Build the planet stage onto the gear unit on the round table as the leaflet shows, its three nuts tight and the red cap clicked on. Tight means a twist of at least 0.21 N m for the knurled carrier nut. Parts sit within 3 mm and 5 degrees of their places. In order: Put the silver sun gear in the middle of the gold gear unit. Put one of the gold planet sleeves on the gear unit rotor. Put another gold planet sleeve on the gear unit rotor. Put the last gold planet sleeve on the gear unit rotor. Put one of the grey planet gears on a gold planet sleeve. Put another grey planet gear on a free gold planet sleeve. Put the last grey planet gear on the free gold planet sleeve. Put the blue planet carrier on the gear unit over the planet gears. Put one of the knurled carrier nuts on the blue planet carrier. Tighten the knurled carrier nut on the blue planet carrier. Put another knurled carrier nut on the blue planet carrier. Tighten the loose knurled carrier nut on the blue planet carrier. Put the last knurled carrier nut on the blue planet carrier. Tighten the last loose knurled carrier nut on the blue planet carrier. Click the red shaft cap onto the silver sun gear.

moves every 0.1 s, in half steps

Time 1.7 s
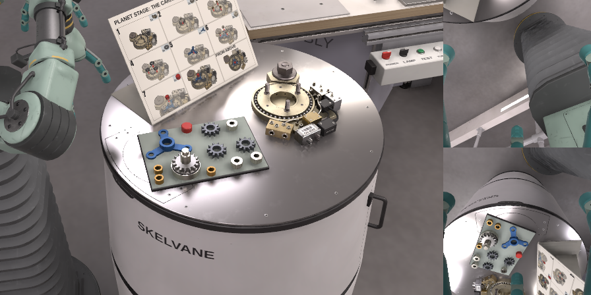C543 R424676483500600501483499598142t500418647i571541647m429541647e428645419 L400681547500600500517500401142t500582647i571459647m429459647e403644613

R496498502 L497498499
B500499501
B498496504
R497498499 B497493509
L495498498 B495489514
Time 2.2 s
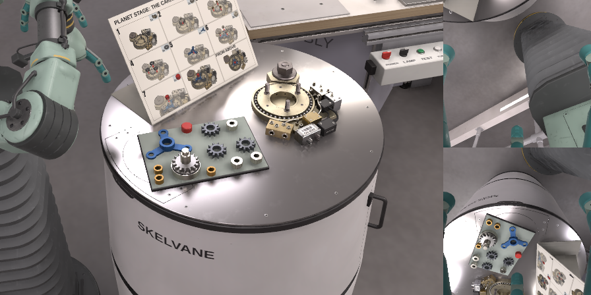C543 R424676483499600500482499598142t500418647i571541647m429541647e429645418 L400681547500600500518500402142t500582647i571459647m429459647e401644612

B494485518
B492480523
B490476527
B488472532
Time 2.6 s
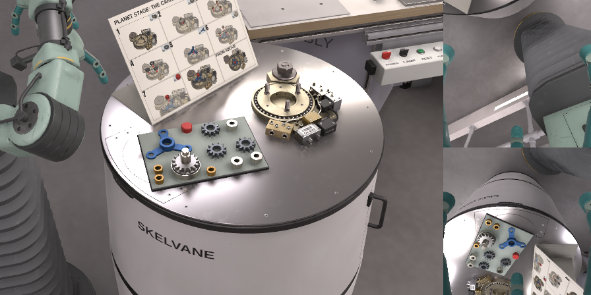C543 R424676481499600500476500597142t500418647i571541647m429541647e432645417 L395681544500600500523500403142t500582647i571459647m429459647e393644609

B487469536
B487465541
B485462545
B484458549
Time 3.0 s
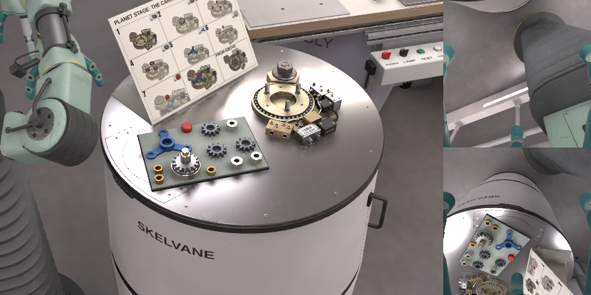C543 R423676477499600500465499594142t500418647i571541647m429541647e439645414 L388681536500600500534500406142t500582647i571459647m429459647e379644600

B482455552
B482451556
B480448560
B480445564
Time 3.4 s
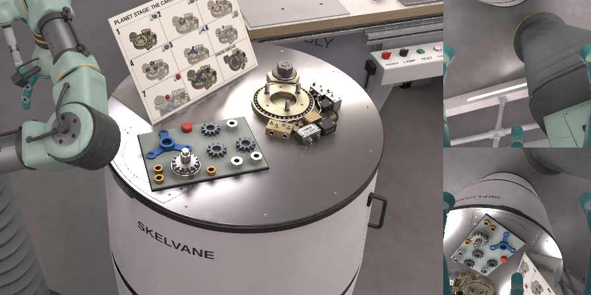C543 R424676471499600500451500587142t500418647i571541647m429541647e449645411 L380681524500600500548500412142t500582647i571459647m429459647e361644587

B479442567
B478439570
B477437573
B476435576
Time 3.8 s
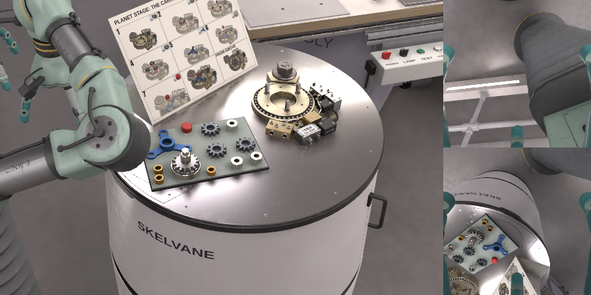C543 R426676464499600500436499577142t500418647i571541647m429541647e461645410 L372681508500600500564500423142t500582647i571459647m429459647e342644566

B476432578
B475430580
B475428582
B474427585
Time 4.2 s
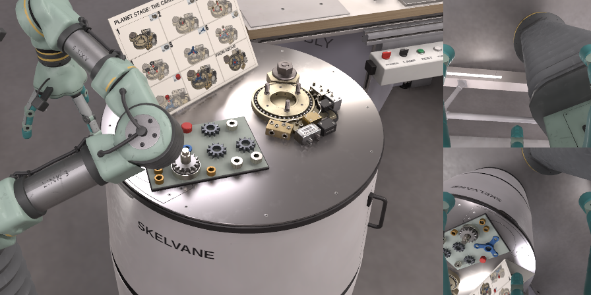C543 R429676457499600500420500561142t500418647i571541647m429541647e476645412 L367681488500600500579500439142t500582647i571459647m429459647e325644538

B474425586
B474424587
B473423588
B473422590
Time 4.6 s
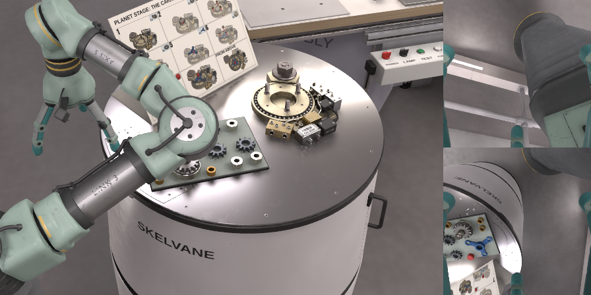C543 R434676451499600500410499543142t500418647i571541647m429541647e491645417 L367681468500600500590500457142t500582647i571459647m429459647e315644504

B473421590
B473421590
B473421591
L502498499 B473421591
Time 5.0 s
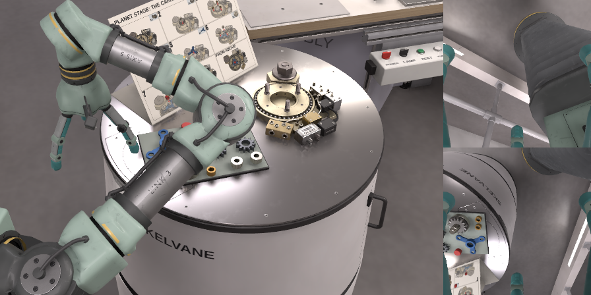C543 R442676444499600500401499516142t500418647i571541647m429541647e504645427 L373681442500600500599500483142t500582647i571459647m429459647e312644467

B473421590
B473422589
B473423589
B474424588
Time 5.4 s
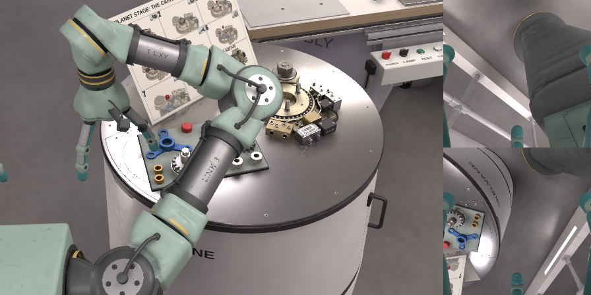C543 R451676441499600500400499491142t500418647i571541647m429541647e515645439 L385681422500600500600500508142t500582647i571459647m429459647e319644430

B474425587
B474426585
B474428583
B475429581
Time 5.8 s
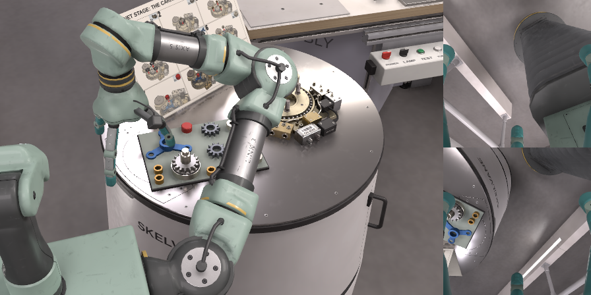C543 R458676440500600499404499470142t500418647i571541647m429541647e522645453 L397681408500600500596500529142t500582647i571459647m429459647e334644399

B476431579
B477433576
B477436574
B478439571
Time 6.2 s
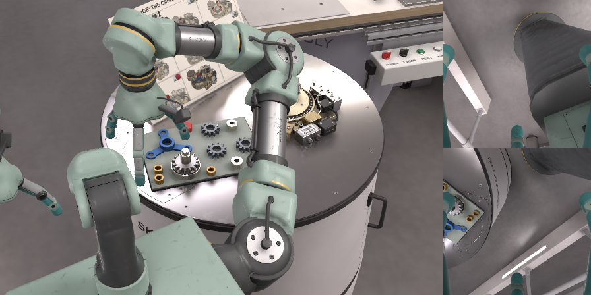C543 R468676440500600499414499448142t500418647i571541647m429541647e526645467 L416681395500600500586500551142t500582647i571459647m429459647e354644374

B478442568
B479444564
B480447561
B482450558
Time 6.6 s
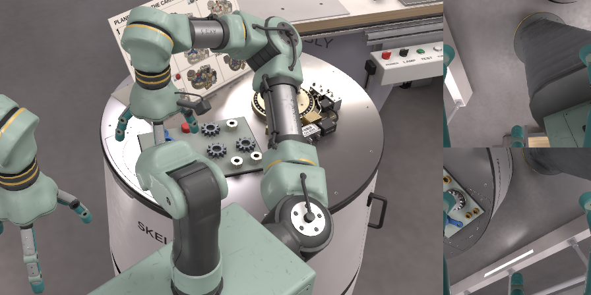C543 R474676442500600499425499434142t500418647i571541647m429541647e527645479 L432681388500600500575500566142t500582647i571459647m429459647e374644356

B483454554
B483457550
B484460546
B486464542
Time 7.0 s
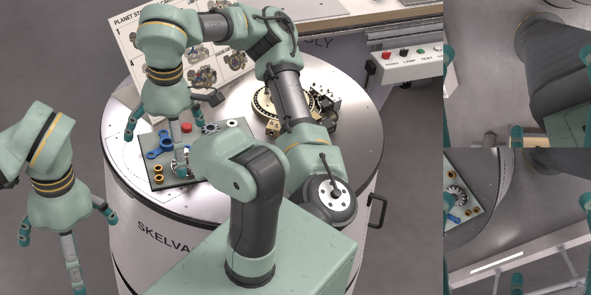C543 R479676445500600499435499424142t500418647i571541647m429541647e526645488 L444681385500600500565500576142t500582647i571459647m429459647e392644345

B487468538
B488472534
B490475529
B492479524
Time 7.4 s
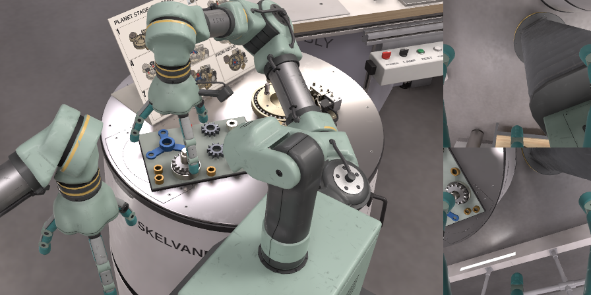C543 R482676446500600499443499418142t500418647i571541647m429541647e524645494 L453681384500600500558500582142t500582647i571459647m429459647e405644339

B493483520
B494487515
B496491510
B498495506
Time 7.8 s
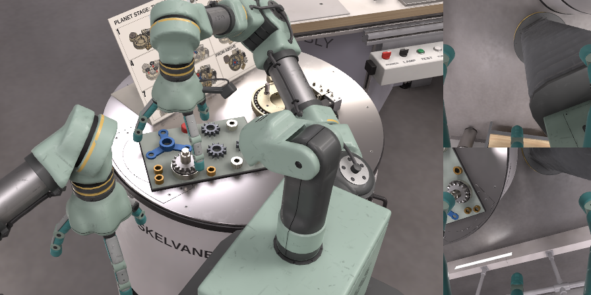C543 R483676448500600499447499415142t500418647i571541647m429541647e523645497 L458681384500600500554500584142t500582647i571459647m429459647e411644337

hold
hold
hold
hold
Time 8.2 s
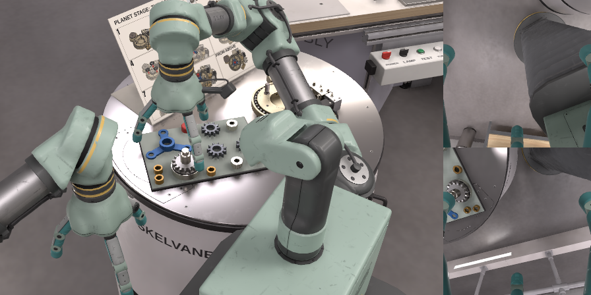C543 R483676447500600499447499415142t500418647i571541647m429541647e523645498 L457681383500600500554500584142t500582647i571459647m429459647e412644336

hold
hold
R503512516t500502500i499499500m501499500
R501528537t500507502i491495503m509495503
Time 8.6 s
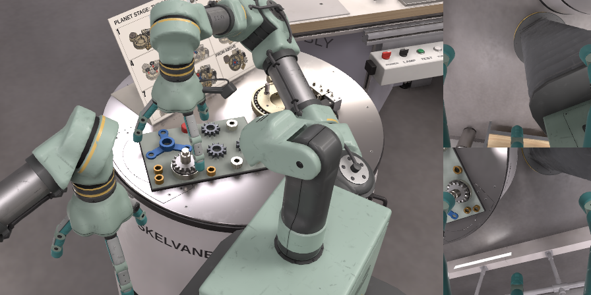C543 R483676447500600499447499415142t500418647i571541647m429541647e523645498 L458681383500600500554500584142t500582647i571459647m429459647e412644336

R499552568t500503500i497499500m503499500
R498566590t500509499i492496499m508496499
R500580605t500509499i493496498m507496498
R501586611t500509499i492495499m508495499
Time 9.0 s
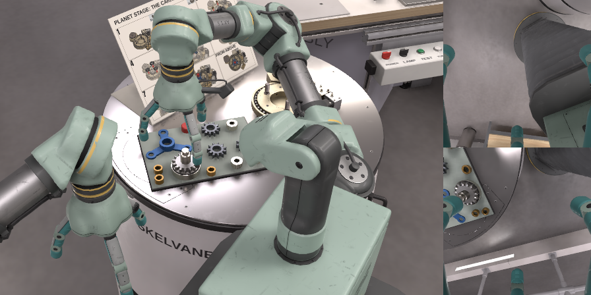C543 R482686460500600499447499415126t500429647i561536647m439536647e532651503 L458681383500600500554500584142t500582647i571459647m429459647e412644336

R502590615t500507500i491494500m509494500
R501592616t500506500i490494500m510494500
R501590616t500506500i490494500m510494500
R499590612t500507500i490495500m510495500
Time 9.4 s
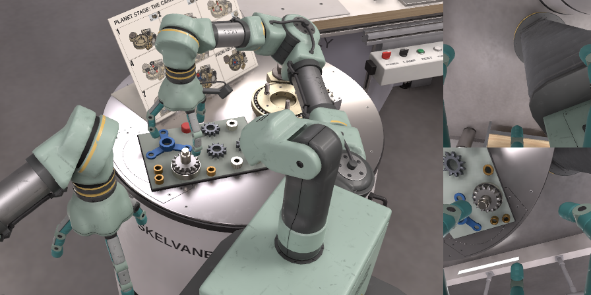C543 R482700478500600499447499415103t500437647i550529647m450529647e543661507 L458681384500600500554500584142t500582647i571459647m429459647e412644336

R499590597t500507500i490494500m510494500
R501592576t500508500i490494500m510494500
R500586546t500508500i490494500m510494500
R501572522t500509500i490494500m510494500
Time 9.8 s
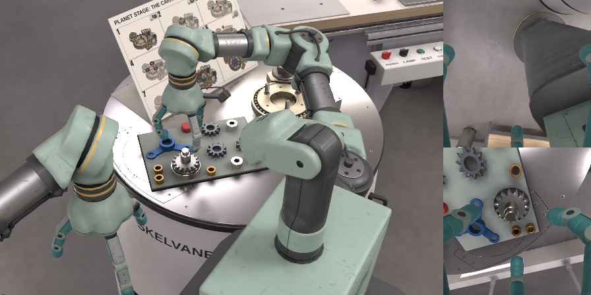C543 R482715492500600499447499415079t500446647i539522647m461522647e549669509 L458681384500600500554500584142t500582647i571459647m429459647e412644336

R500546504t500509500i495498500m505498500
R499524498t500511500i495497500m505497500
Rt500512500
Rt500505499i491495498m509495498
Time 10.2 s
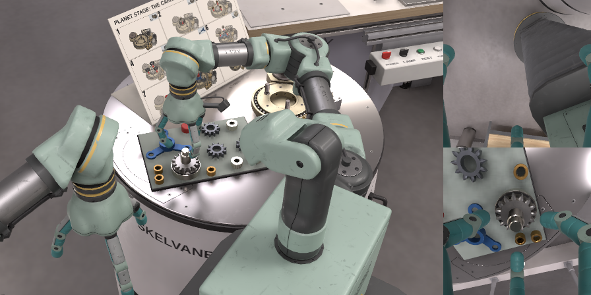C543 R482721493500600499447499415061t500459647i532519647m468519647e550672509 L458681383500600500554500584142t500582647i571459647m429459647e412644336

Rt500512497i481489494m519489494
Rt500503499i498499499m502499499
Rt500501501i506503502m494503502
hold
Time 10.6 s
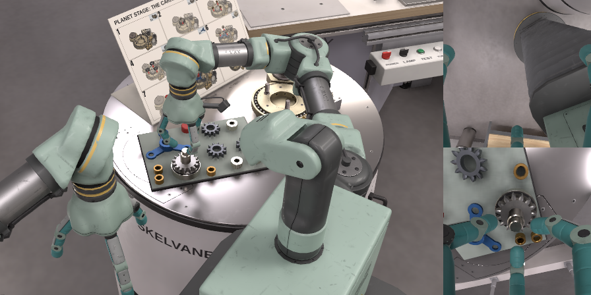C543 R482721493500600499447499415045t500466646i525514645m475514645e550672509 L458681384500600500554500584142t500582647i571459647m429459647e412644336

R502494495
R501492493
Ri501501500m499501500
hold
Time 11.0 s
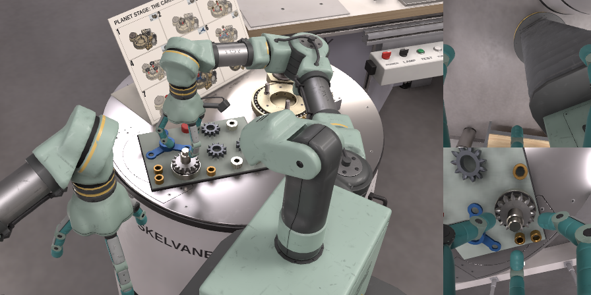C543 R482721493500600499447499415055t500464647i531517647m469517647e550672509 L458681384500600500554500584142t500582647i571459647m429459647e412644336

hold
hold
R500512500
R500528504
R500542504
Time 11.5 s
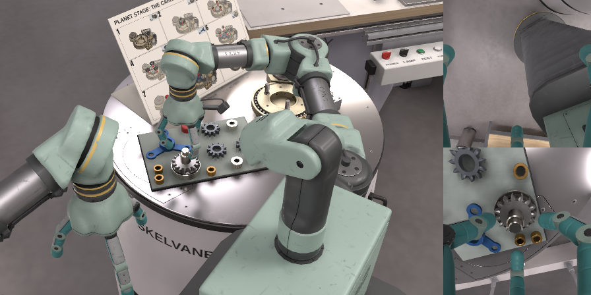C543 R482723493500600499447499415056t500464647i531518647m469518647e550673509 L458681383500600500554500584142t500582647i571459647m429459647e412644336

R502548504
R502546499501500502500
R502540499
R501526497
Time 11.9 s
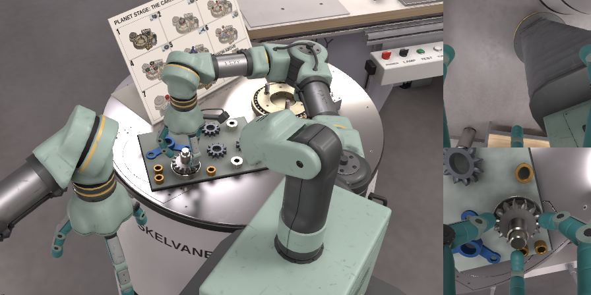C543 R482731494499600499447499415056t500464647i531518647m469518647e550677510 L458681384500600500554500584142t500582647i571459647m429459647e412644336

hold
hold
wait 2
R501498497t500505500i495497500m505497500
hold
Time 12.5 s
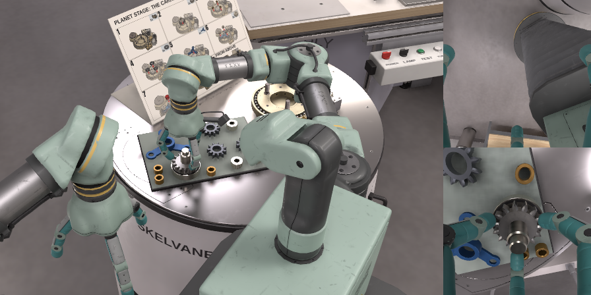C543 R482732494499600499447499415054t500465647i530518647m470518647e551678510 L458681384500600500554500584142t500582647i571459647m429459647e412644336

Rt500505500i495497500m505497500
Rt500505500i495497500m505497500
Rt500505500i495497500m505497500
Rt500505500i495497500m505497500
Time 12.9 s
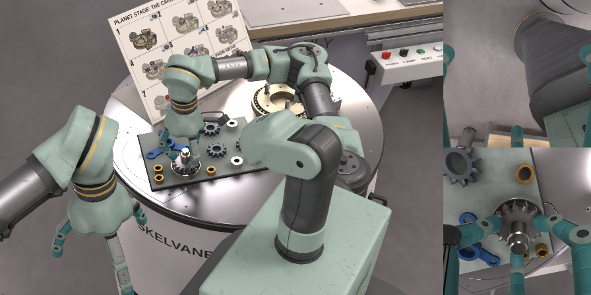C543 R482732494499600499447499415040t500472647i524514647m476514647e551678510 L458681384500600500554500584142t500582647i571459647m429459647e412644336

Rt500505500i495497500m505497500
Rt500505500i495497500m505497500
Rt500505500i495497500m505497500
Rt500505500i495497500m505497500
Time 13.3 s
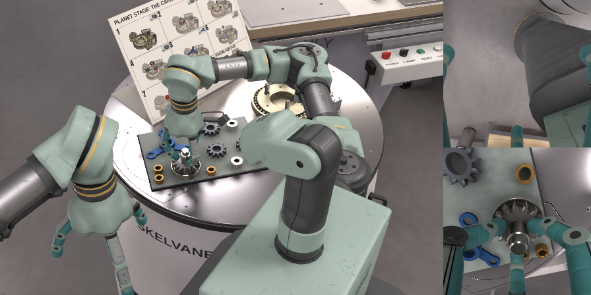C543 R482732494499600499447499415027t500478647i518511647m482511647e551678510 L458681384500600500554500584142t500582647i571459647m429459647e412644336

Rt500505500i495497500m505497500
Rt500505500i499499499m501499499
Rt500505500
Rt500505497i490495495m509495495
Rt500514492i478488488m522488488
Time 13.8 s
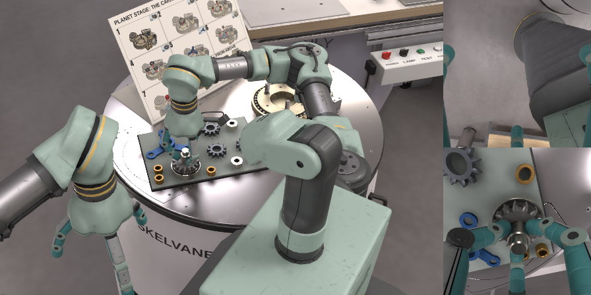C543 R482732494499600499447499415021t500483647i517510647m484509647e551678510 L458681384500600500554500584142t500582647i571459647m429459647e412644336

Rt500522486i468482478m531482478
Rt500523486i467481476m532482476
R501496497m531482477
hold
hold
Rm531483477
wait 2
R502472499
R503446501
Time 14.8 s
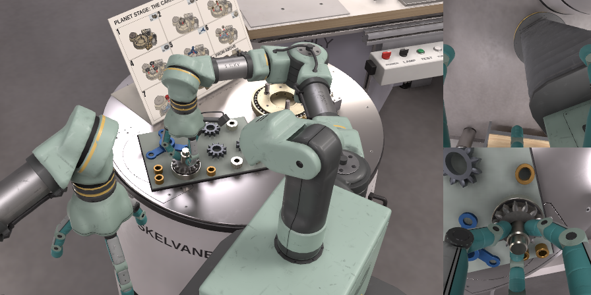C543 R482732494500600499447499415018t500484646i516509647m485508646e551678510 L458681384500600500554500584142t500582647i571459647m429459647e412644336

R508414508502498499500
R518392516502496499500
R545398537502490499500
R572420560500484500500
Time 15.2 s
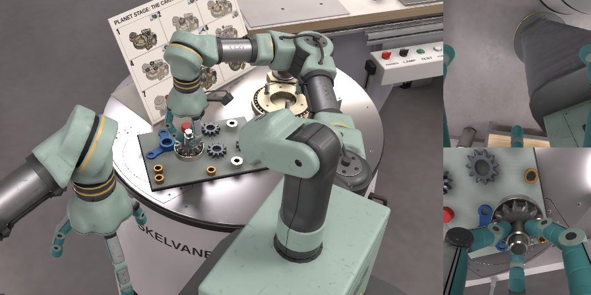C543 R485718498500600500450500414018t500484646i515509647m485508646e553671509 L458681384500600500554500584142t500582647i571459647m429459647e412644336

R593450582500478500500
R601472595500474500500
R603484601500474500500
R603488601500474500500
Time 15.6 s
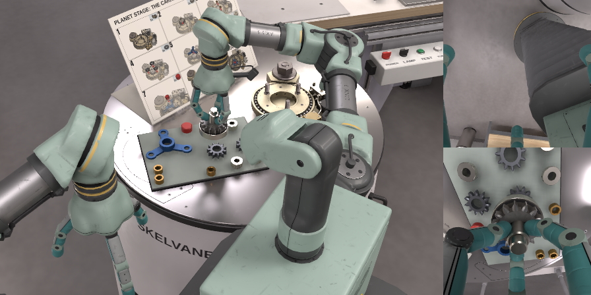C543 R499714511500600499460499408018t500484646i515509647m485508646e568669508 L458681384500600500554500584142t500582647i571459647m429459647e412644336

R603488601500474500500
R603484601502472499500
R603484601502472499500t500523486m532484478
R604484603502472499500
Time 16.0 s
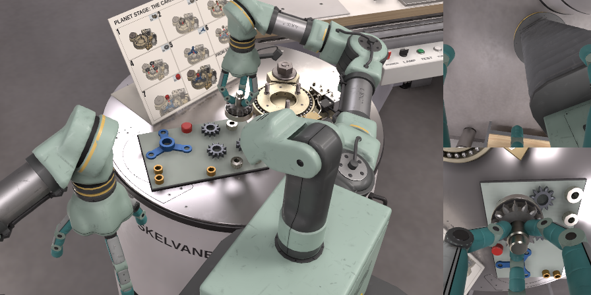C543 R517713529500600499475499403018t500484646i516509647m485509646e580670506 L458681384500600500554500584142t500582647i571459647m429459647e412644336

R604484603502474499500
R604484603502474499500
R604484603502474499500
R605488600502472499500
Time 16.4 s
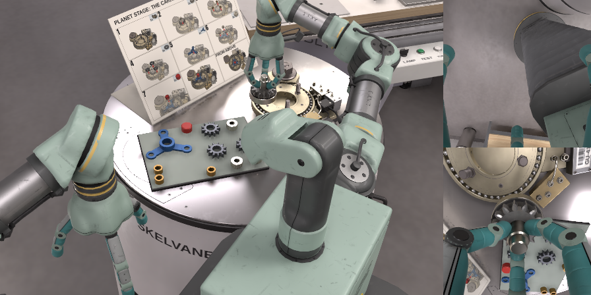C543 R533713546500600499489499401018t500484646i516509647m486509647e586671504 L458681384500600500554500584142t500582647i571459647m429459647e412644336

R599492596502474499500
R590498585502476499500
R563512559502482499500
R538524536
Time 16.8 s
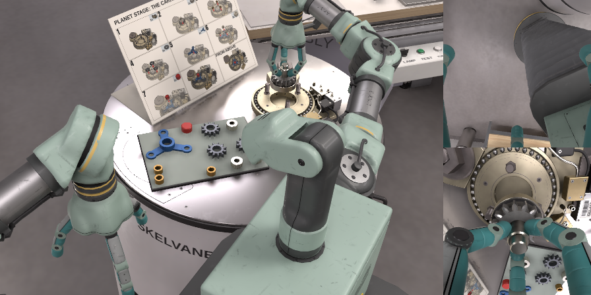C543 R547714560500600499501499400018t500484646i516509647m486509647e587670504 L458681384500600500554500584142t500582647i571459647m429459647e412644336

R515522513502494499500
hold
hold
hold
hold
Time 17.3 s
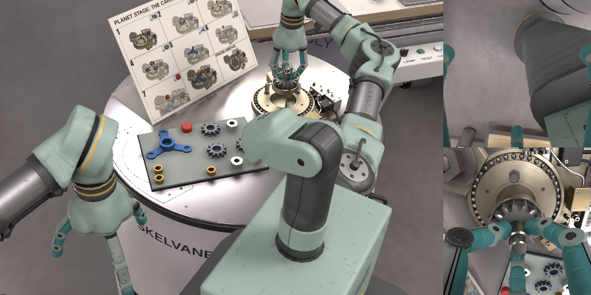C543 R547718561500600499502499400018t500484646i516509647m486509647e587671504 L458681384500600500554500584142t500582647i571459647m429459647e412644336

hold
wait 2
R499490494
hold
hold
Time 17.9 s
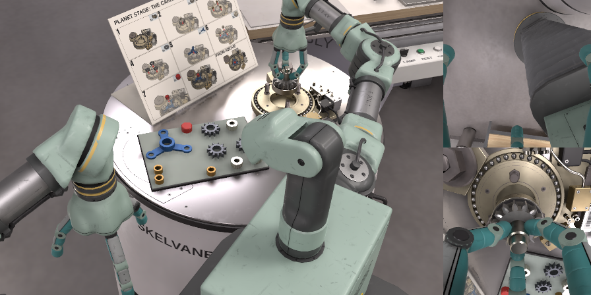C543 R547718561500600499502499400018t500484646i516509647m486509647e587671504 L458681384500600500554500584142t500582647i571459647m429459647e412644336

Ri467483475m531483477
hold
hold
R500500500500498500500
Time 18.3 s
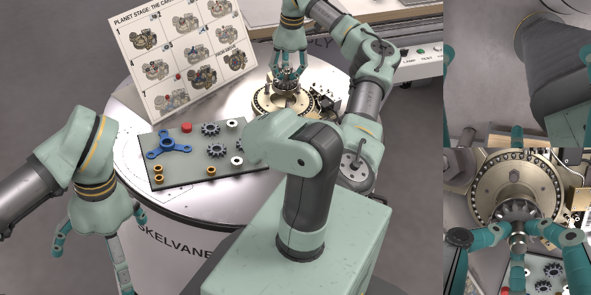C543 R547718561500600499502499400018t500484646i516509647m486509647e587671504 L458681384500600500554500584142t500582647i571459647m429459647e412644336

R500510504
R500522504500496500500
R498528501
R499530498
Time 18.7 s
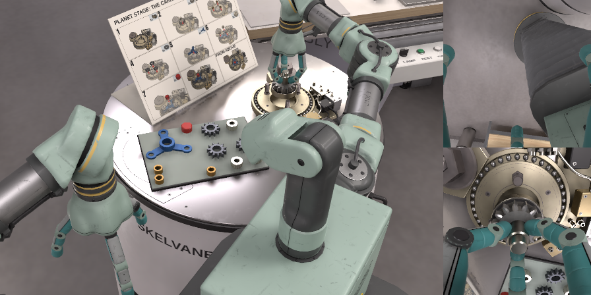C543 R547723562500600499504499400018t500484646i516509647m486509647e586672504 L458681384500600500554500584142t500582647i571459647m429459647e412644336

R500528496
R502518495
hold
hold
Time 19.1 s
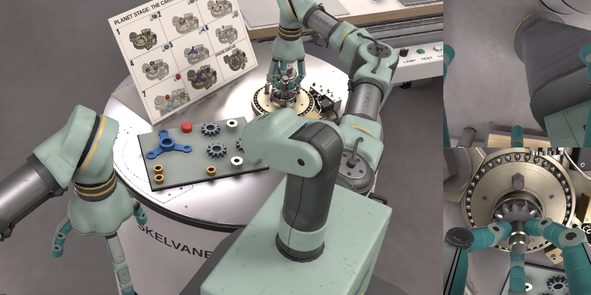C543 R547727562500600499504499400018t500484646i516509647m486509647e587674504 L458681384500600500554500584142t500582647i571459647m429459647e412644336

R500490496
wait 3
R502490495
R502492495
R501496493
R501498493
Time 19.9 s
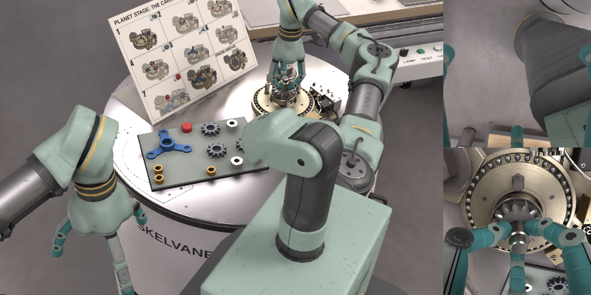C543 R547727562500600499504499400018t500484646i516509647m486509647e587674504 L458681384500600500554500584142t500582647i571459647m429459647e412644336

R502500495
R502498495
R502498495
hold
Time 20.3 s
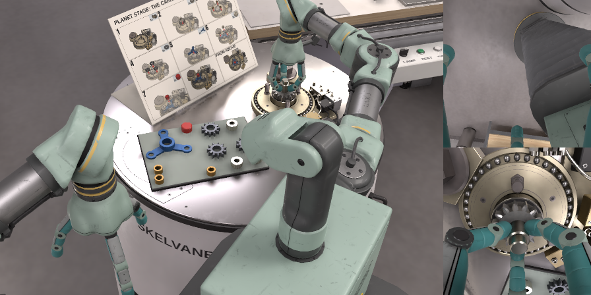C543 R547729562500600499504499400018t500484646i516509647m486509647e587674504 L458681384500600500554500584142t500582647i571459647m429459647e412644336

R501494493
R502494495
R501496493
R500496496
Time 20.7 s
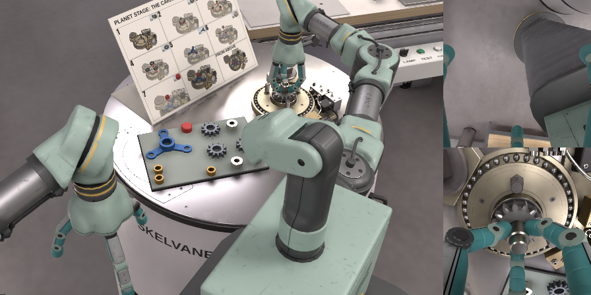C543 R548730562500600499504499400018t500484645i516509647m486509647e587674503 L458681384500600500554500584142t500582647i571459647m429459647e412644336

R499498494
R500502496
R500504496
R500506496
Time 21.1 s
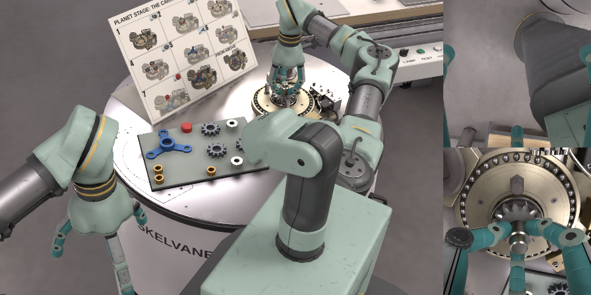C543 R547732562500600499504499400018t500484645i516509647m486509647e588675504 L458681384500600500554500584142t500582647i571459647m429459647e412644336

R502504495
R502502495
R503500497t501522487i467482475m531484477
hold
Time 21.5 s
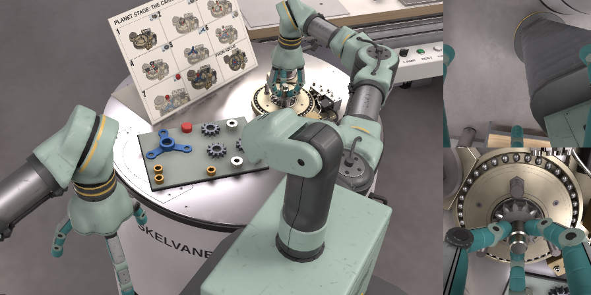C543 R548733562500600499504499400018t500484646i516509647m486509647e588675503 L458681384500600500554500584142t500582647i571459647m429459647e412644336

R500498496
R500498496
R500500496
R500502496
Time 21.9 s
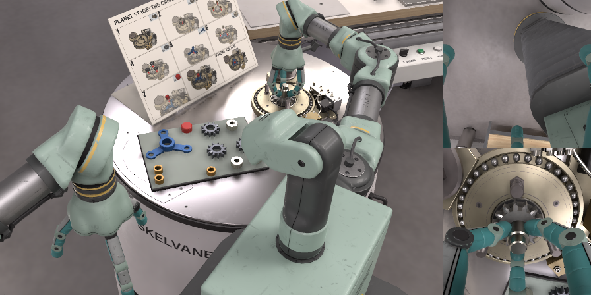C543 R548733562500600499504499400018t500484646i516509647m486509646e587675504 L458681383500600500554500584142t500582647i571459647m429459647e412644336

R499502494
R499504494
R501490497
R501490497
hold
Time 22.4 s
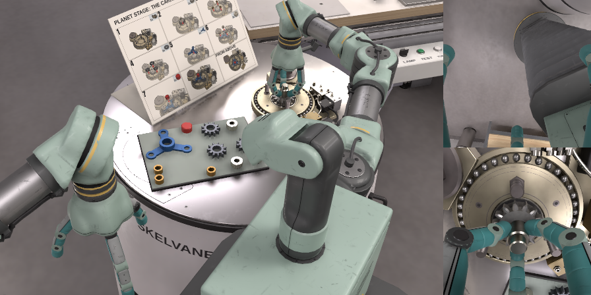C543 R548733562500600499504499400018t500484646i516509647m486509646e587675504 L458681384500600500554500584142t500582647i571459647m429459647e412644336

R500492496
hold
hold
R500490496
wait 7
R502496495t501520489i471484480m527486482
Rt500509496i487493493m512494494
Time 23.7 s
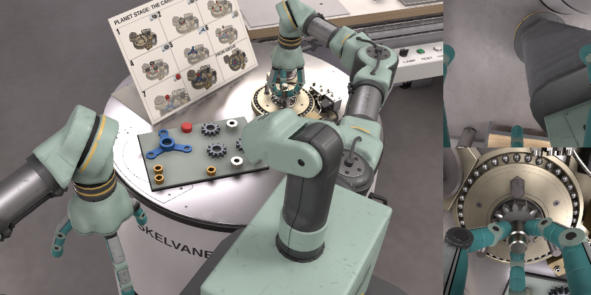C543 R548733562500600499504499400018t500484646i516509647m486509646e587675504 L458681384500600500554500584142t500582647i571459647m429459647e412644336

R501496493t500499500i501500500m499500500
Rt500498500i501501500m499501500
Rt500498500i502502500m498502500
Rt500497499i503502499m497502499
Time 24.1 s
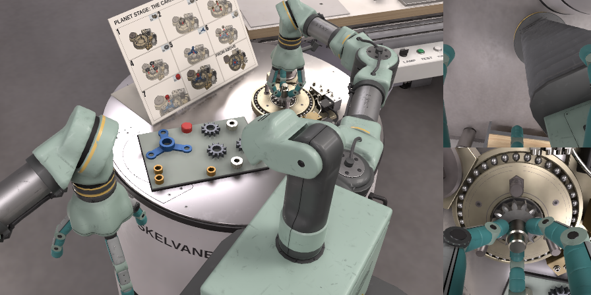C543 R548733562500600499504499400023t500481646i518510647m484509647e588675504 L458681383500600500554500584142t500582647i571459647m429459647e412644336

Rt500490500i509505500m490506500
Rt500485500i510506500m489506500
R501498497t500490500
Rt500496500i503502500
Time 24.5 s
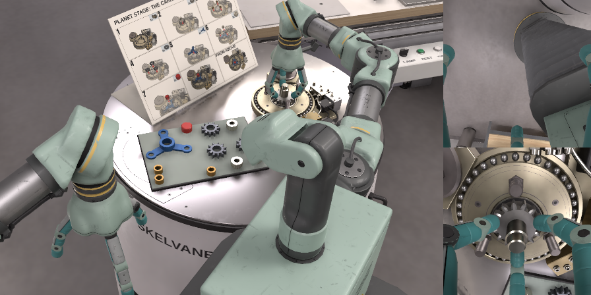C543 R548733562500600499504499400046t500467646i527515647m474515647e588675503 L458681384500600500554500584142t500582647i571459647m429459647e412644336

Rt500501500
R500496496
R500492496
R501472497
R500446496
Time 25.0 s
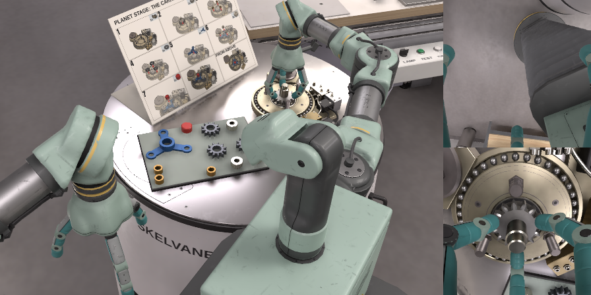C543 R548733562500600499504499400048t500468646i528516647m472516647e587675504 L458681384500600500554500584142t500582647i571459647m429459647e412644336

R485430476500498500500
R465426445500496500500m501499500
R440446408500492500500
R421470380500492500500t500501500i499499500
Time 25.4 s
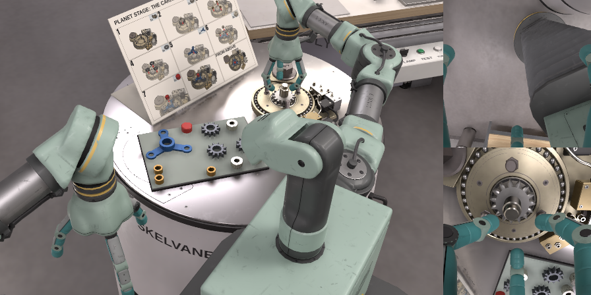C543 R543723556500600500506500400047t500468646i528516647m473516647e589674503 L458681384500600500554500584142t500582647i571459647m429459647e412644336

R411494362500490500500t500503500i495497499m504498499
R406506356500490500500t500501500i498499499m501499500
R405508354498490501500t500502500i496498499m504498499
R405504354498490501500i501501500m500500501
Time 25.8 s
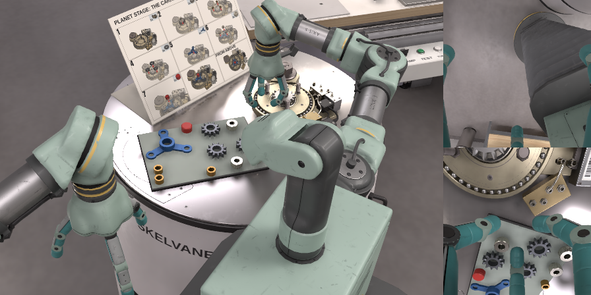C543 R529723536500600500511500401042t500470646i524514646m475514646e591674502 L458681383500600500554500584142t500582647i571459647m429459647e412644336

R403504355498490501500
R401506356498490501500i501500500e437488521
R401506354498490501500
R402504353498490501500t500501500m501500499
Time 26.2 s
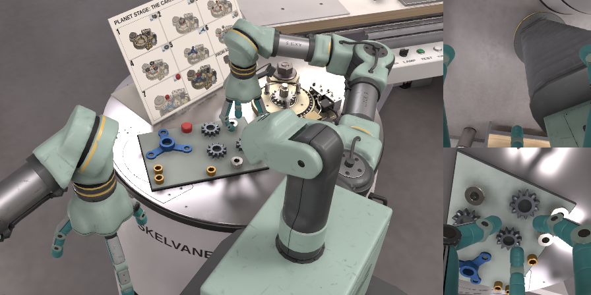C543 R514724514500600500516500401042t500471646i525514646m475514647e583673505 L458681384500600500554500584142t500582647i571459647m429459647e412644336

R407514359498490501500t500503499i496498499m505497498
R416528373498492501500t500501500i499500500m501500499
R437548407498494501500m499500500
R461560441t500499501i501501501m498501501
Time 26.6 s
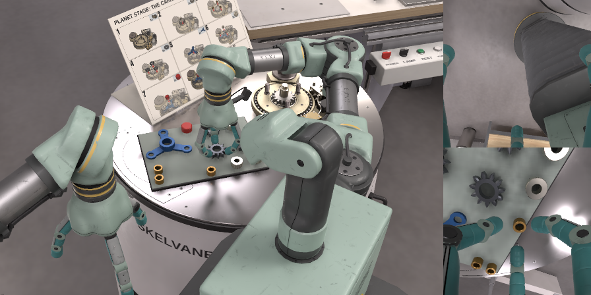C543 R500728494500600500521500402038t500473646i523514646m477513646e568673509 L458681383500600500554500584142t500582647i571459647m429459647e412644336

R483552471
R496532486
R500512496
hold
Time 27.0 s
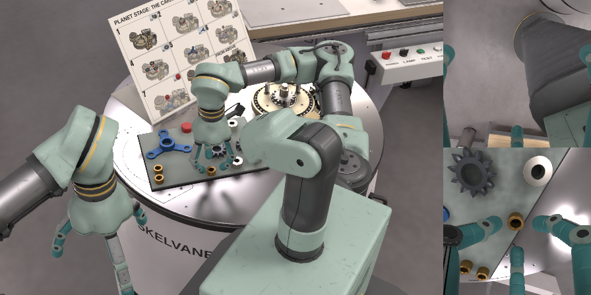C543 R498735491500600499522499402040t500472647i524514647m476514647e565676509 L458681384500600500554500584142t500582647i571459647m429459647e412644337

hold
hold
hold
hold
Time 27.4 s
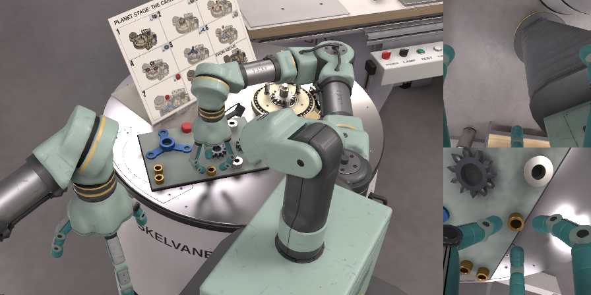C543 R497735491500600499522499402040t500472647i524514647m476514647e565676509 L458681384500600500554500584142t500582647i571459647m429459647e412644336

R502498499
hold
hold
hold
R499510498
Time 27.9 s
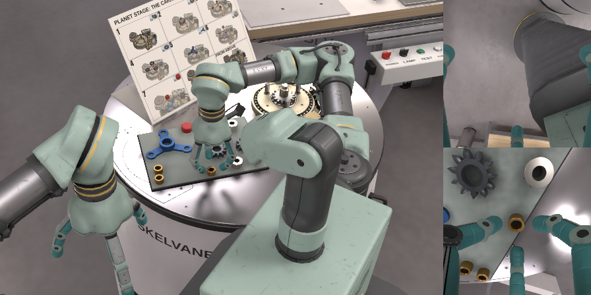C543 R498735491500600499522499402040t500472647i524514647m476514647e565676509 L458681384500600500554500584142t500582647i571459647m429459647e412644336

R498522501
R498532501
R500530500
R502520499
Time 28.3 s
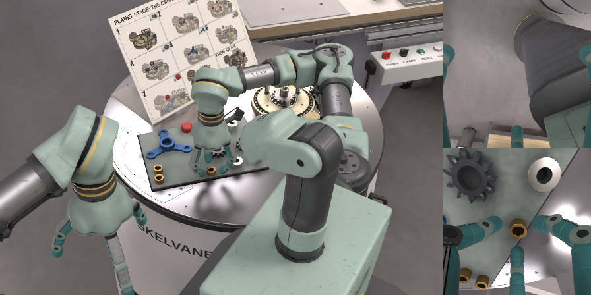C543 R497739491500600499522499402040t500472647i524514647m476514647e565678509 L458681384500600500554500584142t500582647i571459647m429459647e412644336

R501510497
hold
hold
hold
Rt500504500i496498500m504498500
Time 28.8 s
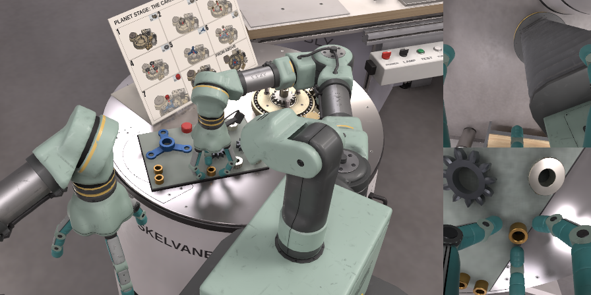C543 R497741491500600499522499402040t500472647i524514647m476514647e565679509 L458681384500600500554500584142t500582647i571459647m429459647e412644336

Rt500505500i496497500m505497500
Rt500505500i495497500
Rt500505500i495497500m505497500
Rt500505500i495497500m505497500
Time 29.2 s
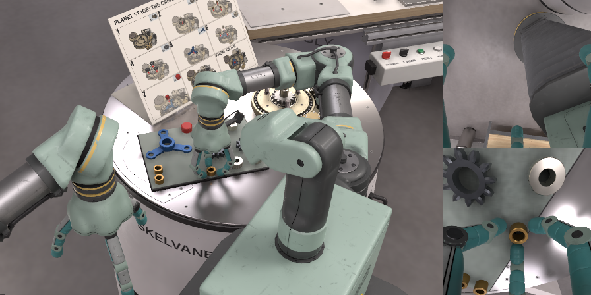C543 R497741491500600499522499402029t500478647i520511647m480511647e565679509 L458681384500600500554500584142t500582647i571459647m429459647e412644336

Rt500505500i495497500m505497500
Rt500505500i495497500m505497500
Rt500505500i495497500m505497500
Rt500501500i498499499m502499499
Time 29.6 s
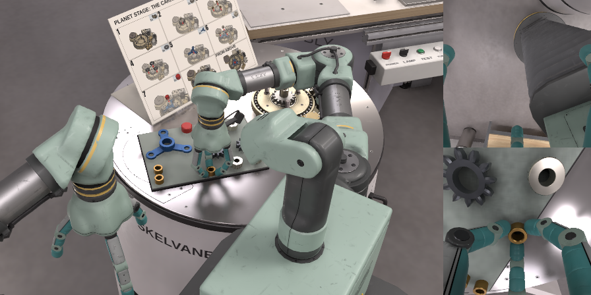C543 R497741491500600499522499402019t500483647i516509648m484509648e565679509 L458681384500600500554500584142t500582647i571459647m429459647e412644336

Rt500505497i492495495m508496495
Rt500511494i485492491m515492491
Rt500515493i481489489m519490489
Rt500514493i482490490m518490490
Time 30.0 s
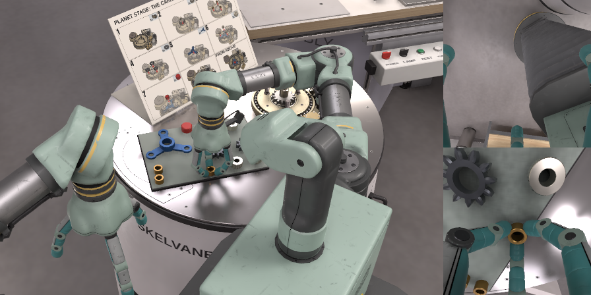C543 R497741492500600499522499402017t500484646i514508646m486508646e565679509 L458681384500600500554500584142t500582647i571459647m429459647e412644336

R501498497
hold
hold
R501472497
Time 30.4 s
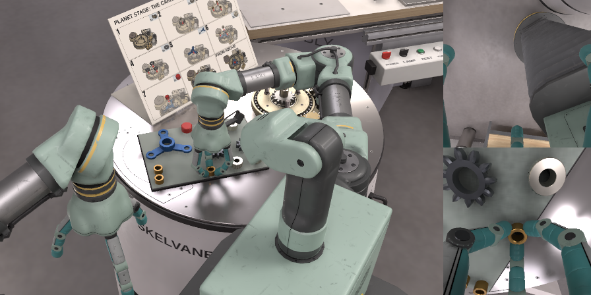C543 R497741492500600499522499402016t500484646i514508646m486508646e565679509 L458681384500600500554500584142t500582647i571459647m429459647e412644336

R502446499e496472500 Le499504498
R506416508502496499500
R515406524502492499500
R534418557502480499500
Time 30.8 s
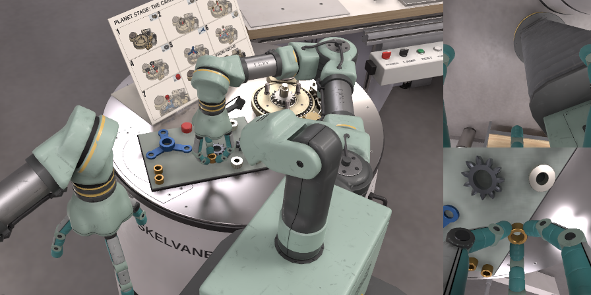C543 R498730494500600500524500403016t500484646i514508646m486508646e566674509 L458681384500600500554500584142t500582647i571459647m429459647e412644336

R550440589500470500500
R565464618499462498500
R571480631499458498500
R574488638500456500500
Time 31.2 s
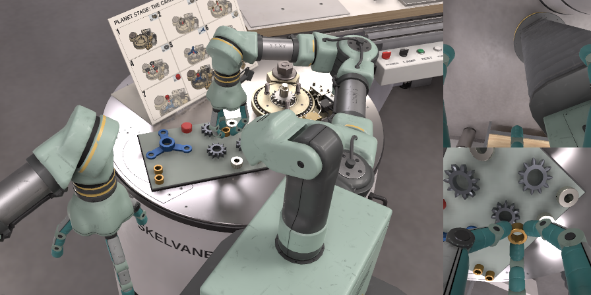C543 R508724512500600499542499409016t500484646i514508646m486508646e576672507 L458681384500600500554500584142t500582647i571459647m429459647e412644337

R573492641500456500500
R571492641502456499500
R569492638502456499500
R569492636502454499500
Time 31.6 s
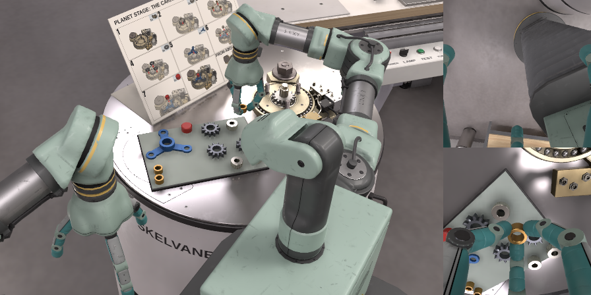C543 R519723534500600499562499422016t500484646i514508646m486508646e582672505 L458681384500600500554500584142t500582647i571459647m429459647e412644336

R570492635503454501500
R571490637503454501500
R570490635502456499500
R565498627502458499500
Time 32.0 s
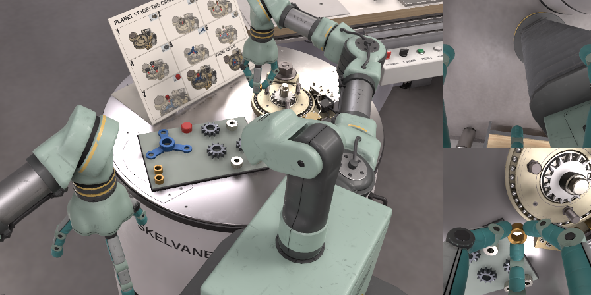C543 R530722556500600499579499439016t500484646i514508646m486508646e580671506 L458681384500600500554500584142t500582647i571459647m429459647e412645336

R559510609504462498500
R542526575
R525536542504484498500
R511530515
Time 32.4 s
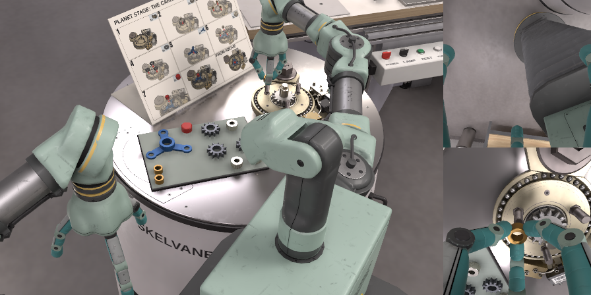C543 R536727568501600499587499450016t500484646i514508646m486508646e573671508 L458681384500600500554500584142t500582647i571459647m429459647e412645336

hold
hold
R500498496
hold
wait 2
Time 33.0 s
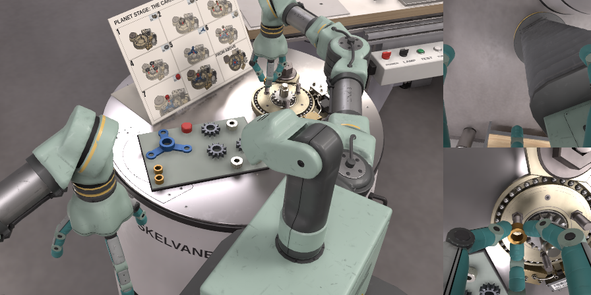C543 R536728569501600500587499451016t500484646i514508646m486508646e573672508 L458681384500600500554500584142t500582647i571459647m429459647e412645336

Ri484489490m518491490
hold
hold
R500494496
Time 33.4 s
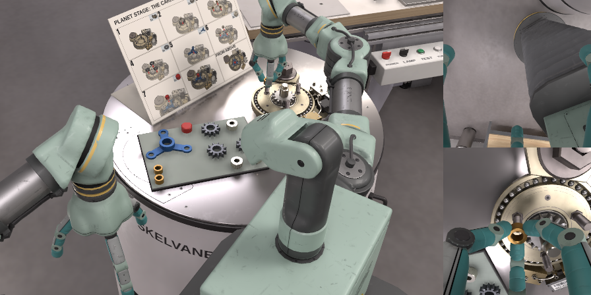C543 R536729569501600500587499451016t500484646i515508646m486508646e573672508 L458681384500600500554500584142t500582647i571459647m429459647e412645336

R501494497501500502500
hold
hold
hold
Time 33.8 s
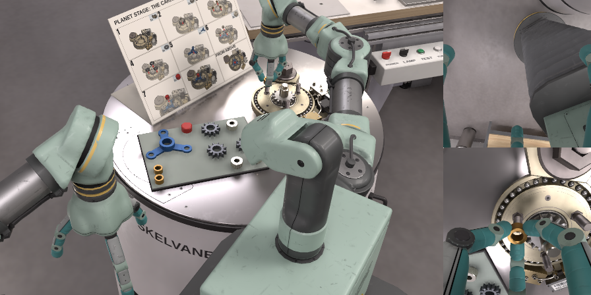C543 R536728569500600500587500451016t500484646i515508646m486508646e573672508 L458681384500600500554500584142t500582647i571459647m429459647e412645336

R500498496
R500500496
R501500497
R501500497
R499500498
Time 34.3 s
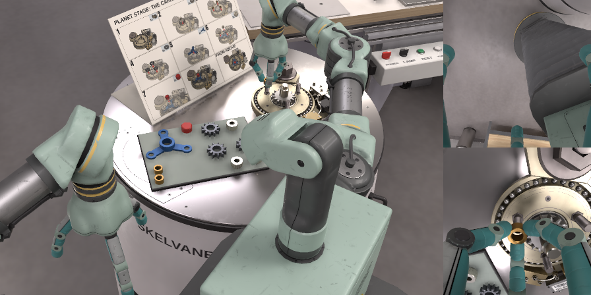C543 R536729569500600500587500451016t500484646i515508646m486508646e573672508 L458681384500600500554500584142t500582647i571459647m429459647e412645336

R499502498
R499506498
R501510497
R501514497
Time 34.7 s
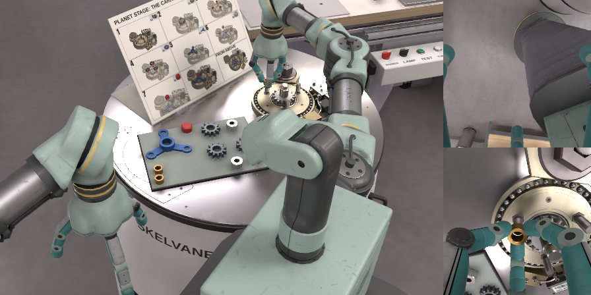C543 R536730569500600500587500451016t500485646i515508646m486508646e572672508 L458681383500600500554500584142t500582647i571459647m429459647e412645336

R501496497
hold
Ri483490490m516490490
hold
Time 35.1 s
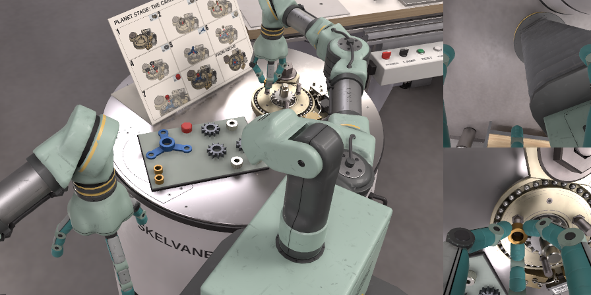C543 R536730569500600500587500451016t500485646i514508646m486508646e573672508 L458681384500600500554500584142t500582647i571459647m429459647e412645336

hold
hold
hold
hold
R500494496
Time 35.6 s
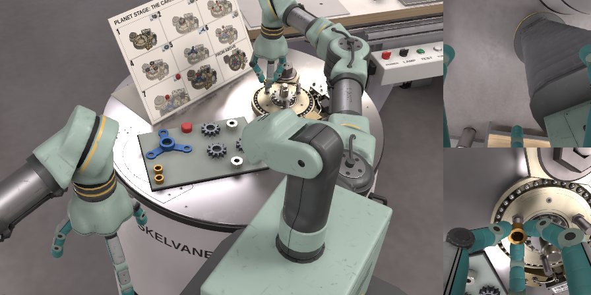C543 R536730569500600500587500451016t500485646i514508646m486508646e573672508 L458681384500600500554500584142t500582647i571459647m429459647e412645336

hold
R501496497
R501498497
R501500497
R500502496
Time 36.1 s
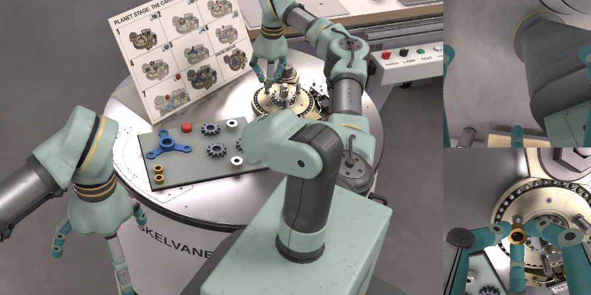C543 R536730569500600500587500451016t500485646i514508646m486508646e573672508 L458681383500600500554500584142t500582647i571459647m429459647e412645336

R500504496
R500506496
R500508496
R500510496
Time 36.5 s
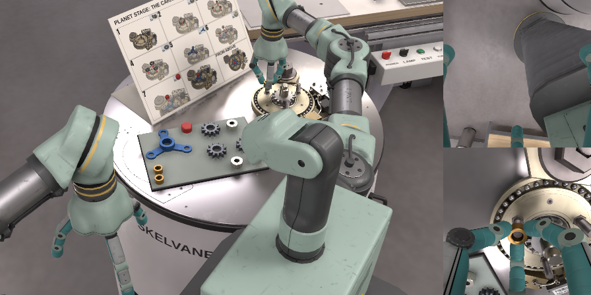C543 R536731569500600500587500451016t500485646i514508646m486508646e573673508 L458681384500600500554500584142t500582647i571459647m429459647e412645336

R500512496
R500514496
R500514496
R501512497
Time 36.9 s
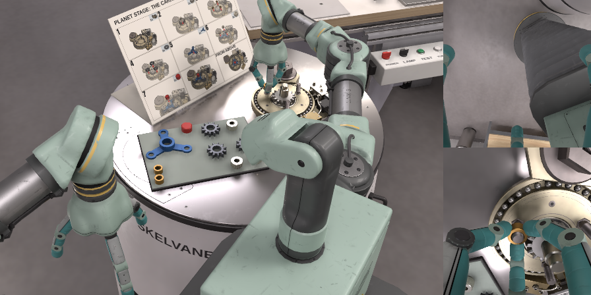C543 R536734569500600500587500451016t500485646i514508646m486508646e573674508 L458681384500600500554500584142t500582647i571459647m429459647e412645336

R501512497
R501512497500500500500
R500512496
R500510496
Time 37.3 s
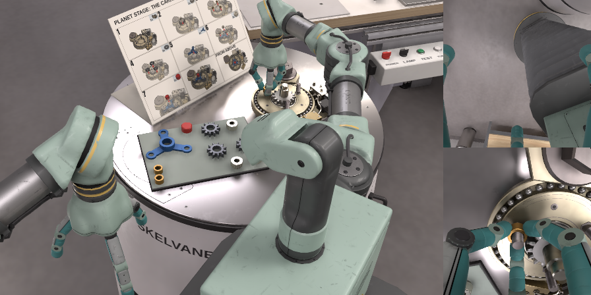C543 R536736569500600500587500451016t500485646i514508646m486508646e573675508 L458681383500600500554500584142t500582647i571459647m429459647e412645336

R501506497
R501504497
hold
R498502496
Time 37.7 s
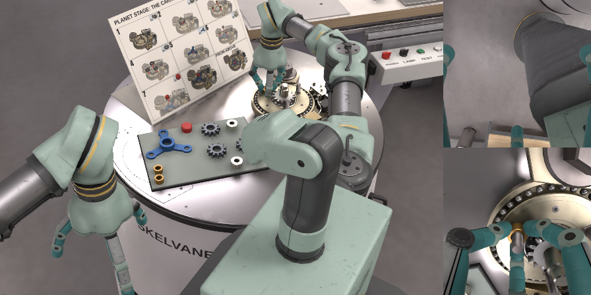C543 R536738569500600500587500451016t500485646i514508646m486508646e573675508 L458681384500600500554500584142t500582647i571459647m429459647e412645336

hold
R498502496
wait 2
R501496497
hold
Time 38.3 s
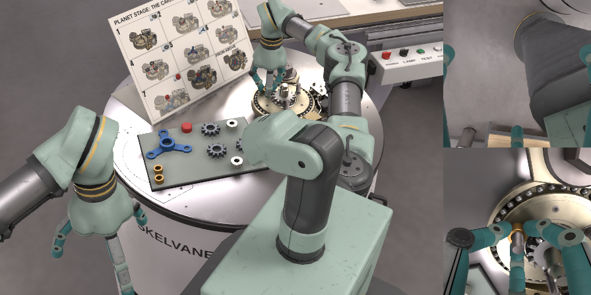C543 R536738569500600500587500451016t500485646i514508646m486508646e572675508 L458681383500600500554500584142t500582647i571459647m429459647e412645336

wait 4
R500498496t500507496i490494495m510494495
Rt500501500i499499500m501499500
Rt500499500i501501500m499501500
Rt500498500i502501500m498501500
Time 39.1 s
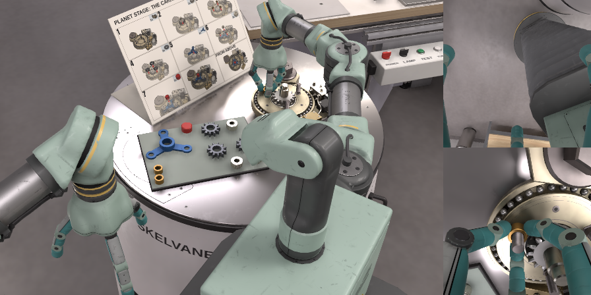C543 R536737569500600500587500451019t500483646i516509647m484509647e573675508 L458681383500600500554500584142t500582647i571459647m429459647e412645336

Rt500497500i503502500m497502500
Rt500493500i506503500m494503500
Ri507503500m493504500
Rt500494500i507503500m493504500
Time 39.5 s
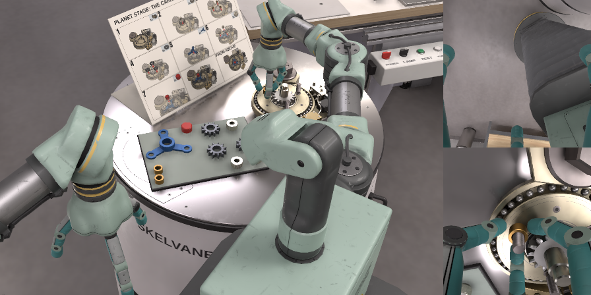C543 R536738569500600500587500451031t500477646i520512646m480512646e572675508 L458681384500600500554500584142t500582647i571459647m429459647e412645336

Rt500498500i506503500
Ri504502501m496502501
hold
R502494495
R502484495i501501501
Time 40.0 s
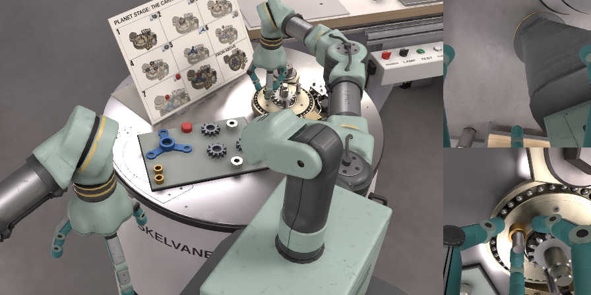C543 R536737569501600500587500451037t500475646i524513646m476514646e573675508 L458681383500600500554500584142t500582647i571459647m429459647e412645336

R502462495i500501501m499501501
R500434496i498500500m501499500
R498410490i497499500m503499500
R483406472
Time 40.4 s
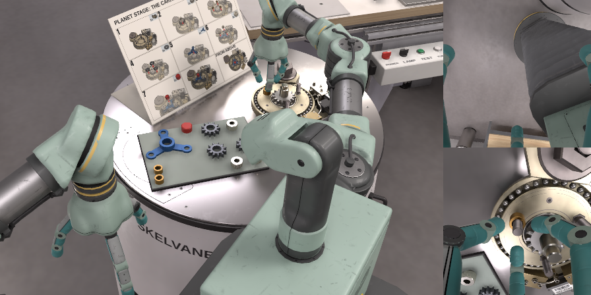C543 R536728569500600500587500451036t500475646i523514647m477513647e573673508 L458681384500600500554500584142t500582647i571459647m429459647e412645336

R459424442500498500500i499499500m502499500
R433450412t500499500
R411476388500496500500
R402492377
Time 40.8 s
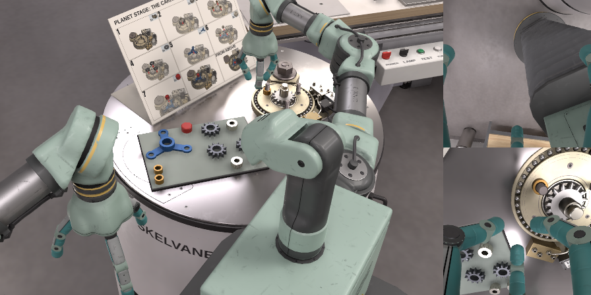C543 R526721556500600501588500452035t500474646i522513647m478513647e576670507 L458681383500600500554500584142t500582647i571459647m429459647e412645336

R397502371500496500500
R394506369498496501500t500499500i501500500m499501500
R393506370
R391504371498496501500
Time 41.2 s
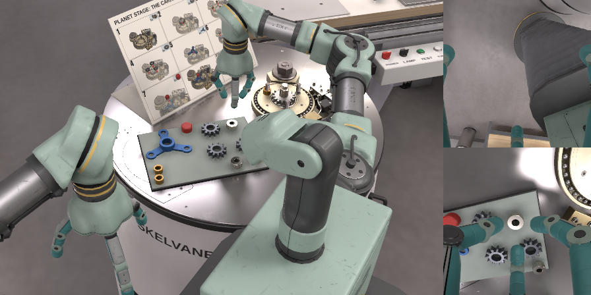C543 R509722537501600501589500454036t500473646i523513647m478513647e574671507 L458681384500600500554500584142t500582647i571459647m429459647e412645336

R393504372m499500500
R395504371498496501500
R399504374498496501500
R400504373t500499500i501501500
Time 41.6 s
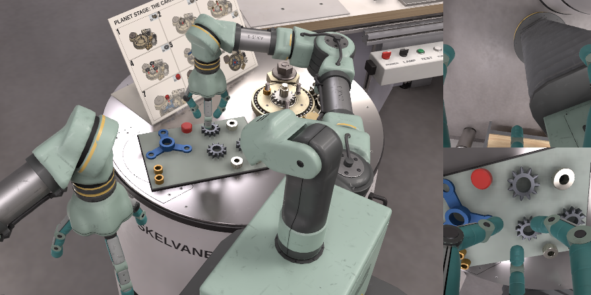C543 R493723518501600500589500455037t500473646i523513647m477513647e564671509 L458681384500600500554500584142t500582647i571459647m429459647e412644336

R400504373500496500500e399498503
R400504372500496500500m499501500e390498498
R400506372500496500500
R404514376498496501500
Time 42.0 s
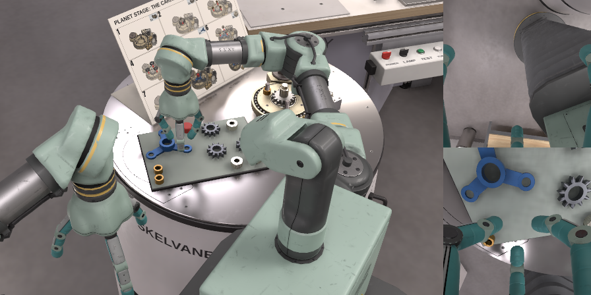C543 R477724498501600501590499457039t500472646i524514647m476514647e548671509 L458681384500600500554500584142t500582647i571459647m429459647e412644337

R412526386
R429540409
R456556439500498500500
R477554467
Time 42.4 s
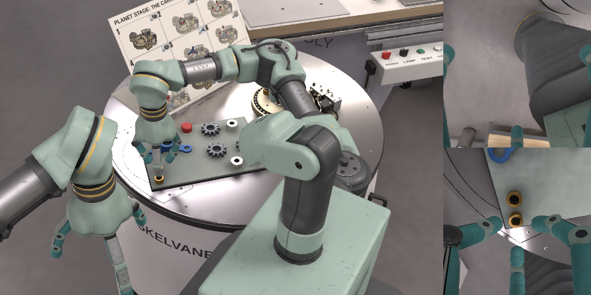C543 R466731485501600500591499458039t500472646i524514647m476514647e533674507 L458681383500600500554500584142t500582647i571459647m429459647e412644337

R494538485
hold
hold
R502498499
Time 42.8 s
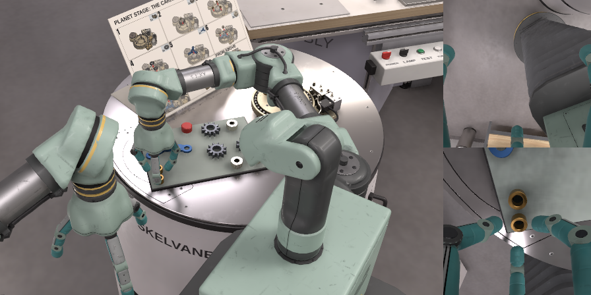C543 R465735484501600500591499458039t500472646i524514647m476514647e531677507 L458681384500600500554500584142t500582647i571459647m429459647e412644337

hold
hold
R502508499
R504520498
R505530498
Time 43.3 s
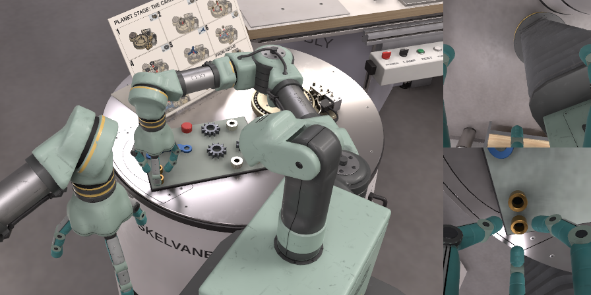C543 R465737484501600500591499459039t500472646i524514647m476514647e532678507 L458681383500600500554500584142t500582647i571459647m429459647e412644337

R506530499
R506520499
R504510498
R503502497
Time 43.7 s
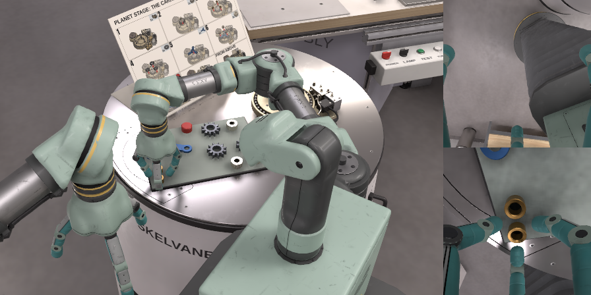C543 R466740484501600500591499459039t500472646i524514647m476514647e532680507 L458681384500600500554500584142t500582647i571459647m429459647e412644337

hold
hold
Rt500503500i496498500m503498500
Rt500505500i495497500m505497500
Ri495497500
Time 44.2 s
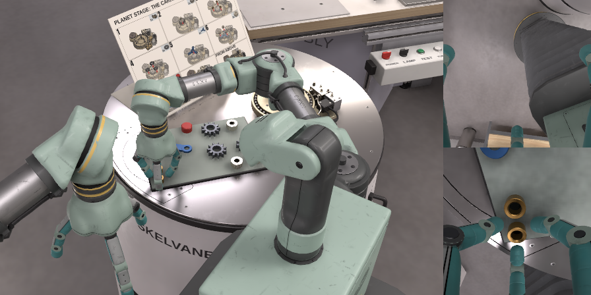C543 R466740484501600500591499459034t500475646i521512647m478513647e532680507 L458681383500600500554500584142t500582647i571459647m429459647e412644337

Rt500505500i495497499m505497499
Rt500505500i495497499m505497499
Ri495497500m505497500
Rt500505500
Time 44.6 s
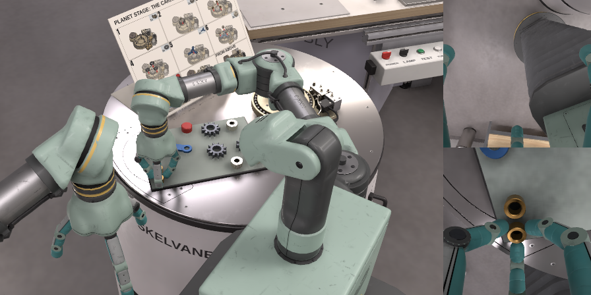C543 R466740484501600500591499459022t500481646i516509646m484510646e532680507 L458681383500600500554500584142t500582647i571459647m429459647e412644337

Rt500505500i496498500m504498500
Rt500502499i497498498m503498498
Rt500506497i490494495m510494495
Rt500511494i484491491m516491491
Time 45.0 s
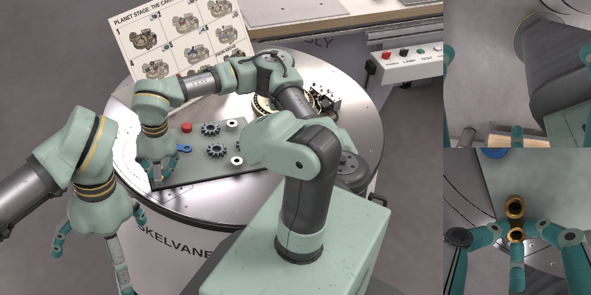C543 R466740484501600500591499459018t500482646i514508647m485508646e532680507 L458681383500600500554500584142t500582647i571459647m429459647e412644337

Rt500514493i482490489m518490489
Rm517491490
Ri484490490
hold
hold
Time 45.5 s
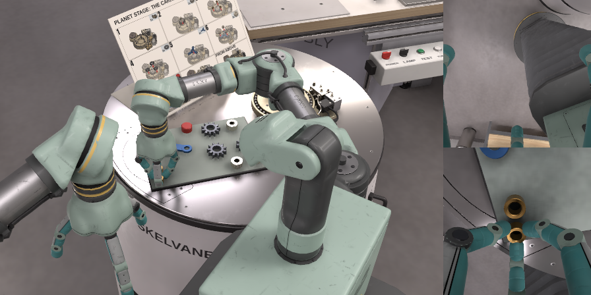C543 R466740484501600500591499459016t500483646i513508646m486508646e532680507 L458681383500600500554500584142t500582647i571459647m429459647e412644337

hold
hold
R502498499
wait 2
R502472499
R504444500
R510412507
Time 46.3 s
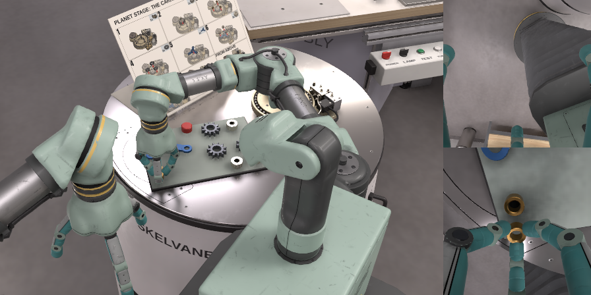C543 R466736485501600500591499458016t500483646i513508646m486508646e533679507 L458681384500600500554500584142t500582647i571459647m429459647e412644337

R522400516
R551412541
R581438569500502500500
R604464592
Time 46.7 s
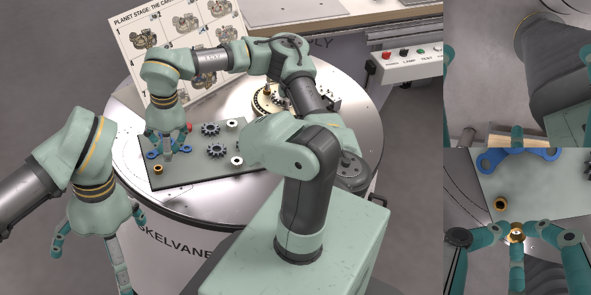C543 R474724492501600500591500458016t500483646i513508646m486508646e540671508 L458681383500600500554500584142t500582647i571459647m429459647e412644337

R616482604
R621488606500502500500
R622492604500502500500
R622490604500504500500
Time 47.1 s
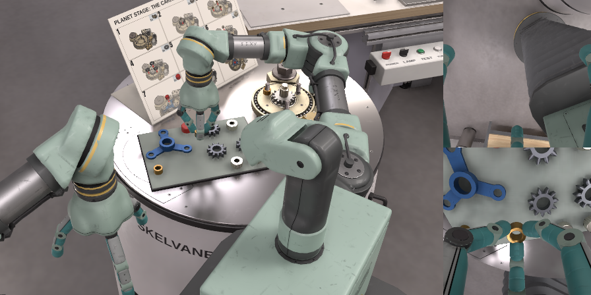C543 R493722509500600500590500457016t500483646i513508646m486508646e560670509 L458681384500600500554500584142t500582647i571459647m429459647e412645337

R622490604
R620492604
R619494607502502499500
R618494610502502499500
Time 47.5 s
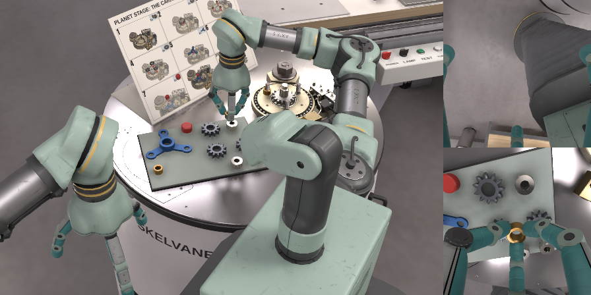C543 R511721525500600500590500456016t500483646i513508646m486508646e577671507 L458681383500600500554500584142t500582647i571459647m429459647e412645336

R618492610i485490491m517493491
R620494609502502499500
R620494609502502499500
R621494606502504499500
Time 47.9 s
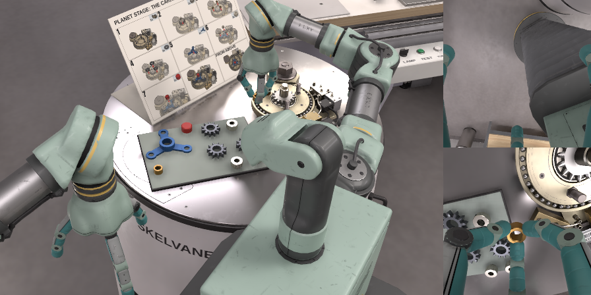C543 R530721543500600500589500455016t500483646i513508646m486508646e587673504 L458681384500600500554500584142t500582647i571459647m429459647e412645336

R621490606
R618488605
R616490604500502500500
R608502597
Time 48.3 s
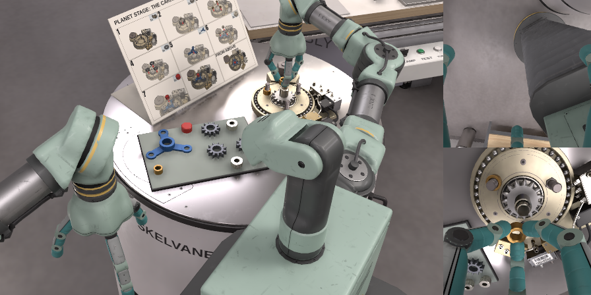C543 R548720560500600499588500453016t500483646i513508646m486508646e589673503 L458681384500600500554500584142t500582647i571459647m429459647e412645336

R596516584502502499500
R568532560
R539542535
R515534513
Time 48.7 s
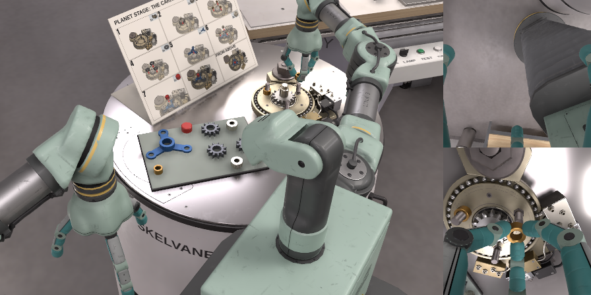C543 R559725570500600499588500453016t500483646i513508646m486508646e585673504 L458681384500600500554500584142t500582647i571459647m429459647e412645336

hold
hold
hold
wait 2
Rm516491491
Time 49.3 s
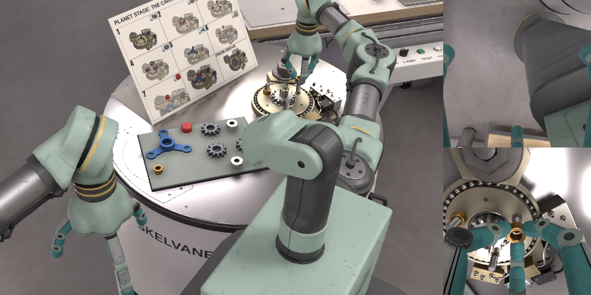C543 R559727570500600500588500453016t500483646i513508646m486508646e586674504 L458681383500600500554500584142t500582647i571459647m429459647e412645336

R500496496
hold
hold
R501496493
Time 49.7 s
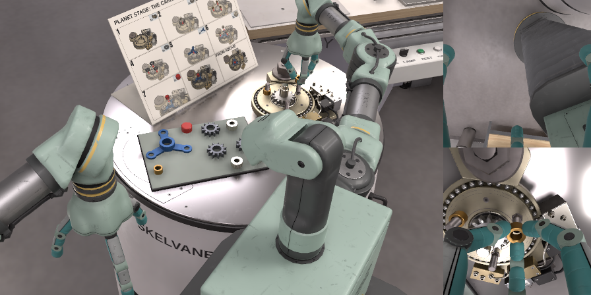C543 R559727570500600500588500453016t500483646i513508646m486508646e586674504 L458681384500600500554500584142t500582647i571459647m429459647e412645336

hold
R501498493
R501500493
R501502493
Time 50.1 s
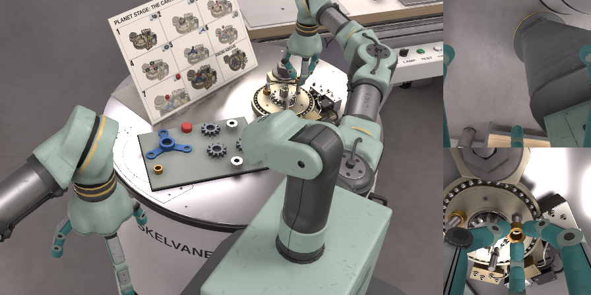C543 R559728570500600500588500453016t500483646i513508646m486508646e586674504 L458681384500600500554500584142t500582647i571459647m429459647e412645336

hold
R502502495
hold
R500502496
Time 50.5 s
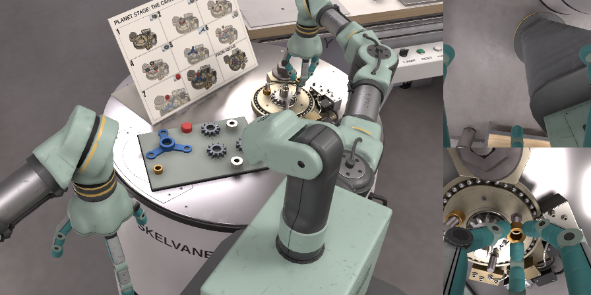C543 R559729569500600500588500453016t500483646i513508646m486508646e587674504 L458681384500600500554500584142t500582647i571459647m429459647e412645336

R501502497
R501504497
R501506497
R500508496
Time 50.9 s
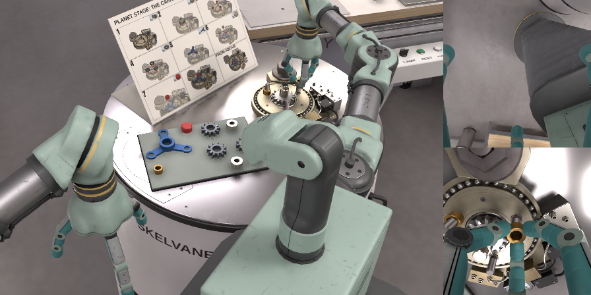C543 R559730569500600500588500453016t500483646i513508646m486508646e587675504 L458681383500600500554500584142t500582647i571459647m429459647e412645336

R500510496
R500512496
R501512497
R500512496
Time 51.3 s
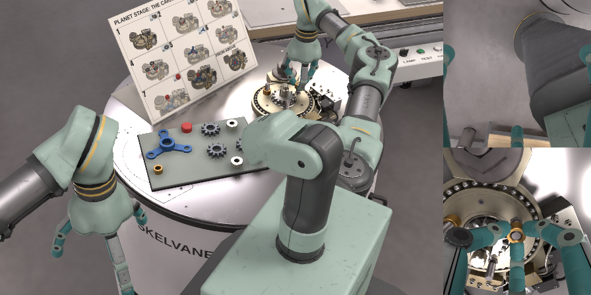C543 R559732569500600500588500453016t500483646i513508646m486508646e587675504 L458681384500600500554500584142t500582647i571459647m429459647e412645336

R500510496
R501512497
R503510497
R503512497
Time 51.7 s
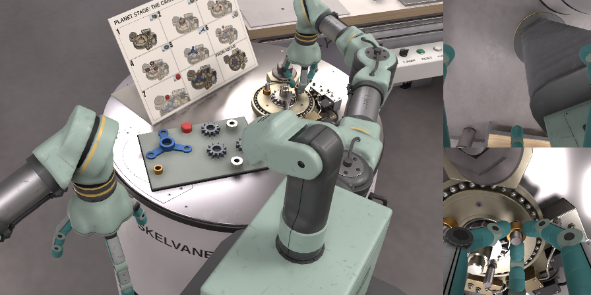C543 R559735569500600500588500453016t500483646i513508646m486508646e587676504 L458681384500600500554500584142t500582647i571459647m429459647e412645336

R500512496500500500500
R500510496
R500508496
R500504496
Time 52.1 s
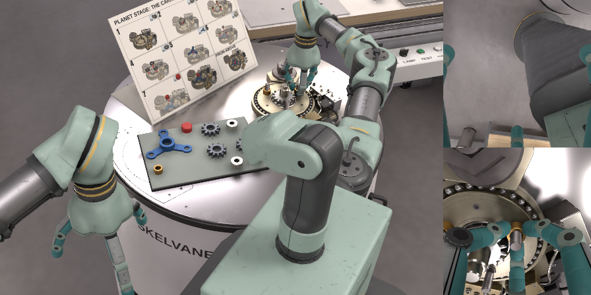C543 R559737569500600500588500453016t500483646i513508646m486508646e587677504 L458681384500600500554500584142t500582647i571459647m429459647e412645336

R500502496
R500502496
R501502497
hold
R501502497
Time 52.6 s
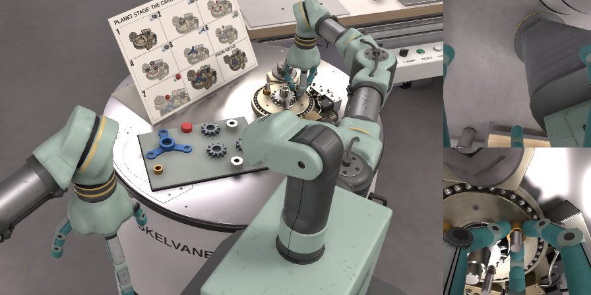C543 R559737569500600500588500453016t500483646i513508646m486508646e587677504 L458681383500600500554500584142t500582647i571459647m429459647e412645336

hold
hold
R501496497
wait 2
R501498497
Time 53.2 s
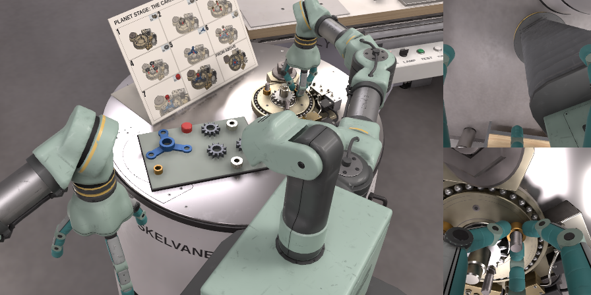C543 R559737569500600500588500453016t500483646i513508646m486508646e587677504 L458681384500600500554500584142t500582647i571459647m429459647e412645336

R500496496
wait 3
Rt500509496i489493494m512494494
R501500497t500503499i497498499m504498499
R503502497t500499500i501500500m499500500
Rt500498500i502501500m498501500
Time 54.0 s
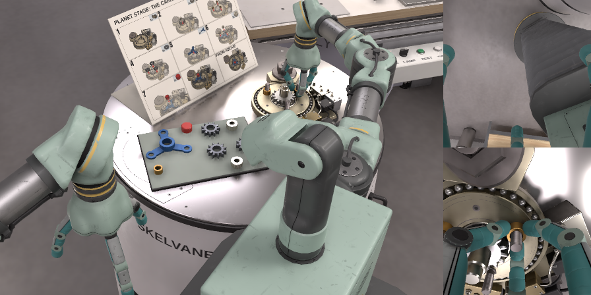C543 R559737569500600500588500453018t500482646i514508647m485508647e587677504 L458681383500600500554500584142t500582647i571459647m429459647e412645336

Rt500497500i503501500m497502500
Rt500496500i504503500m496502500
Rt500493500i507504500m494504500
Rt500493500i508505500m493504500
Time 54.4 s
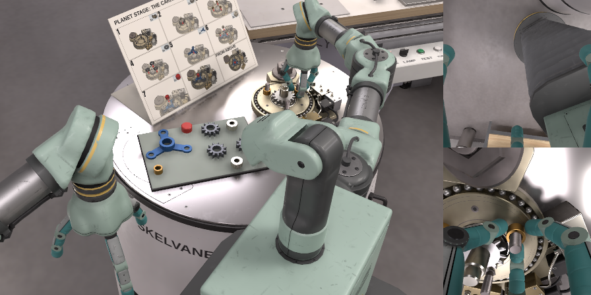C543 R559738569500600500588500453026t500478646i518510646m482510646e587677504 L458681384500600500554500584142t500582647i571459647m429459647e412645336

Rt500493501i507505501m494504501
Ri505505501m495503501
Rt500497501i502503501m498502501
R501496497t500502499i496499499m504498499
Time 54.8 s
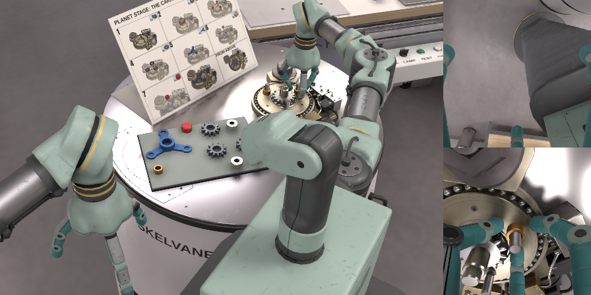C543 R559738569500600500588500453036t500474646i523511646m478513646e587677504 L458681384500600500554500584142t500582647i571459647m429459647e412645336

R501490497t500507498i490496497m509495497
R501468497t500511496i486494494m514492494
R498444496i489495495m511494495
R496420495500502500500t500495502i507504503m493504503
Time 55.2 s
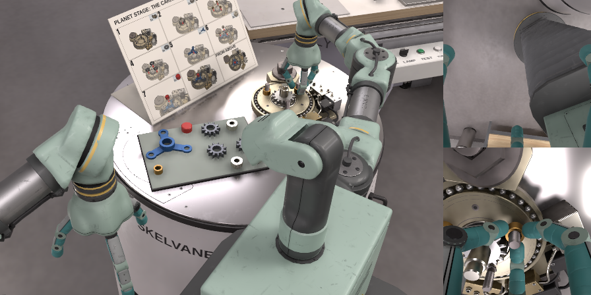C543 R559735570500600500588500453018t500480644i513508643m486508643e587676504 L458681384500600500554500584142t500582647i571459647m429459647e412645336

R487410486500508500500t500493503i510506505m491505504
R461422465500526500500t500493503i511506505m490506504
R431444438500544500500t500497501i505503501m495502501
R406470415500560500500i501501500m499500500
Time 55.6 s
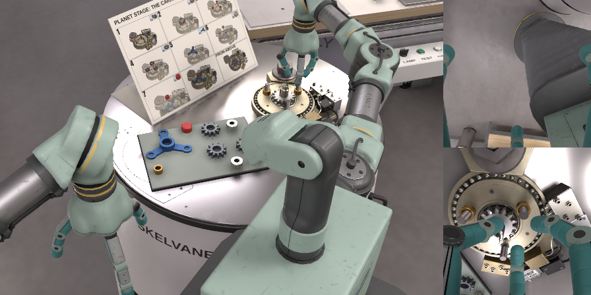C543 R555723566500600500583500444038t500474647i523513647m477514647e587674504 L458681384500600500554500584142t500582647i571459647m429459647e412645336

R388486399500570500500
R379494394500576500500t500501500i499499500
R374496394498578501500t500500499
R373500396498578501500t500500499
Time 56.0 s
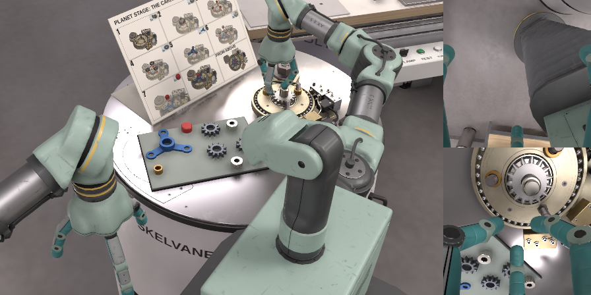C543 R536721551500600501556500417036t500474647i523513647m477513647e588674503 L458681384500600500554500584142t500582647i571459647m429459647e412645336

R375502395498578501500t500499500
R374502394498578501500
R375502391498578501500i501501500m500501500
R375502389498578501500e419500520
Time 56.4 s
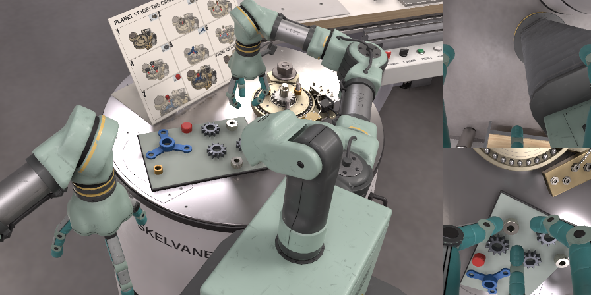C543 R517722535500600500518500402036t500473647i522513647m477513647e580675506 L458681384500600500554500584142t500582647i571459647m429459647e412645336

R375504389498576501500
R375504391500576500500
R378504392500578500500t500499500m499500500
R379504394500578500500
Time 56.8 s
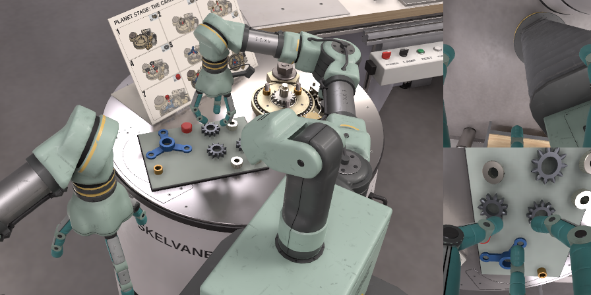C543 R497723519501600500477500403038t500473647i523513647m477514647e565675509 L458681384500600500554500584142t500582647i571459647m429459647e412644336

R380502396499578503500
R377500395499578503500
R378504396499576503500i501501500
R387518403500570500500
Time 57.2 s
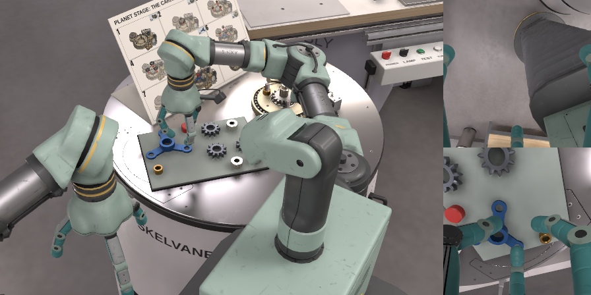C543 R480724505500600500444499417039t500472647i523513647m476514647e546679509 L458681384500600500554500584142t500582647i571459647m429459647e412644337

R405536417500560500500
R437552442500542500500
R466556467
R489542485
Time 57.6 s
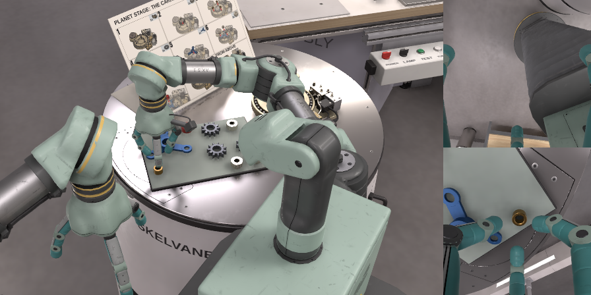C543 R465731492500600500421500439039t500472647i524514647m476514647e533685507 L457681383500600500554500584142t500582647i571459647m429459647e412644337

R499524494
hold
hold
hold
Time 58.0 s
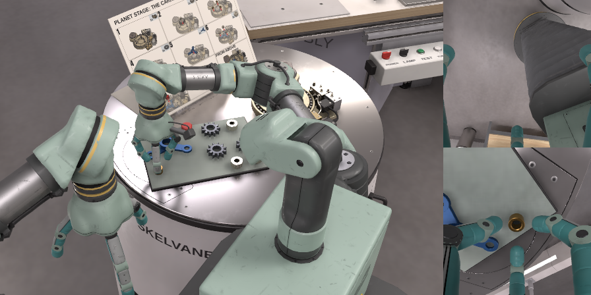C543 R465734492500600500420499440039t500472647i524514647m476514647e532687506 L458681384500600500554500584142t500582647i571459647m429459647e412644337

R501498497
R499510498
R500524500
R500532500
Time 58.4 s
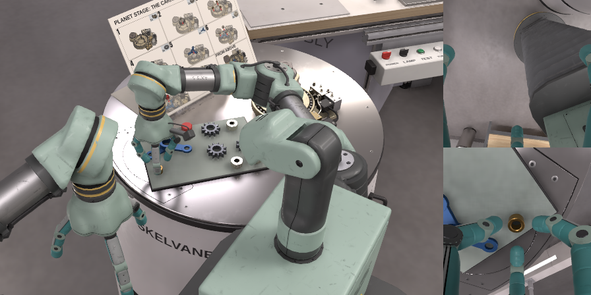C543 R464736492500600500420499440039t500472647i524514647m476514647e533688506 L458681383500600500554500584142t500582647i571459647m429459647e412644337

R501532497
R501522497
R503512497
hold
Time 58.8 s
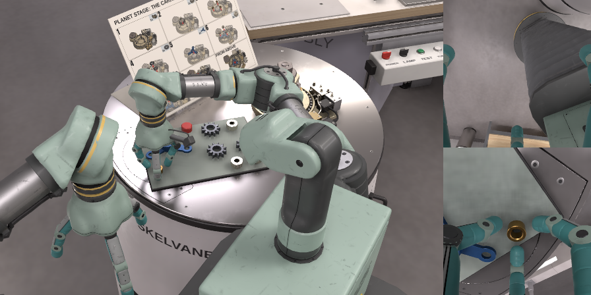C543 R464740492500600499420499440039t500472647i524514647m476514647e533691506 L458681384500600500554500584142t500582647i571459647m429459647e412644337

hold
hold
Rt500504500i496497500m504498500
Rt500505500i495497500m505497500
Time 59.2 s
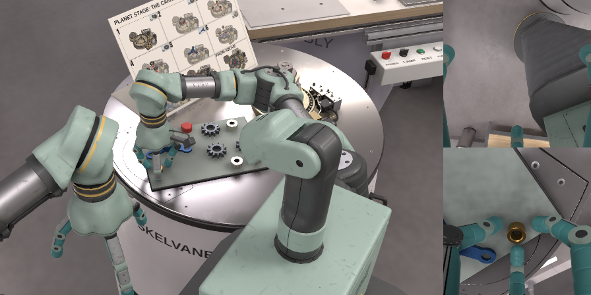C543 R465741492500600499420499440036t500474647i523513647m478513647e533691506 L458681383500600500554500584142t500582647i571459647m429459647e412644337

Rt500505500
Rt500505500i495497500m505497500
Rt500505500i495497500m505497500
Rt500505500i495497500m505497500
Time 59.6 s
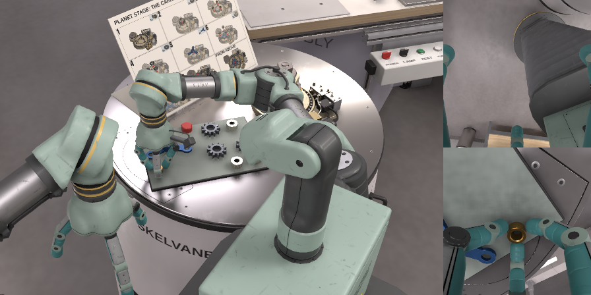C543 R465741492500600499420499440023t500481647i517510647m484510647e533691506 L458681383500600500554500584142t500582647i571459647m429459647e412644337

Rt500505500i495497500m505497500
Rt500503500i495497500m505497500
Rt500503499i496498498m504498498
Rt500508496i489494494m511494494
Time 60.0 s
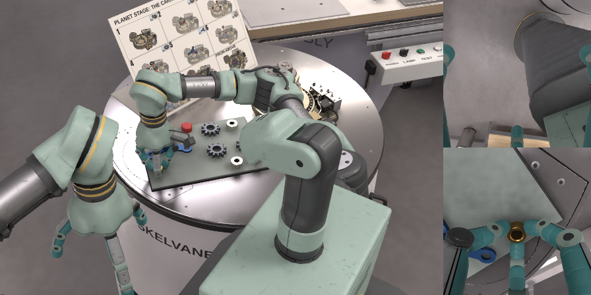C543 R465740492500600500420499440019t500482647i515509648m485509648e533691506 L458681383500600500554500584142t500582647i571459647m429459647e412644337

Rt500513493i483490489m517490489
Rt500514492i482489488m518489488
Rt500514493
Rt500511494i485492491m515491491
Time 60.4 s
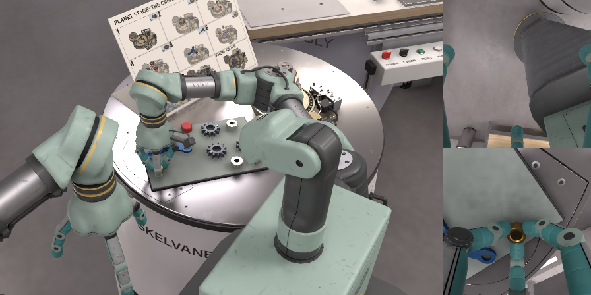C543 R465741492500600499420499440016t500483646i514507646m487508646e533691506 L458681384500600500554500584142t500582647i571459647m429459647e412644337

Rt500509496i488494494m512493494
hold
hold
R501472497
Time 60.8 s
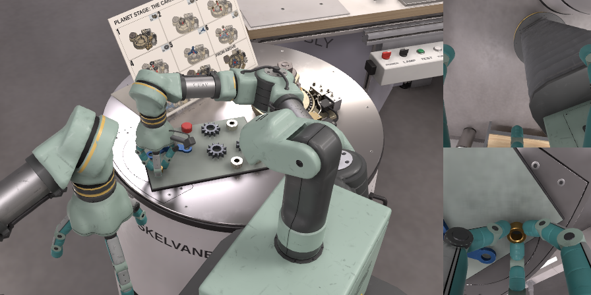C543 R465741492500600499420499440017t500483646i514508647m486508647e533691506 L458681383500600500554500584142t500582647i571459647m429459647e412644337

R501446497
R510414502
R525402511
R558414533500502500500
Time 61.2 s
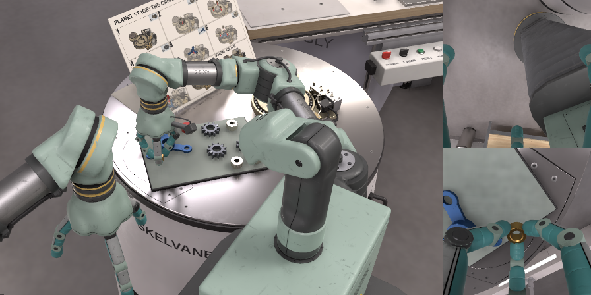C543 R466729493499600500420499440017t500483646i514508647m486508647e533685507 L458681383500600500554500584142t500582647i571459647m429459647e412644337

R591440558
R618466579
R631482589
R636488591
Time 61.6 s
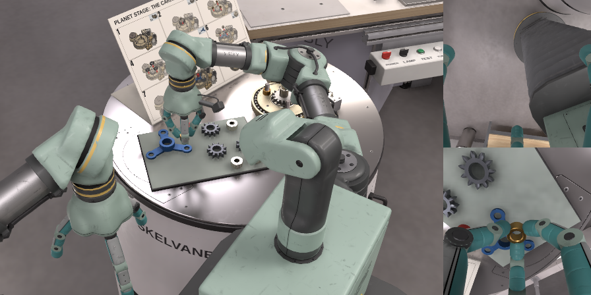C543 R483723505499600500420499441017t500483646i514508647m486508647e550680509 L458681383500600500554500584142t500582647i571459647m429459647e412644337

R636492591500502500500
R634492590m512492493
R631490589
R634488590
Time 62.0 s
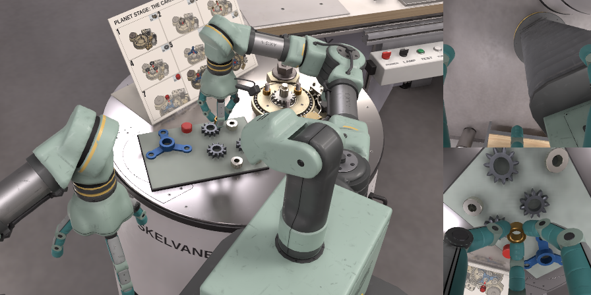C543 R504722519499600499419499441017t500483646i514508647m486508647e570678508 L458681384500600500554500584142t500582647i571459647m429459647e412644336

R636488591
R638490590
R637490588502502499500
R635490589
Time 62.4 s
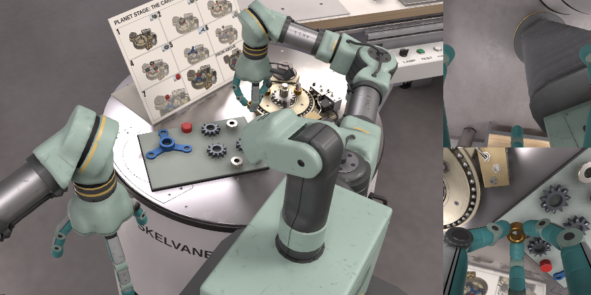C543 R523721532499600499419499441017t500483646i514508647m486508647e586676504 L458681384500600500554500584142t500582647i571459647m429459647e412644336

R635490589
R628498583
R615510572t500510496i487493493m513491493
R581528550t500511495i486492492m514491492
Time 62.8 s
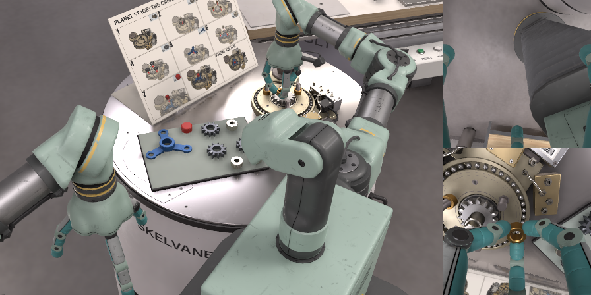C543 R545722547499600499419499442017t500483646i514508647m486508647e595675500 L458681384500600500554500584142t500582647i571459647m429459647e412644336

R547540527
R519534509
R507520501
R501506497500502500500
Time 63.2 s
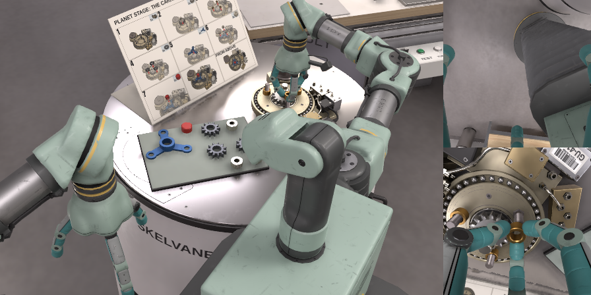C543 R549727550499600500419499442016t500483646i514508646m486508647e597676499 L458681384500600500554500584142t500582647i571459647m429459647e412645336

hold
hold
hold
hold
R501498493
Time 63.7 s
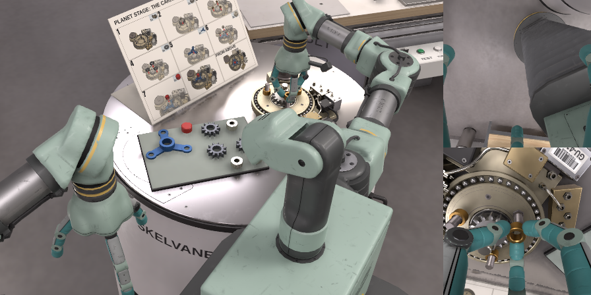C543 R549727550499600499418499443016t500483646i514508646m486508647e597676499 L458681384500600500554500584142t500582647i571459647m429459647e412644336

R501500493
R500504491
R501504493
R502504495
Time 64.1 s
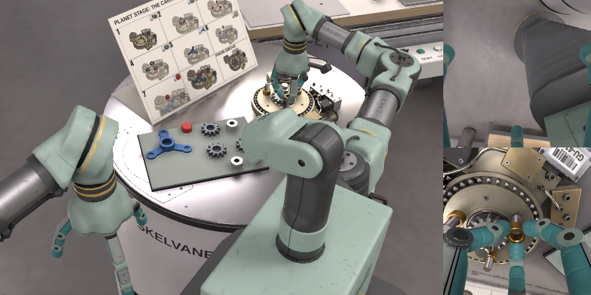C543 R549728549499600499418499443016t500483646i514508646m486508647e598676499 L458681384500600500554500584142t500582647i571459647m429459647e412644336

R503504497
hold
R501502497
R501502497
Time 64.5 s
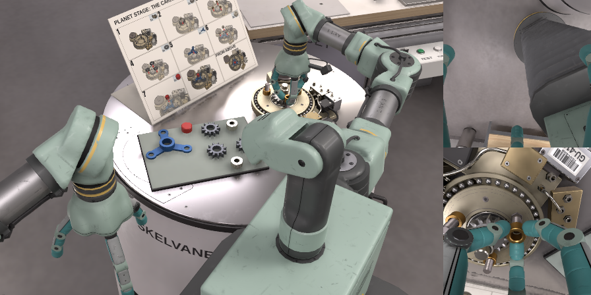C543 R549729549499600499418499443016t500483646i514507646m486508647e598676499 L458681383500600500554500584142t500582647i571459647m429459647e412644336

R499504498t500510496i488494494m512492493
R499508498
R499510498
R501512497
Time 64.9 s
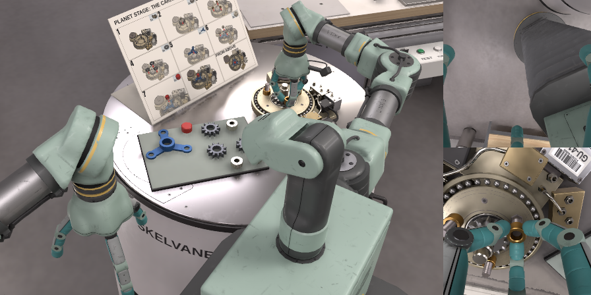C543 R549731549499600499418499443017t500483646i514508646m486508647e598676499 L458681383500600500554500584142t500582647i571459647m429459647e412644336

R501512497
R501512497t500512495i486493493m513490492
R501512497t500510495i488494494m511491493
R501512497
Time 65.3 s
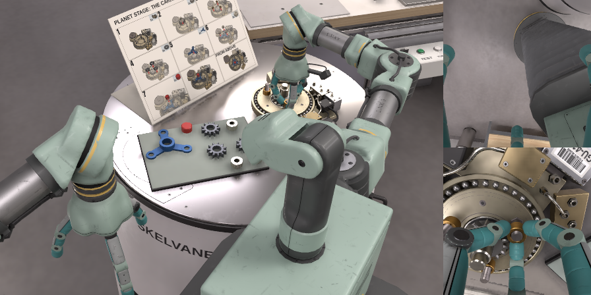C543 R549733549499600499418499443016t500483646i514508647m486507646e598676499 L458681384500600500554500584142t500582647i571459647m429459647e412644336

R500512496i488493494
R500514496m512492493
R500514496
R500514496
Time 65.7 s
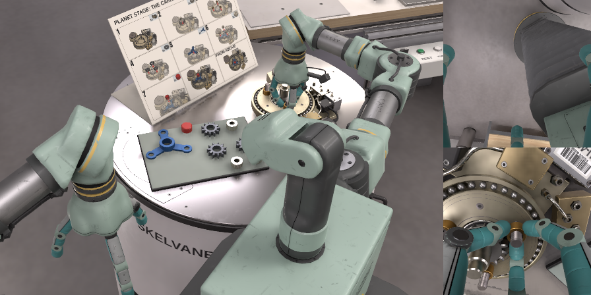C543 R549736549499600499418499443017t500483646i514508647m486507646e598676499 L458681384500600500554500584142t500582647i571459647m429459647e412644336

R501510497
R501506497
R501502497
R500502496
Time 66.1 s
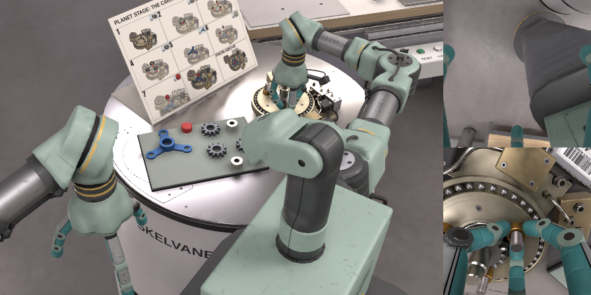C543 R549737549499600499418499443017t500483646i514508647m486507646e598677499 L458681383500600500554500584142t500582647i571459647m429459647e412644336

hold
R501504497t500511495i487493493
R501504497t500512494i486492492m514491491
Rt500514493i484491491m516490490
R501496497i484490490
Rm517489490
hold
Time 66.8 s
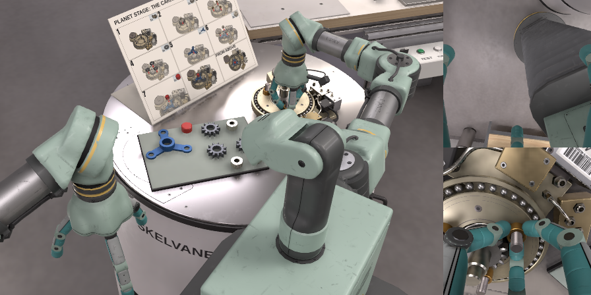C543 R549737549499600499418499443016t500483646i514508646m486507646e598677499 L458681384500600500554500584142t500582647i571459647m429459647e412644336

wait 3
Rt500507497i491495496m509494496
Rt500501500i499500500m501500500
Rt500498500i501501500m499501500
Rt500497500i502501500m498501500
R500498496t500496499i503502499m497501499
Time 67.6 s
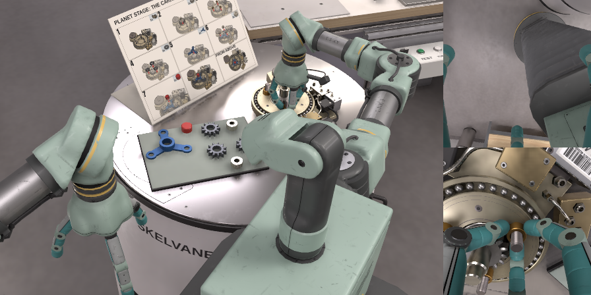C543 R549737549499600499418499443020t500481646i515509647m484509647e598677499 L458681384500600500554500584142t500582647i571459647m429459647e412644336

Rt500494500i506504500m494503500
Rt500496500
Rm496503500
hold
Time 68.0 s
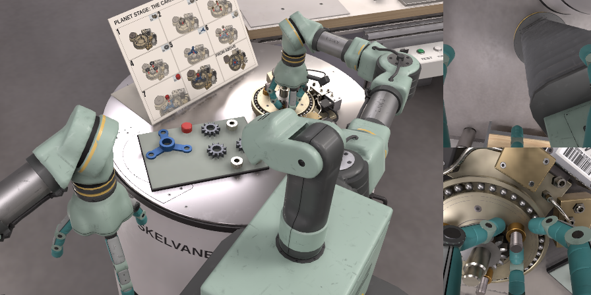C543 R549737549499600499418499443032t500476646i521512647m479511647e599677498 L458681384500600500554500584142t500582647i571459647m429459647e412644336

hold
R501496497t500499500
hold
R501480497
R499456498
R497428497
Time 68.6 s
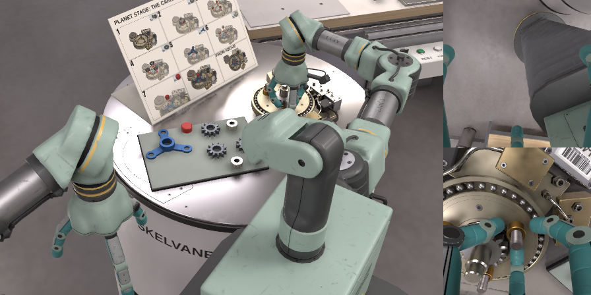C543 R549736549499600499418499443034t500475646i521513647m479512646e599676498 L458681384500600500554500584142t500582647i571459647m429459647e412644336

R493408494502498499500
R472410477502494499500t500496501i504502500m497502501
R439432450500486500500
R407462423500480500500t500493500i506503500m494504500
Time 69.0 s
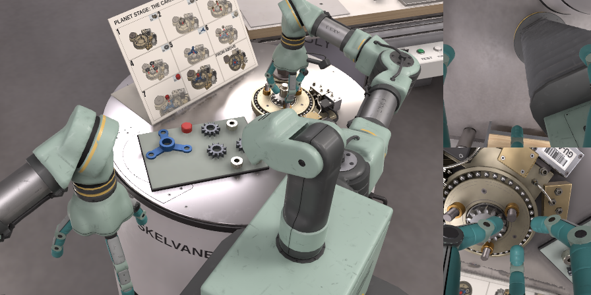C543 R546723547499600500420499441039t500472647i524514647m477513647e597675499 L458681384500600500554500584142t500582647i571459647m429459647e412644336

R386486404500474500500
R379500394500472500500t500494500i506503500m494504500
R376508388500472500500t500495500i505503500m495503500
R375512389500472500500t500493500i506504500m493504500
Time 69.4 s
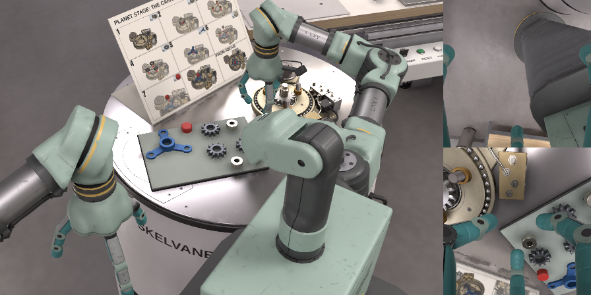C543 R527722532500600500429500430052t500465647i530517647m471517647e590676503 L458681384500600500554500584142t500582647i571459647m429459647e412644336

R372512393500472500500i505503500
R374518398498474501500t500494500i506503500m494503500e396514531
R382528406498476501500
R408542425498480501500
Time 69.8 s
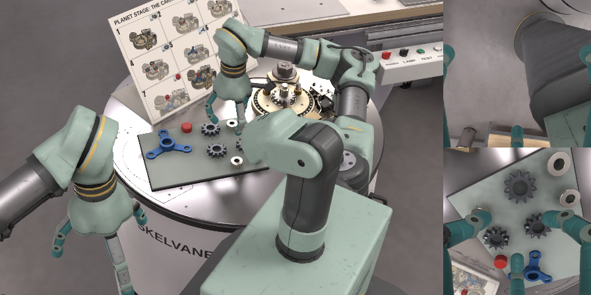C543 R510724518500600500438500421065t500459647i535520647m465520647e576679507 L458681384500600500554500584142t500582647i571459647m429459647e412644336

R441556451
R471554474
R491538489
hold
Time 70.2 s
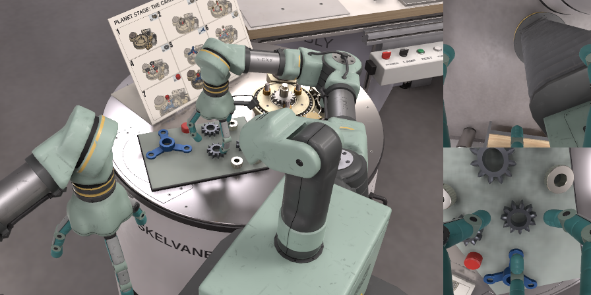C543 R500733510500600499444500417068t500458647i537521647m463521647e570683508 L458681384500600500554500584142t500582647i571459647m429459647e412644337

hold
hold
hold
hold
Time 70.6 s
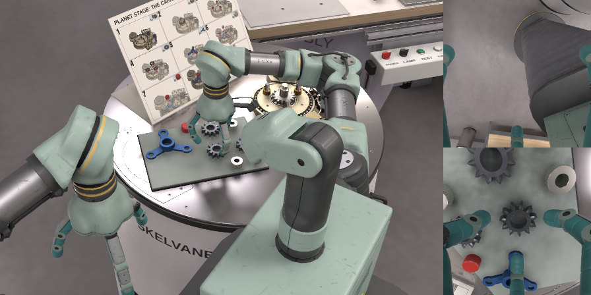C543 R500734510500600499444499417068t500458647i537521647m463521647e570683508 L458681384500600500554500584142t500582647i571459647m429459647e412644336

R503498501
R503502503500502500500
R506506504
R504510500
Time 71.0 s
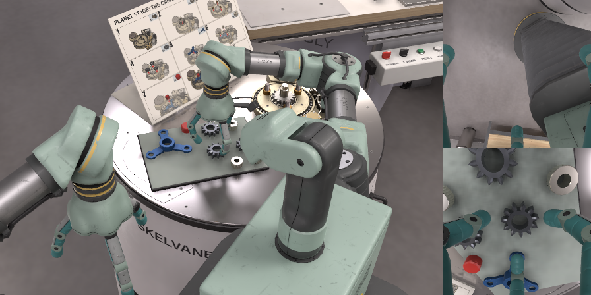C543 R500735511500600499444499417068t500458647i537521647m463521647e570683508 L458681384500600500554500584142t500582647i571459647m429459647e412644337

R504512498
R501512497
R501512497
R501512497
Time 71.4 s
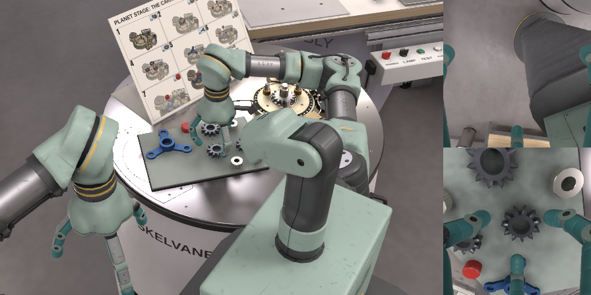C543 R500737511500600499443499418068t500458647i537521647m463521647e570684508 L458681384500600500554500584142t500582647i571459647m429459647e412644337

R501512497
R501512497
R501512497
R501512497
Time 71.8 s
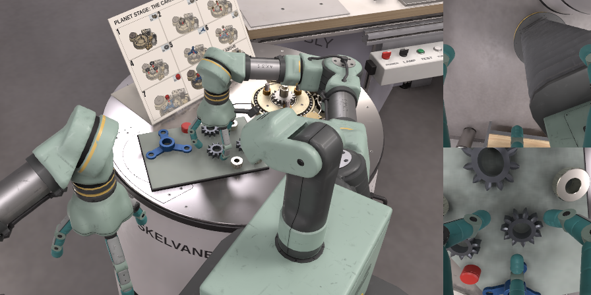C543 R500739511500600499443499418068t500458647i537521647m463521647e571685508 L458681384500600500554500584142t500582647i571459647m429459647e412644337

R501510497
R501506497
R501502497
R501496497
Ri500501500
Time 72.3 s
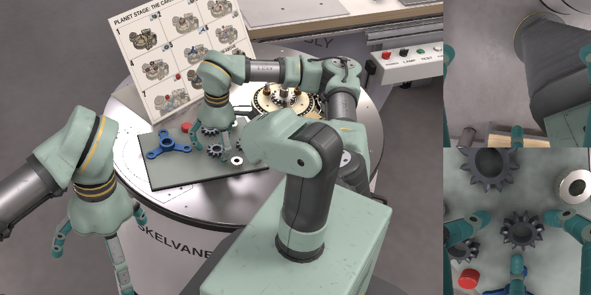C543 R500741512500600499443499418069t500458647i537521647m463521647e571685508 L458681384500600500554500584142t500582647i571459647m429459647e412644337

hold
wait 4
R501494497t500504500i496498500m504498500
Rt500505500i496497500
Rt500505500i496497500m504497500
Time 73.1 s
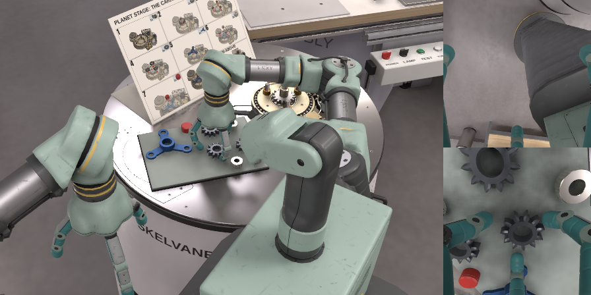C543 R500741512500600499443499418062t500461647i534520647m466520647e571685508 L458681384500600500554500584142t500582647i571459647m429459647e412644337

Rt500505500i496497500m505497500
Rt500505500i495497500m505497500
Rt500505500i495497500m505498500
Rt500505500i499500500m505498500
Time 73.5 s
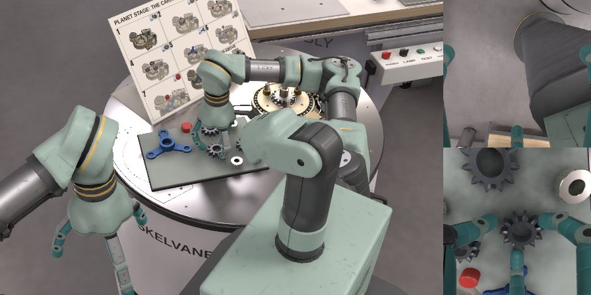C543 R500741512500600499443499418051t500467647i530517647m471517647e571685508 L458681384500600500554500584142t500582647i571459647m429459647e412644337

Rt500505500i501501500m505497500
Rt500505500m504497500
Rt500505500m504497500
Rt500505500m505497500
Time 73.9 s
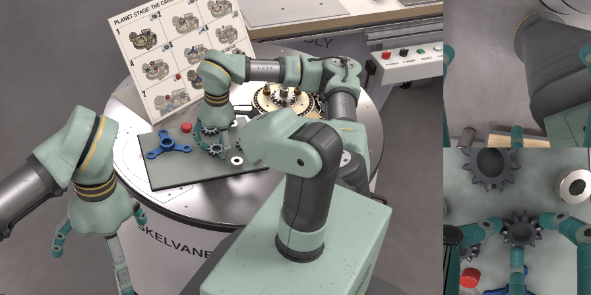C543 R500741512500600499443499418045t500473647i531518647m476514647e571685508 L458681384500600500554500584142t500582647i571459647m429459647e412644337

R500496496t500505500
Rt500501500i498499500m501499500
Rt500505498i491495498m507496497
Rt500508497i487492496m511494495
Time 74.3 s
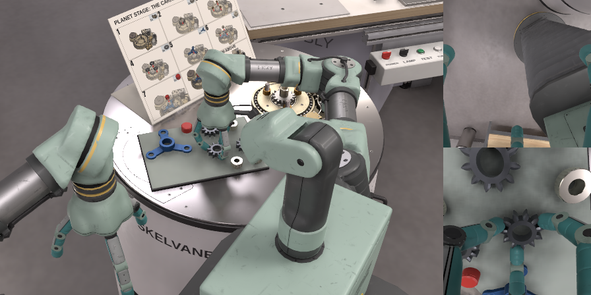C543 R500741512500600499443499418039t500476646i529517647m479512647e571685508 L458681384500600500554500584142t500582647i571459647m429459647e412644337

Rt500507497i490494497m510495496
Rt500508496i489493496m510494495
Rt500509496i487492495m512493494
hold
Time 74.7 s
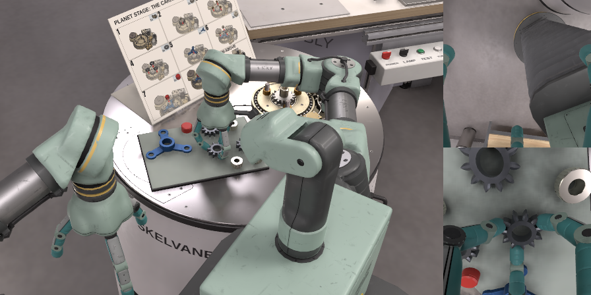C543 R500741511500600499443499418037t500476646i529516646m480511646e571685508 L458681384500600500554500584142t500582647i571459647m429459647e412644337

hold
R501468497i488493496
R504438498
R510406507500502500500
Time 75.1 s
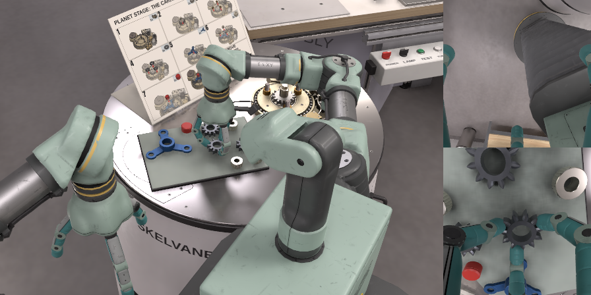C543 R500736512500600499443499418037t500476646i528516646m480511646e571684508 L458681384500600500554500584142t500582647i571459647m429459647e412644337

R522394521500506500500
R551410552500512500500t500511496i486492495m513492494
R582436582500516500500t500512495i484491494m515491493
R605464605500520500500t500514494i482489492m516490491
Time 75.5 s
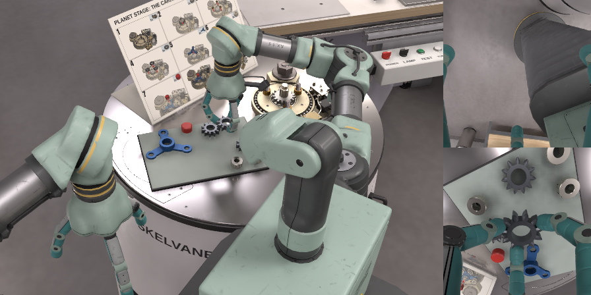C543 R506724518499600499440499420037t500477646i528516646m480511646e575678507 L458681383500600500554500584142t500582647i571459647m429459647e412644337

R616478615500522500500
R618486619502524499500i483489493
R619488620502524499500i483490493m516491492
R620490620502524499500
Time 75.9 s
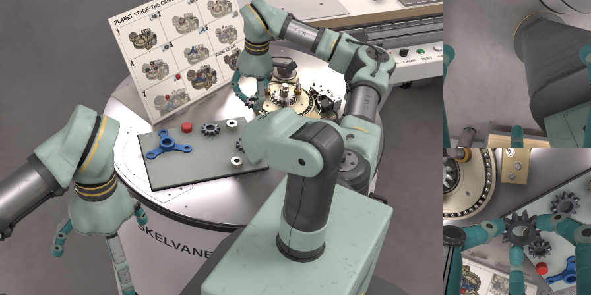C543 R526721539499600499429499429036t500477646i528516646m480511645e585676504 L458681384500600500554500584142t500582647i571459647m429459647e412644336

R622490619502524499500
R625492620502524499500
R625492620502524499500
R620496618502524499500
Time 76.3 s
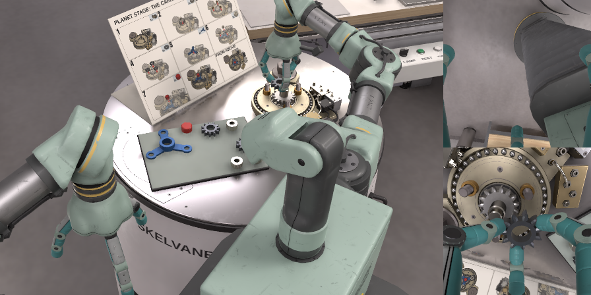C543 R545720558499600499421499439036t500477646i528516646m480511645e588676503 L458681384500600500554500584142t500582647i571459647m429459647e412644336

R611502608502522499500
R580520576502516499500
R549536542
R522534514
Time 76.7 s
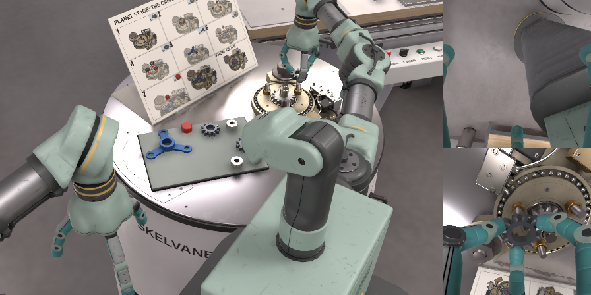C543 R558724571499600499416498446036t500477646i528516646m480511645e582675505 L458681384500600500554500584142t500582647i571459647m429459647e412644336

hold
hold
Ri483489493m515490492
hold
hold
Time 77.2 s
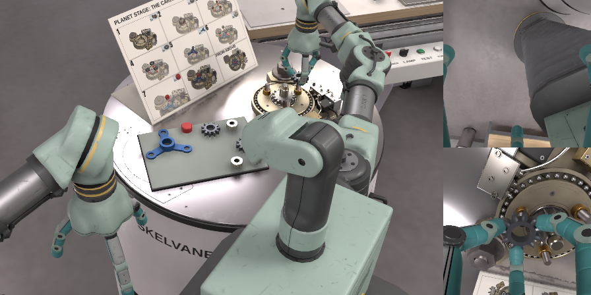C543 R559726571499600500416499446036t500477646i528516646m480511645e583676505 L458681384500600500554500584142t500582647i571459647m429459647e412644336

R498508495
R499518492500498500500
R499528492500496500500
R501530493
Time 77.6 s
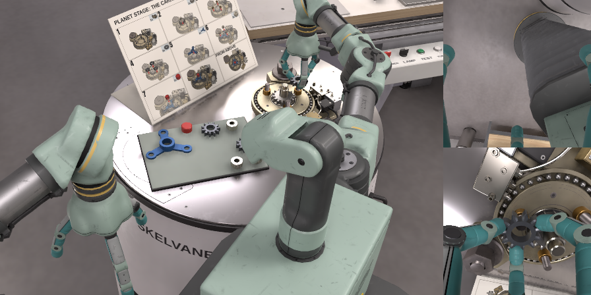C543 R558729571499600500416499445036t500477646i528516646m480511645e583677505 L458681384500600500554500584142t500582647i571459647m429459647e412644336

hold
R500510496
hold
hold
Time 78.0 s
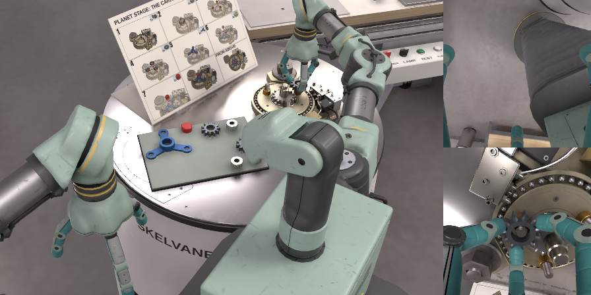C543 R558732571499600499417499445036t500477646i528516646m480511645e584678505 L458681384500600500554500584142t500582647i571459647m429459647e412644336

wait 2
R503496497500504500500
R503498497500506500500
R502502495
R500506496502504499500
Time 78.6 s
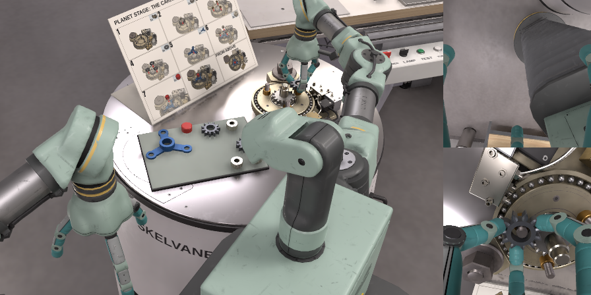C543 R558732571499600499416499446036t500477646i528516646m480511645e584678505 L458681384500600500554500584142t500582647i571459647m429459647e412644336

R500506496
R502504495
R502504495500500500500i484489493m514489493
hold
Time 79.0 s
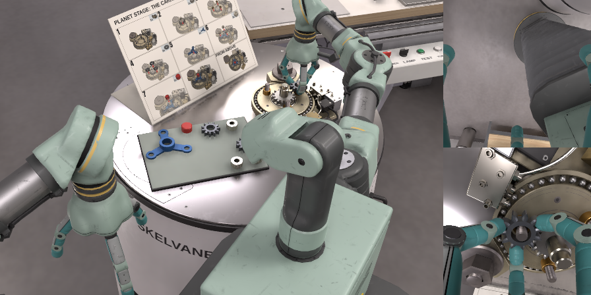C543 R558734570500600500415500447036t500477646i528516646m480510645e585679505 L458681384500600500554500584142t500582647i571459647m429459647e412644336

R500502496
R501502497
R501506497
R501508497
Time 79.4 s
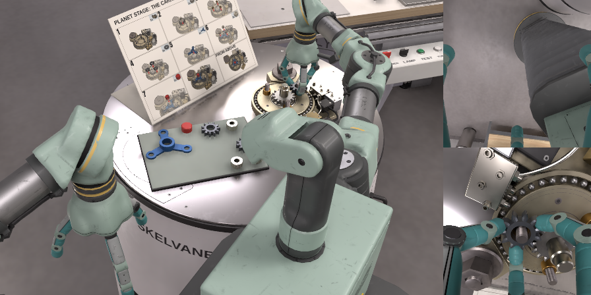C543 R558735571499600500415499447036t500477646i527516646m480510646e584679505 L458681384500600500554500584142t500582647i571459647m429459647e412644336

R501510497
R501510497
R501508497
R501506497t499514494i485488494
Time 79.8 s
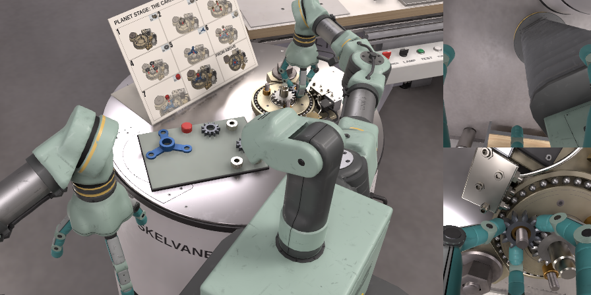C543 R558737571500600500415499447036t500477646i527516646m480510646e584680505 L458681384500600500554500584142t500582647i571459647m429459647e412644336

R502504495
R502504495
hold
R503504497
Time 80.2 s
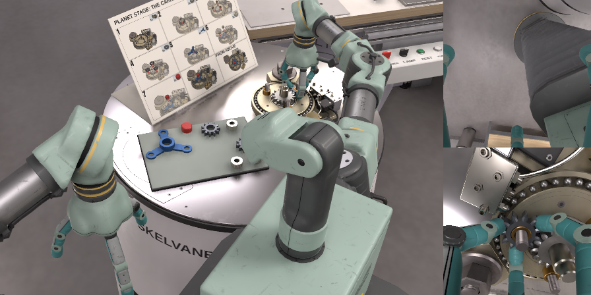C543 R558737570500600500415500447036t500477646i527516646m479510646e584680505 L458681383500600500554500584142t500582647i571459647m429459647e412644336

hold
hold
R501504497
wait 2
R501496497
hold
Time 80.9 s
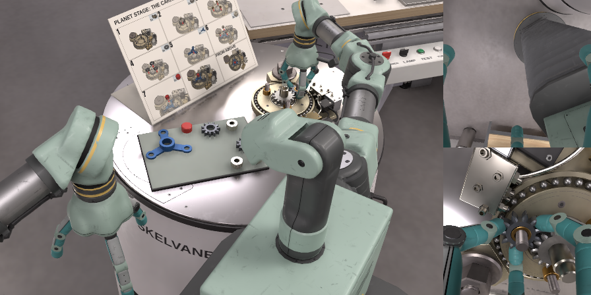C543 R558737570499600500415499447036t500477646i527516646m479510646e584680505 L458681383500600500554500584142t500582647i571459647m429459647e412644337

hold
hold
hold
hold
Rt499514494i486488494m515490493
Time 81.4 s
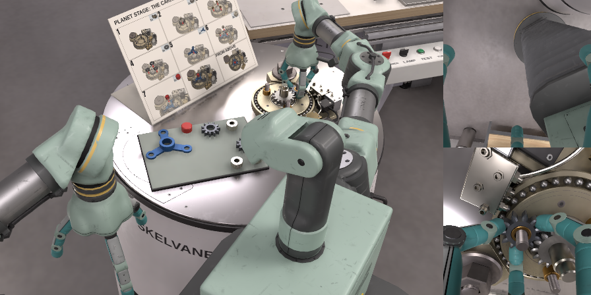C543 R558737571500600500415500447036t500477646i527516646m480510646e584680505 L458681384500600500554500584142t500582647i571459647m429459647e412644336

hold
R500496496
hold
hold
hold
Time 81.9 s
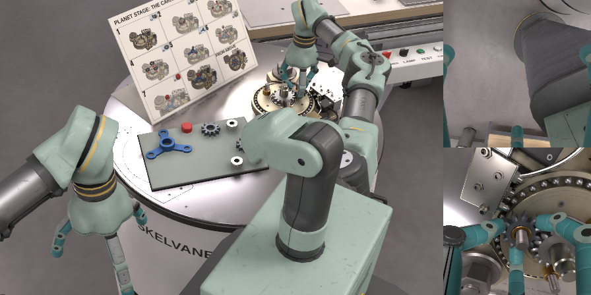C543 R558737571500600500415500447036t500477646i528515646m480510646e584680505 L458681384500600500554500584142t500582647i571459647m429459647e412644336

Rt499511495i489490495m512492494
R500500496t500504498i496496498m505497498
R503504497t500499500i500501500m499500500
Rt500498500i501501500m498501500
Rt500497500i502502500m497502500
R501502497t500496500i503502500m497502500
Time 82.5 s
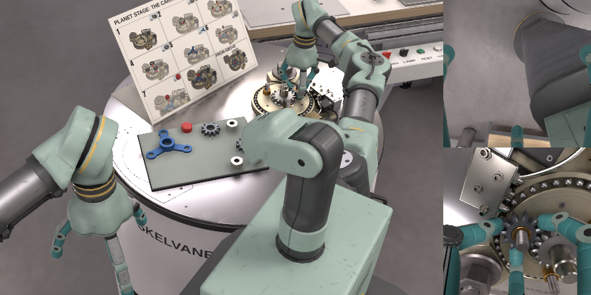C543 R559738570500600500415499447041t500474646i529517646m478511646e584680505 L458681383500600500554500584142t500582647i571459647m429459647e412644336

Rt500491501i507503501m491506501
Ri508504501m489507501
Ri508504501m489507501
Ri508504501m491506501
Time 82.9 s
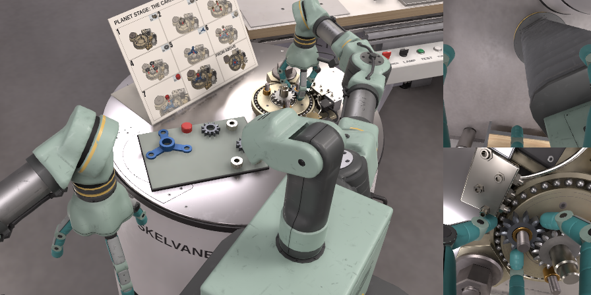C543 R559738571499600500415499447055t500465647i533519646m471516646e584680505 L458681383500600500554500584142t500582647i571459647m429459647e412644336

Ri507503502m493505501
Ri506503502
R498498496m496503501
R500478496m498502501
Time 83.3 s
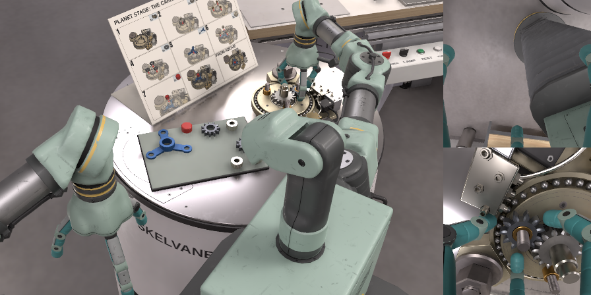C543 R559738571499600500415499447062t500465647i537521646m466520646e584680505 L458681383500600500554500584142t500582647i571459647m429459647e412644336

R500456496m499501501
R500428496i501501501m503498501
R498410490500498500500t500499500i497499500m503498500
R479414468500486500500i495498499m504497499
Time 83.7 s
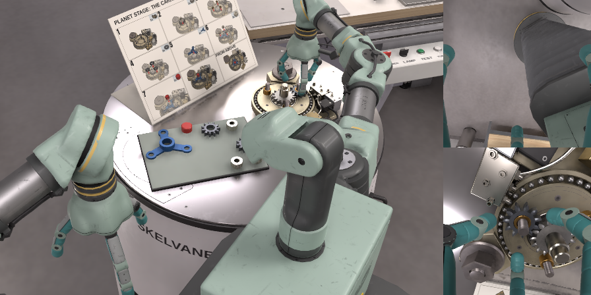C543 R559730571500600500415499447064t500465647i539522648m466520647e584677505 L458681384500600500554500584142t500582647i571459647m429459647e412644336

R457430438500470500500t500498500i493496499m501499499
R436458408500454500500t500498500i495497499
R423482385500442500500t500497500i498499500m498501500
R415500371500436500500
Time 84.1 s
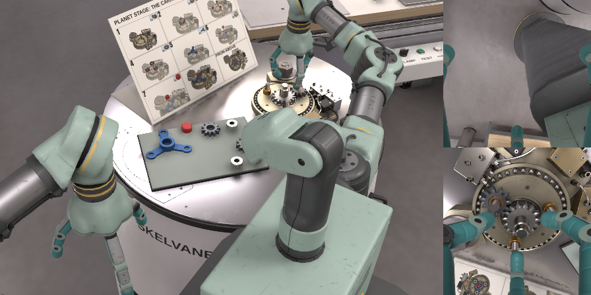C543 R551721560500600500427500432060t500462647i533519647m468519646e590676503 L458681383500600500554500584142t500582647i571459647m429459647e412644336

R412508366498434501500t500497500i502501500m497501500
R414510363498434501500m498501500
R414508365498434501500t500497500i502501500m497502500
R414508365498432501500
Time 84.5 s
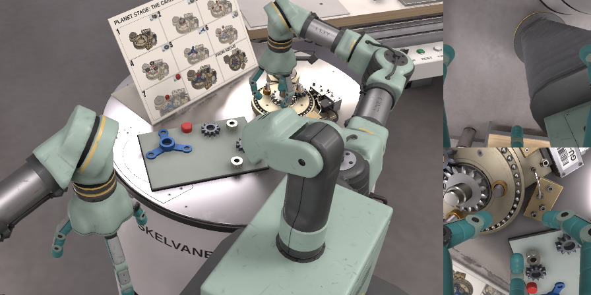C543 R537723540500600500455500411065t500459647i535520647m465520646e594676501 L458681384500600500554500584142t500582647i571459647m429459647e412644336

R414510365498432501500t500498500i502501500
R420524378498438501500
R432538395498448501500t500499500
R453552427498464501500
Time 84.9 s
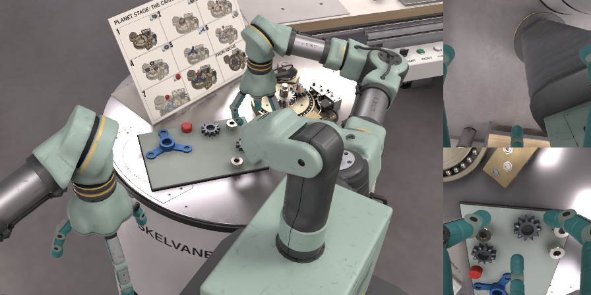C543 R524726521500600500488500401068t500458647i537521647m464521646e591677502 L458681383500600500554500584142t500582647i571459647m429459647e412644336

R472558456498478501500
R488544479
hold
R500508496
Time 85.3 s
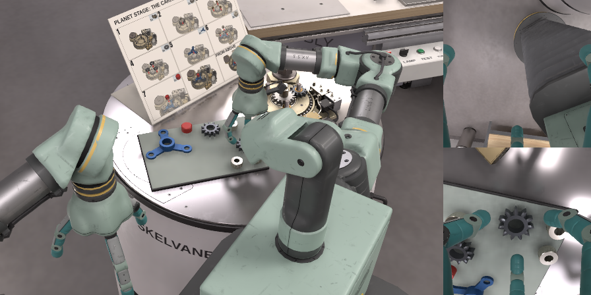C543 R521734516500600500498500400069t500457647i537521647m464521646e590679503 L458681384500600500554500584142t500582647i571459647m429459647e412644337

hold
hold
hold
hold
R503498501
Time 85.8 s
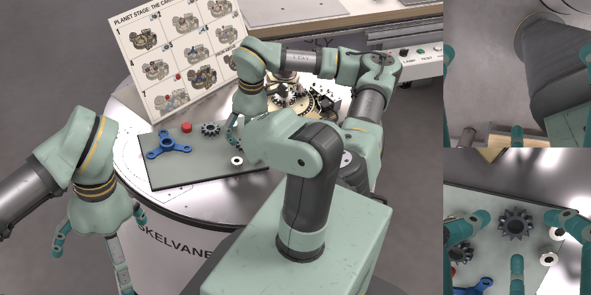C543 R521734516500600500498500400069t500457647i537521647m464521646e590679503 L458681383500600500554500584142t500582647i571459647m429459647e412644336

R503502503
R503506503
R502510499
R503512497
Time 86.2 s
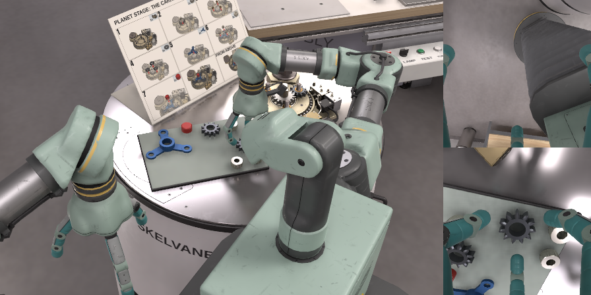C543 R521735516500600499498499400069t500457647i537521647m464521646e590679503 L458681384500600500554500584142t500582647i571459647m429459647e412644336

R503512497
R503512497
R501510497
R501512497
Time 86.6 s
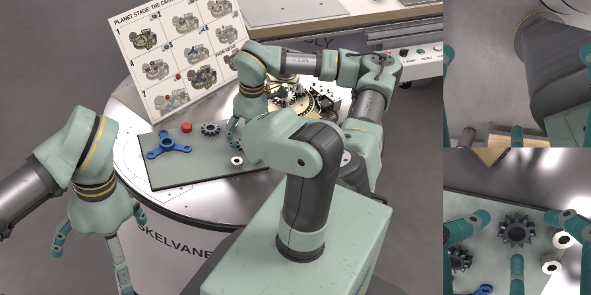C543 R521738516500600499498499400069t500457647i537521647m464521646e590679502 L458681384500600500554500584142t500582647i571459647m429459647e412644336

R499512498
R501512497
R500510496
R501508497
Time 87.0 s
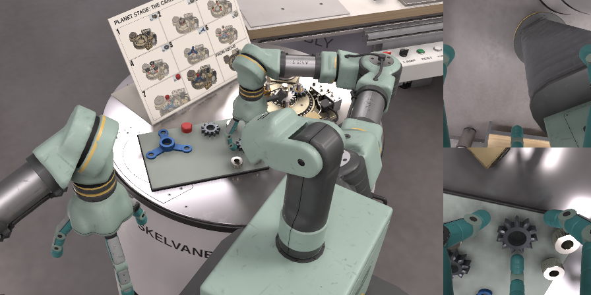C543 R521740516500600499498499400069t500457647i537521647m464521646e590680502 L458681384500600500554500584142t500582647i571459647m429459647e412644336

R501504497
R501502497
R500502496
hold
R501502497
R501496497
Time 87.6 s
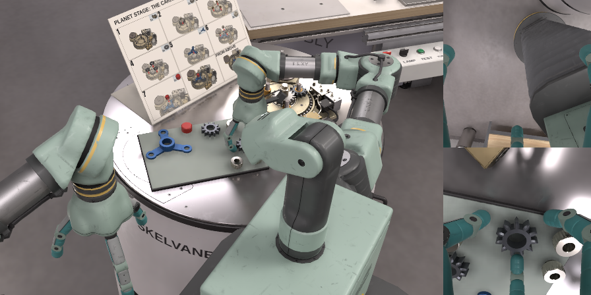C543 R521741516500600499498499400069t500457647i537521646m464521646e590680503 L458681383500600500554500584142t500582647i571459647m429459647e412644336

Ri501501500m499501500
hold
Ri501501500
hold
hold
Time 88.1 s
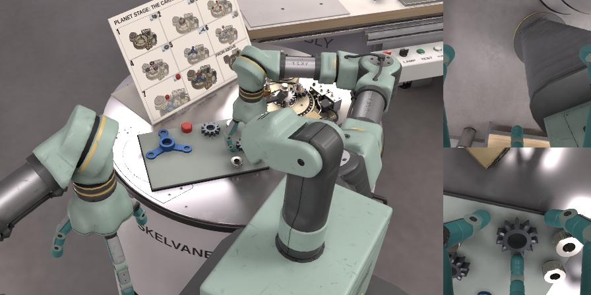C543 R521741516500600499498499400070t500457647i537521646m463522646e590680502 L458681384500600500554500584142t500582647i571459647m429459647e412644336

hold
Rt500504500i496498500m503498500
R501496497t500505500m504497500
Rt500505500i496498500
Rt500505500i496498500m504498500
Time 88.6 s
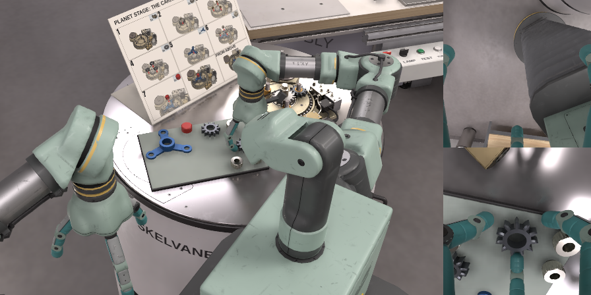C543 R521741516500600499498499400062t500462647i534520647m466520646e590680502 L458681384500600500554500584142t500582647i571459647m429459647e412644336

Rt500505500i496498500m504498500
Rt500505500i496497500m504498500
Rt500505500i496497500m504498500
Rt500505500i496497500m501499500
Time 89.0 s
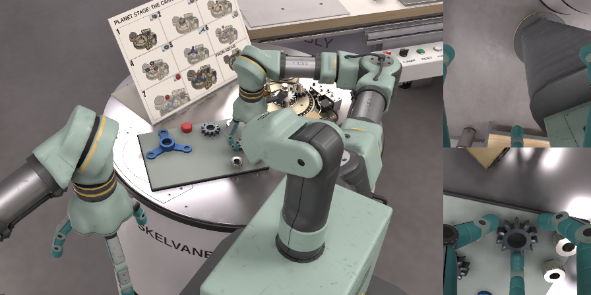C543 R521741516500600499498499400051t500469647i529517646m470518647e590680502 L458681384500600500554500584142t500582647i571459647m429459647e412644336

Rt500505500i496498500m499500500
Rt500505500i496498500
Rt500505500i496498500
Rt500505500i496498500
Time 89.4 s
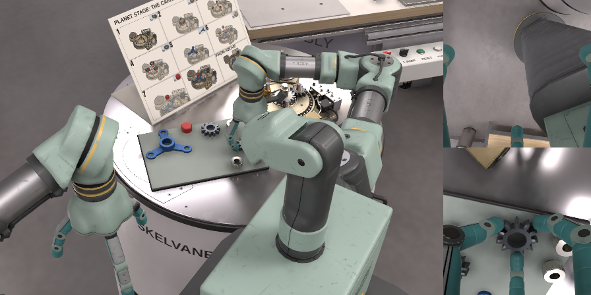C543 R521741516500600500498500400044t500474647i525514646m469518647e590680502 L458681384500600500554500584142t500582647i571459647m429459647e412644336

Rt500505500i496498500
R500496496t500500499i496498500
Ri496498500
Rt500504499i497498499m504498499
Rt500512497i491494496m511494497
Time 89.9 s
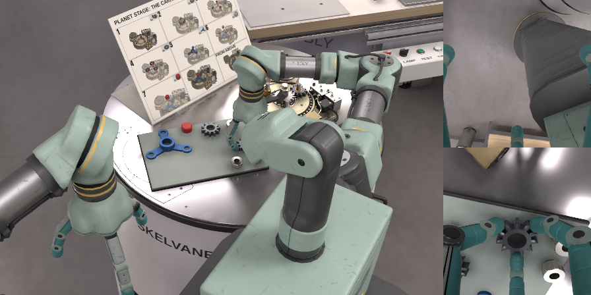C543 R521741516500600499498499400041t500475646i521512647m469518647e590680502 L458681384500600500554500584142t500582647i571459647m429459647e412644336

Rt500517494i485491492m518490494
Rt500512495i488492494m513492496
hold
R501496497m512491496
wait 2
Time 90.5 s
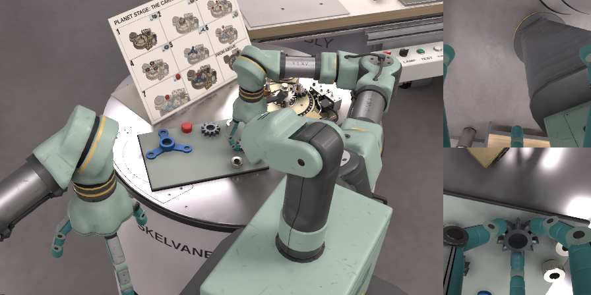C543 R521741516500600499498499400037t500478646i520513646m471517646e590680502 L458681384500600500554500584142t500582647i571459647m429459647e412644336

hold
R503474497
R503450497
R506420499500502500500
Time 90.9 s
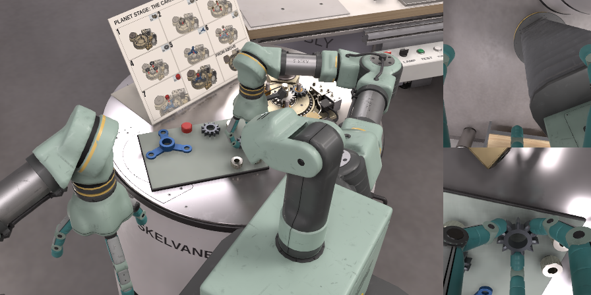C543 R521737516500600500498500400037t500478646i520513646m471517646e590679502 L458681384500600500554500584142t500582647i571459647m429459647e412644336

R512406508500508500500
R532410534500526500500t500512495i488489493m513490495
R555426561500546500500t500514494i486488492m515489494
R579448585500566500500t500515493i484487491m517488493
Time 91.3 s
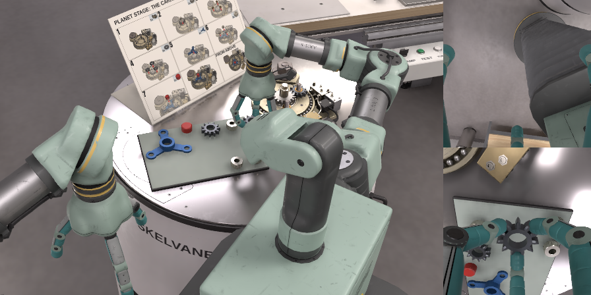C543 R526724522500600499483499401037t500478646i520512646m471517646e592677502 L458681383500600500554500584142t500582647i571459647m429459647e412644336

R594466599500576500500
R601478604500582500500
R601484604500582500500
R594494599502580499500
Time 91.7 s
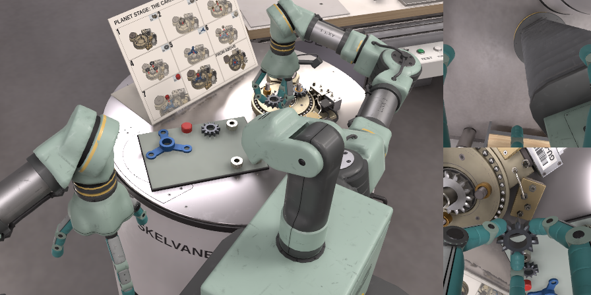C543 R541721539499600499443499418036t500478646i520512646m471517646e598675499 L458681384500600500554500584142t500582647i571459647m429459647e412644336

R583508588502570499500
R560524561502550499500
R537534534502530499500
R516530511
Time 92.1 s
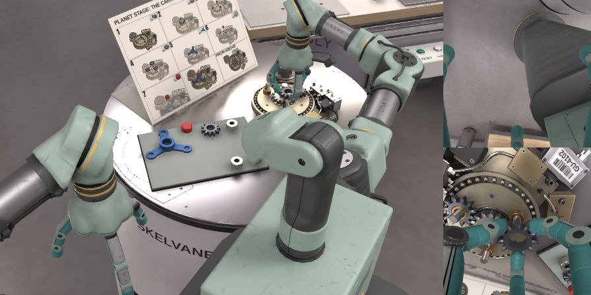C543 R550725549499600499423499436036t500478646i520512646m471517646e599675498 L458681384500600500554500584142t500582647i571459647m429459647e412644336

hold
hold
hold
Ri485487491m516487493
hold
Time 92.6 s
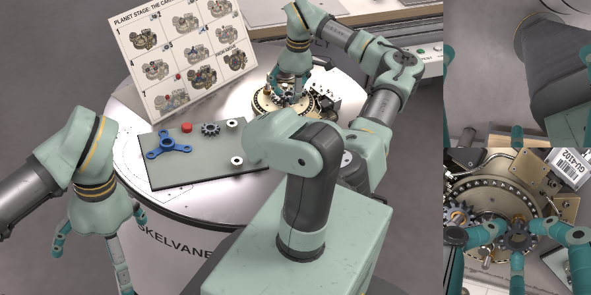C543 R551727549499600500422499437036t500478646i520512646m471517646e599675498 L458681383500600500554500584142t500582647i571459647m429459647e412644336

R500500496500504500500
R498506495500514500500
R497516493500518500500
R497526493
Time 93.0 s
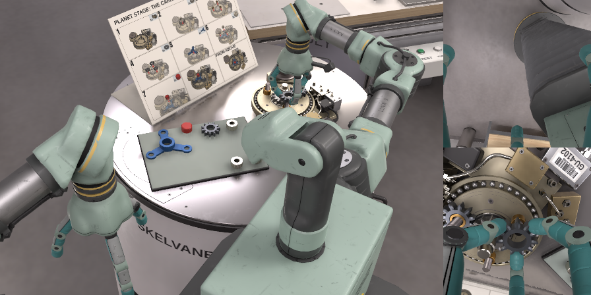C543 R550728549500600500419499441036t500478646i520512646m471516646e599675498 L458681384500600500554500584142t500582647i571459647m429459647e412644336

R497528493500508500500
hold
R500508496i486487491
hold
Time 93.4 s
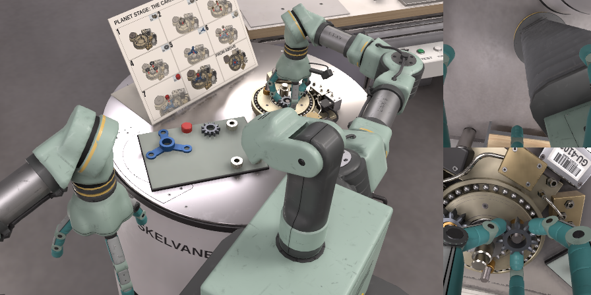C543 R550732548500600500417499444036t500478646i520512645m471516646e599675498 L458681384500600500554500584142t500582647i571459647m429459647e412644336

hold
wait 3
R501498497500498500500i487487492m515488493
R501500497
R501504497
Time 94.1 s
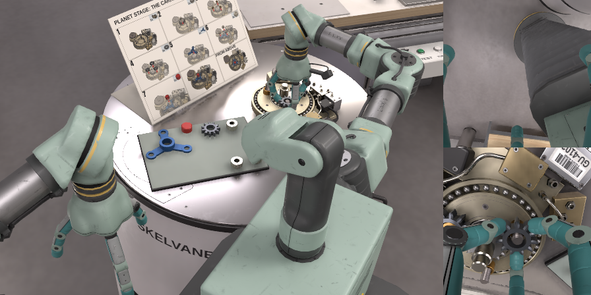C543 R550732548500600499418499443036t500477646i520511645m472516646e599675498 L458681384500600500554500584142t500582647i571459647m429459647e412644336

R501506497
hold
R500504496
R500502496
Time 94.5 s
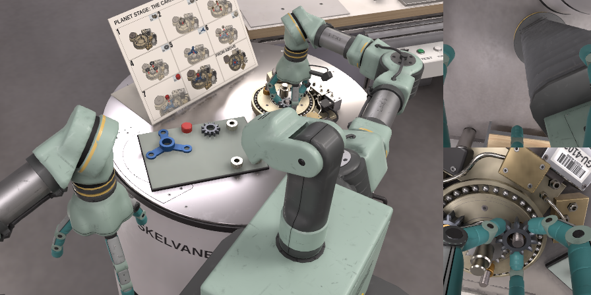C543 R550734548500600499418499443036t500477646i520511645m472516645e599675498 L458681384500600500554500584142t500582647i571459647m429459647e412644336

R500502496m514488494
R501502497
R501504497
R500506496
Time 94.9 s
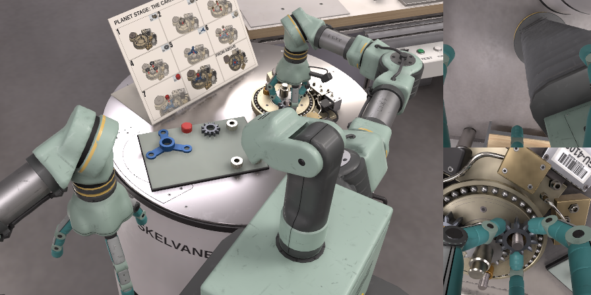C543 R550735548500600499418499443036t500477646i520511645m472515646e599675498 L458681384500600500554500584142t500582647i571459647m429459647e412644336

R500510496
R500510496
R501508497
R499504498
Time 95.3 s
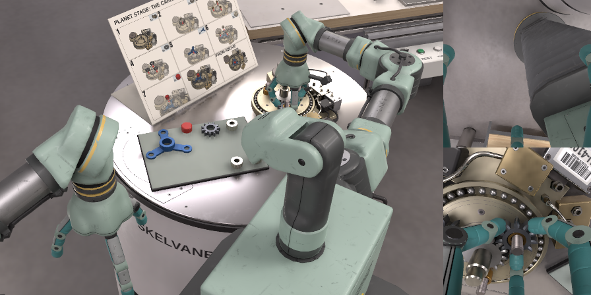C543 R550737548500600499418499443036t500477646i520511645m472515646e599676498 L458681384500600500554500584142t500582647i571459647m429459647e412644336

R501502497
hold
R501502497
Ri487487493m513487494
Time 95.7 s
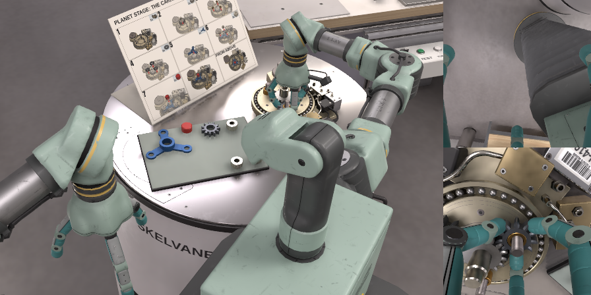C543 R550737548500600500418499443036t500477646i520511645m472515646e599676498 L458681383500600500554500584142t500582647i571459647m429459647e412644336

R501502497
hold
hold
R501496497
hold
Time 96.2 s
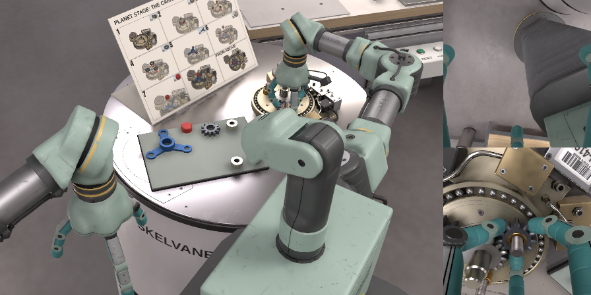C543 R550737548500600500418500443036t500477646i520511646m472515646e599676498 L458681383500600500554500584142t500582647i571459647m429459647e412644336

hold
hold
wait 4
Ri487489493m513489495
R501498497t500508497i494494497m506494498
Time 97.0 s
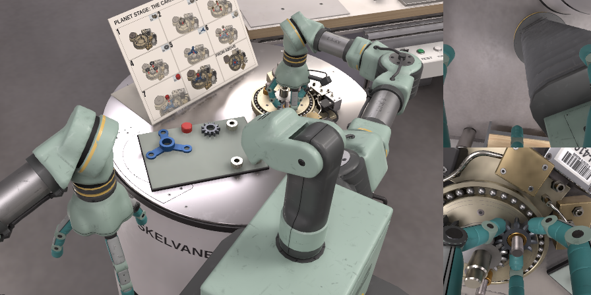C543 R550737548500600499418500443036t500477646i520511646m471515646e599676498 L458681384500600500554500584142t500582647i571459647m429459647e412644336

R503502497t500499500i500500501m500500501
Rt500498500i502500500m499501500
Rt500497500i502501500m498501500
R501502497t500497500i503501499m497501499
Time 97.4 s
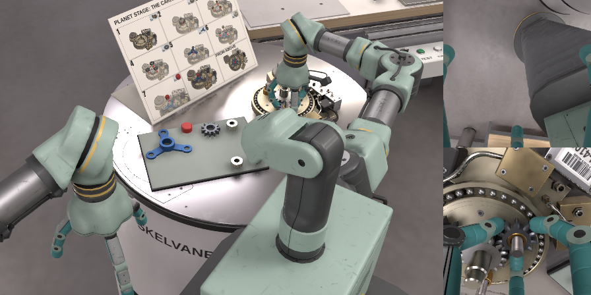C543 R550738548500600500418499443041t500475646i522512646m469517646e599676498 L458681383500600500554500584142t500582647i571459647m429459647e412644336

Rt500490500i509505500m494504500
Rt500488500m493505500
Rt500487501m493505501
Rt500491500i502502500m494505501
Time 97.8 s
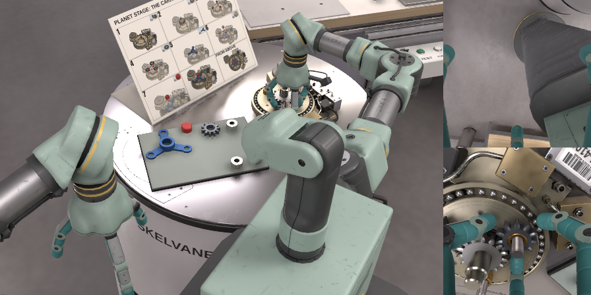C543 R550738548500600500418500443059t500464646i530517646m464521646e599676498 L458681383500600500554500584142t500582647i571459647m429459647e412644336

Rt500497500m501500501
Rt500502500m503498501
R501498497
R503482497m504498500
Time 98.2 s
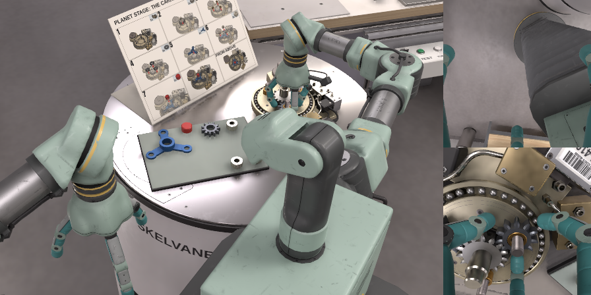C543 R550738549499600500418499443058t500464646i530517646m465520646e599676498 L458681384500600500554500584142t500582647i571459647m429459647e412644336

R503458497m504498500
R500430496t500499500m501499500
R497408493500498500500t500503499i495497499m504498499
R470412482500486500500i496498499
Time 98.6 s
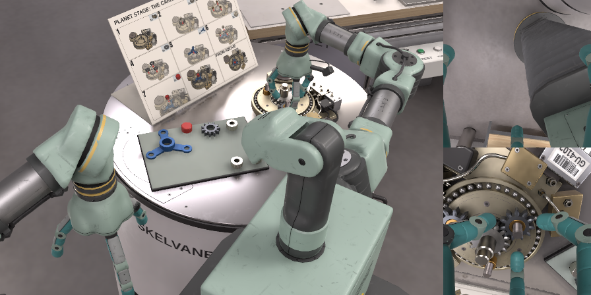C543 R550728548499600500418499443053t500465646i528516646m469518646e599675498 L458681384500600500554500584142t500582647i571459647m429459647e412644336

R434430470500470500500t500501500i499500500m501499500
R396460458500452500500t500496501i505503501m498501501
R370486448500440500500t500497501i505503501m499501501
R357502443500432500500t500495501i507504501m496502501
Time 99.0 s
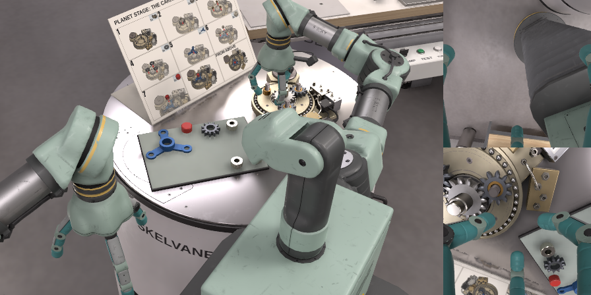C543 R535722543500600499434499425056t500463646i531518647m469518647e592676502 L458681383500600500554500584142t500582647i571459647m429459647e412644336

R353508440500430500500t500499500i502501500m499500500
R354510442500428500500t500495500i505503500m496502500
R356512441500428500500t500499500i501500500m499500500
R362520445500434500500t500496500i504502500m496502500
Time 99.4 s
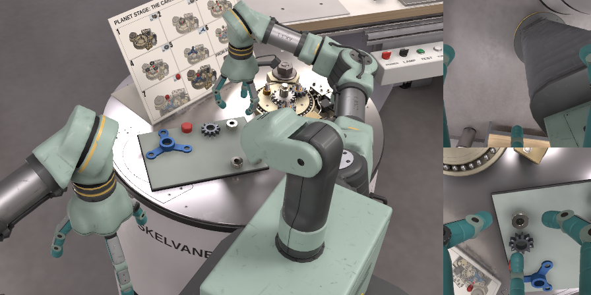C543 R512724534500600499468499405064t500460647i535520647m466520647e577680507 L458681384500600500554500584142t500582647i571459647m429459647e412644336

R374530446500440500500m497502500
R403544459501456502500
R439556476501472502500
R472550491
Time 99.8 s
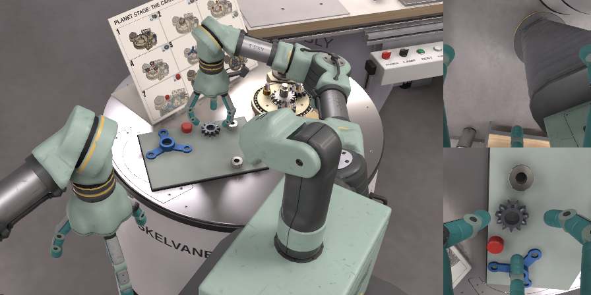C543 R497731529500600499491499400069t500458646i537521647m463521647e564684509 L458681384500600500554500584142t500582647i571459647m429459647e412644337

R492534497
hold
hold
hold
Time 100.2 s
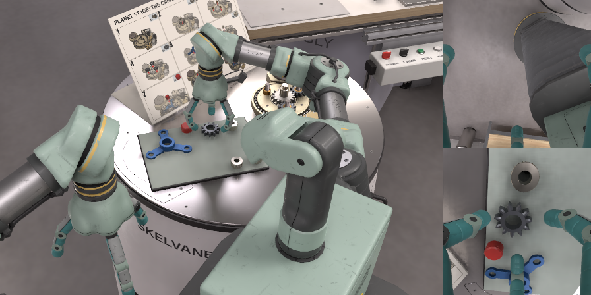C543 R496734529500600499492499400069t500458646i537521647m463521647e563686509 L458681384500600500554500584142t500582647i571459647m429459647e412644337

hold
hold
R502500499500498500500
R504504500
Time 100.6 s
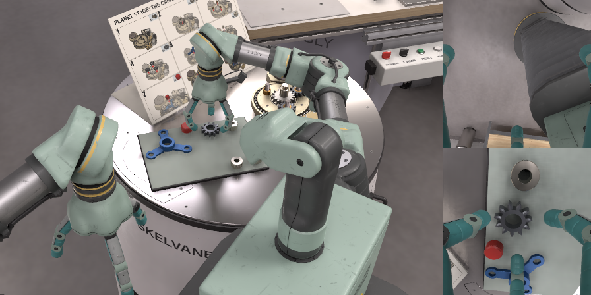C543 R496735529500600499493499400069t500458646i537521647m463521647e563686509 L458681384500600500554500584142t500582647i571459647m429459647e412644336

R504508500
R504510498
R501512497
R500512496
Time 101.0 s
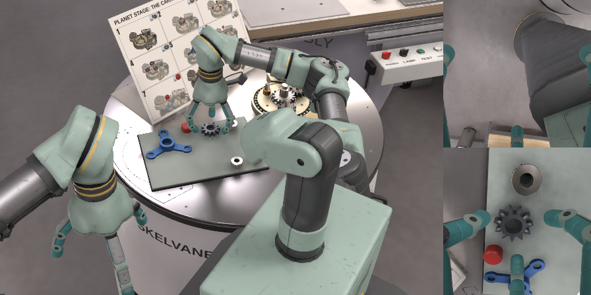C543 R497737529500600499493499400069t500458646i537521647m463521647e563687509 L458681384500600500554500584142t500582647i571459647m429459647e412644337

R500512496
R500512496
R500512496
R501512497
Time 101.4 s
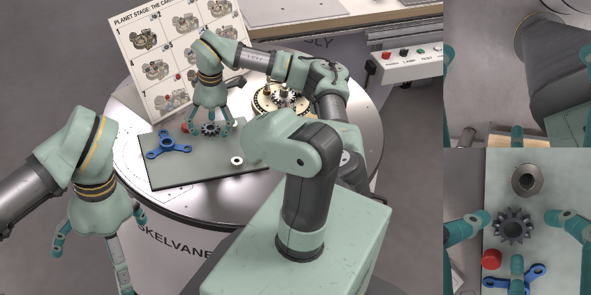C543 R496739529500600499493499400069t500458646i537521647m463521647e563688508 L458681384500600500554500584142t500582647i571459647m429459647e412644336

R501512497
R501510497
R500506496
R500504496
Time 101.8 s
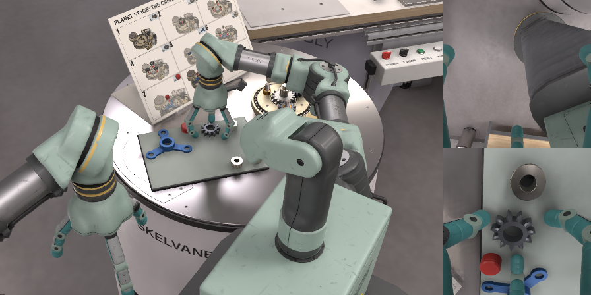C543 R496741529500600499493499400069t500458646i537521647m463521647e564689508 L458681384500600500554500584142t500582647i571459647m429459647e412644337

hold
R501496497
R501496497i500501500
hold
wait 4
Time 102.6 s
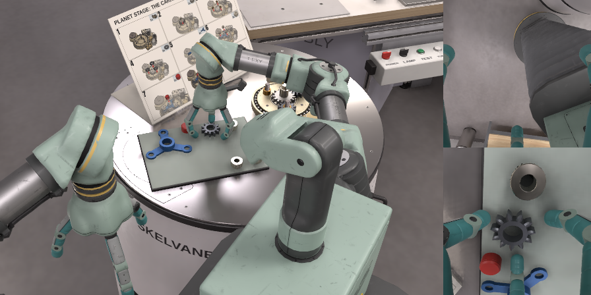C543 R496741529500600499493499400069t500458646i537522647m463521647e564689508 L458681384500600500554500584142t500582647i571459647m429459647e412644337

R500496496
Rt500504500i497498500m504498500
R501494497t500505500i496497500m504497500
Rm504497500
Rt500505500i496497500m505497500
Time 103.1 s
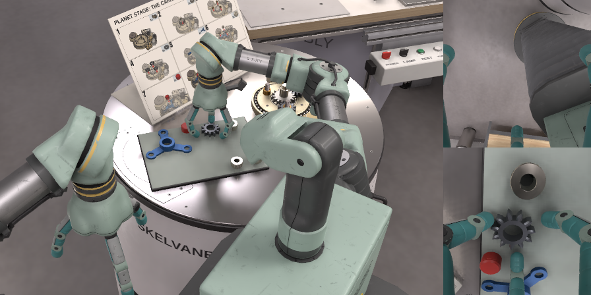C543 R496741529500600499493499400060t500462647i534519647m467519647e563689508 L458681384500600500554500584142t500582647i571459647m429459647e412644337

Rt500505500i496498500m505498500
Rt500505500i496498500m505498500
Rt500505500i496498500m505497500
Rt500499500i496498500m504497500
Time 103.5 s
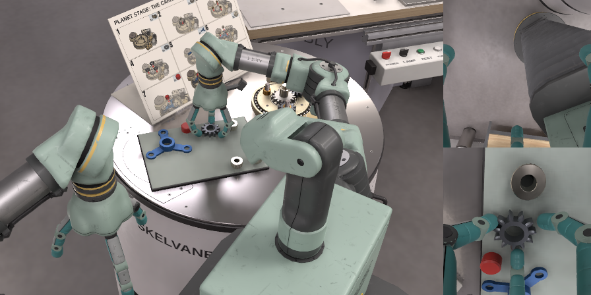C543 R497741529500600499493499400049t500467647i529517647m473516647e564689508 L458681384500600500554500584142t500582647i571459647m429459647e412644337

Ri496498500m504497500
Ri496498500m505497500
Ri496498500m505497500
Ri496498500m501500500
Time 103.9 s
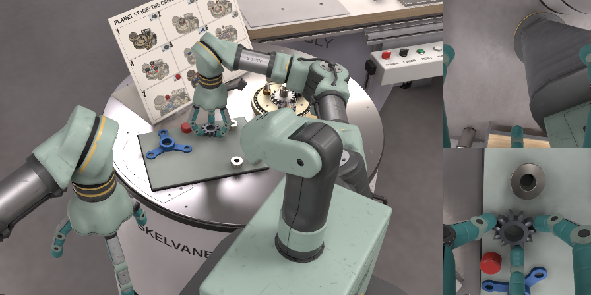C543 R496741529500600499493499400044t500465647i525514647m477513647e564689508 L458681383500600500554500584142t500582647i571459647m429459647e412644336

Ri496498500
Ri496497500
Rt500504499i496497498m506496498
Rt500510497i490494495m513492494
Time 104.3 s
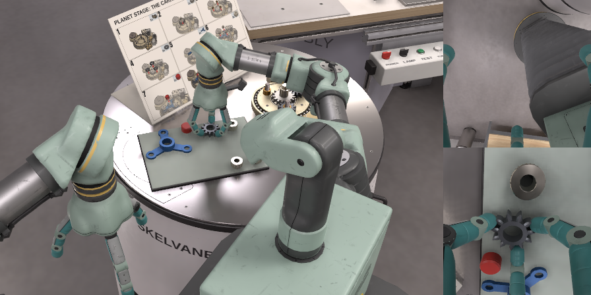C543 R497741529500600499493499400040t500466646i521513646m478513646e564689508 L458681384500600500554500584142t500582647i571459647m429459647e412644337

Rt500515495i484490491m519488491
Rt500516495i483490491m518489491
Ri484491492m517490492
hold
hold
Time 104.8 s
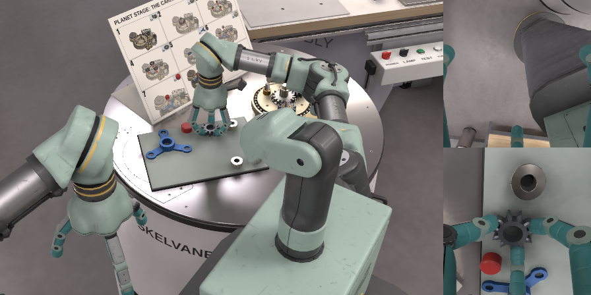C543 R496741529500600499493499400036t500468646i520512645m480512646e564689508 L458681384500600500554500584142t500582647i571459647m429459647e412644336

hold
R503468497
R505440498500502500500
R512408508502508499500
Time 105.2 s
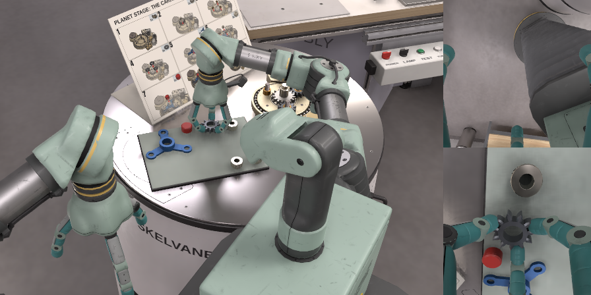C543 R497736529500600499492499400036t500468646i520512645m480512646e564687509 L458681384500600500554500584142t500582647i571459647m429459647e412644336

R525398522502520499500
R552410549500544500500
R580434578500566500500
R603460601500584500500
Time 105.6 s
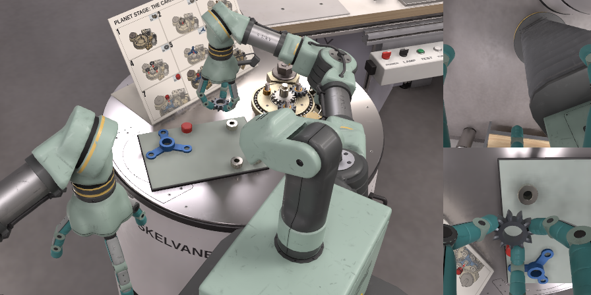C543 R503724535500600500475500403036t500468646i520512645m480512646e566681509 L458681383500600500554500584142t500582647i571459647m429459647e412644336

R615476611500594500500
R619484616500598500500
R621486615500598500500
R615490613502594499500
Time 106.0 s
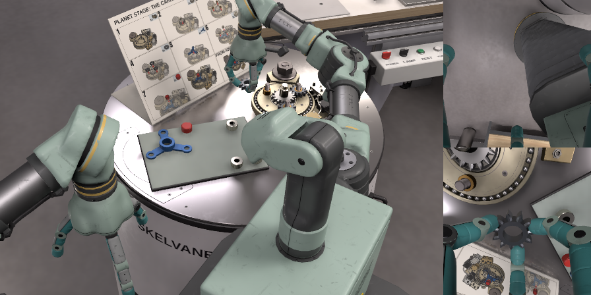C543 R520721554499600499431499428036t500468646i520512645m481512646e572679508 L458681384500600500554500584142t500582647i571459647m429459647e412644336

R607498604502586499500e482478504 Le500500500
R579518575502564499500
R548534544502540499500
R521534517
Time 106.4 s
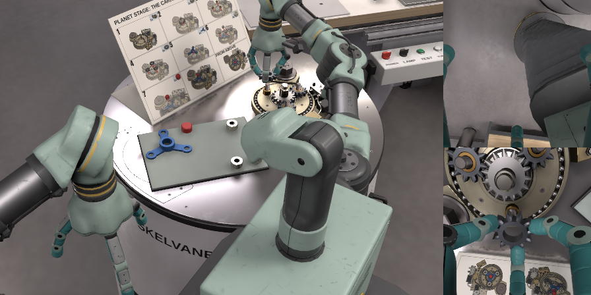C543 R535724568499600499408499461036t500468646i520512645m481512646e570677508 L458681384500600500554500584142t500582647i571459647m429459647e412644336

hold
hold
R501498497502500499500
R500496496
hold
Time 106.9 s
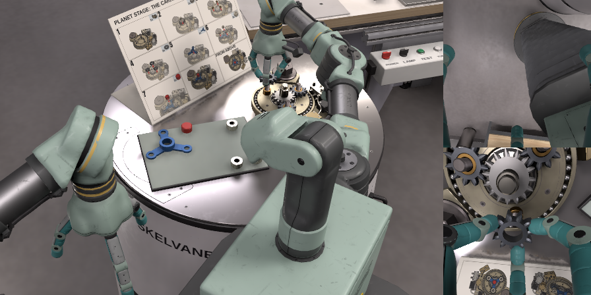C543 R535727569500600500407499463036t500468646i520512645m481512646e571678508 L458681384500600500554500584142t500582647i571459647m429459647e412644336

R500502496
R499512494500496500500
R499522492500494500500
R499528494i485491493
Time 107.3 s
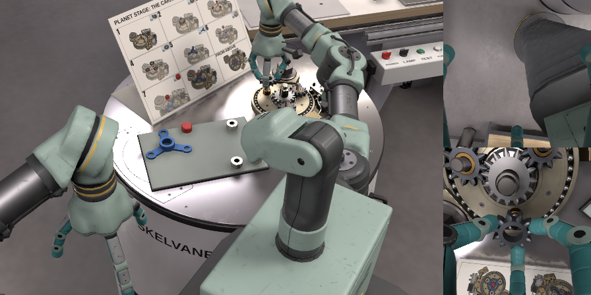C543 R535728569500600500408500462036t500468646i520512645m481512646e571679508 L458681384500600500554500584142t500582647i571459647m429459647e412644336

R502526495
R503516497
hold
hold
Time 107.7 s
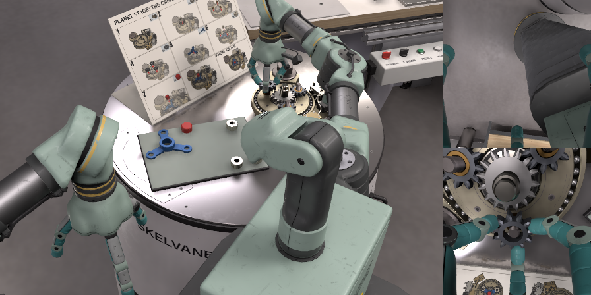C543 R535732568500600500408500460036t500468646i520512645m481512646e571680508 L458681384500600500554500584142t500582647i571459647m429459647e412644336

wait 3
R501496493
R501498493
R502500495
R502502495
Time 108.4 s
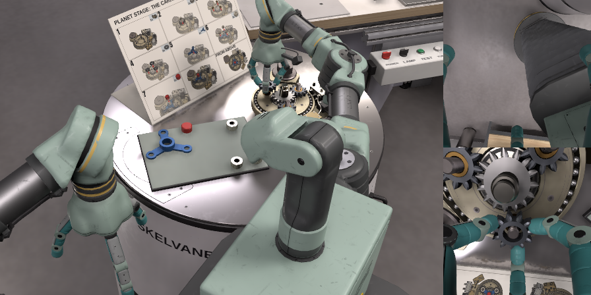C543 R535733568500600500408500460036t500468646i520512645m481512646e572680508 L458681384500600500554500584142t500582647i571459647m429459647e412644336

R502502495
R500502496
R500502496
R501502497
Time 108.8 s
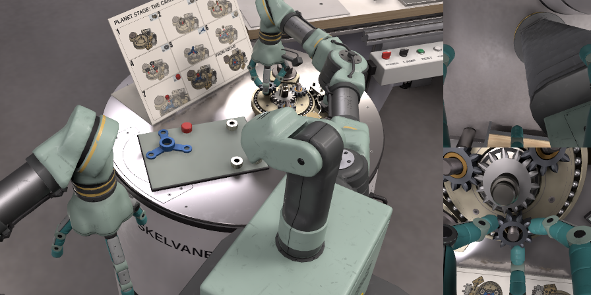C543 R535734568500600500408500460036t500468646i520512645m481512646e572681508 L458681384500600500554500584142t500582647i571459647m429459647e412644336

R500502496
R500504496
R500506496
R502508495
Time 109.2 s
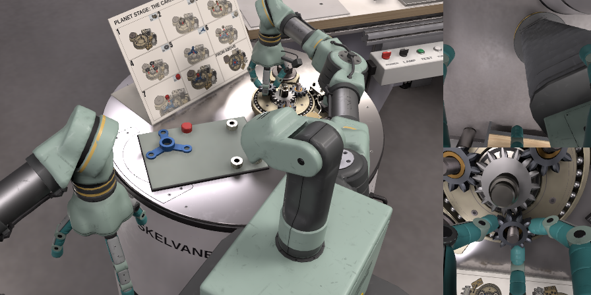C543 R535735568500600500408500460036t500468646i520512645m481512646e572681508 L458681384500600500554500584142t500582647i571459647m429459647e412644336

R503510497
R503508497
hold
R501502497
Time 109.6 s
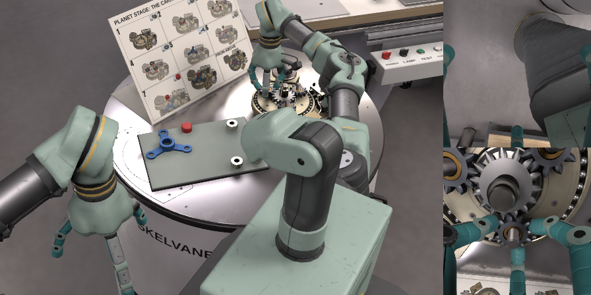C543 R535737568500600500408500460036t500468646i520512645m481512646e572682508 L458681384500600500554500584142t500582647i571459647m429459647e412644336

R500502496
R500504496
R502504495
hold
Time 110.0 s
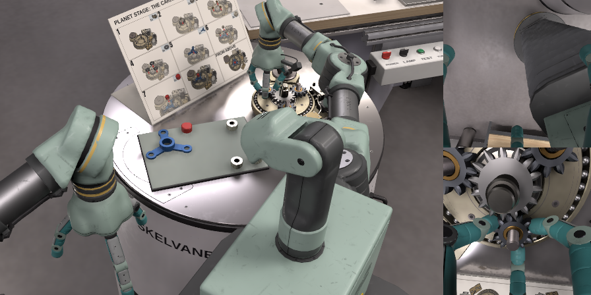C543 R535737568500600500408500460036t500468646i520512645m481512646e572682508 L458681384500600500554500584142t500582647i571459647m429459647e412644336

hold
hold
R501496497500500500500
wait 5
Rt501514495m515489492
hold
Rt501510497i489493496m511492495
R500498496t500503499i497498499m503498499
R500500496t500499500i501500500m499500500
Rt500498500i502501500m498501500
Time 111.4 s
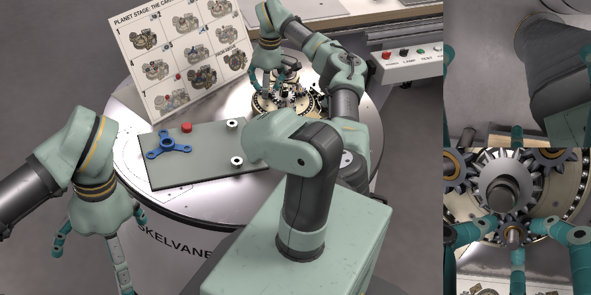C543 R535737568500600500408500460038t500467646i521513646m480513646e572682508 L458681383500600500554500584142t500582647i571459647m429459647e412644336

Rt500497500i503502500m497502500
Rt500496500i503502500m497502500
hold
Ri503501500
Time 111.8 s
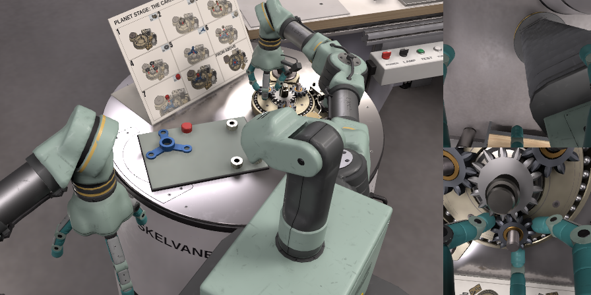C543 R535738568500600500408500460045t500463646i524514645m477515646e572683508 L458681384500600500554500584142t500582647i571459647m429459647e412644336

Ri503501500
hold
R503490497i502501500
R500468496i501501500
R500442496t500501500i502502500m497501500
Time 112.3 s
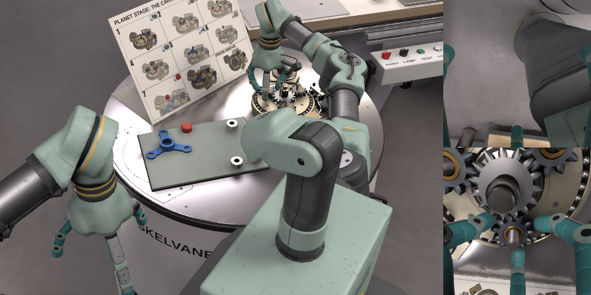C543 R535737568500600500408500460048t500463646i526515645m476515646e572682508 L458681384500600500554500584142t500582647i571459647m429459647e412644336

R495416493t500502500i503502501m495502500
R485406487500498500500m494502500
R457418462500494500500t500502501
R425440435500488500500t500501501i502501501
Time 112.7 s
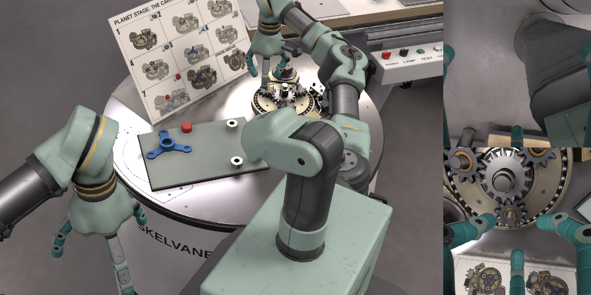C543 R533724567499600500409499459052t500465646i529517646m471517646e571677508 L458681384500600500554500584142t500582647i571459647m429459647e412644336

R398470412500482500500
R382488401500480500500t500499500
R376500397500478500500i501500500
R375504395500478500500
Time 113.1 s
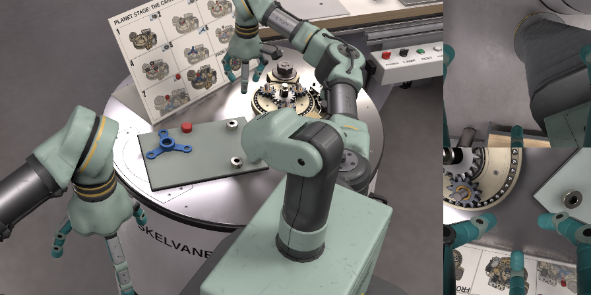C543 R519721555500600500412500452054t500465647i530518647m470517646e569677509 L458681383500600500554500584142t500582647i571459647m429459647e412644336

R378506396498478501500
R381506397498478501500
R381508397498478501500
R380508396500478500500m499501501e411506502
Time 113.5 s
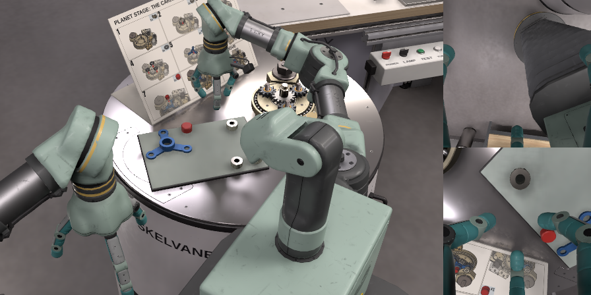C543 R499722540500600500419500442054t500464647i531518647m470517646e560680509 L458681384500600500554500584142t500582647i571459647m429459647e412644336

R374508394500478500500
R374510394500480500500
R384522400498482501500
R402538412498484501500
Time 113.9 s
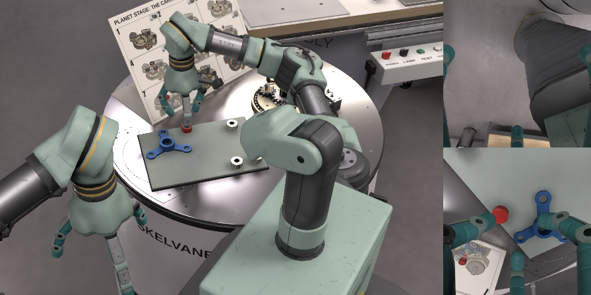C543 R477725522500600500427500432055t500464647i531518647m469518647e545681509 L458681383500600500554500584142t500582647i571459647m429459647e411644337

R436552439
R464556463501492502500
R488540483
R497522493
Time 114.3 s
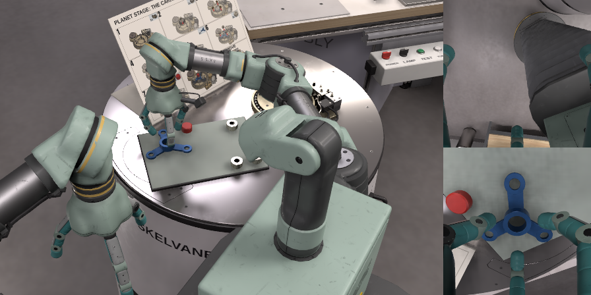C543 R469733515500600500430500428055t500464647i531518647m469518647e538686507 L458681383500600500554500584142t500582647i571459647m429459647e411644337

hold
hold
hold
R501498497
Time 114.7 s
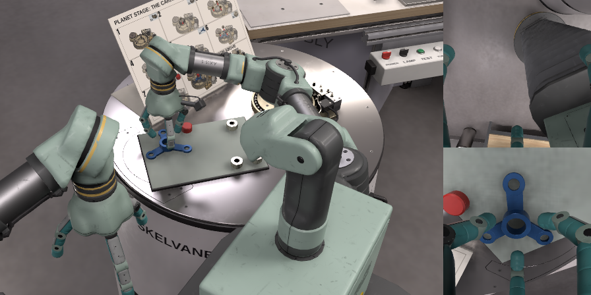C543 R469734515500600500431500428055t500464647i531518647m469518647e538687507 L458681384500600500554500584142t500582647i571459647m429459647e411644337

R501510497
R503524497
R503532497
R503534497
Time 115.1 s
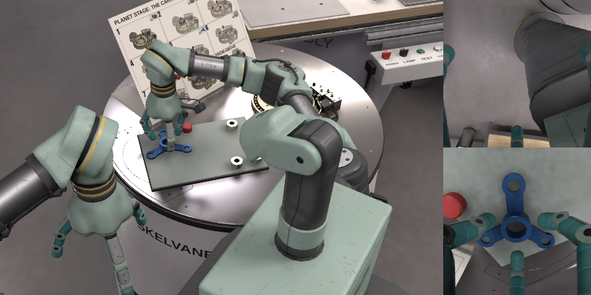C543 R469737515500600500431500428055t500464647i531518647m469518647e538689507 L458681384500600500554500584142t500582647i571459647m429459647e411644337

R501522497
R499512498
hold
hold
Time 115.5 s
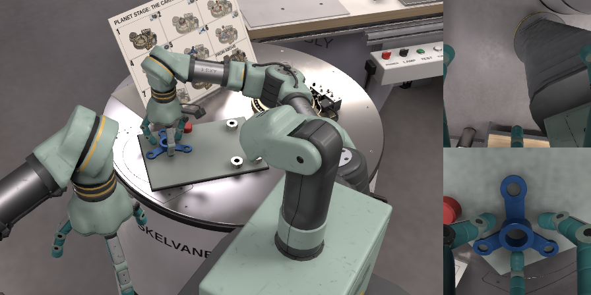C543 R469741515500600500431500428055t500464647i531518647m469518647e538691507 L458681384500600500554500584142t500582647i571459647m429459647e411644337

hold
Rt500505500i495497500m505497500
hold
Rt500505500m505497500
Rt500505500i495497500m505497500
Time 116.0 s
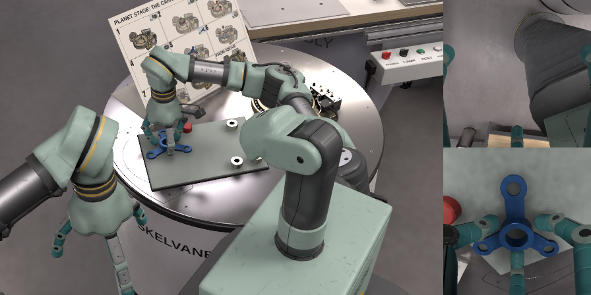C543 R469741515500600500431500428046t500469647i526515647m473516647e538691507 L458681384500600500554500584142t500582647i571459647m429459647e411644337

Rt500505500i495497500m505497500
Rt500505500i495497500m505497500
Rt500505500i495497500m505497500
Rt500503499i496498498m505497498
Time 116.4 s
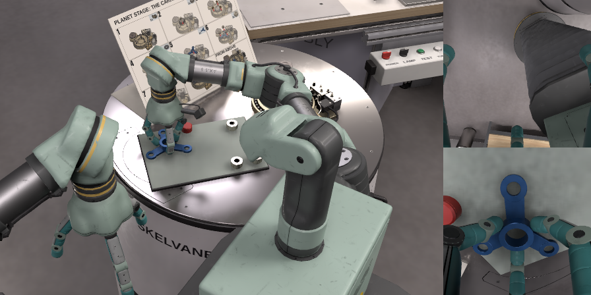C543 R469740515500600500431500428037t500473647i522513647m477514648e538691507 L458681384500600500554500584142t500582647i571459647m429459647e411644337

Rt500509496i489494494m512493494
Rt500514494i482490491m519489490
Rt500516493i481489490m520488489
Rm519488490
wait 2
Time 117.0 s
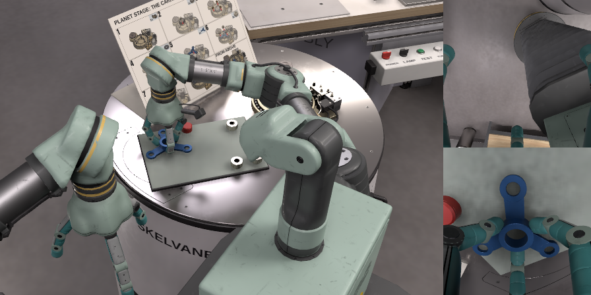C543 R469741515500600500431500428034t500474646i521512646m479513646e538691507 L458681384500600500554500584142t500582647i571459647m429459647e411644337

R500472496
R503444497500502500500
R512412501500506500500
R529396511500512500500
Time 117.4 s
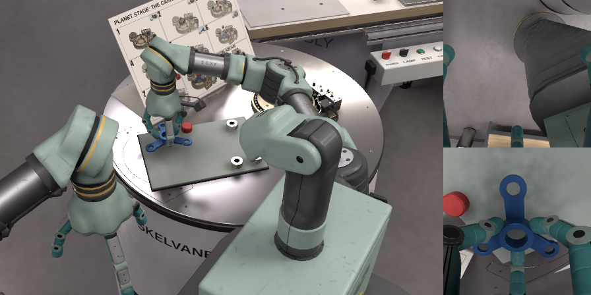C543 R469733515500600500430500429034t500474646i521512646m479513646e538687507 L458681384500600500554500584142t500582647i571459647m429459647e411644337

R559406531500526500500
R592428551500542500500
R619456568499554498500e594470511
R636476576499562498500e610480506
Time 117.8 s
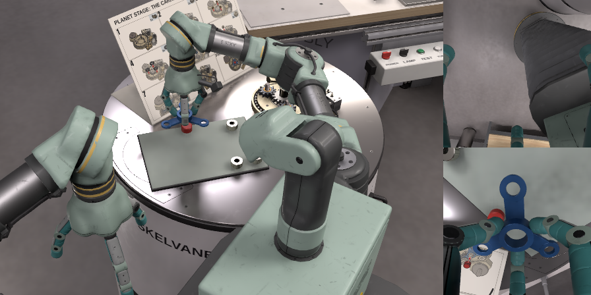C543 R483722523500600500416500446034t500474646i521512646m479513646e548680509 L458681383500600500554500584142t500582647i571459647m429459647e411644337

R642484579500564500500
R644486579500566500500
R642484579500566500500i482490491m518487490
R640484580500566500500
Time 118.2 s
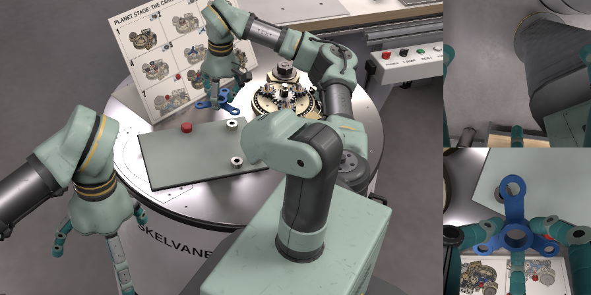C543 R505720536499600500402499478034t500474646i521512646m479513646e566678509 L458680384500600500554500584142t500582647i571459647m429459647e412644336

R639484583500566500500
R640484585500566500500
R641484582502566499500
R642486579502566499500
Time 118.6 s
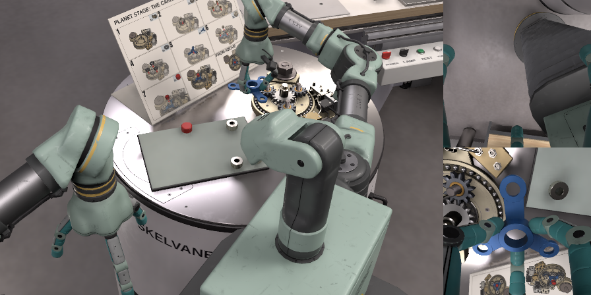C543 R526719549499600500401499514034t500474646i521512646m478513646e579677506 L458681384500600500554500584142t500582647i571459647m429459647e412644336

R639488578501564497500
R630494576499558498500
R597514558500544500500
R559532535502528499500
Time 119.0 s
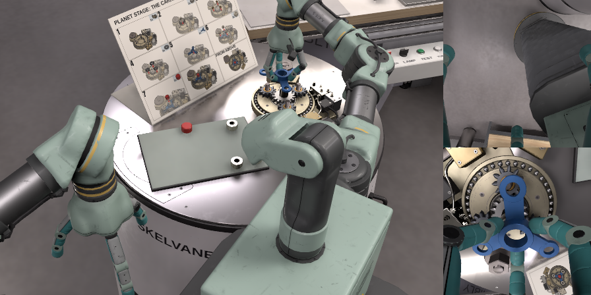C543 R544718560499600499409500540034t500474646i521512646m478513646e584676505 L458681384500600500554500584142t500582647i571459647m429459647e412644336

R528532514
hold
hold
hold
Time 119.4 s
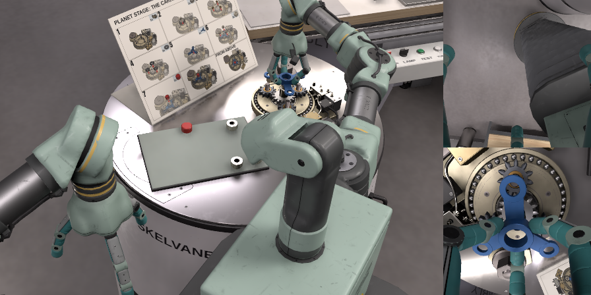C543 R547723562500600500411500546034t500474646i521512646m478513646e586677504 L458681384500600500554500584142t500582647i571459647m429459647e412644336

hold
R500498496
R498498495i483490492m518486491
R497502493
R499504492
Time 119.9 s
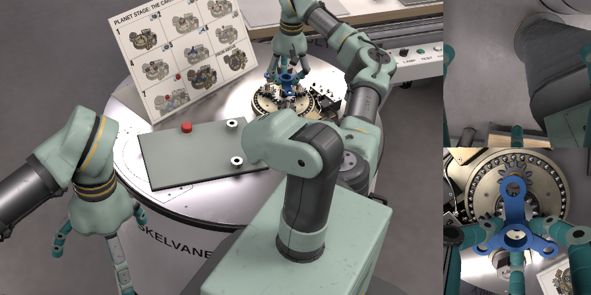C543 R547723562500600500411500546034t500474646i520511646m478513647e586677504 L458681384500600500554500584142t500582647i571459647m429459647e412644336

R499506494
R502508495
R500508496
R500510496
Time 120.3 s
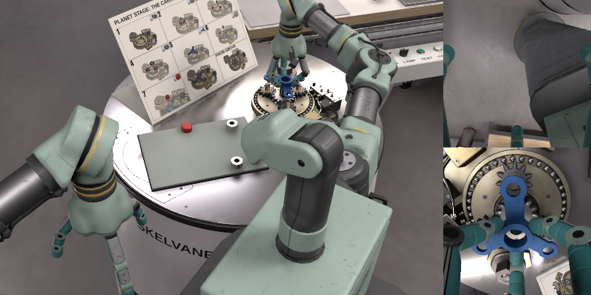C543 R547725562500600500411500546034t500474646i520512646m478512647e586677504 L458681384500600500554500584142t500582647i571459647m429459647e412644336

R500510496
R500510496
R500508496
hold
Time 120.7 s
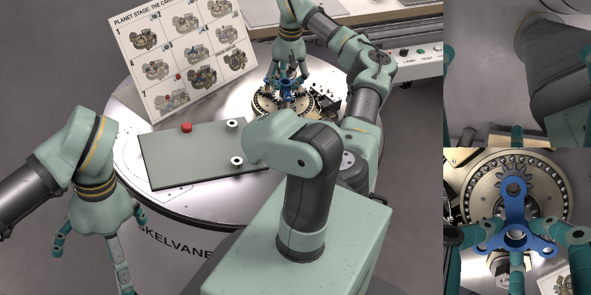C543 R547727562500600500411500546034t500474646i520512646m478512647e587678504 L458681384500600500554500584142t500582647i571459647m429459647e412644336

R502502495
R502502495
hold
R500502496
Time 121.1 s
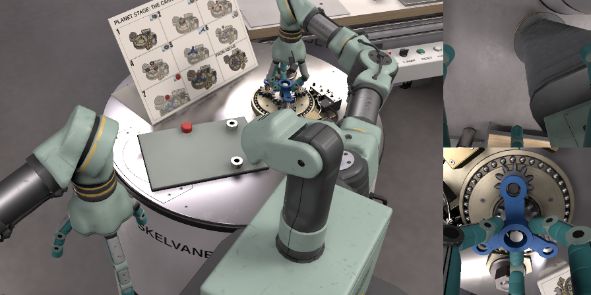C543 R547728562500600500411500546034t500474646i520512646m478512647e587678504 L458681384500600500554500584142t500582647i571459647m429459647e412644336

R498502496i484490492m519487489
R498506496
R501510497
R501512497
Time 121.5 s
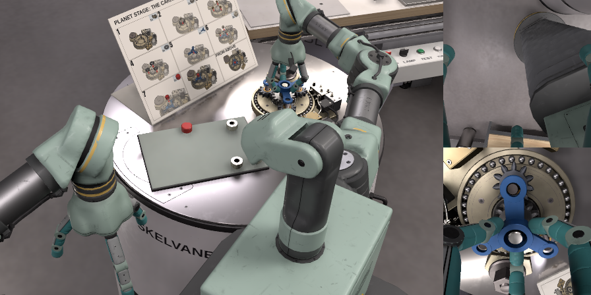C543 R547729562500600500411500546034t500474646i520511646m478513646e587678504 L458681384500600500554500584142t500582647i571459647m429459647e412644336

R501514497
R500512496
R500512496
R500512496
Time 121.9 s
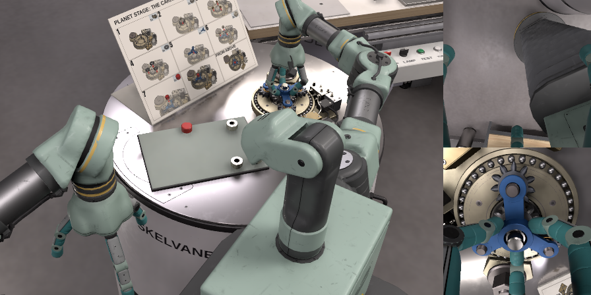C543 R547732562500600500411500546034t500474646i521511646m478513646e587679504 L458681384500600500554500584142t500582647i571459647m429459647e412644336

R500512496
R500508496
R500504496
R500502496
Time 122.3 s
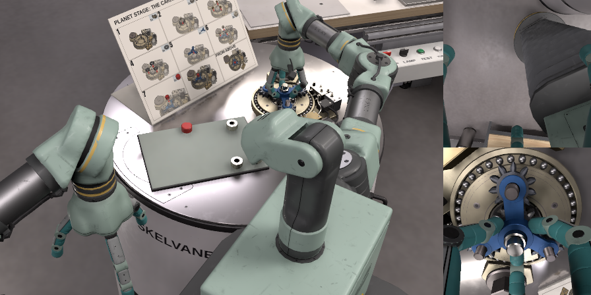C543 R547734562500600500411500546034t500474646i521511646m478513646e587679504 L458681384500600500554500584142t500582647i571459647m429459647e412644336

R500504496
hold
R501506497
R501496497
Ri484491493m518486491
hold
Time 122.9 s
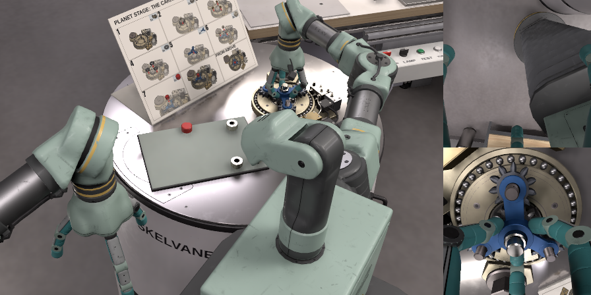C543 R547734562500600501411500546034t500474646i520511646m478513646e587679504 L458681383500600500554500584142t500582647i571459647m429459647e412644336

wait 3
R500498496t500510496i489494495m512490494
Rt500502499i497498499m503498499
Rt500499500i501500500m499500500
Rt500498500i502501500m498501500
Rt500497500i503502500m497502500
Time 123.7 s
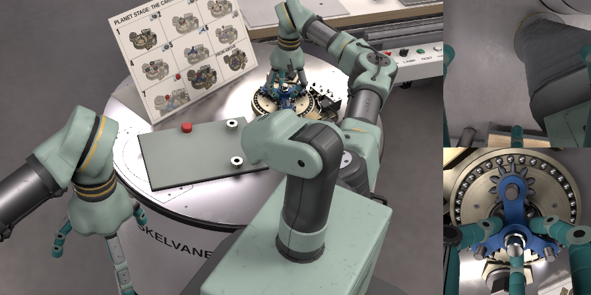C543 R547734562500600500411500546038t500472646i522512646m476514647e587679504 L458681384500600500554500584142t500582647i571459647m429459647e412644336

Rt500495500i506504500m496503500
Rt500494500i507504500m495503500
Rt500496500
Rm498501500
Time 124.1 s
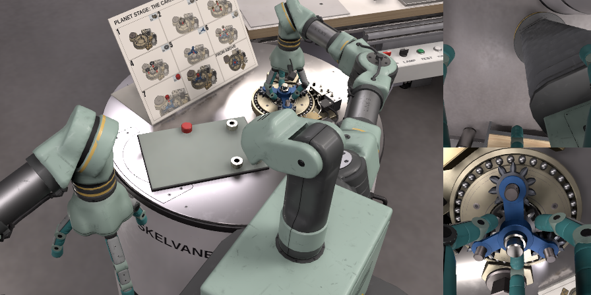C543 R547734562500600500411500546050t500466646i528516646m471517647e587679504 L458681384500600500554500584142t500582647i571459647m429459647e412644336

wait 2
R501494497
R500486496
R500466496
R497442493500494500500
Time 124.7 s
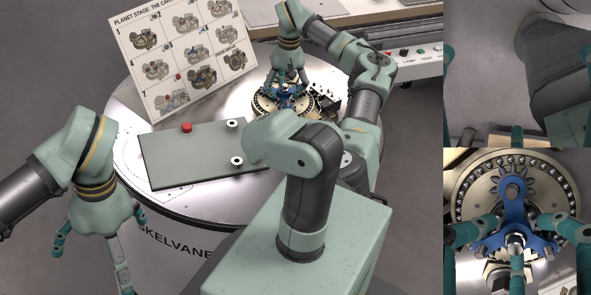C543 R547733562500600500411500546052t500466646i529517646m471517647e587679504 L458681384500600500554500584142t500582647i571459647m429459647e412644336

R489424485500478500500
R475424474500454500500t500501500i499500500m502499499
R455446458500424500500t500504499i494497499m506496498
R441474450500400500500t500500501i499500500m501499500
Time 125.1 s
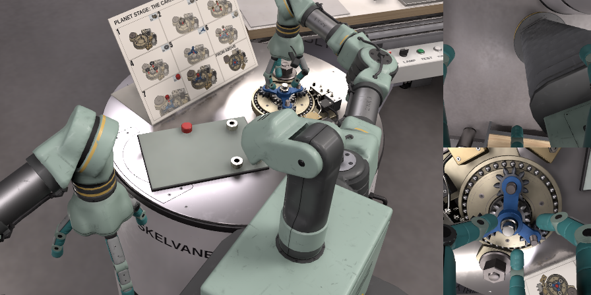C543 R544722559500600500404500528049t500467646i528516646m472516646e586677504 L458681384500600500554500584142t500582647i571459647m429459647e412644336

R429494444500386500500t500500501
R426504441500380500500
R426506441500378500500t500501500
R428506440500376500500
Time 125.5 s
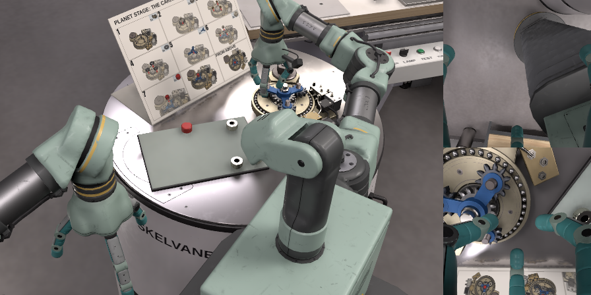C543 R533722550500600500406500467049t500467647i528516646m472516646e585677505 L458681384500600500554500584142t500582647i571459647m429459647e412644336

R427506438498376501500
R425504439498376501500t500501500i499499500m501500500
R425502439498378501500
R428506440500380500500t500502500
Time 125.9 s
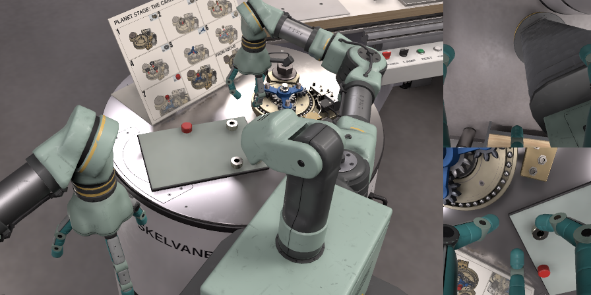C543 R521723542500600499447499415047t500468647i527516646m473516646e580678506 L458681384500600500554500584142t500582647i571459647m429459647e412644336

R434522444500388500500t500501500
R443540451500404500500
R461556465500434500500
R480558480500464500500
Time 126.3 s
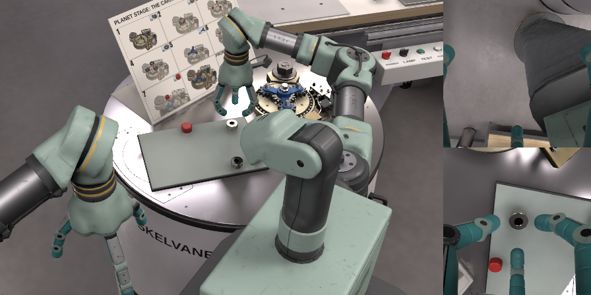C543 R512729534501600499499500400046t500469647i527515646m473516646e576679507 L458681383500600500554500584142t500582647i571459647m429459647e412644336

R492542491
hold
hold
R500498496501500502500
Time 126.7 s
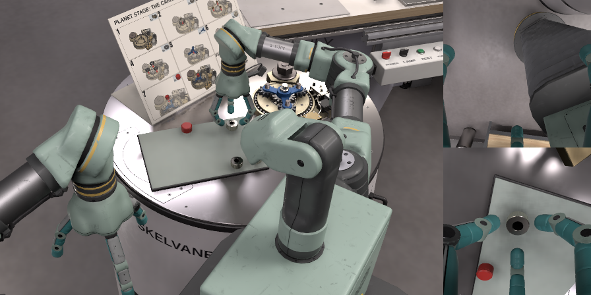C543 R511734534501600499505499400046t500469647i527515646m473516646e575681507 L458681384500600500554500584142t500582647i571459647m429459647e412644336

hold
hold
R504508498
R504520498
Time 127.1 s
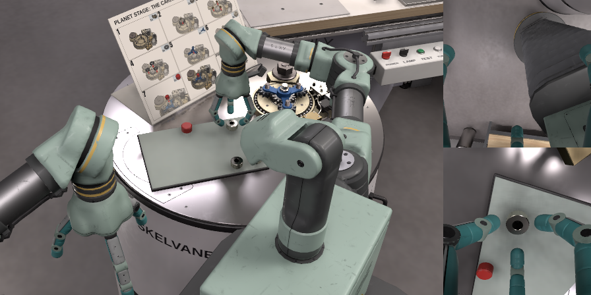C543 R510734533500600500505500400046t500469647i527515646m473516646e576681507 L458681383500600500554500584142t500582647i571459647m429459647e412644336

R504528498
R504526498
R503516497
R503508497
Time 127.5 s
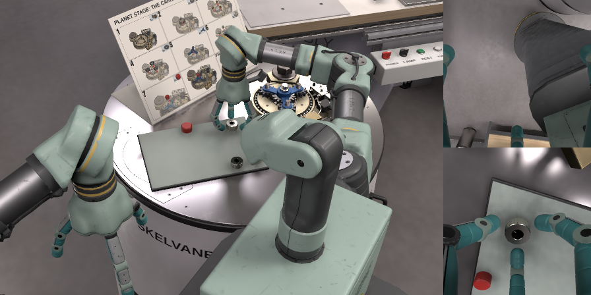C543 R511739534500600500505500400046t500469647i527515646m473516646e576682507 L458681384500600500554500584142t500582647i571459647m429459647e412644336

hold
hold
hold
Rt500506500i496498500m504497500
hold
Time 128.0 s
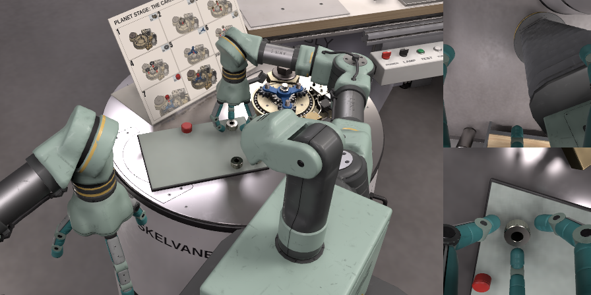C543 R511739534500600500505500400044t500470647i526515646m474515646e576683507 L458681384500600500554500584142t500582647i571459647m429459647e412644336

Rt500506500
Rt500506500i497498500m504498500
Rt500505500i497498500m504498500
Rt500506500i497498501m504498500
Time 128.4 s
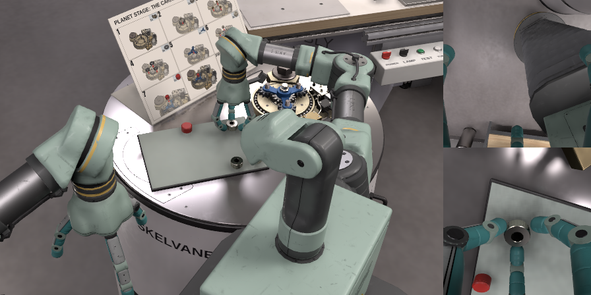C543 R511739534500600500505500400032t500478647i522513646m479512647e576683507 L458681384500600500554500584142t500582647i571459647m429459647e412644336

Rt500501499i497498500m504498500
Ri496498500m504498500
Rt500499500i495497500m500499500
Rt500501500i499499499m502499499
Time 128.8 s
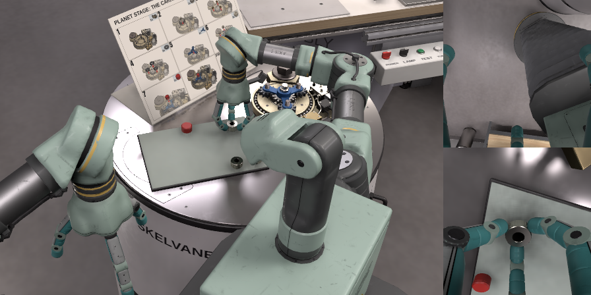C543 R511739534500600500505500400028t500479647i519511647m481511647e576683507 L458681383500600500554500584142t500582647i571459647m429459647e412644336

Rt500507498i492496496m509495496
Rt500512495i487493493m515492493
hold
Ri487493494
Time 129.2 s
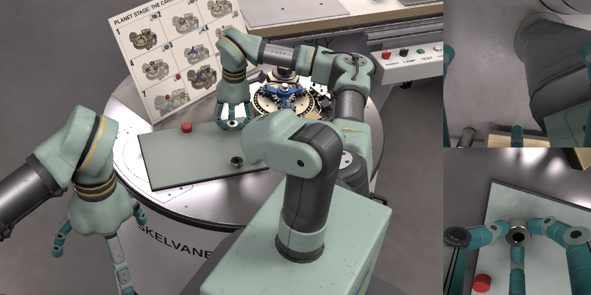C543 R511740534500600500505500400024t500481646i519510646m483511646e576683507 L458681384500600500554500584142t500582647i571459647m429459647e412644336

R503496497t500509496
hold
hold
hold
R499474498
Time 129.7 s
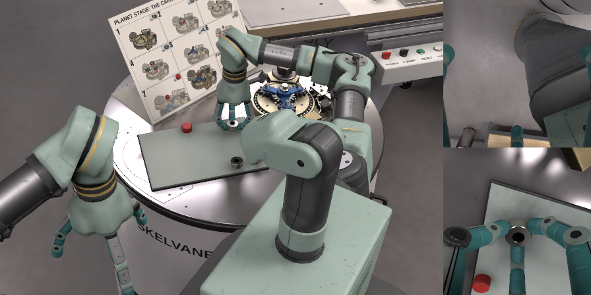C543 R511740534500600500505500400024t500481646i519510646m483511646e577683507 L458681384500600500554500584142t500582647i571459647m429459647e412644336

R499448498500498500500
R503416503500492500500
R513402510500482500500
R541412528500454500500t500511495i485493493m514491492
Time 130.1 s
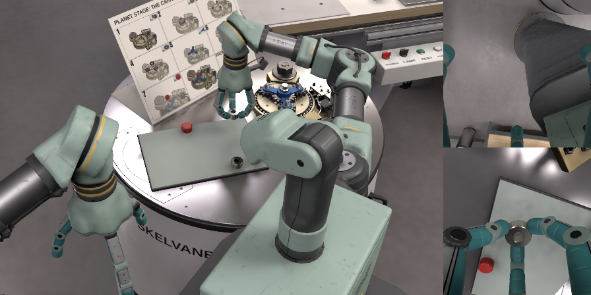C543 R512728535500600500510500401024t500481646i519510646m483511646e576680507 L458681384500600500554500584142t500582647i571459647m429459647e412644336

R566432545500424500500t500512495i483492492m516490491
R588456562500398500500t500514493i481491490m518489489
R601472569500386500500m518489490
R603482570500380500500
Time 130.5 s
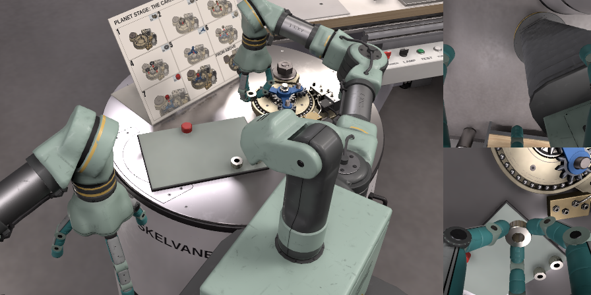C543 R525721545500600499558499418023t500482646i518510646m483510646e581676506 L458681384500600500554500584142t500582647i571459647m429459647e412644336

R603488570502378499500
R603490570502378499500
R601490571502376499500
R602488573502378499500
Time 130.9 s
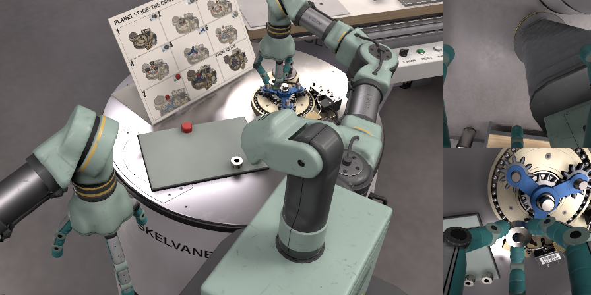C543 R541720556500600499595500470023t500482646i518510646m483510646e586674504 L458681384500600500554500584142t500582647i571459647m429459647e412644336

R601490571502378499500
R594502565502388499500
R584516557500400500500
R558530538500430500500
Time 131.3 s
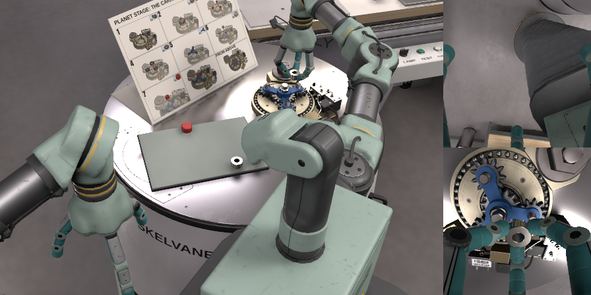C543 R555721567500600500596500528023t500482646i518510646m483510646e586673504 L458681384500600500554500584142t500582647i571459647m429459647e412644336

R533536520
R513528505502482499500
hold
hold
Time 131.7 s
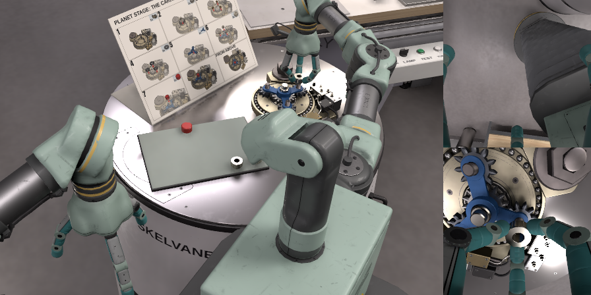C543 R558726569501600500592500540023t500482646i518510646m483510646e586675504 L458681384500600500554500584142t500582647i571459647m429459647e412644336

R502498495
hold
hold
hold
R504496498
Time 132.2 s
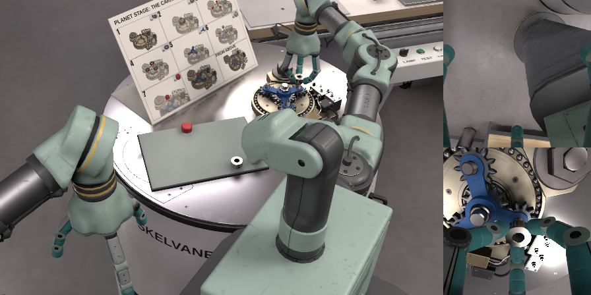C543 R558726569501600500592499540023t500482646i518510646m483510646e586675504 L458681384500600500554500584142t500582647i571459647m429459647e412644336

R504500498
R504504498
R501506497
R500506496
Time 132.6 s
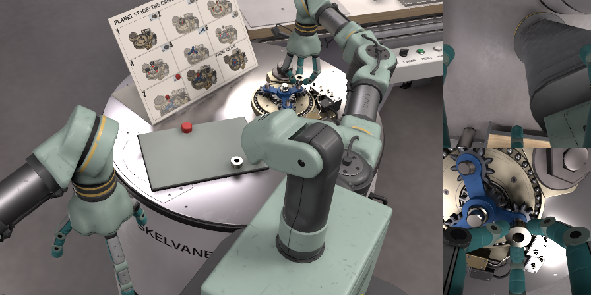C543 R558728569501600500592500540023t500482646i518510646m483510646e586675504 L458681384500600500554500584142t500582647i571459647m429459647e412644336

hold
R500502496
R501500497
R501502497
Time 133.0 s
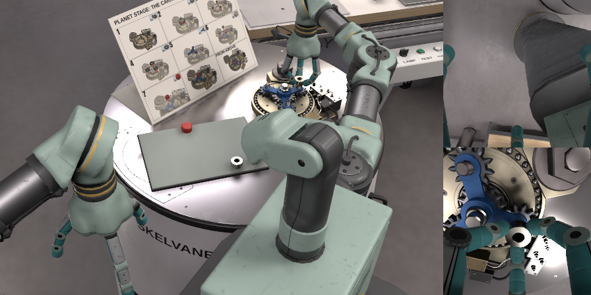C543 R558728569501600500592499540023t500482646i518510646m483510646e586675504 L458681384500600500554500584142t500582647i571459647m429459647e412644336

R501502497
hold
R501502497
Ri483491491
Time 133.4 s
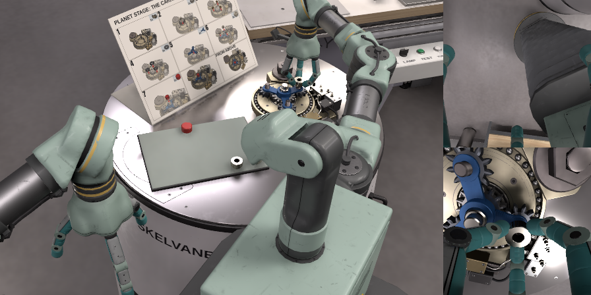C543 R558729569500600500592500540023t500482646i518510646m483510646e586675504 L458681384500600500554500584142t500582647i571459647m429459647e412644336

R501502497
hold
R501504497
R501506497
R501496497
hold
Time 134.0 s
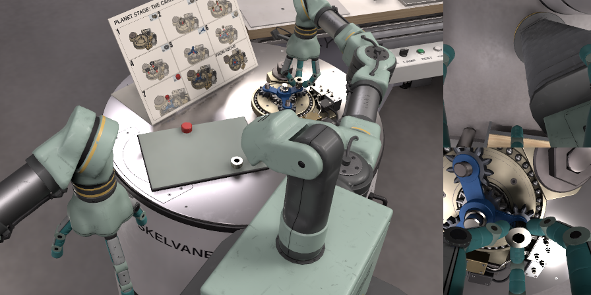C543 R558729569500600500592500540023t500482645i518510646m483510646e586676504 L458681383500600500554500584142t500582647i571459647m429459647e412644336

hold
hold
hold
hold
R501498497500530500500
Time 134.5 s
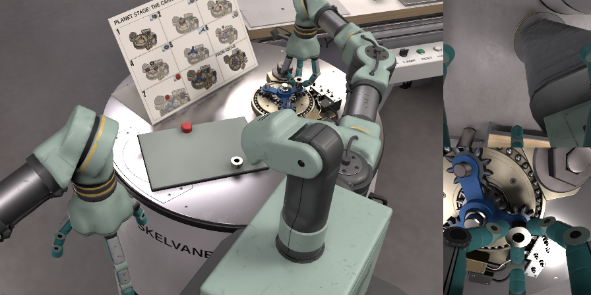C543 R558729570501600500592499540023t500482646i518510646m483510646e586675504 L458681384500600500554500584142t500582647i571459647m429459647e412644336

R501498497500564500500
R501498497500606500500
R501498497500636500500
R501498497500654500500
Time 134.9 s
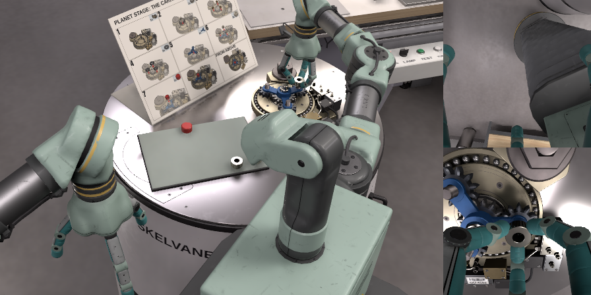C543 R558729570501600500600499497023t500482646i518510646m483510646e585676504 L458681383500600500554500584142t500582647i571459647m429459647e412644336

R500498500502664499500
R500498500502666499500
R500498500502666499500
R502500499500666500500
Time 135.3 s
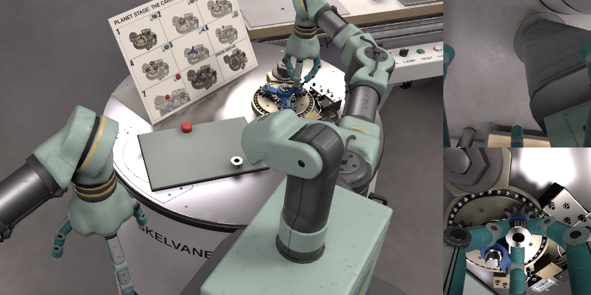C543 R558729570501600500562499421023t500482645i518510646m483511646e585676504 L458681383500600500554500584142t500582647i571459647m429459647e412644336

R501500497500666500500
R501500497500668500500
R501498497500668500500
R503498497500666500500
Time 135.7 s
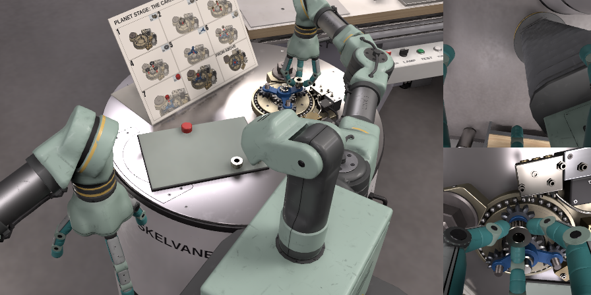C543 R559730570500600499477499403023t500482645i519510646m483511646e585677505 L458681383500600500554500584142t500582647i571459647m429459647e412644336

R503498497500666500500t501513494i481492491m518488489
R503498497500666500500
R503498497500666500500
R503498497500666500500
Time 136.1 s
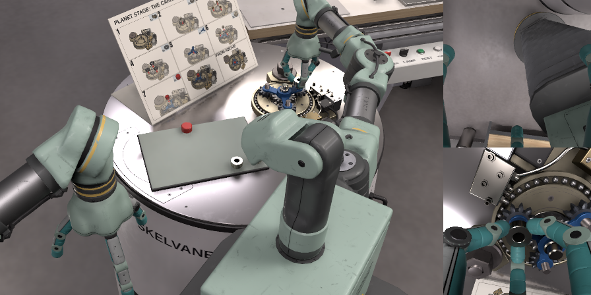C543 R559730569500600499415499447023t500482646i519510646m483511646e585678504 L458681384500600500554500584142t500582647i571459647m429459647e412644336

R503498497500666500500
R502498495500666500500
R502498495502666499500
R502498495502666499500
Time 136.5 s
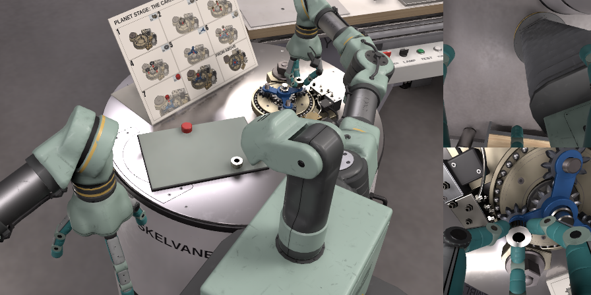C543 R558730569499600500409499542023t500482646i519510646m483511646e585679504 L458681383500600500554500584142t500582647i571459647m429459647e412644336

R500498496500664500500
R500498496500648500500
R500498496500624500500e493498505
R500498496500582500500
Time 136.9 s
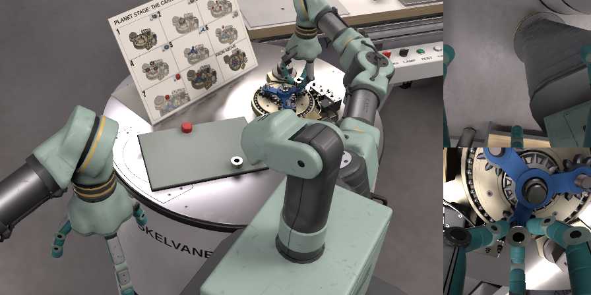C543 R558730569500600500469500595023t500482646i519510646m483511646e585679504 L458681383500600500554500584142t500582647i571459647m429459647e412644336

R501498497
hold
hold
Rt501513494i481493491m517488490
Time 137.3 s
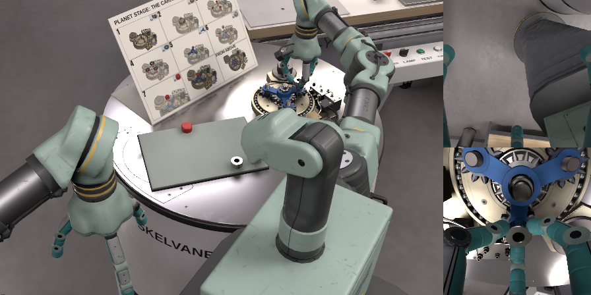C543 R558730569500600500487500599023t500482646i519510646m483510646e585679504 L458681383500600500554500584142t500582647i571459647m429459647e412644336

hold
Rt501507497i490496496m509494496
R503496497t500501500i500499500m501500500
R501490497500478500500t500499500i501501500m499501500
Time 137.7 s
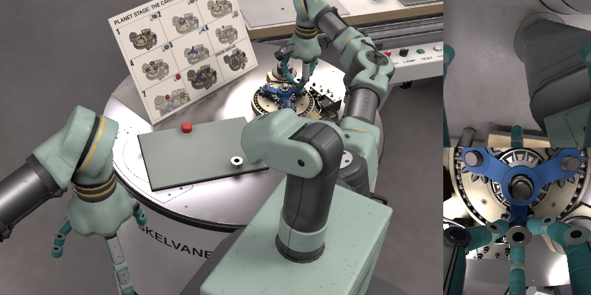C543 R558730569500600500487500599026t500481646i520510646m483511646e585679504 L458681383500600500554500584142t500582647i571459647m429459647e412644336

R499484498500438500500t500498500i502502500m498501500
R497480499500394500500t500497500i502502500m497502500
R497478499500362500500t500495500i504502500m496502500
R497482497500344500500t500494500i503502500m496502500
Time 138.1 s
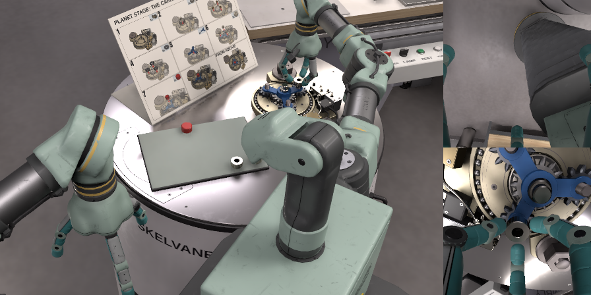C543 R558727570500600500438500579034t500476646i523513647m479513646e585678505 L458681384500600500554500584142t500582647i571459647m429459647e412644336

R498488496500338500500m497501500
R498494496500334500500t500498500i500501500
R498496496500334500500
R500496496500332500500m499500500
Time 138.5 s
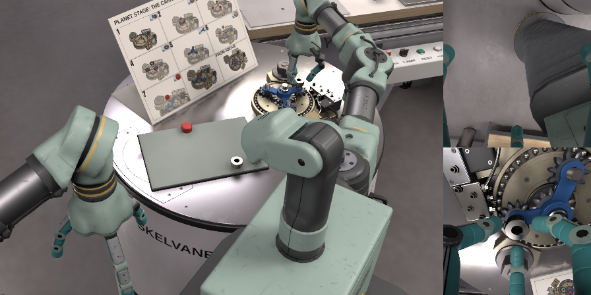C543 R558727570500600500400500502038t500473647i524514647m477513646e584677505 L458681384500600500554500584142t500582647i571459647m429459647e412644336

R500496496500334500500
R502496495500332500500
R502496495500334500500
R500496496500332500500
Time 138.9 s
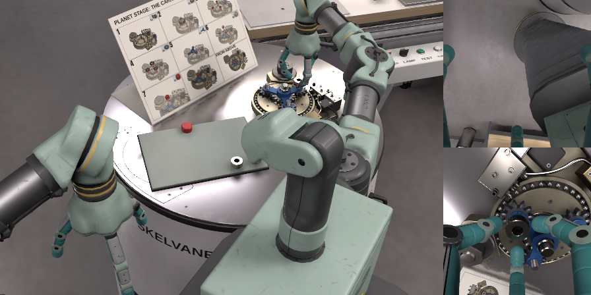C543 R558727569500600499436500423039t500473647i524514647m476513646e585676505 L458681384500600500554500584142t500582647i571459647m429459647e412644336

R500496496500334500500
R501496497500334500500
R503496497500334500500
R503496497500334500500
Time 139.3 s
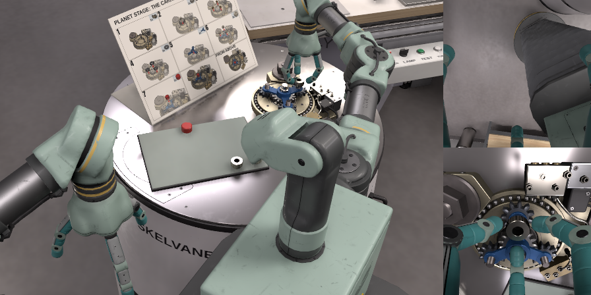C543 R558727570501600499519499402039t500473647i524514647m476513646e585676505 L458681384500600500554500584142t500582647i571459647m429459647e412644336

R500496496500334500500
R500496496500334500500
R500496496500334500500
R500500496500334500500
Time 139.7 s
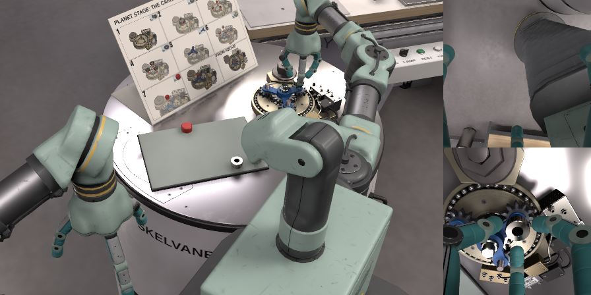C543 R558727570501600500583499444039t500473647i524514647m476513646e585675504 L458681384500600500554500584142t500582647i571459647m429459647e412644336

R500504496500334500500
R500508496498336501500t500502500i498499500m502499500
R501510497500344500500t500506498i492495497m507496497
R501510497500374500500t500505500i496497500m504498500
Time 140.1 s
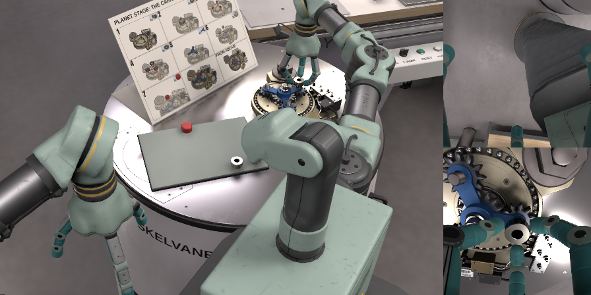C543 R558728570501600500593499537031t500476646i520512645m480512645e585675504 L458681384500600500554500584142t500582647i571459647m429459647e412644336

R500506496500420500500i497498501
Rt500502501i498499501m497502501
R500500496t500504501i497498501m497502501
R501498497500518500500t500505500i495497500
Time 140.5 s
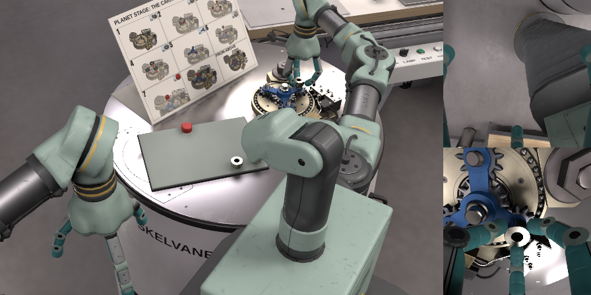C543 R558729570501600500581499559029t500479647i518511647m478513646e585675504 L458681384500600500554500584142t500582647i571459647m429459647e412644336

R501498497500562500500t500501499i499499499m501500500
R501498497500606500500t500504497i493496496m507496497
R503498497500640500500t500508495i488494493m512493495
R503498497500656500500t500511495i485493492m514491493
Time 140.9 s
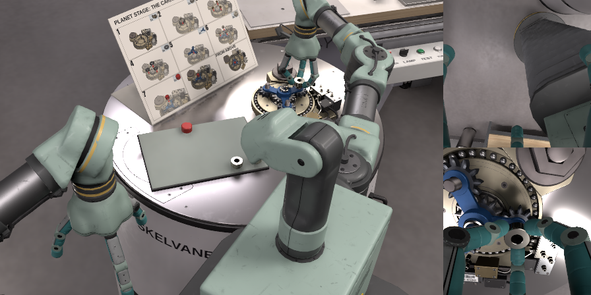C543 R558730570501600500598499520025t500481646i516508646m480513646e585676504 L458681384500600500554500584142t500582647i571459647m429459647e412644336

R501496497502662499500i487494494m513491494
R500496496502666499500t500511496i485494493m515490493
R498496495502666499500t500512495i484493492m516489492
R498496495501668502500i482492491m517487491
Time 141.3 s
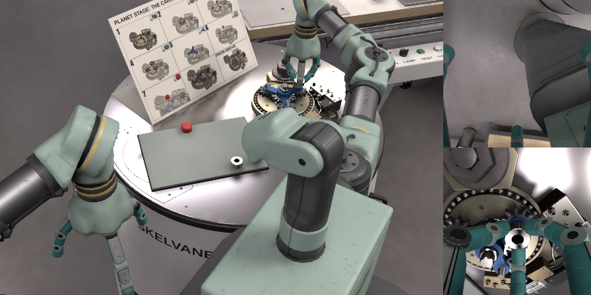C543 R559730570501600500570499429023t500482645i516508646m481513646e585676504 L458681384500600500554500584142t500582647i571459647m429459647e412644336

R498496495501666502500
R496496495501666502500i481493490m516486491
R496496495500666500500
R496496495500666500500e489498505 Le500500500
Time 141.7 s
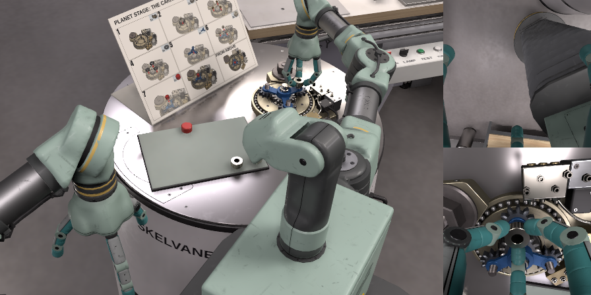C543 R559730570500600500489500401023t500482646i516508646m481512645e585677504 L458681384500600500554500584142t500582647i571459647m429459647e412644336

R496496495500666500500
R496496495500666500500
R496496495501668502500t500513494i481495491m515487492
R496496495501668502500
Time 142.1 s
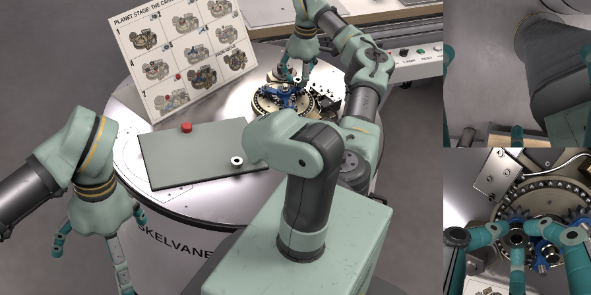C543 R558730570500600500416500446023t500481646i515508646m480512646e585677504 L458681383500600500554500584142t500582647i571459647m429459647e412644336

R498496495501668502500
R498496496500666500500i483494491m517488491
R500496496500666500500
R501496497500668500500
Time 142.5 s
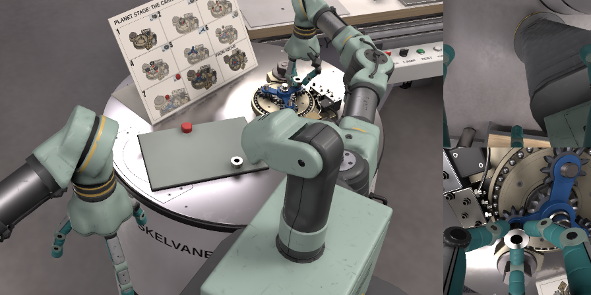C543 R557730569500600500405500531023t500482646i515509646m480512646e585678504 L458681383500600500554500584142t500582647i571459647m429459647e412644336

R501496497500668500500
R504496498500664500500
R504496498500656500500
R505496498500626500500
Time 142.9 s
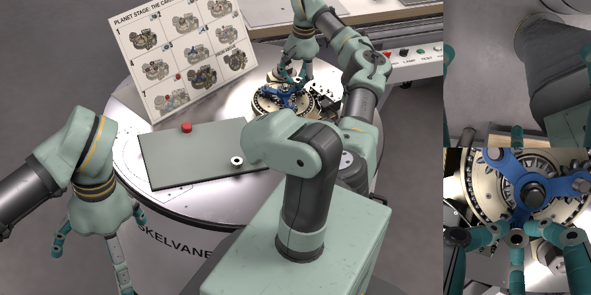C543 R557730570500600500463500593023t500482646i515508646m480512646e584679505 L458681383500600500554500584142t500582647i571459647m429459647e412644336

R505496498502582499500
hold
hold
hold
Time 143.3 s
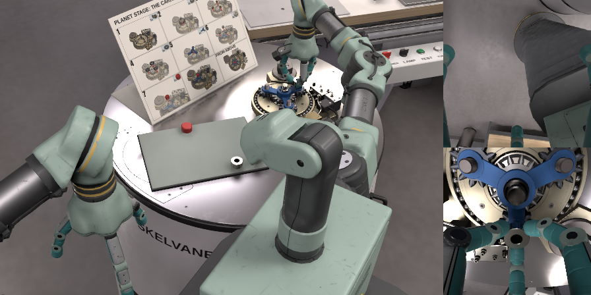C543 R557730570500600500488500599023t500482646i515508646m480512646e584679505 L458681383500600500554500584142t500582647i571459647m429459647e412644336

R506496499500500500500i483495491m517487490
hold
hold
hold
R505494498t500510495i487496494m513490493
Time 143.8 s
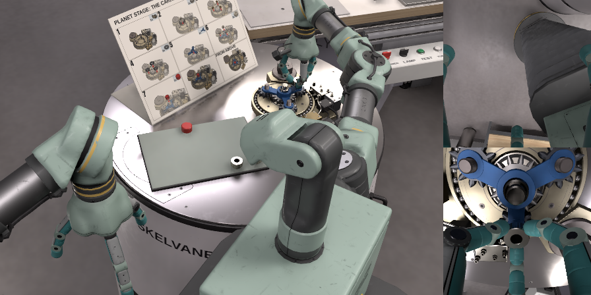C543 R557730570500600500488500599023t500481646i515508646m480511646e584679505 L458681383500600500554500584142t500582647i571459647m429459647e412644336

R507492497502492499500t500503498i495499498m505497498
R507488497502458499500t500499500i501500500m499500500
R508482499500416500500t500498500i502501500m498501500
R505480498500374500500t500498500i502502500m497502500
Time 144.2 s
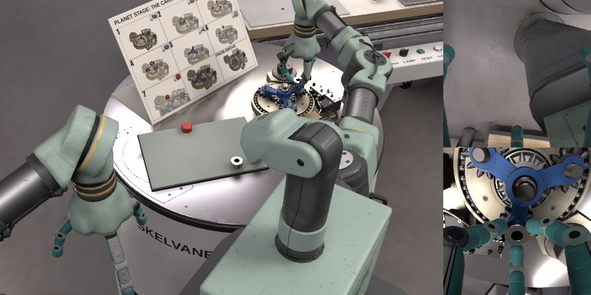C543 R557729570500600500472500596028t500479646i518510647m479511646e584679505 L458681384500600500554500584142t500582647i571459647m429459647e412644336

R504480498500350500500t500497500i502502499m496503500
R501486497500338500500t500495500i504503499
R501490497500336500500i505503499m499501500
R498494496500334500500i504502500
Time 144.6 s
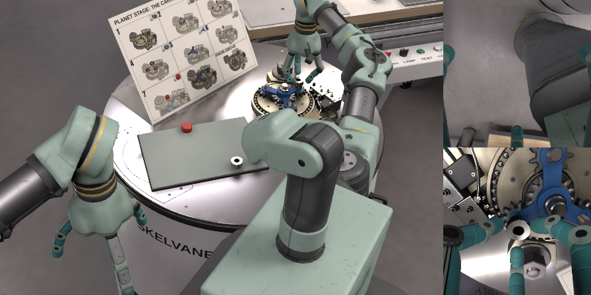C543 R558727570500600500406500535038t500474646i523513646m476514646e584677505 L458681384500600500554500584142t500582647i571459647m429459647e412644336

R498496496500334500500i502501501m501500501
R500498496500332500500t500499500
R500496496500332500500
R502496495500332500500
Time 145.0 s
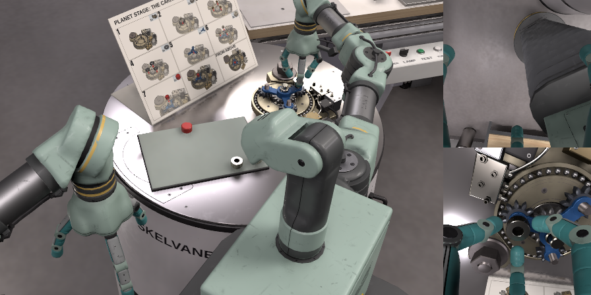C543 R558727570500600500414500449039t500472646i524514647m476514647e584677505 L458681384500600500554500584142t500582647i571459647m429459647e412644336

R500496496500334500500
R500496496500334500500
R501496497500334500500
R501496497500334500500
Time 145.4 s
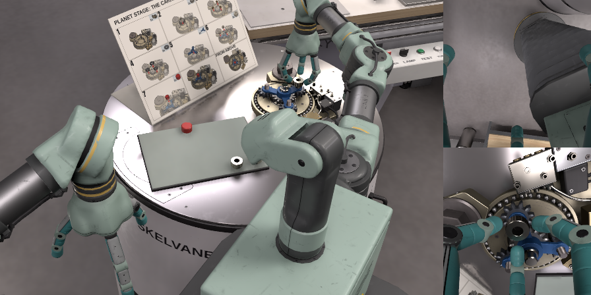C543 R558727570500600499486499401039t500472646i524514647m477514647e584676505 L458681384500600500554500584142t500582647i571459647m429459647e412644336

R501496497500334500500
R498496496500334500500
R500496496500334500500
R500496496500332500500
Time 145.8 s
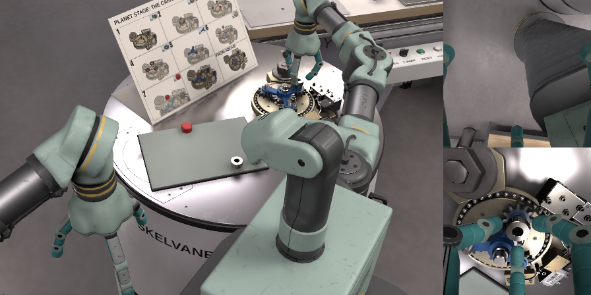C543 R558727570501600500568499426039t500472646i524514647m477514647e584676505 L458681384500600500554500584142t500582647i571459647m429459647e412644336

R500496496500332500500
R500500496500332500500
R500504496500334500500t500503500i497499500m502499500
R500508496500342500500t500503499i495497498m505496498
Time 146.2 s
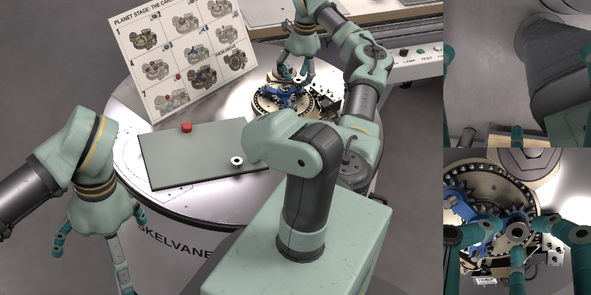C543 R558728571501600500600499507037t500474646i523513647m477513647e584675505 L458681384500600500554500584142t500582647i571459647m429459647e412644336

R502512495500356500500t500502500i497498500m503498500
R500510496498398501500t500504500i496498500m504497500
R503506497500440500500t500503501m503498501
R501502497t500504500i496498500m504498500
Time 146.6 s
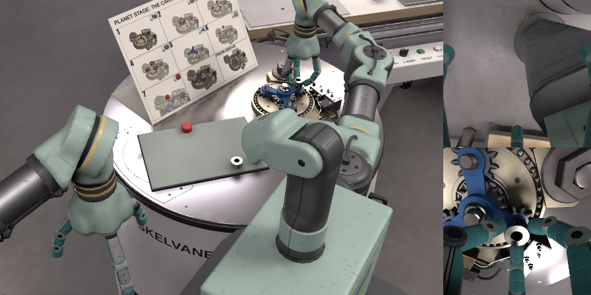C543 R558729571501600500581499558028t500477647i519511646m481511647e584675505 L458681384500600500554500584142t500582647i571459647m429459647e412644336

R500498496500500500500t500504500i496498500m501500500
R500498496500540500500t500501500i500499500m502499499
R500498496500584500500t500506498i493496497m509495496
R501498497500626500500t500510495i487492493m515491492
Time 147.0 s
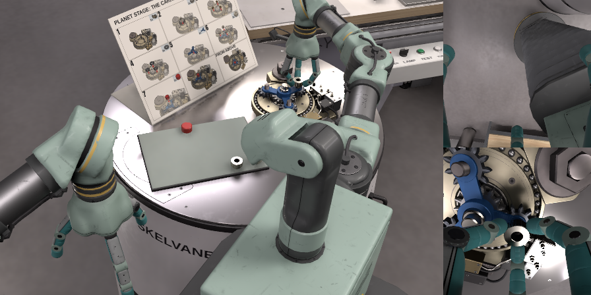C543 R558730570501600500592499538026t500479647i518510646m483511647e584676505 L458681384500600500554500584142t500582647i571459647m429459647e412644336

R500498496500650500500i486493492m515490492e495496502 Le500500500
R500496496501660502500i486494493m513490493
R500496496502664499500t500511495i485494492m514489492
R501496497500666500500t500512495i483493492m516488491
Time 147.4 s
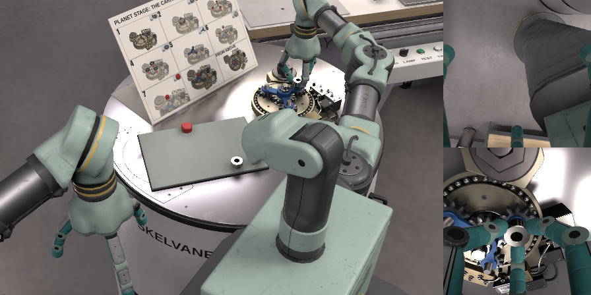C543 R558730570501600500590499456024t500480646i518509646m483511646e585675505 L458681384500600500554500584142t500582647i571459647m429459647e412644336

R501496497500668500500t500514494i481492491m518487490
R501496497500668500500
R500496496502666499500i481492490
R500496496502666499500
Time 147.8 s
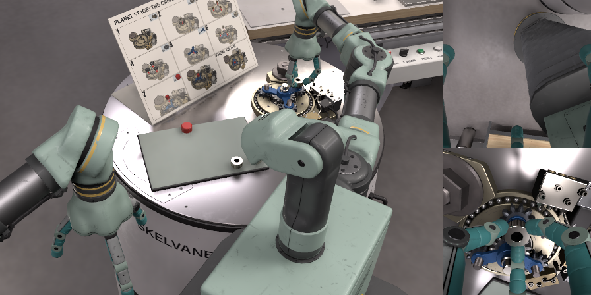C543 R558730570500600499522499403023t500480646i517509646m483511646e584676505 L458681384500600500554500584142t500582647i571459647m429459647e412644336

R500496496502666499500
R500496496500668500500t500511495i484494492m514488491
R501496497500668500500t500509496i485495493m513489493
R501496497500668500500t500511495i484494492m515488491
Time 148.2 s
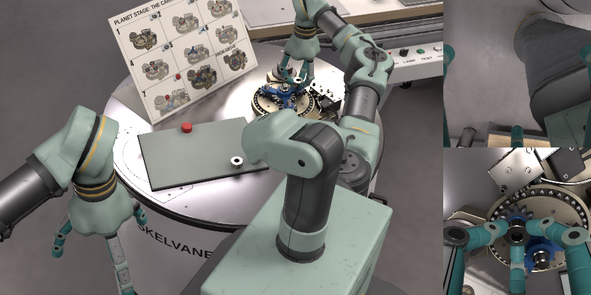C543 R558730570500600499438499421024t500480646i517510646m483510646e585677505 L458681384500600500554500584142t500582647i571459647m429459647e412644336

R501496497500666500500t500513494i482493490m517487490
R503496497500666500500i481492490m518486489
R503496497500666500500
R503496497500668500500
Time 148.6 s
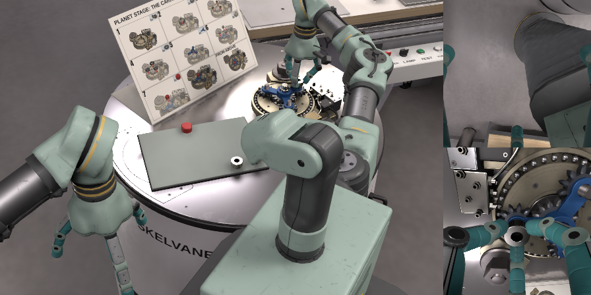C543 R558730570499600500400499499024t500480646i517510646m483510646e585677505 L458681384500600500554500584142t500582647i571459647m429459647e412644336

R503496497500668500500
R503496497500668500500
R500496496500666500500
R501496497499660498500
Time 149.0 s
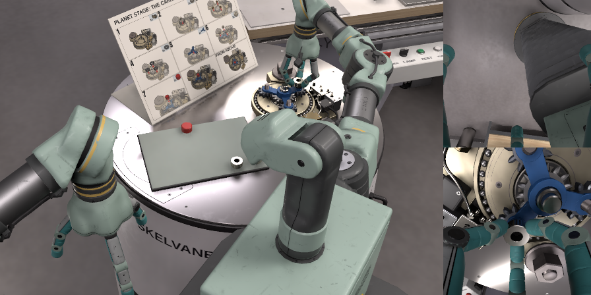C543 R558730570499600500436499577023t500480646i517509646m483510646e585678505 L458681383500600500554500584142t500582647i571459647m429459647e412644336

R501496497500646500500
R501496497500604500500
hold
Rt500512495i484495492m514489492
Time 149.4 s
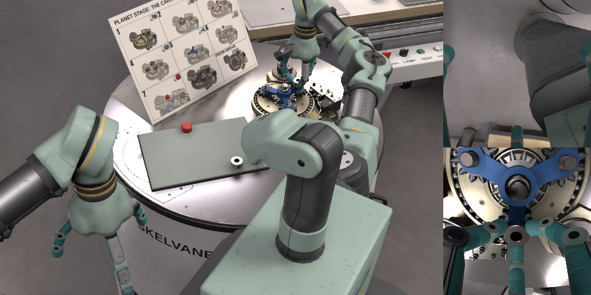C543 R558730570500600500486500599024t500479646i517509646m483509646e584679505 L458681384500600500554500584142t500582647i571459647m429459647e412644336

Rt500510496i486497494m511490494
R502496495500502500500
hold
Ri487496494
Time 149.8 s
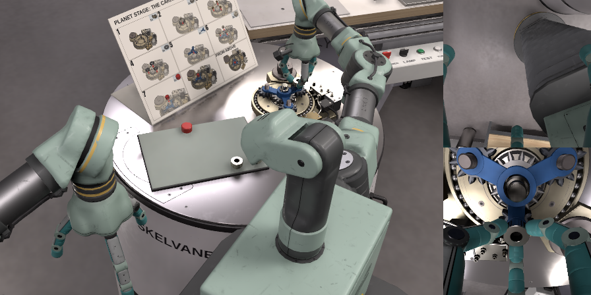C543 R558730570500600500488500599024t500479646i516510646m482509647e584679505 L458681384500600500554500584142t500582647i571459647m429459647e412644336

hold
Rt500509496i488496494m512491493
R501496497t500505498i494498497m506496497
R501492497t500499500i501500500m500500501
R501488497502474499500t500498500i501501500m499501500
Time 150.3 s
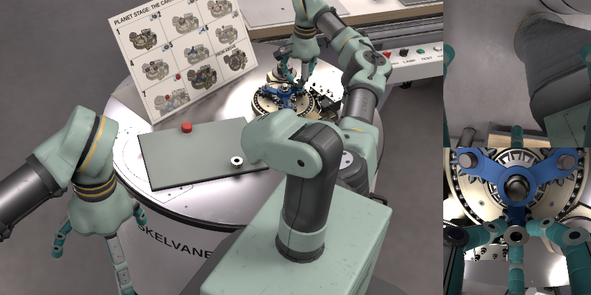C543 R558730570500600500488500599026t500478646i517510646m482509647e584679505 L458681384500600500554500584142t500582647i571459647m429459647e412644336

R501484497500434500500t500497500i502502500m498501500
R500482496500390500500t500497500i503502500m497502500
R500482496500360500500t500496500i505502500m495503500
R498484495500342500500t500497500i505502500m496503500
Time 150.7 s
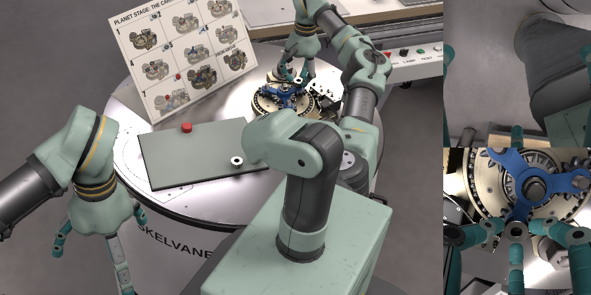C543 R558728570500600500446500584033t500474647i520513646m479511647e584678505 L458681384500600500554500584142t500582647i571459647m429459647e412644336

R500490496500336500500
R500494496500334500500
R500496496500334500500
R500496496500332500500
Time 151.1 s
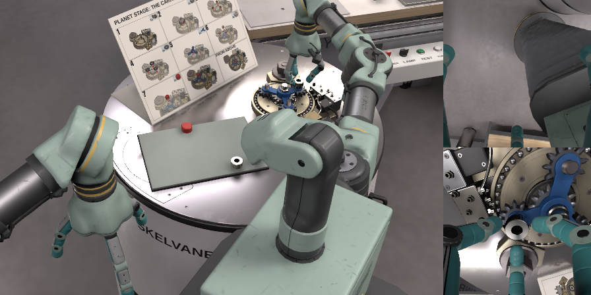C543 R558727570500600500401500512039t500472647i524514646m476513647e584677505 L458681384500600500554500584142t500582647i571459647m429459647e412644336

R500496496500332500500
R500496496500332500500
R500496496500334500500
R501496497500334500500
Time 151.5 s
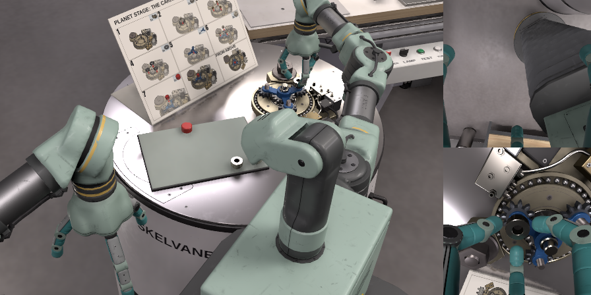C543 R558727570500600499429500430039t500472647i524514646m476513647e584676505 L458681384500600500554500584142t500582647i571459647m429459647e412644336

R501496497500334500500
R501496497500334500500
R500496496500334500500
R500496496501334502500
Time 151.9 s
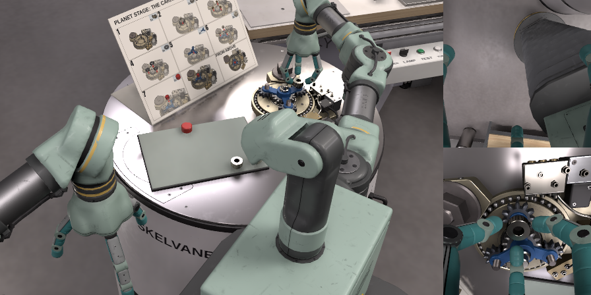C543 R558727570500600499510499400039t500472647i524514646m476513647e584676505 L458681384500600500554500584142t500582647i571459647m429459647e412644336

R500496496500334500500e496490502 Le502500504
R500496496500332500500
R500496496500332500500
R500498496500332500500
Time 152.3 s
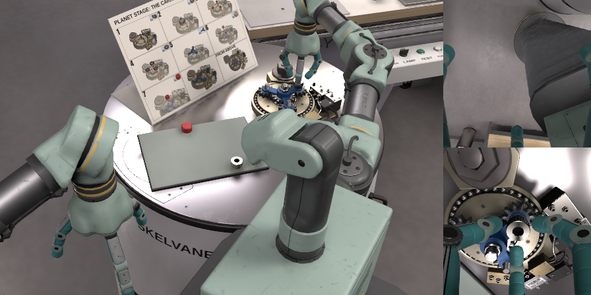C543 R558727570501600500584499446039t500472647i524514646m476513647e584675505 L458681384500600500554500584142t500582647i571459647m429459647e412644336

R500502496500334500500t500501500m502500499
R500508496500338500500t500502500i499499500m503499499
R500510496500346500500t500507498i493495498m509495497
R502510495500378500500t500505500i497498500m504498500
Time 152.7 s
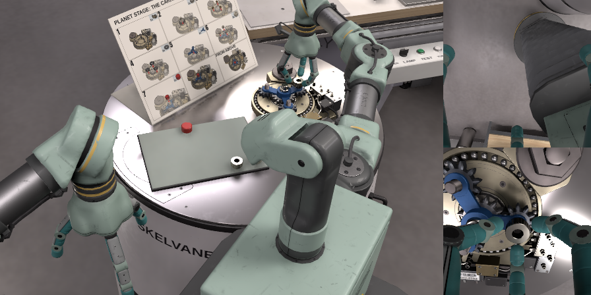C543 R558728570501600500596499529034t500475646i523513646m479512646e585675505 L458681384500600500554500584142t500582647i571459647m429459647e412644336

R503506497500424500500t500504501i497498501m503498501
R501504497t500503501i498499501m497502501
Rt500504500i497498500
R501498497500524500500t500501500i496498500
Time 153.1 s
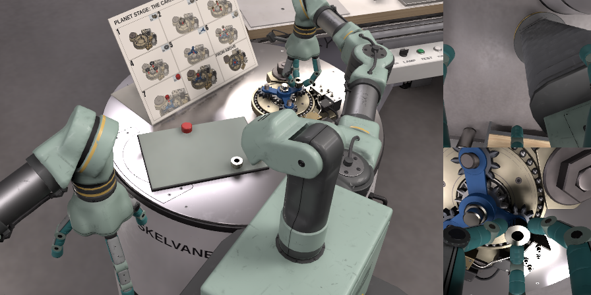C543 R558730570501600500581499559028t500479647i519511647m479512647e585675505 L458681384500600500554500584142t500582647i571459647m429459647e412644336

R503498497500566500500t500502499i498499499m503499499
R503498497500612500500t500508497i492495496m511494496
R503498497500642500500t500513494i485492492m517490492
R502496495500658500500t500511495i488494494m513492494
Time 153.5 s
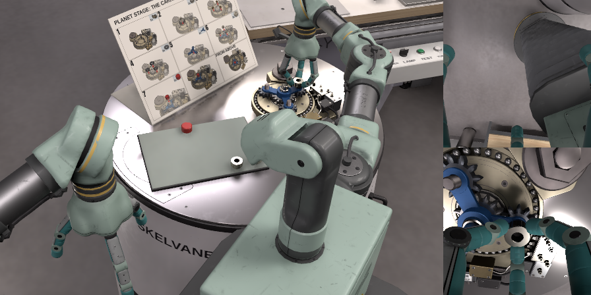C543 R558730570501600500598499518024t500481646i518509646m482511646e584675505 L458681384500600500554500584142t500582647i571459647m429459647e412644336

R502496495500664500500t500512494i486493493m513492493
R502496495502666499500t500513494i484492492m515490492
R500496496502666499500t500515493i483491491m517489491
R500496496502666499500
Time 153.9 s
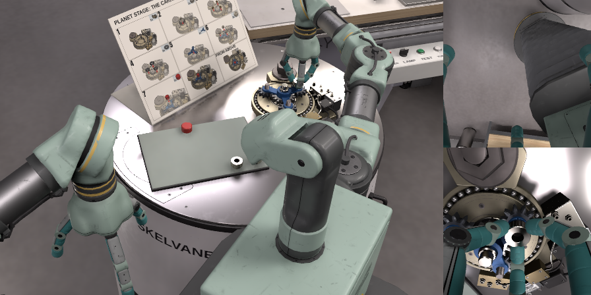C543 R558730570501600500576499436024t500481646i517509646m482511646e585676504 L458681384500600500554500584142t500582647i571459647m429459647e412644336

R500494496500666500500t500514493
R500496496501666502500
R500496496500666500500
R498496495502666499500
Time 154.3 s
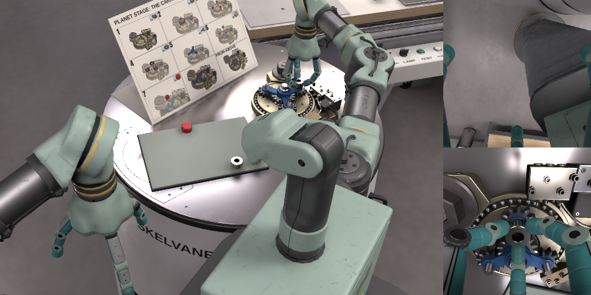C543 R558730570500600499509499400023t500481646i518509646m483511646e585677504 L458681384500600500554500584142t500582647i571459647m429459647e412644336

R498496495500668500500t500512495i485493493m512489493
R498496496500668500500t500513494i483492491m514488492e493498503
R498496496500668500500t500514493i482492490m515488491
R498496496500666500500t500515493i482492491
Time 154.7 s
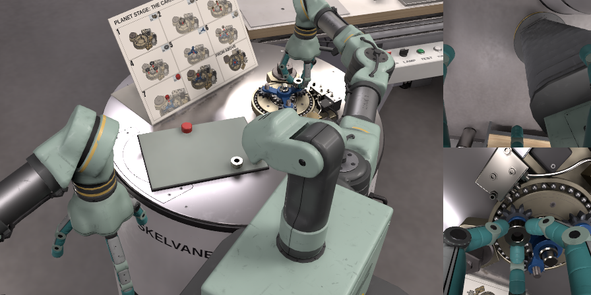C543 R558730570500600499421499439023t500481646i518509646m482510646e585677504 L458680384500600500554500584142t500582647i571459647m429459647e412644336

R498496496500666500500
R498496496500666500500
R500496496500668500500
R500496496500668500500
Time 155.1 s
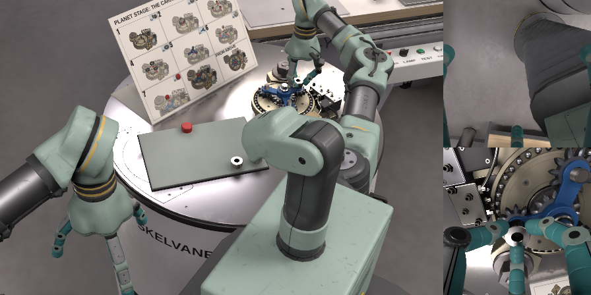C543 R558730570500600500403500523023t500481646i517509646m482510646e585677505 L458681384500600500554500584142t500582647i571459647m429459647e412644336

R500496496502668499500
R501496497502662499500
R501496497502654499500t500513494i485493492m514490492
R501496497500622500500t500515493i483492491m516489491
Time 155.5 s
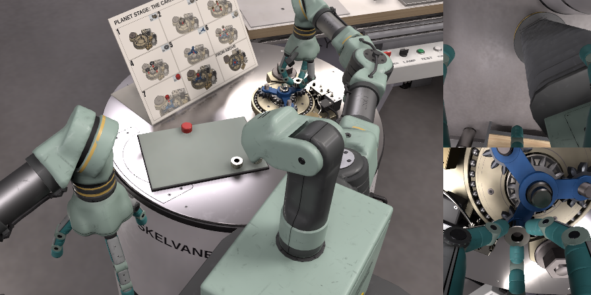C543 R557730570500600500455500589023t500481646i517509646m482510646e584678505 L458681384500600500554500584142t500582647i571459647m429459647e412644336

R501496497500578500500
hold
Rt500510496i489495495m511492495
Rt500512495i487494494m512491494
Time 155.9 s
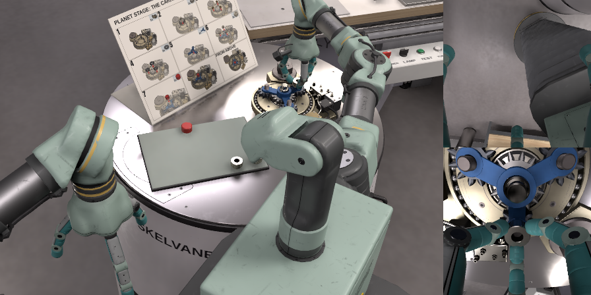C543 R557730570500600500488500599024t500481646i517509646m482510646e584678505 L458681384500600500554500584142t500582647i571459647m429459647e412644336

Rt500513494i485493492m514490492
Rt500510495i488494494m511492494
R503494497t500503499i497498499m503498499
R503490497501490502500t500499500i501501500m499501500
R503486497501454502500t500498500i502501500m498501500
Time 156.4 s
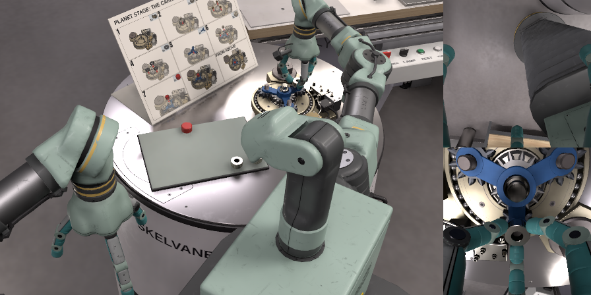C543 R557730570500600500486500599027t500479647i519510646m481511646e584678505 L458681384500600500554500584142t500582647i571459647m429459647e412644336

R503484497500412500500t500497500i503502500m497502500
R500482496500372500500t500495500i503502500m496502500
R498484496500350500500t500495500i504503500
R498488496500338500500m498502500
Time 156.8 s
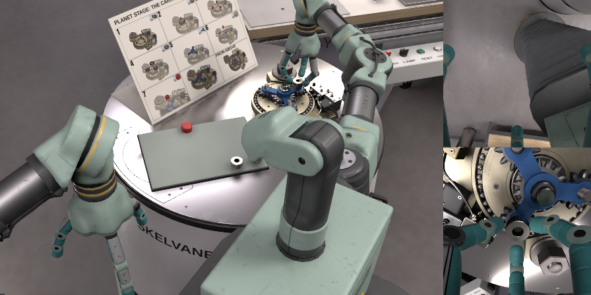C543 R558728570500600500429500570036t500474647i523512646m477512646e584677505 L458681384500600500554500584142t500582647i571459647m429459647e412644336

R498492496500334500500
R498496496500334500500
R500496496500334500500
R501496497500334500500m499500501
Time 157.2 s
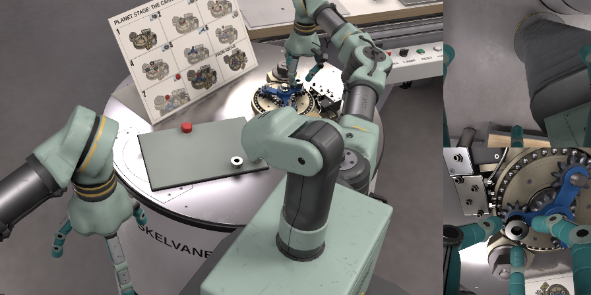C543 R557728570500600500401500489038t500473647i524514646m477514646e584677505 L458681384500600500554500584142t500582647i571459647m429459647e412644336

R501496497500332500500
R501496497500332500500
R500496496500332500500
R500496496500334500500
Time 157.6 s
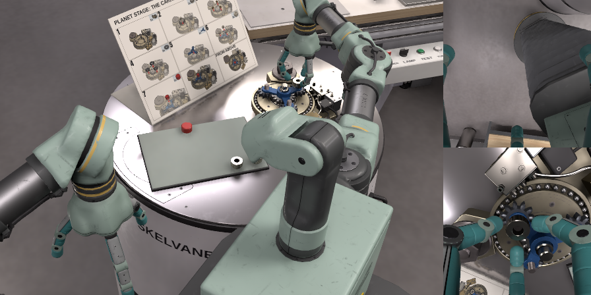C543 R558728570500600499447499416039t500473647i524514646m476514647e584676505 L458681384500600500554500584142t500582647i571459647m429459647e412644336

R500496496501334502500
R501496497501334502500
R501496497501334502500
R501496497500334500500
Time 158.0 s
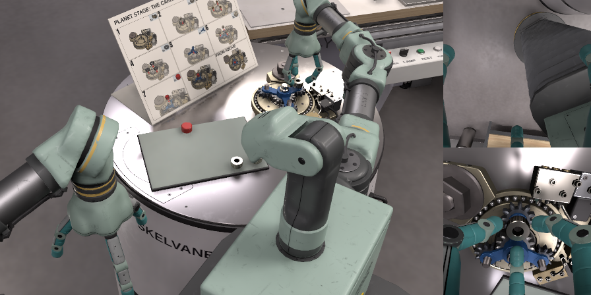C543 R558728570500600499532499405039t500473647i524514646m476514647e584675505 L458681384500600500554500584142t500582647i571459647m429459647e412644336

R501496497502334499500
R500496496502334499500
R500496496500334500500
R500500496500334500500
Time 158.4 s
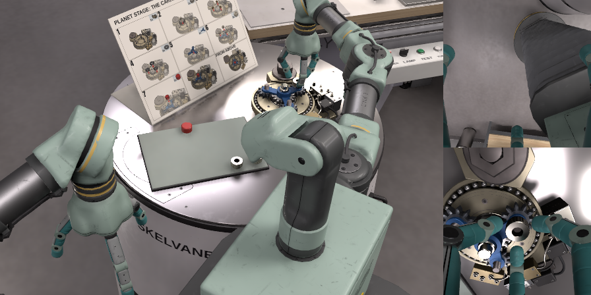C543 R558728571501600500594499465039t500473647i524514646m476514647e584675505 L458681384500600500554500584142t500582647i571459647m429459647e412644336

R500506496500334500500t500501499m502499499
R500510496500340500500t500505499i495498499m506497498
R503512497500358500500t500504500i497498500m504498500
R502510495500402500500t500504500i496498500m504498500
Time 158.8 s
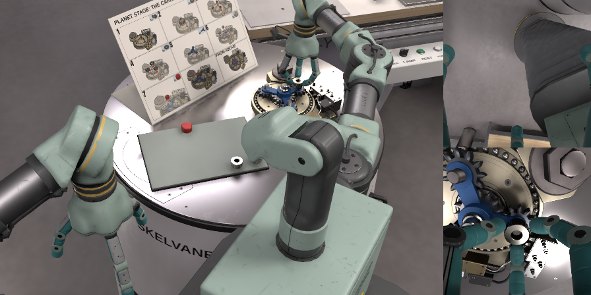C543 R558730571501600500589499546032t500477646i521512646m480512646e584675505 L458681384500600500554500584142t500582647i571459647m429459647e412644336

R502506495500446500500t500504501i497498501m499501501
Rt500504500i496498500
R500498496500504500500t500499500i496498500
R500496496500544500500i495498500
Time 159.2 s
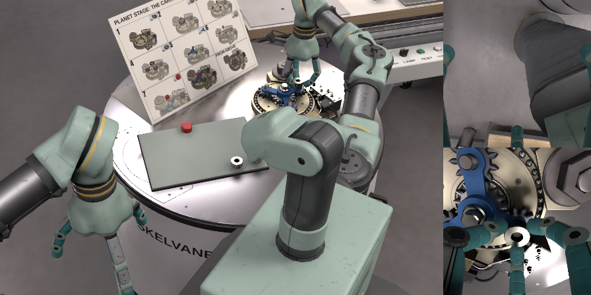C543 R558730571501600500582499557029t500478647i518510647m479512647e584675505 L458681383500600500554500584142t500582647i571459647m429459647e412644336

R502496495500588500500t500503499i499499499m502499499
R502496495500628500500t500508498i493496497m508495497
R502498495500650500500t500511496i490494494m512493494
R500496496500662500500t500511495i487494493m514490493
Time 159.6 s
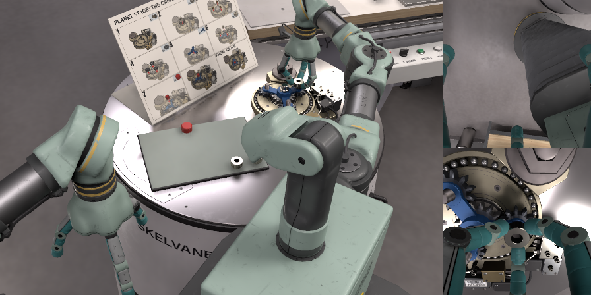C543 R558731571501600500600499497025t500481646i517508646m481513646e584675505 L458681384500600500554500584142t500582647i571459647m429459647e412644336

R501496497502666499500t500511495i485494492m515489492
R498494496502666499500t500512494i483493491m516488491
R498496496502666499500t500514494i482492490m518487490
R498496496501666502500t500513494
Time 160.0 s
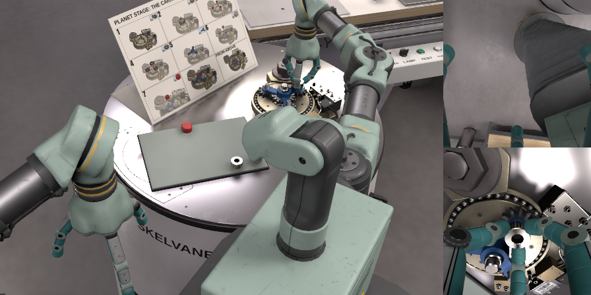C543 R559731571501600500560499420023t500482645i517508646m481513646e584676505 L458681384500600500554500584142t500582647i571459647m429459647e412644336

R498494496501666502500e493498503
R496494495501666502500i481493490
R496494495500666500500
R496496495500668500500i480494490m515484490
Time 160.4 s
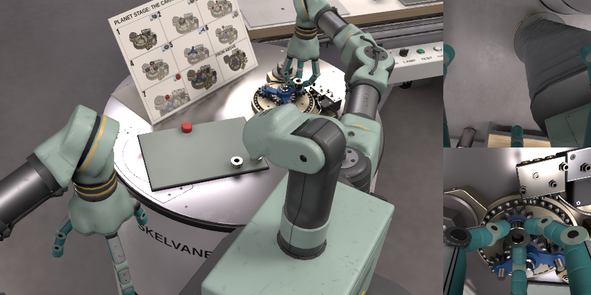C543 R559731570500600499476499403023t500482646i517507646m482513646e585676505 L458681384500600500554500584142t500582647i571459647m429459647e411644336

R496496495500668500500
R496496495500668500500
R498496495500666500500
R498496496500666500500i480495490m517487490
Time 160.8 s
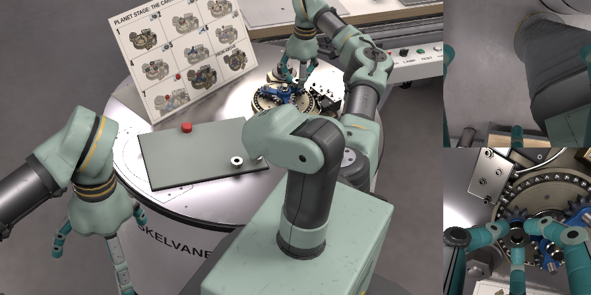C543 R558731570500600500409499458023t500482646i517507646m481512646e584677505 L458681383500600500554500584142t500582647i571459647m429459647e411644336

R498496496500666500500
R498496496500668500500
R499496498500668500500
R501496497500668500500
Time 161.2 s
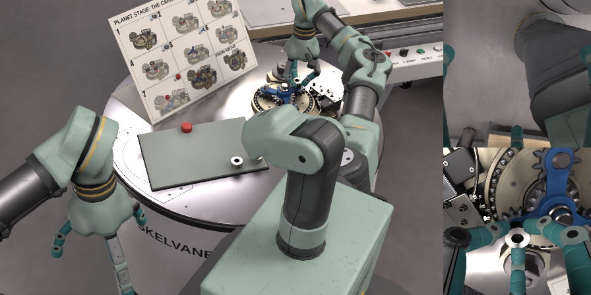C543 R557731570499600500410500544021t500483645i516506645m482511645e584678505 L458681383500600500554500584142t500582647i571459647m429459647e411644336

R501496497500666500500i480498490
R504496498502658499500
R504496498502642499500
R505496498502600499500
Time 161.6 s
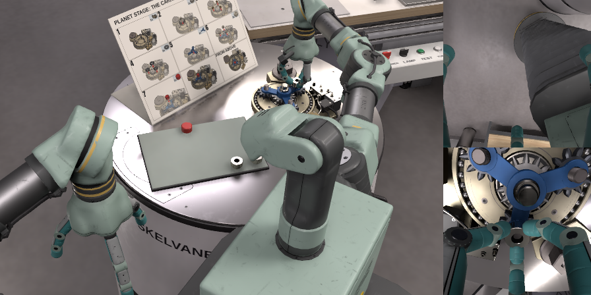C543 R557731570500600500472500596020t500483645i515507645m482510645e584679505 L458681384500600500554500584142t500582647i571459647m429459647e411644336

Rt500512494i482497491m517490491
hold
hold
hold
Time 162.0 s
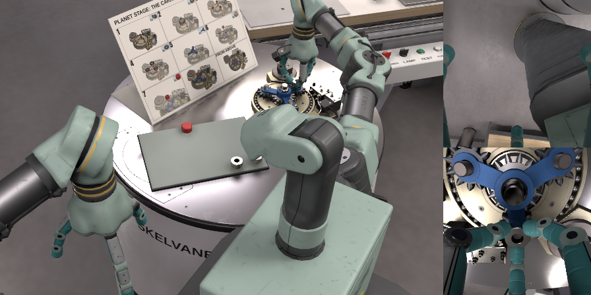C543 R557731570500600500488500599020t500484645i515507645m482510645e584679505 L458681384500600500554500584142t500582647i571459647m429459647e411644336

R500496496500500500500
hold
hold
hold
R503496497
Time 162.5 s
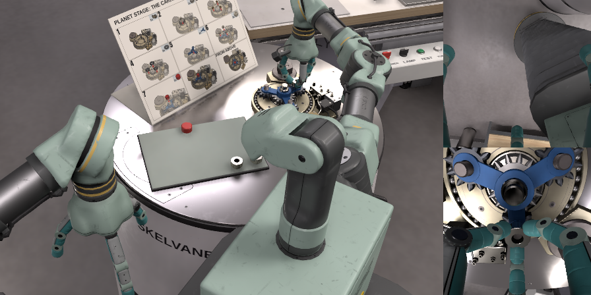C543 R557731570500600500487500599020t500484645i515507645m482511646e584679505 L458681384500600500554500584142t500582647i571459647m429459647e411644336

R500496496
Ri481498492m518490491
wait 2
Rt500507497i488497495m513494494
R505496498t500502500i497499499m503498499
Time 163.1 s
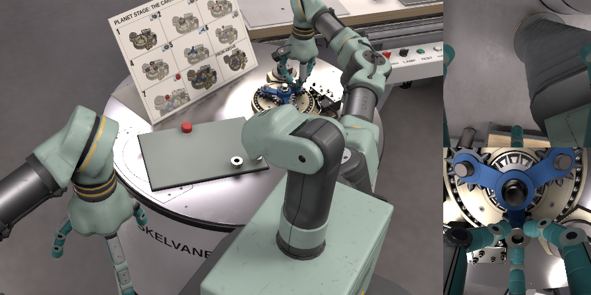C543 R556731570500600500487500599020t500484645i515508645m481511646e584679505 L458681384500600500554500584142t500582647i571459647m429459647e411644336

R506496499t500499500i501500500m499500500
Rt500498500i502501500m498501500
R505496498t500497499i502502499m497501499
hold
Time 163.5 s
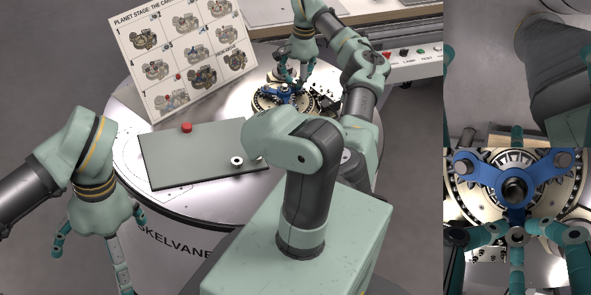C543 R557731570500600500487500599027t500480645i518509645m479512646e583679505 L458681384500600500554500584142t500582647i571459647m429459647e411644336

Rm500501500
Rm501500501
R500498496500494500500i499501500
R501502497500472500500m501499500
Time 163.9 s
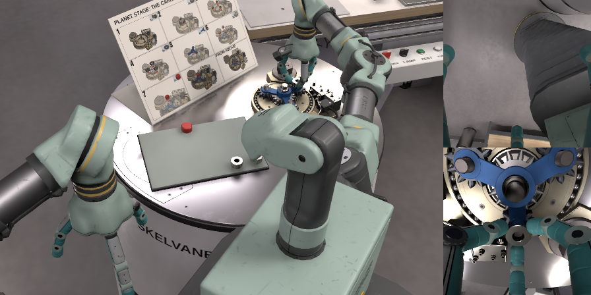C543 R557731570500600500486500599028t500480645i519510645m479512646e584679505 L458681384500600500554500584142t500582647i571459647m429459647e411644336

R499504498500442500500
R499504498500410500500i498500499
R499502498500390500500
R499500498502392499500
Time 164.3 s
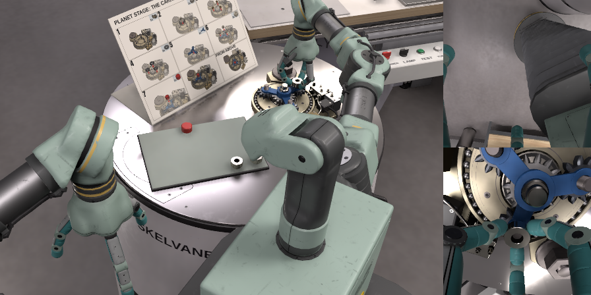C543 R557732571500600500444500583028t500479645i518511645m480512646e583679505 L458681384500600500554500584142t500582647i571459647m429459647e411644336

R501498497502408499500t500497502i503501502m503498501
R501496497502440499500
Rm503498500
Rt500499500m502499500
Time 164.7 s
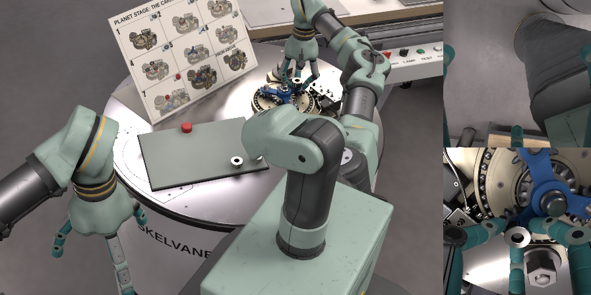C543 R557732571500600501420500560030t500476647i521512647m482510647e583678505 L458681384500600500554500584142t500582647i571459647m429459647e411644336

Rt500508497i491495496m510495495
Rt500518492i479488488m521488488
Rt500525487i470483480m530483479
Rt500522488
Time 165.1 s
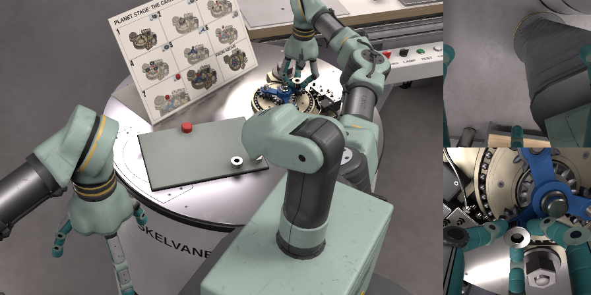C543 R557732571500600500420500560023t500480645i518510645m484509646e583679505 L458681384500600500554500584142t500582647i571459647m429459647e411644336

Rt500519490i475486485m525486483
Ri475486484
Rt500520490m526485482
Ri474486483m527485481
Rt500520489i473485483
R499494494t500521489i473485482m528485480
Ri472485482m528484480
Rt500522488i472485481m529484479
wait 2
R499494494500510500500
R498494495500520500500
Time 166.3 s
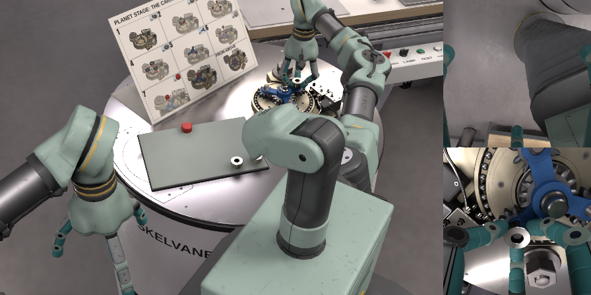C543 R557732571500600501420500560023t500480645i517510645m484509646e584678505 L458681384500600500554500584142t500582647i571459647m429459647e411644336

R498494495501528502500
R498494495501532502500
R498494495501532502500
R498494495500532500500
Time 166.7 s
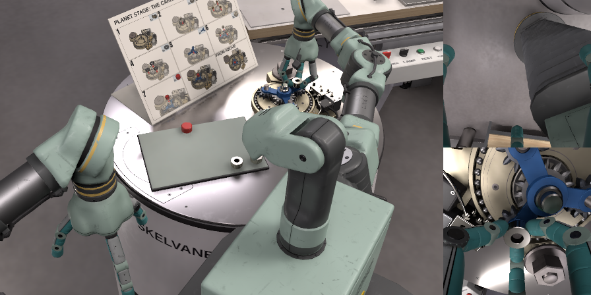C543 R557732571500600501430499572023t500480645i517510645m484509646e584679505 L458681384500600500554500584142t500582647i571459647m429459647e411644336

R498494495500532500500
R498492496500532500500
R498492496501534502500
R498494495501534502500
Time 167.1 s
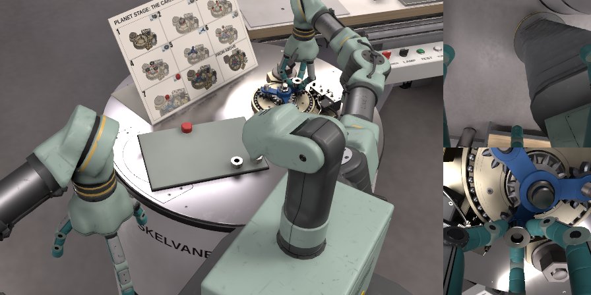C543 R557732571500600500444500583023t500480645i518510645m484509646e583679505 L458681384500600500554500584142t500582647i571459647m429459647e411644336

R498494495501534502500
R498494495500532500500
R496492495500532500500
R496492495500532500500
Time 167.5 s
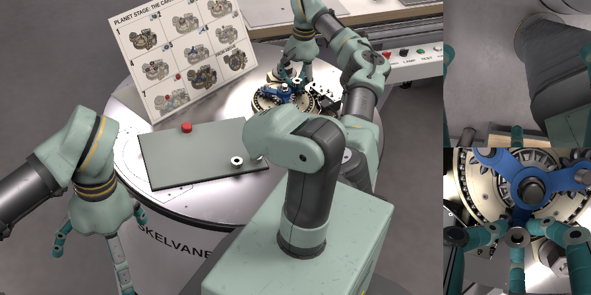C543 R557732571500600500459500591023t500480645i518509645m484509646e583679505 L458681384500600500554500584142t500582647i571459647m429459647e411644336

R496494495501534502500
R498494495501534502500
R498494495501534502500i471487481m528483479
R498494495500534500500
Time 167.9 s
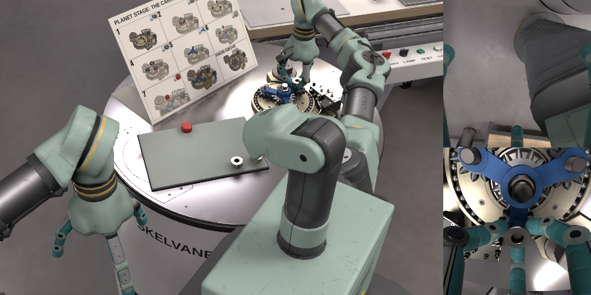C543 R557732571500600500475500597023t500480645i518509645m485510646e583679505 L458681384500600500554500584142t500582647i571459647m429459647e411644336

R496494495500534500500
R496494495500532500500
R496494495501524502500i470488481m527481479
hold
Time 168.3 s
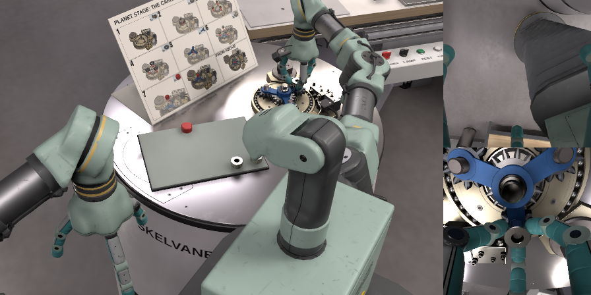C543 R557732571500600500491500600023t500480645i519509645m485510646e583680505 L458681384500600500554500584142t500582647i571459647m429459647e411644336

hold
hold
Ri469489481m526480479
hold
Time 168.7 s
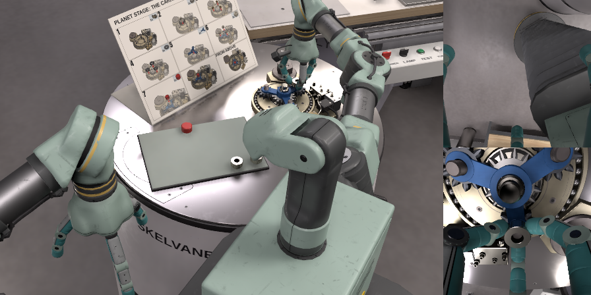C543 R557732571500600500494500600023t500480645i518509645m485510646e583680505 L458681384500600500554500584142t500582647i571459647m429459647e411644336

R496494495500500500500
R499492492500496500500
R501494488500494500500
R504494485501492502500i469490481
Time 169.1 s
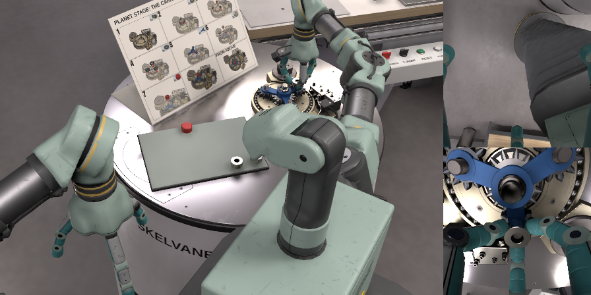C543 R558732571501600500492500600023t500480645i518509645m484509646e584679505 L458681384500600500554500584142t500582647i571459647m429459647e411644336

R504494485501492502500t500512495i484494492m515489491
Rt500499500i501499500m501501500
R501494493t500496501i505499501m498504501
Rt500493501i508501501m496505501
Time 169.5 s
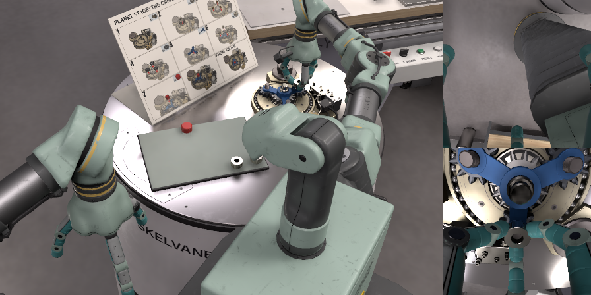C543 R558732569500600500488500599022t500481645i516510645m483509646e586679504 L458681383500600500554500584142t500582647i571459647m429459647e411644336

Rt500494501i507502501m496504500
Ri504502500
Rt500498500i503501500m496503500
Rt500498501i502501501m496502501
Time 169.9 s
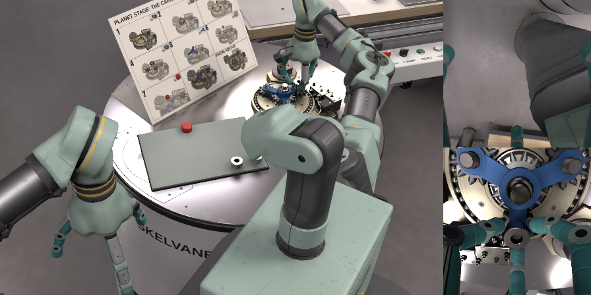C543 R558732569500600500488500599033t500475646i522512645m480513646e586679504 L458681384500600500554500584142t500582647i571459647m429459647e411644336

R500496496t500498501i502502501
R500494496t500498501
R499480494
R499456492500498500500t500499500m499500500
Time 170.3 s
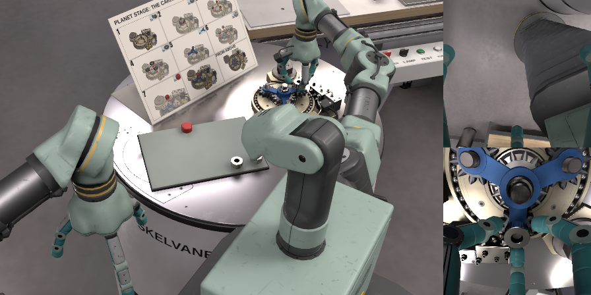C543 R558731569500600500488500599038t500473647i524513646m477514647e586679504 L458681384500600500554500584142t500582647i571459647m429459647e411644336

R489438474500480500500t500499500
R474432441500452500500t500499500m499500500
R455448404500418500500t500499500i501501500m499501500
R440468369500392500500t500499500
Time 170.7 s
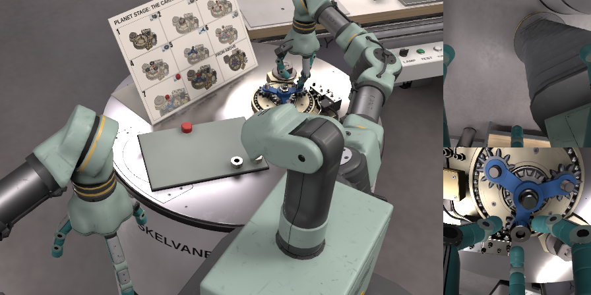C543 R555722563500600501470499595040t500472647i524514646m476514647e590676503 L458681384500600500554500584142t500582647i571459647m429459647e411644336

R431488349500376500500t500499500m499501500
R426502338500370500500t500499500
R426508336498366501500t500499500i501501500m499500500
R426510336497366499500t500499500m499500500
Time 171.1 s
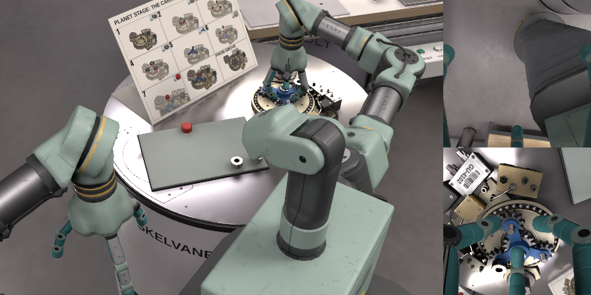C543 R544721540500600502417499556042t500471647i525515646m475515647e600673498 L458681383500600500554500584142t500582647i571459647m429459647e411644336

R429506339497364499500t500499500i501501500
R428502342497364499500t500499500m499501500
R431508349498370501500t500499500i501500500m499501500
R435524358498378501500
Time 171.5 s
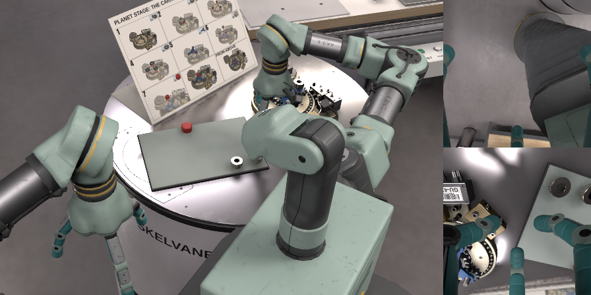C543 R532722516500600501401500487044t500470647i526515646m474515647e600673498 L458681384500600500554500584142t500582647i571459647m429459647e411644336

R450546387498404501500
R469562424498436501500
R486558458
R496540482498488501500
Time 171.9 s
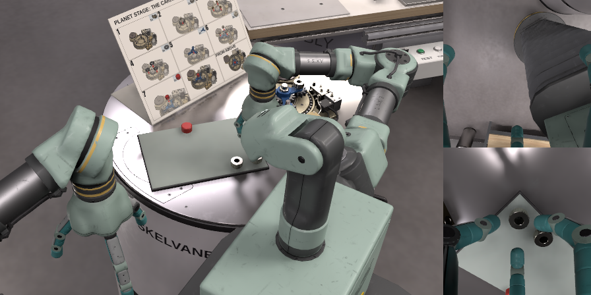C543 R526731502500600501416500446045t500469647i527515646m473516647e596675500 L458681383500600500554500584142t500582647i571459647m429459647e411644336

R500518491498496501500
hold
hold
hold
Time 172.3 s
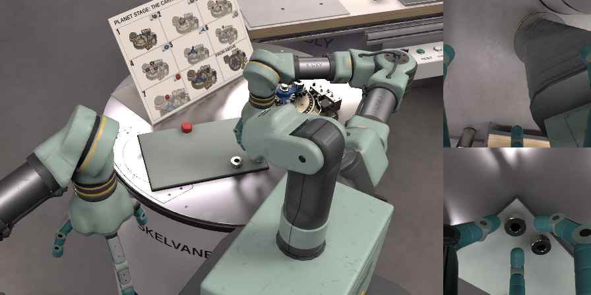C543 R526733501499600500417499445045t500469647i527515646m473516647e596675500 L458681384500600500554500584142t500582647i571459647m429459647e411644336

hold
hold
R501498502
hold
hold
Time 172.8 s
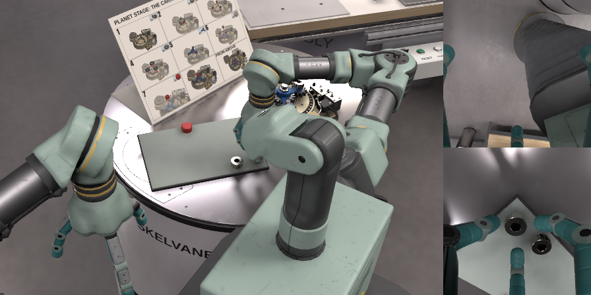C543 R526733502499600500417499445045t500469647i527515646m473516647e596675500 L458681384500600500554500584142t500582647i571459647m429459647e411644336

R501498497
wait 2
R501510497
R500524500
R500532500
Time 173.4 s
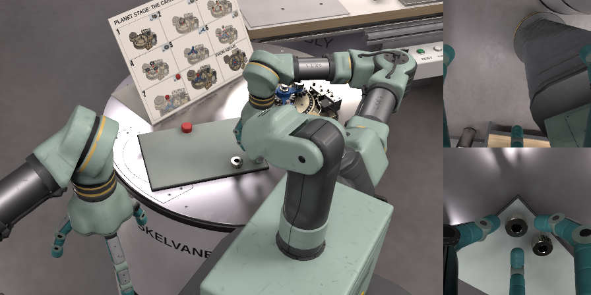C543 R526735502500600500417499445045t500469647i527515646m473516647e596676500 L458681384500600500554500584142t500582647i571459647m429459647e411644336

R499532498
R498522496
hold
hold
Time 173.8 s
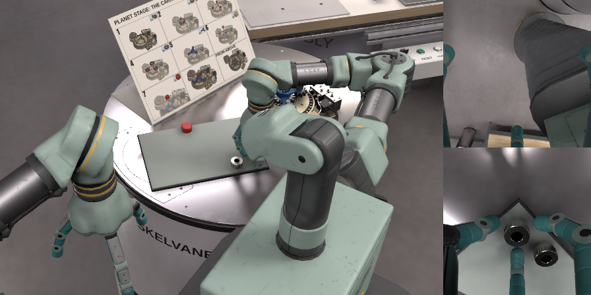C543 R525740502500600499417499445045t500469647i527515646m473516647e596677500 L458681384500600500554500584142t500582647i571459647m429459647e411644336

hold
hold
Rt500505500i496498500m505497500
R500496500
Rt500505500
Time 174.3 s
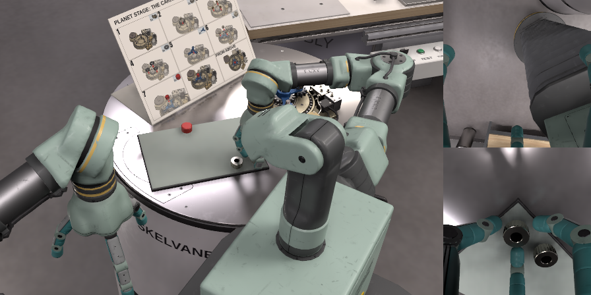C543 R525740502499600500417499445039t500473647i524514646m476514647e596677500 L458681384500600500554500584142t500582647i571459647m429459647e411644336

Rt500505500i496498500m505497500
Rt500505500i496498500m505497500
Rt500505500i496498500m505497500
Rt500505500i496498500m505497500
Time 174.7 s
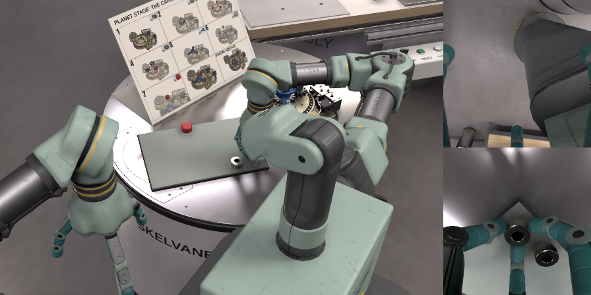C543 R525740502499600500417499445028t500478647i520512646m482511647e596677500 L458681384500600500554500584142t500582647i571459647m429459647e411644336

Rt500500499i496498501m505497500
Rt500504499i497498499m504497498
Rt500509496i490494495m511493494
Rt500515493i483490490m518490489
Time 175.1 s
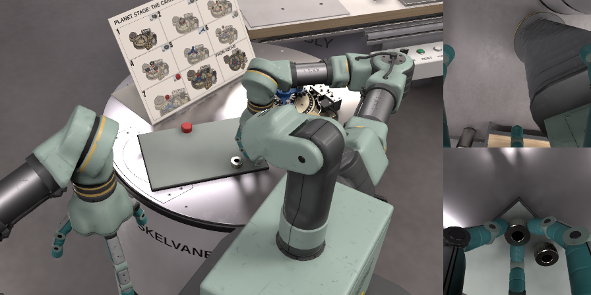C543 R525740502499600500417499445025t500479647i519511647m483510647e596677500 L458681384500600500554500584142t500582647i571459647m429459647e411644336

Rt500516492i482489489m519489488
Ri482490490
Rt500515493
Rm517489490
hold
R501492497
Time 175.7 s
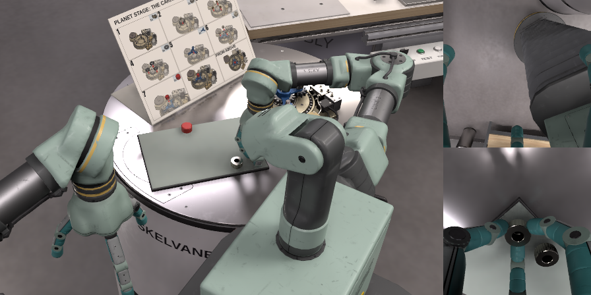C543 R525740502499600500417499445023t500480646i518510646m484510646e596677500 L458681384500600500554500584142t500582647i571459647m429459647e411644336

R501470497
R502442499500498500500
R503414512500488500500
R504402529500470500500
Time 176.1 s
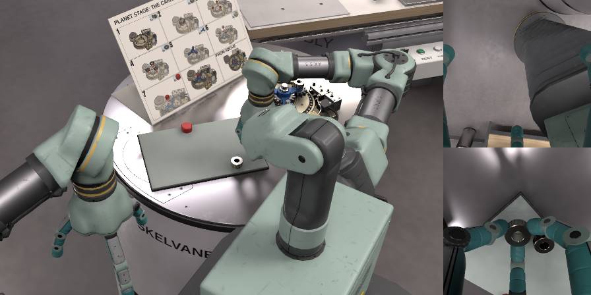C543 R525731503499600500418499443023t500480646i518510646m484510646e596676500 L458681384500600500554500584142t500582647i571459647m429459647e411644336

R506416559500442500500
R509442586500414500500
R514468605502394499500
R517484617502384499500
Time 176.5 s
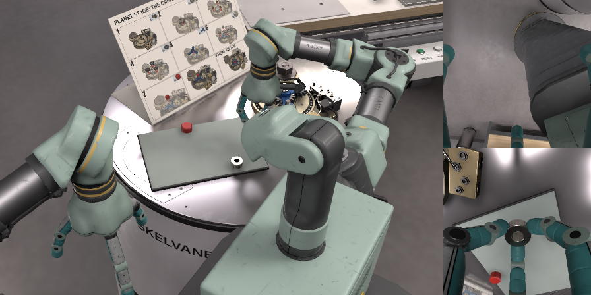C543 R527723516500600499450499413023t500480646i518510646m484510646e595675500 L458681384500600500554500584142t500582647i571459647m429459647e411644336

R520488620502380499500i481491490m517488490
R524490618502380499500
R526490618502380499500e469500514 Le499500498
R526490618502380499500e462492517 Le499500498
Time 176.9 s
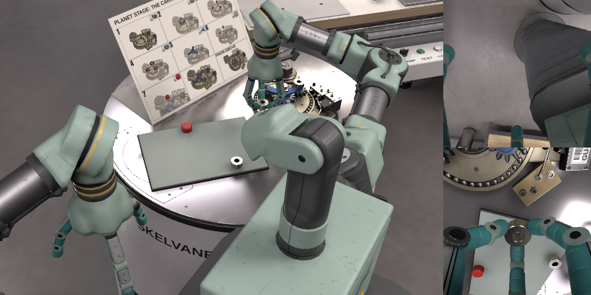C543 R530722533500600499503499400023t500480646i518511646m484510646e592676502 L458681384500600500554500584142t500582647i571459647m429459647e411644336

R525488620502378499500e452482519 Le500500500
R524486623503376501500e442472521 Le501500502
R522486624503376501500e429464523
R521494622503378501500e416464524
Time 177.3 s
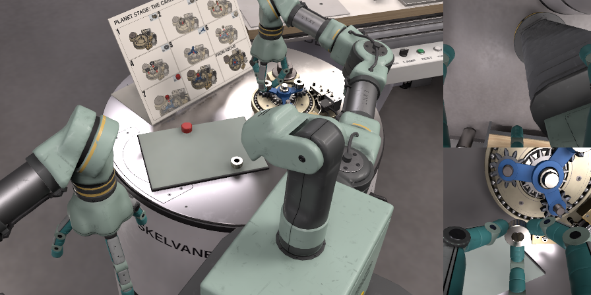C543 R534720555500600498570499428023t500480646i518511646m484509646e584673505 L458681384500600500554500584142t500582647i571459647m429459647e411644336

R520504614503388501500
R515524583504418500500
R510536548504450500500
R505532517
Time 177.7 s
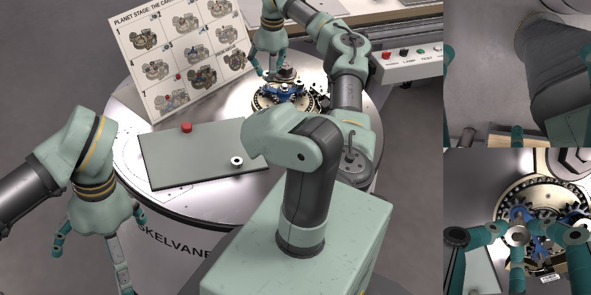C543 R536724569500600499593500464023t500480646i518511646m484509646e573670508 L458681384500600500554500584142t500582647i571459647m429459647e411643336

R503520503
hold
hold
hold
hold
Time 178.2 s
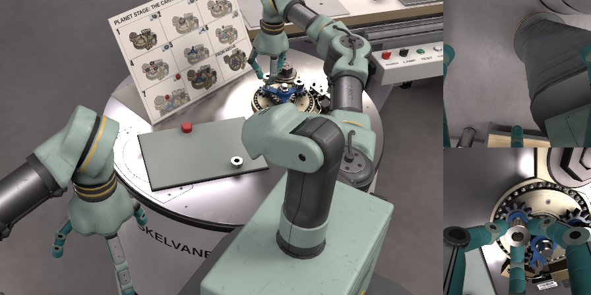C543 R536726569500600500594500466023t500480646i518511646m484509646e573671508 L458681384500600500554500584142t500582647i571459647m429459647e411643336

hold
Rt500514494i482489490
R499494494
hold
hold
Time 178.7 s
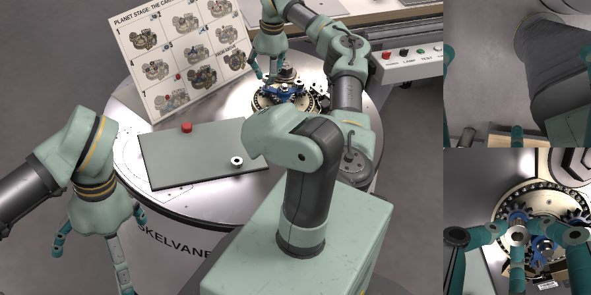C543 R536726569500600500594500466023t500480646i518510646m484509646e573671508 L458681384500600500554500584142t500582647i571459647m429459647e411643336

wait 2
R502496495
R502498495
R502500495
R502502495
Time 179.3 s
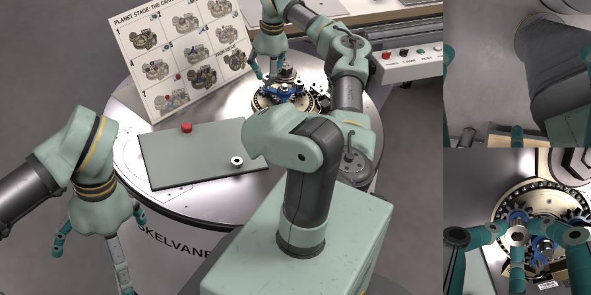C543 R536727569500600500594500466023t500480646i518510646m484509646e573671508 L458681384500600500554500584142t500582647i571459647m429459647e411643336

R502504495
R502504495
hold
R500502496
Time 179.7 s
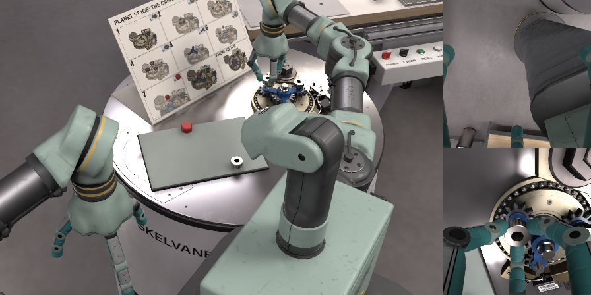C543 R536728569500600500594500466023t500480646i518510646m484509646e573672508 L458681384500600500554500584142t500582647i571459647m429459647e411643336

R500502496
R500502496
R500502496
hold
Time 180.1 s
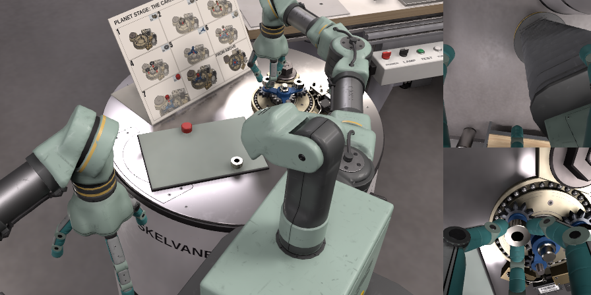C543 R536729569500600500594500466023t500480646i518510646m484509646e573672508 L458681384500600500554500584142t500582647i571459647m429459647e411643336

R502500495
R500500496
R500502496
R500502496i481491489m516488490
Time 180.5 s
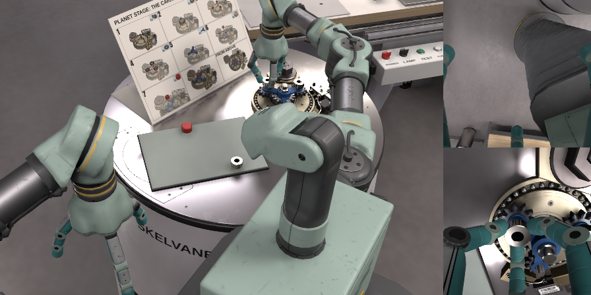C543 R536729569500600500594500466023t500480646i518510646m484509646e574672508 L458681384500600500554500584142t500582647i571459647m429459647e411643336

R500502496
R501504497
R499504498
R501496497
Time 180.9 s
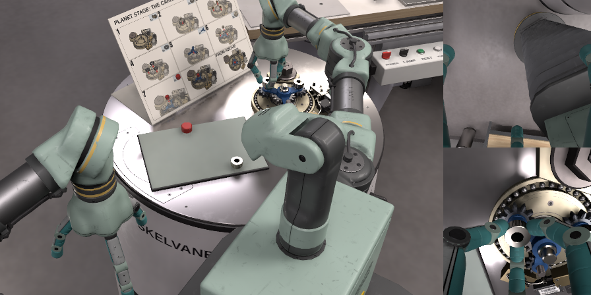C543 R536730568500600500594500466023t500480646i517510645m484509646e573672508 L458681383500600500554500584142t500582647i571459647m429459647e411643336

hold
hold
hold
hold
Ri483490490
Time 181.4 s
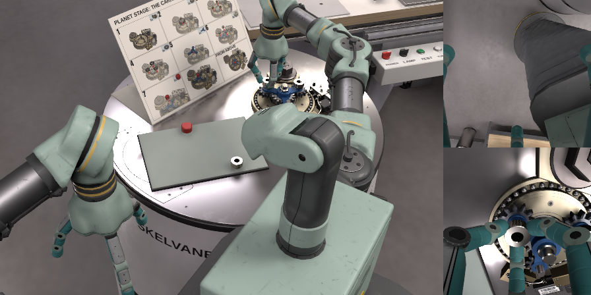C543 R536729569500600500594500466023t500480646i517510645m483509646e573672508 L458681384500600500554500584142t500582647i571459647m429459647e411643336

hold
R500498496500518500500
R498498496500548500500
R498498496500586500500
R497498499499622498500
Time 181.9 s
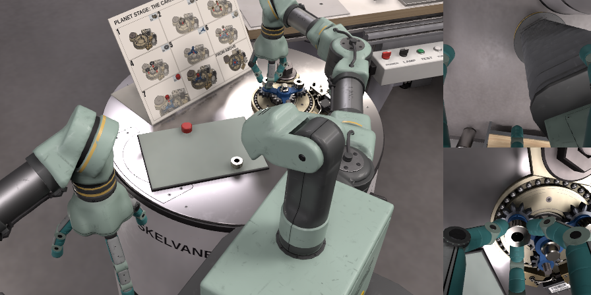C543 R536729569500600500586500449023t500480646i518510646m484509646e573673508 L458681384500600500554500584142t500582647i571459647m429459647e411643336

R497498499499644498500
R497498499500658500500
R499498498500662500500
R499498498500664500500
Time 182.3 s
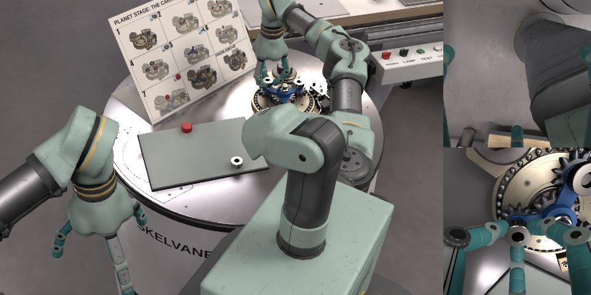C543 R536730569500600500523500403023t500481646i518510646m484510646e573674508 L458681383500600500554500584142t500582647i571459647m429459647e411643336

R500498500500664500500
R502498499500664500500
R502498499500664500500
R502498499500664500500
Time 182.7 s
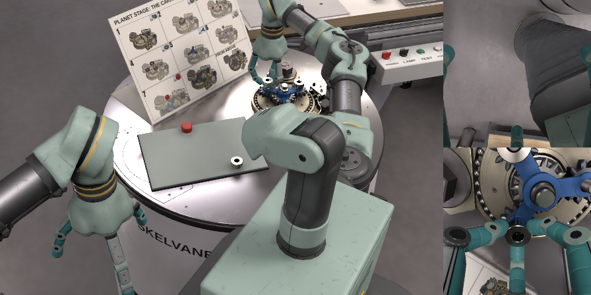C543 R536730569500600500440499420023t500481646i518510646m484510646e572675508 L458681383500600500554500584142t500582647i571459647m429459647e411643336

R502498499500664500500
R501498497500664500500
R501498497500664500500
R501498497500664500500
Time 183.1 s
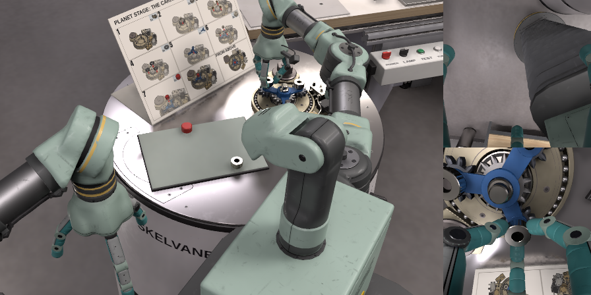C543 R536730569500600500401500484023t500480646i518510646m484509646e572676508 L458681383500600500554500584142t500582647i571459647m429459647e411643336

R501498497500664500500
R502498495500664500500
R502498495500652500500
R500498496500632500500
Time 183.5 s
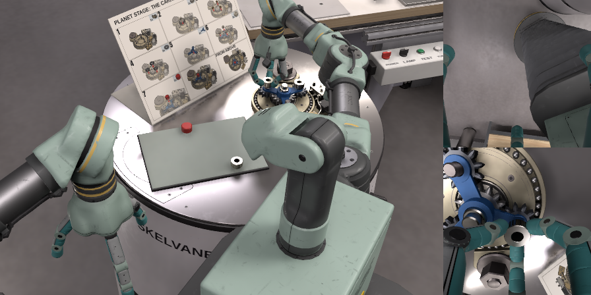C543 R536730569500600500432500573023t500480646i518510645m484509646e571678508 L458681384500600500554500584142t500582647i571459647m429459647e411643336

R500498496501596502500
R500498496501558502500
hold
hold
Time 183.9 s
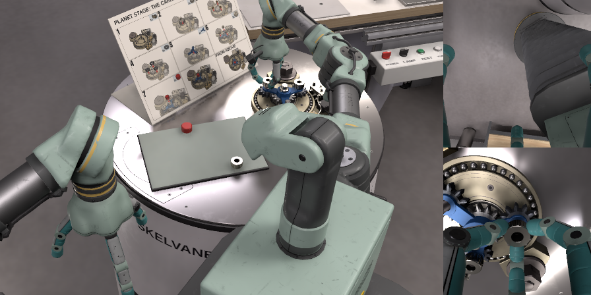C543 R536730569500600500468500595023t500480646i518510645m484509646e572678508 L458681384500600500554500584142t500582647i571459647m429459647e411643336

hold
hold
R500496496t500511496i487493494m512492494
R500494496500494500500t500503499i496498499m504497499
R500486496500470500500t500499500i501500500m499500500
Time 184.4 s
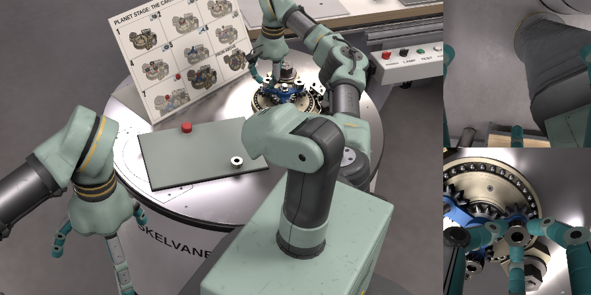C543 R536730569500600500468500595024t500480647i518510645m483509646e572678508 L458681384500600500554500584142t500582647i571459647m429459647e411643336

R498480496500438500500t500498500i502501500m498501500
R498478496500396500500t500497499i503501499m498501499
R498480496500366500500t500496499i504502499m497503499
R500486496500346500500t500495499i504503500m495504499
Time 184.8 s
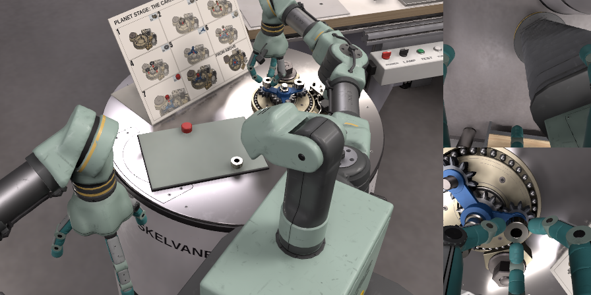C543 R536727569500600500431500572031t500476646i521512645m480511646e571677508 L458681384500600500554500584142t500582647i571459647m429459647e411643336

R500492496500338500500t500496500i502502501m496503500
R503496497500334500500i501501501
R501496497501332502500
R503496497501332502500
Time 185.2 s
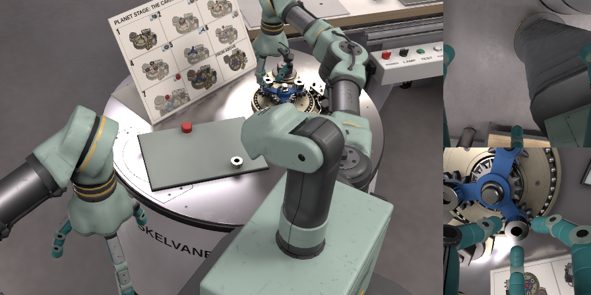C543 R536727569500600500400500493038t500472646i523514646m477513646e571675508 L458681384500600500554500584142t500582647i571459647m429459647e411643336

R500496496500332500500
R502496495502334499500
R500496496502334499500
R500496496500334500500
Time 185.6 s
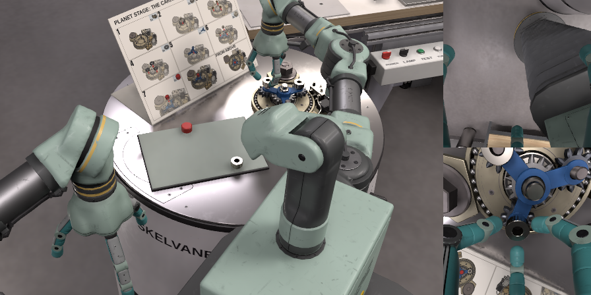C543 R536727569500600500443500418038t500472646i523514646m477513646e572674508 L458681384500600500554500584142t500582647i571459647m429459647e411643336

R500496496500334500500
R501496497500334500500
R500496496500334500500
R500496496500334500500
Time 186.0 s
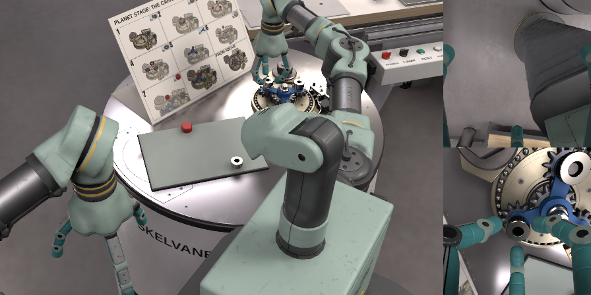C543 R537727569500600500528499404038t500472646i523514646m477513646e572672508 L458681384500600500554500584142t500582647i571459647m429459647e411643336

R500496496500334500500
R501496497500334500500
R501496497500332500500
R500496496500332500500
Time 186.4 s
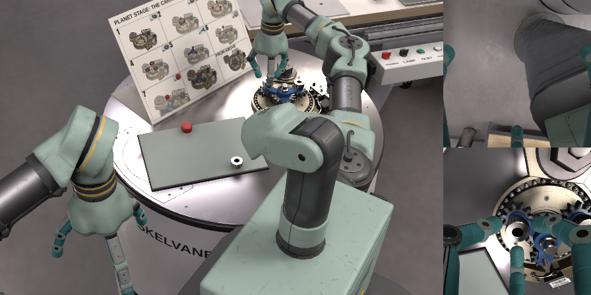C543 R536727569501600500592499461038t500472646i523514646m477513646e572671508 L458681384500600500554500584142t500582647i571459647m429459647e411643336

R500496496500332500500
R500500496500334500500
R501504497500336500500t500503500i498499500m502499500
R501510497500352500500t500503499i496498499m504498499
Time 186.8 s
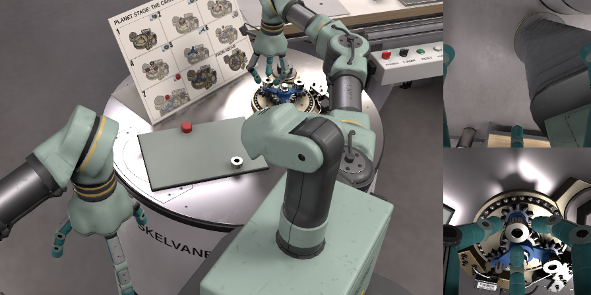C543 R536727569501600500588499548038t500473646i523514646m477513646e572671508 L458681384500600500554500584142t500582647i571459647m429459647e411643336

R500510496500376500500t500502500i498499500m502499500
R502508495500418500500t500503501i497498501m503498501
R502504495m503498501
R502500495t500504500i497498500
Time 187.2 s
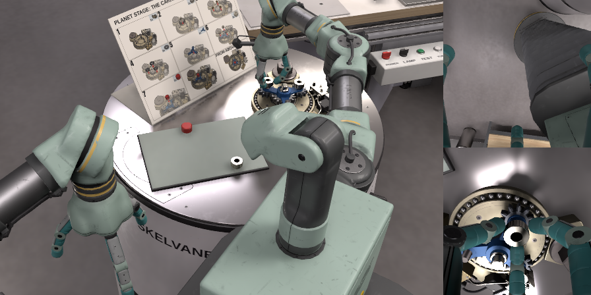C543 R536729569500600501550499587031t500476647i520512647m480512647e572671508 L458681384500600500554500584142t500582647i571459647m429459647e411643336

R502498495500500500500t500505500i495497500
R500498496500528500500t500505500m500500499
R500498496500562500500t500501499i499499499m503498499
R501498497500604500500t500506497i492495496m510494496
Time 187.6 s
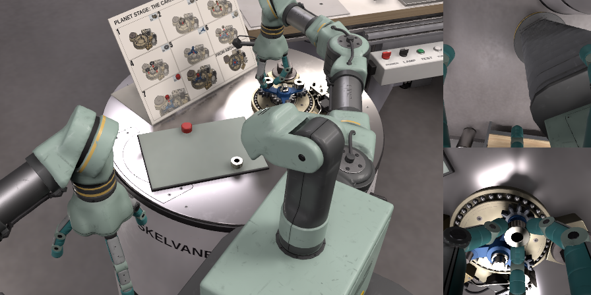C543 R536729569501600500558499582027t500479647i518510647m480512647e572671508 L458681383500600500554500584142t500582647i571459647m429459647e411643336

R501496497500636500500t500510495i486493492m516490492
R500496496500656500500m514490493
R499496494500664500500t500511495i485495493m514490492
R499496494500666500500t500512495i484494492m516489492
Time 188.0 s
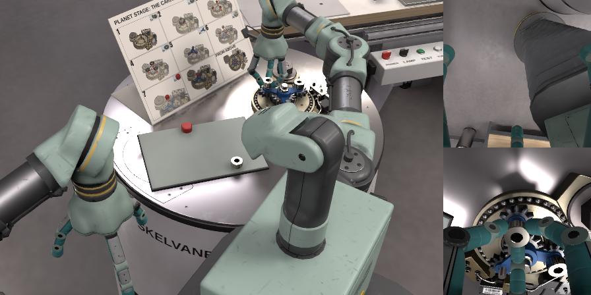C543 R536730569501600500598499519024t500480646i517509646m483511646e572672508 L458681384500600500554500584142t500582647i571459647m429459647e411643336

R499496494502666499500t500513494i482493491m517488490
R500496496502666499500t500513494i481492490m518487490
R500496496502666499500m518487489
R498496496501666502500
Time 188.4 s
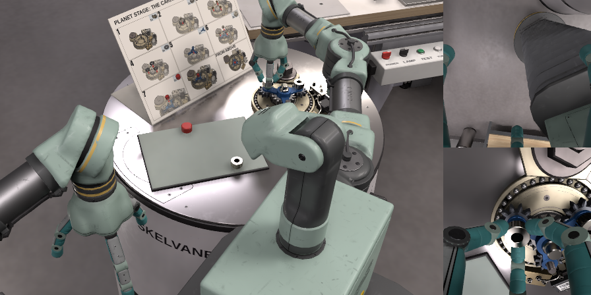C543 R537730569501600499577499436023t500481646i517509646m483511646e572673508 L458681384500600500554500584142t500582647i571459647m429459647e411643336

R498496496501666502500
R498496496500666500500e492500501 Le502500504
R498496495500666500500
R498496495500668500500i480493490m517486490
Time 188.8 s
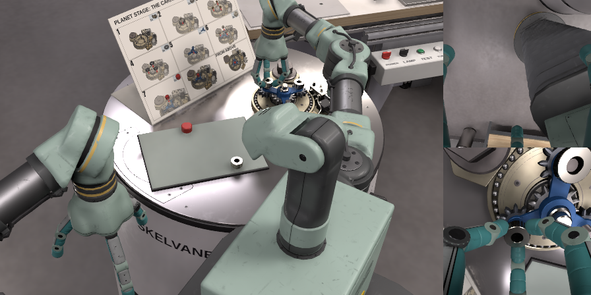C543 R537730569500600499499499400023t500481646i517509646m483511646e573674508 L458681384500600500554500584142t500582647i571459647m429459647e411643336

R498496495500668500500
R498496495500668500500
R498496495500666500500
R498496495500666500500
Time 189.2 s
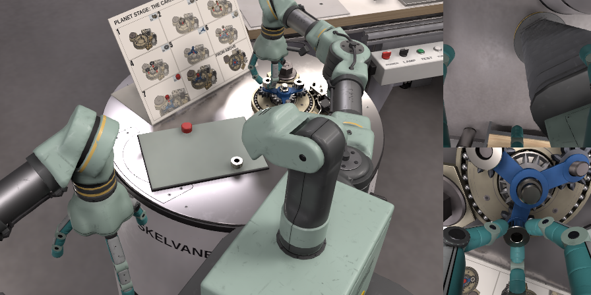C543 R536730568500600500421499439023t500480646i517509646m483510646e573675508 L458681384500600500554500584142t500582647i571459647m429459647e411643336

R498496496500666500500
R498496496500668500500
R498494496500668500500
R498494496500668500500
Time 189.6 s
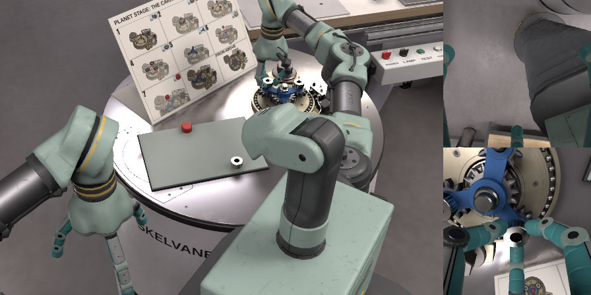C543 R536730568500600500403500523023t500480646i516509646m482510646e572676508 L458681384500600500554500584142t500582647i571459647m429459647e411643336

R500496496500664500500
R500496496500648500500t500514493i481494490
R500496496500624500500
R500494496500582500500
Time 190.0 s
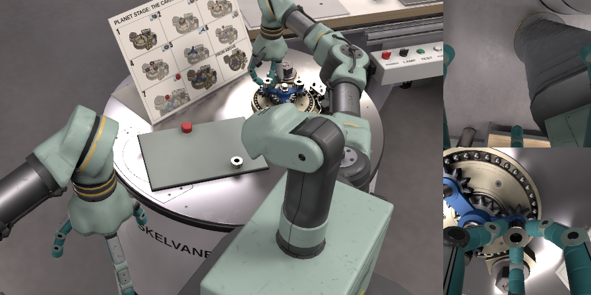C543 R536730569500600500450500587023t500480646i516510646m482509647e572677508 L458681384500600500554500584142t500582647i571459647m429459647e411643336

R500494496500546500500t500512495i485495493m516490492
Rt500509496i488496494m513491493
hold
hold
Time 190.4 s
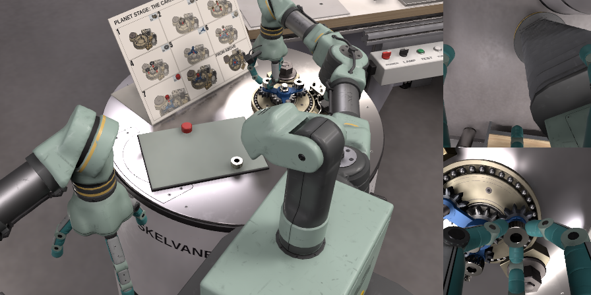C543 R536730569500600500469500595024t500480646i516510646m481510647e572678508 L458681384500600500554500584142t500582647i571459647m429459647e411643336

Rm514491492
Rt500505498i494498497m507495497
R500492496t500501500i499500500m500500501
R500488496500484500500t500498500i501501500m499501500
R500484496500454500500t500497500i502501500m498501500
R501482497500416500500t500496499i503502499m497501499
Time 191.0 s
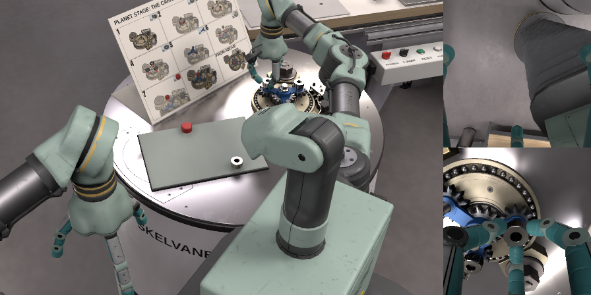C543 R535729569500600500462500593028t500478646i517511646m479511647e572677508 L458681384500600500554500584142t500582647i571459647m429459647e411643336

R503482497500378500500t500495500i505503500m496502499
R503486497501354502500t500497500i505502500m497502499
R503490497501340502500t500498501i504501501
R503492497500336500500m500501500
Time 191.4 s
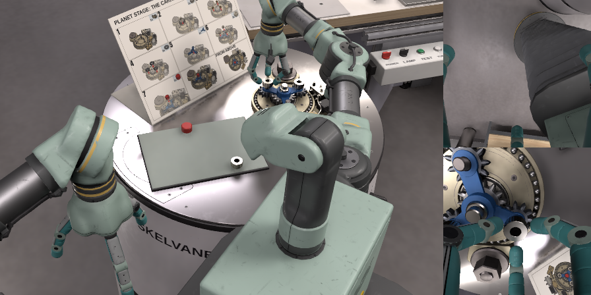C543 R536727569499600500412499547037t500473646i522513646m476513646e572675508 L458681384500600500554500584142t500582647i571459647m429459647e411643336

R500494496500334500500
R500496496502334499500
R500496496500332500500i501500500
R502498495500332500500
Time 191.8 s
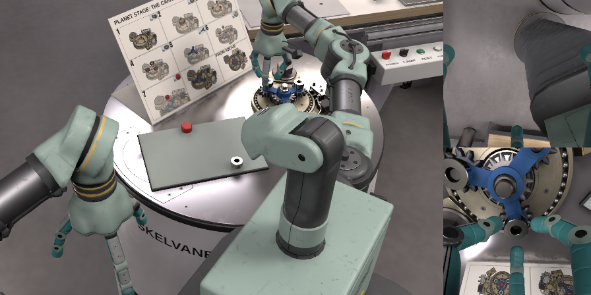C543 R536727568500600500408500461038t500473647i523513647m476513646e572674508 L458681384500600500554500584142t500582647i571459647m429459647e411643336

R503496497500332500500
R502496495500334500500
R501496497500334500500
R500496496500334500500
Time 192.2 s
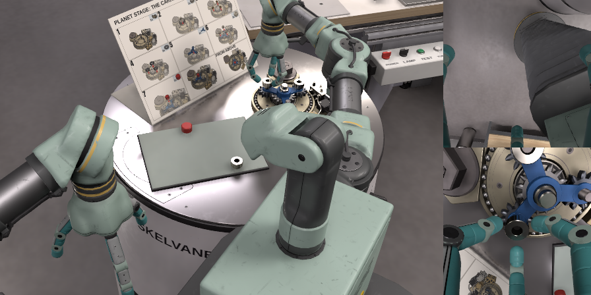C543 R536727568500600499473499404039t500473647i524513647m476513646e572673508 L458681384500600500554500584142t500582647i571459647m429459647e411643336

R500496496500334500500
R500494496501334502500
R501496497501334502500
R501496497501334502500
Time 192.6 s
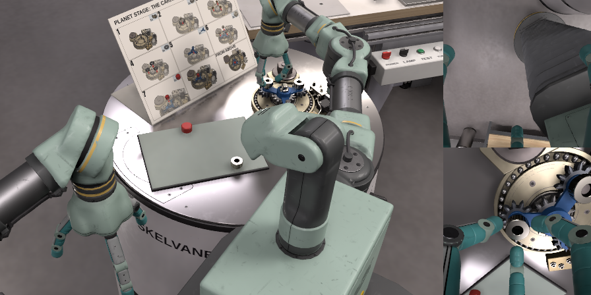C543 R536727569500600500558499419039t500473647i524513647m476513646e573672508 L458681384500600500554500584142t500582647i571459647m429459647e411643336

R501496497500334500500
R500496496500334500500
R500496496500332500500
R500500496500332500500
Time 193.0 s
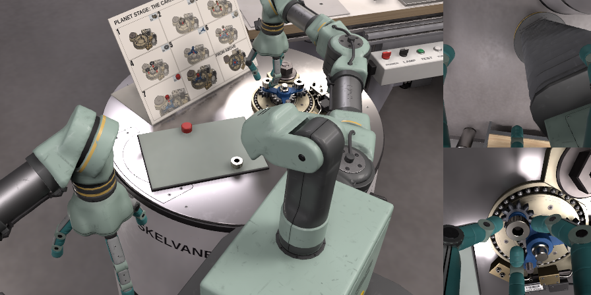C543 R536727569500600500600500494039t500473647i524513647m476513646e572671508 L458681384500600500554500584142t500582647i571459647m429459647e411643336

R501502497500332500500
R501506497500344500500t500502499i498499499m502499499
R503510497500362500500t500506498i493496498m507497498
R502510495501396502500t500505500i496498500m504498500
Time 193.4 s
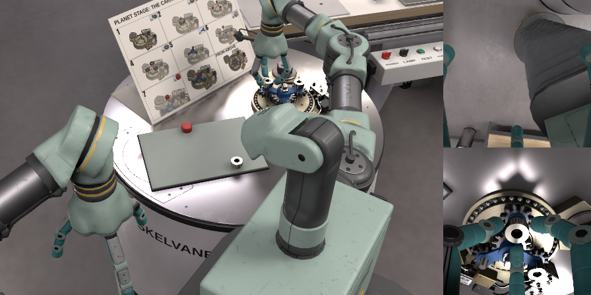C543 R536728569501600500570499571034t500475646i522512646m478513646e572670508 L458681384500600500554500584142t500582647i571459647m429459647e411643336

R500508496501438502500i497499501
Rt500503501i498499501m498501501
R500500496500490500500t500504500i496498500
R500498496500514500500t500501500i496498500
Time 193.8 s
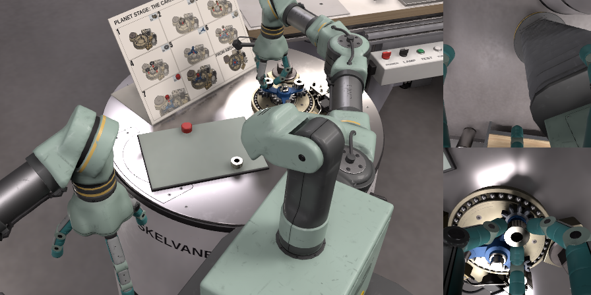C543 R536729569500600500548500588028t500479647i518510647m479512646e573671508 L458681384500600500554500584142t500582647i571459647m429459647e411643336

R502498495500544500500t500499500i498499500
R502498495500584500500t500505498i494496497m506496498
R502498495500622500500t500510496i490494494m511494495
R504498494500646500500t500508497i490495495m510494496
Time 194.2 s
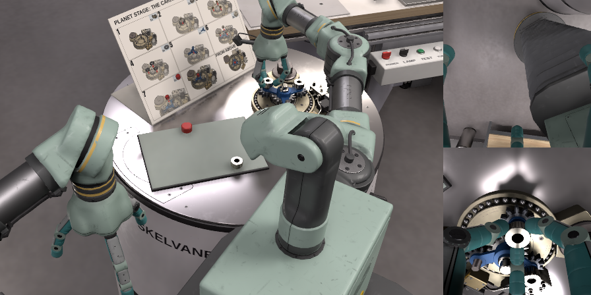C543 R536730569500600500574500567025t500481646i518508646m480512646e573671508 L458681384500600500554500584142t500582647i571459647m429459647e411643336

R504496494500660500500t500508497i487495494m510494496
R504496494500666500500t500509496i485495493m511492495
R501496493500668500500t500510495i482495492m512491494
R504496494500670500500t500512495i481494491m514490493
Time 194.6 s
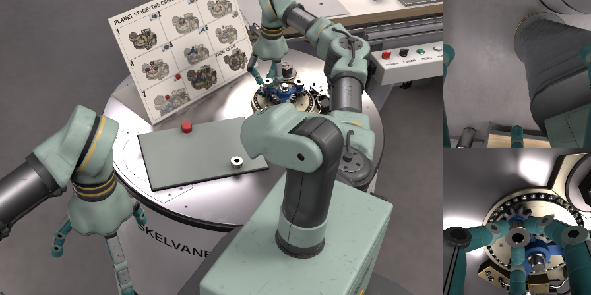C543 R536730569500600500600500498024t500482646i519507646m482511646e573672508 L458681384500600500554500584142t500582647i571459647m429459647e411643336

R503496492500668500500t500514493i479493489m516490491
R504496494500668500500
R502496495500666500500i480494490e489500500
R502496495500666500500
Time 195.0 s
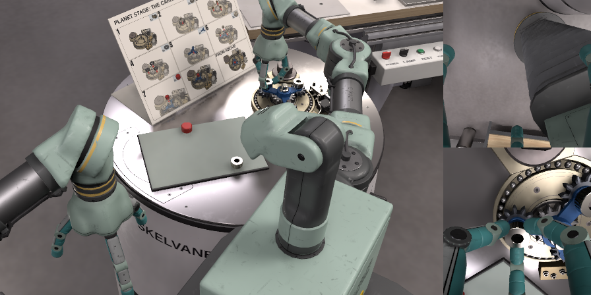C543 R536730569500600500552500414023t500482646i517507646m481511646e573673508 L458681384500600500554500584142t500582647i571459647m429459647e411643336

R500496496500666500500
R500496496500668500500
R498496496500668500500
R498494495500668500500t500511495i483492491m516491492
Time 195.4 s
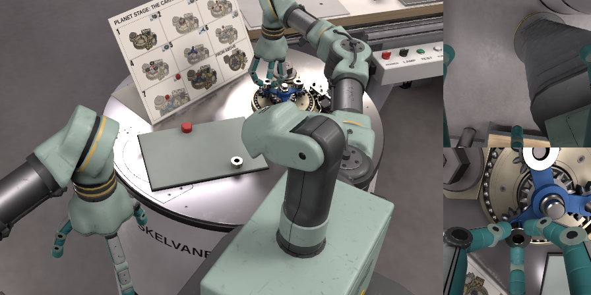C543 R537730568500600500465500406020t500484645i516507645m482511645e573674508 L458681384500600500554500584142t500582647i571459647m429459647e411643336

R497496497500666500500
R497496497500666500500
R497496497500666500500m515490492
R497496497500668500500i481495490
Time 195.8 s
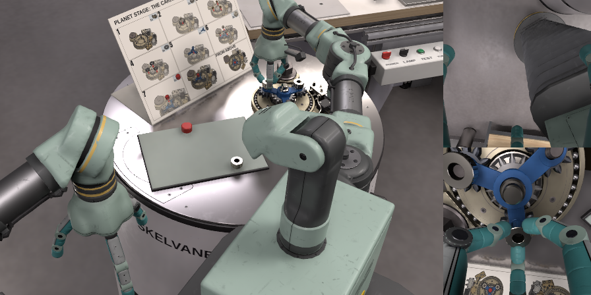C543 R537730568500600499405500468020t500484645i517505645m483511645e573675508 L458681383500600500554500584142t500582647i571459647m429459647e411643336

R497496497503668501500
R495496498503668501500
R495496498503666501500
R495496498500656500500
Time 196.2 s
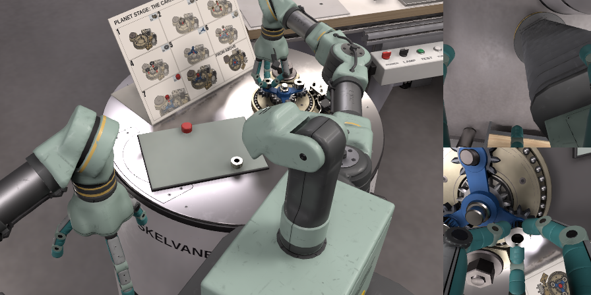C543 R536730568500600501416500554020t500483645i516506645m483510645e573676508 L458681383500600500554500584142t500582647i571459647m429459647e411643336

R497496497500638500500
R497496497500604500500i482496491
R498496496501562502500
hold
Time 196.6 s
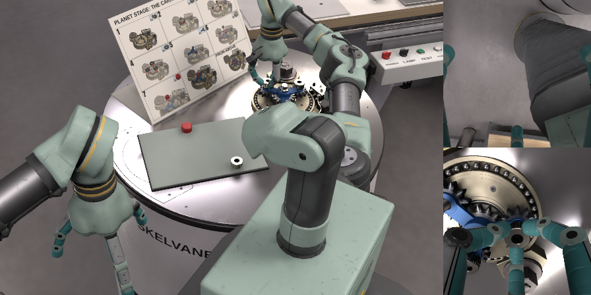C543 R536730568501600500465500594020t500484645i515506645m481510645e572678508 L458681384500600500554500584142t500582647i571459647m429459647e411643336

hold
hold
hold
R499492498t500509496i487496494m513493494
R499490498500496500500t500503498i496499498m505498498
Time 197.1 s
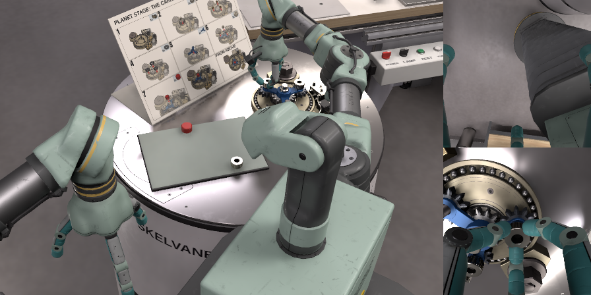C543 R536730568500600500468500595020t500483645i515507645m481510646e572678508 L458681384500600500554500584142t500582647i571459647m429459647e411643336

R499486498500470500500t500499500i501500500m499500500
R502482499500438500500t500498500i502501500m498501500
R502480499500396500500t500498500i503502500m498502500
R504480498500366500500t500497500i503502500m498503500
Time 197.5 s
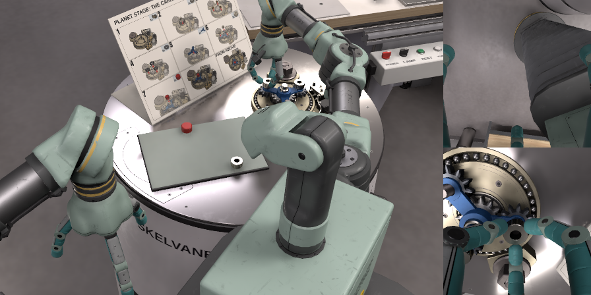C543 R536728569500600500438500579028t500479646i518508645m478511646e572676508 L458681384500600500554500584142t500582647i571459647m429459647e411643336

R504486498500346500500t500494500i505504501m496504500
R504492498500336500500t500493500i505504501m498502500
R501496497500334500500t500495500i504504501
R501496497500332500500
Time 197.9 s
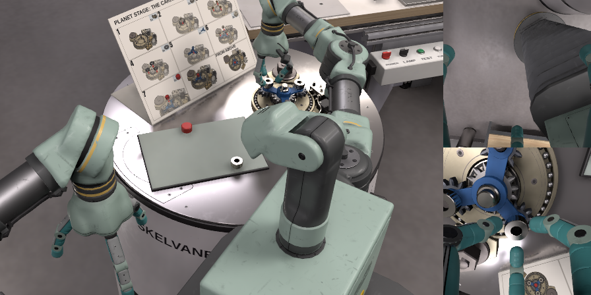C543 R536727569500600500400500504038t500472646i523512646m476513646e572675508 L458681384500600500554500584142t500582647i571459647m429459647e411643336

R500496496500332500500
R500496496500332500500
R502496495500334500500
R500496496501334502500
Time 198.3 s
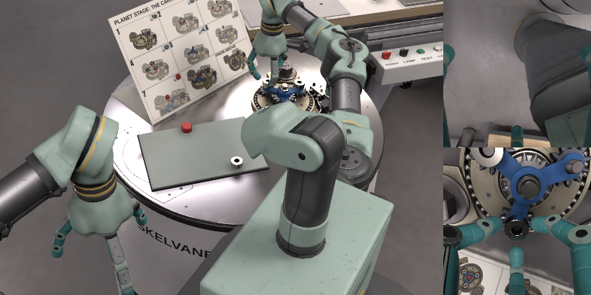C543 R536727569500600499434500425039t500472646i523513646m476513646e572673508 L458681384500600500554500584142t500582647i571459647m429459647e411643336

R500496496501334502500
R500496496500334500500
R500496496500334500500
R500496496500334500500
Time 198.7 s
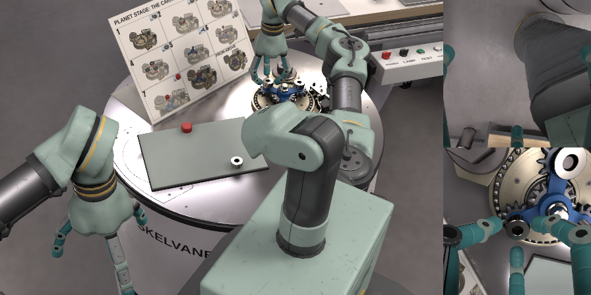C543 R536727569500600499517499401039t500472646i523513646m476513646e572672508 L458681384500600500554500584142t500582647i571459647m429459647e411643336

R500496496500334500500
R501496497500334500500
R501496497500334500500
R501494497501332502500
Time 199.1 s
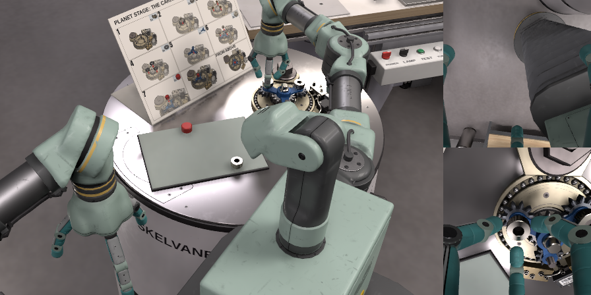C543 R536727569501600499587499451039t500472646i523513646m476513646e572671508 L458681384500600500554500584142t500582647i571459647m429459647e411643336

R502496495501332502500
R502496495501332502500
R502500495500334500500
R502504495500336500500t500503500i498499500m503499500
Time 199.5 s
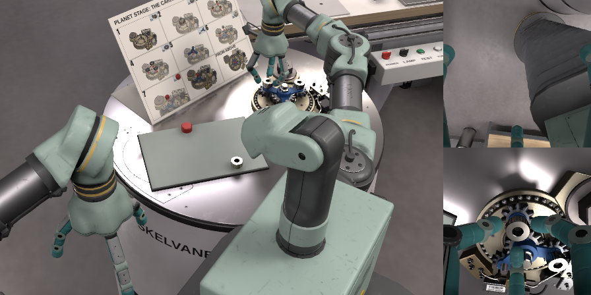C543 R536728569500600500593500538039t500472646i523513646m476513646e572670508 L458681384500600500554500584142t500582647i571459647m429459647e411643336

R500508496500352500500t500503499i496498498m504498499
R500512496500376500500t500502500i498499500m502500500
R500510496500418500500t500503501i497498501m503499501
Ri498499501m502499501
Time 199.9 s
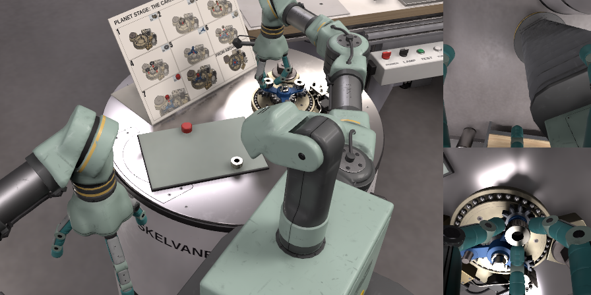C543 R536730569500600500552500586032t500476646i520511647m479512646e572670508 L458681384500600500554500584142t500582647i571459647m429459647e411643336

Rt500504501i496498501m503498501
R500498496500500500500t500505500i495498500m504497500
R500498496500528500500t500506500i495498500m501500500
R500498496500562500500t500502499i497499499m502499499
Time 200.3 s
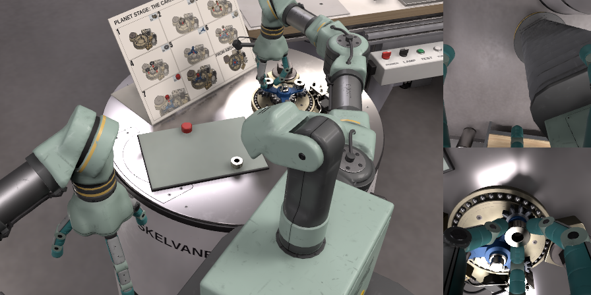C543 R536730569500600500554500584027t500480648i518510648m480512647e572670508 L458681383500600500554500584142t500582647i571459647m429459647e411643336

R501498497500604500500t500507496i491495495m510494495
R501498497500636500500t500511494i484491491m517489491
R501498497500656500500i485492492m515489492
R502496495502664499500i484493492m515489492
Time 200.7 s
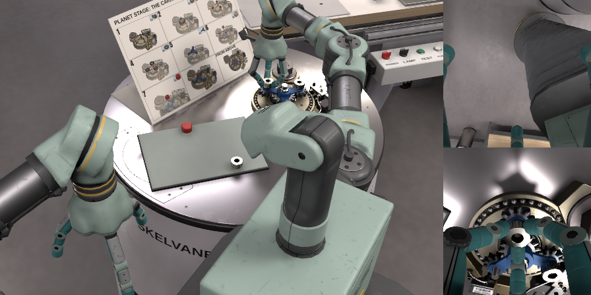C543 R536730570501600500595500530021t500482645i517507646m483511646e572671508 L458681384500600500554500584142t500582647i571459647m429459647e411643336

R502494495502666499500t500509496i484495493
R501494493502666499500t500511495i482495491m516489491
R501496493500668500500t500512494i480494490m517488490
R499496492501668502500e494502501
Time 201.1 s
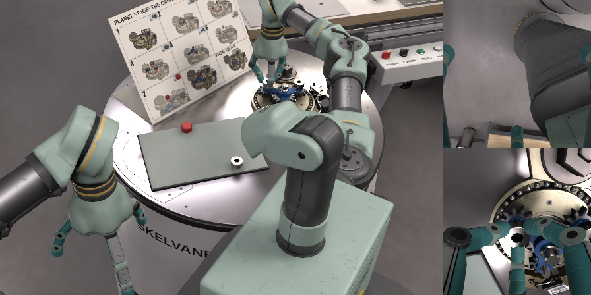C543 R537730569501600499583499445021t500483645i516507646m483510646e572672508 L458681384500600500554500584142t500582647i571459647m429459647e411643336

R499494494500666500500
R499494494500666500500m518488490
R500496496500666500500
R500496496502666499500
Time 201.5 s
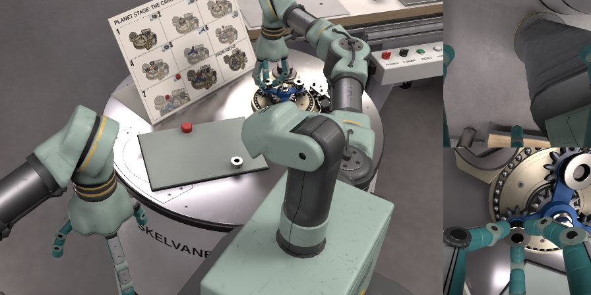C543 R537730569500600499509499400021t500483645i516507646m483510646e573673508 L458681384500600500554500584142t500582647i571459647m429459647e411643336

R498496495502666499500
R498496495500666500500i480495490
R498494495501668502500
R497494497501668502500
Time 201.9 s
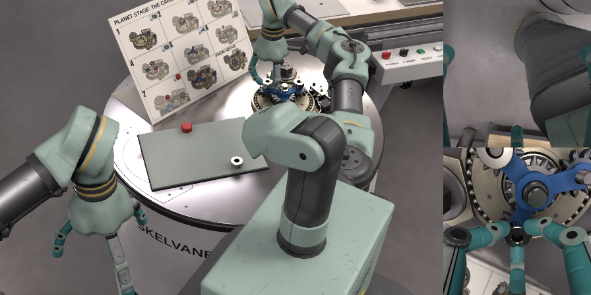C543 R537730568500600500428499430021t500483645i516507646m483510646e573674508 L458681384500600500554500584142t500582647i571459647m429459647e411643336

R497494497500668500500
R497494497500666500500t500512495i479496490
R496494495500666500500
R498494495500666500500
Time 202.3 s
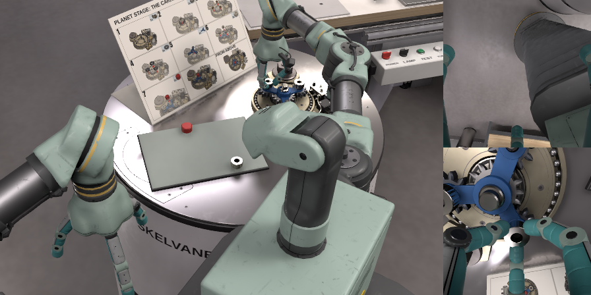C543 R536730568500600500401500512021t500482646i515508646m482509646e573675508 L458681384500600500554500584142t500582647i571459647m429459647e411643336

R498496496500668500500
R498496496500664500500
R498496496500648500500
R498494496500624500500
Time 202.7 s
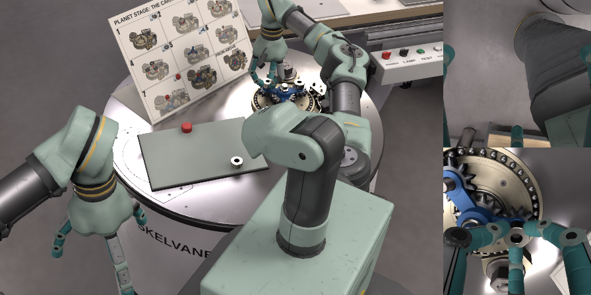C543 R536730569500600500444500583021t500482646i514508646m481509646e572677508 L458681384500600500554500584142t500582647i571459647m429459647e411643336

R500494496501582502500
R500494496501546502500i482495490m520491489
hold
hold
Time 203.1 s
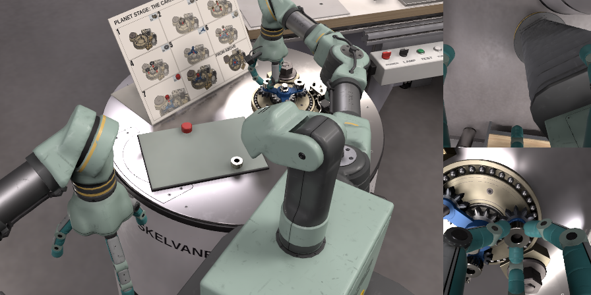C543 R536730569500600500468500595021t500483646i514509646m481509646e572678508 L458681384500600500554500584142t500582647i571459647m429459647e411643336

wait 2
R500492496t500506498i490497496m511495496
R500490496500494500500t500499500i499500500m501500500
R501486497500470500500t500499500i501501500m499501500
R501482497502436499500t500497499i502501499m498501499
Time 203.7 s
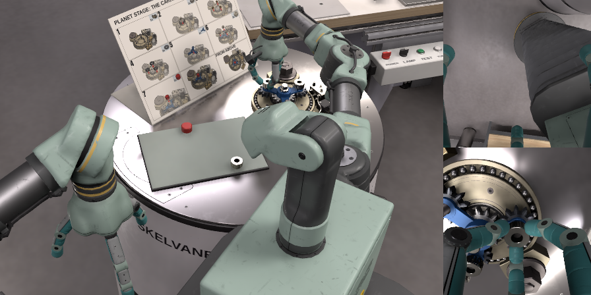C543 R536730569500600500466500594024t500481646i516510647m479511647e572677508 L458681384500600500554500584142t500582647i571459647m429459647e411643336

R502480499502396499500t500497499i503502499m498501499
R504482498502366499500t500494500i507504500m496503500
R504488498500346500500t500494501
R501492497500338500500m498502500
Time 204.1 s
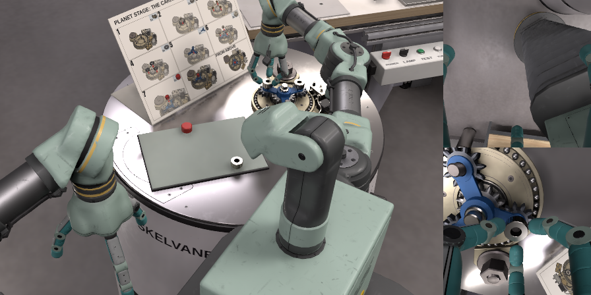C543 R536728569500600501417499556035t500475646i521513646m476513647e572675508 L458681383500600500554500584142t500582647i571459647m429459647e411643336

R501494497500334500500m500501500
R501496497500334500500
R500496496500332500500
R500496496502332499500
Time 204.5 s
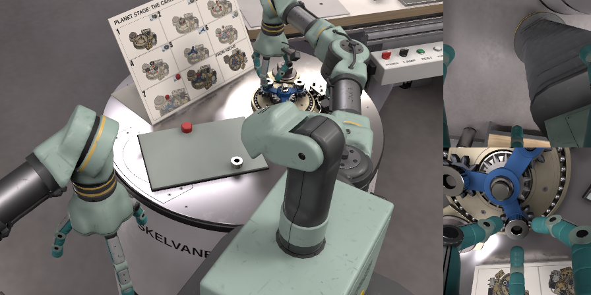C543 R536727569499600500404499472039t500473647i523514646m476514647e572674508 L458681384500600500554500584142t500582647i571459647m429459647e411643336

R500496496502332499500
R501496497502334499500
R501496497500334500500
R501496497500334500500
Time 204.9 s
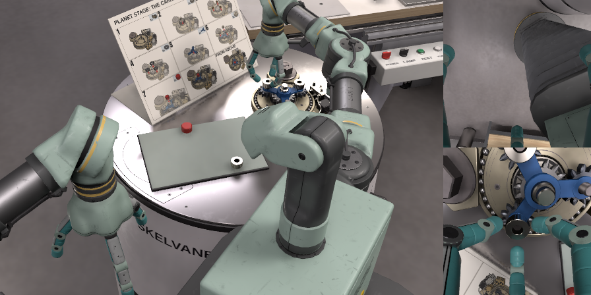C543 R536727569500600500462500407039t500473647i523514646m476514647e572673508 L458681384500600500554500584142t500582647i571459647m429459647e411643336

R500496496500334500500
R500496496500334500500
R502496495502334499500
R502496495500334500500
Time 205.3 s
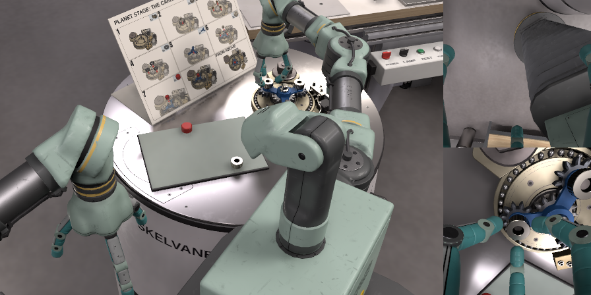C543 R536727569500600499538499408039t500473647i523514646m476514647e572672508 L458681384500600500554500584142t500582647i571459647m429459647e411643336

R502498495500334500500
R501498497500332500500
R501498497500332500500
R501496497500332500500
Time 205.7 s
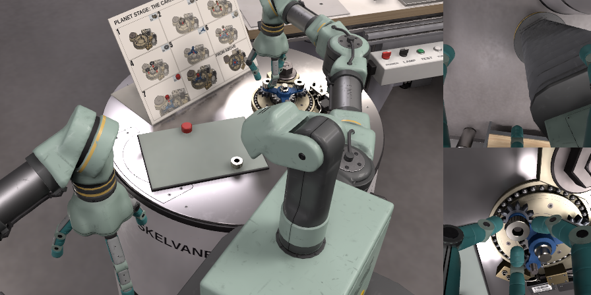C543 R536728569501600500599499483039t500473647i523514646m476514647e572671508 L458681384500600500554500584142t500582647i571459647m429459647e411643336

R500498496500334500500
R502504495500336500500t500502500i498498500m502499500
R502508495501352502500t500504499i496497499m505497498
R503510497500376500500t500503500i498499500m503498500
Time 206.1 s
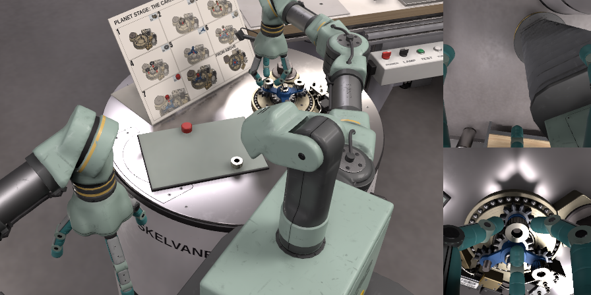C543 R536729569501600500576499565035t500474647i522513646m477513646e572670508 L458681384500600500554500584142t500582647i571459647m429459647e411643336

R500508496500418500500t500505500i497498500m504498500
R501504497i497498501
Rt500505500m504498500
R500498496500500500500t500499500i496498500m504498500
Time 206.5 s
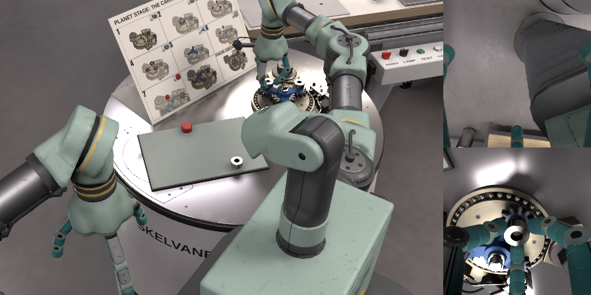C543 R536730569501600500549499587027t500479647i519511647m481511647e572670508 L458681384500600500554500584142t500582647i571459647m429459647e411643336

R502498495500528500500t500499500i495497500m499500500
R500498496501562502500t500502499i498499499m502499499e492496501
R500496496501604502500t500509497i492495496m509495496
R502496495500636500500t500514494i485492491m516490492
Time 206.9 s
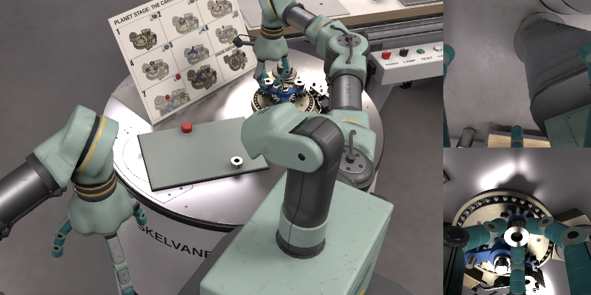C543 R536730570500600500568500573026t500479647i518509647m481512647e572670508 L458681384500600500554500584142t500582647i571459647m429459647e411644336

R502496495500656500500t500512495i486493493m514490493
R500496496500664500500i485493492m514490492
R500496496500666500500t500511495i484494492m513489492
R500496496500666500500t500513494i483494491m515487491
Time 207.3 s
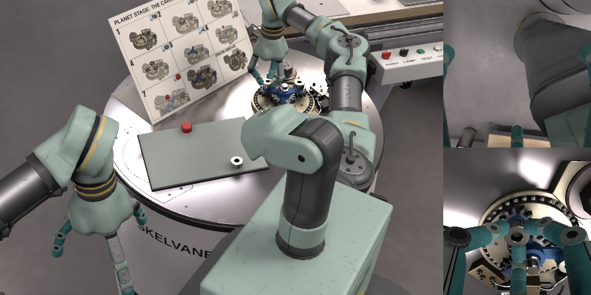C543 R536730570500600500600500497021t500482646i516507645m484511646e572671508 L458681384500600500554500584142t500582647i571459647m429459647e411644336

R500496496500668500500i482493491m516487490
R498496496500668500500i482494491
R498496496502666499500t500513494
R498496496502666499500
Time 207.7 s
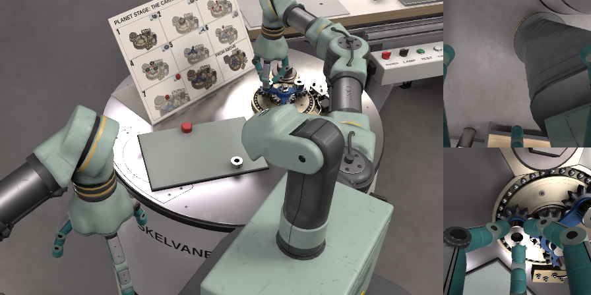C543 R537730569500600499560499420020t500482646i516508645m484512646e572672508 L458681384500600500554500584142t500582647i571459647m429459647e411644336

R499496494500666500500
R499496494500666500500
R498496496500666500500m516485490
R498496496500666500500
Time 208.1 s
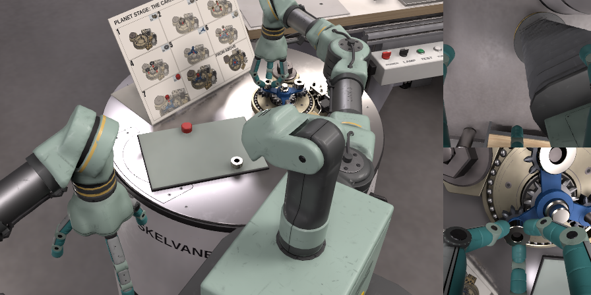C543 R537730569500600499476499403020t500482646i516507645m484512646e573673508 L458681384500600500554500584142t500582647i571459647m429459647e411644336

R498496496502666499500
R497496497500668500500
R497496497500668500500i481495491m515486490
R497496497501668502500
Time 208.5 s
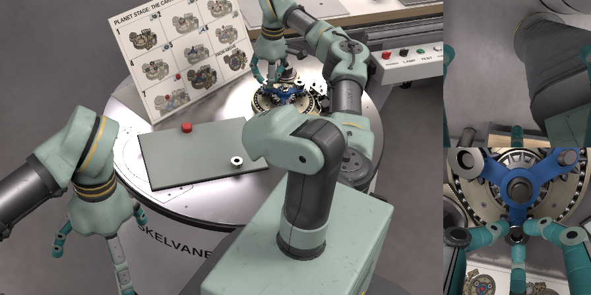C543 R537730569500600499409500458021t500482646i516507645m484511646e572675508 L458681383500600500554500584142t500582647i571459647m429459647e411644336

R497496497502666499500
R497496497502666499500
R499496498500666500500
R499496498501664502500i483496492
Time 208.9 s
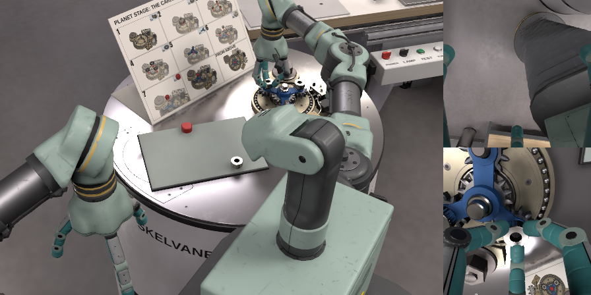C543 R536731569500600500406500534020t500481646i515507645m483510646e572676508 L458681384500600500554500584142t500582647i571459647m429459647e411644336

R499496498501648502500
R501496497500624500500
R501496497500582500500
Rt500512494i488496494m515489491
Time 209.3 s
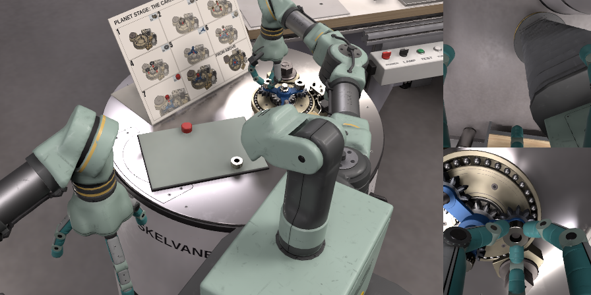C543 R536731569500600500461500592021t500481646i514508645m482510646e571677508 L458681384500600500554500584142t500582647i571459647m429459647e411644336

R500496496500518500500t500510496i491498496m513491493
hold
hold
Ri490497496
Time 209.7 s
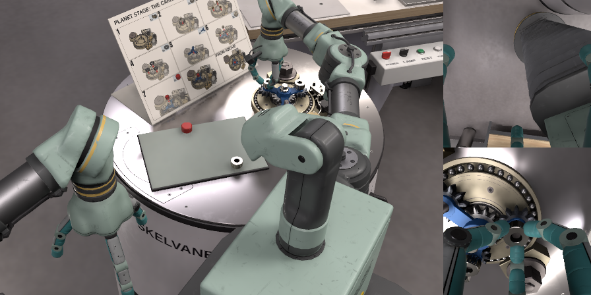C543 R536731569500600500469500595021t500481646i514509646m482510646e571677508 L458681384500600500554500584142t500582647i571459647m429459647e411644336

Rt500505498i495498498m507495497
R501494497t500499500i499500500m500499500
R501492497500480500500t500498500i501501500m499500500
R501492497500444500500t500497500i502501500m498501500
R501492497501400502500t500497500i503502500m497502500
R501490497501366502500t500495500i506504500m495503500
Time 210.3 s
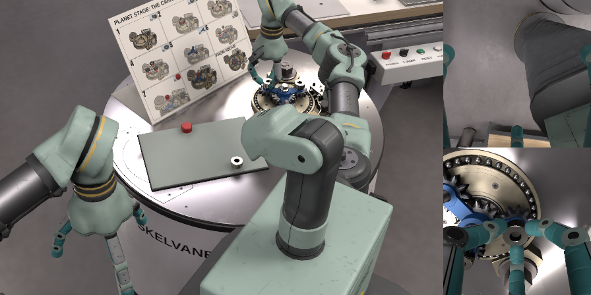C543 R536730569500600500448500586027t500478646i516510646m480512647e571677508 L458681384500600500554500584142t500582647i571459647m429459647e411644336

R503490497501348502500t500494500i506503500
R503494497502338499500t500495500i505503501m498501500e492484501 Le499500503
R501496497502336499500t500498500
R501496497502334499500i502501500
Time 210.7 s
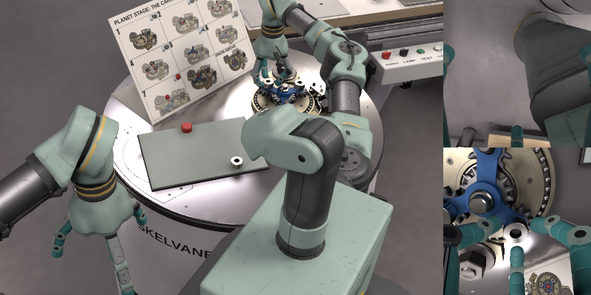C543 R536729569500600500402500519039t500472647i522513647m476514647e572675508 L458681384500600500554500584142t500582647i571459647m429459647e411643336

R500498496500334500500
R500502496500332500500i501500500
R500506496500338500500t500502499i498498499m502499499
R501510497500350500500t500507498i492495497m508495497
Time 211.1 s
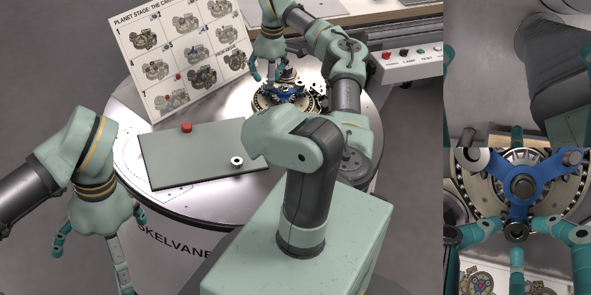C543 R536730569500600500423500436038t500472646i523513646m476513646e572674508 L458681384500600500554500584142t500582647i571459647m429459647e411644336

R501508497500382500500t500505500i496498500m504498500
R502506495500426500500i498499501m503499501
Rt500502501i503502501m501499501
Rt500504501m503498501
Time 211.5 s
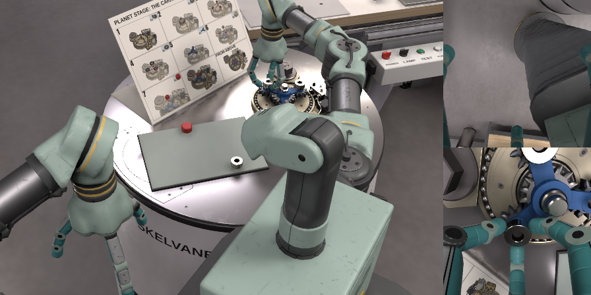C543 R536732569500600499465499406030t500477646i520512646m481511646e572674508 L458681384500600500554500584142t500582647i571459647m429459647e411644336

Rt500499500m504498500
R500498496t500499500m504498500
Rt500505498i496497499m504498498
Rt500512495i488493495m512493493
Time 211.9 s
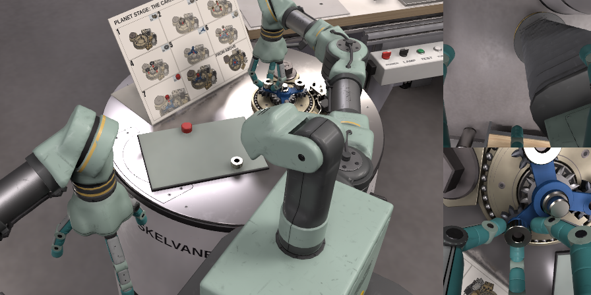C543 R536732569500600499466499406028t500478647i522513646m483509647e572674508 L458681384500600500554500584142t500582647i571459647m429459647e411643336

Rt500514495i485491494m515492492
Rt500514494i486492493m516491491
Rt500516493i483490491m518490489
Rt500518492i481488489m521488487
Rt500521489i476485485m525486483
R502494495500508500500t500523488i474484483m527484481
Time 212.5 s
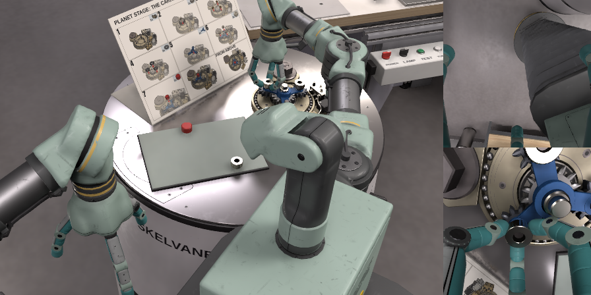C543 R536732570500600499466499406023t500481646i519512645m485508645e572674508 L458681384500600500554500584142t500582647i571459647m429459647e411643336

R502494495500518500500t500524486i472483481m528484479
R502494495500528500500
R502494495500532500500m527484480
R501494493500534500500
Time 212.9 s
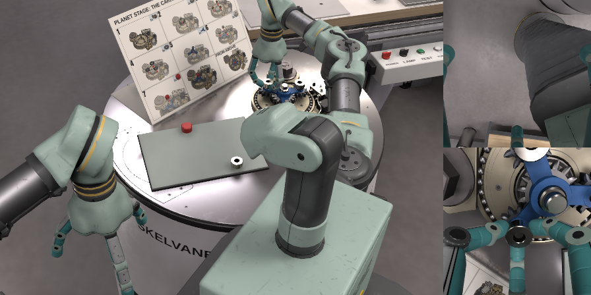C543 R536732570500600499454499411022t500481646i519512645m486508645e572674508 L458681384500600500554500584142t500582647i571459647m429459647e411643336

R501494493500534500500
R501494493500534500500
R503494492500534500500
R503494492500534500500
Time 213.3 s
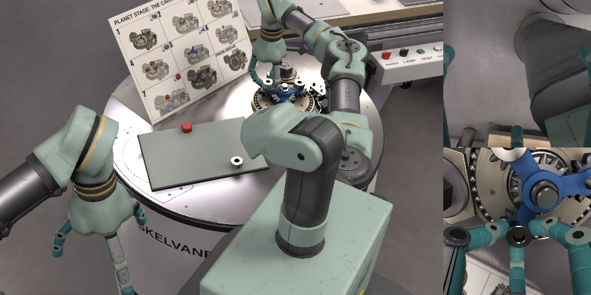C543 R536732570500600499439500421022t500481646i519512645m486508645e572674508 L458681384500600500554500584142t500582647i571459647m429459647e411643336

R503492492500534500500
R501492493500534500500
R501492493501534502500
R501494493501534502500
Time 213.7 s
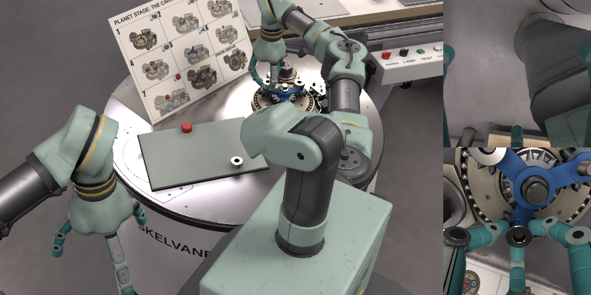C543 R536732570500600500426500433022t500481646i519512645m486509645e572674508 L458681384500600500554500584142t500582647i571459647m429459647e411644336

R501494493501534502500
R500494491500534500500
R500494491500534500500
R500494491500534500500
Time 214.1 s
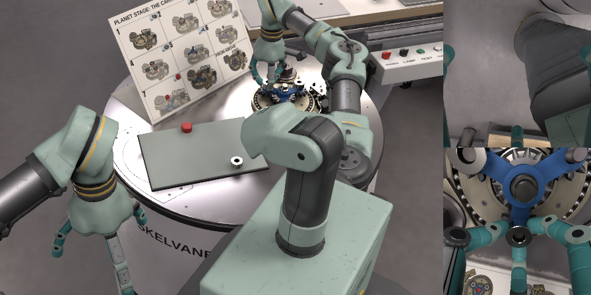C543 R536732569500600500416500446023t500481646i520509645m487511645e572675508 L458681384500600500554500584142t500582647i571459647m429459647e411644336

R501494493500532500500i470487481m525481480
R501494493500534500500
R501492493500534500500t500523487i469489481m524479480
R501492493500534500500
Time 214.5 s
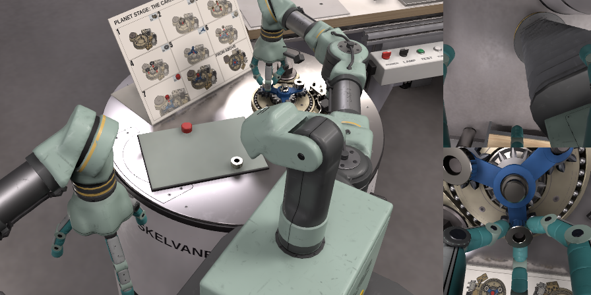C543 R536732569500600500408500462023t500482645i521509645m488512645e572675508 L458681384500600500554500584142t500582647i571459647m429459647e411644336

R501492493500532500500
R500494491500528500500i468490481m523477480
R500494491500522500500
R499494492500516500500
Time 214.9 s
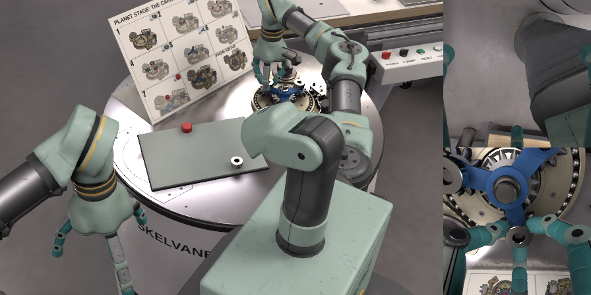C543 R536732569500600500403500474022t500482645i520509645m487512645e572675508 L458681384500600500554500584142t500582647i571459647m429459647e411644336

R499494492500514500500i468492481m523476480
R499494492500514500500
R499494492501512502500
R499494492499510503500i467493481m522475480
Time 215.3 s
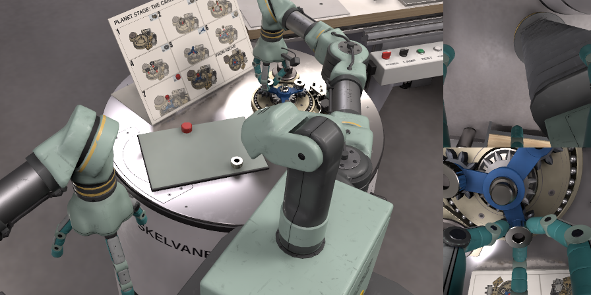C543 R536732569500600501402500480022t500482645i520509645m487512645e572675508 L458681384500600500554500584142t500582647i571459647m429459647e411644336

hold
hold
R499496494500500500500
Ri467494481m522475480
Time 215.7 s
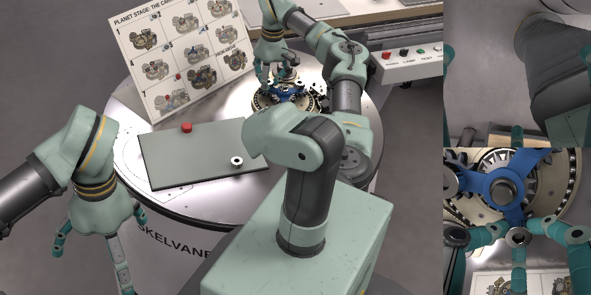C543 R537732570499600500402499481022t500482645i519509645m486511646e573675508 L458681384500600500554500584142t500582647i571459647m429459647e411644336

hold
hold
Ri476490484m524480481
R498496496500500500500t500520489i480486486m527489483
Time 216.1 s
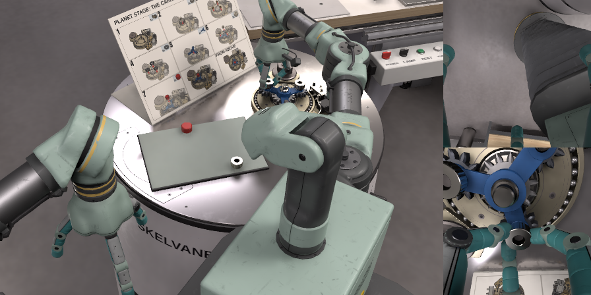C543 R537732569500600500402500481017t500487643i509517642m485492641e572675508 L458681384500600500554500584142t500582647i571459647m429459647e411644336

Ri482484486m528494484
Rt500517490i482479485m525506489
Ri482478484m526507489
Ri482476484m527508489
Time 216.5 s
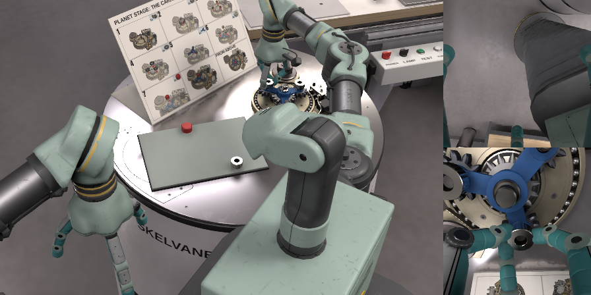C543 R537732570500600500402500480016t500488643i510517643m486492641e572675508 L458681384500600500554500584142t500582647i571459647m429459647e411644336

Rt500510495i488487492m515501494
R495494493t500501499i497499499m501500499
Rt500499500i499501500m499500500
R496494495t500498500i500502500m498501500
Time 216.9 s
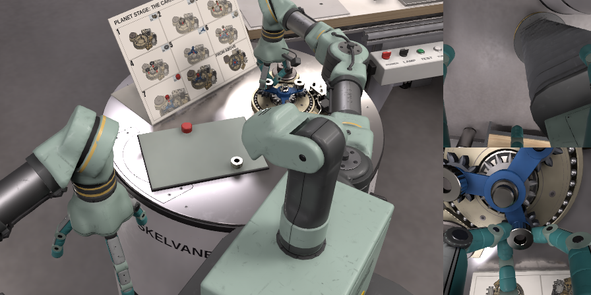C543 R537732569500600500402500480019t500486644i512518643m484492642e572675508 L458681383500600500554500584142t500582647i571459647m429459647e411644336

Rt500497500i502502500m498502500
Rt500493500i507502500m492509501
Rt500489502i511499502m489514503
R500494496t500490502i510497502m492516504
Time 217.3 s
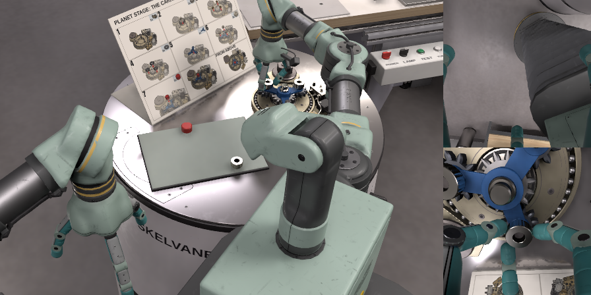C543 R536732569500600500402500480034t500476645i519519645m476502644e572675508 L458681384500600500554500584142t500582647i571459647m429459647e411644336

Rt500494502i506495502m497513503
hold
Ri501498501m501505501
Ri501499501
R502496495498486501500t500501500i500499500m502501500
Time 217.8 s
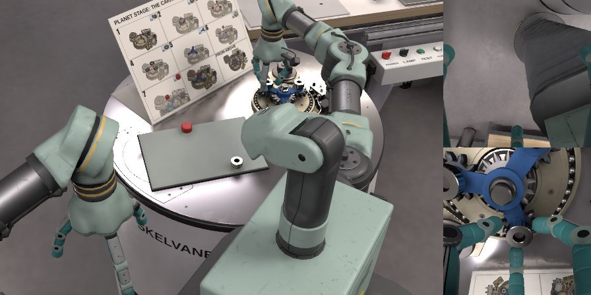C543 R536732569500600500402500480040t500472646i524515646m476513646e572675508 L458681384500600500554500584142t500582647i571459647m429459647e411643336

R501496493498454501500t500505499i495496498m506497498
R500496491498414501500t500501500i498498500m502499500
R499496492501376502500i500500501m499500501
R500496491501360502500t500498501
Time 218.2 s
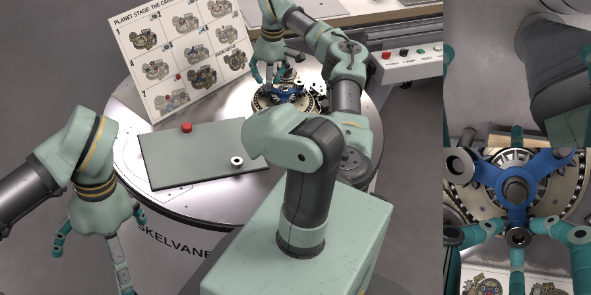C543 R536732569500600499415499448035t500475646i522513646m478512646e572675508 L458681384500600500554500584142t500582647i571459647m429459647e411643336

R499496494500360500500m498501501
R500496496500386500500t500504500i496497500m504498500
R500496496500426500500t500505500
Rt500505500i495497500m505498500
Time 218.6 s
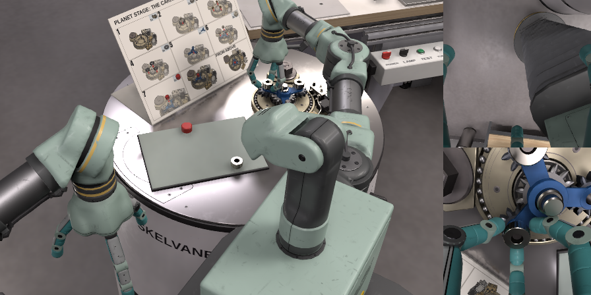C543 R537732569500600499464499407031t500477646i520512647m479512647e573674508 L458681384500600500554500584142t500582647i571459647m429459647e411643336

Rt500505500i495497500m505498500
Rt500501500i495497500m504498500
Rt500501499i498499499m501499499
Rt500510496i488493494m512493494
R501498497t500520490i477487485m523487486
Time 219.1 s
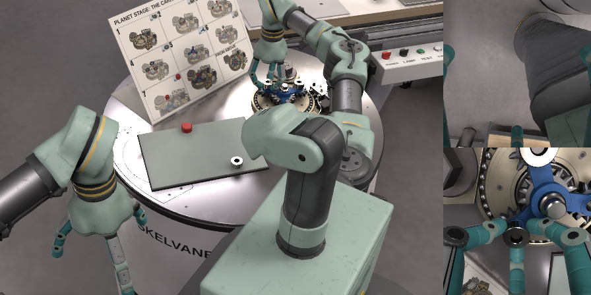C543 R537732568500600499469499405026t500478647i517510647m482510647e573674508 L458681384500600500554500584142t500582647i571459647m429459647e411644336

Rt500527485i469482477m531483478
Rt500525486
Rm529482479
Ri470483478
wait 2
R501494497502510499500
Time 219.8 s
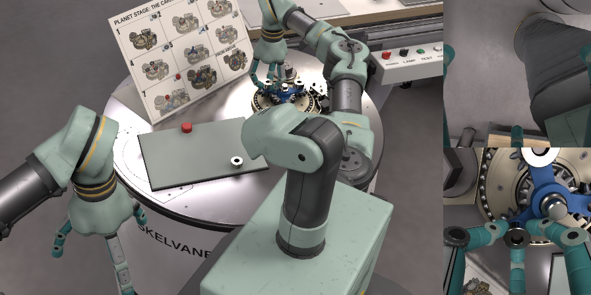C543 R537732569500600499469499405023t500481646i517509646m484510646e573674508 L458681384500600500554500584142t500582647i571459647m429459647e411644336

R501494497502520499500
R501494497502528499500
R500494496500532500500
R499494494500534500500
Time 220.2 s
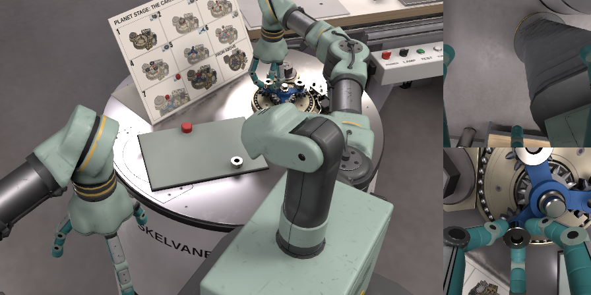C543 R537732569500600500459500409023t500480646i517508646m485511646e573674508 L458681384500600500554500584142t500582647i571459647m429459647e411644336

R499494492500534500500
R499494492501534502500i468486478m526480480
R500494491501532502500
R500494491501528502500i466489478m523479481
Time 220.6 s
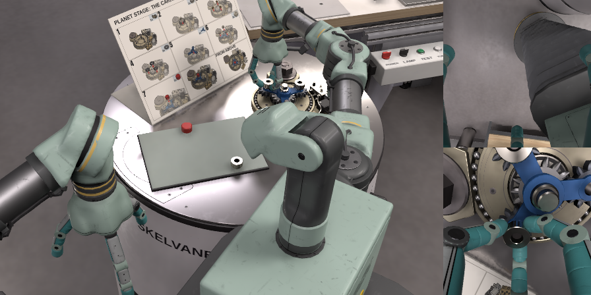C543 R537732569500600500443500418023t500480646i519506646m487512646e573674508 L458681384500600500554500584142t500582647i571459647m429459647e411644336

R499494492500520500500
R499494494500516500500i466491479m523476480
R498494495500512500500
R498494495500512500500i466493479m523474479
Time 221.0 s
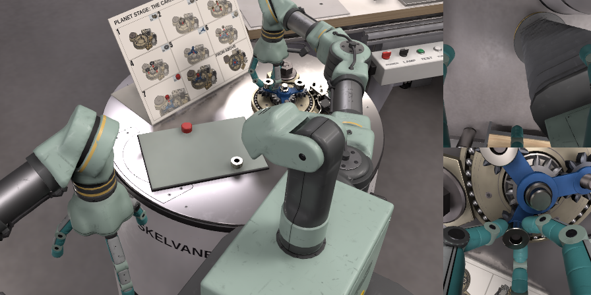C543 R537732569500600500436500423023t500480646i518504646m486513646e573675508 L458681384500600500554500584142t500582647i571459647m429459647e411644336

R497494493500512500500
R497494493498512501500i466494479m522473479
R497494493498512501500
R497494493498512501500i465495479m521472479
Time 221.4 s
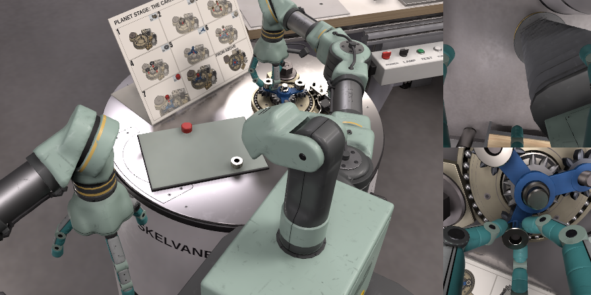C543 R537732569500600500432500427023t500479646i518505646m486513646e573675508 L458681384500600500554500584142t500582647i571459647m429459647e411644336

R497494493500512500500
R497494493500514500500
R498496495501512502500i476486481m525484481
R496496495501512502500i479483482
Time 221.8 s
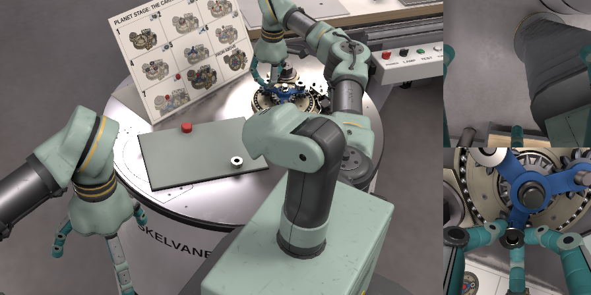C543 R537732569500600500427500432015t500480646i506511643m488508644e573675508 L458681384500600500554500584142t500582647i571459647m429459647e411644336

R496494495499512503500
R498492495500512500500i480482482m522483483
R498492496500512500500
R500492496500510500500
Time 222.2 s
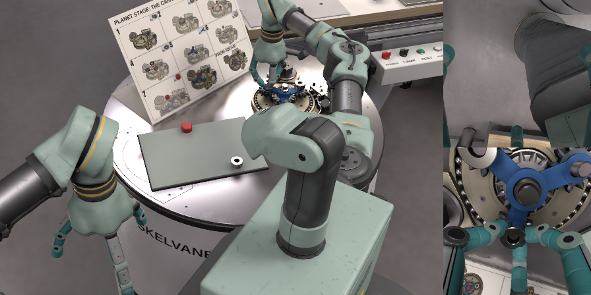C543 R536732569500600500423500436014t500480646i507510643m490510644e573675508 L458681384500600500554500584142t500582647i571459647m429459647e411644336

R500494496501512502500i479483481m520482483
R500494496501518502500
R500494496501524502500i478484481m519481483
R499494494498530501500
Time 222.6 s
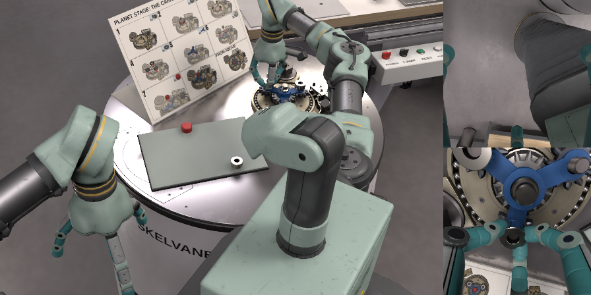C543 R536732569500600500418500442014t500480646i508509643m491510644e573675508 L458681384500600500554500584142t500582647i571459647m429459647e411644336

R499494494498530501500
R499492492498528501500t500526486i480483482m521483482
R500492491500522500500
R501494493500498500500
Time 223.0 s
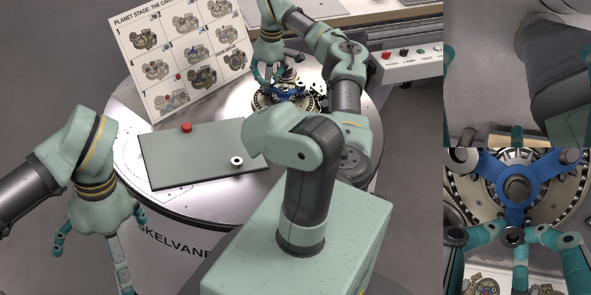C543 R536732569500600500411500454014t500479646i507509643m494510643e573675508 L458681384500600500554500584142t500582647i571459647m429459647e411644336

Rm518483484
hold
hold
hold
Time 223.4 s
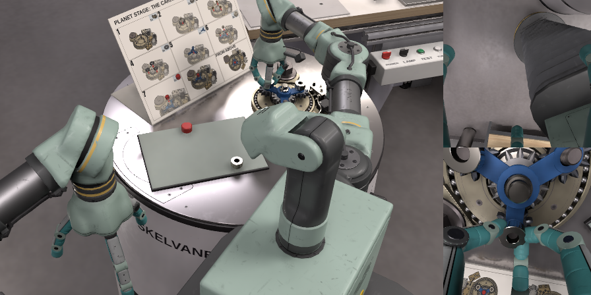C543 R536732569500600500413500451014t500479646i507510643m494510643e572675508 L458681384500600500554500584142t500582647i571459647m429459647e411644336

R502496495500500500500
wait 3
Rt500526487i480485484m518485485
R502494495t500513495i490492494m509491494
R502492495499502503500t500499500i500499500m500499500
Rt500498500i501500500m498500500
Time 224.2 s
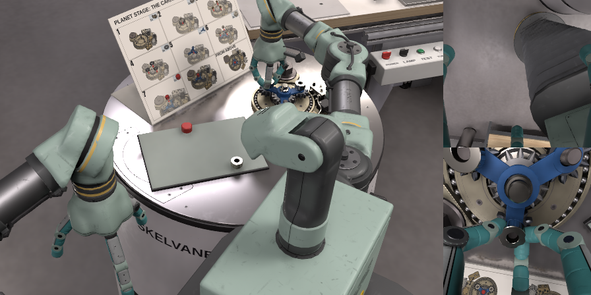C543 R536732569500600500413500451016t500477647i508510644m493511644e572675508 L458681384500600500554500584142t500582647i571459647m429459647e411644336

Rt500498500i502501500m497501500
Rt500497499i503502499m497501499
Rt500494499i511504501m490504501
Ri512504502m486503502
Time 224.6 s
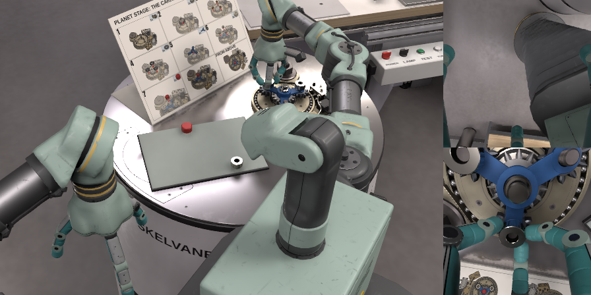C543 R536732569499600500413499451028t500472646i514513644m487513644e572675508 L458681383500600500554500584142t500582647i571459647m429459647e411644336

Rt500498501i511502503
Rt500501501i507501502m492500502
Ri504500501
R503496497500482500500t500502499i500498500m500499500
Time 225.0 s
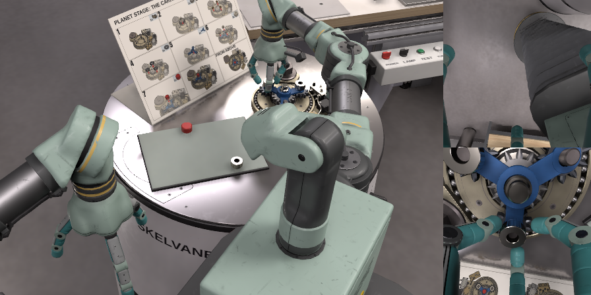C543 R536732569499600500413499451039t500472647i523514646m477514646e572675508 L458681384500600500554500584142t500582647i571459647m429459647e411644336

R505496498500446500500t500501500i501499501m500500501
R508496499502412499500t500501500
R507496501502390499500
R506496499502402499500t500505500i495497500m504497500
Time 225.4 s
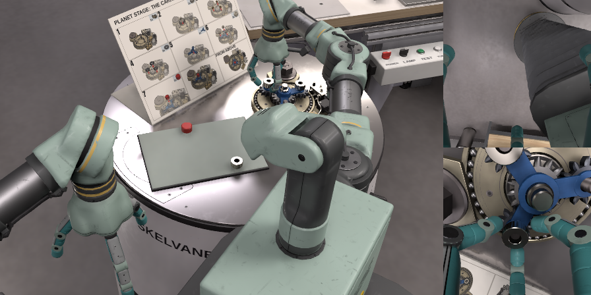C543 R537732569500600500442500419038t500473647i523513647m477514647e573675508 L458681384500600500554500584142t500582647i571459647m429459647e411644336

R504496498500434500500t500505500m505497500
Rt500505500i495497500m505497500
Rt500505500i495497500m505497500
Rt500505500i495497500m505497500
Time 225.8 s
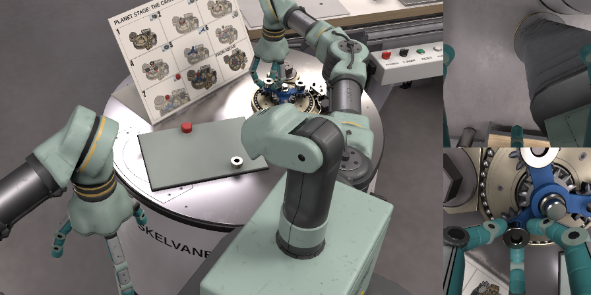C543 R538732570500600500460500408026t500479647i518510647m481511647e572674508 L458681384500600500554500584142t500582647i571459647m429459647e411644336

Rt500501499i498499499m501499499
Rt500510495i487493493m513492493
R500498496t500519490i476486484m524486484
Rt500526486i469482477m532482477
Rm531482478
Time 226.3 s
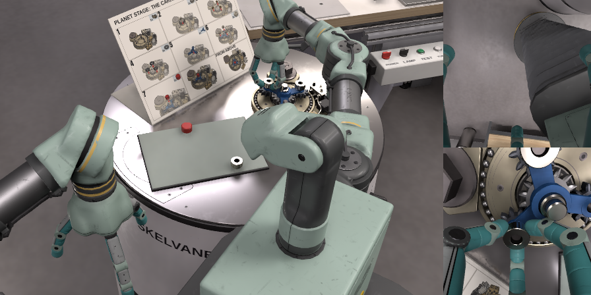C543 R537732570500600500460500408022t500480646i516509646m483510646e572674508 L458681384500600500554500584142t500582647i571459647m429459647e411644336

Ri470483478
Rt500524487m530482479
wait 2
R500496496500510500500
R500496496500518500500
R500496496500528500500
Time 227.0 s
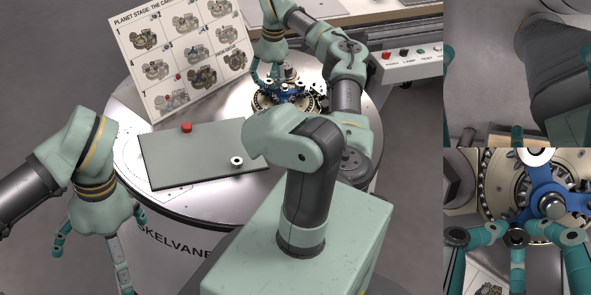C543 R537732570500600500455500411022t500481646i516508646m484511646e572674508 L458681384500600500554500584142t500582647i571459647m429459647e411644336

R500496496500530500500
R500496496500532500500
R500496496501532502500i468485478m527481479
R499496494501534502500
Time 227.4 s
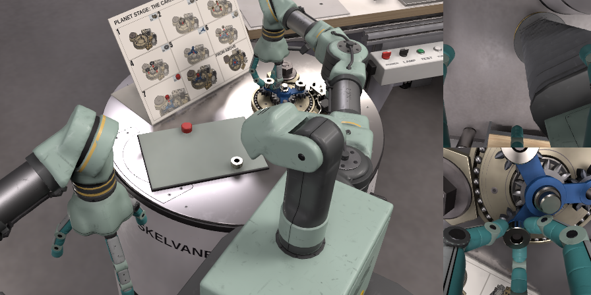C543 R537732570500600500441500419020t500481646i517506646m487511645e572675508 L458681384500600500554500584142t500582647i571459647m429459647e411644336

R499496494501534502500i467487478m525479480
R499496494500528500500t500523487i469487479m525482480
R499494494500520500500
R498494495500514500500
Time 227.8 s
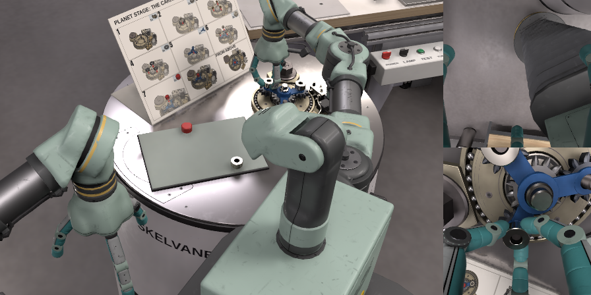C543 R537732570500600500430500429019t500482646i516503645m489513645e572675508 L458681384500600500554500584142t500582647i571459647m429459647e411644336

R499494494500512500500i470490480m524479480
R499494494500512500500t500518491i475494486m517481487
R499494494500512500500t500518490i474494485m518481486
R500494496500518500500t500521489i471493483m520479483
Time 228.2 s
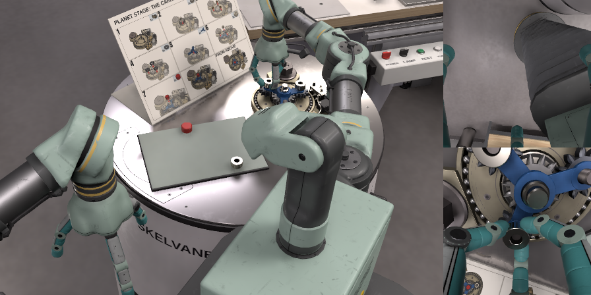C543 R537732570500600500426500432019t500482646i517503645m489513645e572675508 L458681384500600500554500584142t500582647i571459647m429459647e411644336

R500494496500524500500t500523487i468492480m523477480
R500494496500530500500i468493480
R499494494501530502500m522476480
R499494494501526502500i469495481m521475480
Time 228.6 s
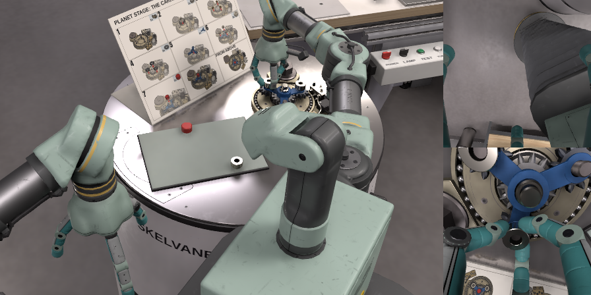C543 R537732570500600500418500443018t500482645i516501645m490514644e572675508 L458681384500600500554500584142t500582647i571459647m429459647e411644336

R499494494501520502500
R498494496500516500500i472492481m523479480
R498494496500514500500
R498494495500512500500
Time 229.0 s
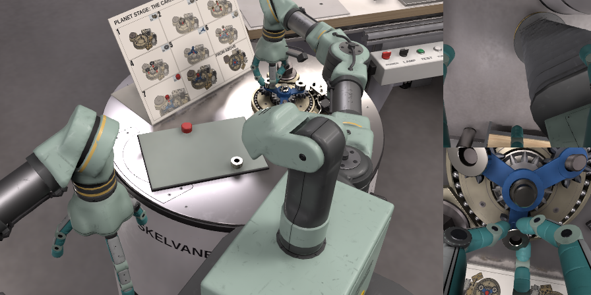C543 R537732570500600500412500452016t500483645i515499644m492514644e573675508 L458681384500600500554500584142t500582647i571459647m429459647e411644336

R498494495500512500500
R499494494500518500500m520477482
R499494494498524501500
R499494494498530501500t500522488i470495482
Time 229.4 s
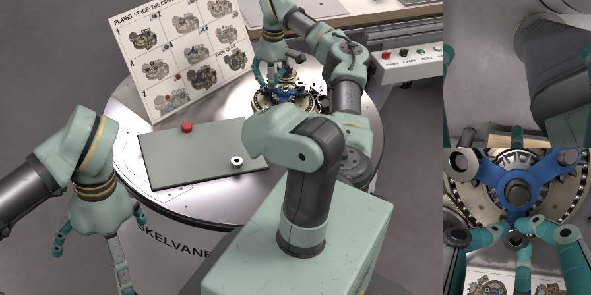C543 R537732569500600500409500459016t500483645i514498643m493515644e573676508 L458681384500600500554500584142t500582647i571459647m429459647e411644336

R498492496501532502500
R497492497501532502500i473497483m519475481
R497492497501532502500
R497492497500532500500i473499484m517472482
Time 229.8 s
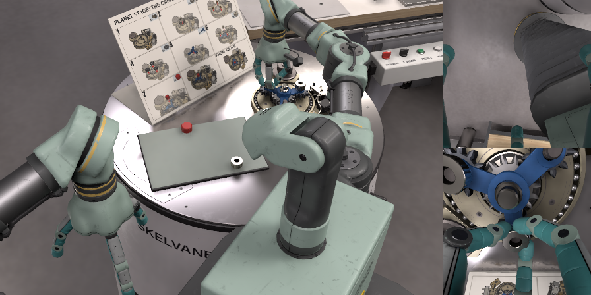C543 R537732569499600500403499477015t500484645i512496643m495516643e573676508 L458681384500600500554500584142t500582647i571459647m429459647e411644336

R497492497500530500500
R497492497500522500500t500522488i473496483m519476482
hold
hold
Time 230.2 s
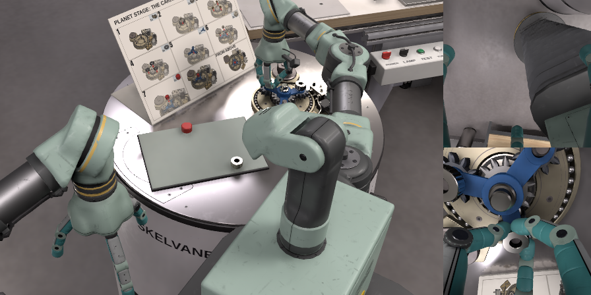C543 R538733569500600499401500488014t500485645i511494642m497517643e572676508 L458681384500600500554500584142t500582647i571459647m429459647e411644336

hold
hold
R500496496500500500500m516474483
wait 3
R500496496
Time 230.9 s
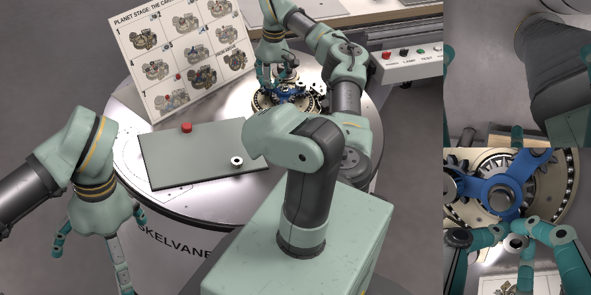C543 R538733569500600499401500489014t500485645i511494642m497517642e572676508 L458681384500600500554500584142t500582647i571459647m429459647e411644336

hold
Ri475498483m515473483
hold
Rt500515492i482497489m514482488
R497492499t500505498i494500498m504494498
R496490500501500502500t500499500i501500500m499500500
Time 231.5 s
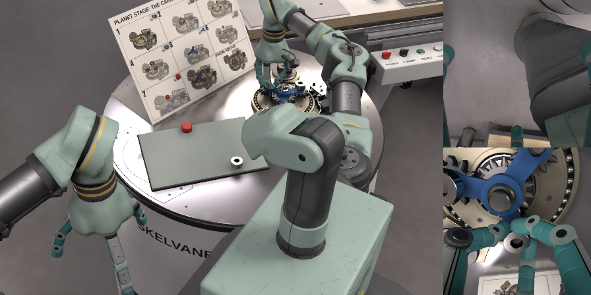C543 R537733569500600499401500489016t500484645i512494643m498518643e572676508 L458681384500600500554500584142t500582647i571459647m429459647e411644336

R496490500t500498500i502501500m497500500
Rt500497500i502503500m496501500
Rt500496500i502505500m494501501
Rt500489500i511514502m486504502
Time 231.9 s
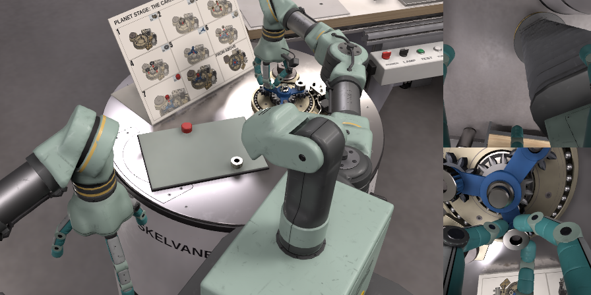C543 R537732569499600500401499489023t500479645i517496643m493519643e572676508 L458681384500600500554500584142t500582647i571459647m429459647e411644336

Rt500489501i513516503m481499504
Rt500494501i511520503m486497503
Rt500500501i503511502m492494502
Ri498504501
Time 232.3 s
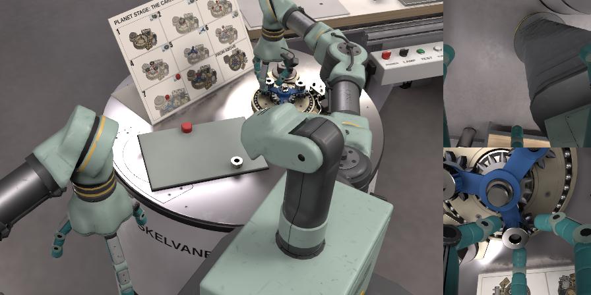C543 R537732570499600500401499489042t500472646i527515646m477516646e572676508 L458681384500600500554500584142t500582647i571459647m429459647e411644336

Rt500501500m499497500
Rm499499500
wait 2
R500494496t500502500i497498500m502498500
R500490496502494499500t500500501i499500500m500499500
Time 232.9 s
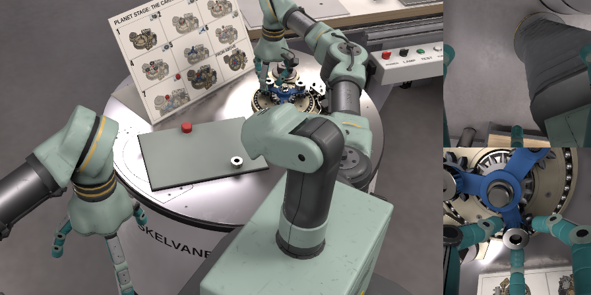C543 R537732570499600500401499489038t500473646i524513647m477514646e572676508 L458681384500600500554500584142t500582647i571459647m429459647e411644336

R500482496502464499500
R502474495502428499500t500499500
R503474497500386500500
R503478497500360500500
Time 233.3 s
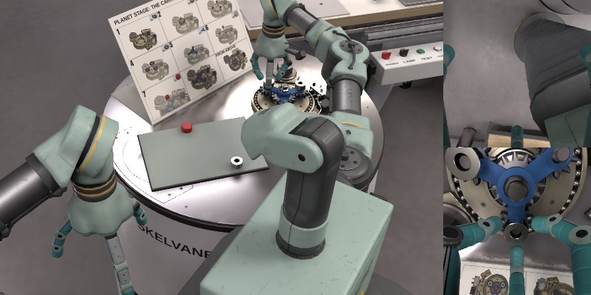C543 R537729569500600500412500452039t500473647i524514647m476513647e572674508 L458681384500600500554500584142t500582647i571459647m429459647e411644336

R501486497500344500500
R501492497500336500500
R501496497500334500500
R500496496500332500500
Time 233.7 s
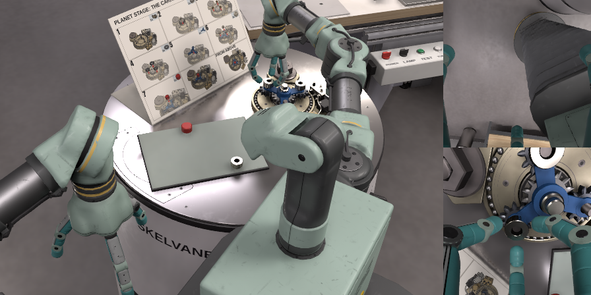C543 R537728570500600499480499402039t500472647i524514647m476513647e572673508 L458681384500600500554500584142t500582647i571459647m429459647e411644336

R500496496502334499500
R500496496502332499500
R500496496500334500500
R500496496500334500500
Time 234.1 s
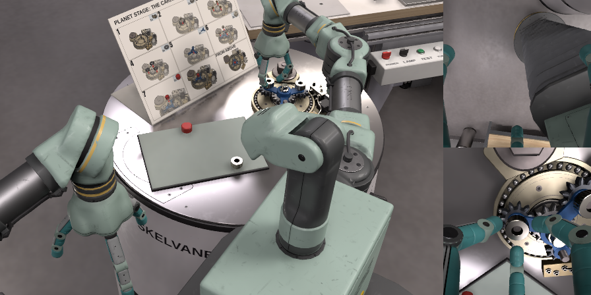C543 R537728570501600500564500423039t500472647i524514647m476513647e572672508 L458681384500600500554500584142t500582647i571459647m429459647e411644336

R500496496500334500500
R500496496500332500500
R503496497500332500500
R503498497500332500500
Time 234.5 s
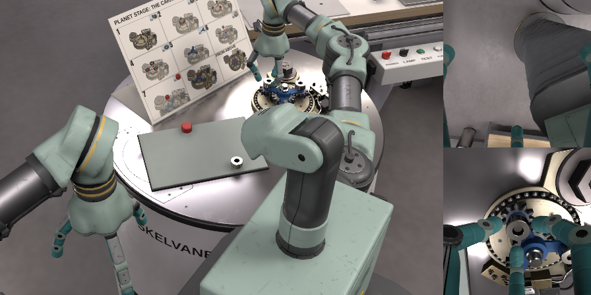C543 R537728570501600500600499501039t500472647i524514647m476513647e572671508 L458681384500600500554500584142t500582647i571459647m429459647e411644336

R501500497500334500500
R500504496502336499500
R500506496500348500500t500504499i495497498m505497498
R500508496500366500500t500503500i497498500m503499500
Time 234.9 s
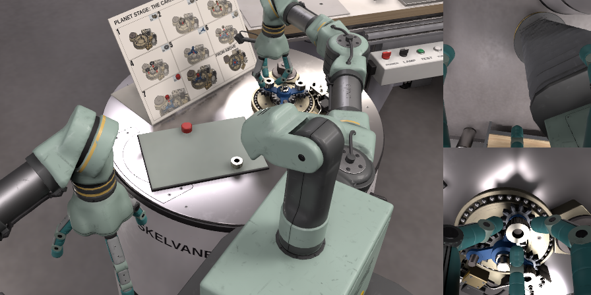C543 R537729570501600501564499577035t500474646i522513646m478512646e572670508 L458681384500600500554500584142t500582647i571459647m429459647e411643336

R501506497500408500500t500505500i496498500m504498500
Rt500504501i498498501m503499501
Rt500504500i497498500m503498500
Rt500505500i496498500m504498500
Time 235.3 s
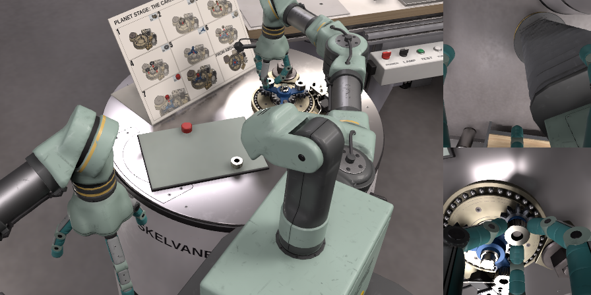C543 R537730570500600501538499593027t500479647i519511647m481511647e572671508 L458681384500600500554500584142t500582647i571459647m429459647e411644336

Rt500506500i496498500m500501500
Rt500501499i499499499m502499499
Rt500506497i492495496m509495496
R503498497t500510494i486491492m515491492
Ri487492493
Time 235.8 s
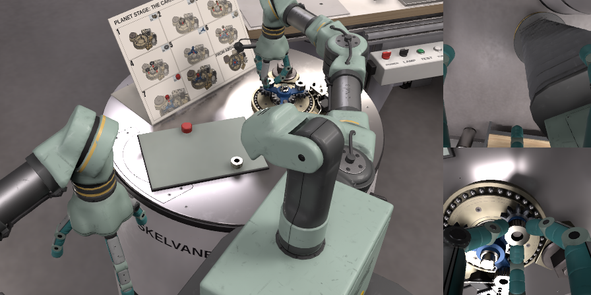C543 R537730570500600501538499593024t500481646i517510646m482510646e572671508 L458681384500600500554500584142t500582647i571459647m429459647e411644336

Rm513492494
Rt500510496
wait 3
R500496496500520500500
R500496496500542500500
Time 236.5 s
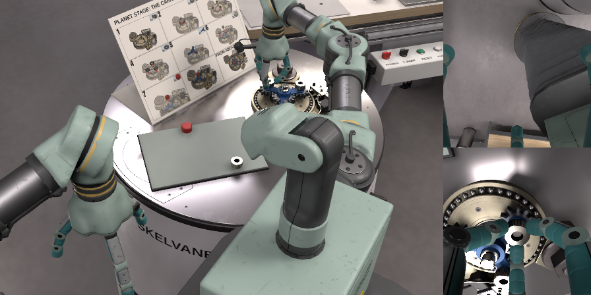C543 R537730570500600501539499592024t500480646i517510646m482510646e572671508 L458681384500600500554500584142t500582647i571459647m429459647e411643336

R500496496500560500500
R500496496500568500500
R499496494501570502500t500511495i484495493m513489493
R500496496500488500500t500512494i481495491m512486492
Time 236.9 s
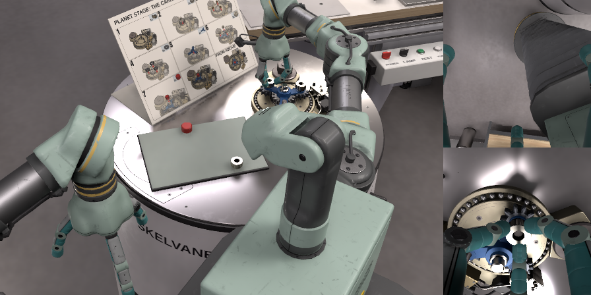C543 R537730571501600500567499574021t500483646i518507646m486513646e572671508 L458681384500600500554500584142t500582647i571459647m429459647e411644336

Ri484494492m512488492
Rt500510495
Ri485494493m514489492
Rm514490492
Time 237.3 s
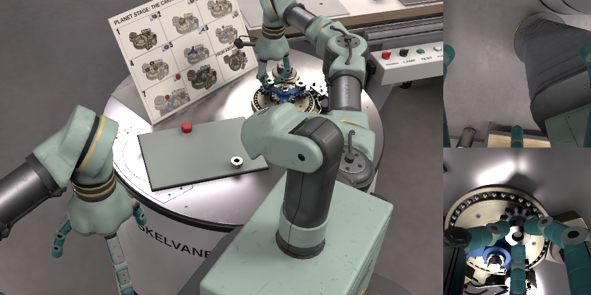C543 R537730570501600500556499583021t500482645i517508645m484511646e572671508 L458681384500600500554500584142t500582647i571459647m429459647e411644336

Rt500508497i489495495m512492494
Rt500505498i494497497m507496497
Rt500501500i499500500m501500500
Rt500499500i501501500m499501500
Rt500498500i502501500m498501500
Rt500496499i503502499m497501499
Rt500494500i505503500m495502500
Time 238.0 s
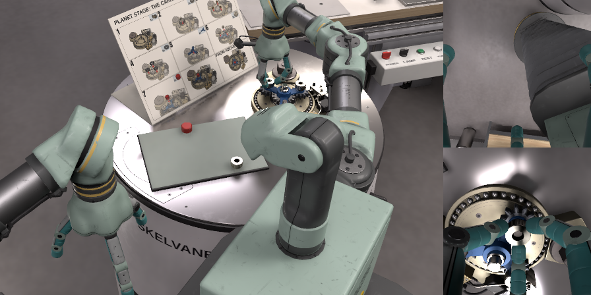C543 R537730570501600501555499583026t500479646i519509646m482512646e572671508 L458681384500600500554500584142t500582647i571459647m429459647e411643336

Rt500494500i505504500m495502500
R500494496t500495501i503503501m496501501
Ri502503501m497500501
hold
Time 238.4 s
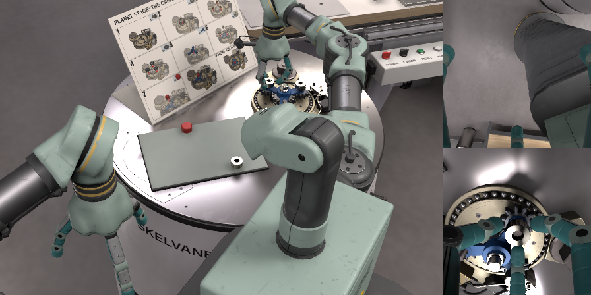C543 R537730570501600500555499583038t500473646i524513646m477514646e572671508 L458681384500600500554500584142t500582647i571459647m429459647e411643336

R500496496
hold
R500500496501480502500i499500500
R500504496501442502500
R500508496501418502500
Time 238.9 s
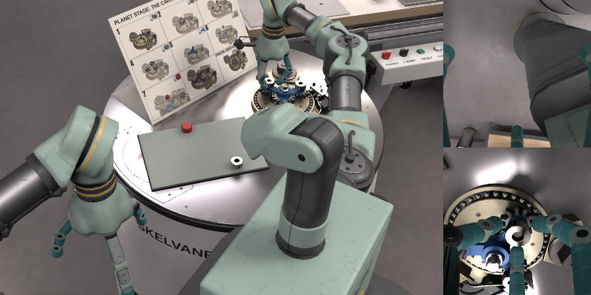C543 R537731570500600501548499588039t500473646i524514646m476514647e572671508 L458681384500600500554500584142t500582647i571459647m429459647e411644336

R501506497500422500500
R500502496500442500500e486488502
R500498496500460500500e485472500
R500496496502474499500e483456501
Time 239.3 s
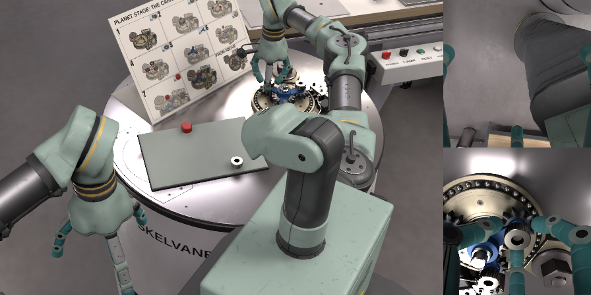C543 R537732570500600500513500599038t500473646i523514646m476514647e572670508 L458681384500600500554500584142t500582647i571459647m429459647e411644336

R503494497e482458499
R503492497502494499500
hold
hold
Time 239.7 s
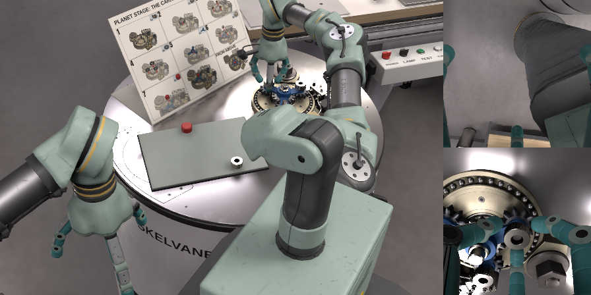C543 R537732570500600501506499600038t500473646i523514646m476514647e571664508 L458681383500600500554500584142t500582647i571459647m429459647e411644336

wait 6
R502496495
hold
hold
R502490495500528500500
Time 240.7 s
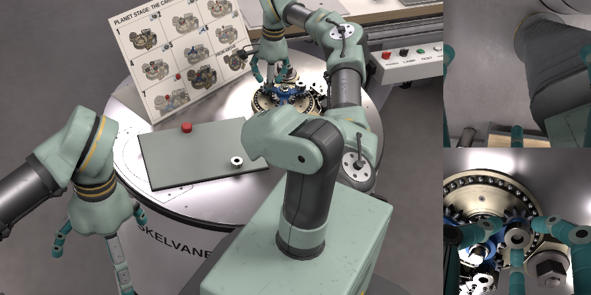C543 R537732570500600501507499600038t500473646i523514646m476514647e571664508 L458681384500600500554500584142t500582647i571459647m429459647e411644336

R503484497498562501500
R503482497498604501500
R503484497500634500500
R502492495500652500500
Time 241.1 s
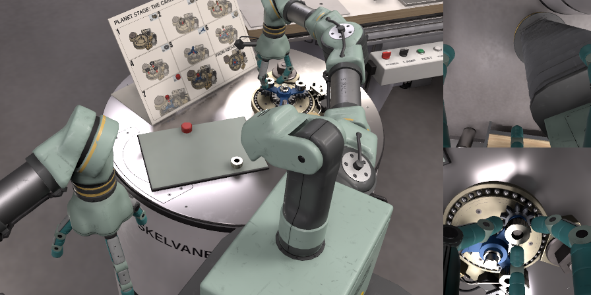C543 R537730571500600500556500583038t500473646i523514646m476514647e570664508 L458681384500600500554500584142t500582647i571459647m429459647e411644336

R502498495500658500500
R502506495500644500500
R503508497500622500500t500504500i497498500m504498500
R501510493500582500500t500505500i496497500m501494500
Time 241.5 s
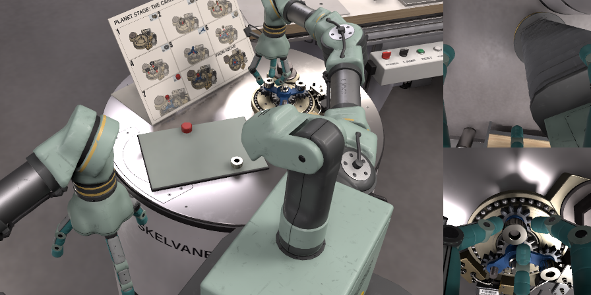C543 R538730571501600500597499522032t500474646i522513646m486516645e570665508 L458681384500600500554500584142t500582647i571459647m429459647e411644336

R500510491m498492501
Rt500505500i496498500m493497502
Rt500499500i496498500m492497502
Rt500499500i496498500
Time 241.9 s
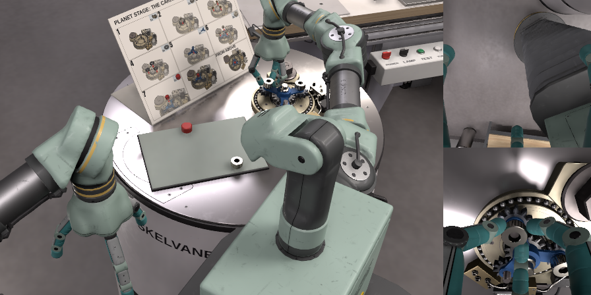C543 R538731571501600500600499510026t500477647i518510647m487514645e570665508 L458681383500600500554500584142t500582647i571459647m429459647e411644336

Ri496498500
Ri496497500
Ri496497500
Rt500502499i499499499m495497501
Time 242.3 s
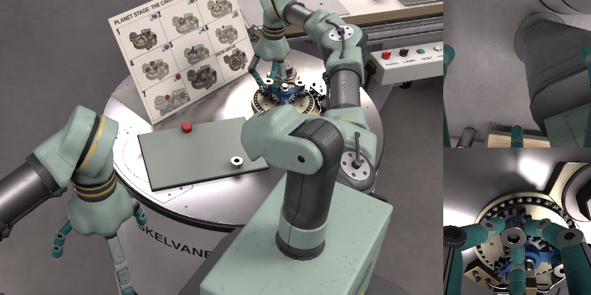C543 R538731571501600500600499509025t500476647i514508647m482511646e570666508 L458681384500600500554500584142t500582647i571459647m429459647e411644336

Rt500511496i488493493m511493495
Rt500520491i477487485m523487487
Rt500526487i471483478m529483480
R502496495500504500500t500519491i478488485m521488487
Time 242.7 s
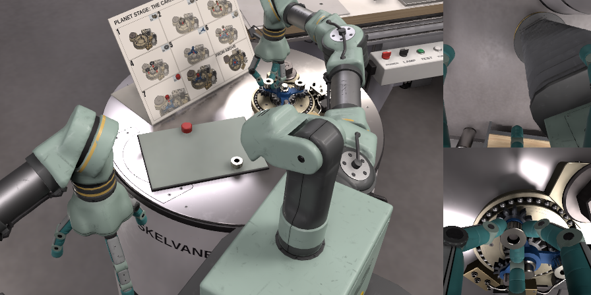C543 R538732571500600500600500510020t500478646i513507646m485509645e571666508 L458681384500600500554500584142t500582647i571459647m429459647e411644336

R502496495500512500500t500517492i480489487m519489489
R501496493500520500500
R499496494500524500500
R499494494500526500500t500518491i478489485m520487487
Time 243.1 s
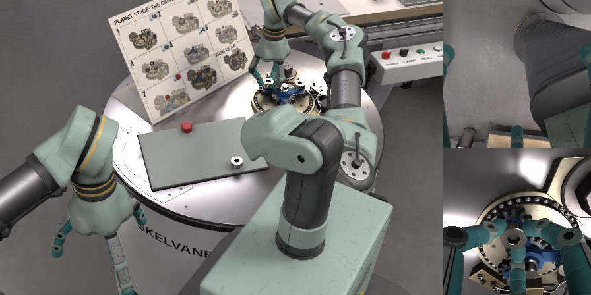C543 R538732571500600500600500500020t500478646i514506646m485510645e571666508 L458681384500600500554500584142t500582647i571459647m429459647e411644336

R499494492500526500500t500521490i474488483m522485485
R499494492502526499500t500523488i472487480m524483482
R499494492502526499500t500524487i470487478m525481481
R500494491500526500500
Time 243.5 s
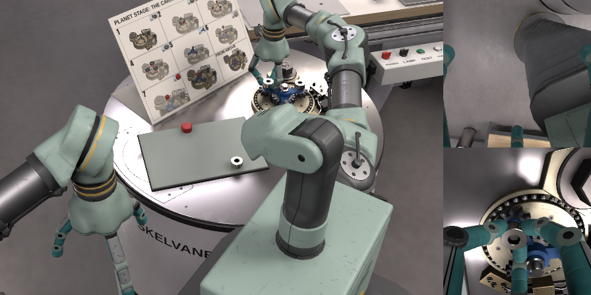C543 R538732570501600500599499486019t500480646i514504645m487512645e571666508 L458681384500600500554500584142t500582647i571459647m429459647e411644336

R499494494501526502500m523479481
R499494494501526502500i469489478
R499492494500526500500i468491478m522477481
R499492492500526500500
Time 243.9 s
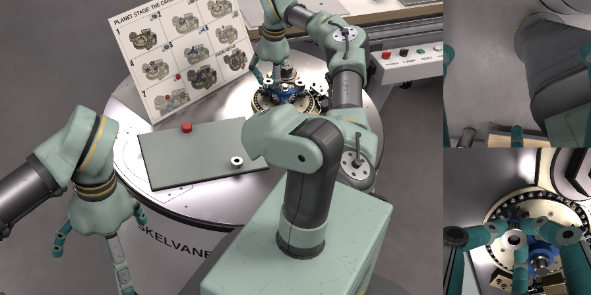C543 R538732570500600500596500473019t500480645i515503645m488513645e572666508 L458681384500600500554500584142t500582647i571459647m429459647e411644336

R499492492500528500500i467492479m521476482
R499492492500524500500i467493478m520475481
R499492492500520500500t501522488i466494478m519473481
R499492492500514500500
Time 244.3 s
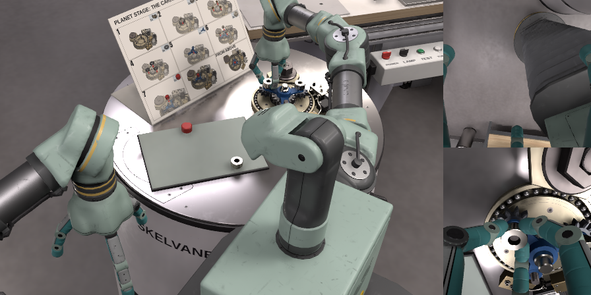C543 R538732571501600500592499462019t500480645i515502645m489514644e572666508 L458681384500600500554500584142t500582647i571459647m429459647e411644336

R499492492500512500500t501523488i466496479m518472481
R501494493500500500500
Rt501523487i465497478m517471481
hold
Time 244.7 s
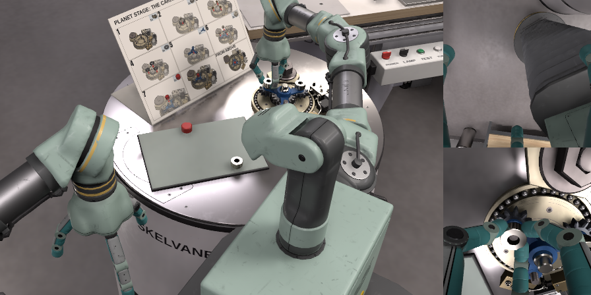C543 R538732571501600500592499461019t500479646i512508645m489513644e572666508 L458681384500600500554500584142t500582647i571459647m429459647e411644336

Rt501523487i468492478m516470481
hold
R497494493500500500500t501524487i470490479
R494494492500488500500
R492496491498472501500
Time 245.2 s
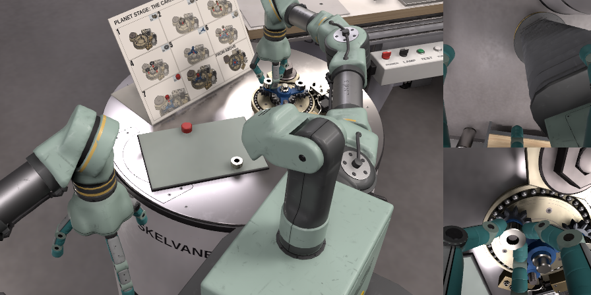C543 R539732571501600501593499463019t500478646i511508645m488512645e572666508 L458681384500600500554500584142t500582647i571459647m429459647e411644336

R488496488498456501500
R488496488498450501500t501521490i476489484m519476483
R488496488500458500500t500509497i489496495m509491495
Rt500499500i501500500m501500500
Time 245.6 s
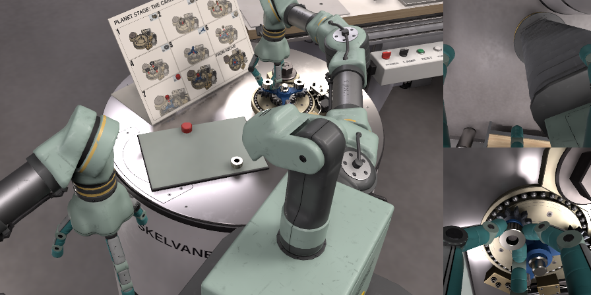C543 R537732570500600500599500485019t500478646i510509645m486511645e572666508 L458681383500600500554500584142t500582647i571459647m429459647e411644336

Rt500498500i502500500m500501499
Rt500497500i503501500m499501499
Rt500496500i503501500m498500499
Rt500495500i510504500m493501500
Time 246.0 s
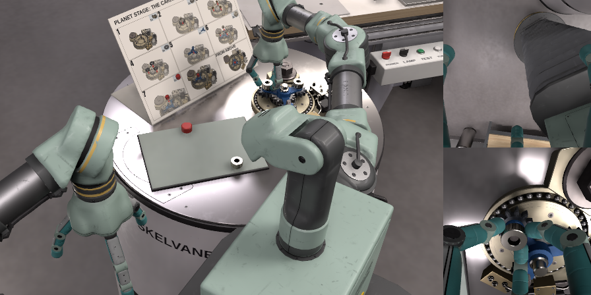C543 R537732569501600500599499490027t500475646i514511646m485515645e571666508 L458681384500600500554500584142t500582647i571459647m429459647e411644336

Rt500498500i512504500m491500501
Rt500499500i509503500m490500501
Ri504501501m495499502
Rm499499501
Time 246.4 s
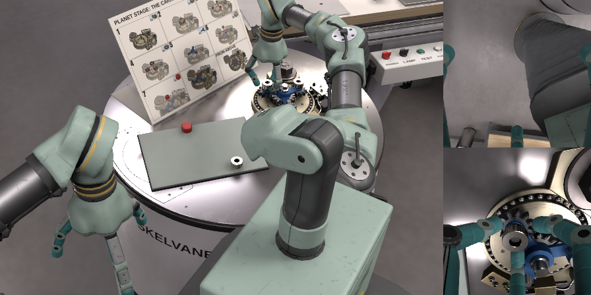C543 R536732570501600500600499490040t500472646i524515646m475515646e571666508 L458681384500600500554500584142t500582647i571459647m429459647e411644336

R503494497
R503490497
R502470495
R500444491500498500500t500499501
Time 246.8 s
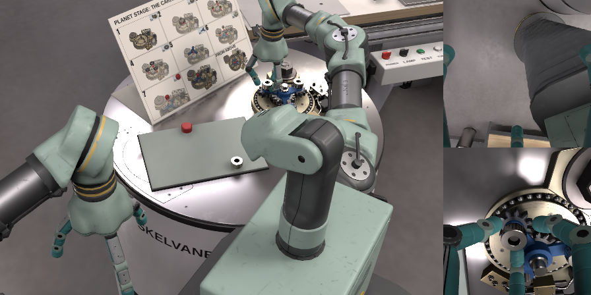C543 R537731570501600500600499490040t500472646i524514647m476514647e572666508 L458681384500600500554500584142t500582647i571459647m429459647e411644336

R491432465500482500500
R479436428500460500500i501500500m499501500
R465458386500436500500
R456480355500418500500t500499500
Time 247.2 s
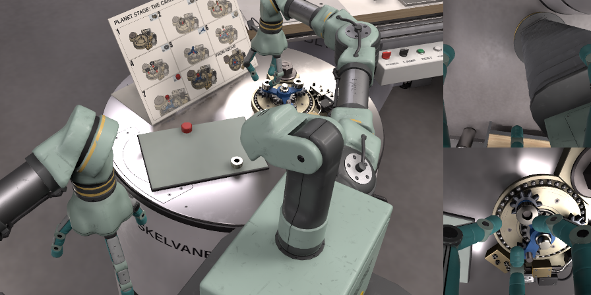C543 R534722562500600500600500506041t500471647i525514647m475514647e578663506 L458681384500600500554500584142t500582647i571459647m429459647e411644336

R452494337500410500500
R450500332500406500500i501501500m499500500
R450502332499404498500
R448504333497404499500t500499500i501501500m499501500
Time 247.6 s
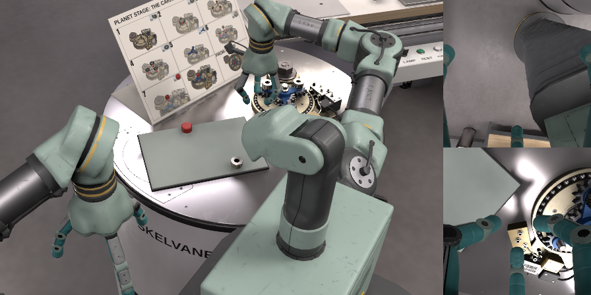C543 R526722537500600502585499552043t500471647i526515647m474515647e588667503 L458681383500600500554500584142t500582647i571459647m429459647e411644336

R448506333497404499500
R448506333497404499500t500499500i501500500m499501500
R451518340498410501500
R455532354498418501500
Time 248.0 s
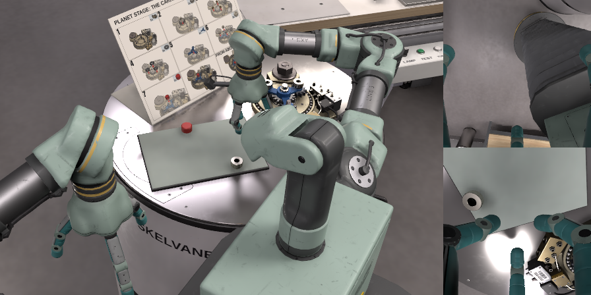C543 R517723512501600502549498587045t500470647i526515647m474516647e587666503 L458681384500600500554500584142t500582647i571459647m429459647e411644336

R469552389496438502500
R481564427496462500500
R493554464496482500500
R497534484
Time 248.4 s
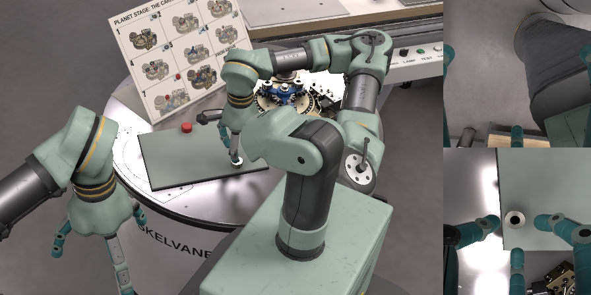C543 R513732498500600501523499597045t500469647i527515647m473516647e583667505 L458681383500600500554500584142t500582647i571459647m429459647e411644336

hold
hold
hold
hold
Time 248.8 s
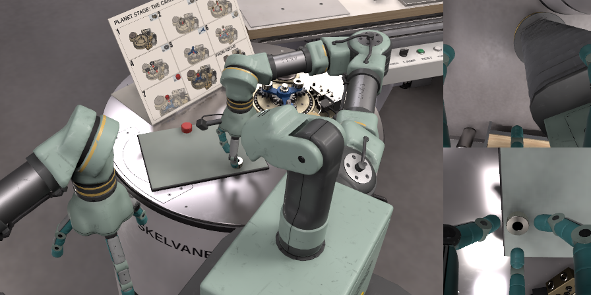C543 R513734498500600500522500597045t500469647i527515647m473516647e583667505 L458681384500600500554500584142t500582647i571459647m429459647e411644336

hold
hold
R500498500
R501498502
hold
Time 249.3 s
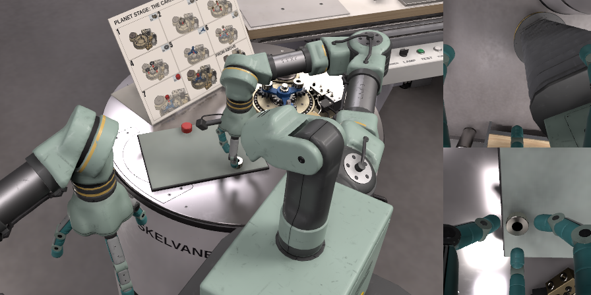C543 R513734498500600500522500597045t500469647i527515647m473516647e583667505 L458681384500600500554500584142t500582647i571459647m429459647e411644336

hold
hold
R500508496502500499500
R499520494
R499530494
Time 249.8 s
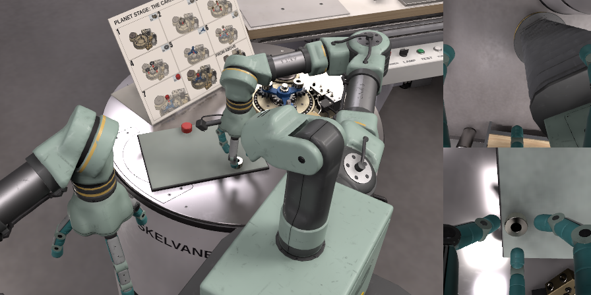C543 R513735498500600500522499597045t500469647i527515647m473516647e582667505 L458681384500600500554500584142t500582647i571459647m429459647e411644336

R500530496
hold
R501510497501500502500
hold
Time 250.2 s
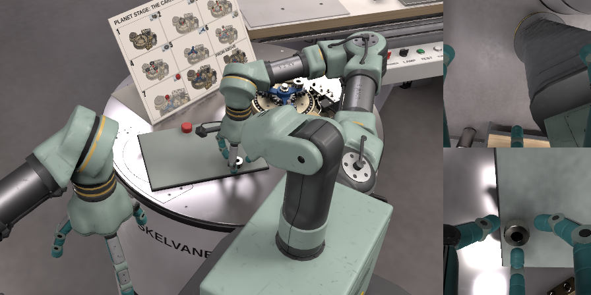C543 R513739498501600501522499597045t500469647i527515647m473516647e582668505 L458681384500600500554500584142t500582647i571459647m429459647e411644336

R501498497
hold
Rt500505500i496498500m504497500
Rt500506500i495497500m505497500
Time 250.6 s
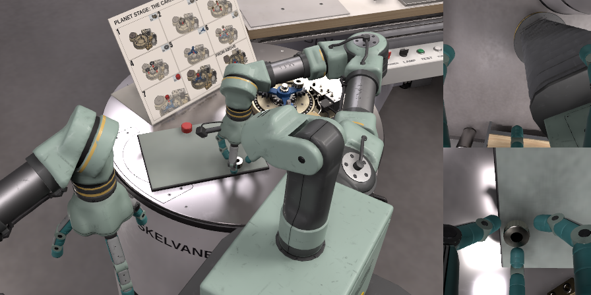C543 R513740498500600501522499597042t500472647i525514647m475515647e582668505 L458681384500600500554500584142t500582647i571459647m429459647e411644336

Rt500506500
Rt500506500i495497500m505497500
Rt500506500i495497500m505497500
Rt500506500i495497500m505497500
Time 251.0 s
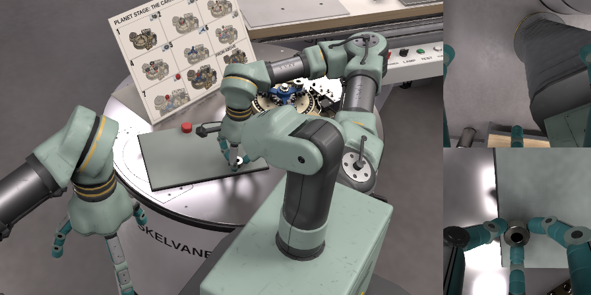C543 R513740498500600501522499597028t500479647i519511647m480512647e582668505 L458681384500600500554500584142t500582647i571459647m429459647e411644336

Rt500500499i495497500m505497500
Rt500502499i499499499m502499499
Rt500508497i492495496m509495496
Rt500515494i485492492m516491491
Rt500518492i480489489m520488488
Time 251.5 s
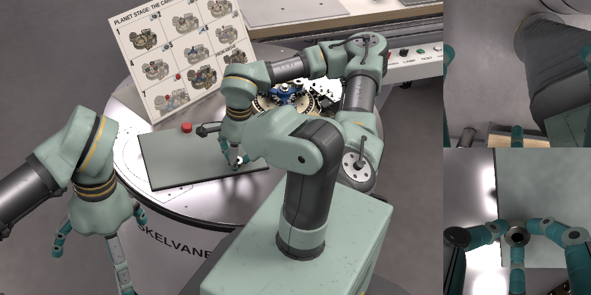C543 R513740498500600501522499597025t500480647i518510647m482511647e582668505 L458681384500600500554500584142t500582647i571459647m429459647e411644336

hold
Rt500516493
Rm519487489
hold
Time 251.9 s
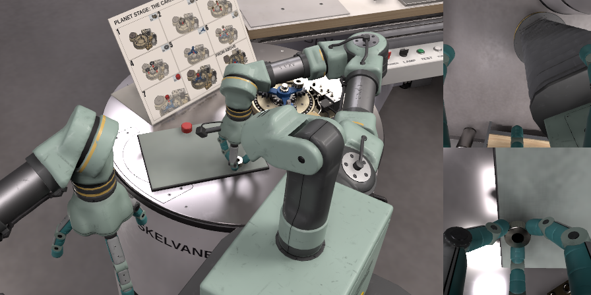C543 R513740498500600501522499597024t500481647i517510646m482511647e582668505 L458681384500600500554500584142t500582647i571459647m429459647e411644336

hold
R503472497
R505444498
R510414507
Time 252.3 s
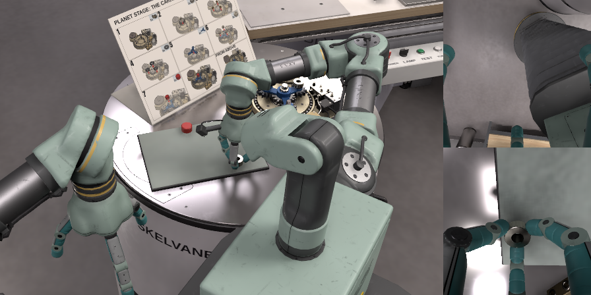C543 R513738498500600501522499597024t500481647i517510646m482511647e583668505 L458681384500600500554500584142t500582647i571459647m429459647e411644336

R516402521
R539416553500496500500
R560438583500494500500
R581460609500490500500
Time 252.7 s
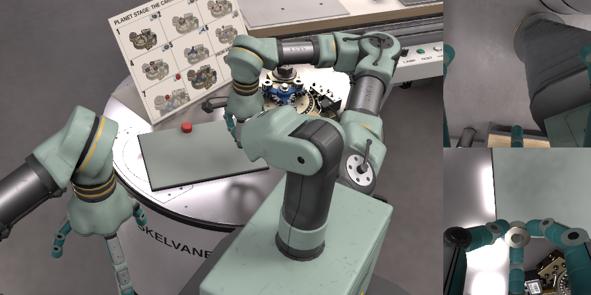C543 R517724505500600501521499598024t500481647i516511646m481510647e588668503 L458681383500600500554500584142t500582647i571459647m429459647e411644336

R589474623499490498500i483488490m521489489
R594480629501488497500
R594484634501488497500
R594486634502488499500
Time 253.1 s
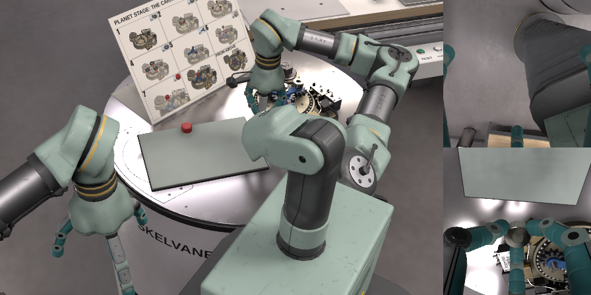C543 R531721524499600500515500599024t500481647i517510646m482510647e597673499 L458681384500600500554500584142t500582647i571459647m429459647e411644336

R592488634502490499500
R585500624502490499500
R578512608503492497500
R555530574503494497500
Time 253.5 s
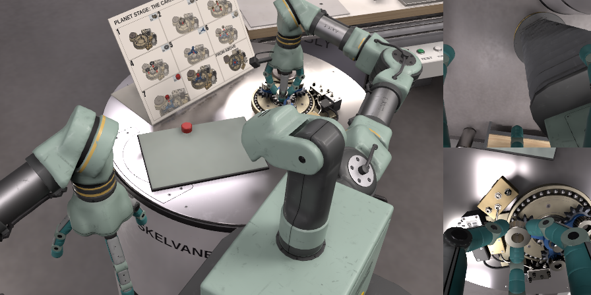C543 R544720544499600500510500599023t500481647i517510646m482510647e598674499 L458681384500600500554500584142t500582647i571459647m429459647e411644336

R531540541
R511532515
R503518501
hold
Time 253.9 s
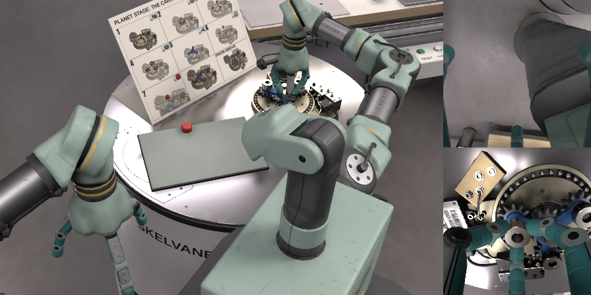C543 R548726550500600500509500600023t500481647i517510646m482510647e597674499 L458681384500600500554500584142t500582647i571459647m429459647e411644336

hold
hold
hold
R505496496
R508496494i483487490m520490489
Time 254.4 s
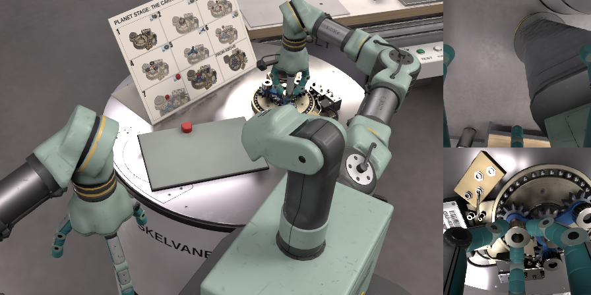C543 R548726550500600501509499600023t500481647i517510646m482510647e597675499 L458681384500600500554500584142t500582647i571459647m429459647e411644336

hold
hold
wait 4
R502496495
hold
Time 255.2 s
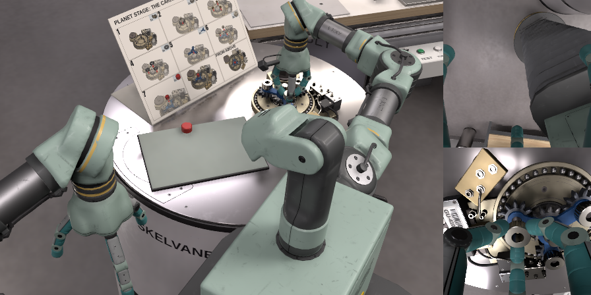C543 R549726550500600501509499600023t500481647i517510646m482511646e598675499 L458681384500600500554500584142t500582647i571459647m429459647e411644336

R502494495
hold
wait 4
R500498496
R500502496
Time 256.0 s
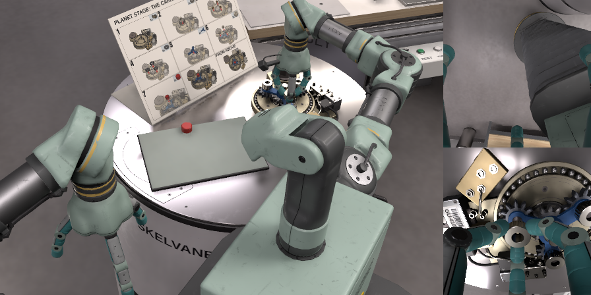C543 R549726549500600501509499600023t500481647i517510646m482511646e598675499 L458681384500600500554500584142t500582647i571459647m429459647e411644336

R502504495
R502504495
R503502497
R501502497
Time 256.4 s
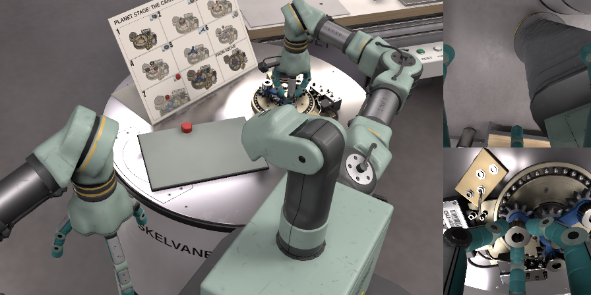C543 R549727549500600501509499600023t500481647i517510646m482511646e599675498 L458681384500600500554500584142t500582647i571459647m429459647e411644336

hold
R500500496
R502500495
R502502495501498502500
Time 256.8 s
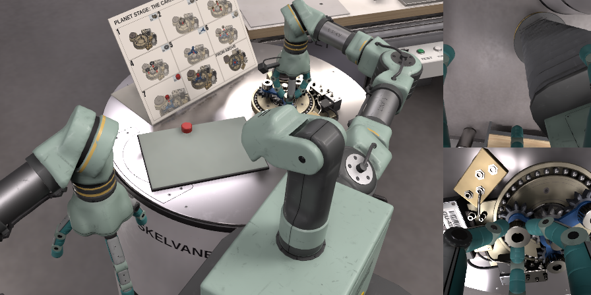C543 R549728549500600501509499600023t500481647i517510646m482511646e599675498 L458681384500600500554500584142t500582647i571459647m429459647e411644336

Ri482488489m519488489
R500502496
R500500496500500500500
R500502496
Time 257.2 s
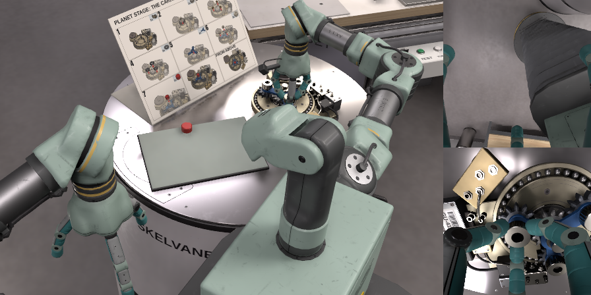C543 R549729549500600501508499600023t500481647i517510646m482510646e599676498 L458681384500600500554500584142t500582647i571459647m429459647e411644336

R500500496
R500502496
R502502495
R502504495
R501496497
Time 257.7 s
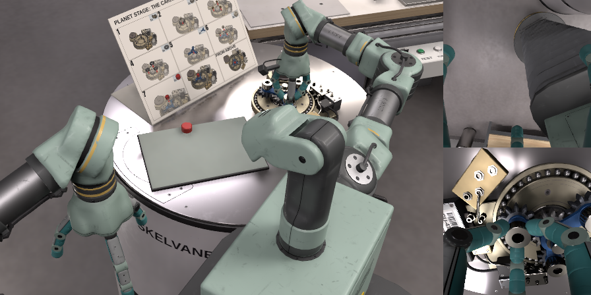C543 R549729549500600501508499600023t500481647i517510646m482510646e599676498 L458681383500600500554500584142t500582647i571459647m429459647e411644336

hold
hold
hold
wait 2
R502498495500542500500
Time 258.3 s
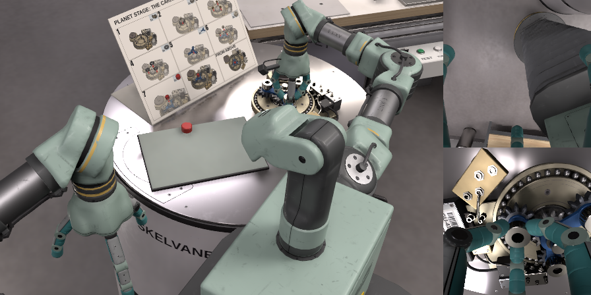C543 R549729549500600501508499600023t500481647i517510646m482510646e599676498 L458681384500600500554500584142t500582647i571459647m429459647e411644336

R502498495500588500500
R501498497500632500500
R501498497500652500500
R501498497500662500500
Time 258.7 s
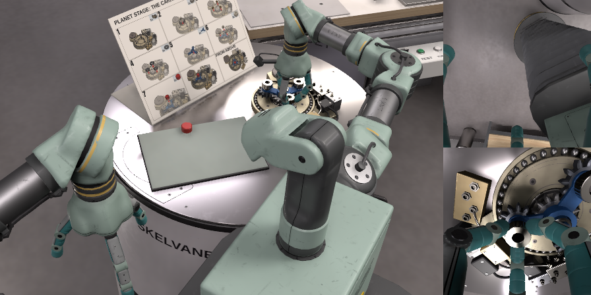C543 R549729549500600500550500587023t500481647i518510646m482511646e599675498 L458681384500600500554500584142t500582647i571459647m429459647e411644336

R501498497500664500500
R501498497500666500500
R502498499500666500500
R502498499500668500500
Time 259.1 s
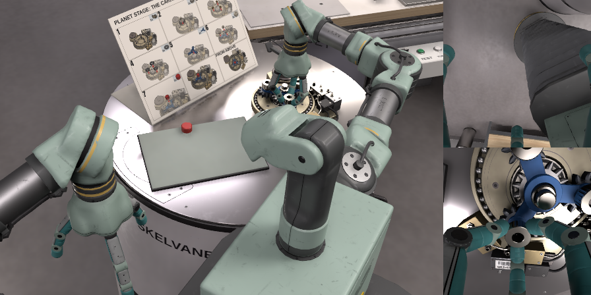C543 R549729550500600500600500506023t500481647i518509646m482511646e598675499 L458681384500600500554500584142t500582647i571459647m429459647e411644336

R502498499500668500500
R502498499500668500500
R504498498500666500500i481489489m519489490
R503498497500666500500
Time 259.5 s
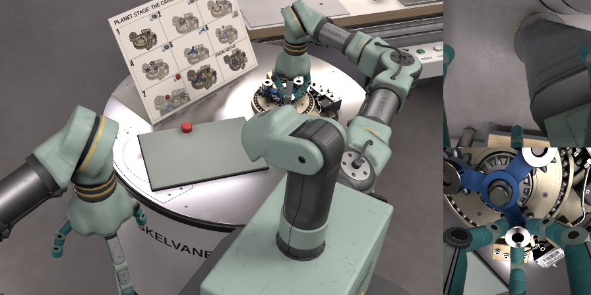C543 R550730550500600499567500426023t500481647i517510646m482511646e598675499 L458681383500600500554500584142t500582647i571459647m429459647e411644336

R503498497500666500500
R503500497500668500500
R503500497500668500500
R503498497500668500500
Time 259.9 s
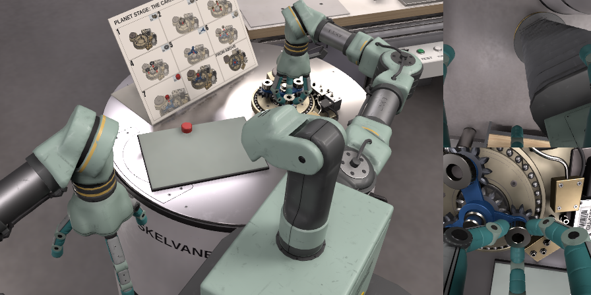C543 R550730549499600500484500401023t500481647i517510646m482511646e599675498 L458681384500600500554500584142t500582647i571459647m429459647e411644336

R503498497500668500500
R503498497500668500500
R503500497498668501500
R503500497498666501500
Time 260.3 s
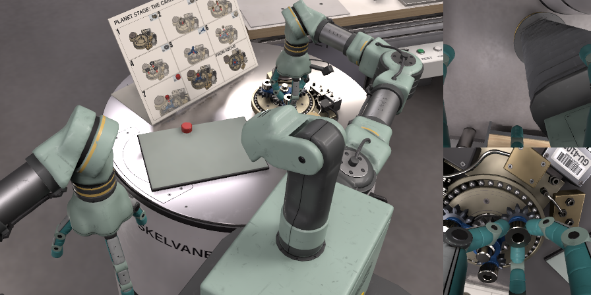C543 R550730549499600500413500451023t500482647i517510646m482511647e599675498 L458681383500600500554500584142t500582647i571459647m429459647e411644336

R503500497498666501500
R502498495500666500500
R500498496500666500500
R500498496500662500500
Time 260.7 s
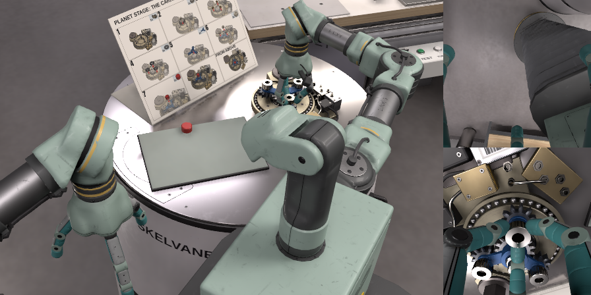C543 R550730549499600500407499536023t500482647i517510646m482511647e599675498 L458681383500600500554500584142t500582647i571459647m429459647e411644336

R500498496500648500500
R500498496500606500500t500515493i481489489m518487490
R500498496500560500500
hold
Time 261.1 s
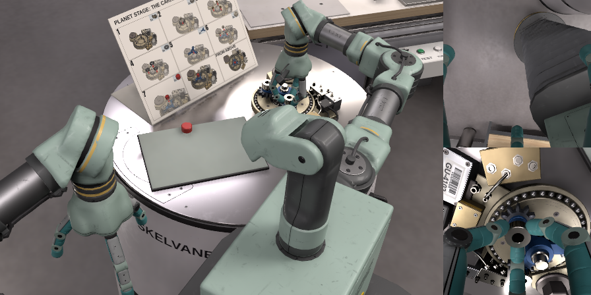C543 R549730549500600501448499586023t500481647i517510646m482511647e599675498 L458681384500600500554500584142t500582647i571459647m429459647e411644336

hold
hold
hold
R501496497t500508496i490494495m510494495
R503494497500494500500t500499500i499500500m501500500
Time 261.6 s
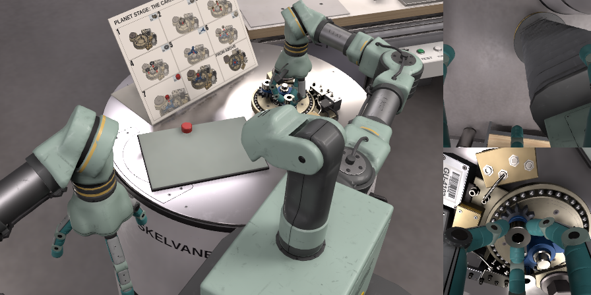C543 R549730549500600500451499587024t500481647i517510646m482511647e599675498 L458681384500600500554500584142t500582647i571459647m429459647e411644336

R501486497500460500500t500498500i501501500m499501500
R501480497500418500500t500497500i502501500m498501500
R499478498500376500500t500497500i503501500m497502500
R499480498500352500500t500493500i505502500m495503500
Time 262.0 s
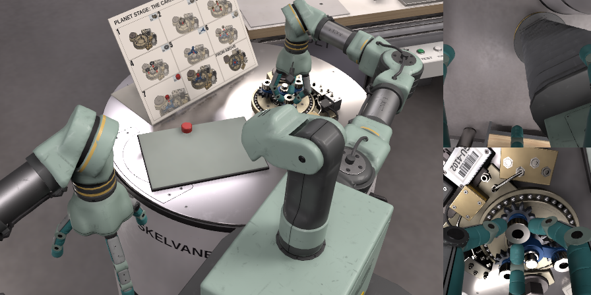C543 R549728549500600500420500559031t500477647i520512647m479512647e599675498 L458681384500600500554500584142t500582647i571459647m429459647e411644336

R499486498500340500500i505502500m496502500
R501490497500336500500t500496500i503501500
R501494497500334500500
R501496497500332500500
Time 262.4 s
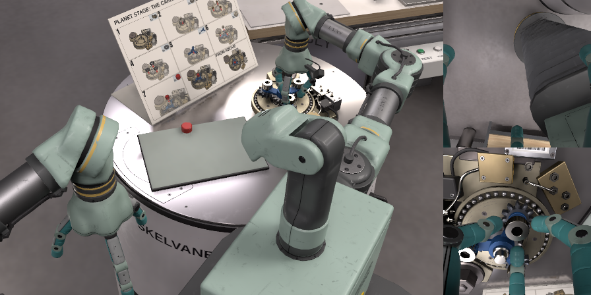C543 R550727549500600500403500476039t500472647i524514647m476514647e598675498 L458681384500600500554500584142t500582647i571459647m429459647e411644336

R501498497500332500500
R500498496500332500500
R500498496501334502500
R500496496501334502500
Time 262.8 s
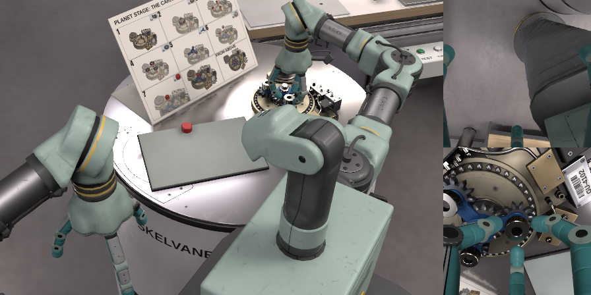C543 R550727549500600499458499409039t500472647i524513647m476514647e598674499 L458681384500600500554500584142t500582647i571459647m429459647e411644336

R501496497501334502500
R501496497502332499500
R501496497502332499500
R500496496502332499500
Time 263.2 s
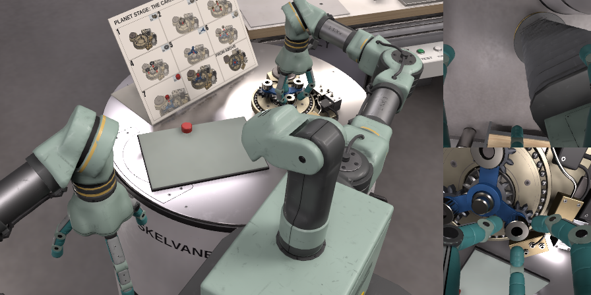C543 R550727549500600500545499410039t500472647i524513647m476514647e599674498 L458681384500600500554500584142t500582647i571459647m429459647e411644336

R500494496500334500500
R500494496500334500500
R501496497500334500500
R501496497500334500500
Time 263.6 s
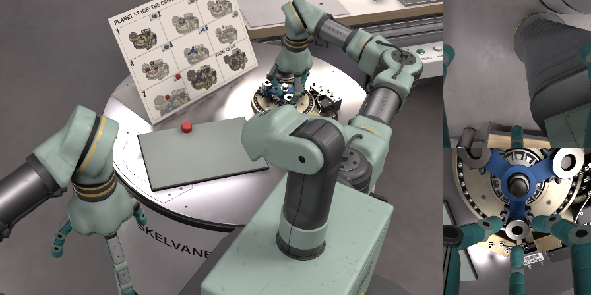C543 R550727549501600500598499478039t500472647i524513647m476514647e599674498 L458681384500600500554500584142t500582647i571459647m429459647e411644336

R501496497500334500500
R500496496500334500500
R500500496500332500500
R500506496500334500500t500501500i499500500m501499500
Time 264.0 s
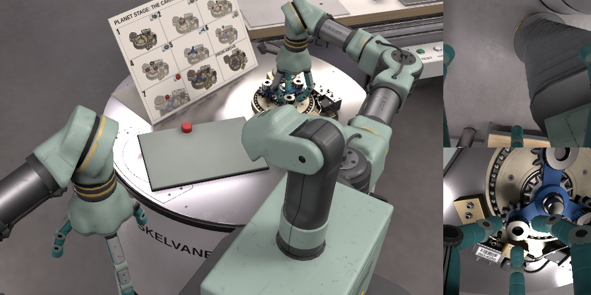C543 R549727549501600500578499563039t500472647i524513647m476514647e598674498 L458681384500600500554500584142t500582647i571459647m429459647e411644336

R501510497500342500500t500505498i495497498m505497498
R501512497500356500500t500504500i497498500m504498500
R501510497501398502500t500505500i496498500m504498500
R501506497501442502500i497499501m503498501
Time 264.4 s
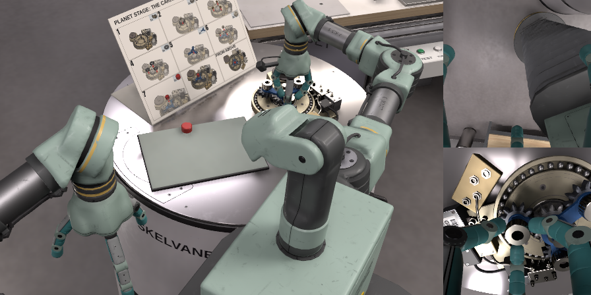C543 R549729549500600501517499598030t500477647i520511647m480512647e599674498 L458681384500600500554500584142t500582647i571459647m429459647e411644336

Rt500505500i496498500m504498500
R503498497500500500500t500505500i496497500m505497500
R502498495500540500500t500503499i496497498m505498498
R501498497500582500500t500508496i489493494m512494494
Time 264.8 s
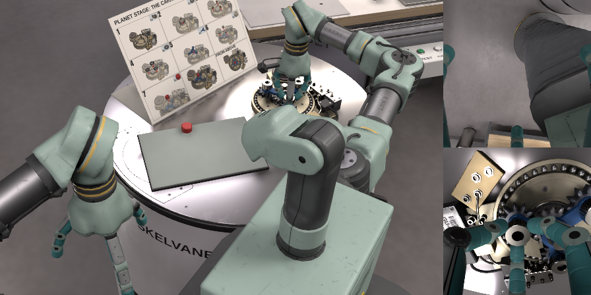C543 R549729549500600501521499598026t500480647i519510647m482511647e599674498 L458681383500600500554500584142t500582647i571459647m429459647e411644336

R501498497500624500500t500513493i481490489m518489489
R500498496500648500500t500510495i485493492m512491493
R500498496500660500500t500509496i485495494m511491494
R500498496500664500500t500511495i484494492m512490493
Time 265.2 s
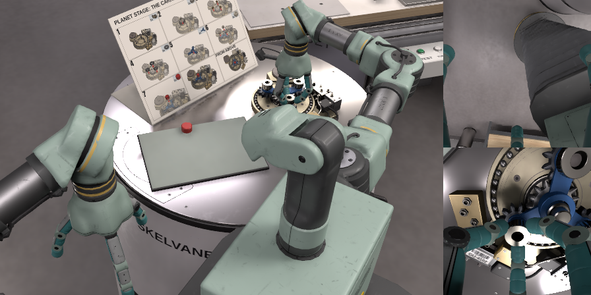C543 R549730550500600501576499565024t500480646i519509646m484511646e599674498 L458681384500600500554500584142t500582647i571459647m429459647e411644336

R500496496500666500500t500512494i482493491m514489491
R500496496500668500500t500514493i480492489m516488490
R502496495500668500500i480492490
R501496497500668500500
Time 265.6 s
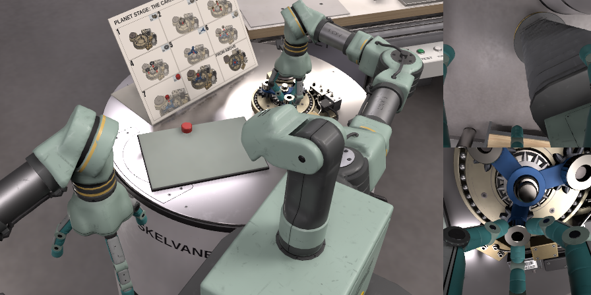C543 R550730549501600500596499471024t500480646i518509646m484510646e599674498 L458681384500600500554500584142t500582647i571459647m429459647e411644336

R502496495500666500500
R502496495500666500500
R502496495500666500500
R502496495500668500500
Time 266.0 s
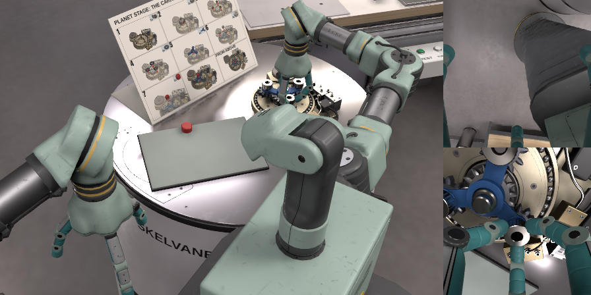C543 R550730549500600499538499407024t500480646i518509646m483510646e599674498 L458681384500600500554500584142t500582647i571459647m429459647e411644336

R502496495500668500500
R502496495500668500500
R500496496500668500500
R500496496500668500500
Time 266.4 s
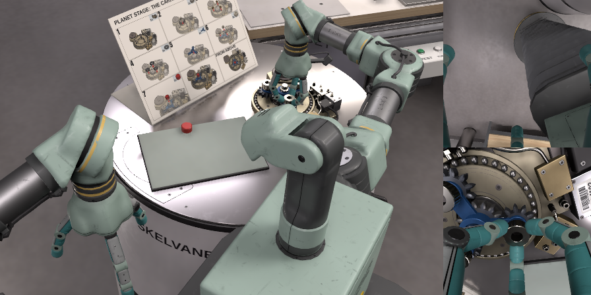C543 R550730549500600499461499408024t500480646i517509646m483510646e599674498 L458681384500600500554500584142t500582647i571459647m429459647e411644336

R500496496500666500500
R500496496500666500500
R500496496500666500500
R500496496500668500500
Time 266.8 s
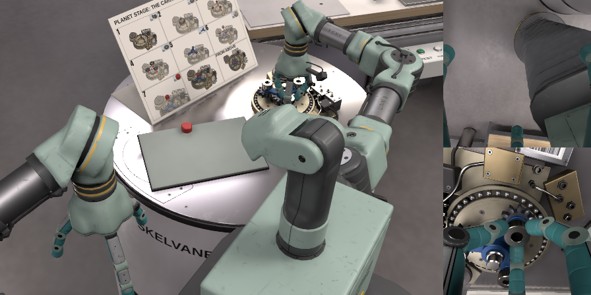C543 R549730549500600500401500483024t500480646i517509646m482510646e599674498 L458681384500600500554500584142t500582647i571459647m429459647e411644336

R500496496500668500500
R500496496500666500500
R500496496500658500500
R500496496500644500500i481493490m516487490
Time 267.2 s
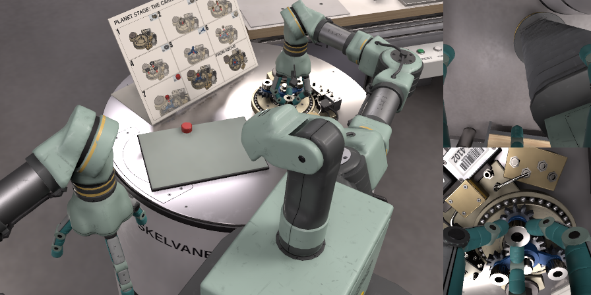C543 R549730549500600500424500565024t500481646i517510646m483510646e599674498 L458681384500600500554500584142t500582647i571459647m429459647e411644336

R500496496501602502500
R500496496501560502500
hold
hold
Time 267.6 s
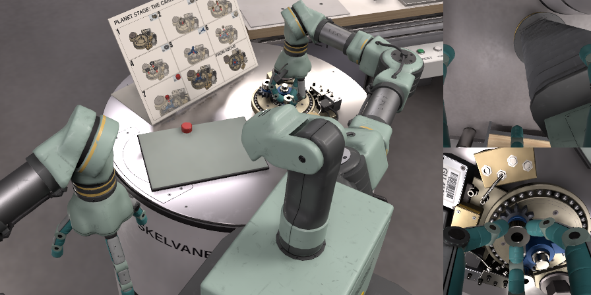C543 R549730549499600501451499587024t500481646i517511646m482509646e599674498 L458681384500600500554500584142t500582647i571459647m429459647e411644336

hold
hold
R501494497t500507497i491495496m509494496
R501492497499492498500t500501500i499500500m501500500
R501488497500458500500t500498500i501501500m499501500
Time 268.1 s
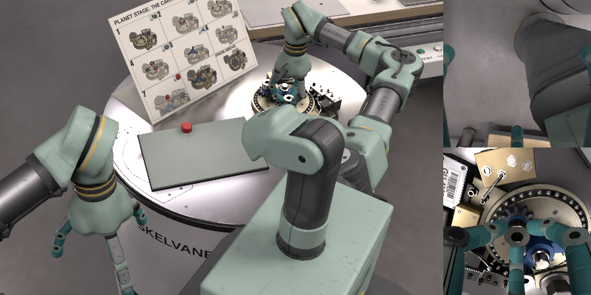C543 R549730549500600500450500587026t500479646i518511646m481510647e599674498 L458681384500600500554500584142t500582647i571459647m429459647e411644336

R501484497500416500500t500497500i502501500m498501500
R503482497500376500500t500497499i503502499m497501499
R503482497500352500500t500497500m497502500
R500486496502340499500i503502500m497502500
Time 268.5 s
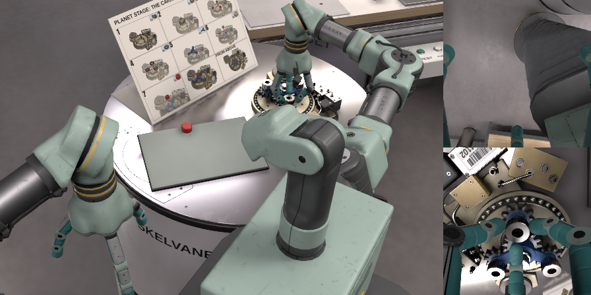C543 R549728549499600500409499541033t500476646i520513646m478511646e599674498 L458681384500600500554500584142t500582647i571459647m429459647e411644336

R500490496502336499500t500497501i503501501
R498494496502334499500m499502500
R501496497500334500500
R501498497500332500500t500499500i501500500
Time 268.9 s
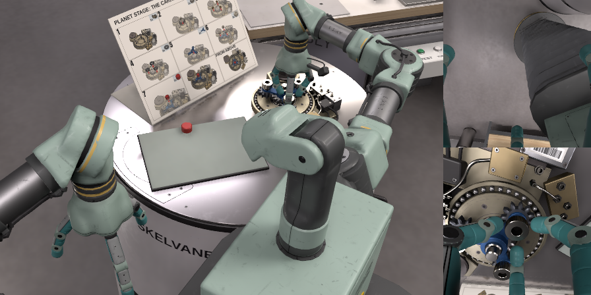C543 R549727549500600500406500465037t500473647i523514647m477513646e599674498 L458681384500600500554500584142t500582647i571459647m429459647e411644336

R501496497500332500500i501500500
R501496497500332500500
R503496497500334500500
R501496497500334500500
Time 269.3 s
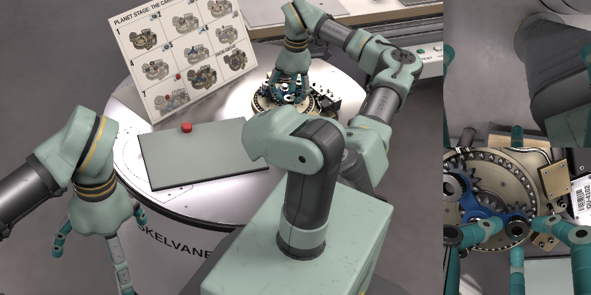C543 R550727549500600499479499402038t500473646i523514647m476514646e598674499 L458681384500600500554500584142t500582647i571459647m429459647e411644336

R500496496500334500500
R501498497502334499500
R501498497502332499500
R501496497501332502500
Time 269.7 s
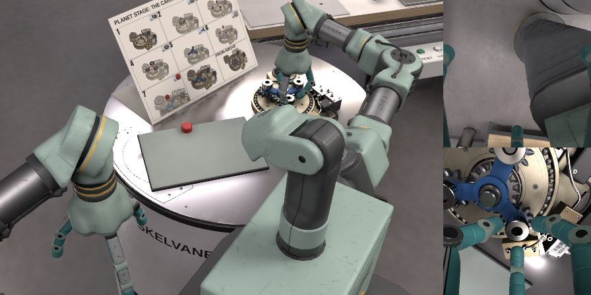C543 R550727549501600500554499416038t500473646i523514647m476514646e598674499 L458681384500600500554500584142t500582647i571459647m429459647e411644336

R502496495500332500500
R502496495500334500500
R502496495500334500500
R501496497500334500500
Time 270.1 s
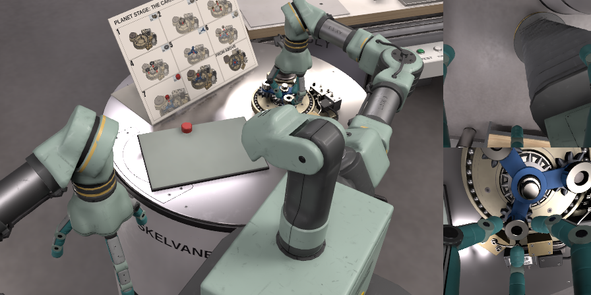C543 R550727550501600500600499501038t500473646i523514647m476514646e599674498 L458681384500600500554500584142t500582647i571459647m429459647e411644336

R500498496500334500500
R500502496500334500500
R500506496500334500500t500502500i498499500m502499500
R501510497500342500500t500503499i495497498m504498499
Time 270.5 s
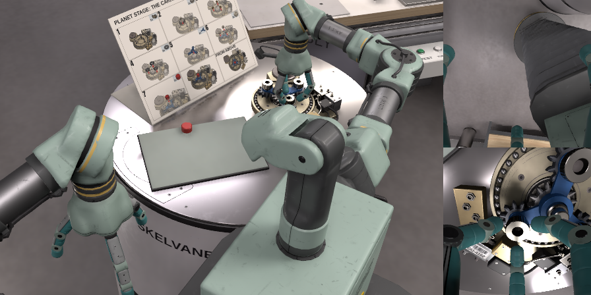C543 R549728549500600500563499578037t500474646i523513647m477513646e599674498 L458681384500600500554500584142t500582647i571459647m429459647e411644336

R503512497500356500500t500503500i497498500m502499500
R503510497500398500500t500504500i496498500m503498500
R502506495500442500500m503498501
R500502496t500504500i496498500
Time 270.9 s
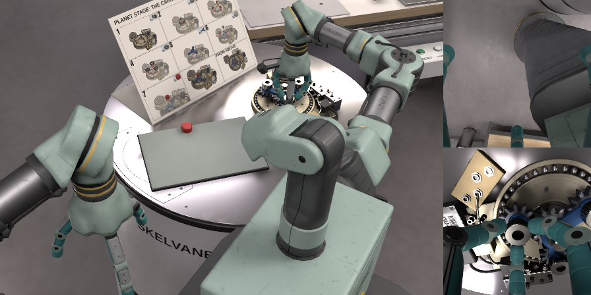C543 R549730549500600501513499599029t500478646i519512647m481511647e599674498 L458681384500600500554500584142t500582647i571459647m429459647e411644336

R500498496500500500500t500504500i501500500m504498500
R501498497500540500500t500504500m505497500
R501498497500582500500t500501500i498498499m502499499
R501498497500624500500t500505498i490494496m508495496
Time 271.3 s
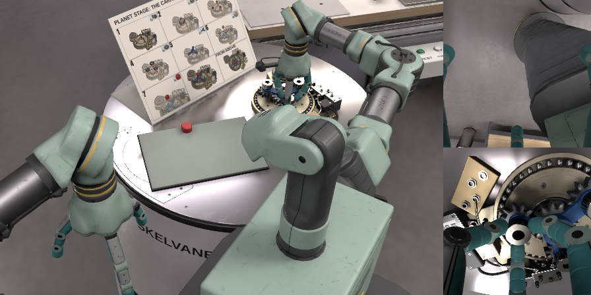C543 R549730549500600500527500596027t500480647i521511647m483511647e599674498 L458681383500600500554500584142t500582647i571459647m429459647e411644336

R499496498500648500500t500509495i484492493m511492493
R501496497500660500500t500510495i484492493m512492494
R501496497502664499500t500512495i483492492m513492493
R501496497502666499500t500513494i483492491m515492492
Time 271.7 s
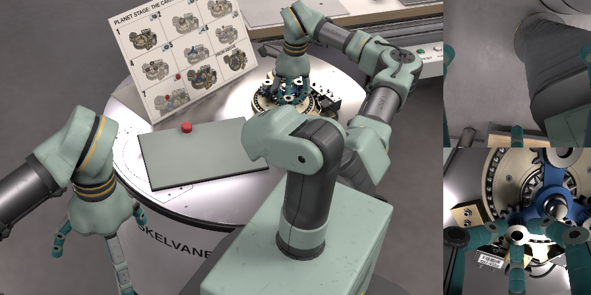C543 R549730549501600500593499537024t500480646i518510646m484509646e599674498 L458681384500600500554500584142t500582647i571459647m429459647e411644336

R502496499502668499500t500515493i481491490m516491491
R502496499501668502500m517490490
R502496499501668502500
R503496497500668500500
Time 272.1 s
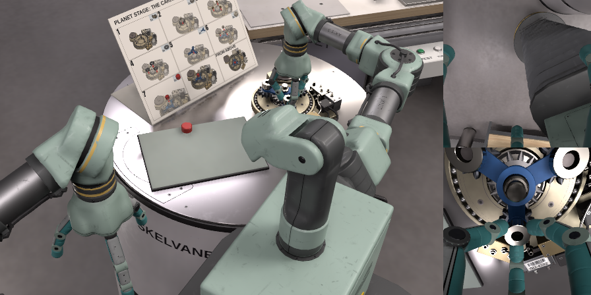C543 R549730549500600500587500450023t500480646i517511646m483509646e599674498 L458681383500600500554500584142t500582647i571459647m429459647e411644336

R503496497500668500500
R503496497500666500500
R500494496500666500500
R502494495500666500500
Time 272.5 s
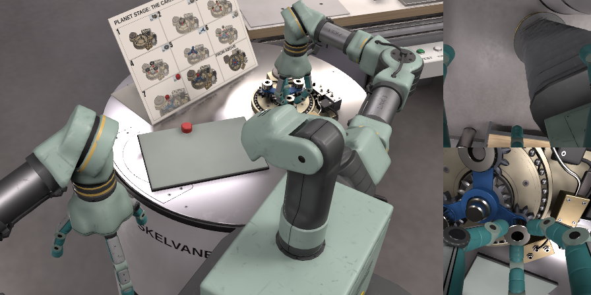C543 R550730549500600499516499401023t500480646i517511646m483509646e599673498 L458681384500600500554500584142t500582647i571459647m429459647e411644336

R502494495500668500500
R502496495500668500500
R502496495500668500500
R502496495500666500500
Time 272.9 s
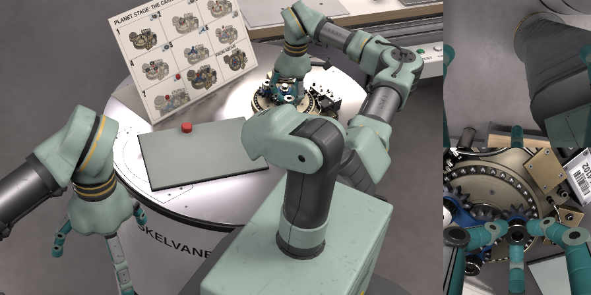C543 R550730549500600500442499419023t500480646i517510646m483509646e599673498 L458681384500600500554500584142t500582647i571459647m429459647e411644336

R499496494500666500500
R499496494500666500500i482489490m518491490
R499496494500668500500
R501496493500668500500
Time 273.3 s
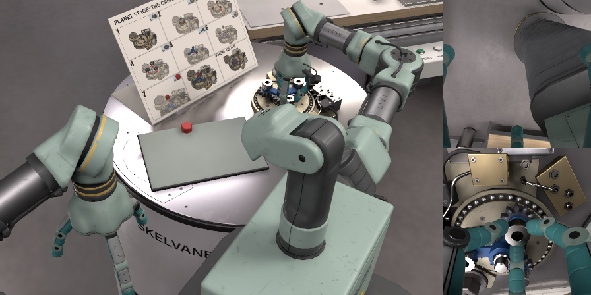C543 R549730549500600500400500506023t500480646i517510646m483509646e599673498 L458681384500600500554500584142t500582647i571459647m429459647e411644336

R501496493500666500500
R502496495500658500500
R502496495500644500500
R502496495500602500500
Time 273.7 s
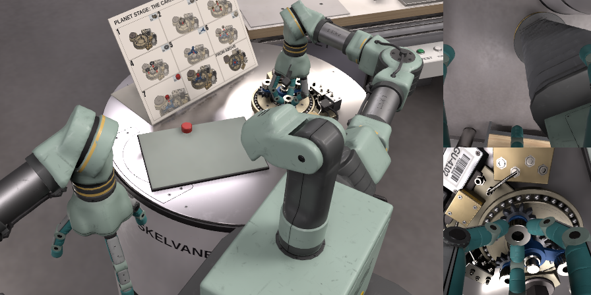C543 R549730549500600501437500578023t500481646i518510646m484510646e599673498 L458681384500600500554500584142t500582647i571459647m429459647e411644336

R502496495500560500500
hold
hold
hold
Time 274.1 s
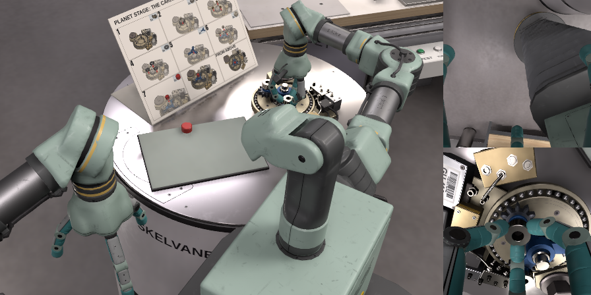C543 R549730549500600500451500587023t500481646i518510646m484510646e599673498 L458681384500600500554500584142t500582647i571459647m429459647e411644336

hold
R502494495t500507497i490494496m509495496
R502492495501492502500t500499500i499500500m501500500
R500486496501458502500t500498500i501501500m499501500
R500484496500416500500t500497500i502501500m498501500
R500482496500376500500t500497500i503501499m497501499
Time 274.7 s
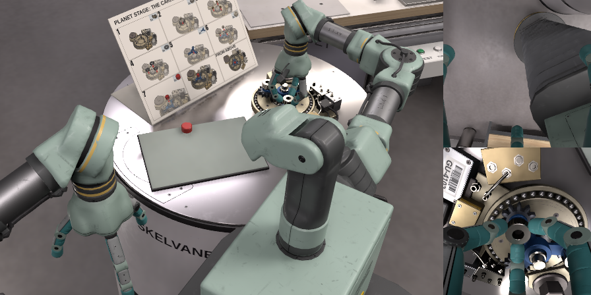C543 R549729549499600501438499578028t500478646i520512647m482511647e599673498 L458681384500600500554500584142t500582647i571459647m429459647e411644336

R498484496500352500500t500495500i504502499m495503499
R498488496500340500500m495503499
R499492498500336500500t500497500m496502500
R501494497500334500500
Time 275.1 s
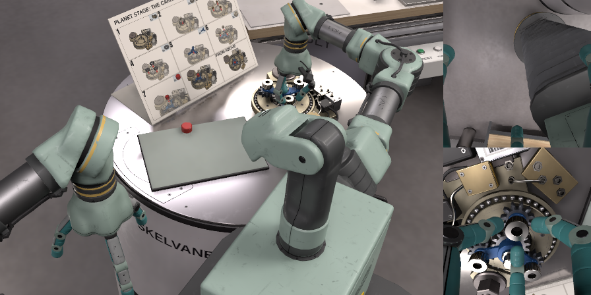C543 R549727549499600500400499509038t500474646i523514646m477514646e598673499 L458681384500600500554500584142t500582647i571459647m429459647e411644336

R503496497500334500500
R502496495502334499500
R502498495502334499500
R500496496503332501500
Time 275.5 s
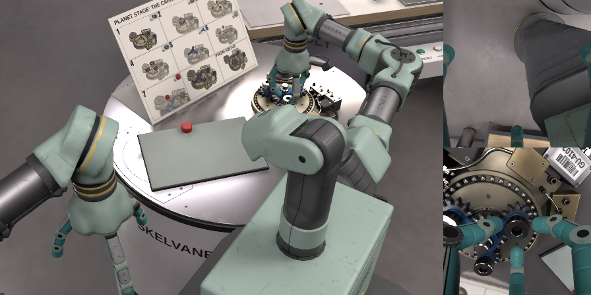C543 R549727549500600500430499428039t500473646i524514646m476514646e598673498 L458681384500600500554500584142t500582647i571459647m429459647e411644336

R501496497500332500500
R501496497500332500500
R501498497500334500500
R502498495500334500500
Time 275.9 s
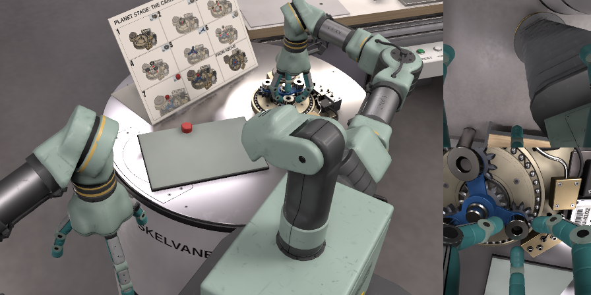C543 R549727549500600499501499400039t500473646i524514646m476514646e598673499 L458681384500600500554500584142t500582647i571459647m429459647e411644336

R502496495500334500500
R502496495500332500500
R502496495500332500500
R500498496500332500500
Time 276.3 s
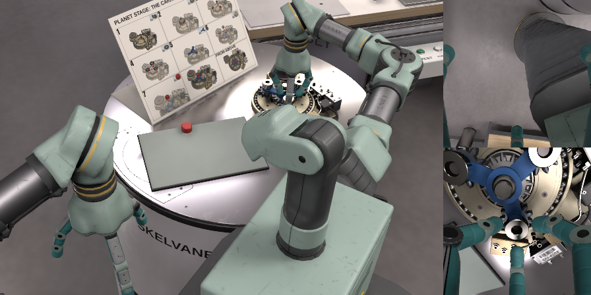C543 R549727549501600499585499448039t500473646i524514646m476514646e598673499 L458681384500600500554500584142t500582647i571459647m429459647e411644336

R501498497501334502500
R501498497501334502500
R501498497501334502500
R501500497500334500500
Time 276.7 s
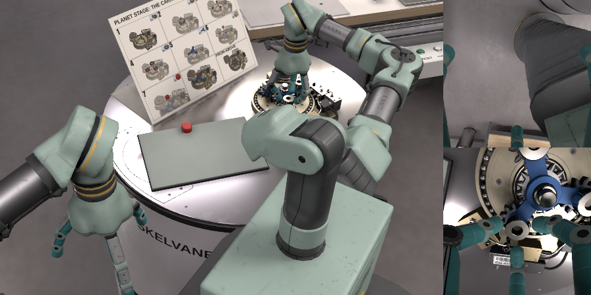C543 R549727550500600500594500533039t500473646i524514646m476514646e598673498 L458681384500600500554500584142t500582647i571459647m429459647e411644336

R500504496500334500500t500502501i498498501m502499501
R500510496500342500500t500503499i497498499m504498499
R502512495500356500500t500502500i498499500m502499500
R502510495500398500500t500505500i496498500m504498500
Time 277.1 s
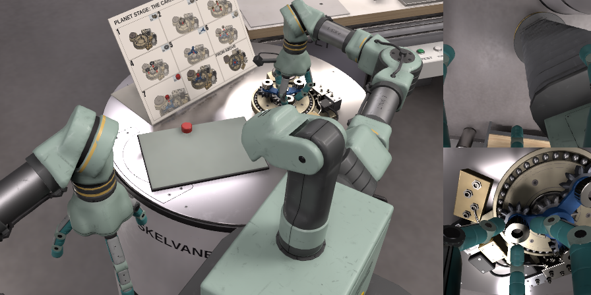C543 R549729549500600500536500593033t500476646i522513646m479512646e598673499 L458681384500600500554500584142t500582647i571459647m429459647e411644336

R502506495500442500500t500503501
Rt500504500i497498500m503498500
R503500497501500502500t500505500i496497500m504498500
R503498497500540500500t500503500m500500501
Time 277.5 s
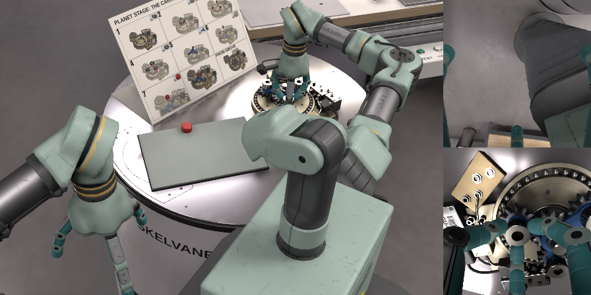C543 R549730549500600500512500599027t500479647i519511647m481511647e598673499 L458681384500600500554500584142t500582647i571459647m429459647e411644336

R503498497500582500500t500503498i496497498m504497498
R501500497500624500500t500509495i488494494m511493494
R501500497500648500500t500511494i485493492m514491492
R503498497500660500500t500510496m512493494
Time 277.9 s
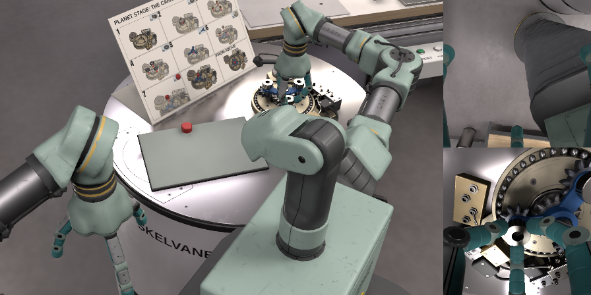C543 R549730549500600500560500580025t500480646i518510646m482510646e598673498 L458681384500600500554500584142t500582647i571459647m429459647e411644336

R502496495502664499500t500511495i485493493m514492493
R502496495502666499500t500513495i483493492m516491492
R502498495500668500500t500515493i481492490m517490490
R502496495500668500500m517490491
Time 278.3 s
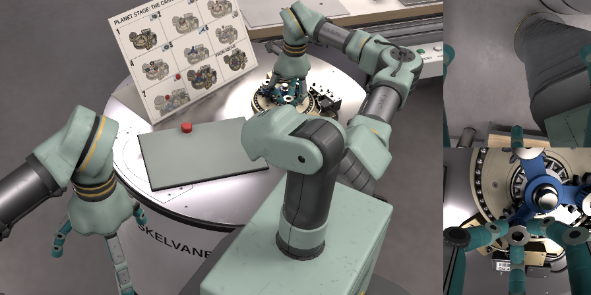C543 R549730550500600500600500504024t500481646i518510646m482510646e599673498 L458681384500600500554500584142t500582647i571459647m429459647e411644336

R502496495500668500500
R502496495500668500500
R502496495500668500500
R502496495500666500500
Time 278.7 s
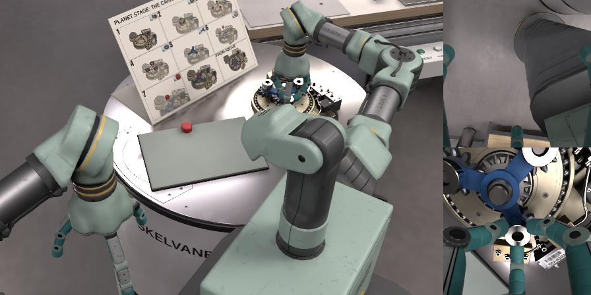C543 R549730549500600500566500425024t500481646i518510646m482510646e599673498 L458681384500600500554500584142t500582647i571459647m429459647e411644336

R502496495500666500500
R502496495500666500500
R502496495500668500500
R502496495500668500500
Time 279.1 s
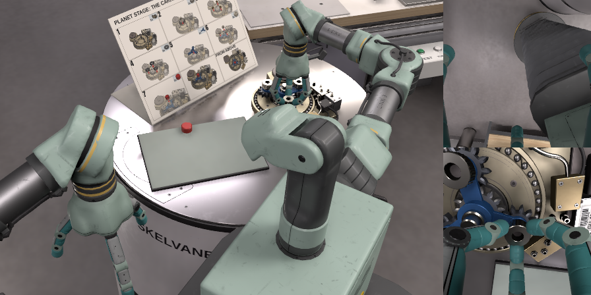C543 R549730549500600500483500402024t500481646i517510646m482510646e599673498 L458681384500600500554500584142t500582647i571459647m429459647e411644336

R502496495500668500500
R501496493500666500500
R501496493500666500500
R502496495500666500500
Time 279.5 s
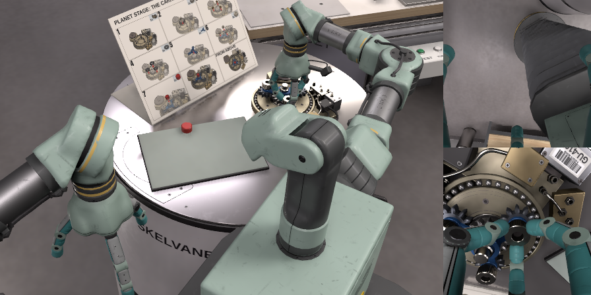C543 R549730549500600500412500452024t500481646i517510646m482510646e599673498 L458681384500600500554500584142t500582647i571459647m429459647e411644336

R502496495500668500500
R502496495500668500500m519491490
R502496495500666500500
R503496497500658500500
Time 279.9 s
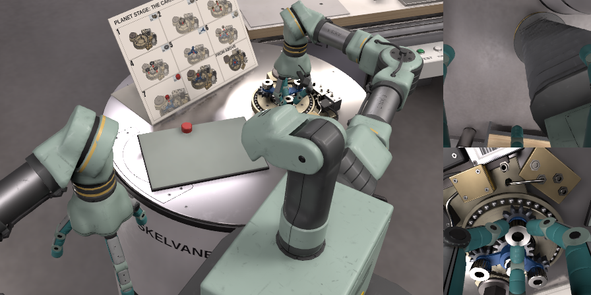C543 R549730549500600500408500538021t500483645i516510645m484510645e599673498 L458681384500600500554500584142t500582647i571459647m429459647e411644336

R503498497500644500500t500511495i484491491m516490491
R503496497500604500500
Ri483491491m515490491
Rt500507497i488495495m509493495
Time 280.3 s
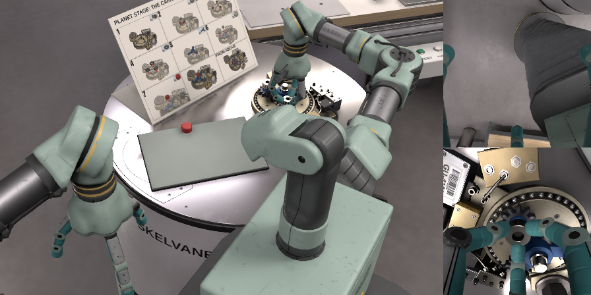C543 R549730549500600500449500586020t500483645i516509645m485510645e599673498 L458681384500600500554500584142t500582647i571459647m429459647e411644336

hold
hold
hold
R503494497t500504498i494497497m505496497
R503492497502494499500t500501500i499500500m501500500
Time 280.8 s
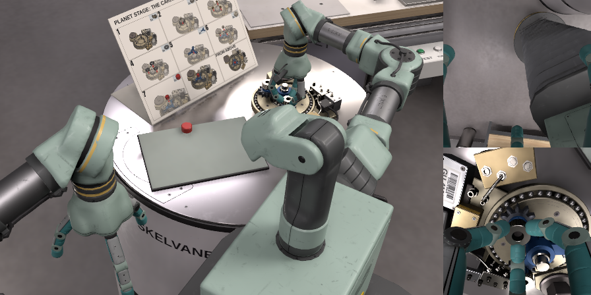C543 R549730549500600500451500587022t500482646i517510646m484510645e599673498 L458681384500600500554500584142t500582647i571459647m429459647e411644336

R503488497502458499500t500499500i501501500m499501500
R501484497503414501500t500497500i502501500m498501500
R501482497501372502500t500496500i503502500m497502500
R500484496500350500500t500494500i505502500m495503500
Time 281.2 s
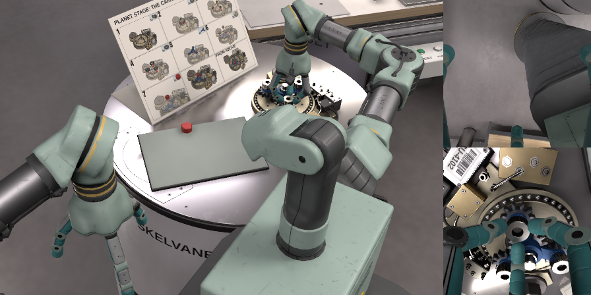C543 R549728549499600501419499558029t500478646i520512646m481512646e599673498 L458681384500600500554500584142t500582647i571459647m429459647e411644336

R500488496500340500500t500494500i505502500
R500494496500336500500i503502500m496501500
R502498495500334500500
R502498495502332499500m498500501
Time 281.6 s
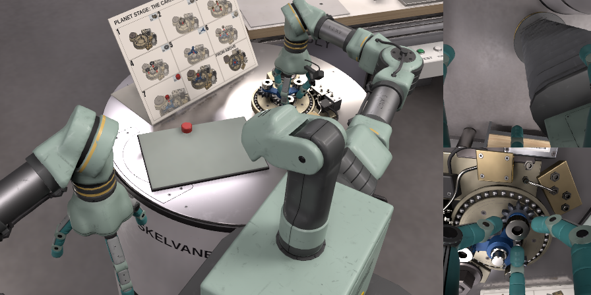C543 R549728549499600499403499475038t500473646i523514646m477513646e598673498 L458681384500600500554500584142t500582647i571459647m429459647e411644336

R502498495502332499500
R500496496502332499500
R500498496500334500500
R500498496500334500500
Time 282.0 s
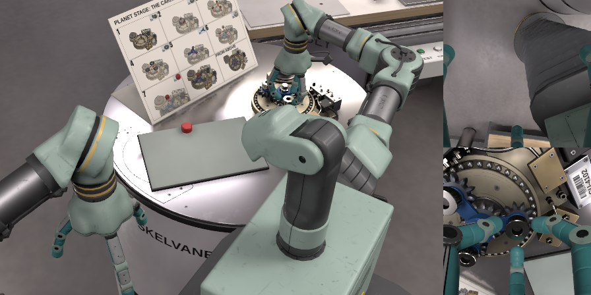C543 R549728549500600499459499409039t500473646i523514646m476514647e598673498 L458681383500600500554500584142t500582647i571459647m429459647e411644336

R500498496500334500500
R502496495500332500500
R503496497502332499500
R503496497500332500500
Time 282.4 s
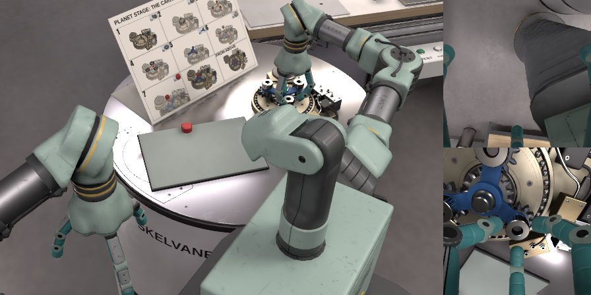C543 R549728549500600499546499411039t500473646i523514646m476514647e598673499 L458681384500600500554500584142t500582647i571459647m429459647e411644336

R503496497500334500500
R502498495500334500500
R502498495501334502500
R502496495501334502500
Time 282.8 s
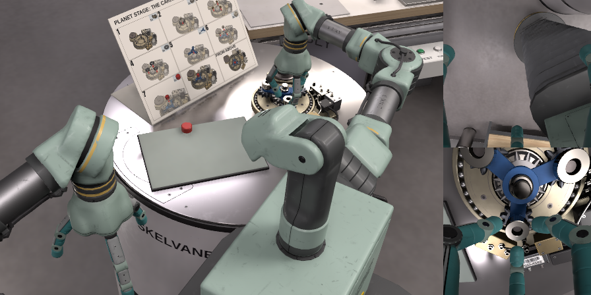C543 R549728550500600500598500480039t500473646i523514646m476514647e598673499 L458681384500600500554500584142t500582647i571459647m429459647e411644336

R502496495500334500500
R502496495502332499500
R502502495500332500500
R503506497500334500500t500502501i498499501m502499500
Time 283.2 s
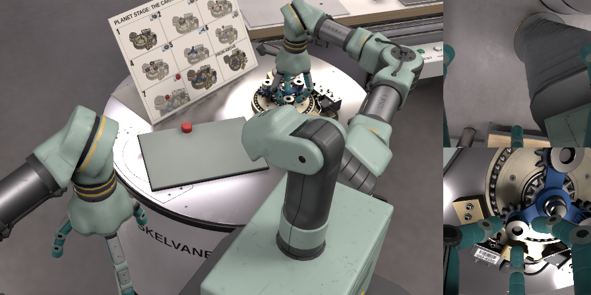C543 R549728550500600500584499555039t500473646i523514646m476514647e598672498 L458681384500600500554500584142t500582647i571459647m429459647e411644336

R503512497500340500500t500503499i496497499m505497498
R501514497500354500500t500502500i498498500m503498500
R502510495500394500500t500505500i496497500m504498500
R502506495t500503501
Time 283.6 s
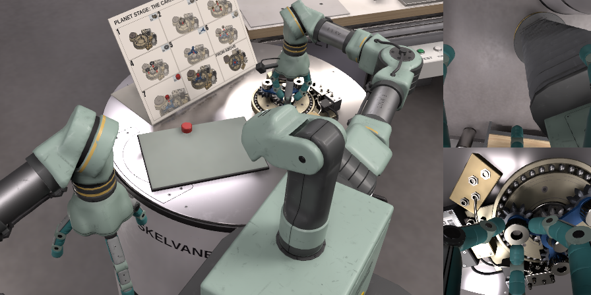C543 R549730550500600500514500599030t500477646i520511646m480511646e598673499 L458681384500600500554500584142t500582647i571459647m429459647e411644336

Rt500504500i496498500m504498500
R503498497500498500500i496498500m504498500
R503498497500528500500t500503499i497498499m503498499
R503498497501562502500t500508497i490494495m510495495
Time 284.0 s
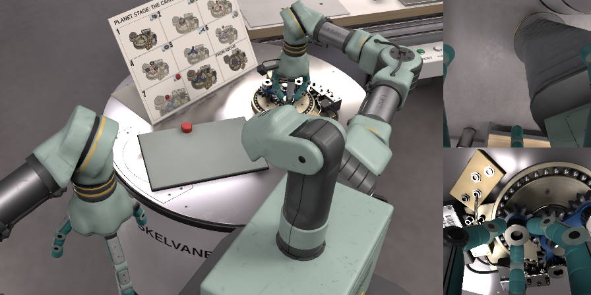C543 R549730550500600500515500599027t500478647i519510647m482511647e598673499 L458681383500600500554500584142t500582647i571459647m429459647e411644336

R503498497501604502500t500514494i483490490m516491491
R503498497500634500500t500516493i481490489m518489490
R503496497500654500500t500515493m516489490
R503496497500662500500i481492490
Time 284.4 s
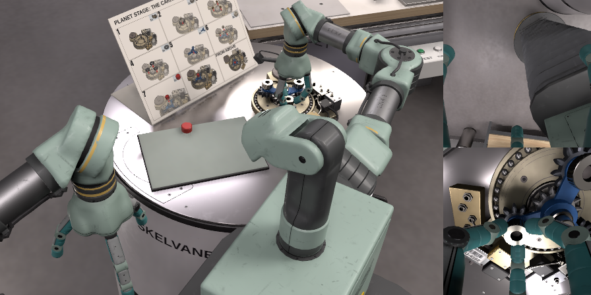C543 R549730550500600500574500567024t500479646i518508646m484511646e598673498 L458681383500600500554500584142t500582647i571459647m429459647e411644336

R502496495502666499500
R503498497502668499500t500515493i480495490m514488491
R503498497500668500500i482496492m513489492
R503496497500668500500
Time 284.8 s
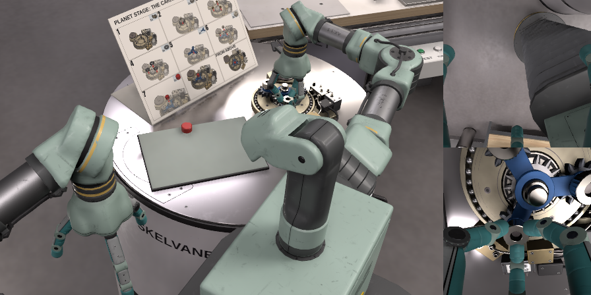C543 R549731550500600500600500495020t500481646i515507645m484509645e599672498 L458681384500600500554500584142t500582647i571459647m429459647e411644336

R503496497500668500500
R503496497500668500500
R502498495500666500500t500513494i485493492m517489491
R502498495500664500500
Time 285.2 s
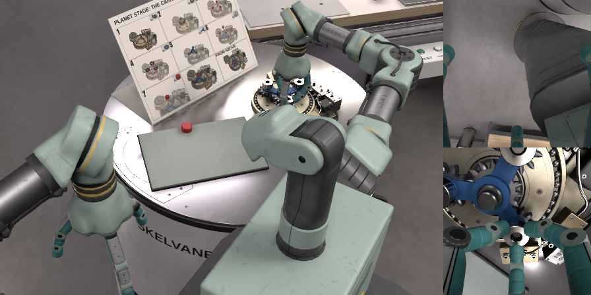C543 R549731549500600499549499413020t500482645i514509645m483509645e598673498 L458681384500600500554500584142t500582647i571459647m429459647e411644336

R502498495500646500500
R503496497500624500500
R503496497502582499500
hold
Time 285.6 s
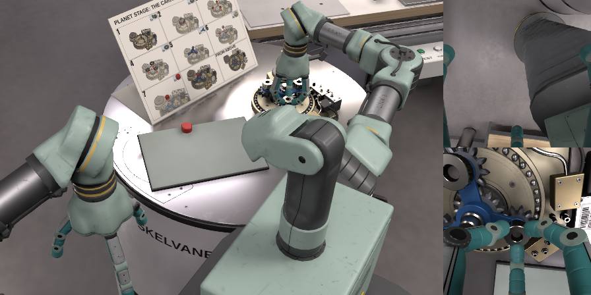C543 R549731549500600499488499401020t500482645i515509645m483510646e598672498 L458681384500600500554500584142t500582647i571459647m429459647e411644336

hold
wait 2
R503496497500500500500
hold
hold
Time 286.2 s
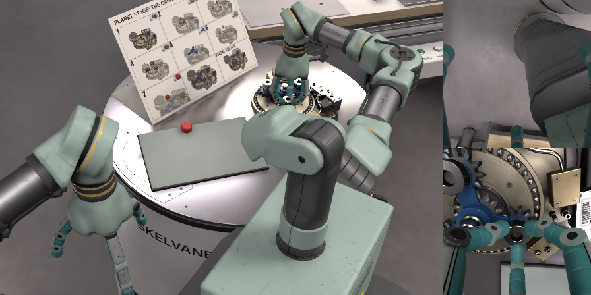C543 R549731549500600499484499401020t500482645i515509645m484510646e599672498 L458681384500600500554500584142t500582647i571459647m429459647e411644336

hold
Rt500506497i492496496m508493495
Rt500499500i499500500m501500500
Rt500498500i501501500m499501500
Rt500497500i502501500m498501500
Ri502501500m498501500
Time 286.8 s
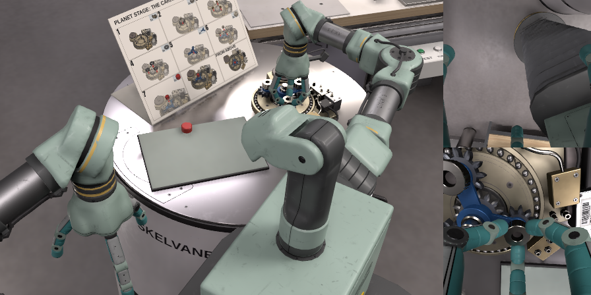C543 R549730549500600499484499401026t500479646i517510646m481512646e598672498 L458681384500600500554500584142t500582647i571459647m429459647e411644336

hold
Rm499500500
hold
R500500496
R500502496500502500500t500498500i502501500m499500500
R498504496t500498501i503502500
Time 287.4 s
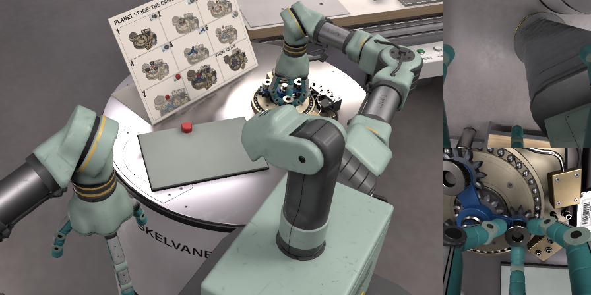C543 R549731549500600499484499401029t500477646i519511646m480512646e598673498 L458681384500600500554500584142t500582647i571459647m429459647e411644336

R498502496500504500500t500498501
Rt500503501i497498501m503498501
R500498496i497498501
R502498495t500505500i496498500m504498500
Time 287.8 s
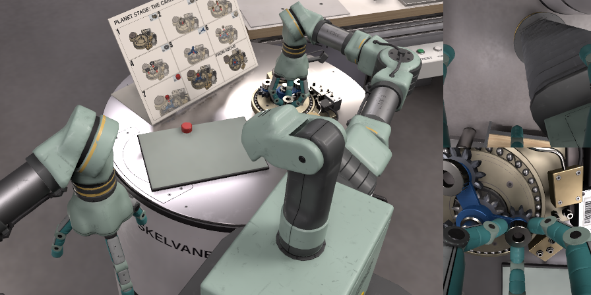C543 R549731549500600499482499402027t500479647i519511647m481511647e598673499 L458681384500600500554500584142t500582647i571459647m429459647e411644336

Rt500505500i501501500m505497500
Rt500505498i492496497m507496497
Rt500513493i481489490m518490490
Rt500519489i473484483m525486483
Rt500517491i476486486m522487486
hold
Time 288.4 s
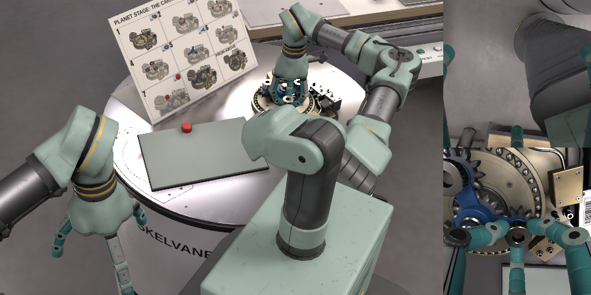C543 R549732549500600499482499402023t500481646i518510646m483509646e598673499 L458681384500600500554500584142t500582647i571459647m429459647e411644336

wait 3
R503496497500510500500
R503496497500520500500
R503496497501528502500
R503496497503532501500
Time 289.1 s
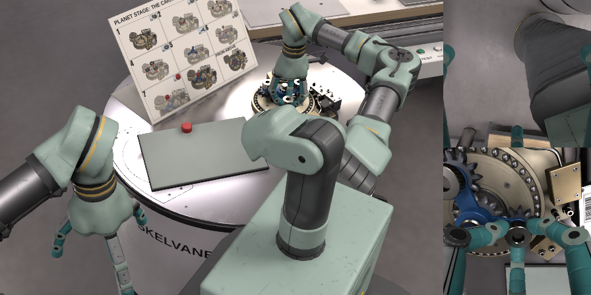C543 R549732549500600499475499403023t500481646i518510647m484510646e598674499 L458681384500600500554500584142t500582647i571459647m429459647e411644336

R503496497503532501500t500518491i475487485m523486485
R503496497502532499500t500520489i472485482m525484482
R505496496500532500500t500522487i469484479m528483479
R505496496500534500500t500523487i468483478m529482479
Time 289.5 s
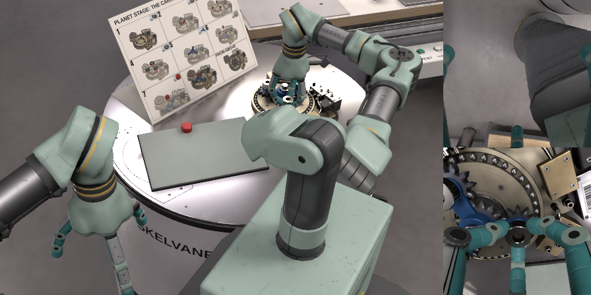C543 R549732549500600500459500409023t500482646i519509646m484511646e598673499 L458681384500600500554500584142t500582647i571459647m429459647e411644336

R505496496500534500500
R505496496500534500500i467484478m528481479
R504496494500532500500
R504496494500532500500
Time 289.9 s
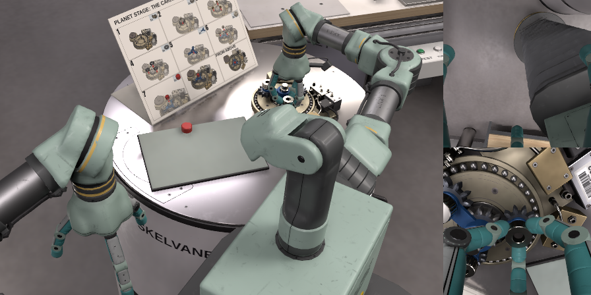C543 R549732549500600499443499418022t500482646i519509646m485511646e598673499 L458681384500600500554500584142t500582647i571459647m429459647e411644336

R504496494500532500500
R504496494500532500500i466486478m527480479
R504496494500528500500
R504496494500520500500
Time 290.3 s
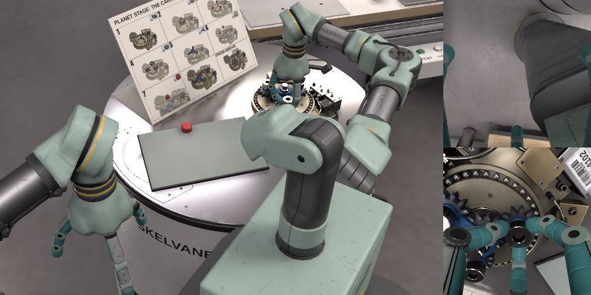C543 R549732549500600499431499428022t500482646i519508646m485512646e598673499 L458681384500600500554500584142t500582647i571459647m429459647e411644336

R504494494500516500500i466487478m526478479
R504494494500512500500
R504494494502512499500
R504496494502512499500
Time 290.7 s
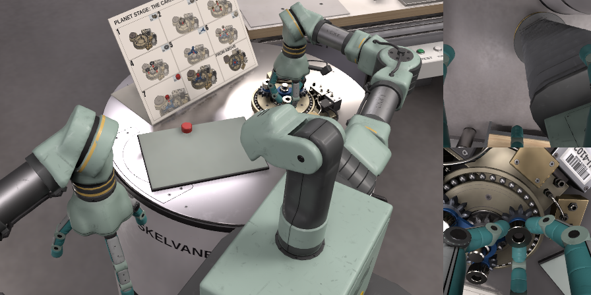C543 R549732549500600499426499433022t500482646i519508646m485512646e598673499 L458681384500600500554500584142t500582647i571459647m429459647e411644336

R504496494502512499500i465488477
R506496493500512500500
R506496493500512500500t501523487m525476478
R506496493500514500500
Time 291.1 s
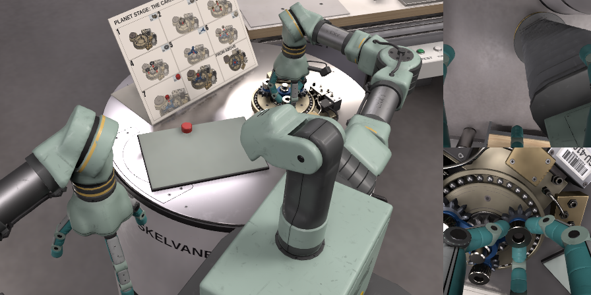C543 R549732549500600500422499437022t500482646i519508646m485512646e598673499 L458681384500600500554500584142t500582647i571459647m429459647e411644336

R506496493500514500500
R506496493500512500500t501523487i465489477
R506496493500512500500
R507496495500512500500
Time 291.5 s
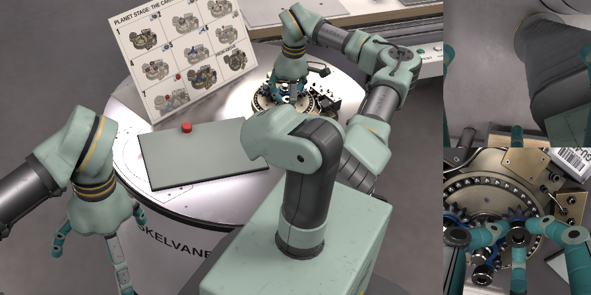C543 R548732549499600500419499442022t500482645i519509646m485512646e598673499 L458681384500600500554500584142t500582647i571459647m429459647e411644336

R504496494500498500500
Rt501523487i464490477m525475478
hold
hold
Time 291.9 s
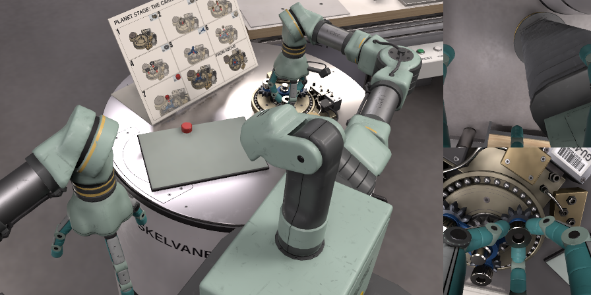C543 R548732549499600499419499441022t500482645i518509646m484511646e598673499 L458681384500600500554500584142t500582647i571459647m429459647e411644336

hold
R504496494500490500500
R502496495502478499500
R502496495502466499500
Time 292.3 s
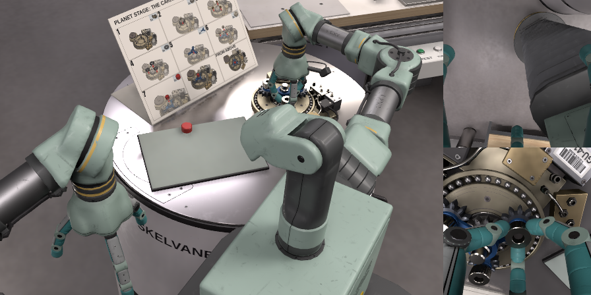C543 R548732549499600499422499438022t500482645i517510646m483510646e598673499 L458681384500600500554500584142t500582647i571459647m429459647e411644336

R503496497502462499500t501517491i474488485m522484485
R503496497500472500500t500506497i491496496m509494496
Rt500499500i502499500m501502500
R501496497500494500500t500498500i504499500m500503500
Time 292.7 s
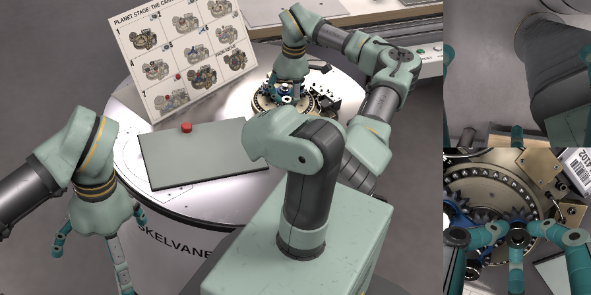C543 R549732549500600500433499426024t500481646i516512646m481509647e598673499 L458681383500600500554500584142t500582647i571459647m429459647e411644336

Rt500497500i504500500m499503500
Rt500496500i504500500m498503500
Rt500493501i505502500m495503500
hold
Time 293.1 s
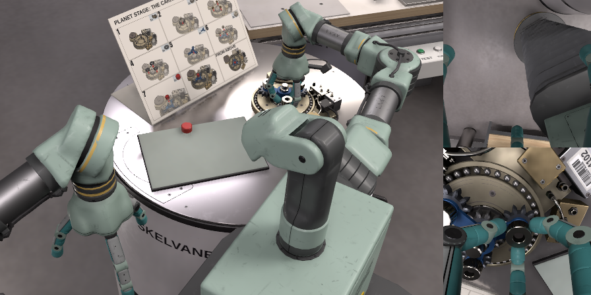C543 R548731549500600500434499425032t500477646i521512647m480513647e598674499 L458681384500600500554500584142t500582647i571459647m429459647e411644336

Rm497501500
hold
hold
R503496497
R503490497
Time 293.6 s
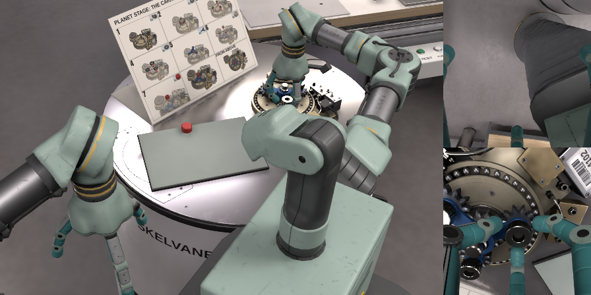C543 R548731549500600500434499425040t500473647i525514647m476514647e598674499 L458681384500600500554500584142t500582647i571459647m429459647e411644336

R500468496
R495446493t500499500m499500500
R465436485500502500500
R430442474500506500500t500499500
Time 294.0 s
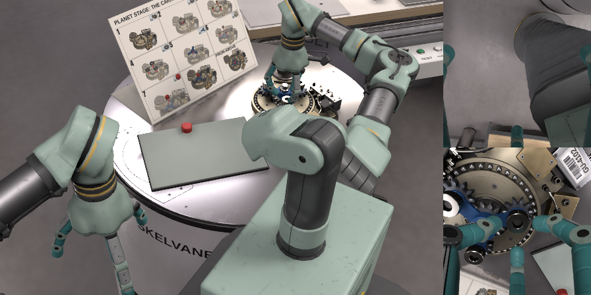C543 R546724549500600500434500425041t500472647i525514647m476514647e597675499 L458681384500600500554500584142t500582647i571459647m429459647e411644336

R390462463500510500500t500499500e413562536
R364482459500514500500t500499500i501501500m499500500e400546535
R347496456500514500500e391524535
R342504454500514500500t500499500m499501500e386508533
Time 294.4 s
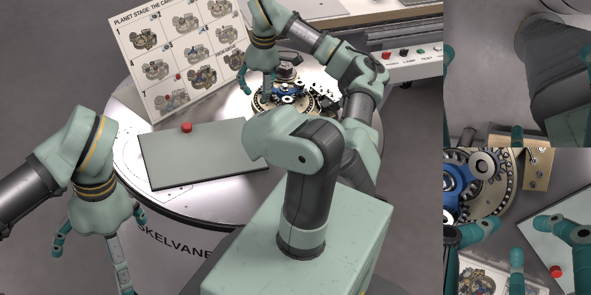C543 R526722543500600499429499430042t500471647i525515647m475514647e583683505 L458680384500600500554500584142t500582647i571459647m429459647e411644336

R343508456502516499500e383498527
R343508456502516499500t500499500i501500500m499501500e379490523
R343506456501516502500t500499500e375482518
R343508456501514502500t500499500e370482512
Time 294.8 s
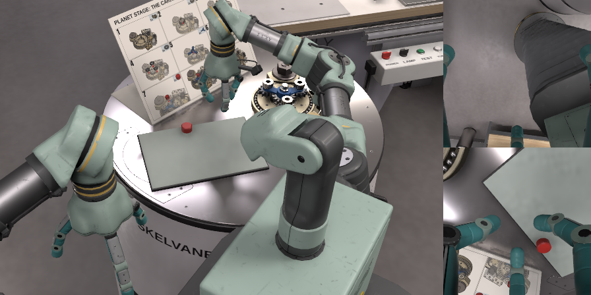C543 R504723538500600500424500436044t500470647i526515647m474515647e565682509 L458680384500600500554500584142t500582647i571459647m429459647e411643336

R354520457501514502500m499500500e374498503
R374534462501512502500e388506499
R412550469e421520495
R451558478
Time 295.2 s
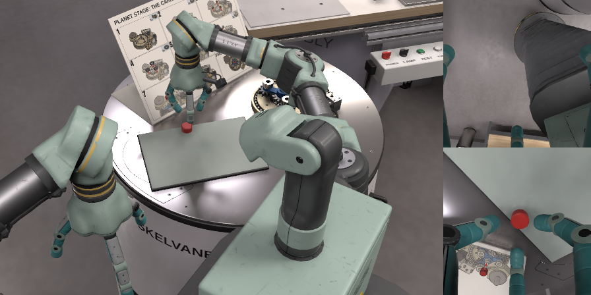C543 R481730532500600500419500441045t500469647i526515647m473515647e548682509 L458681383500600500554500584142t500582647i571459647m429459647e411644336

R481542487501502502500
hold
R500508496
hold
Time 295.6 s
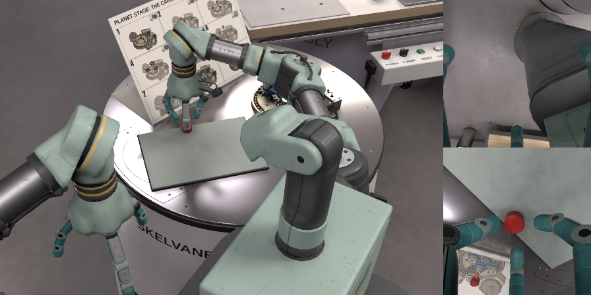C543 R480734531499600500419499442045t500469647i526515647m473515647e547685509 L458680384500600500554500584142t500582647i571459647m429459647e412643337

hold
hold
hold
R504510500
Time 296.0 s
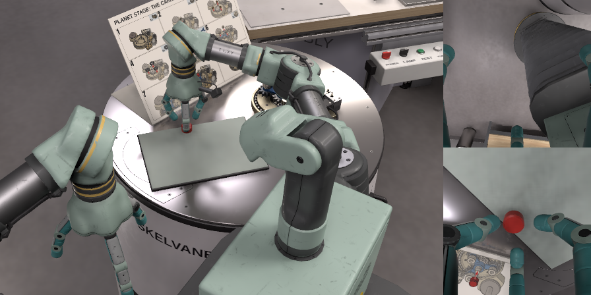C543 R480734531499600500419499441045t500469647i526515647m473515647e547685509 L458681384500600500554500584142t500582647i571459647m429459647e411644336

R506522504
R506532504
R503530501
R501520497
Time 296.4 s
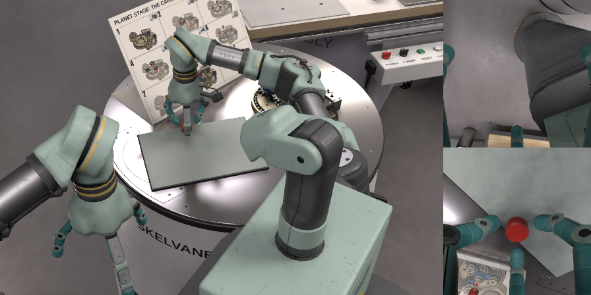C543 R481739532499600500419499442045t500469647i526515647m473515647e547687508 L458681384500600500554500584142t500582647i571459647m429459647e411644336

R501508497
hold
hold
Rt500505500i496498500m505498500
Ri495497500m505497500
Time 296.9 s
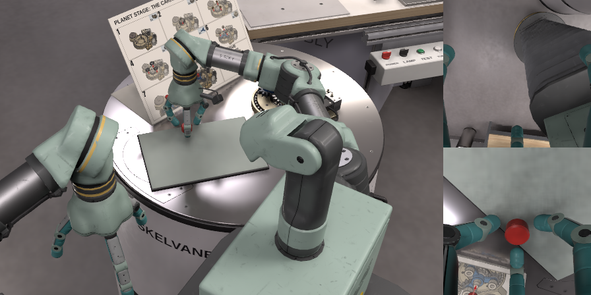C543 R481740532499600500419499441044t500470647i526515647m474515647e547688508 L458681384500600500554500584142t500582647i571459647m429459647e411644336

Rt500505500m505497500
Rt500505500i495497500m505497500
Rt500505500i495497500m505497500
Rt500505500i495497500m505497500
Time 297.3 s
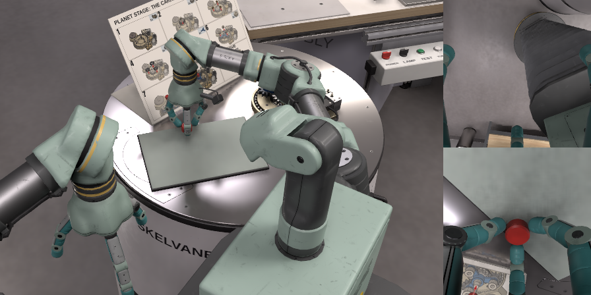C543 R481740532499600500419499441030t500477647i520511647m480511647e547688508 L458681384500600500554500584142t500582647i571459647m429459647e411644336

Rt500505500i495497500m505497500
Rt500501499i499499499m502499499
Rt500508496i489494494m511494494
Rt500516492i479488488m521488487
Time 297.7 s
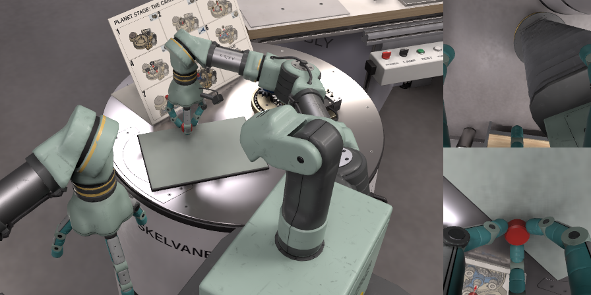C543 R481740532499600500419499441024t500480646i517510646m483510647e547688508 L458681384500600500554500584142t500582647i571459647m429459647e411644336

Rt500522489i473485483m527485482
R503498497
Ri475486484
hold
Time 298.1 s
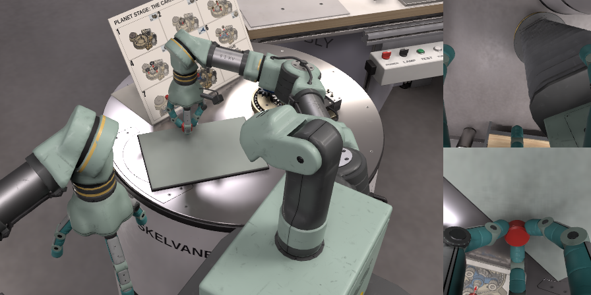C543 R481740532499600500419499441022t500481646i517509646m484510646e547688508 L458681384500600500554500584142t500582647i571459647m429459647e411644336

Rm525485484
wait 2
R501472497499502498500
R503446497
R508414499
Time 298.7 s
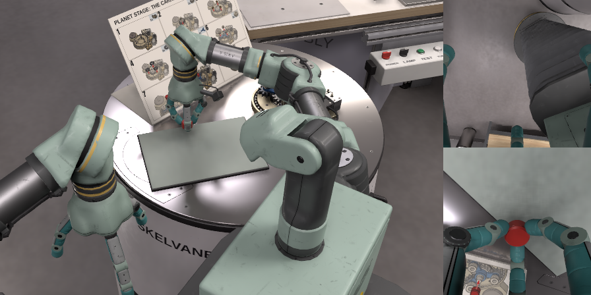C543 R481736532500600499419500442022t500481646i516509646m484510646e547687509 L458681384500600500554500584142t500582647i571459647m429459647e411644336

R521402504
R553410520
R589432537
R620456550
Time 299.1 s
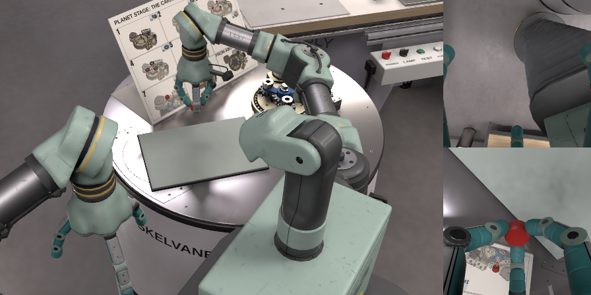C543 R489723536500600500418500442022t500481646i516509646m484510646e551679509 L458681383500600500554500584142t500582647i571459647m429459647e411644336

R637472558
R642480560
R640480561i475487484m524484484
R638480560
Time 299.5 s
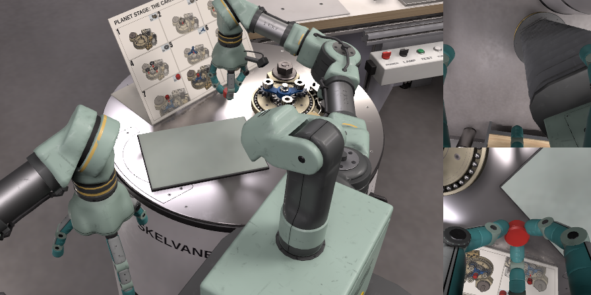C543 R511720545500600499418499442022t500481646i516509646m484509646e567676509 L458681384500600500554500584142t500582647i571459647m429459647e411644336

R638480560
R639482561
R641484562
R637488562
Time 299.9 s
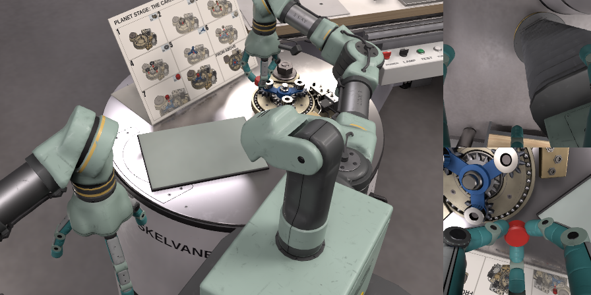C543 R532718555500600499418499442022t500481646i516509646m483509646e579674506 L458681383500600500554500584142t500582647i571459647m429459647e411644336

R627494555
R594512539
R557526521
R527528506
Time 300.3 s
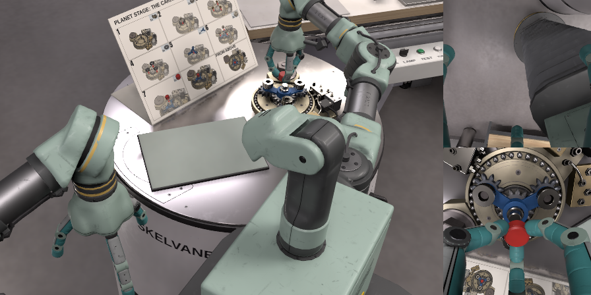C543 R547720562500600499419499442022t500481646i516509646m483509646e585674505 L458681384500600500554500584142t500582647i571459647m429459647e411644336

hold
hold
hold
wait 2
R502498495
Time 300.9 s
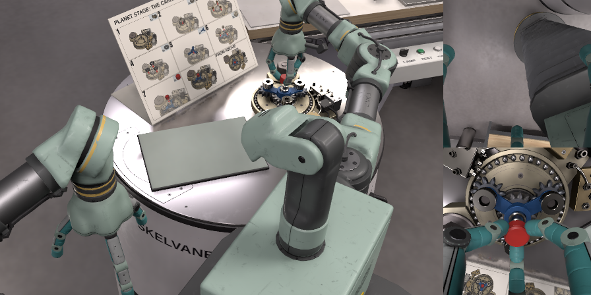C543 R547722562500600499418500442022t500481646i516509646m483509646e586674504 L458681384500600500554500584142t500582647i571459647m429459647e411644336

R502500495
R501504493
R502506495
R500510496
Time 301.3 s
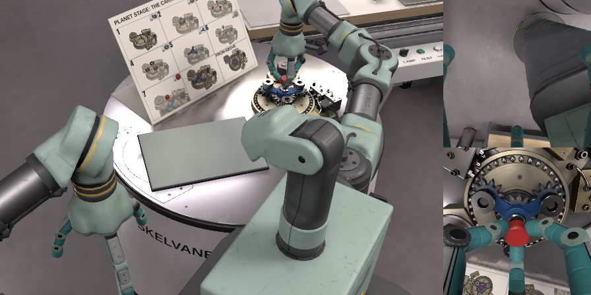C543 R548723562500600499418500442022t500481646i516509646m483509646e586675504 L458681384500600500554500584142t500582647i571459647m429459647e411644336

R501510497
R498508496i476485484m525485484
R500506496
hold
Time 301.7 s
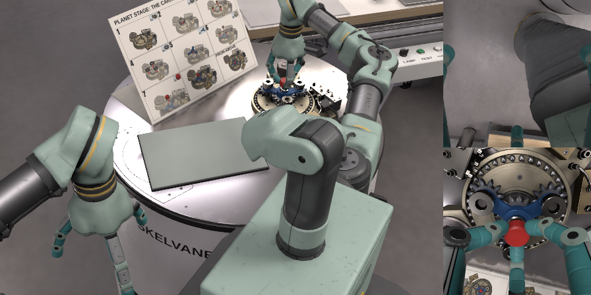C543 R547725562500600499418500442022t500481646i516509646m484509646e586675504 L458681384500600500554500584142t500582647i571459647m429459647e411644336

R501502497
R501500497
R500502496
R500502496
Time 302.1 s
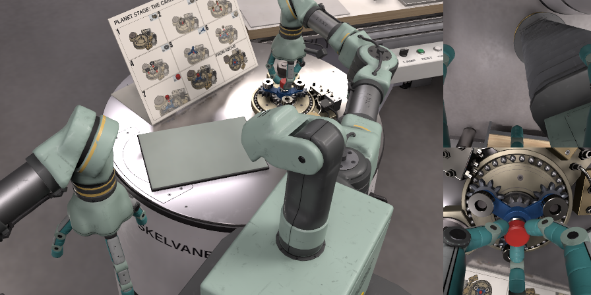C543 R548726562500600499418500442022t500481646i516509646m484509646e586675504 L458681384500600500554500584142t500582647i571459647m429459647e411644336

R500504496
R500504496
R500506496
R500506496
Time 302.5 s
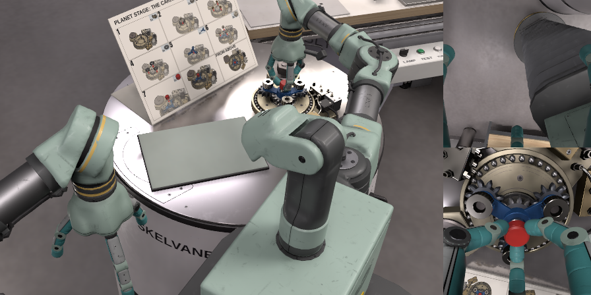C543 R547727562500600499418500442022t500481646i516509646m484509646e587676504 L458681384500600500554500584142t500582647i571459647m429459647e411644336

hold
R503504497
R501506497
R501508497
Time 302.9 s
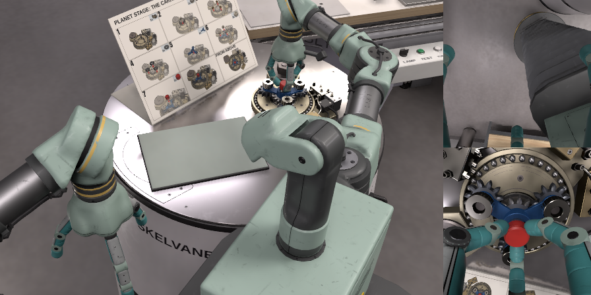C543 R548727562500600500418500442021t500481646i516509646m484509646e587676504 L458681383500600500554500584142t500582647i571459647m429459647e411644336

R501510497
hold
R501512497500500500500
R500512496t500520489i476487485
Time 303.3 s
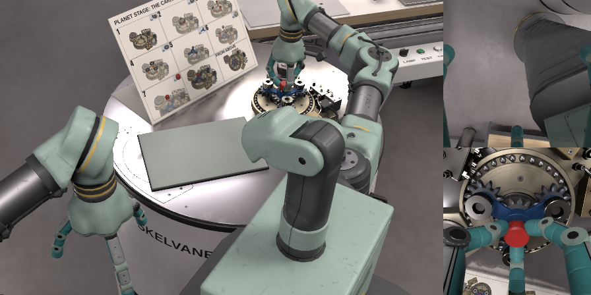C543 R548728562500600500418500442021t500481646i516509645m484509646e587676504 L458681383500600500554500584142t500582647i571459647m429459647e411644336

R500514496
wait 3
R501510497
R501506497
R501502497
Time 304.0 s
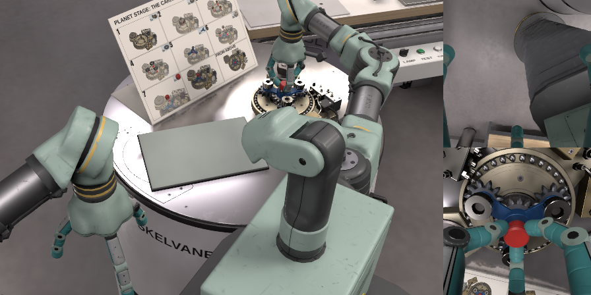C543 R548728562499600500418500442021t500481645i516509645m484509646e587676504 L458681383500600500554500584142t500582647i571459647m429459647e411644336

R501498497
R501496497
R500494496
R500492496t500520490i475486484m525486484
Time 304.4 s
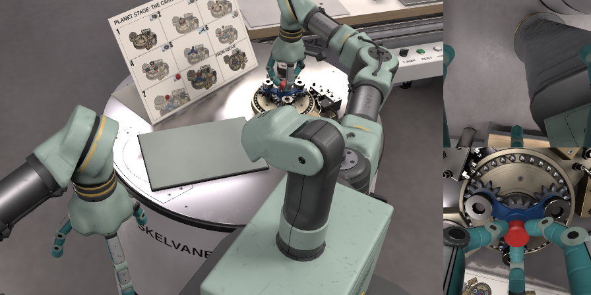C543 R548728562500600500418500442021t500481645i516509645m484509646e587676504 L458681384500600500554500584142t500582647i571459647m429459647e411644336

hold
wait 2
Rt500515493i480489489m519488489
R500496496t500505498i493496497m507496497
Rt500499500i501500500m499500500
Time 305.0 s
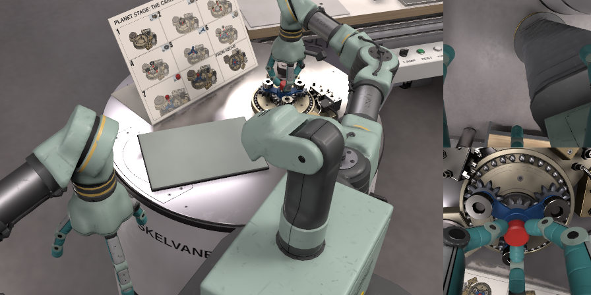C543 R547727562500600500418500442023t500480646i517509646m483509646e587676504 L458681384500600500554500584142t500582647i571459647m429459647e411644336

R500496496t500498500i502501500m498501500
Rt500497500i502502500m498502500
R500490496t500501499i499500499m501500499
R500468496t500497500i504503500m496502500
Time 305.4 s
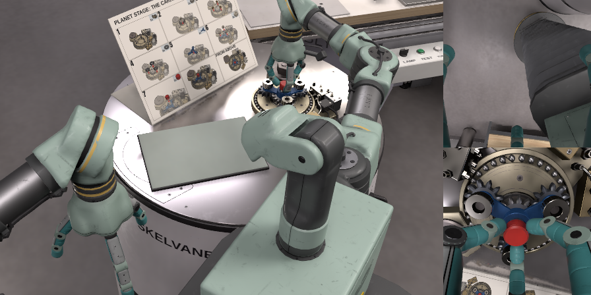C543 R547727562500600500418500442027t500477646i518510646m481511646e587676504 L458681384500600500554500584142t500582647i571459647m429459647e411644336

R501442493t500496500m496502500
R503414481t500485500i512507500m488507500
R505396463t500495500i504503500m496503500
R506390434t500490500i509506500m491506500
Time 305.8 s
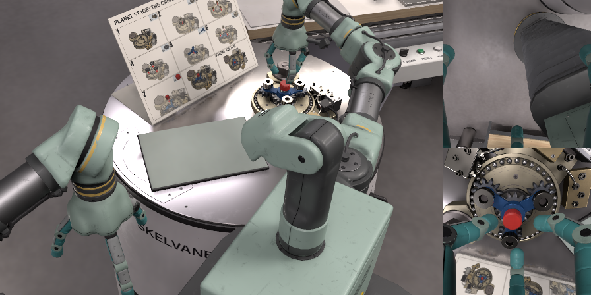C543 R548715559500600500418500442046t500467646i526515646m473515646e587673504 L458681384500600500554500584142t500582647i571459647m429459647e411644336

R508392414t500496500i505503500m496503500
R508408409t500488500i512507500m489506500
R507428421t500482500i516509500m484509500
R505454447t500476500i521512500m478512500
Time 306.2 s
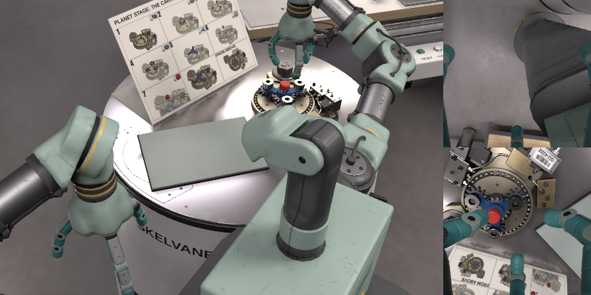C543 R549701546500600500418500442077t500452646i540523646m460523647e594671501 L458681383500600500554500584142t500582647i571459647m429459647e411644336

R502476471t500474500i524514500m476514500
Rt500473500i524514500m475514500
Rt500479500i520512500m480512500
Rt500490501
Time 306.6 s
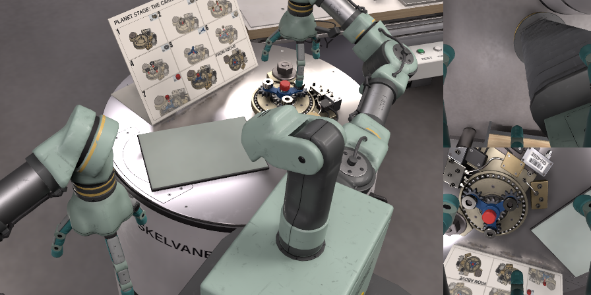C543 R549699544500600500418500442142t500420647i568539647m431540647e595671500 L458681384500600500554500584142t500582647i571459647m429459647e411644336

Rt500495500
Rt500497500
Rt500498499
hold
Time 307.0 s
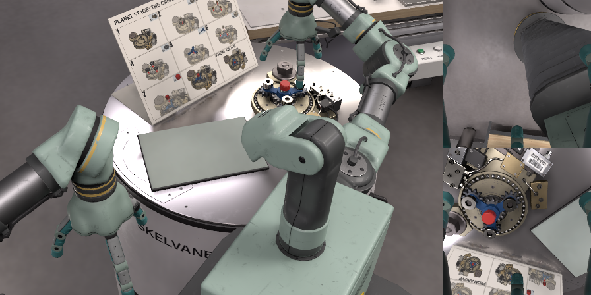C543 R549699544500600500418500442142t500417647i571541647m429541647e595671500 L458681383500600500554500584142t500582647i571459647m429459647e411644336

Rt500501500
hold
hold
hold
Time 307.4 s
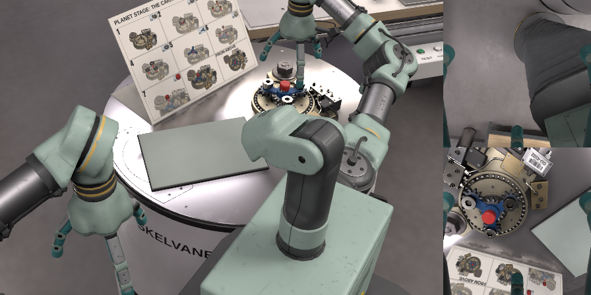C543 R549699544500600500418500442142t500418647i571541647m429541647e595671500 L458681384500600500554500584142t500582647i571459647m429459647e411644336

hold
hold
hold
hold
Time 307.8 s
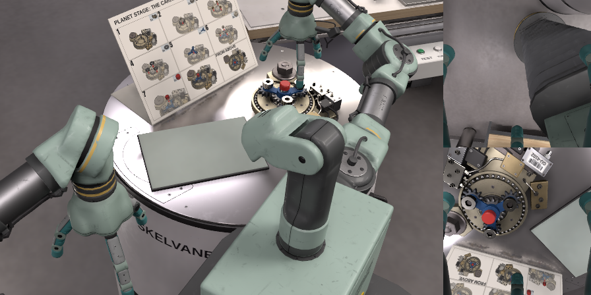C543 R549699544500600500418500442142t500418647i571541647m429541647e595671500 L458681384500600500554500584142t500582647i571459647m429459647e411644336

done
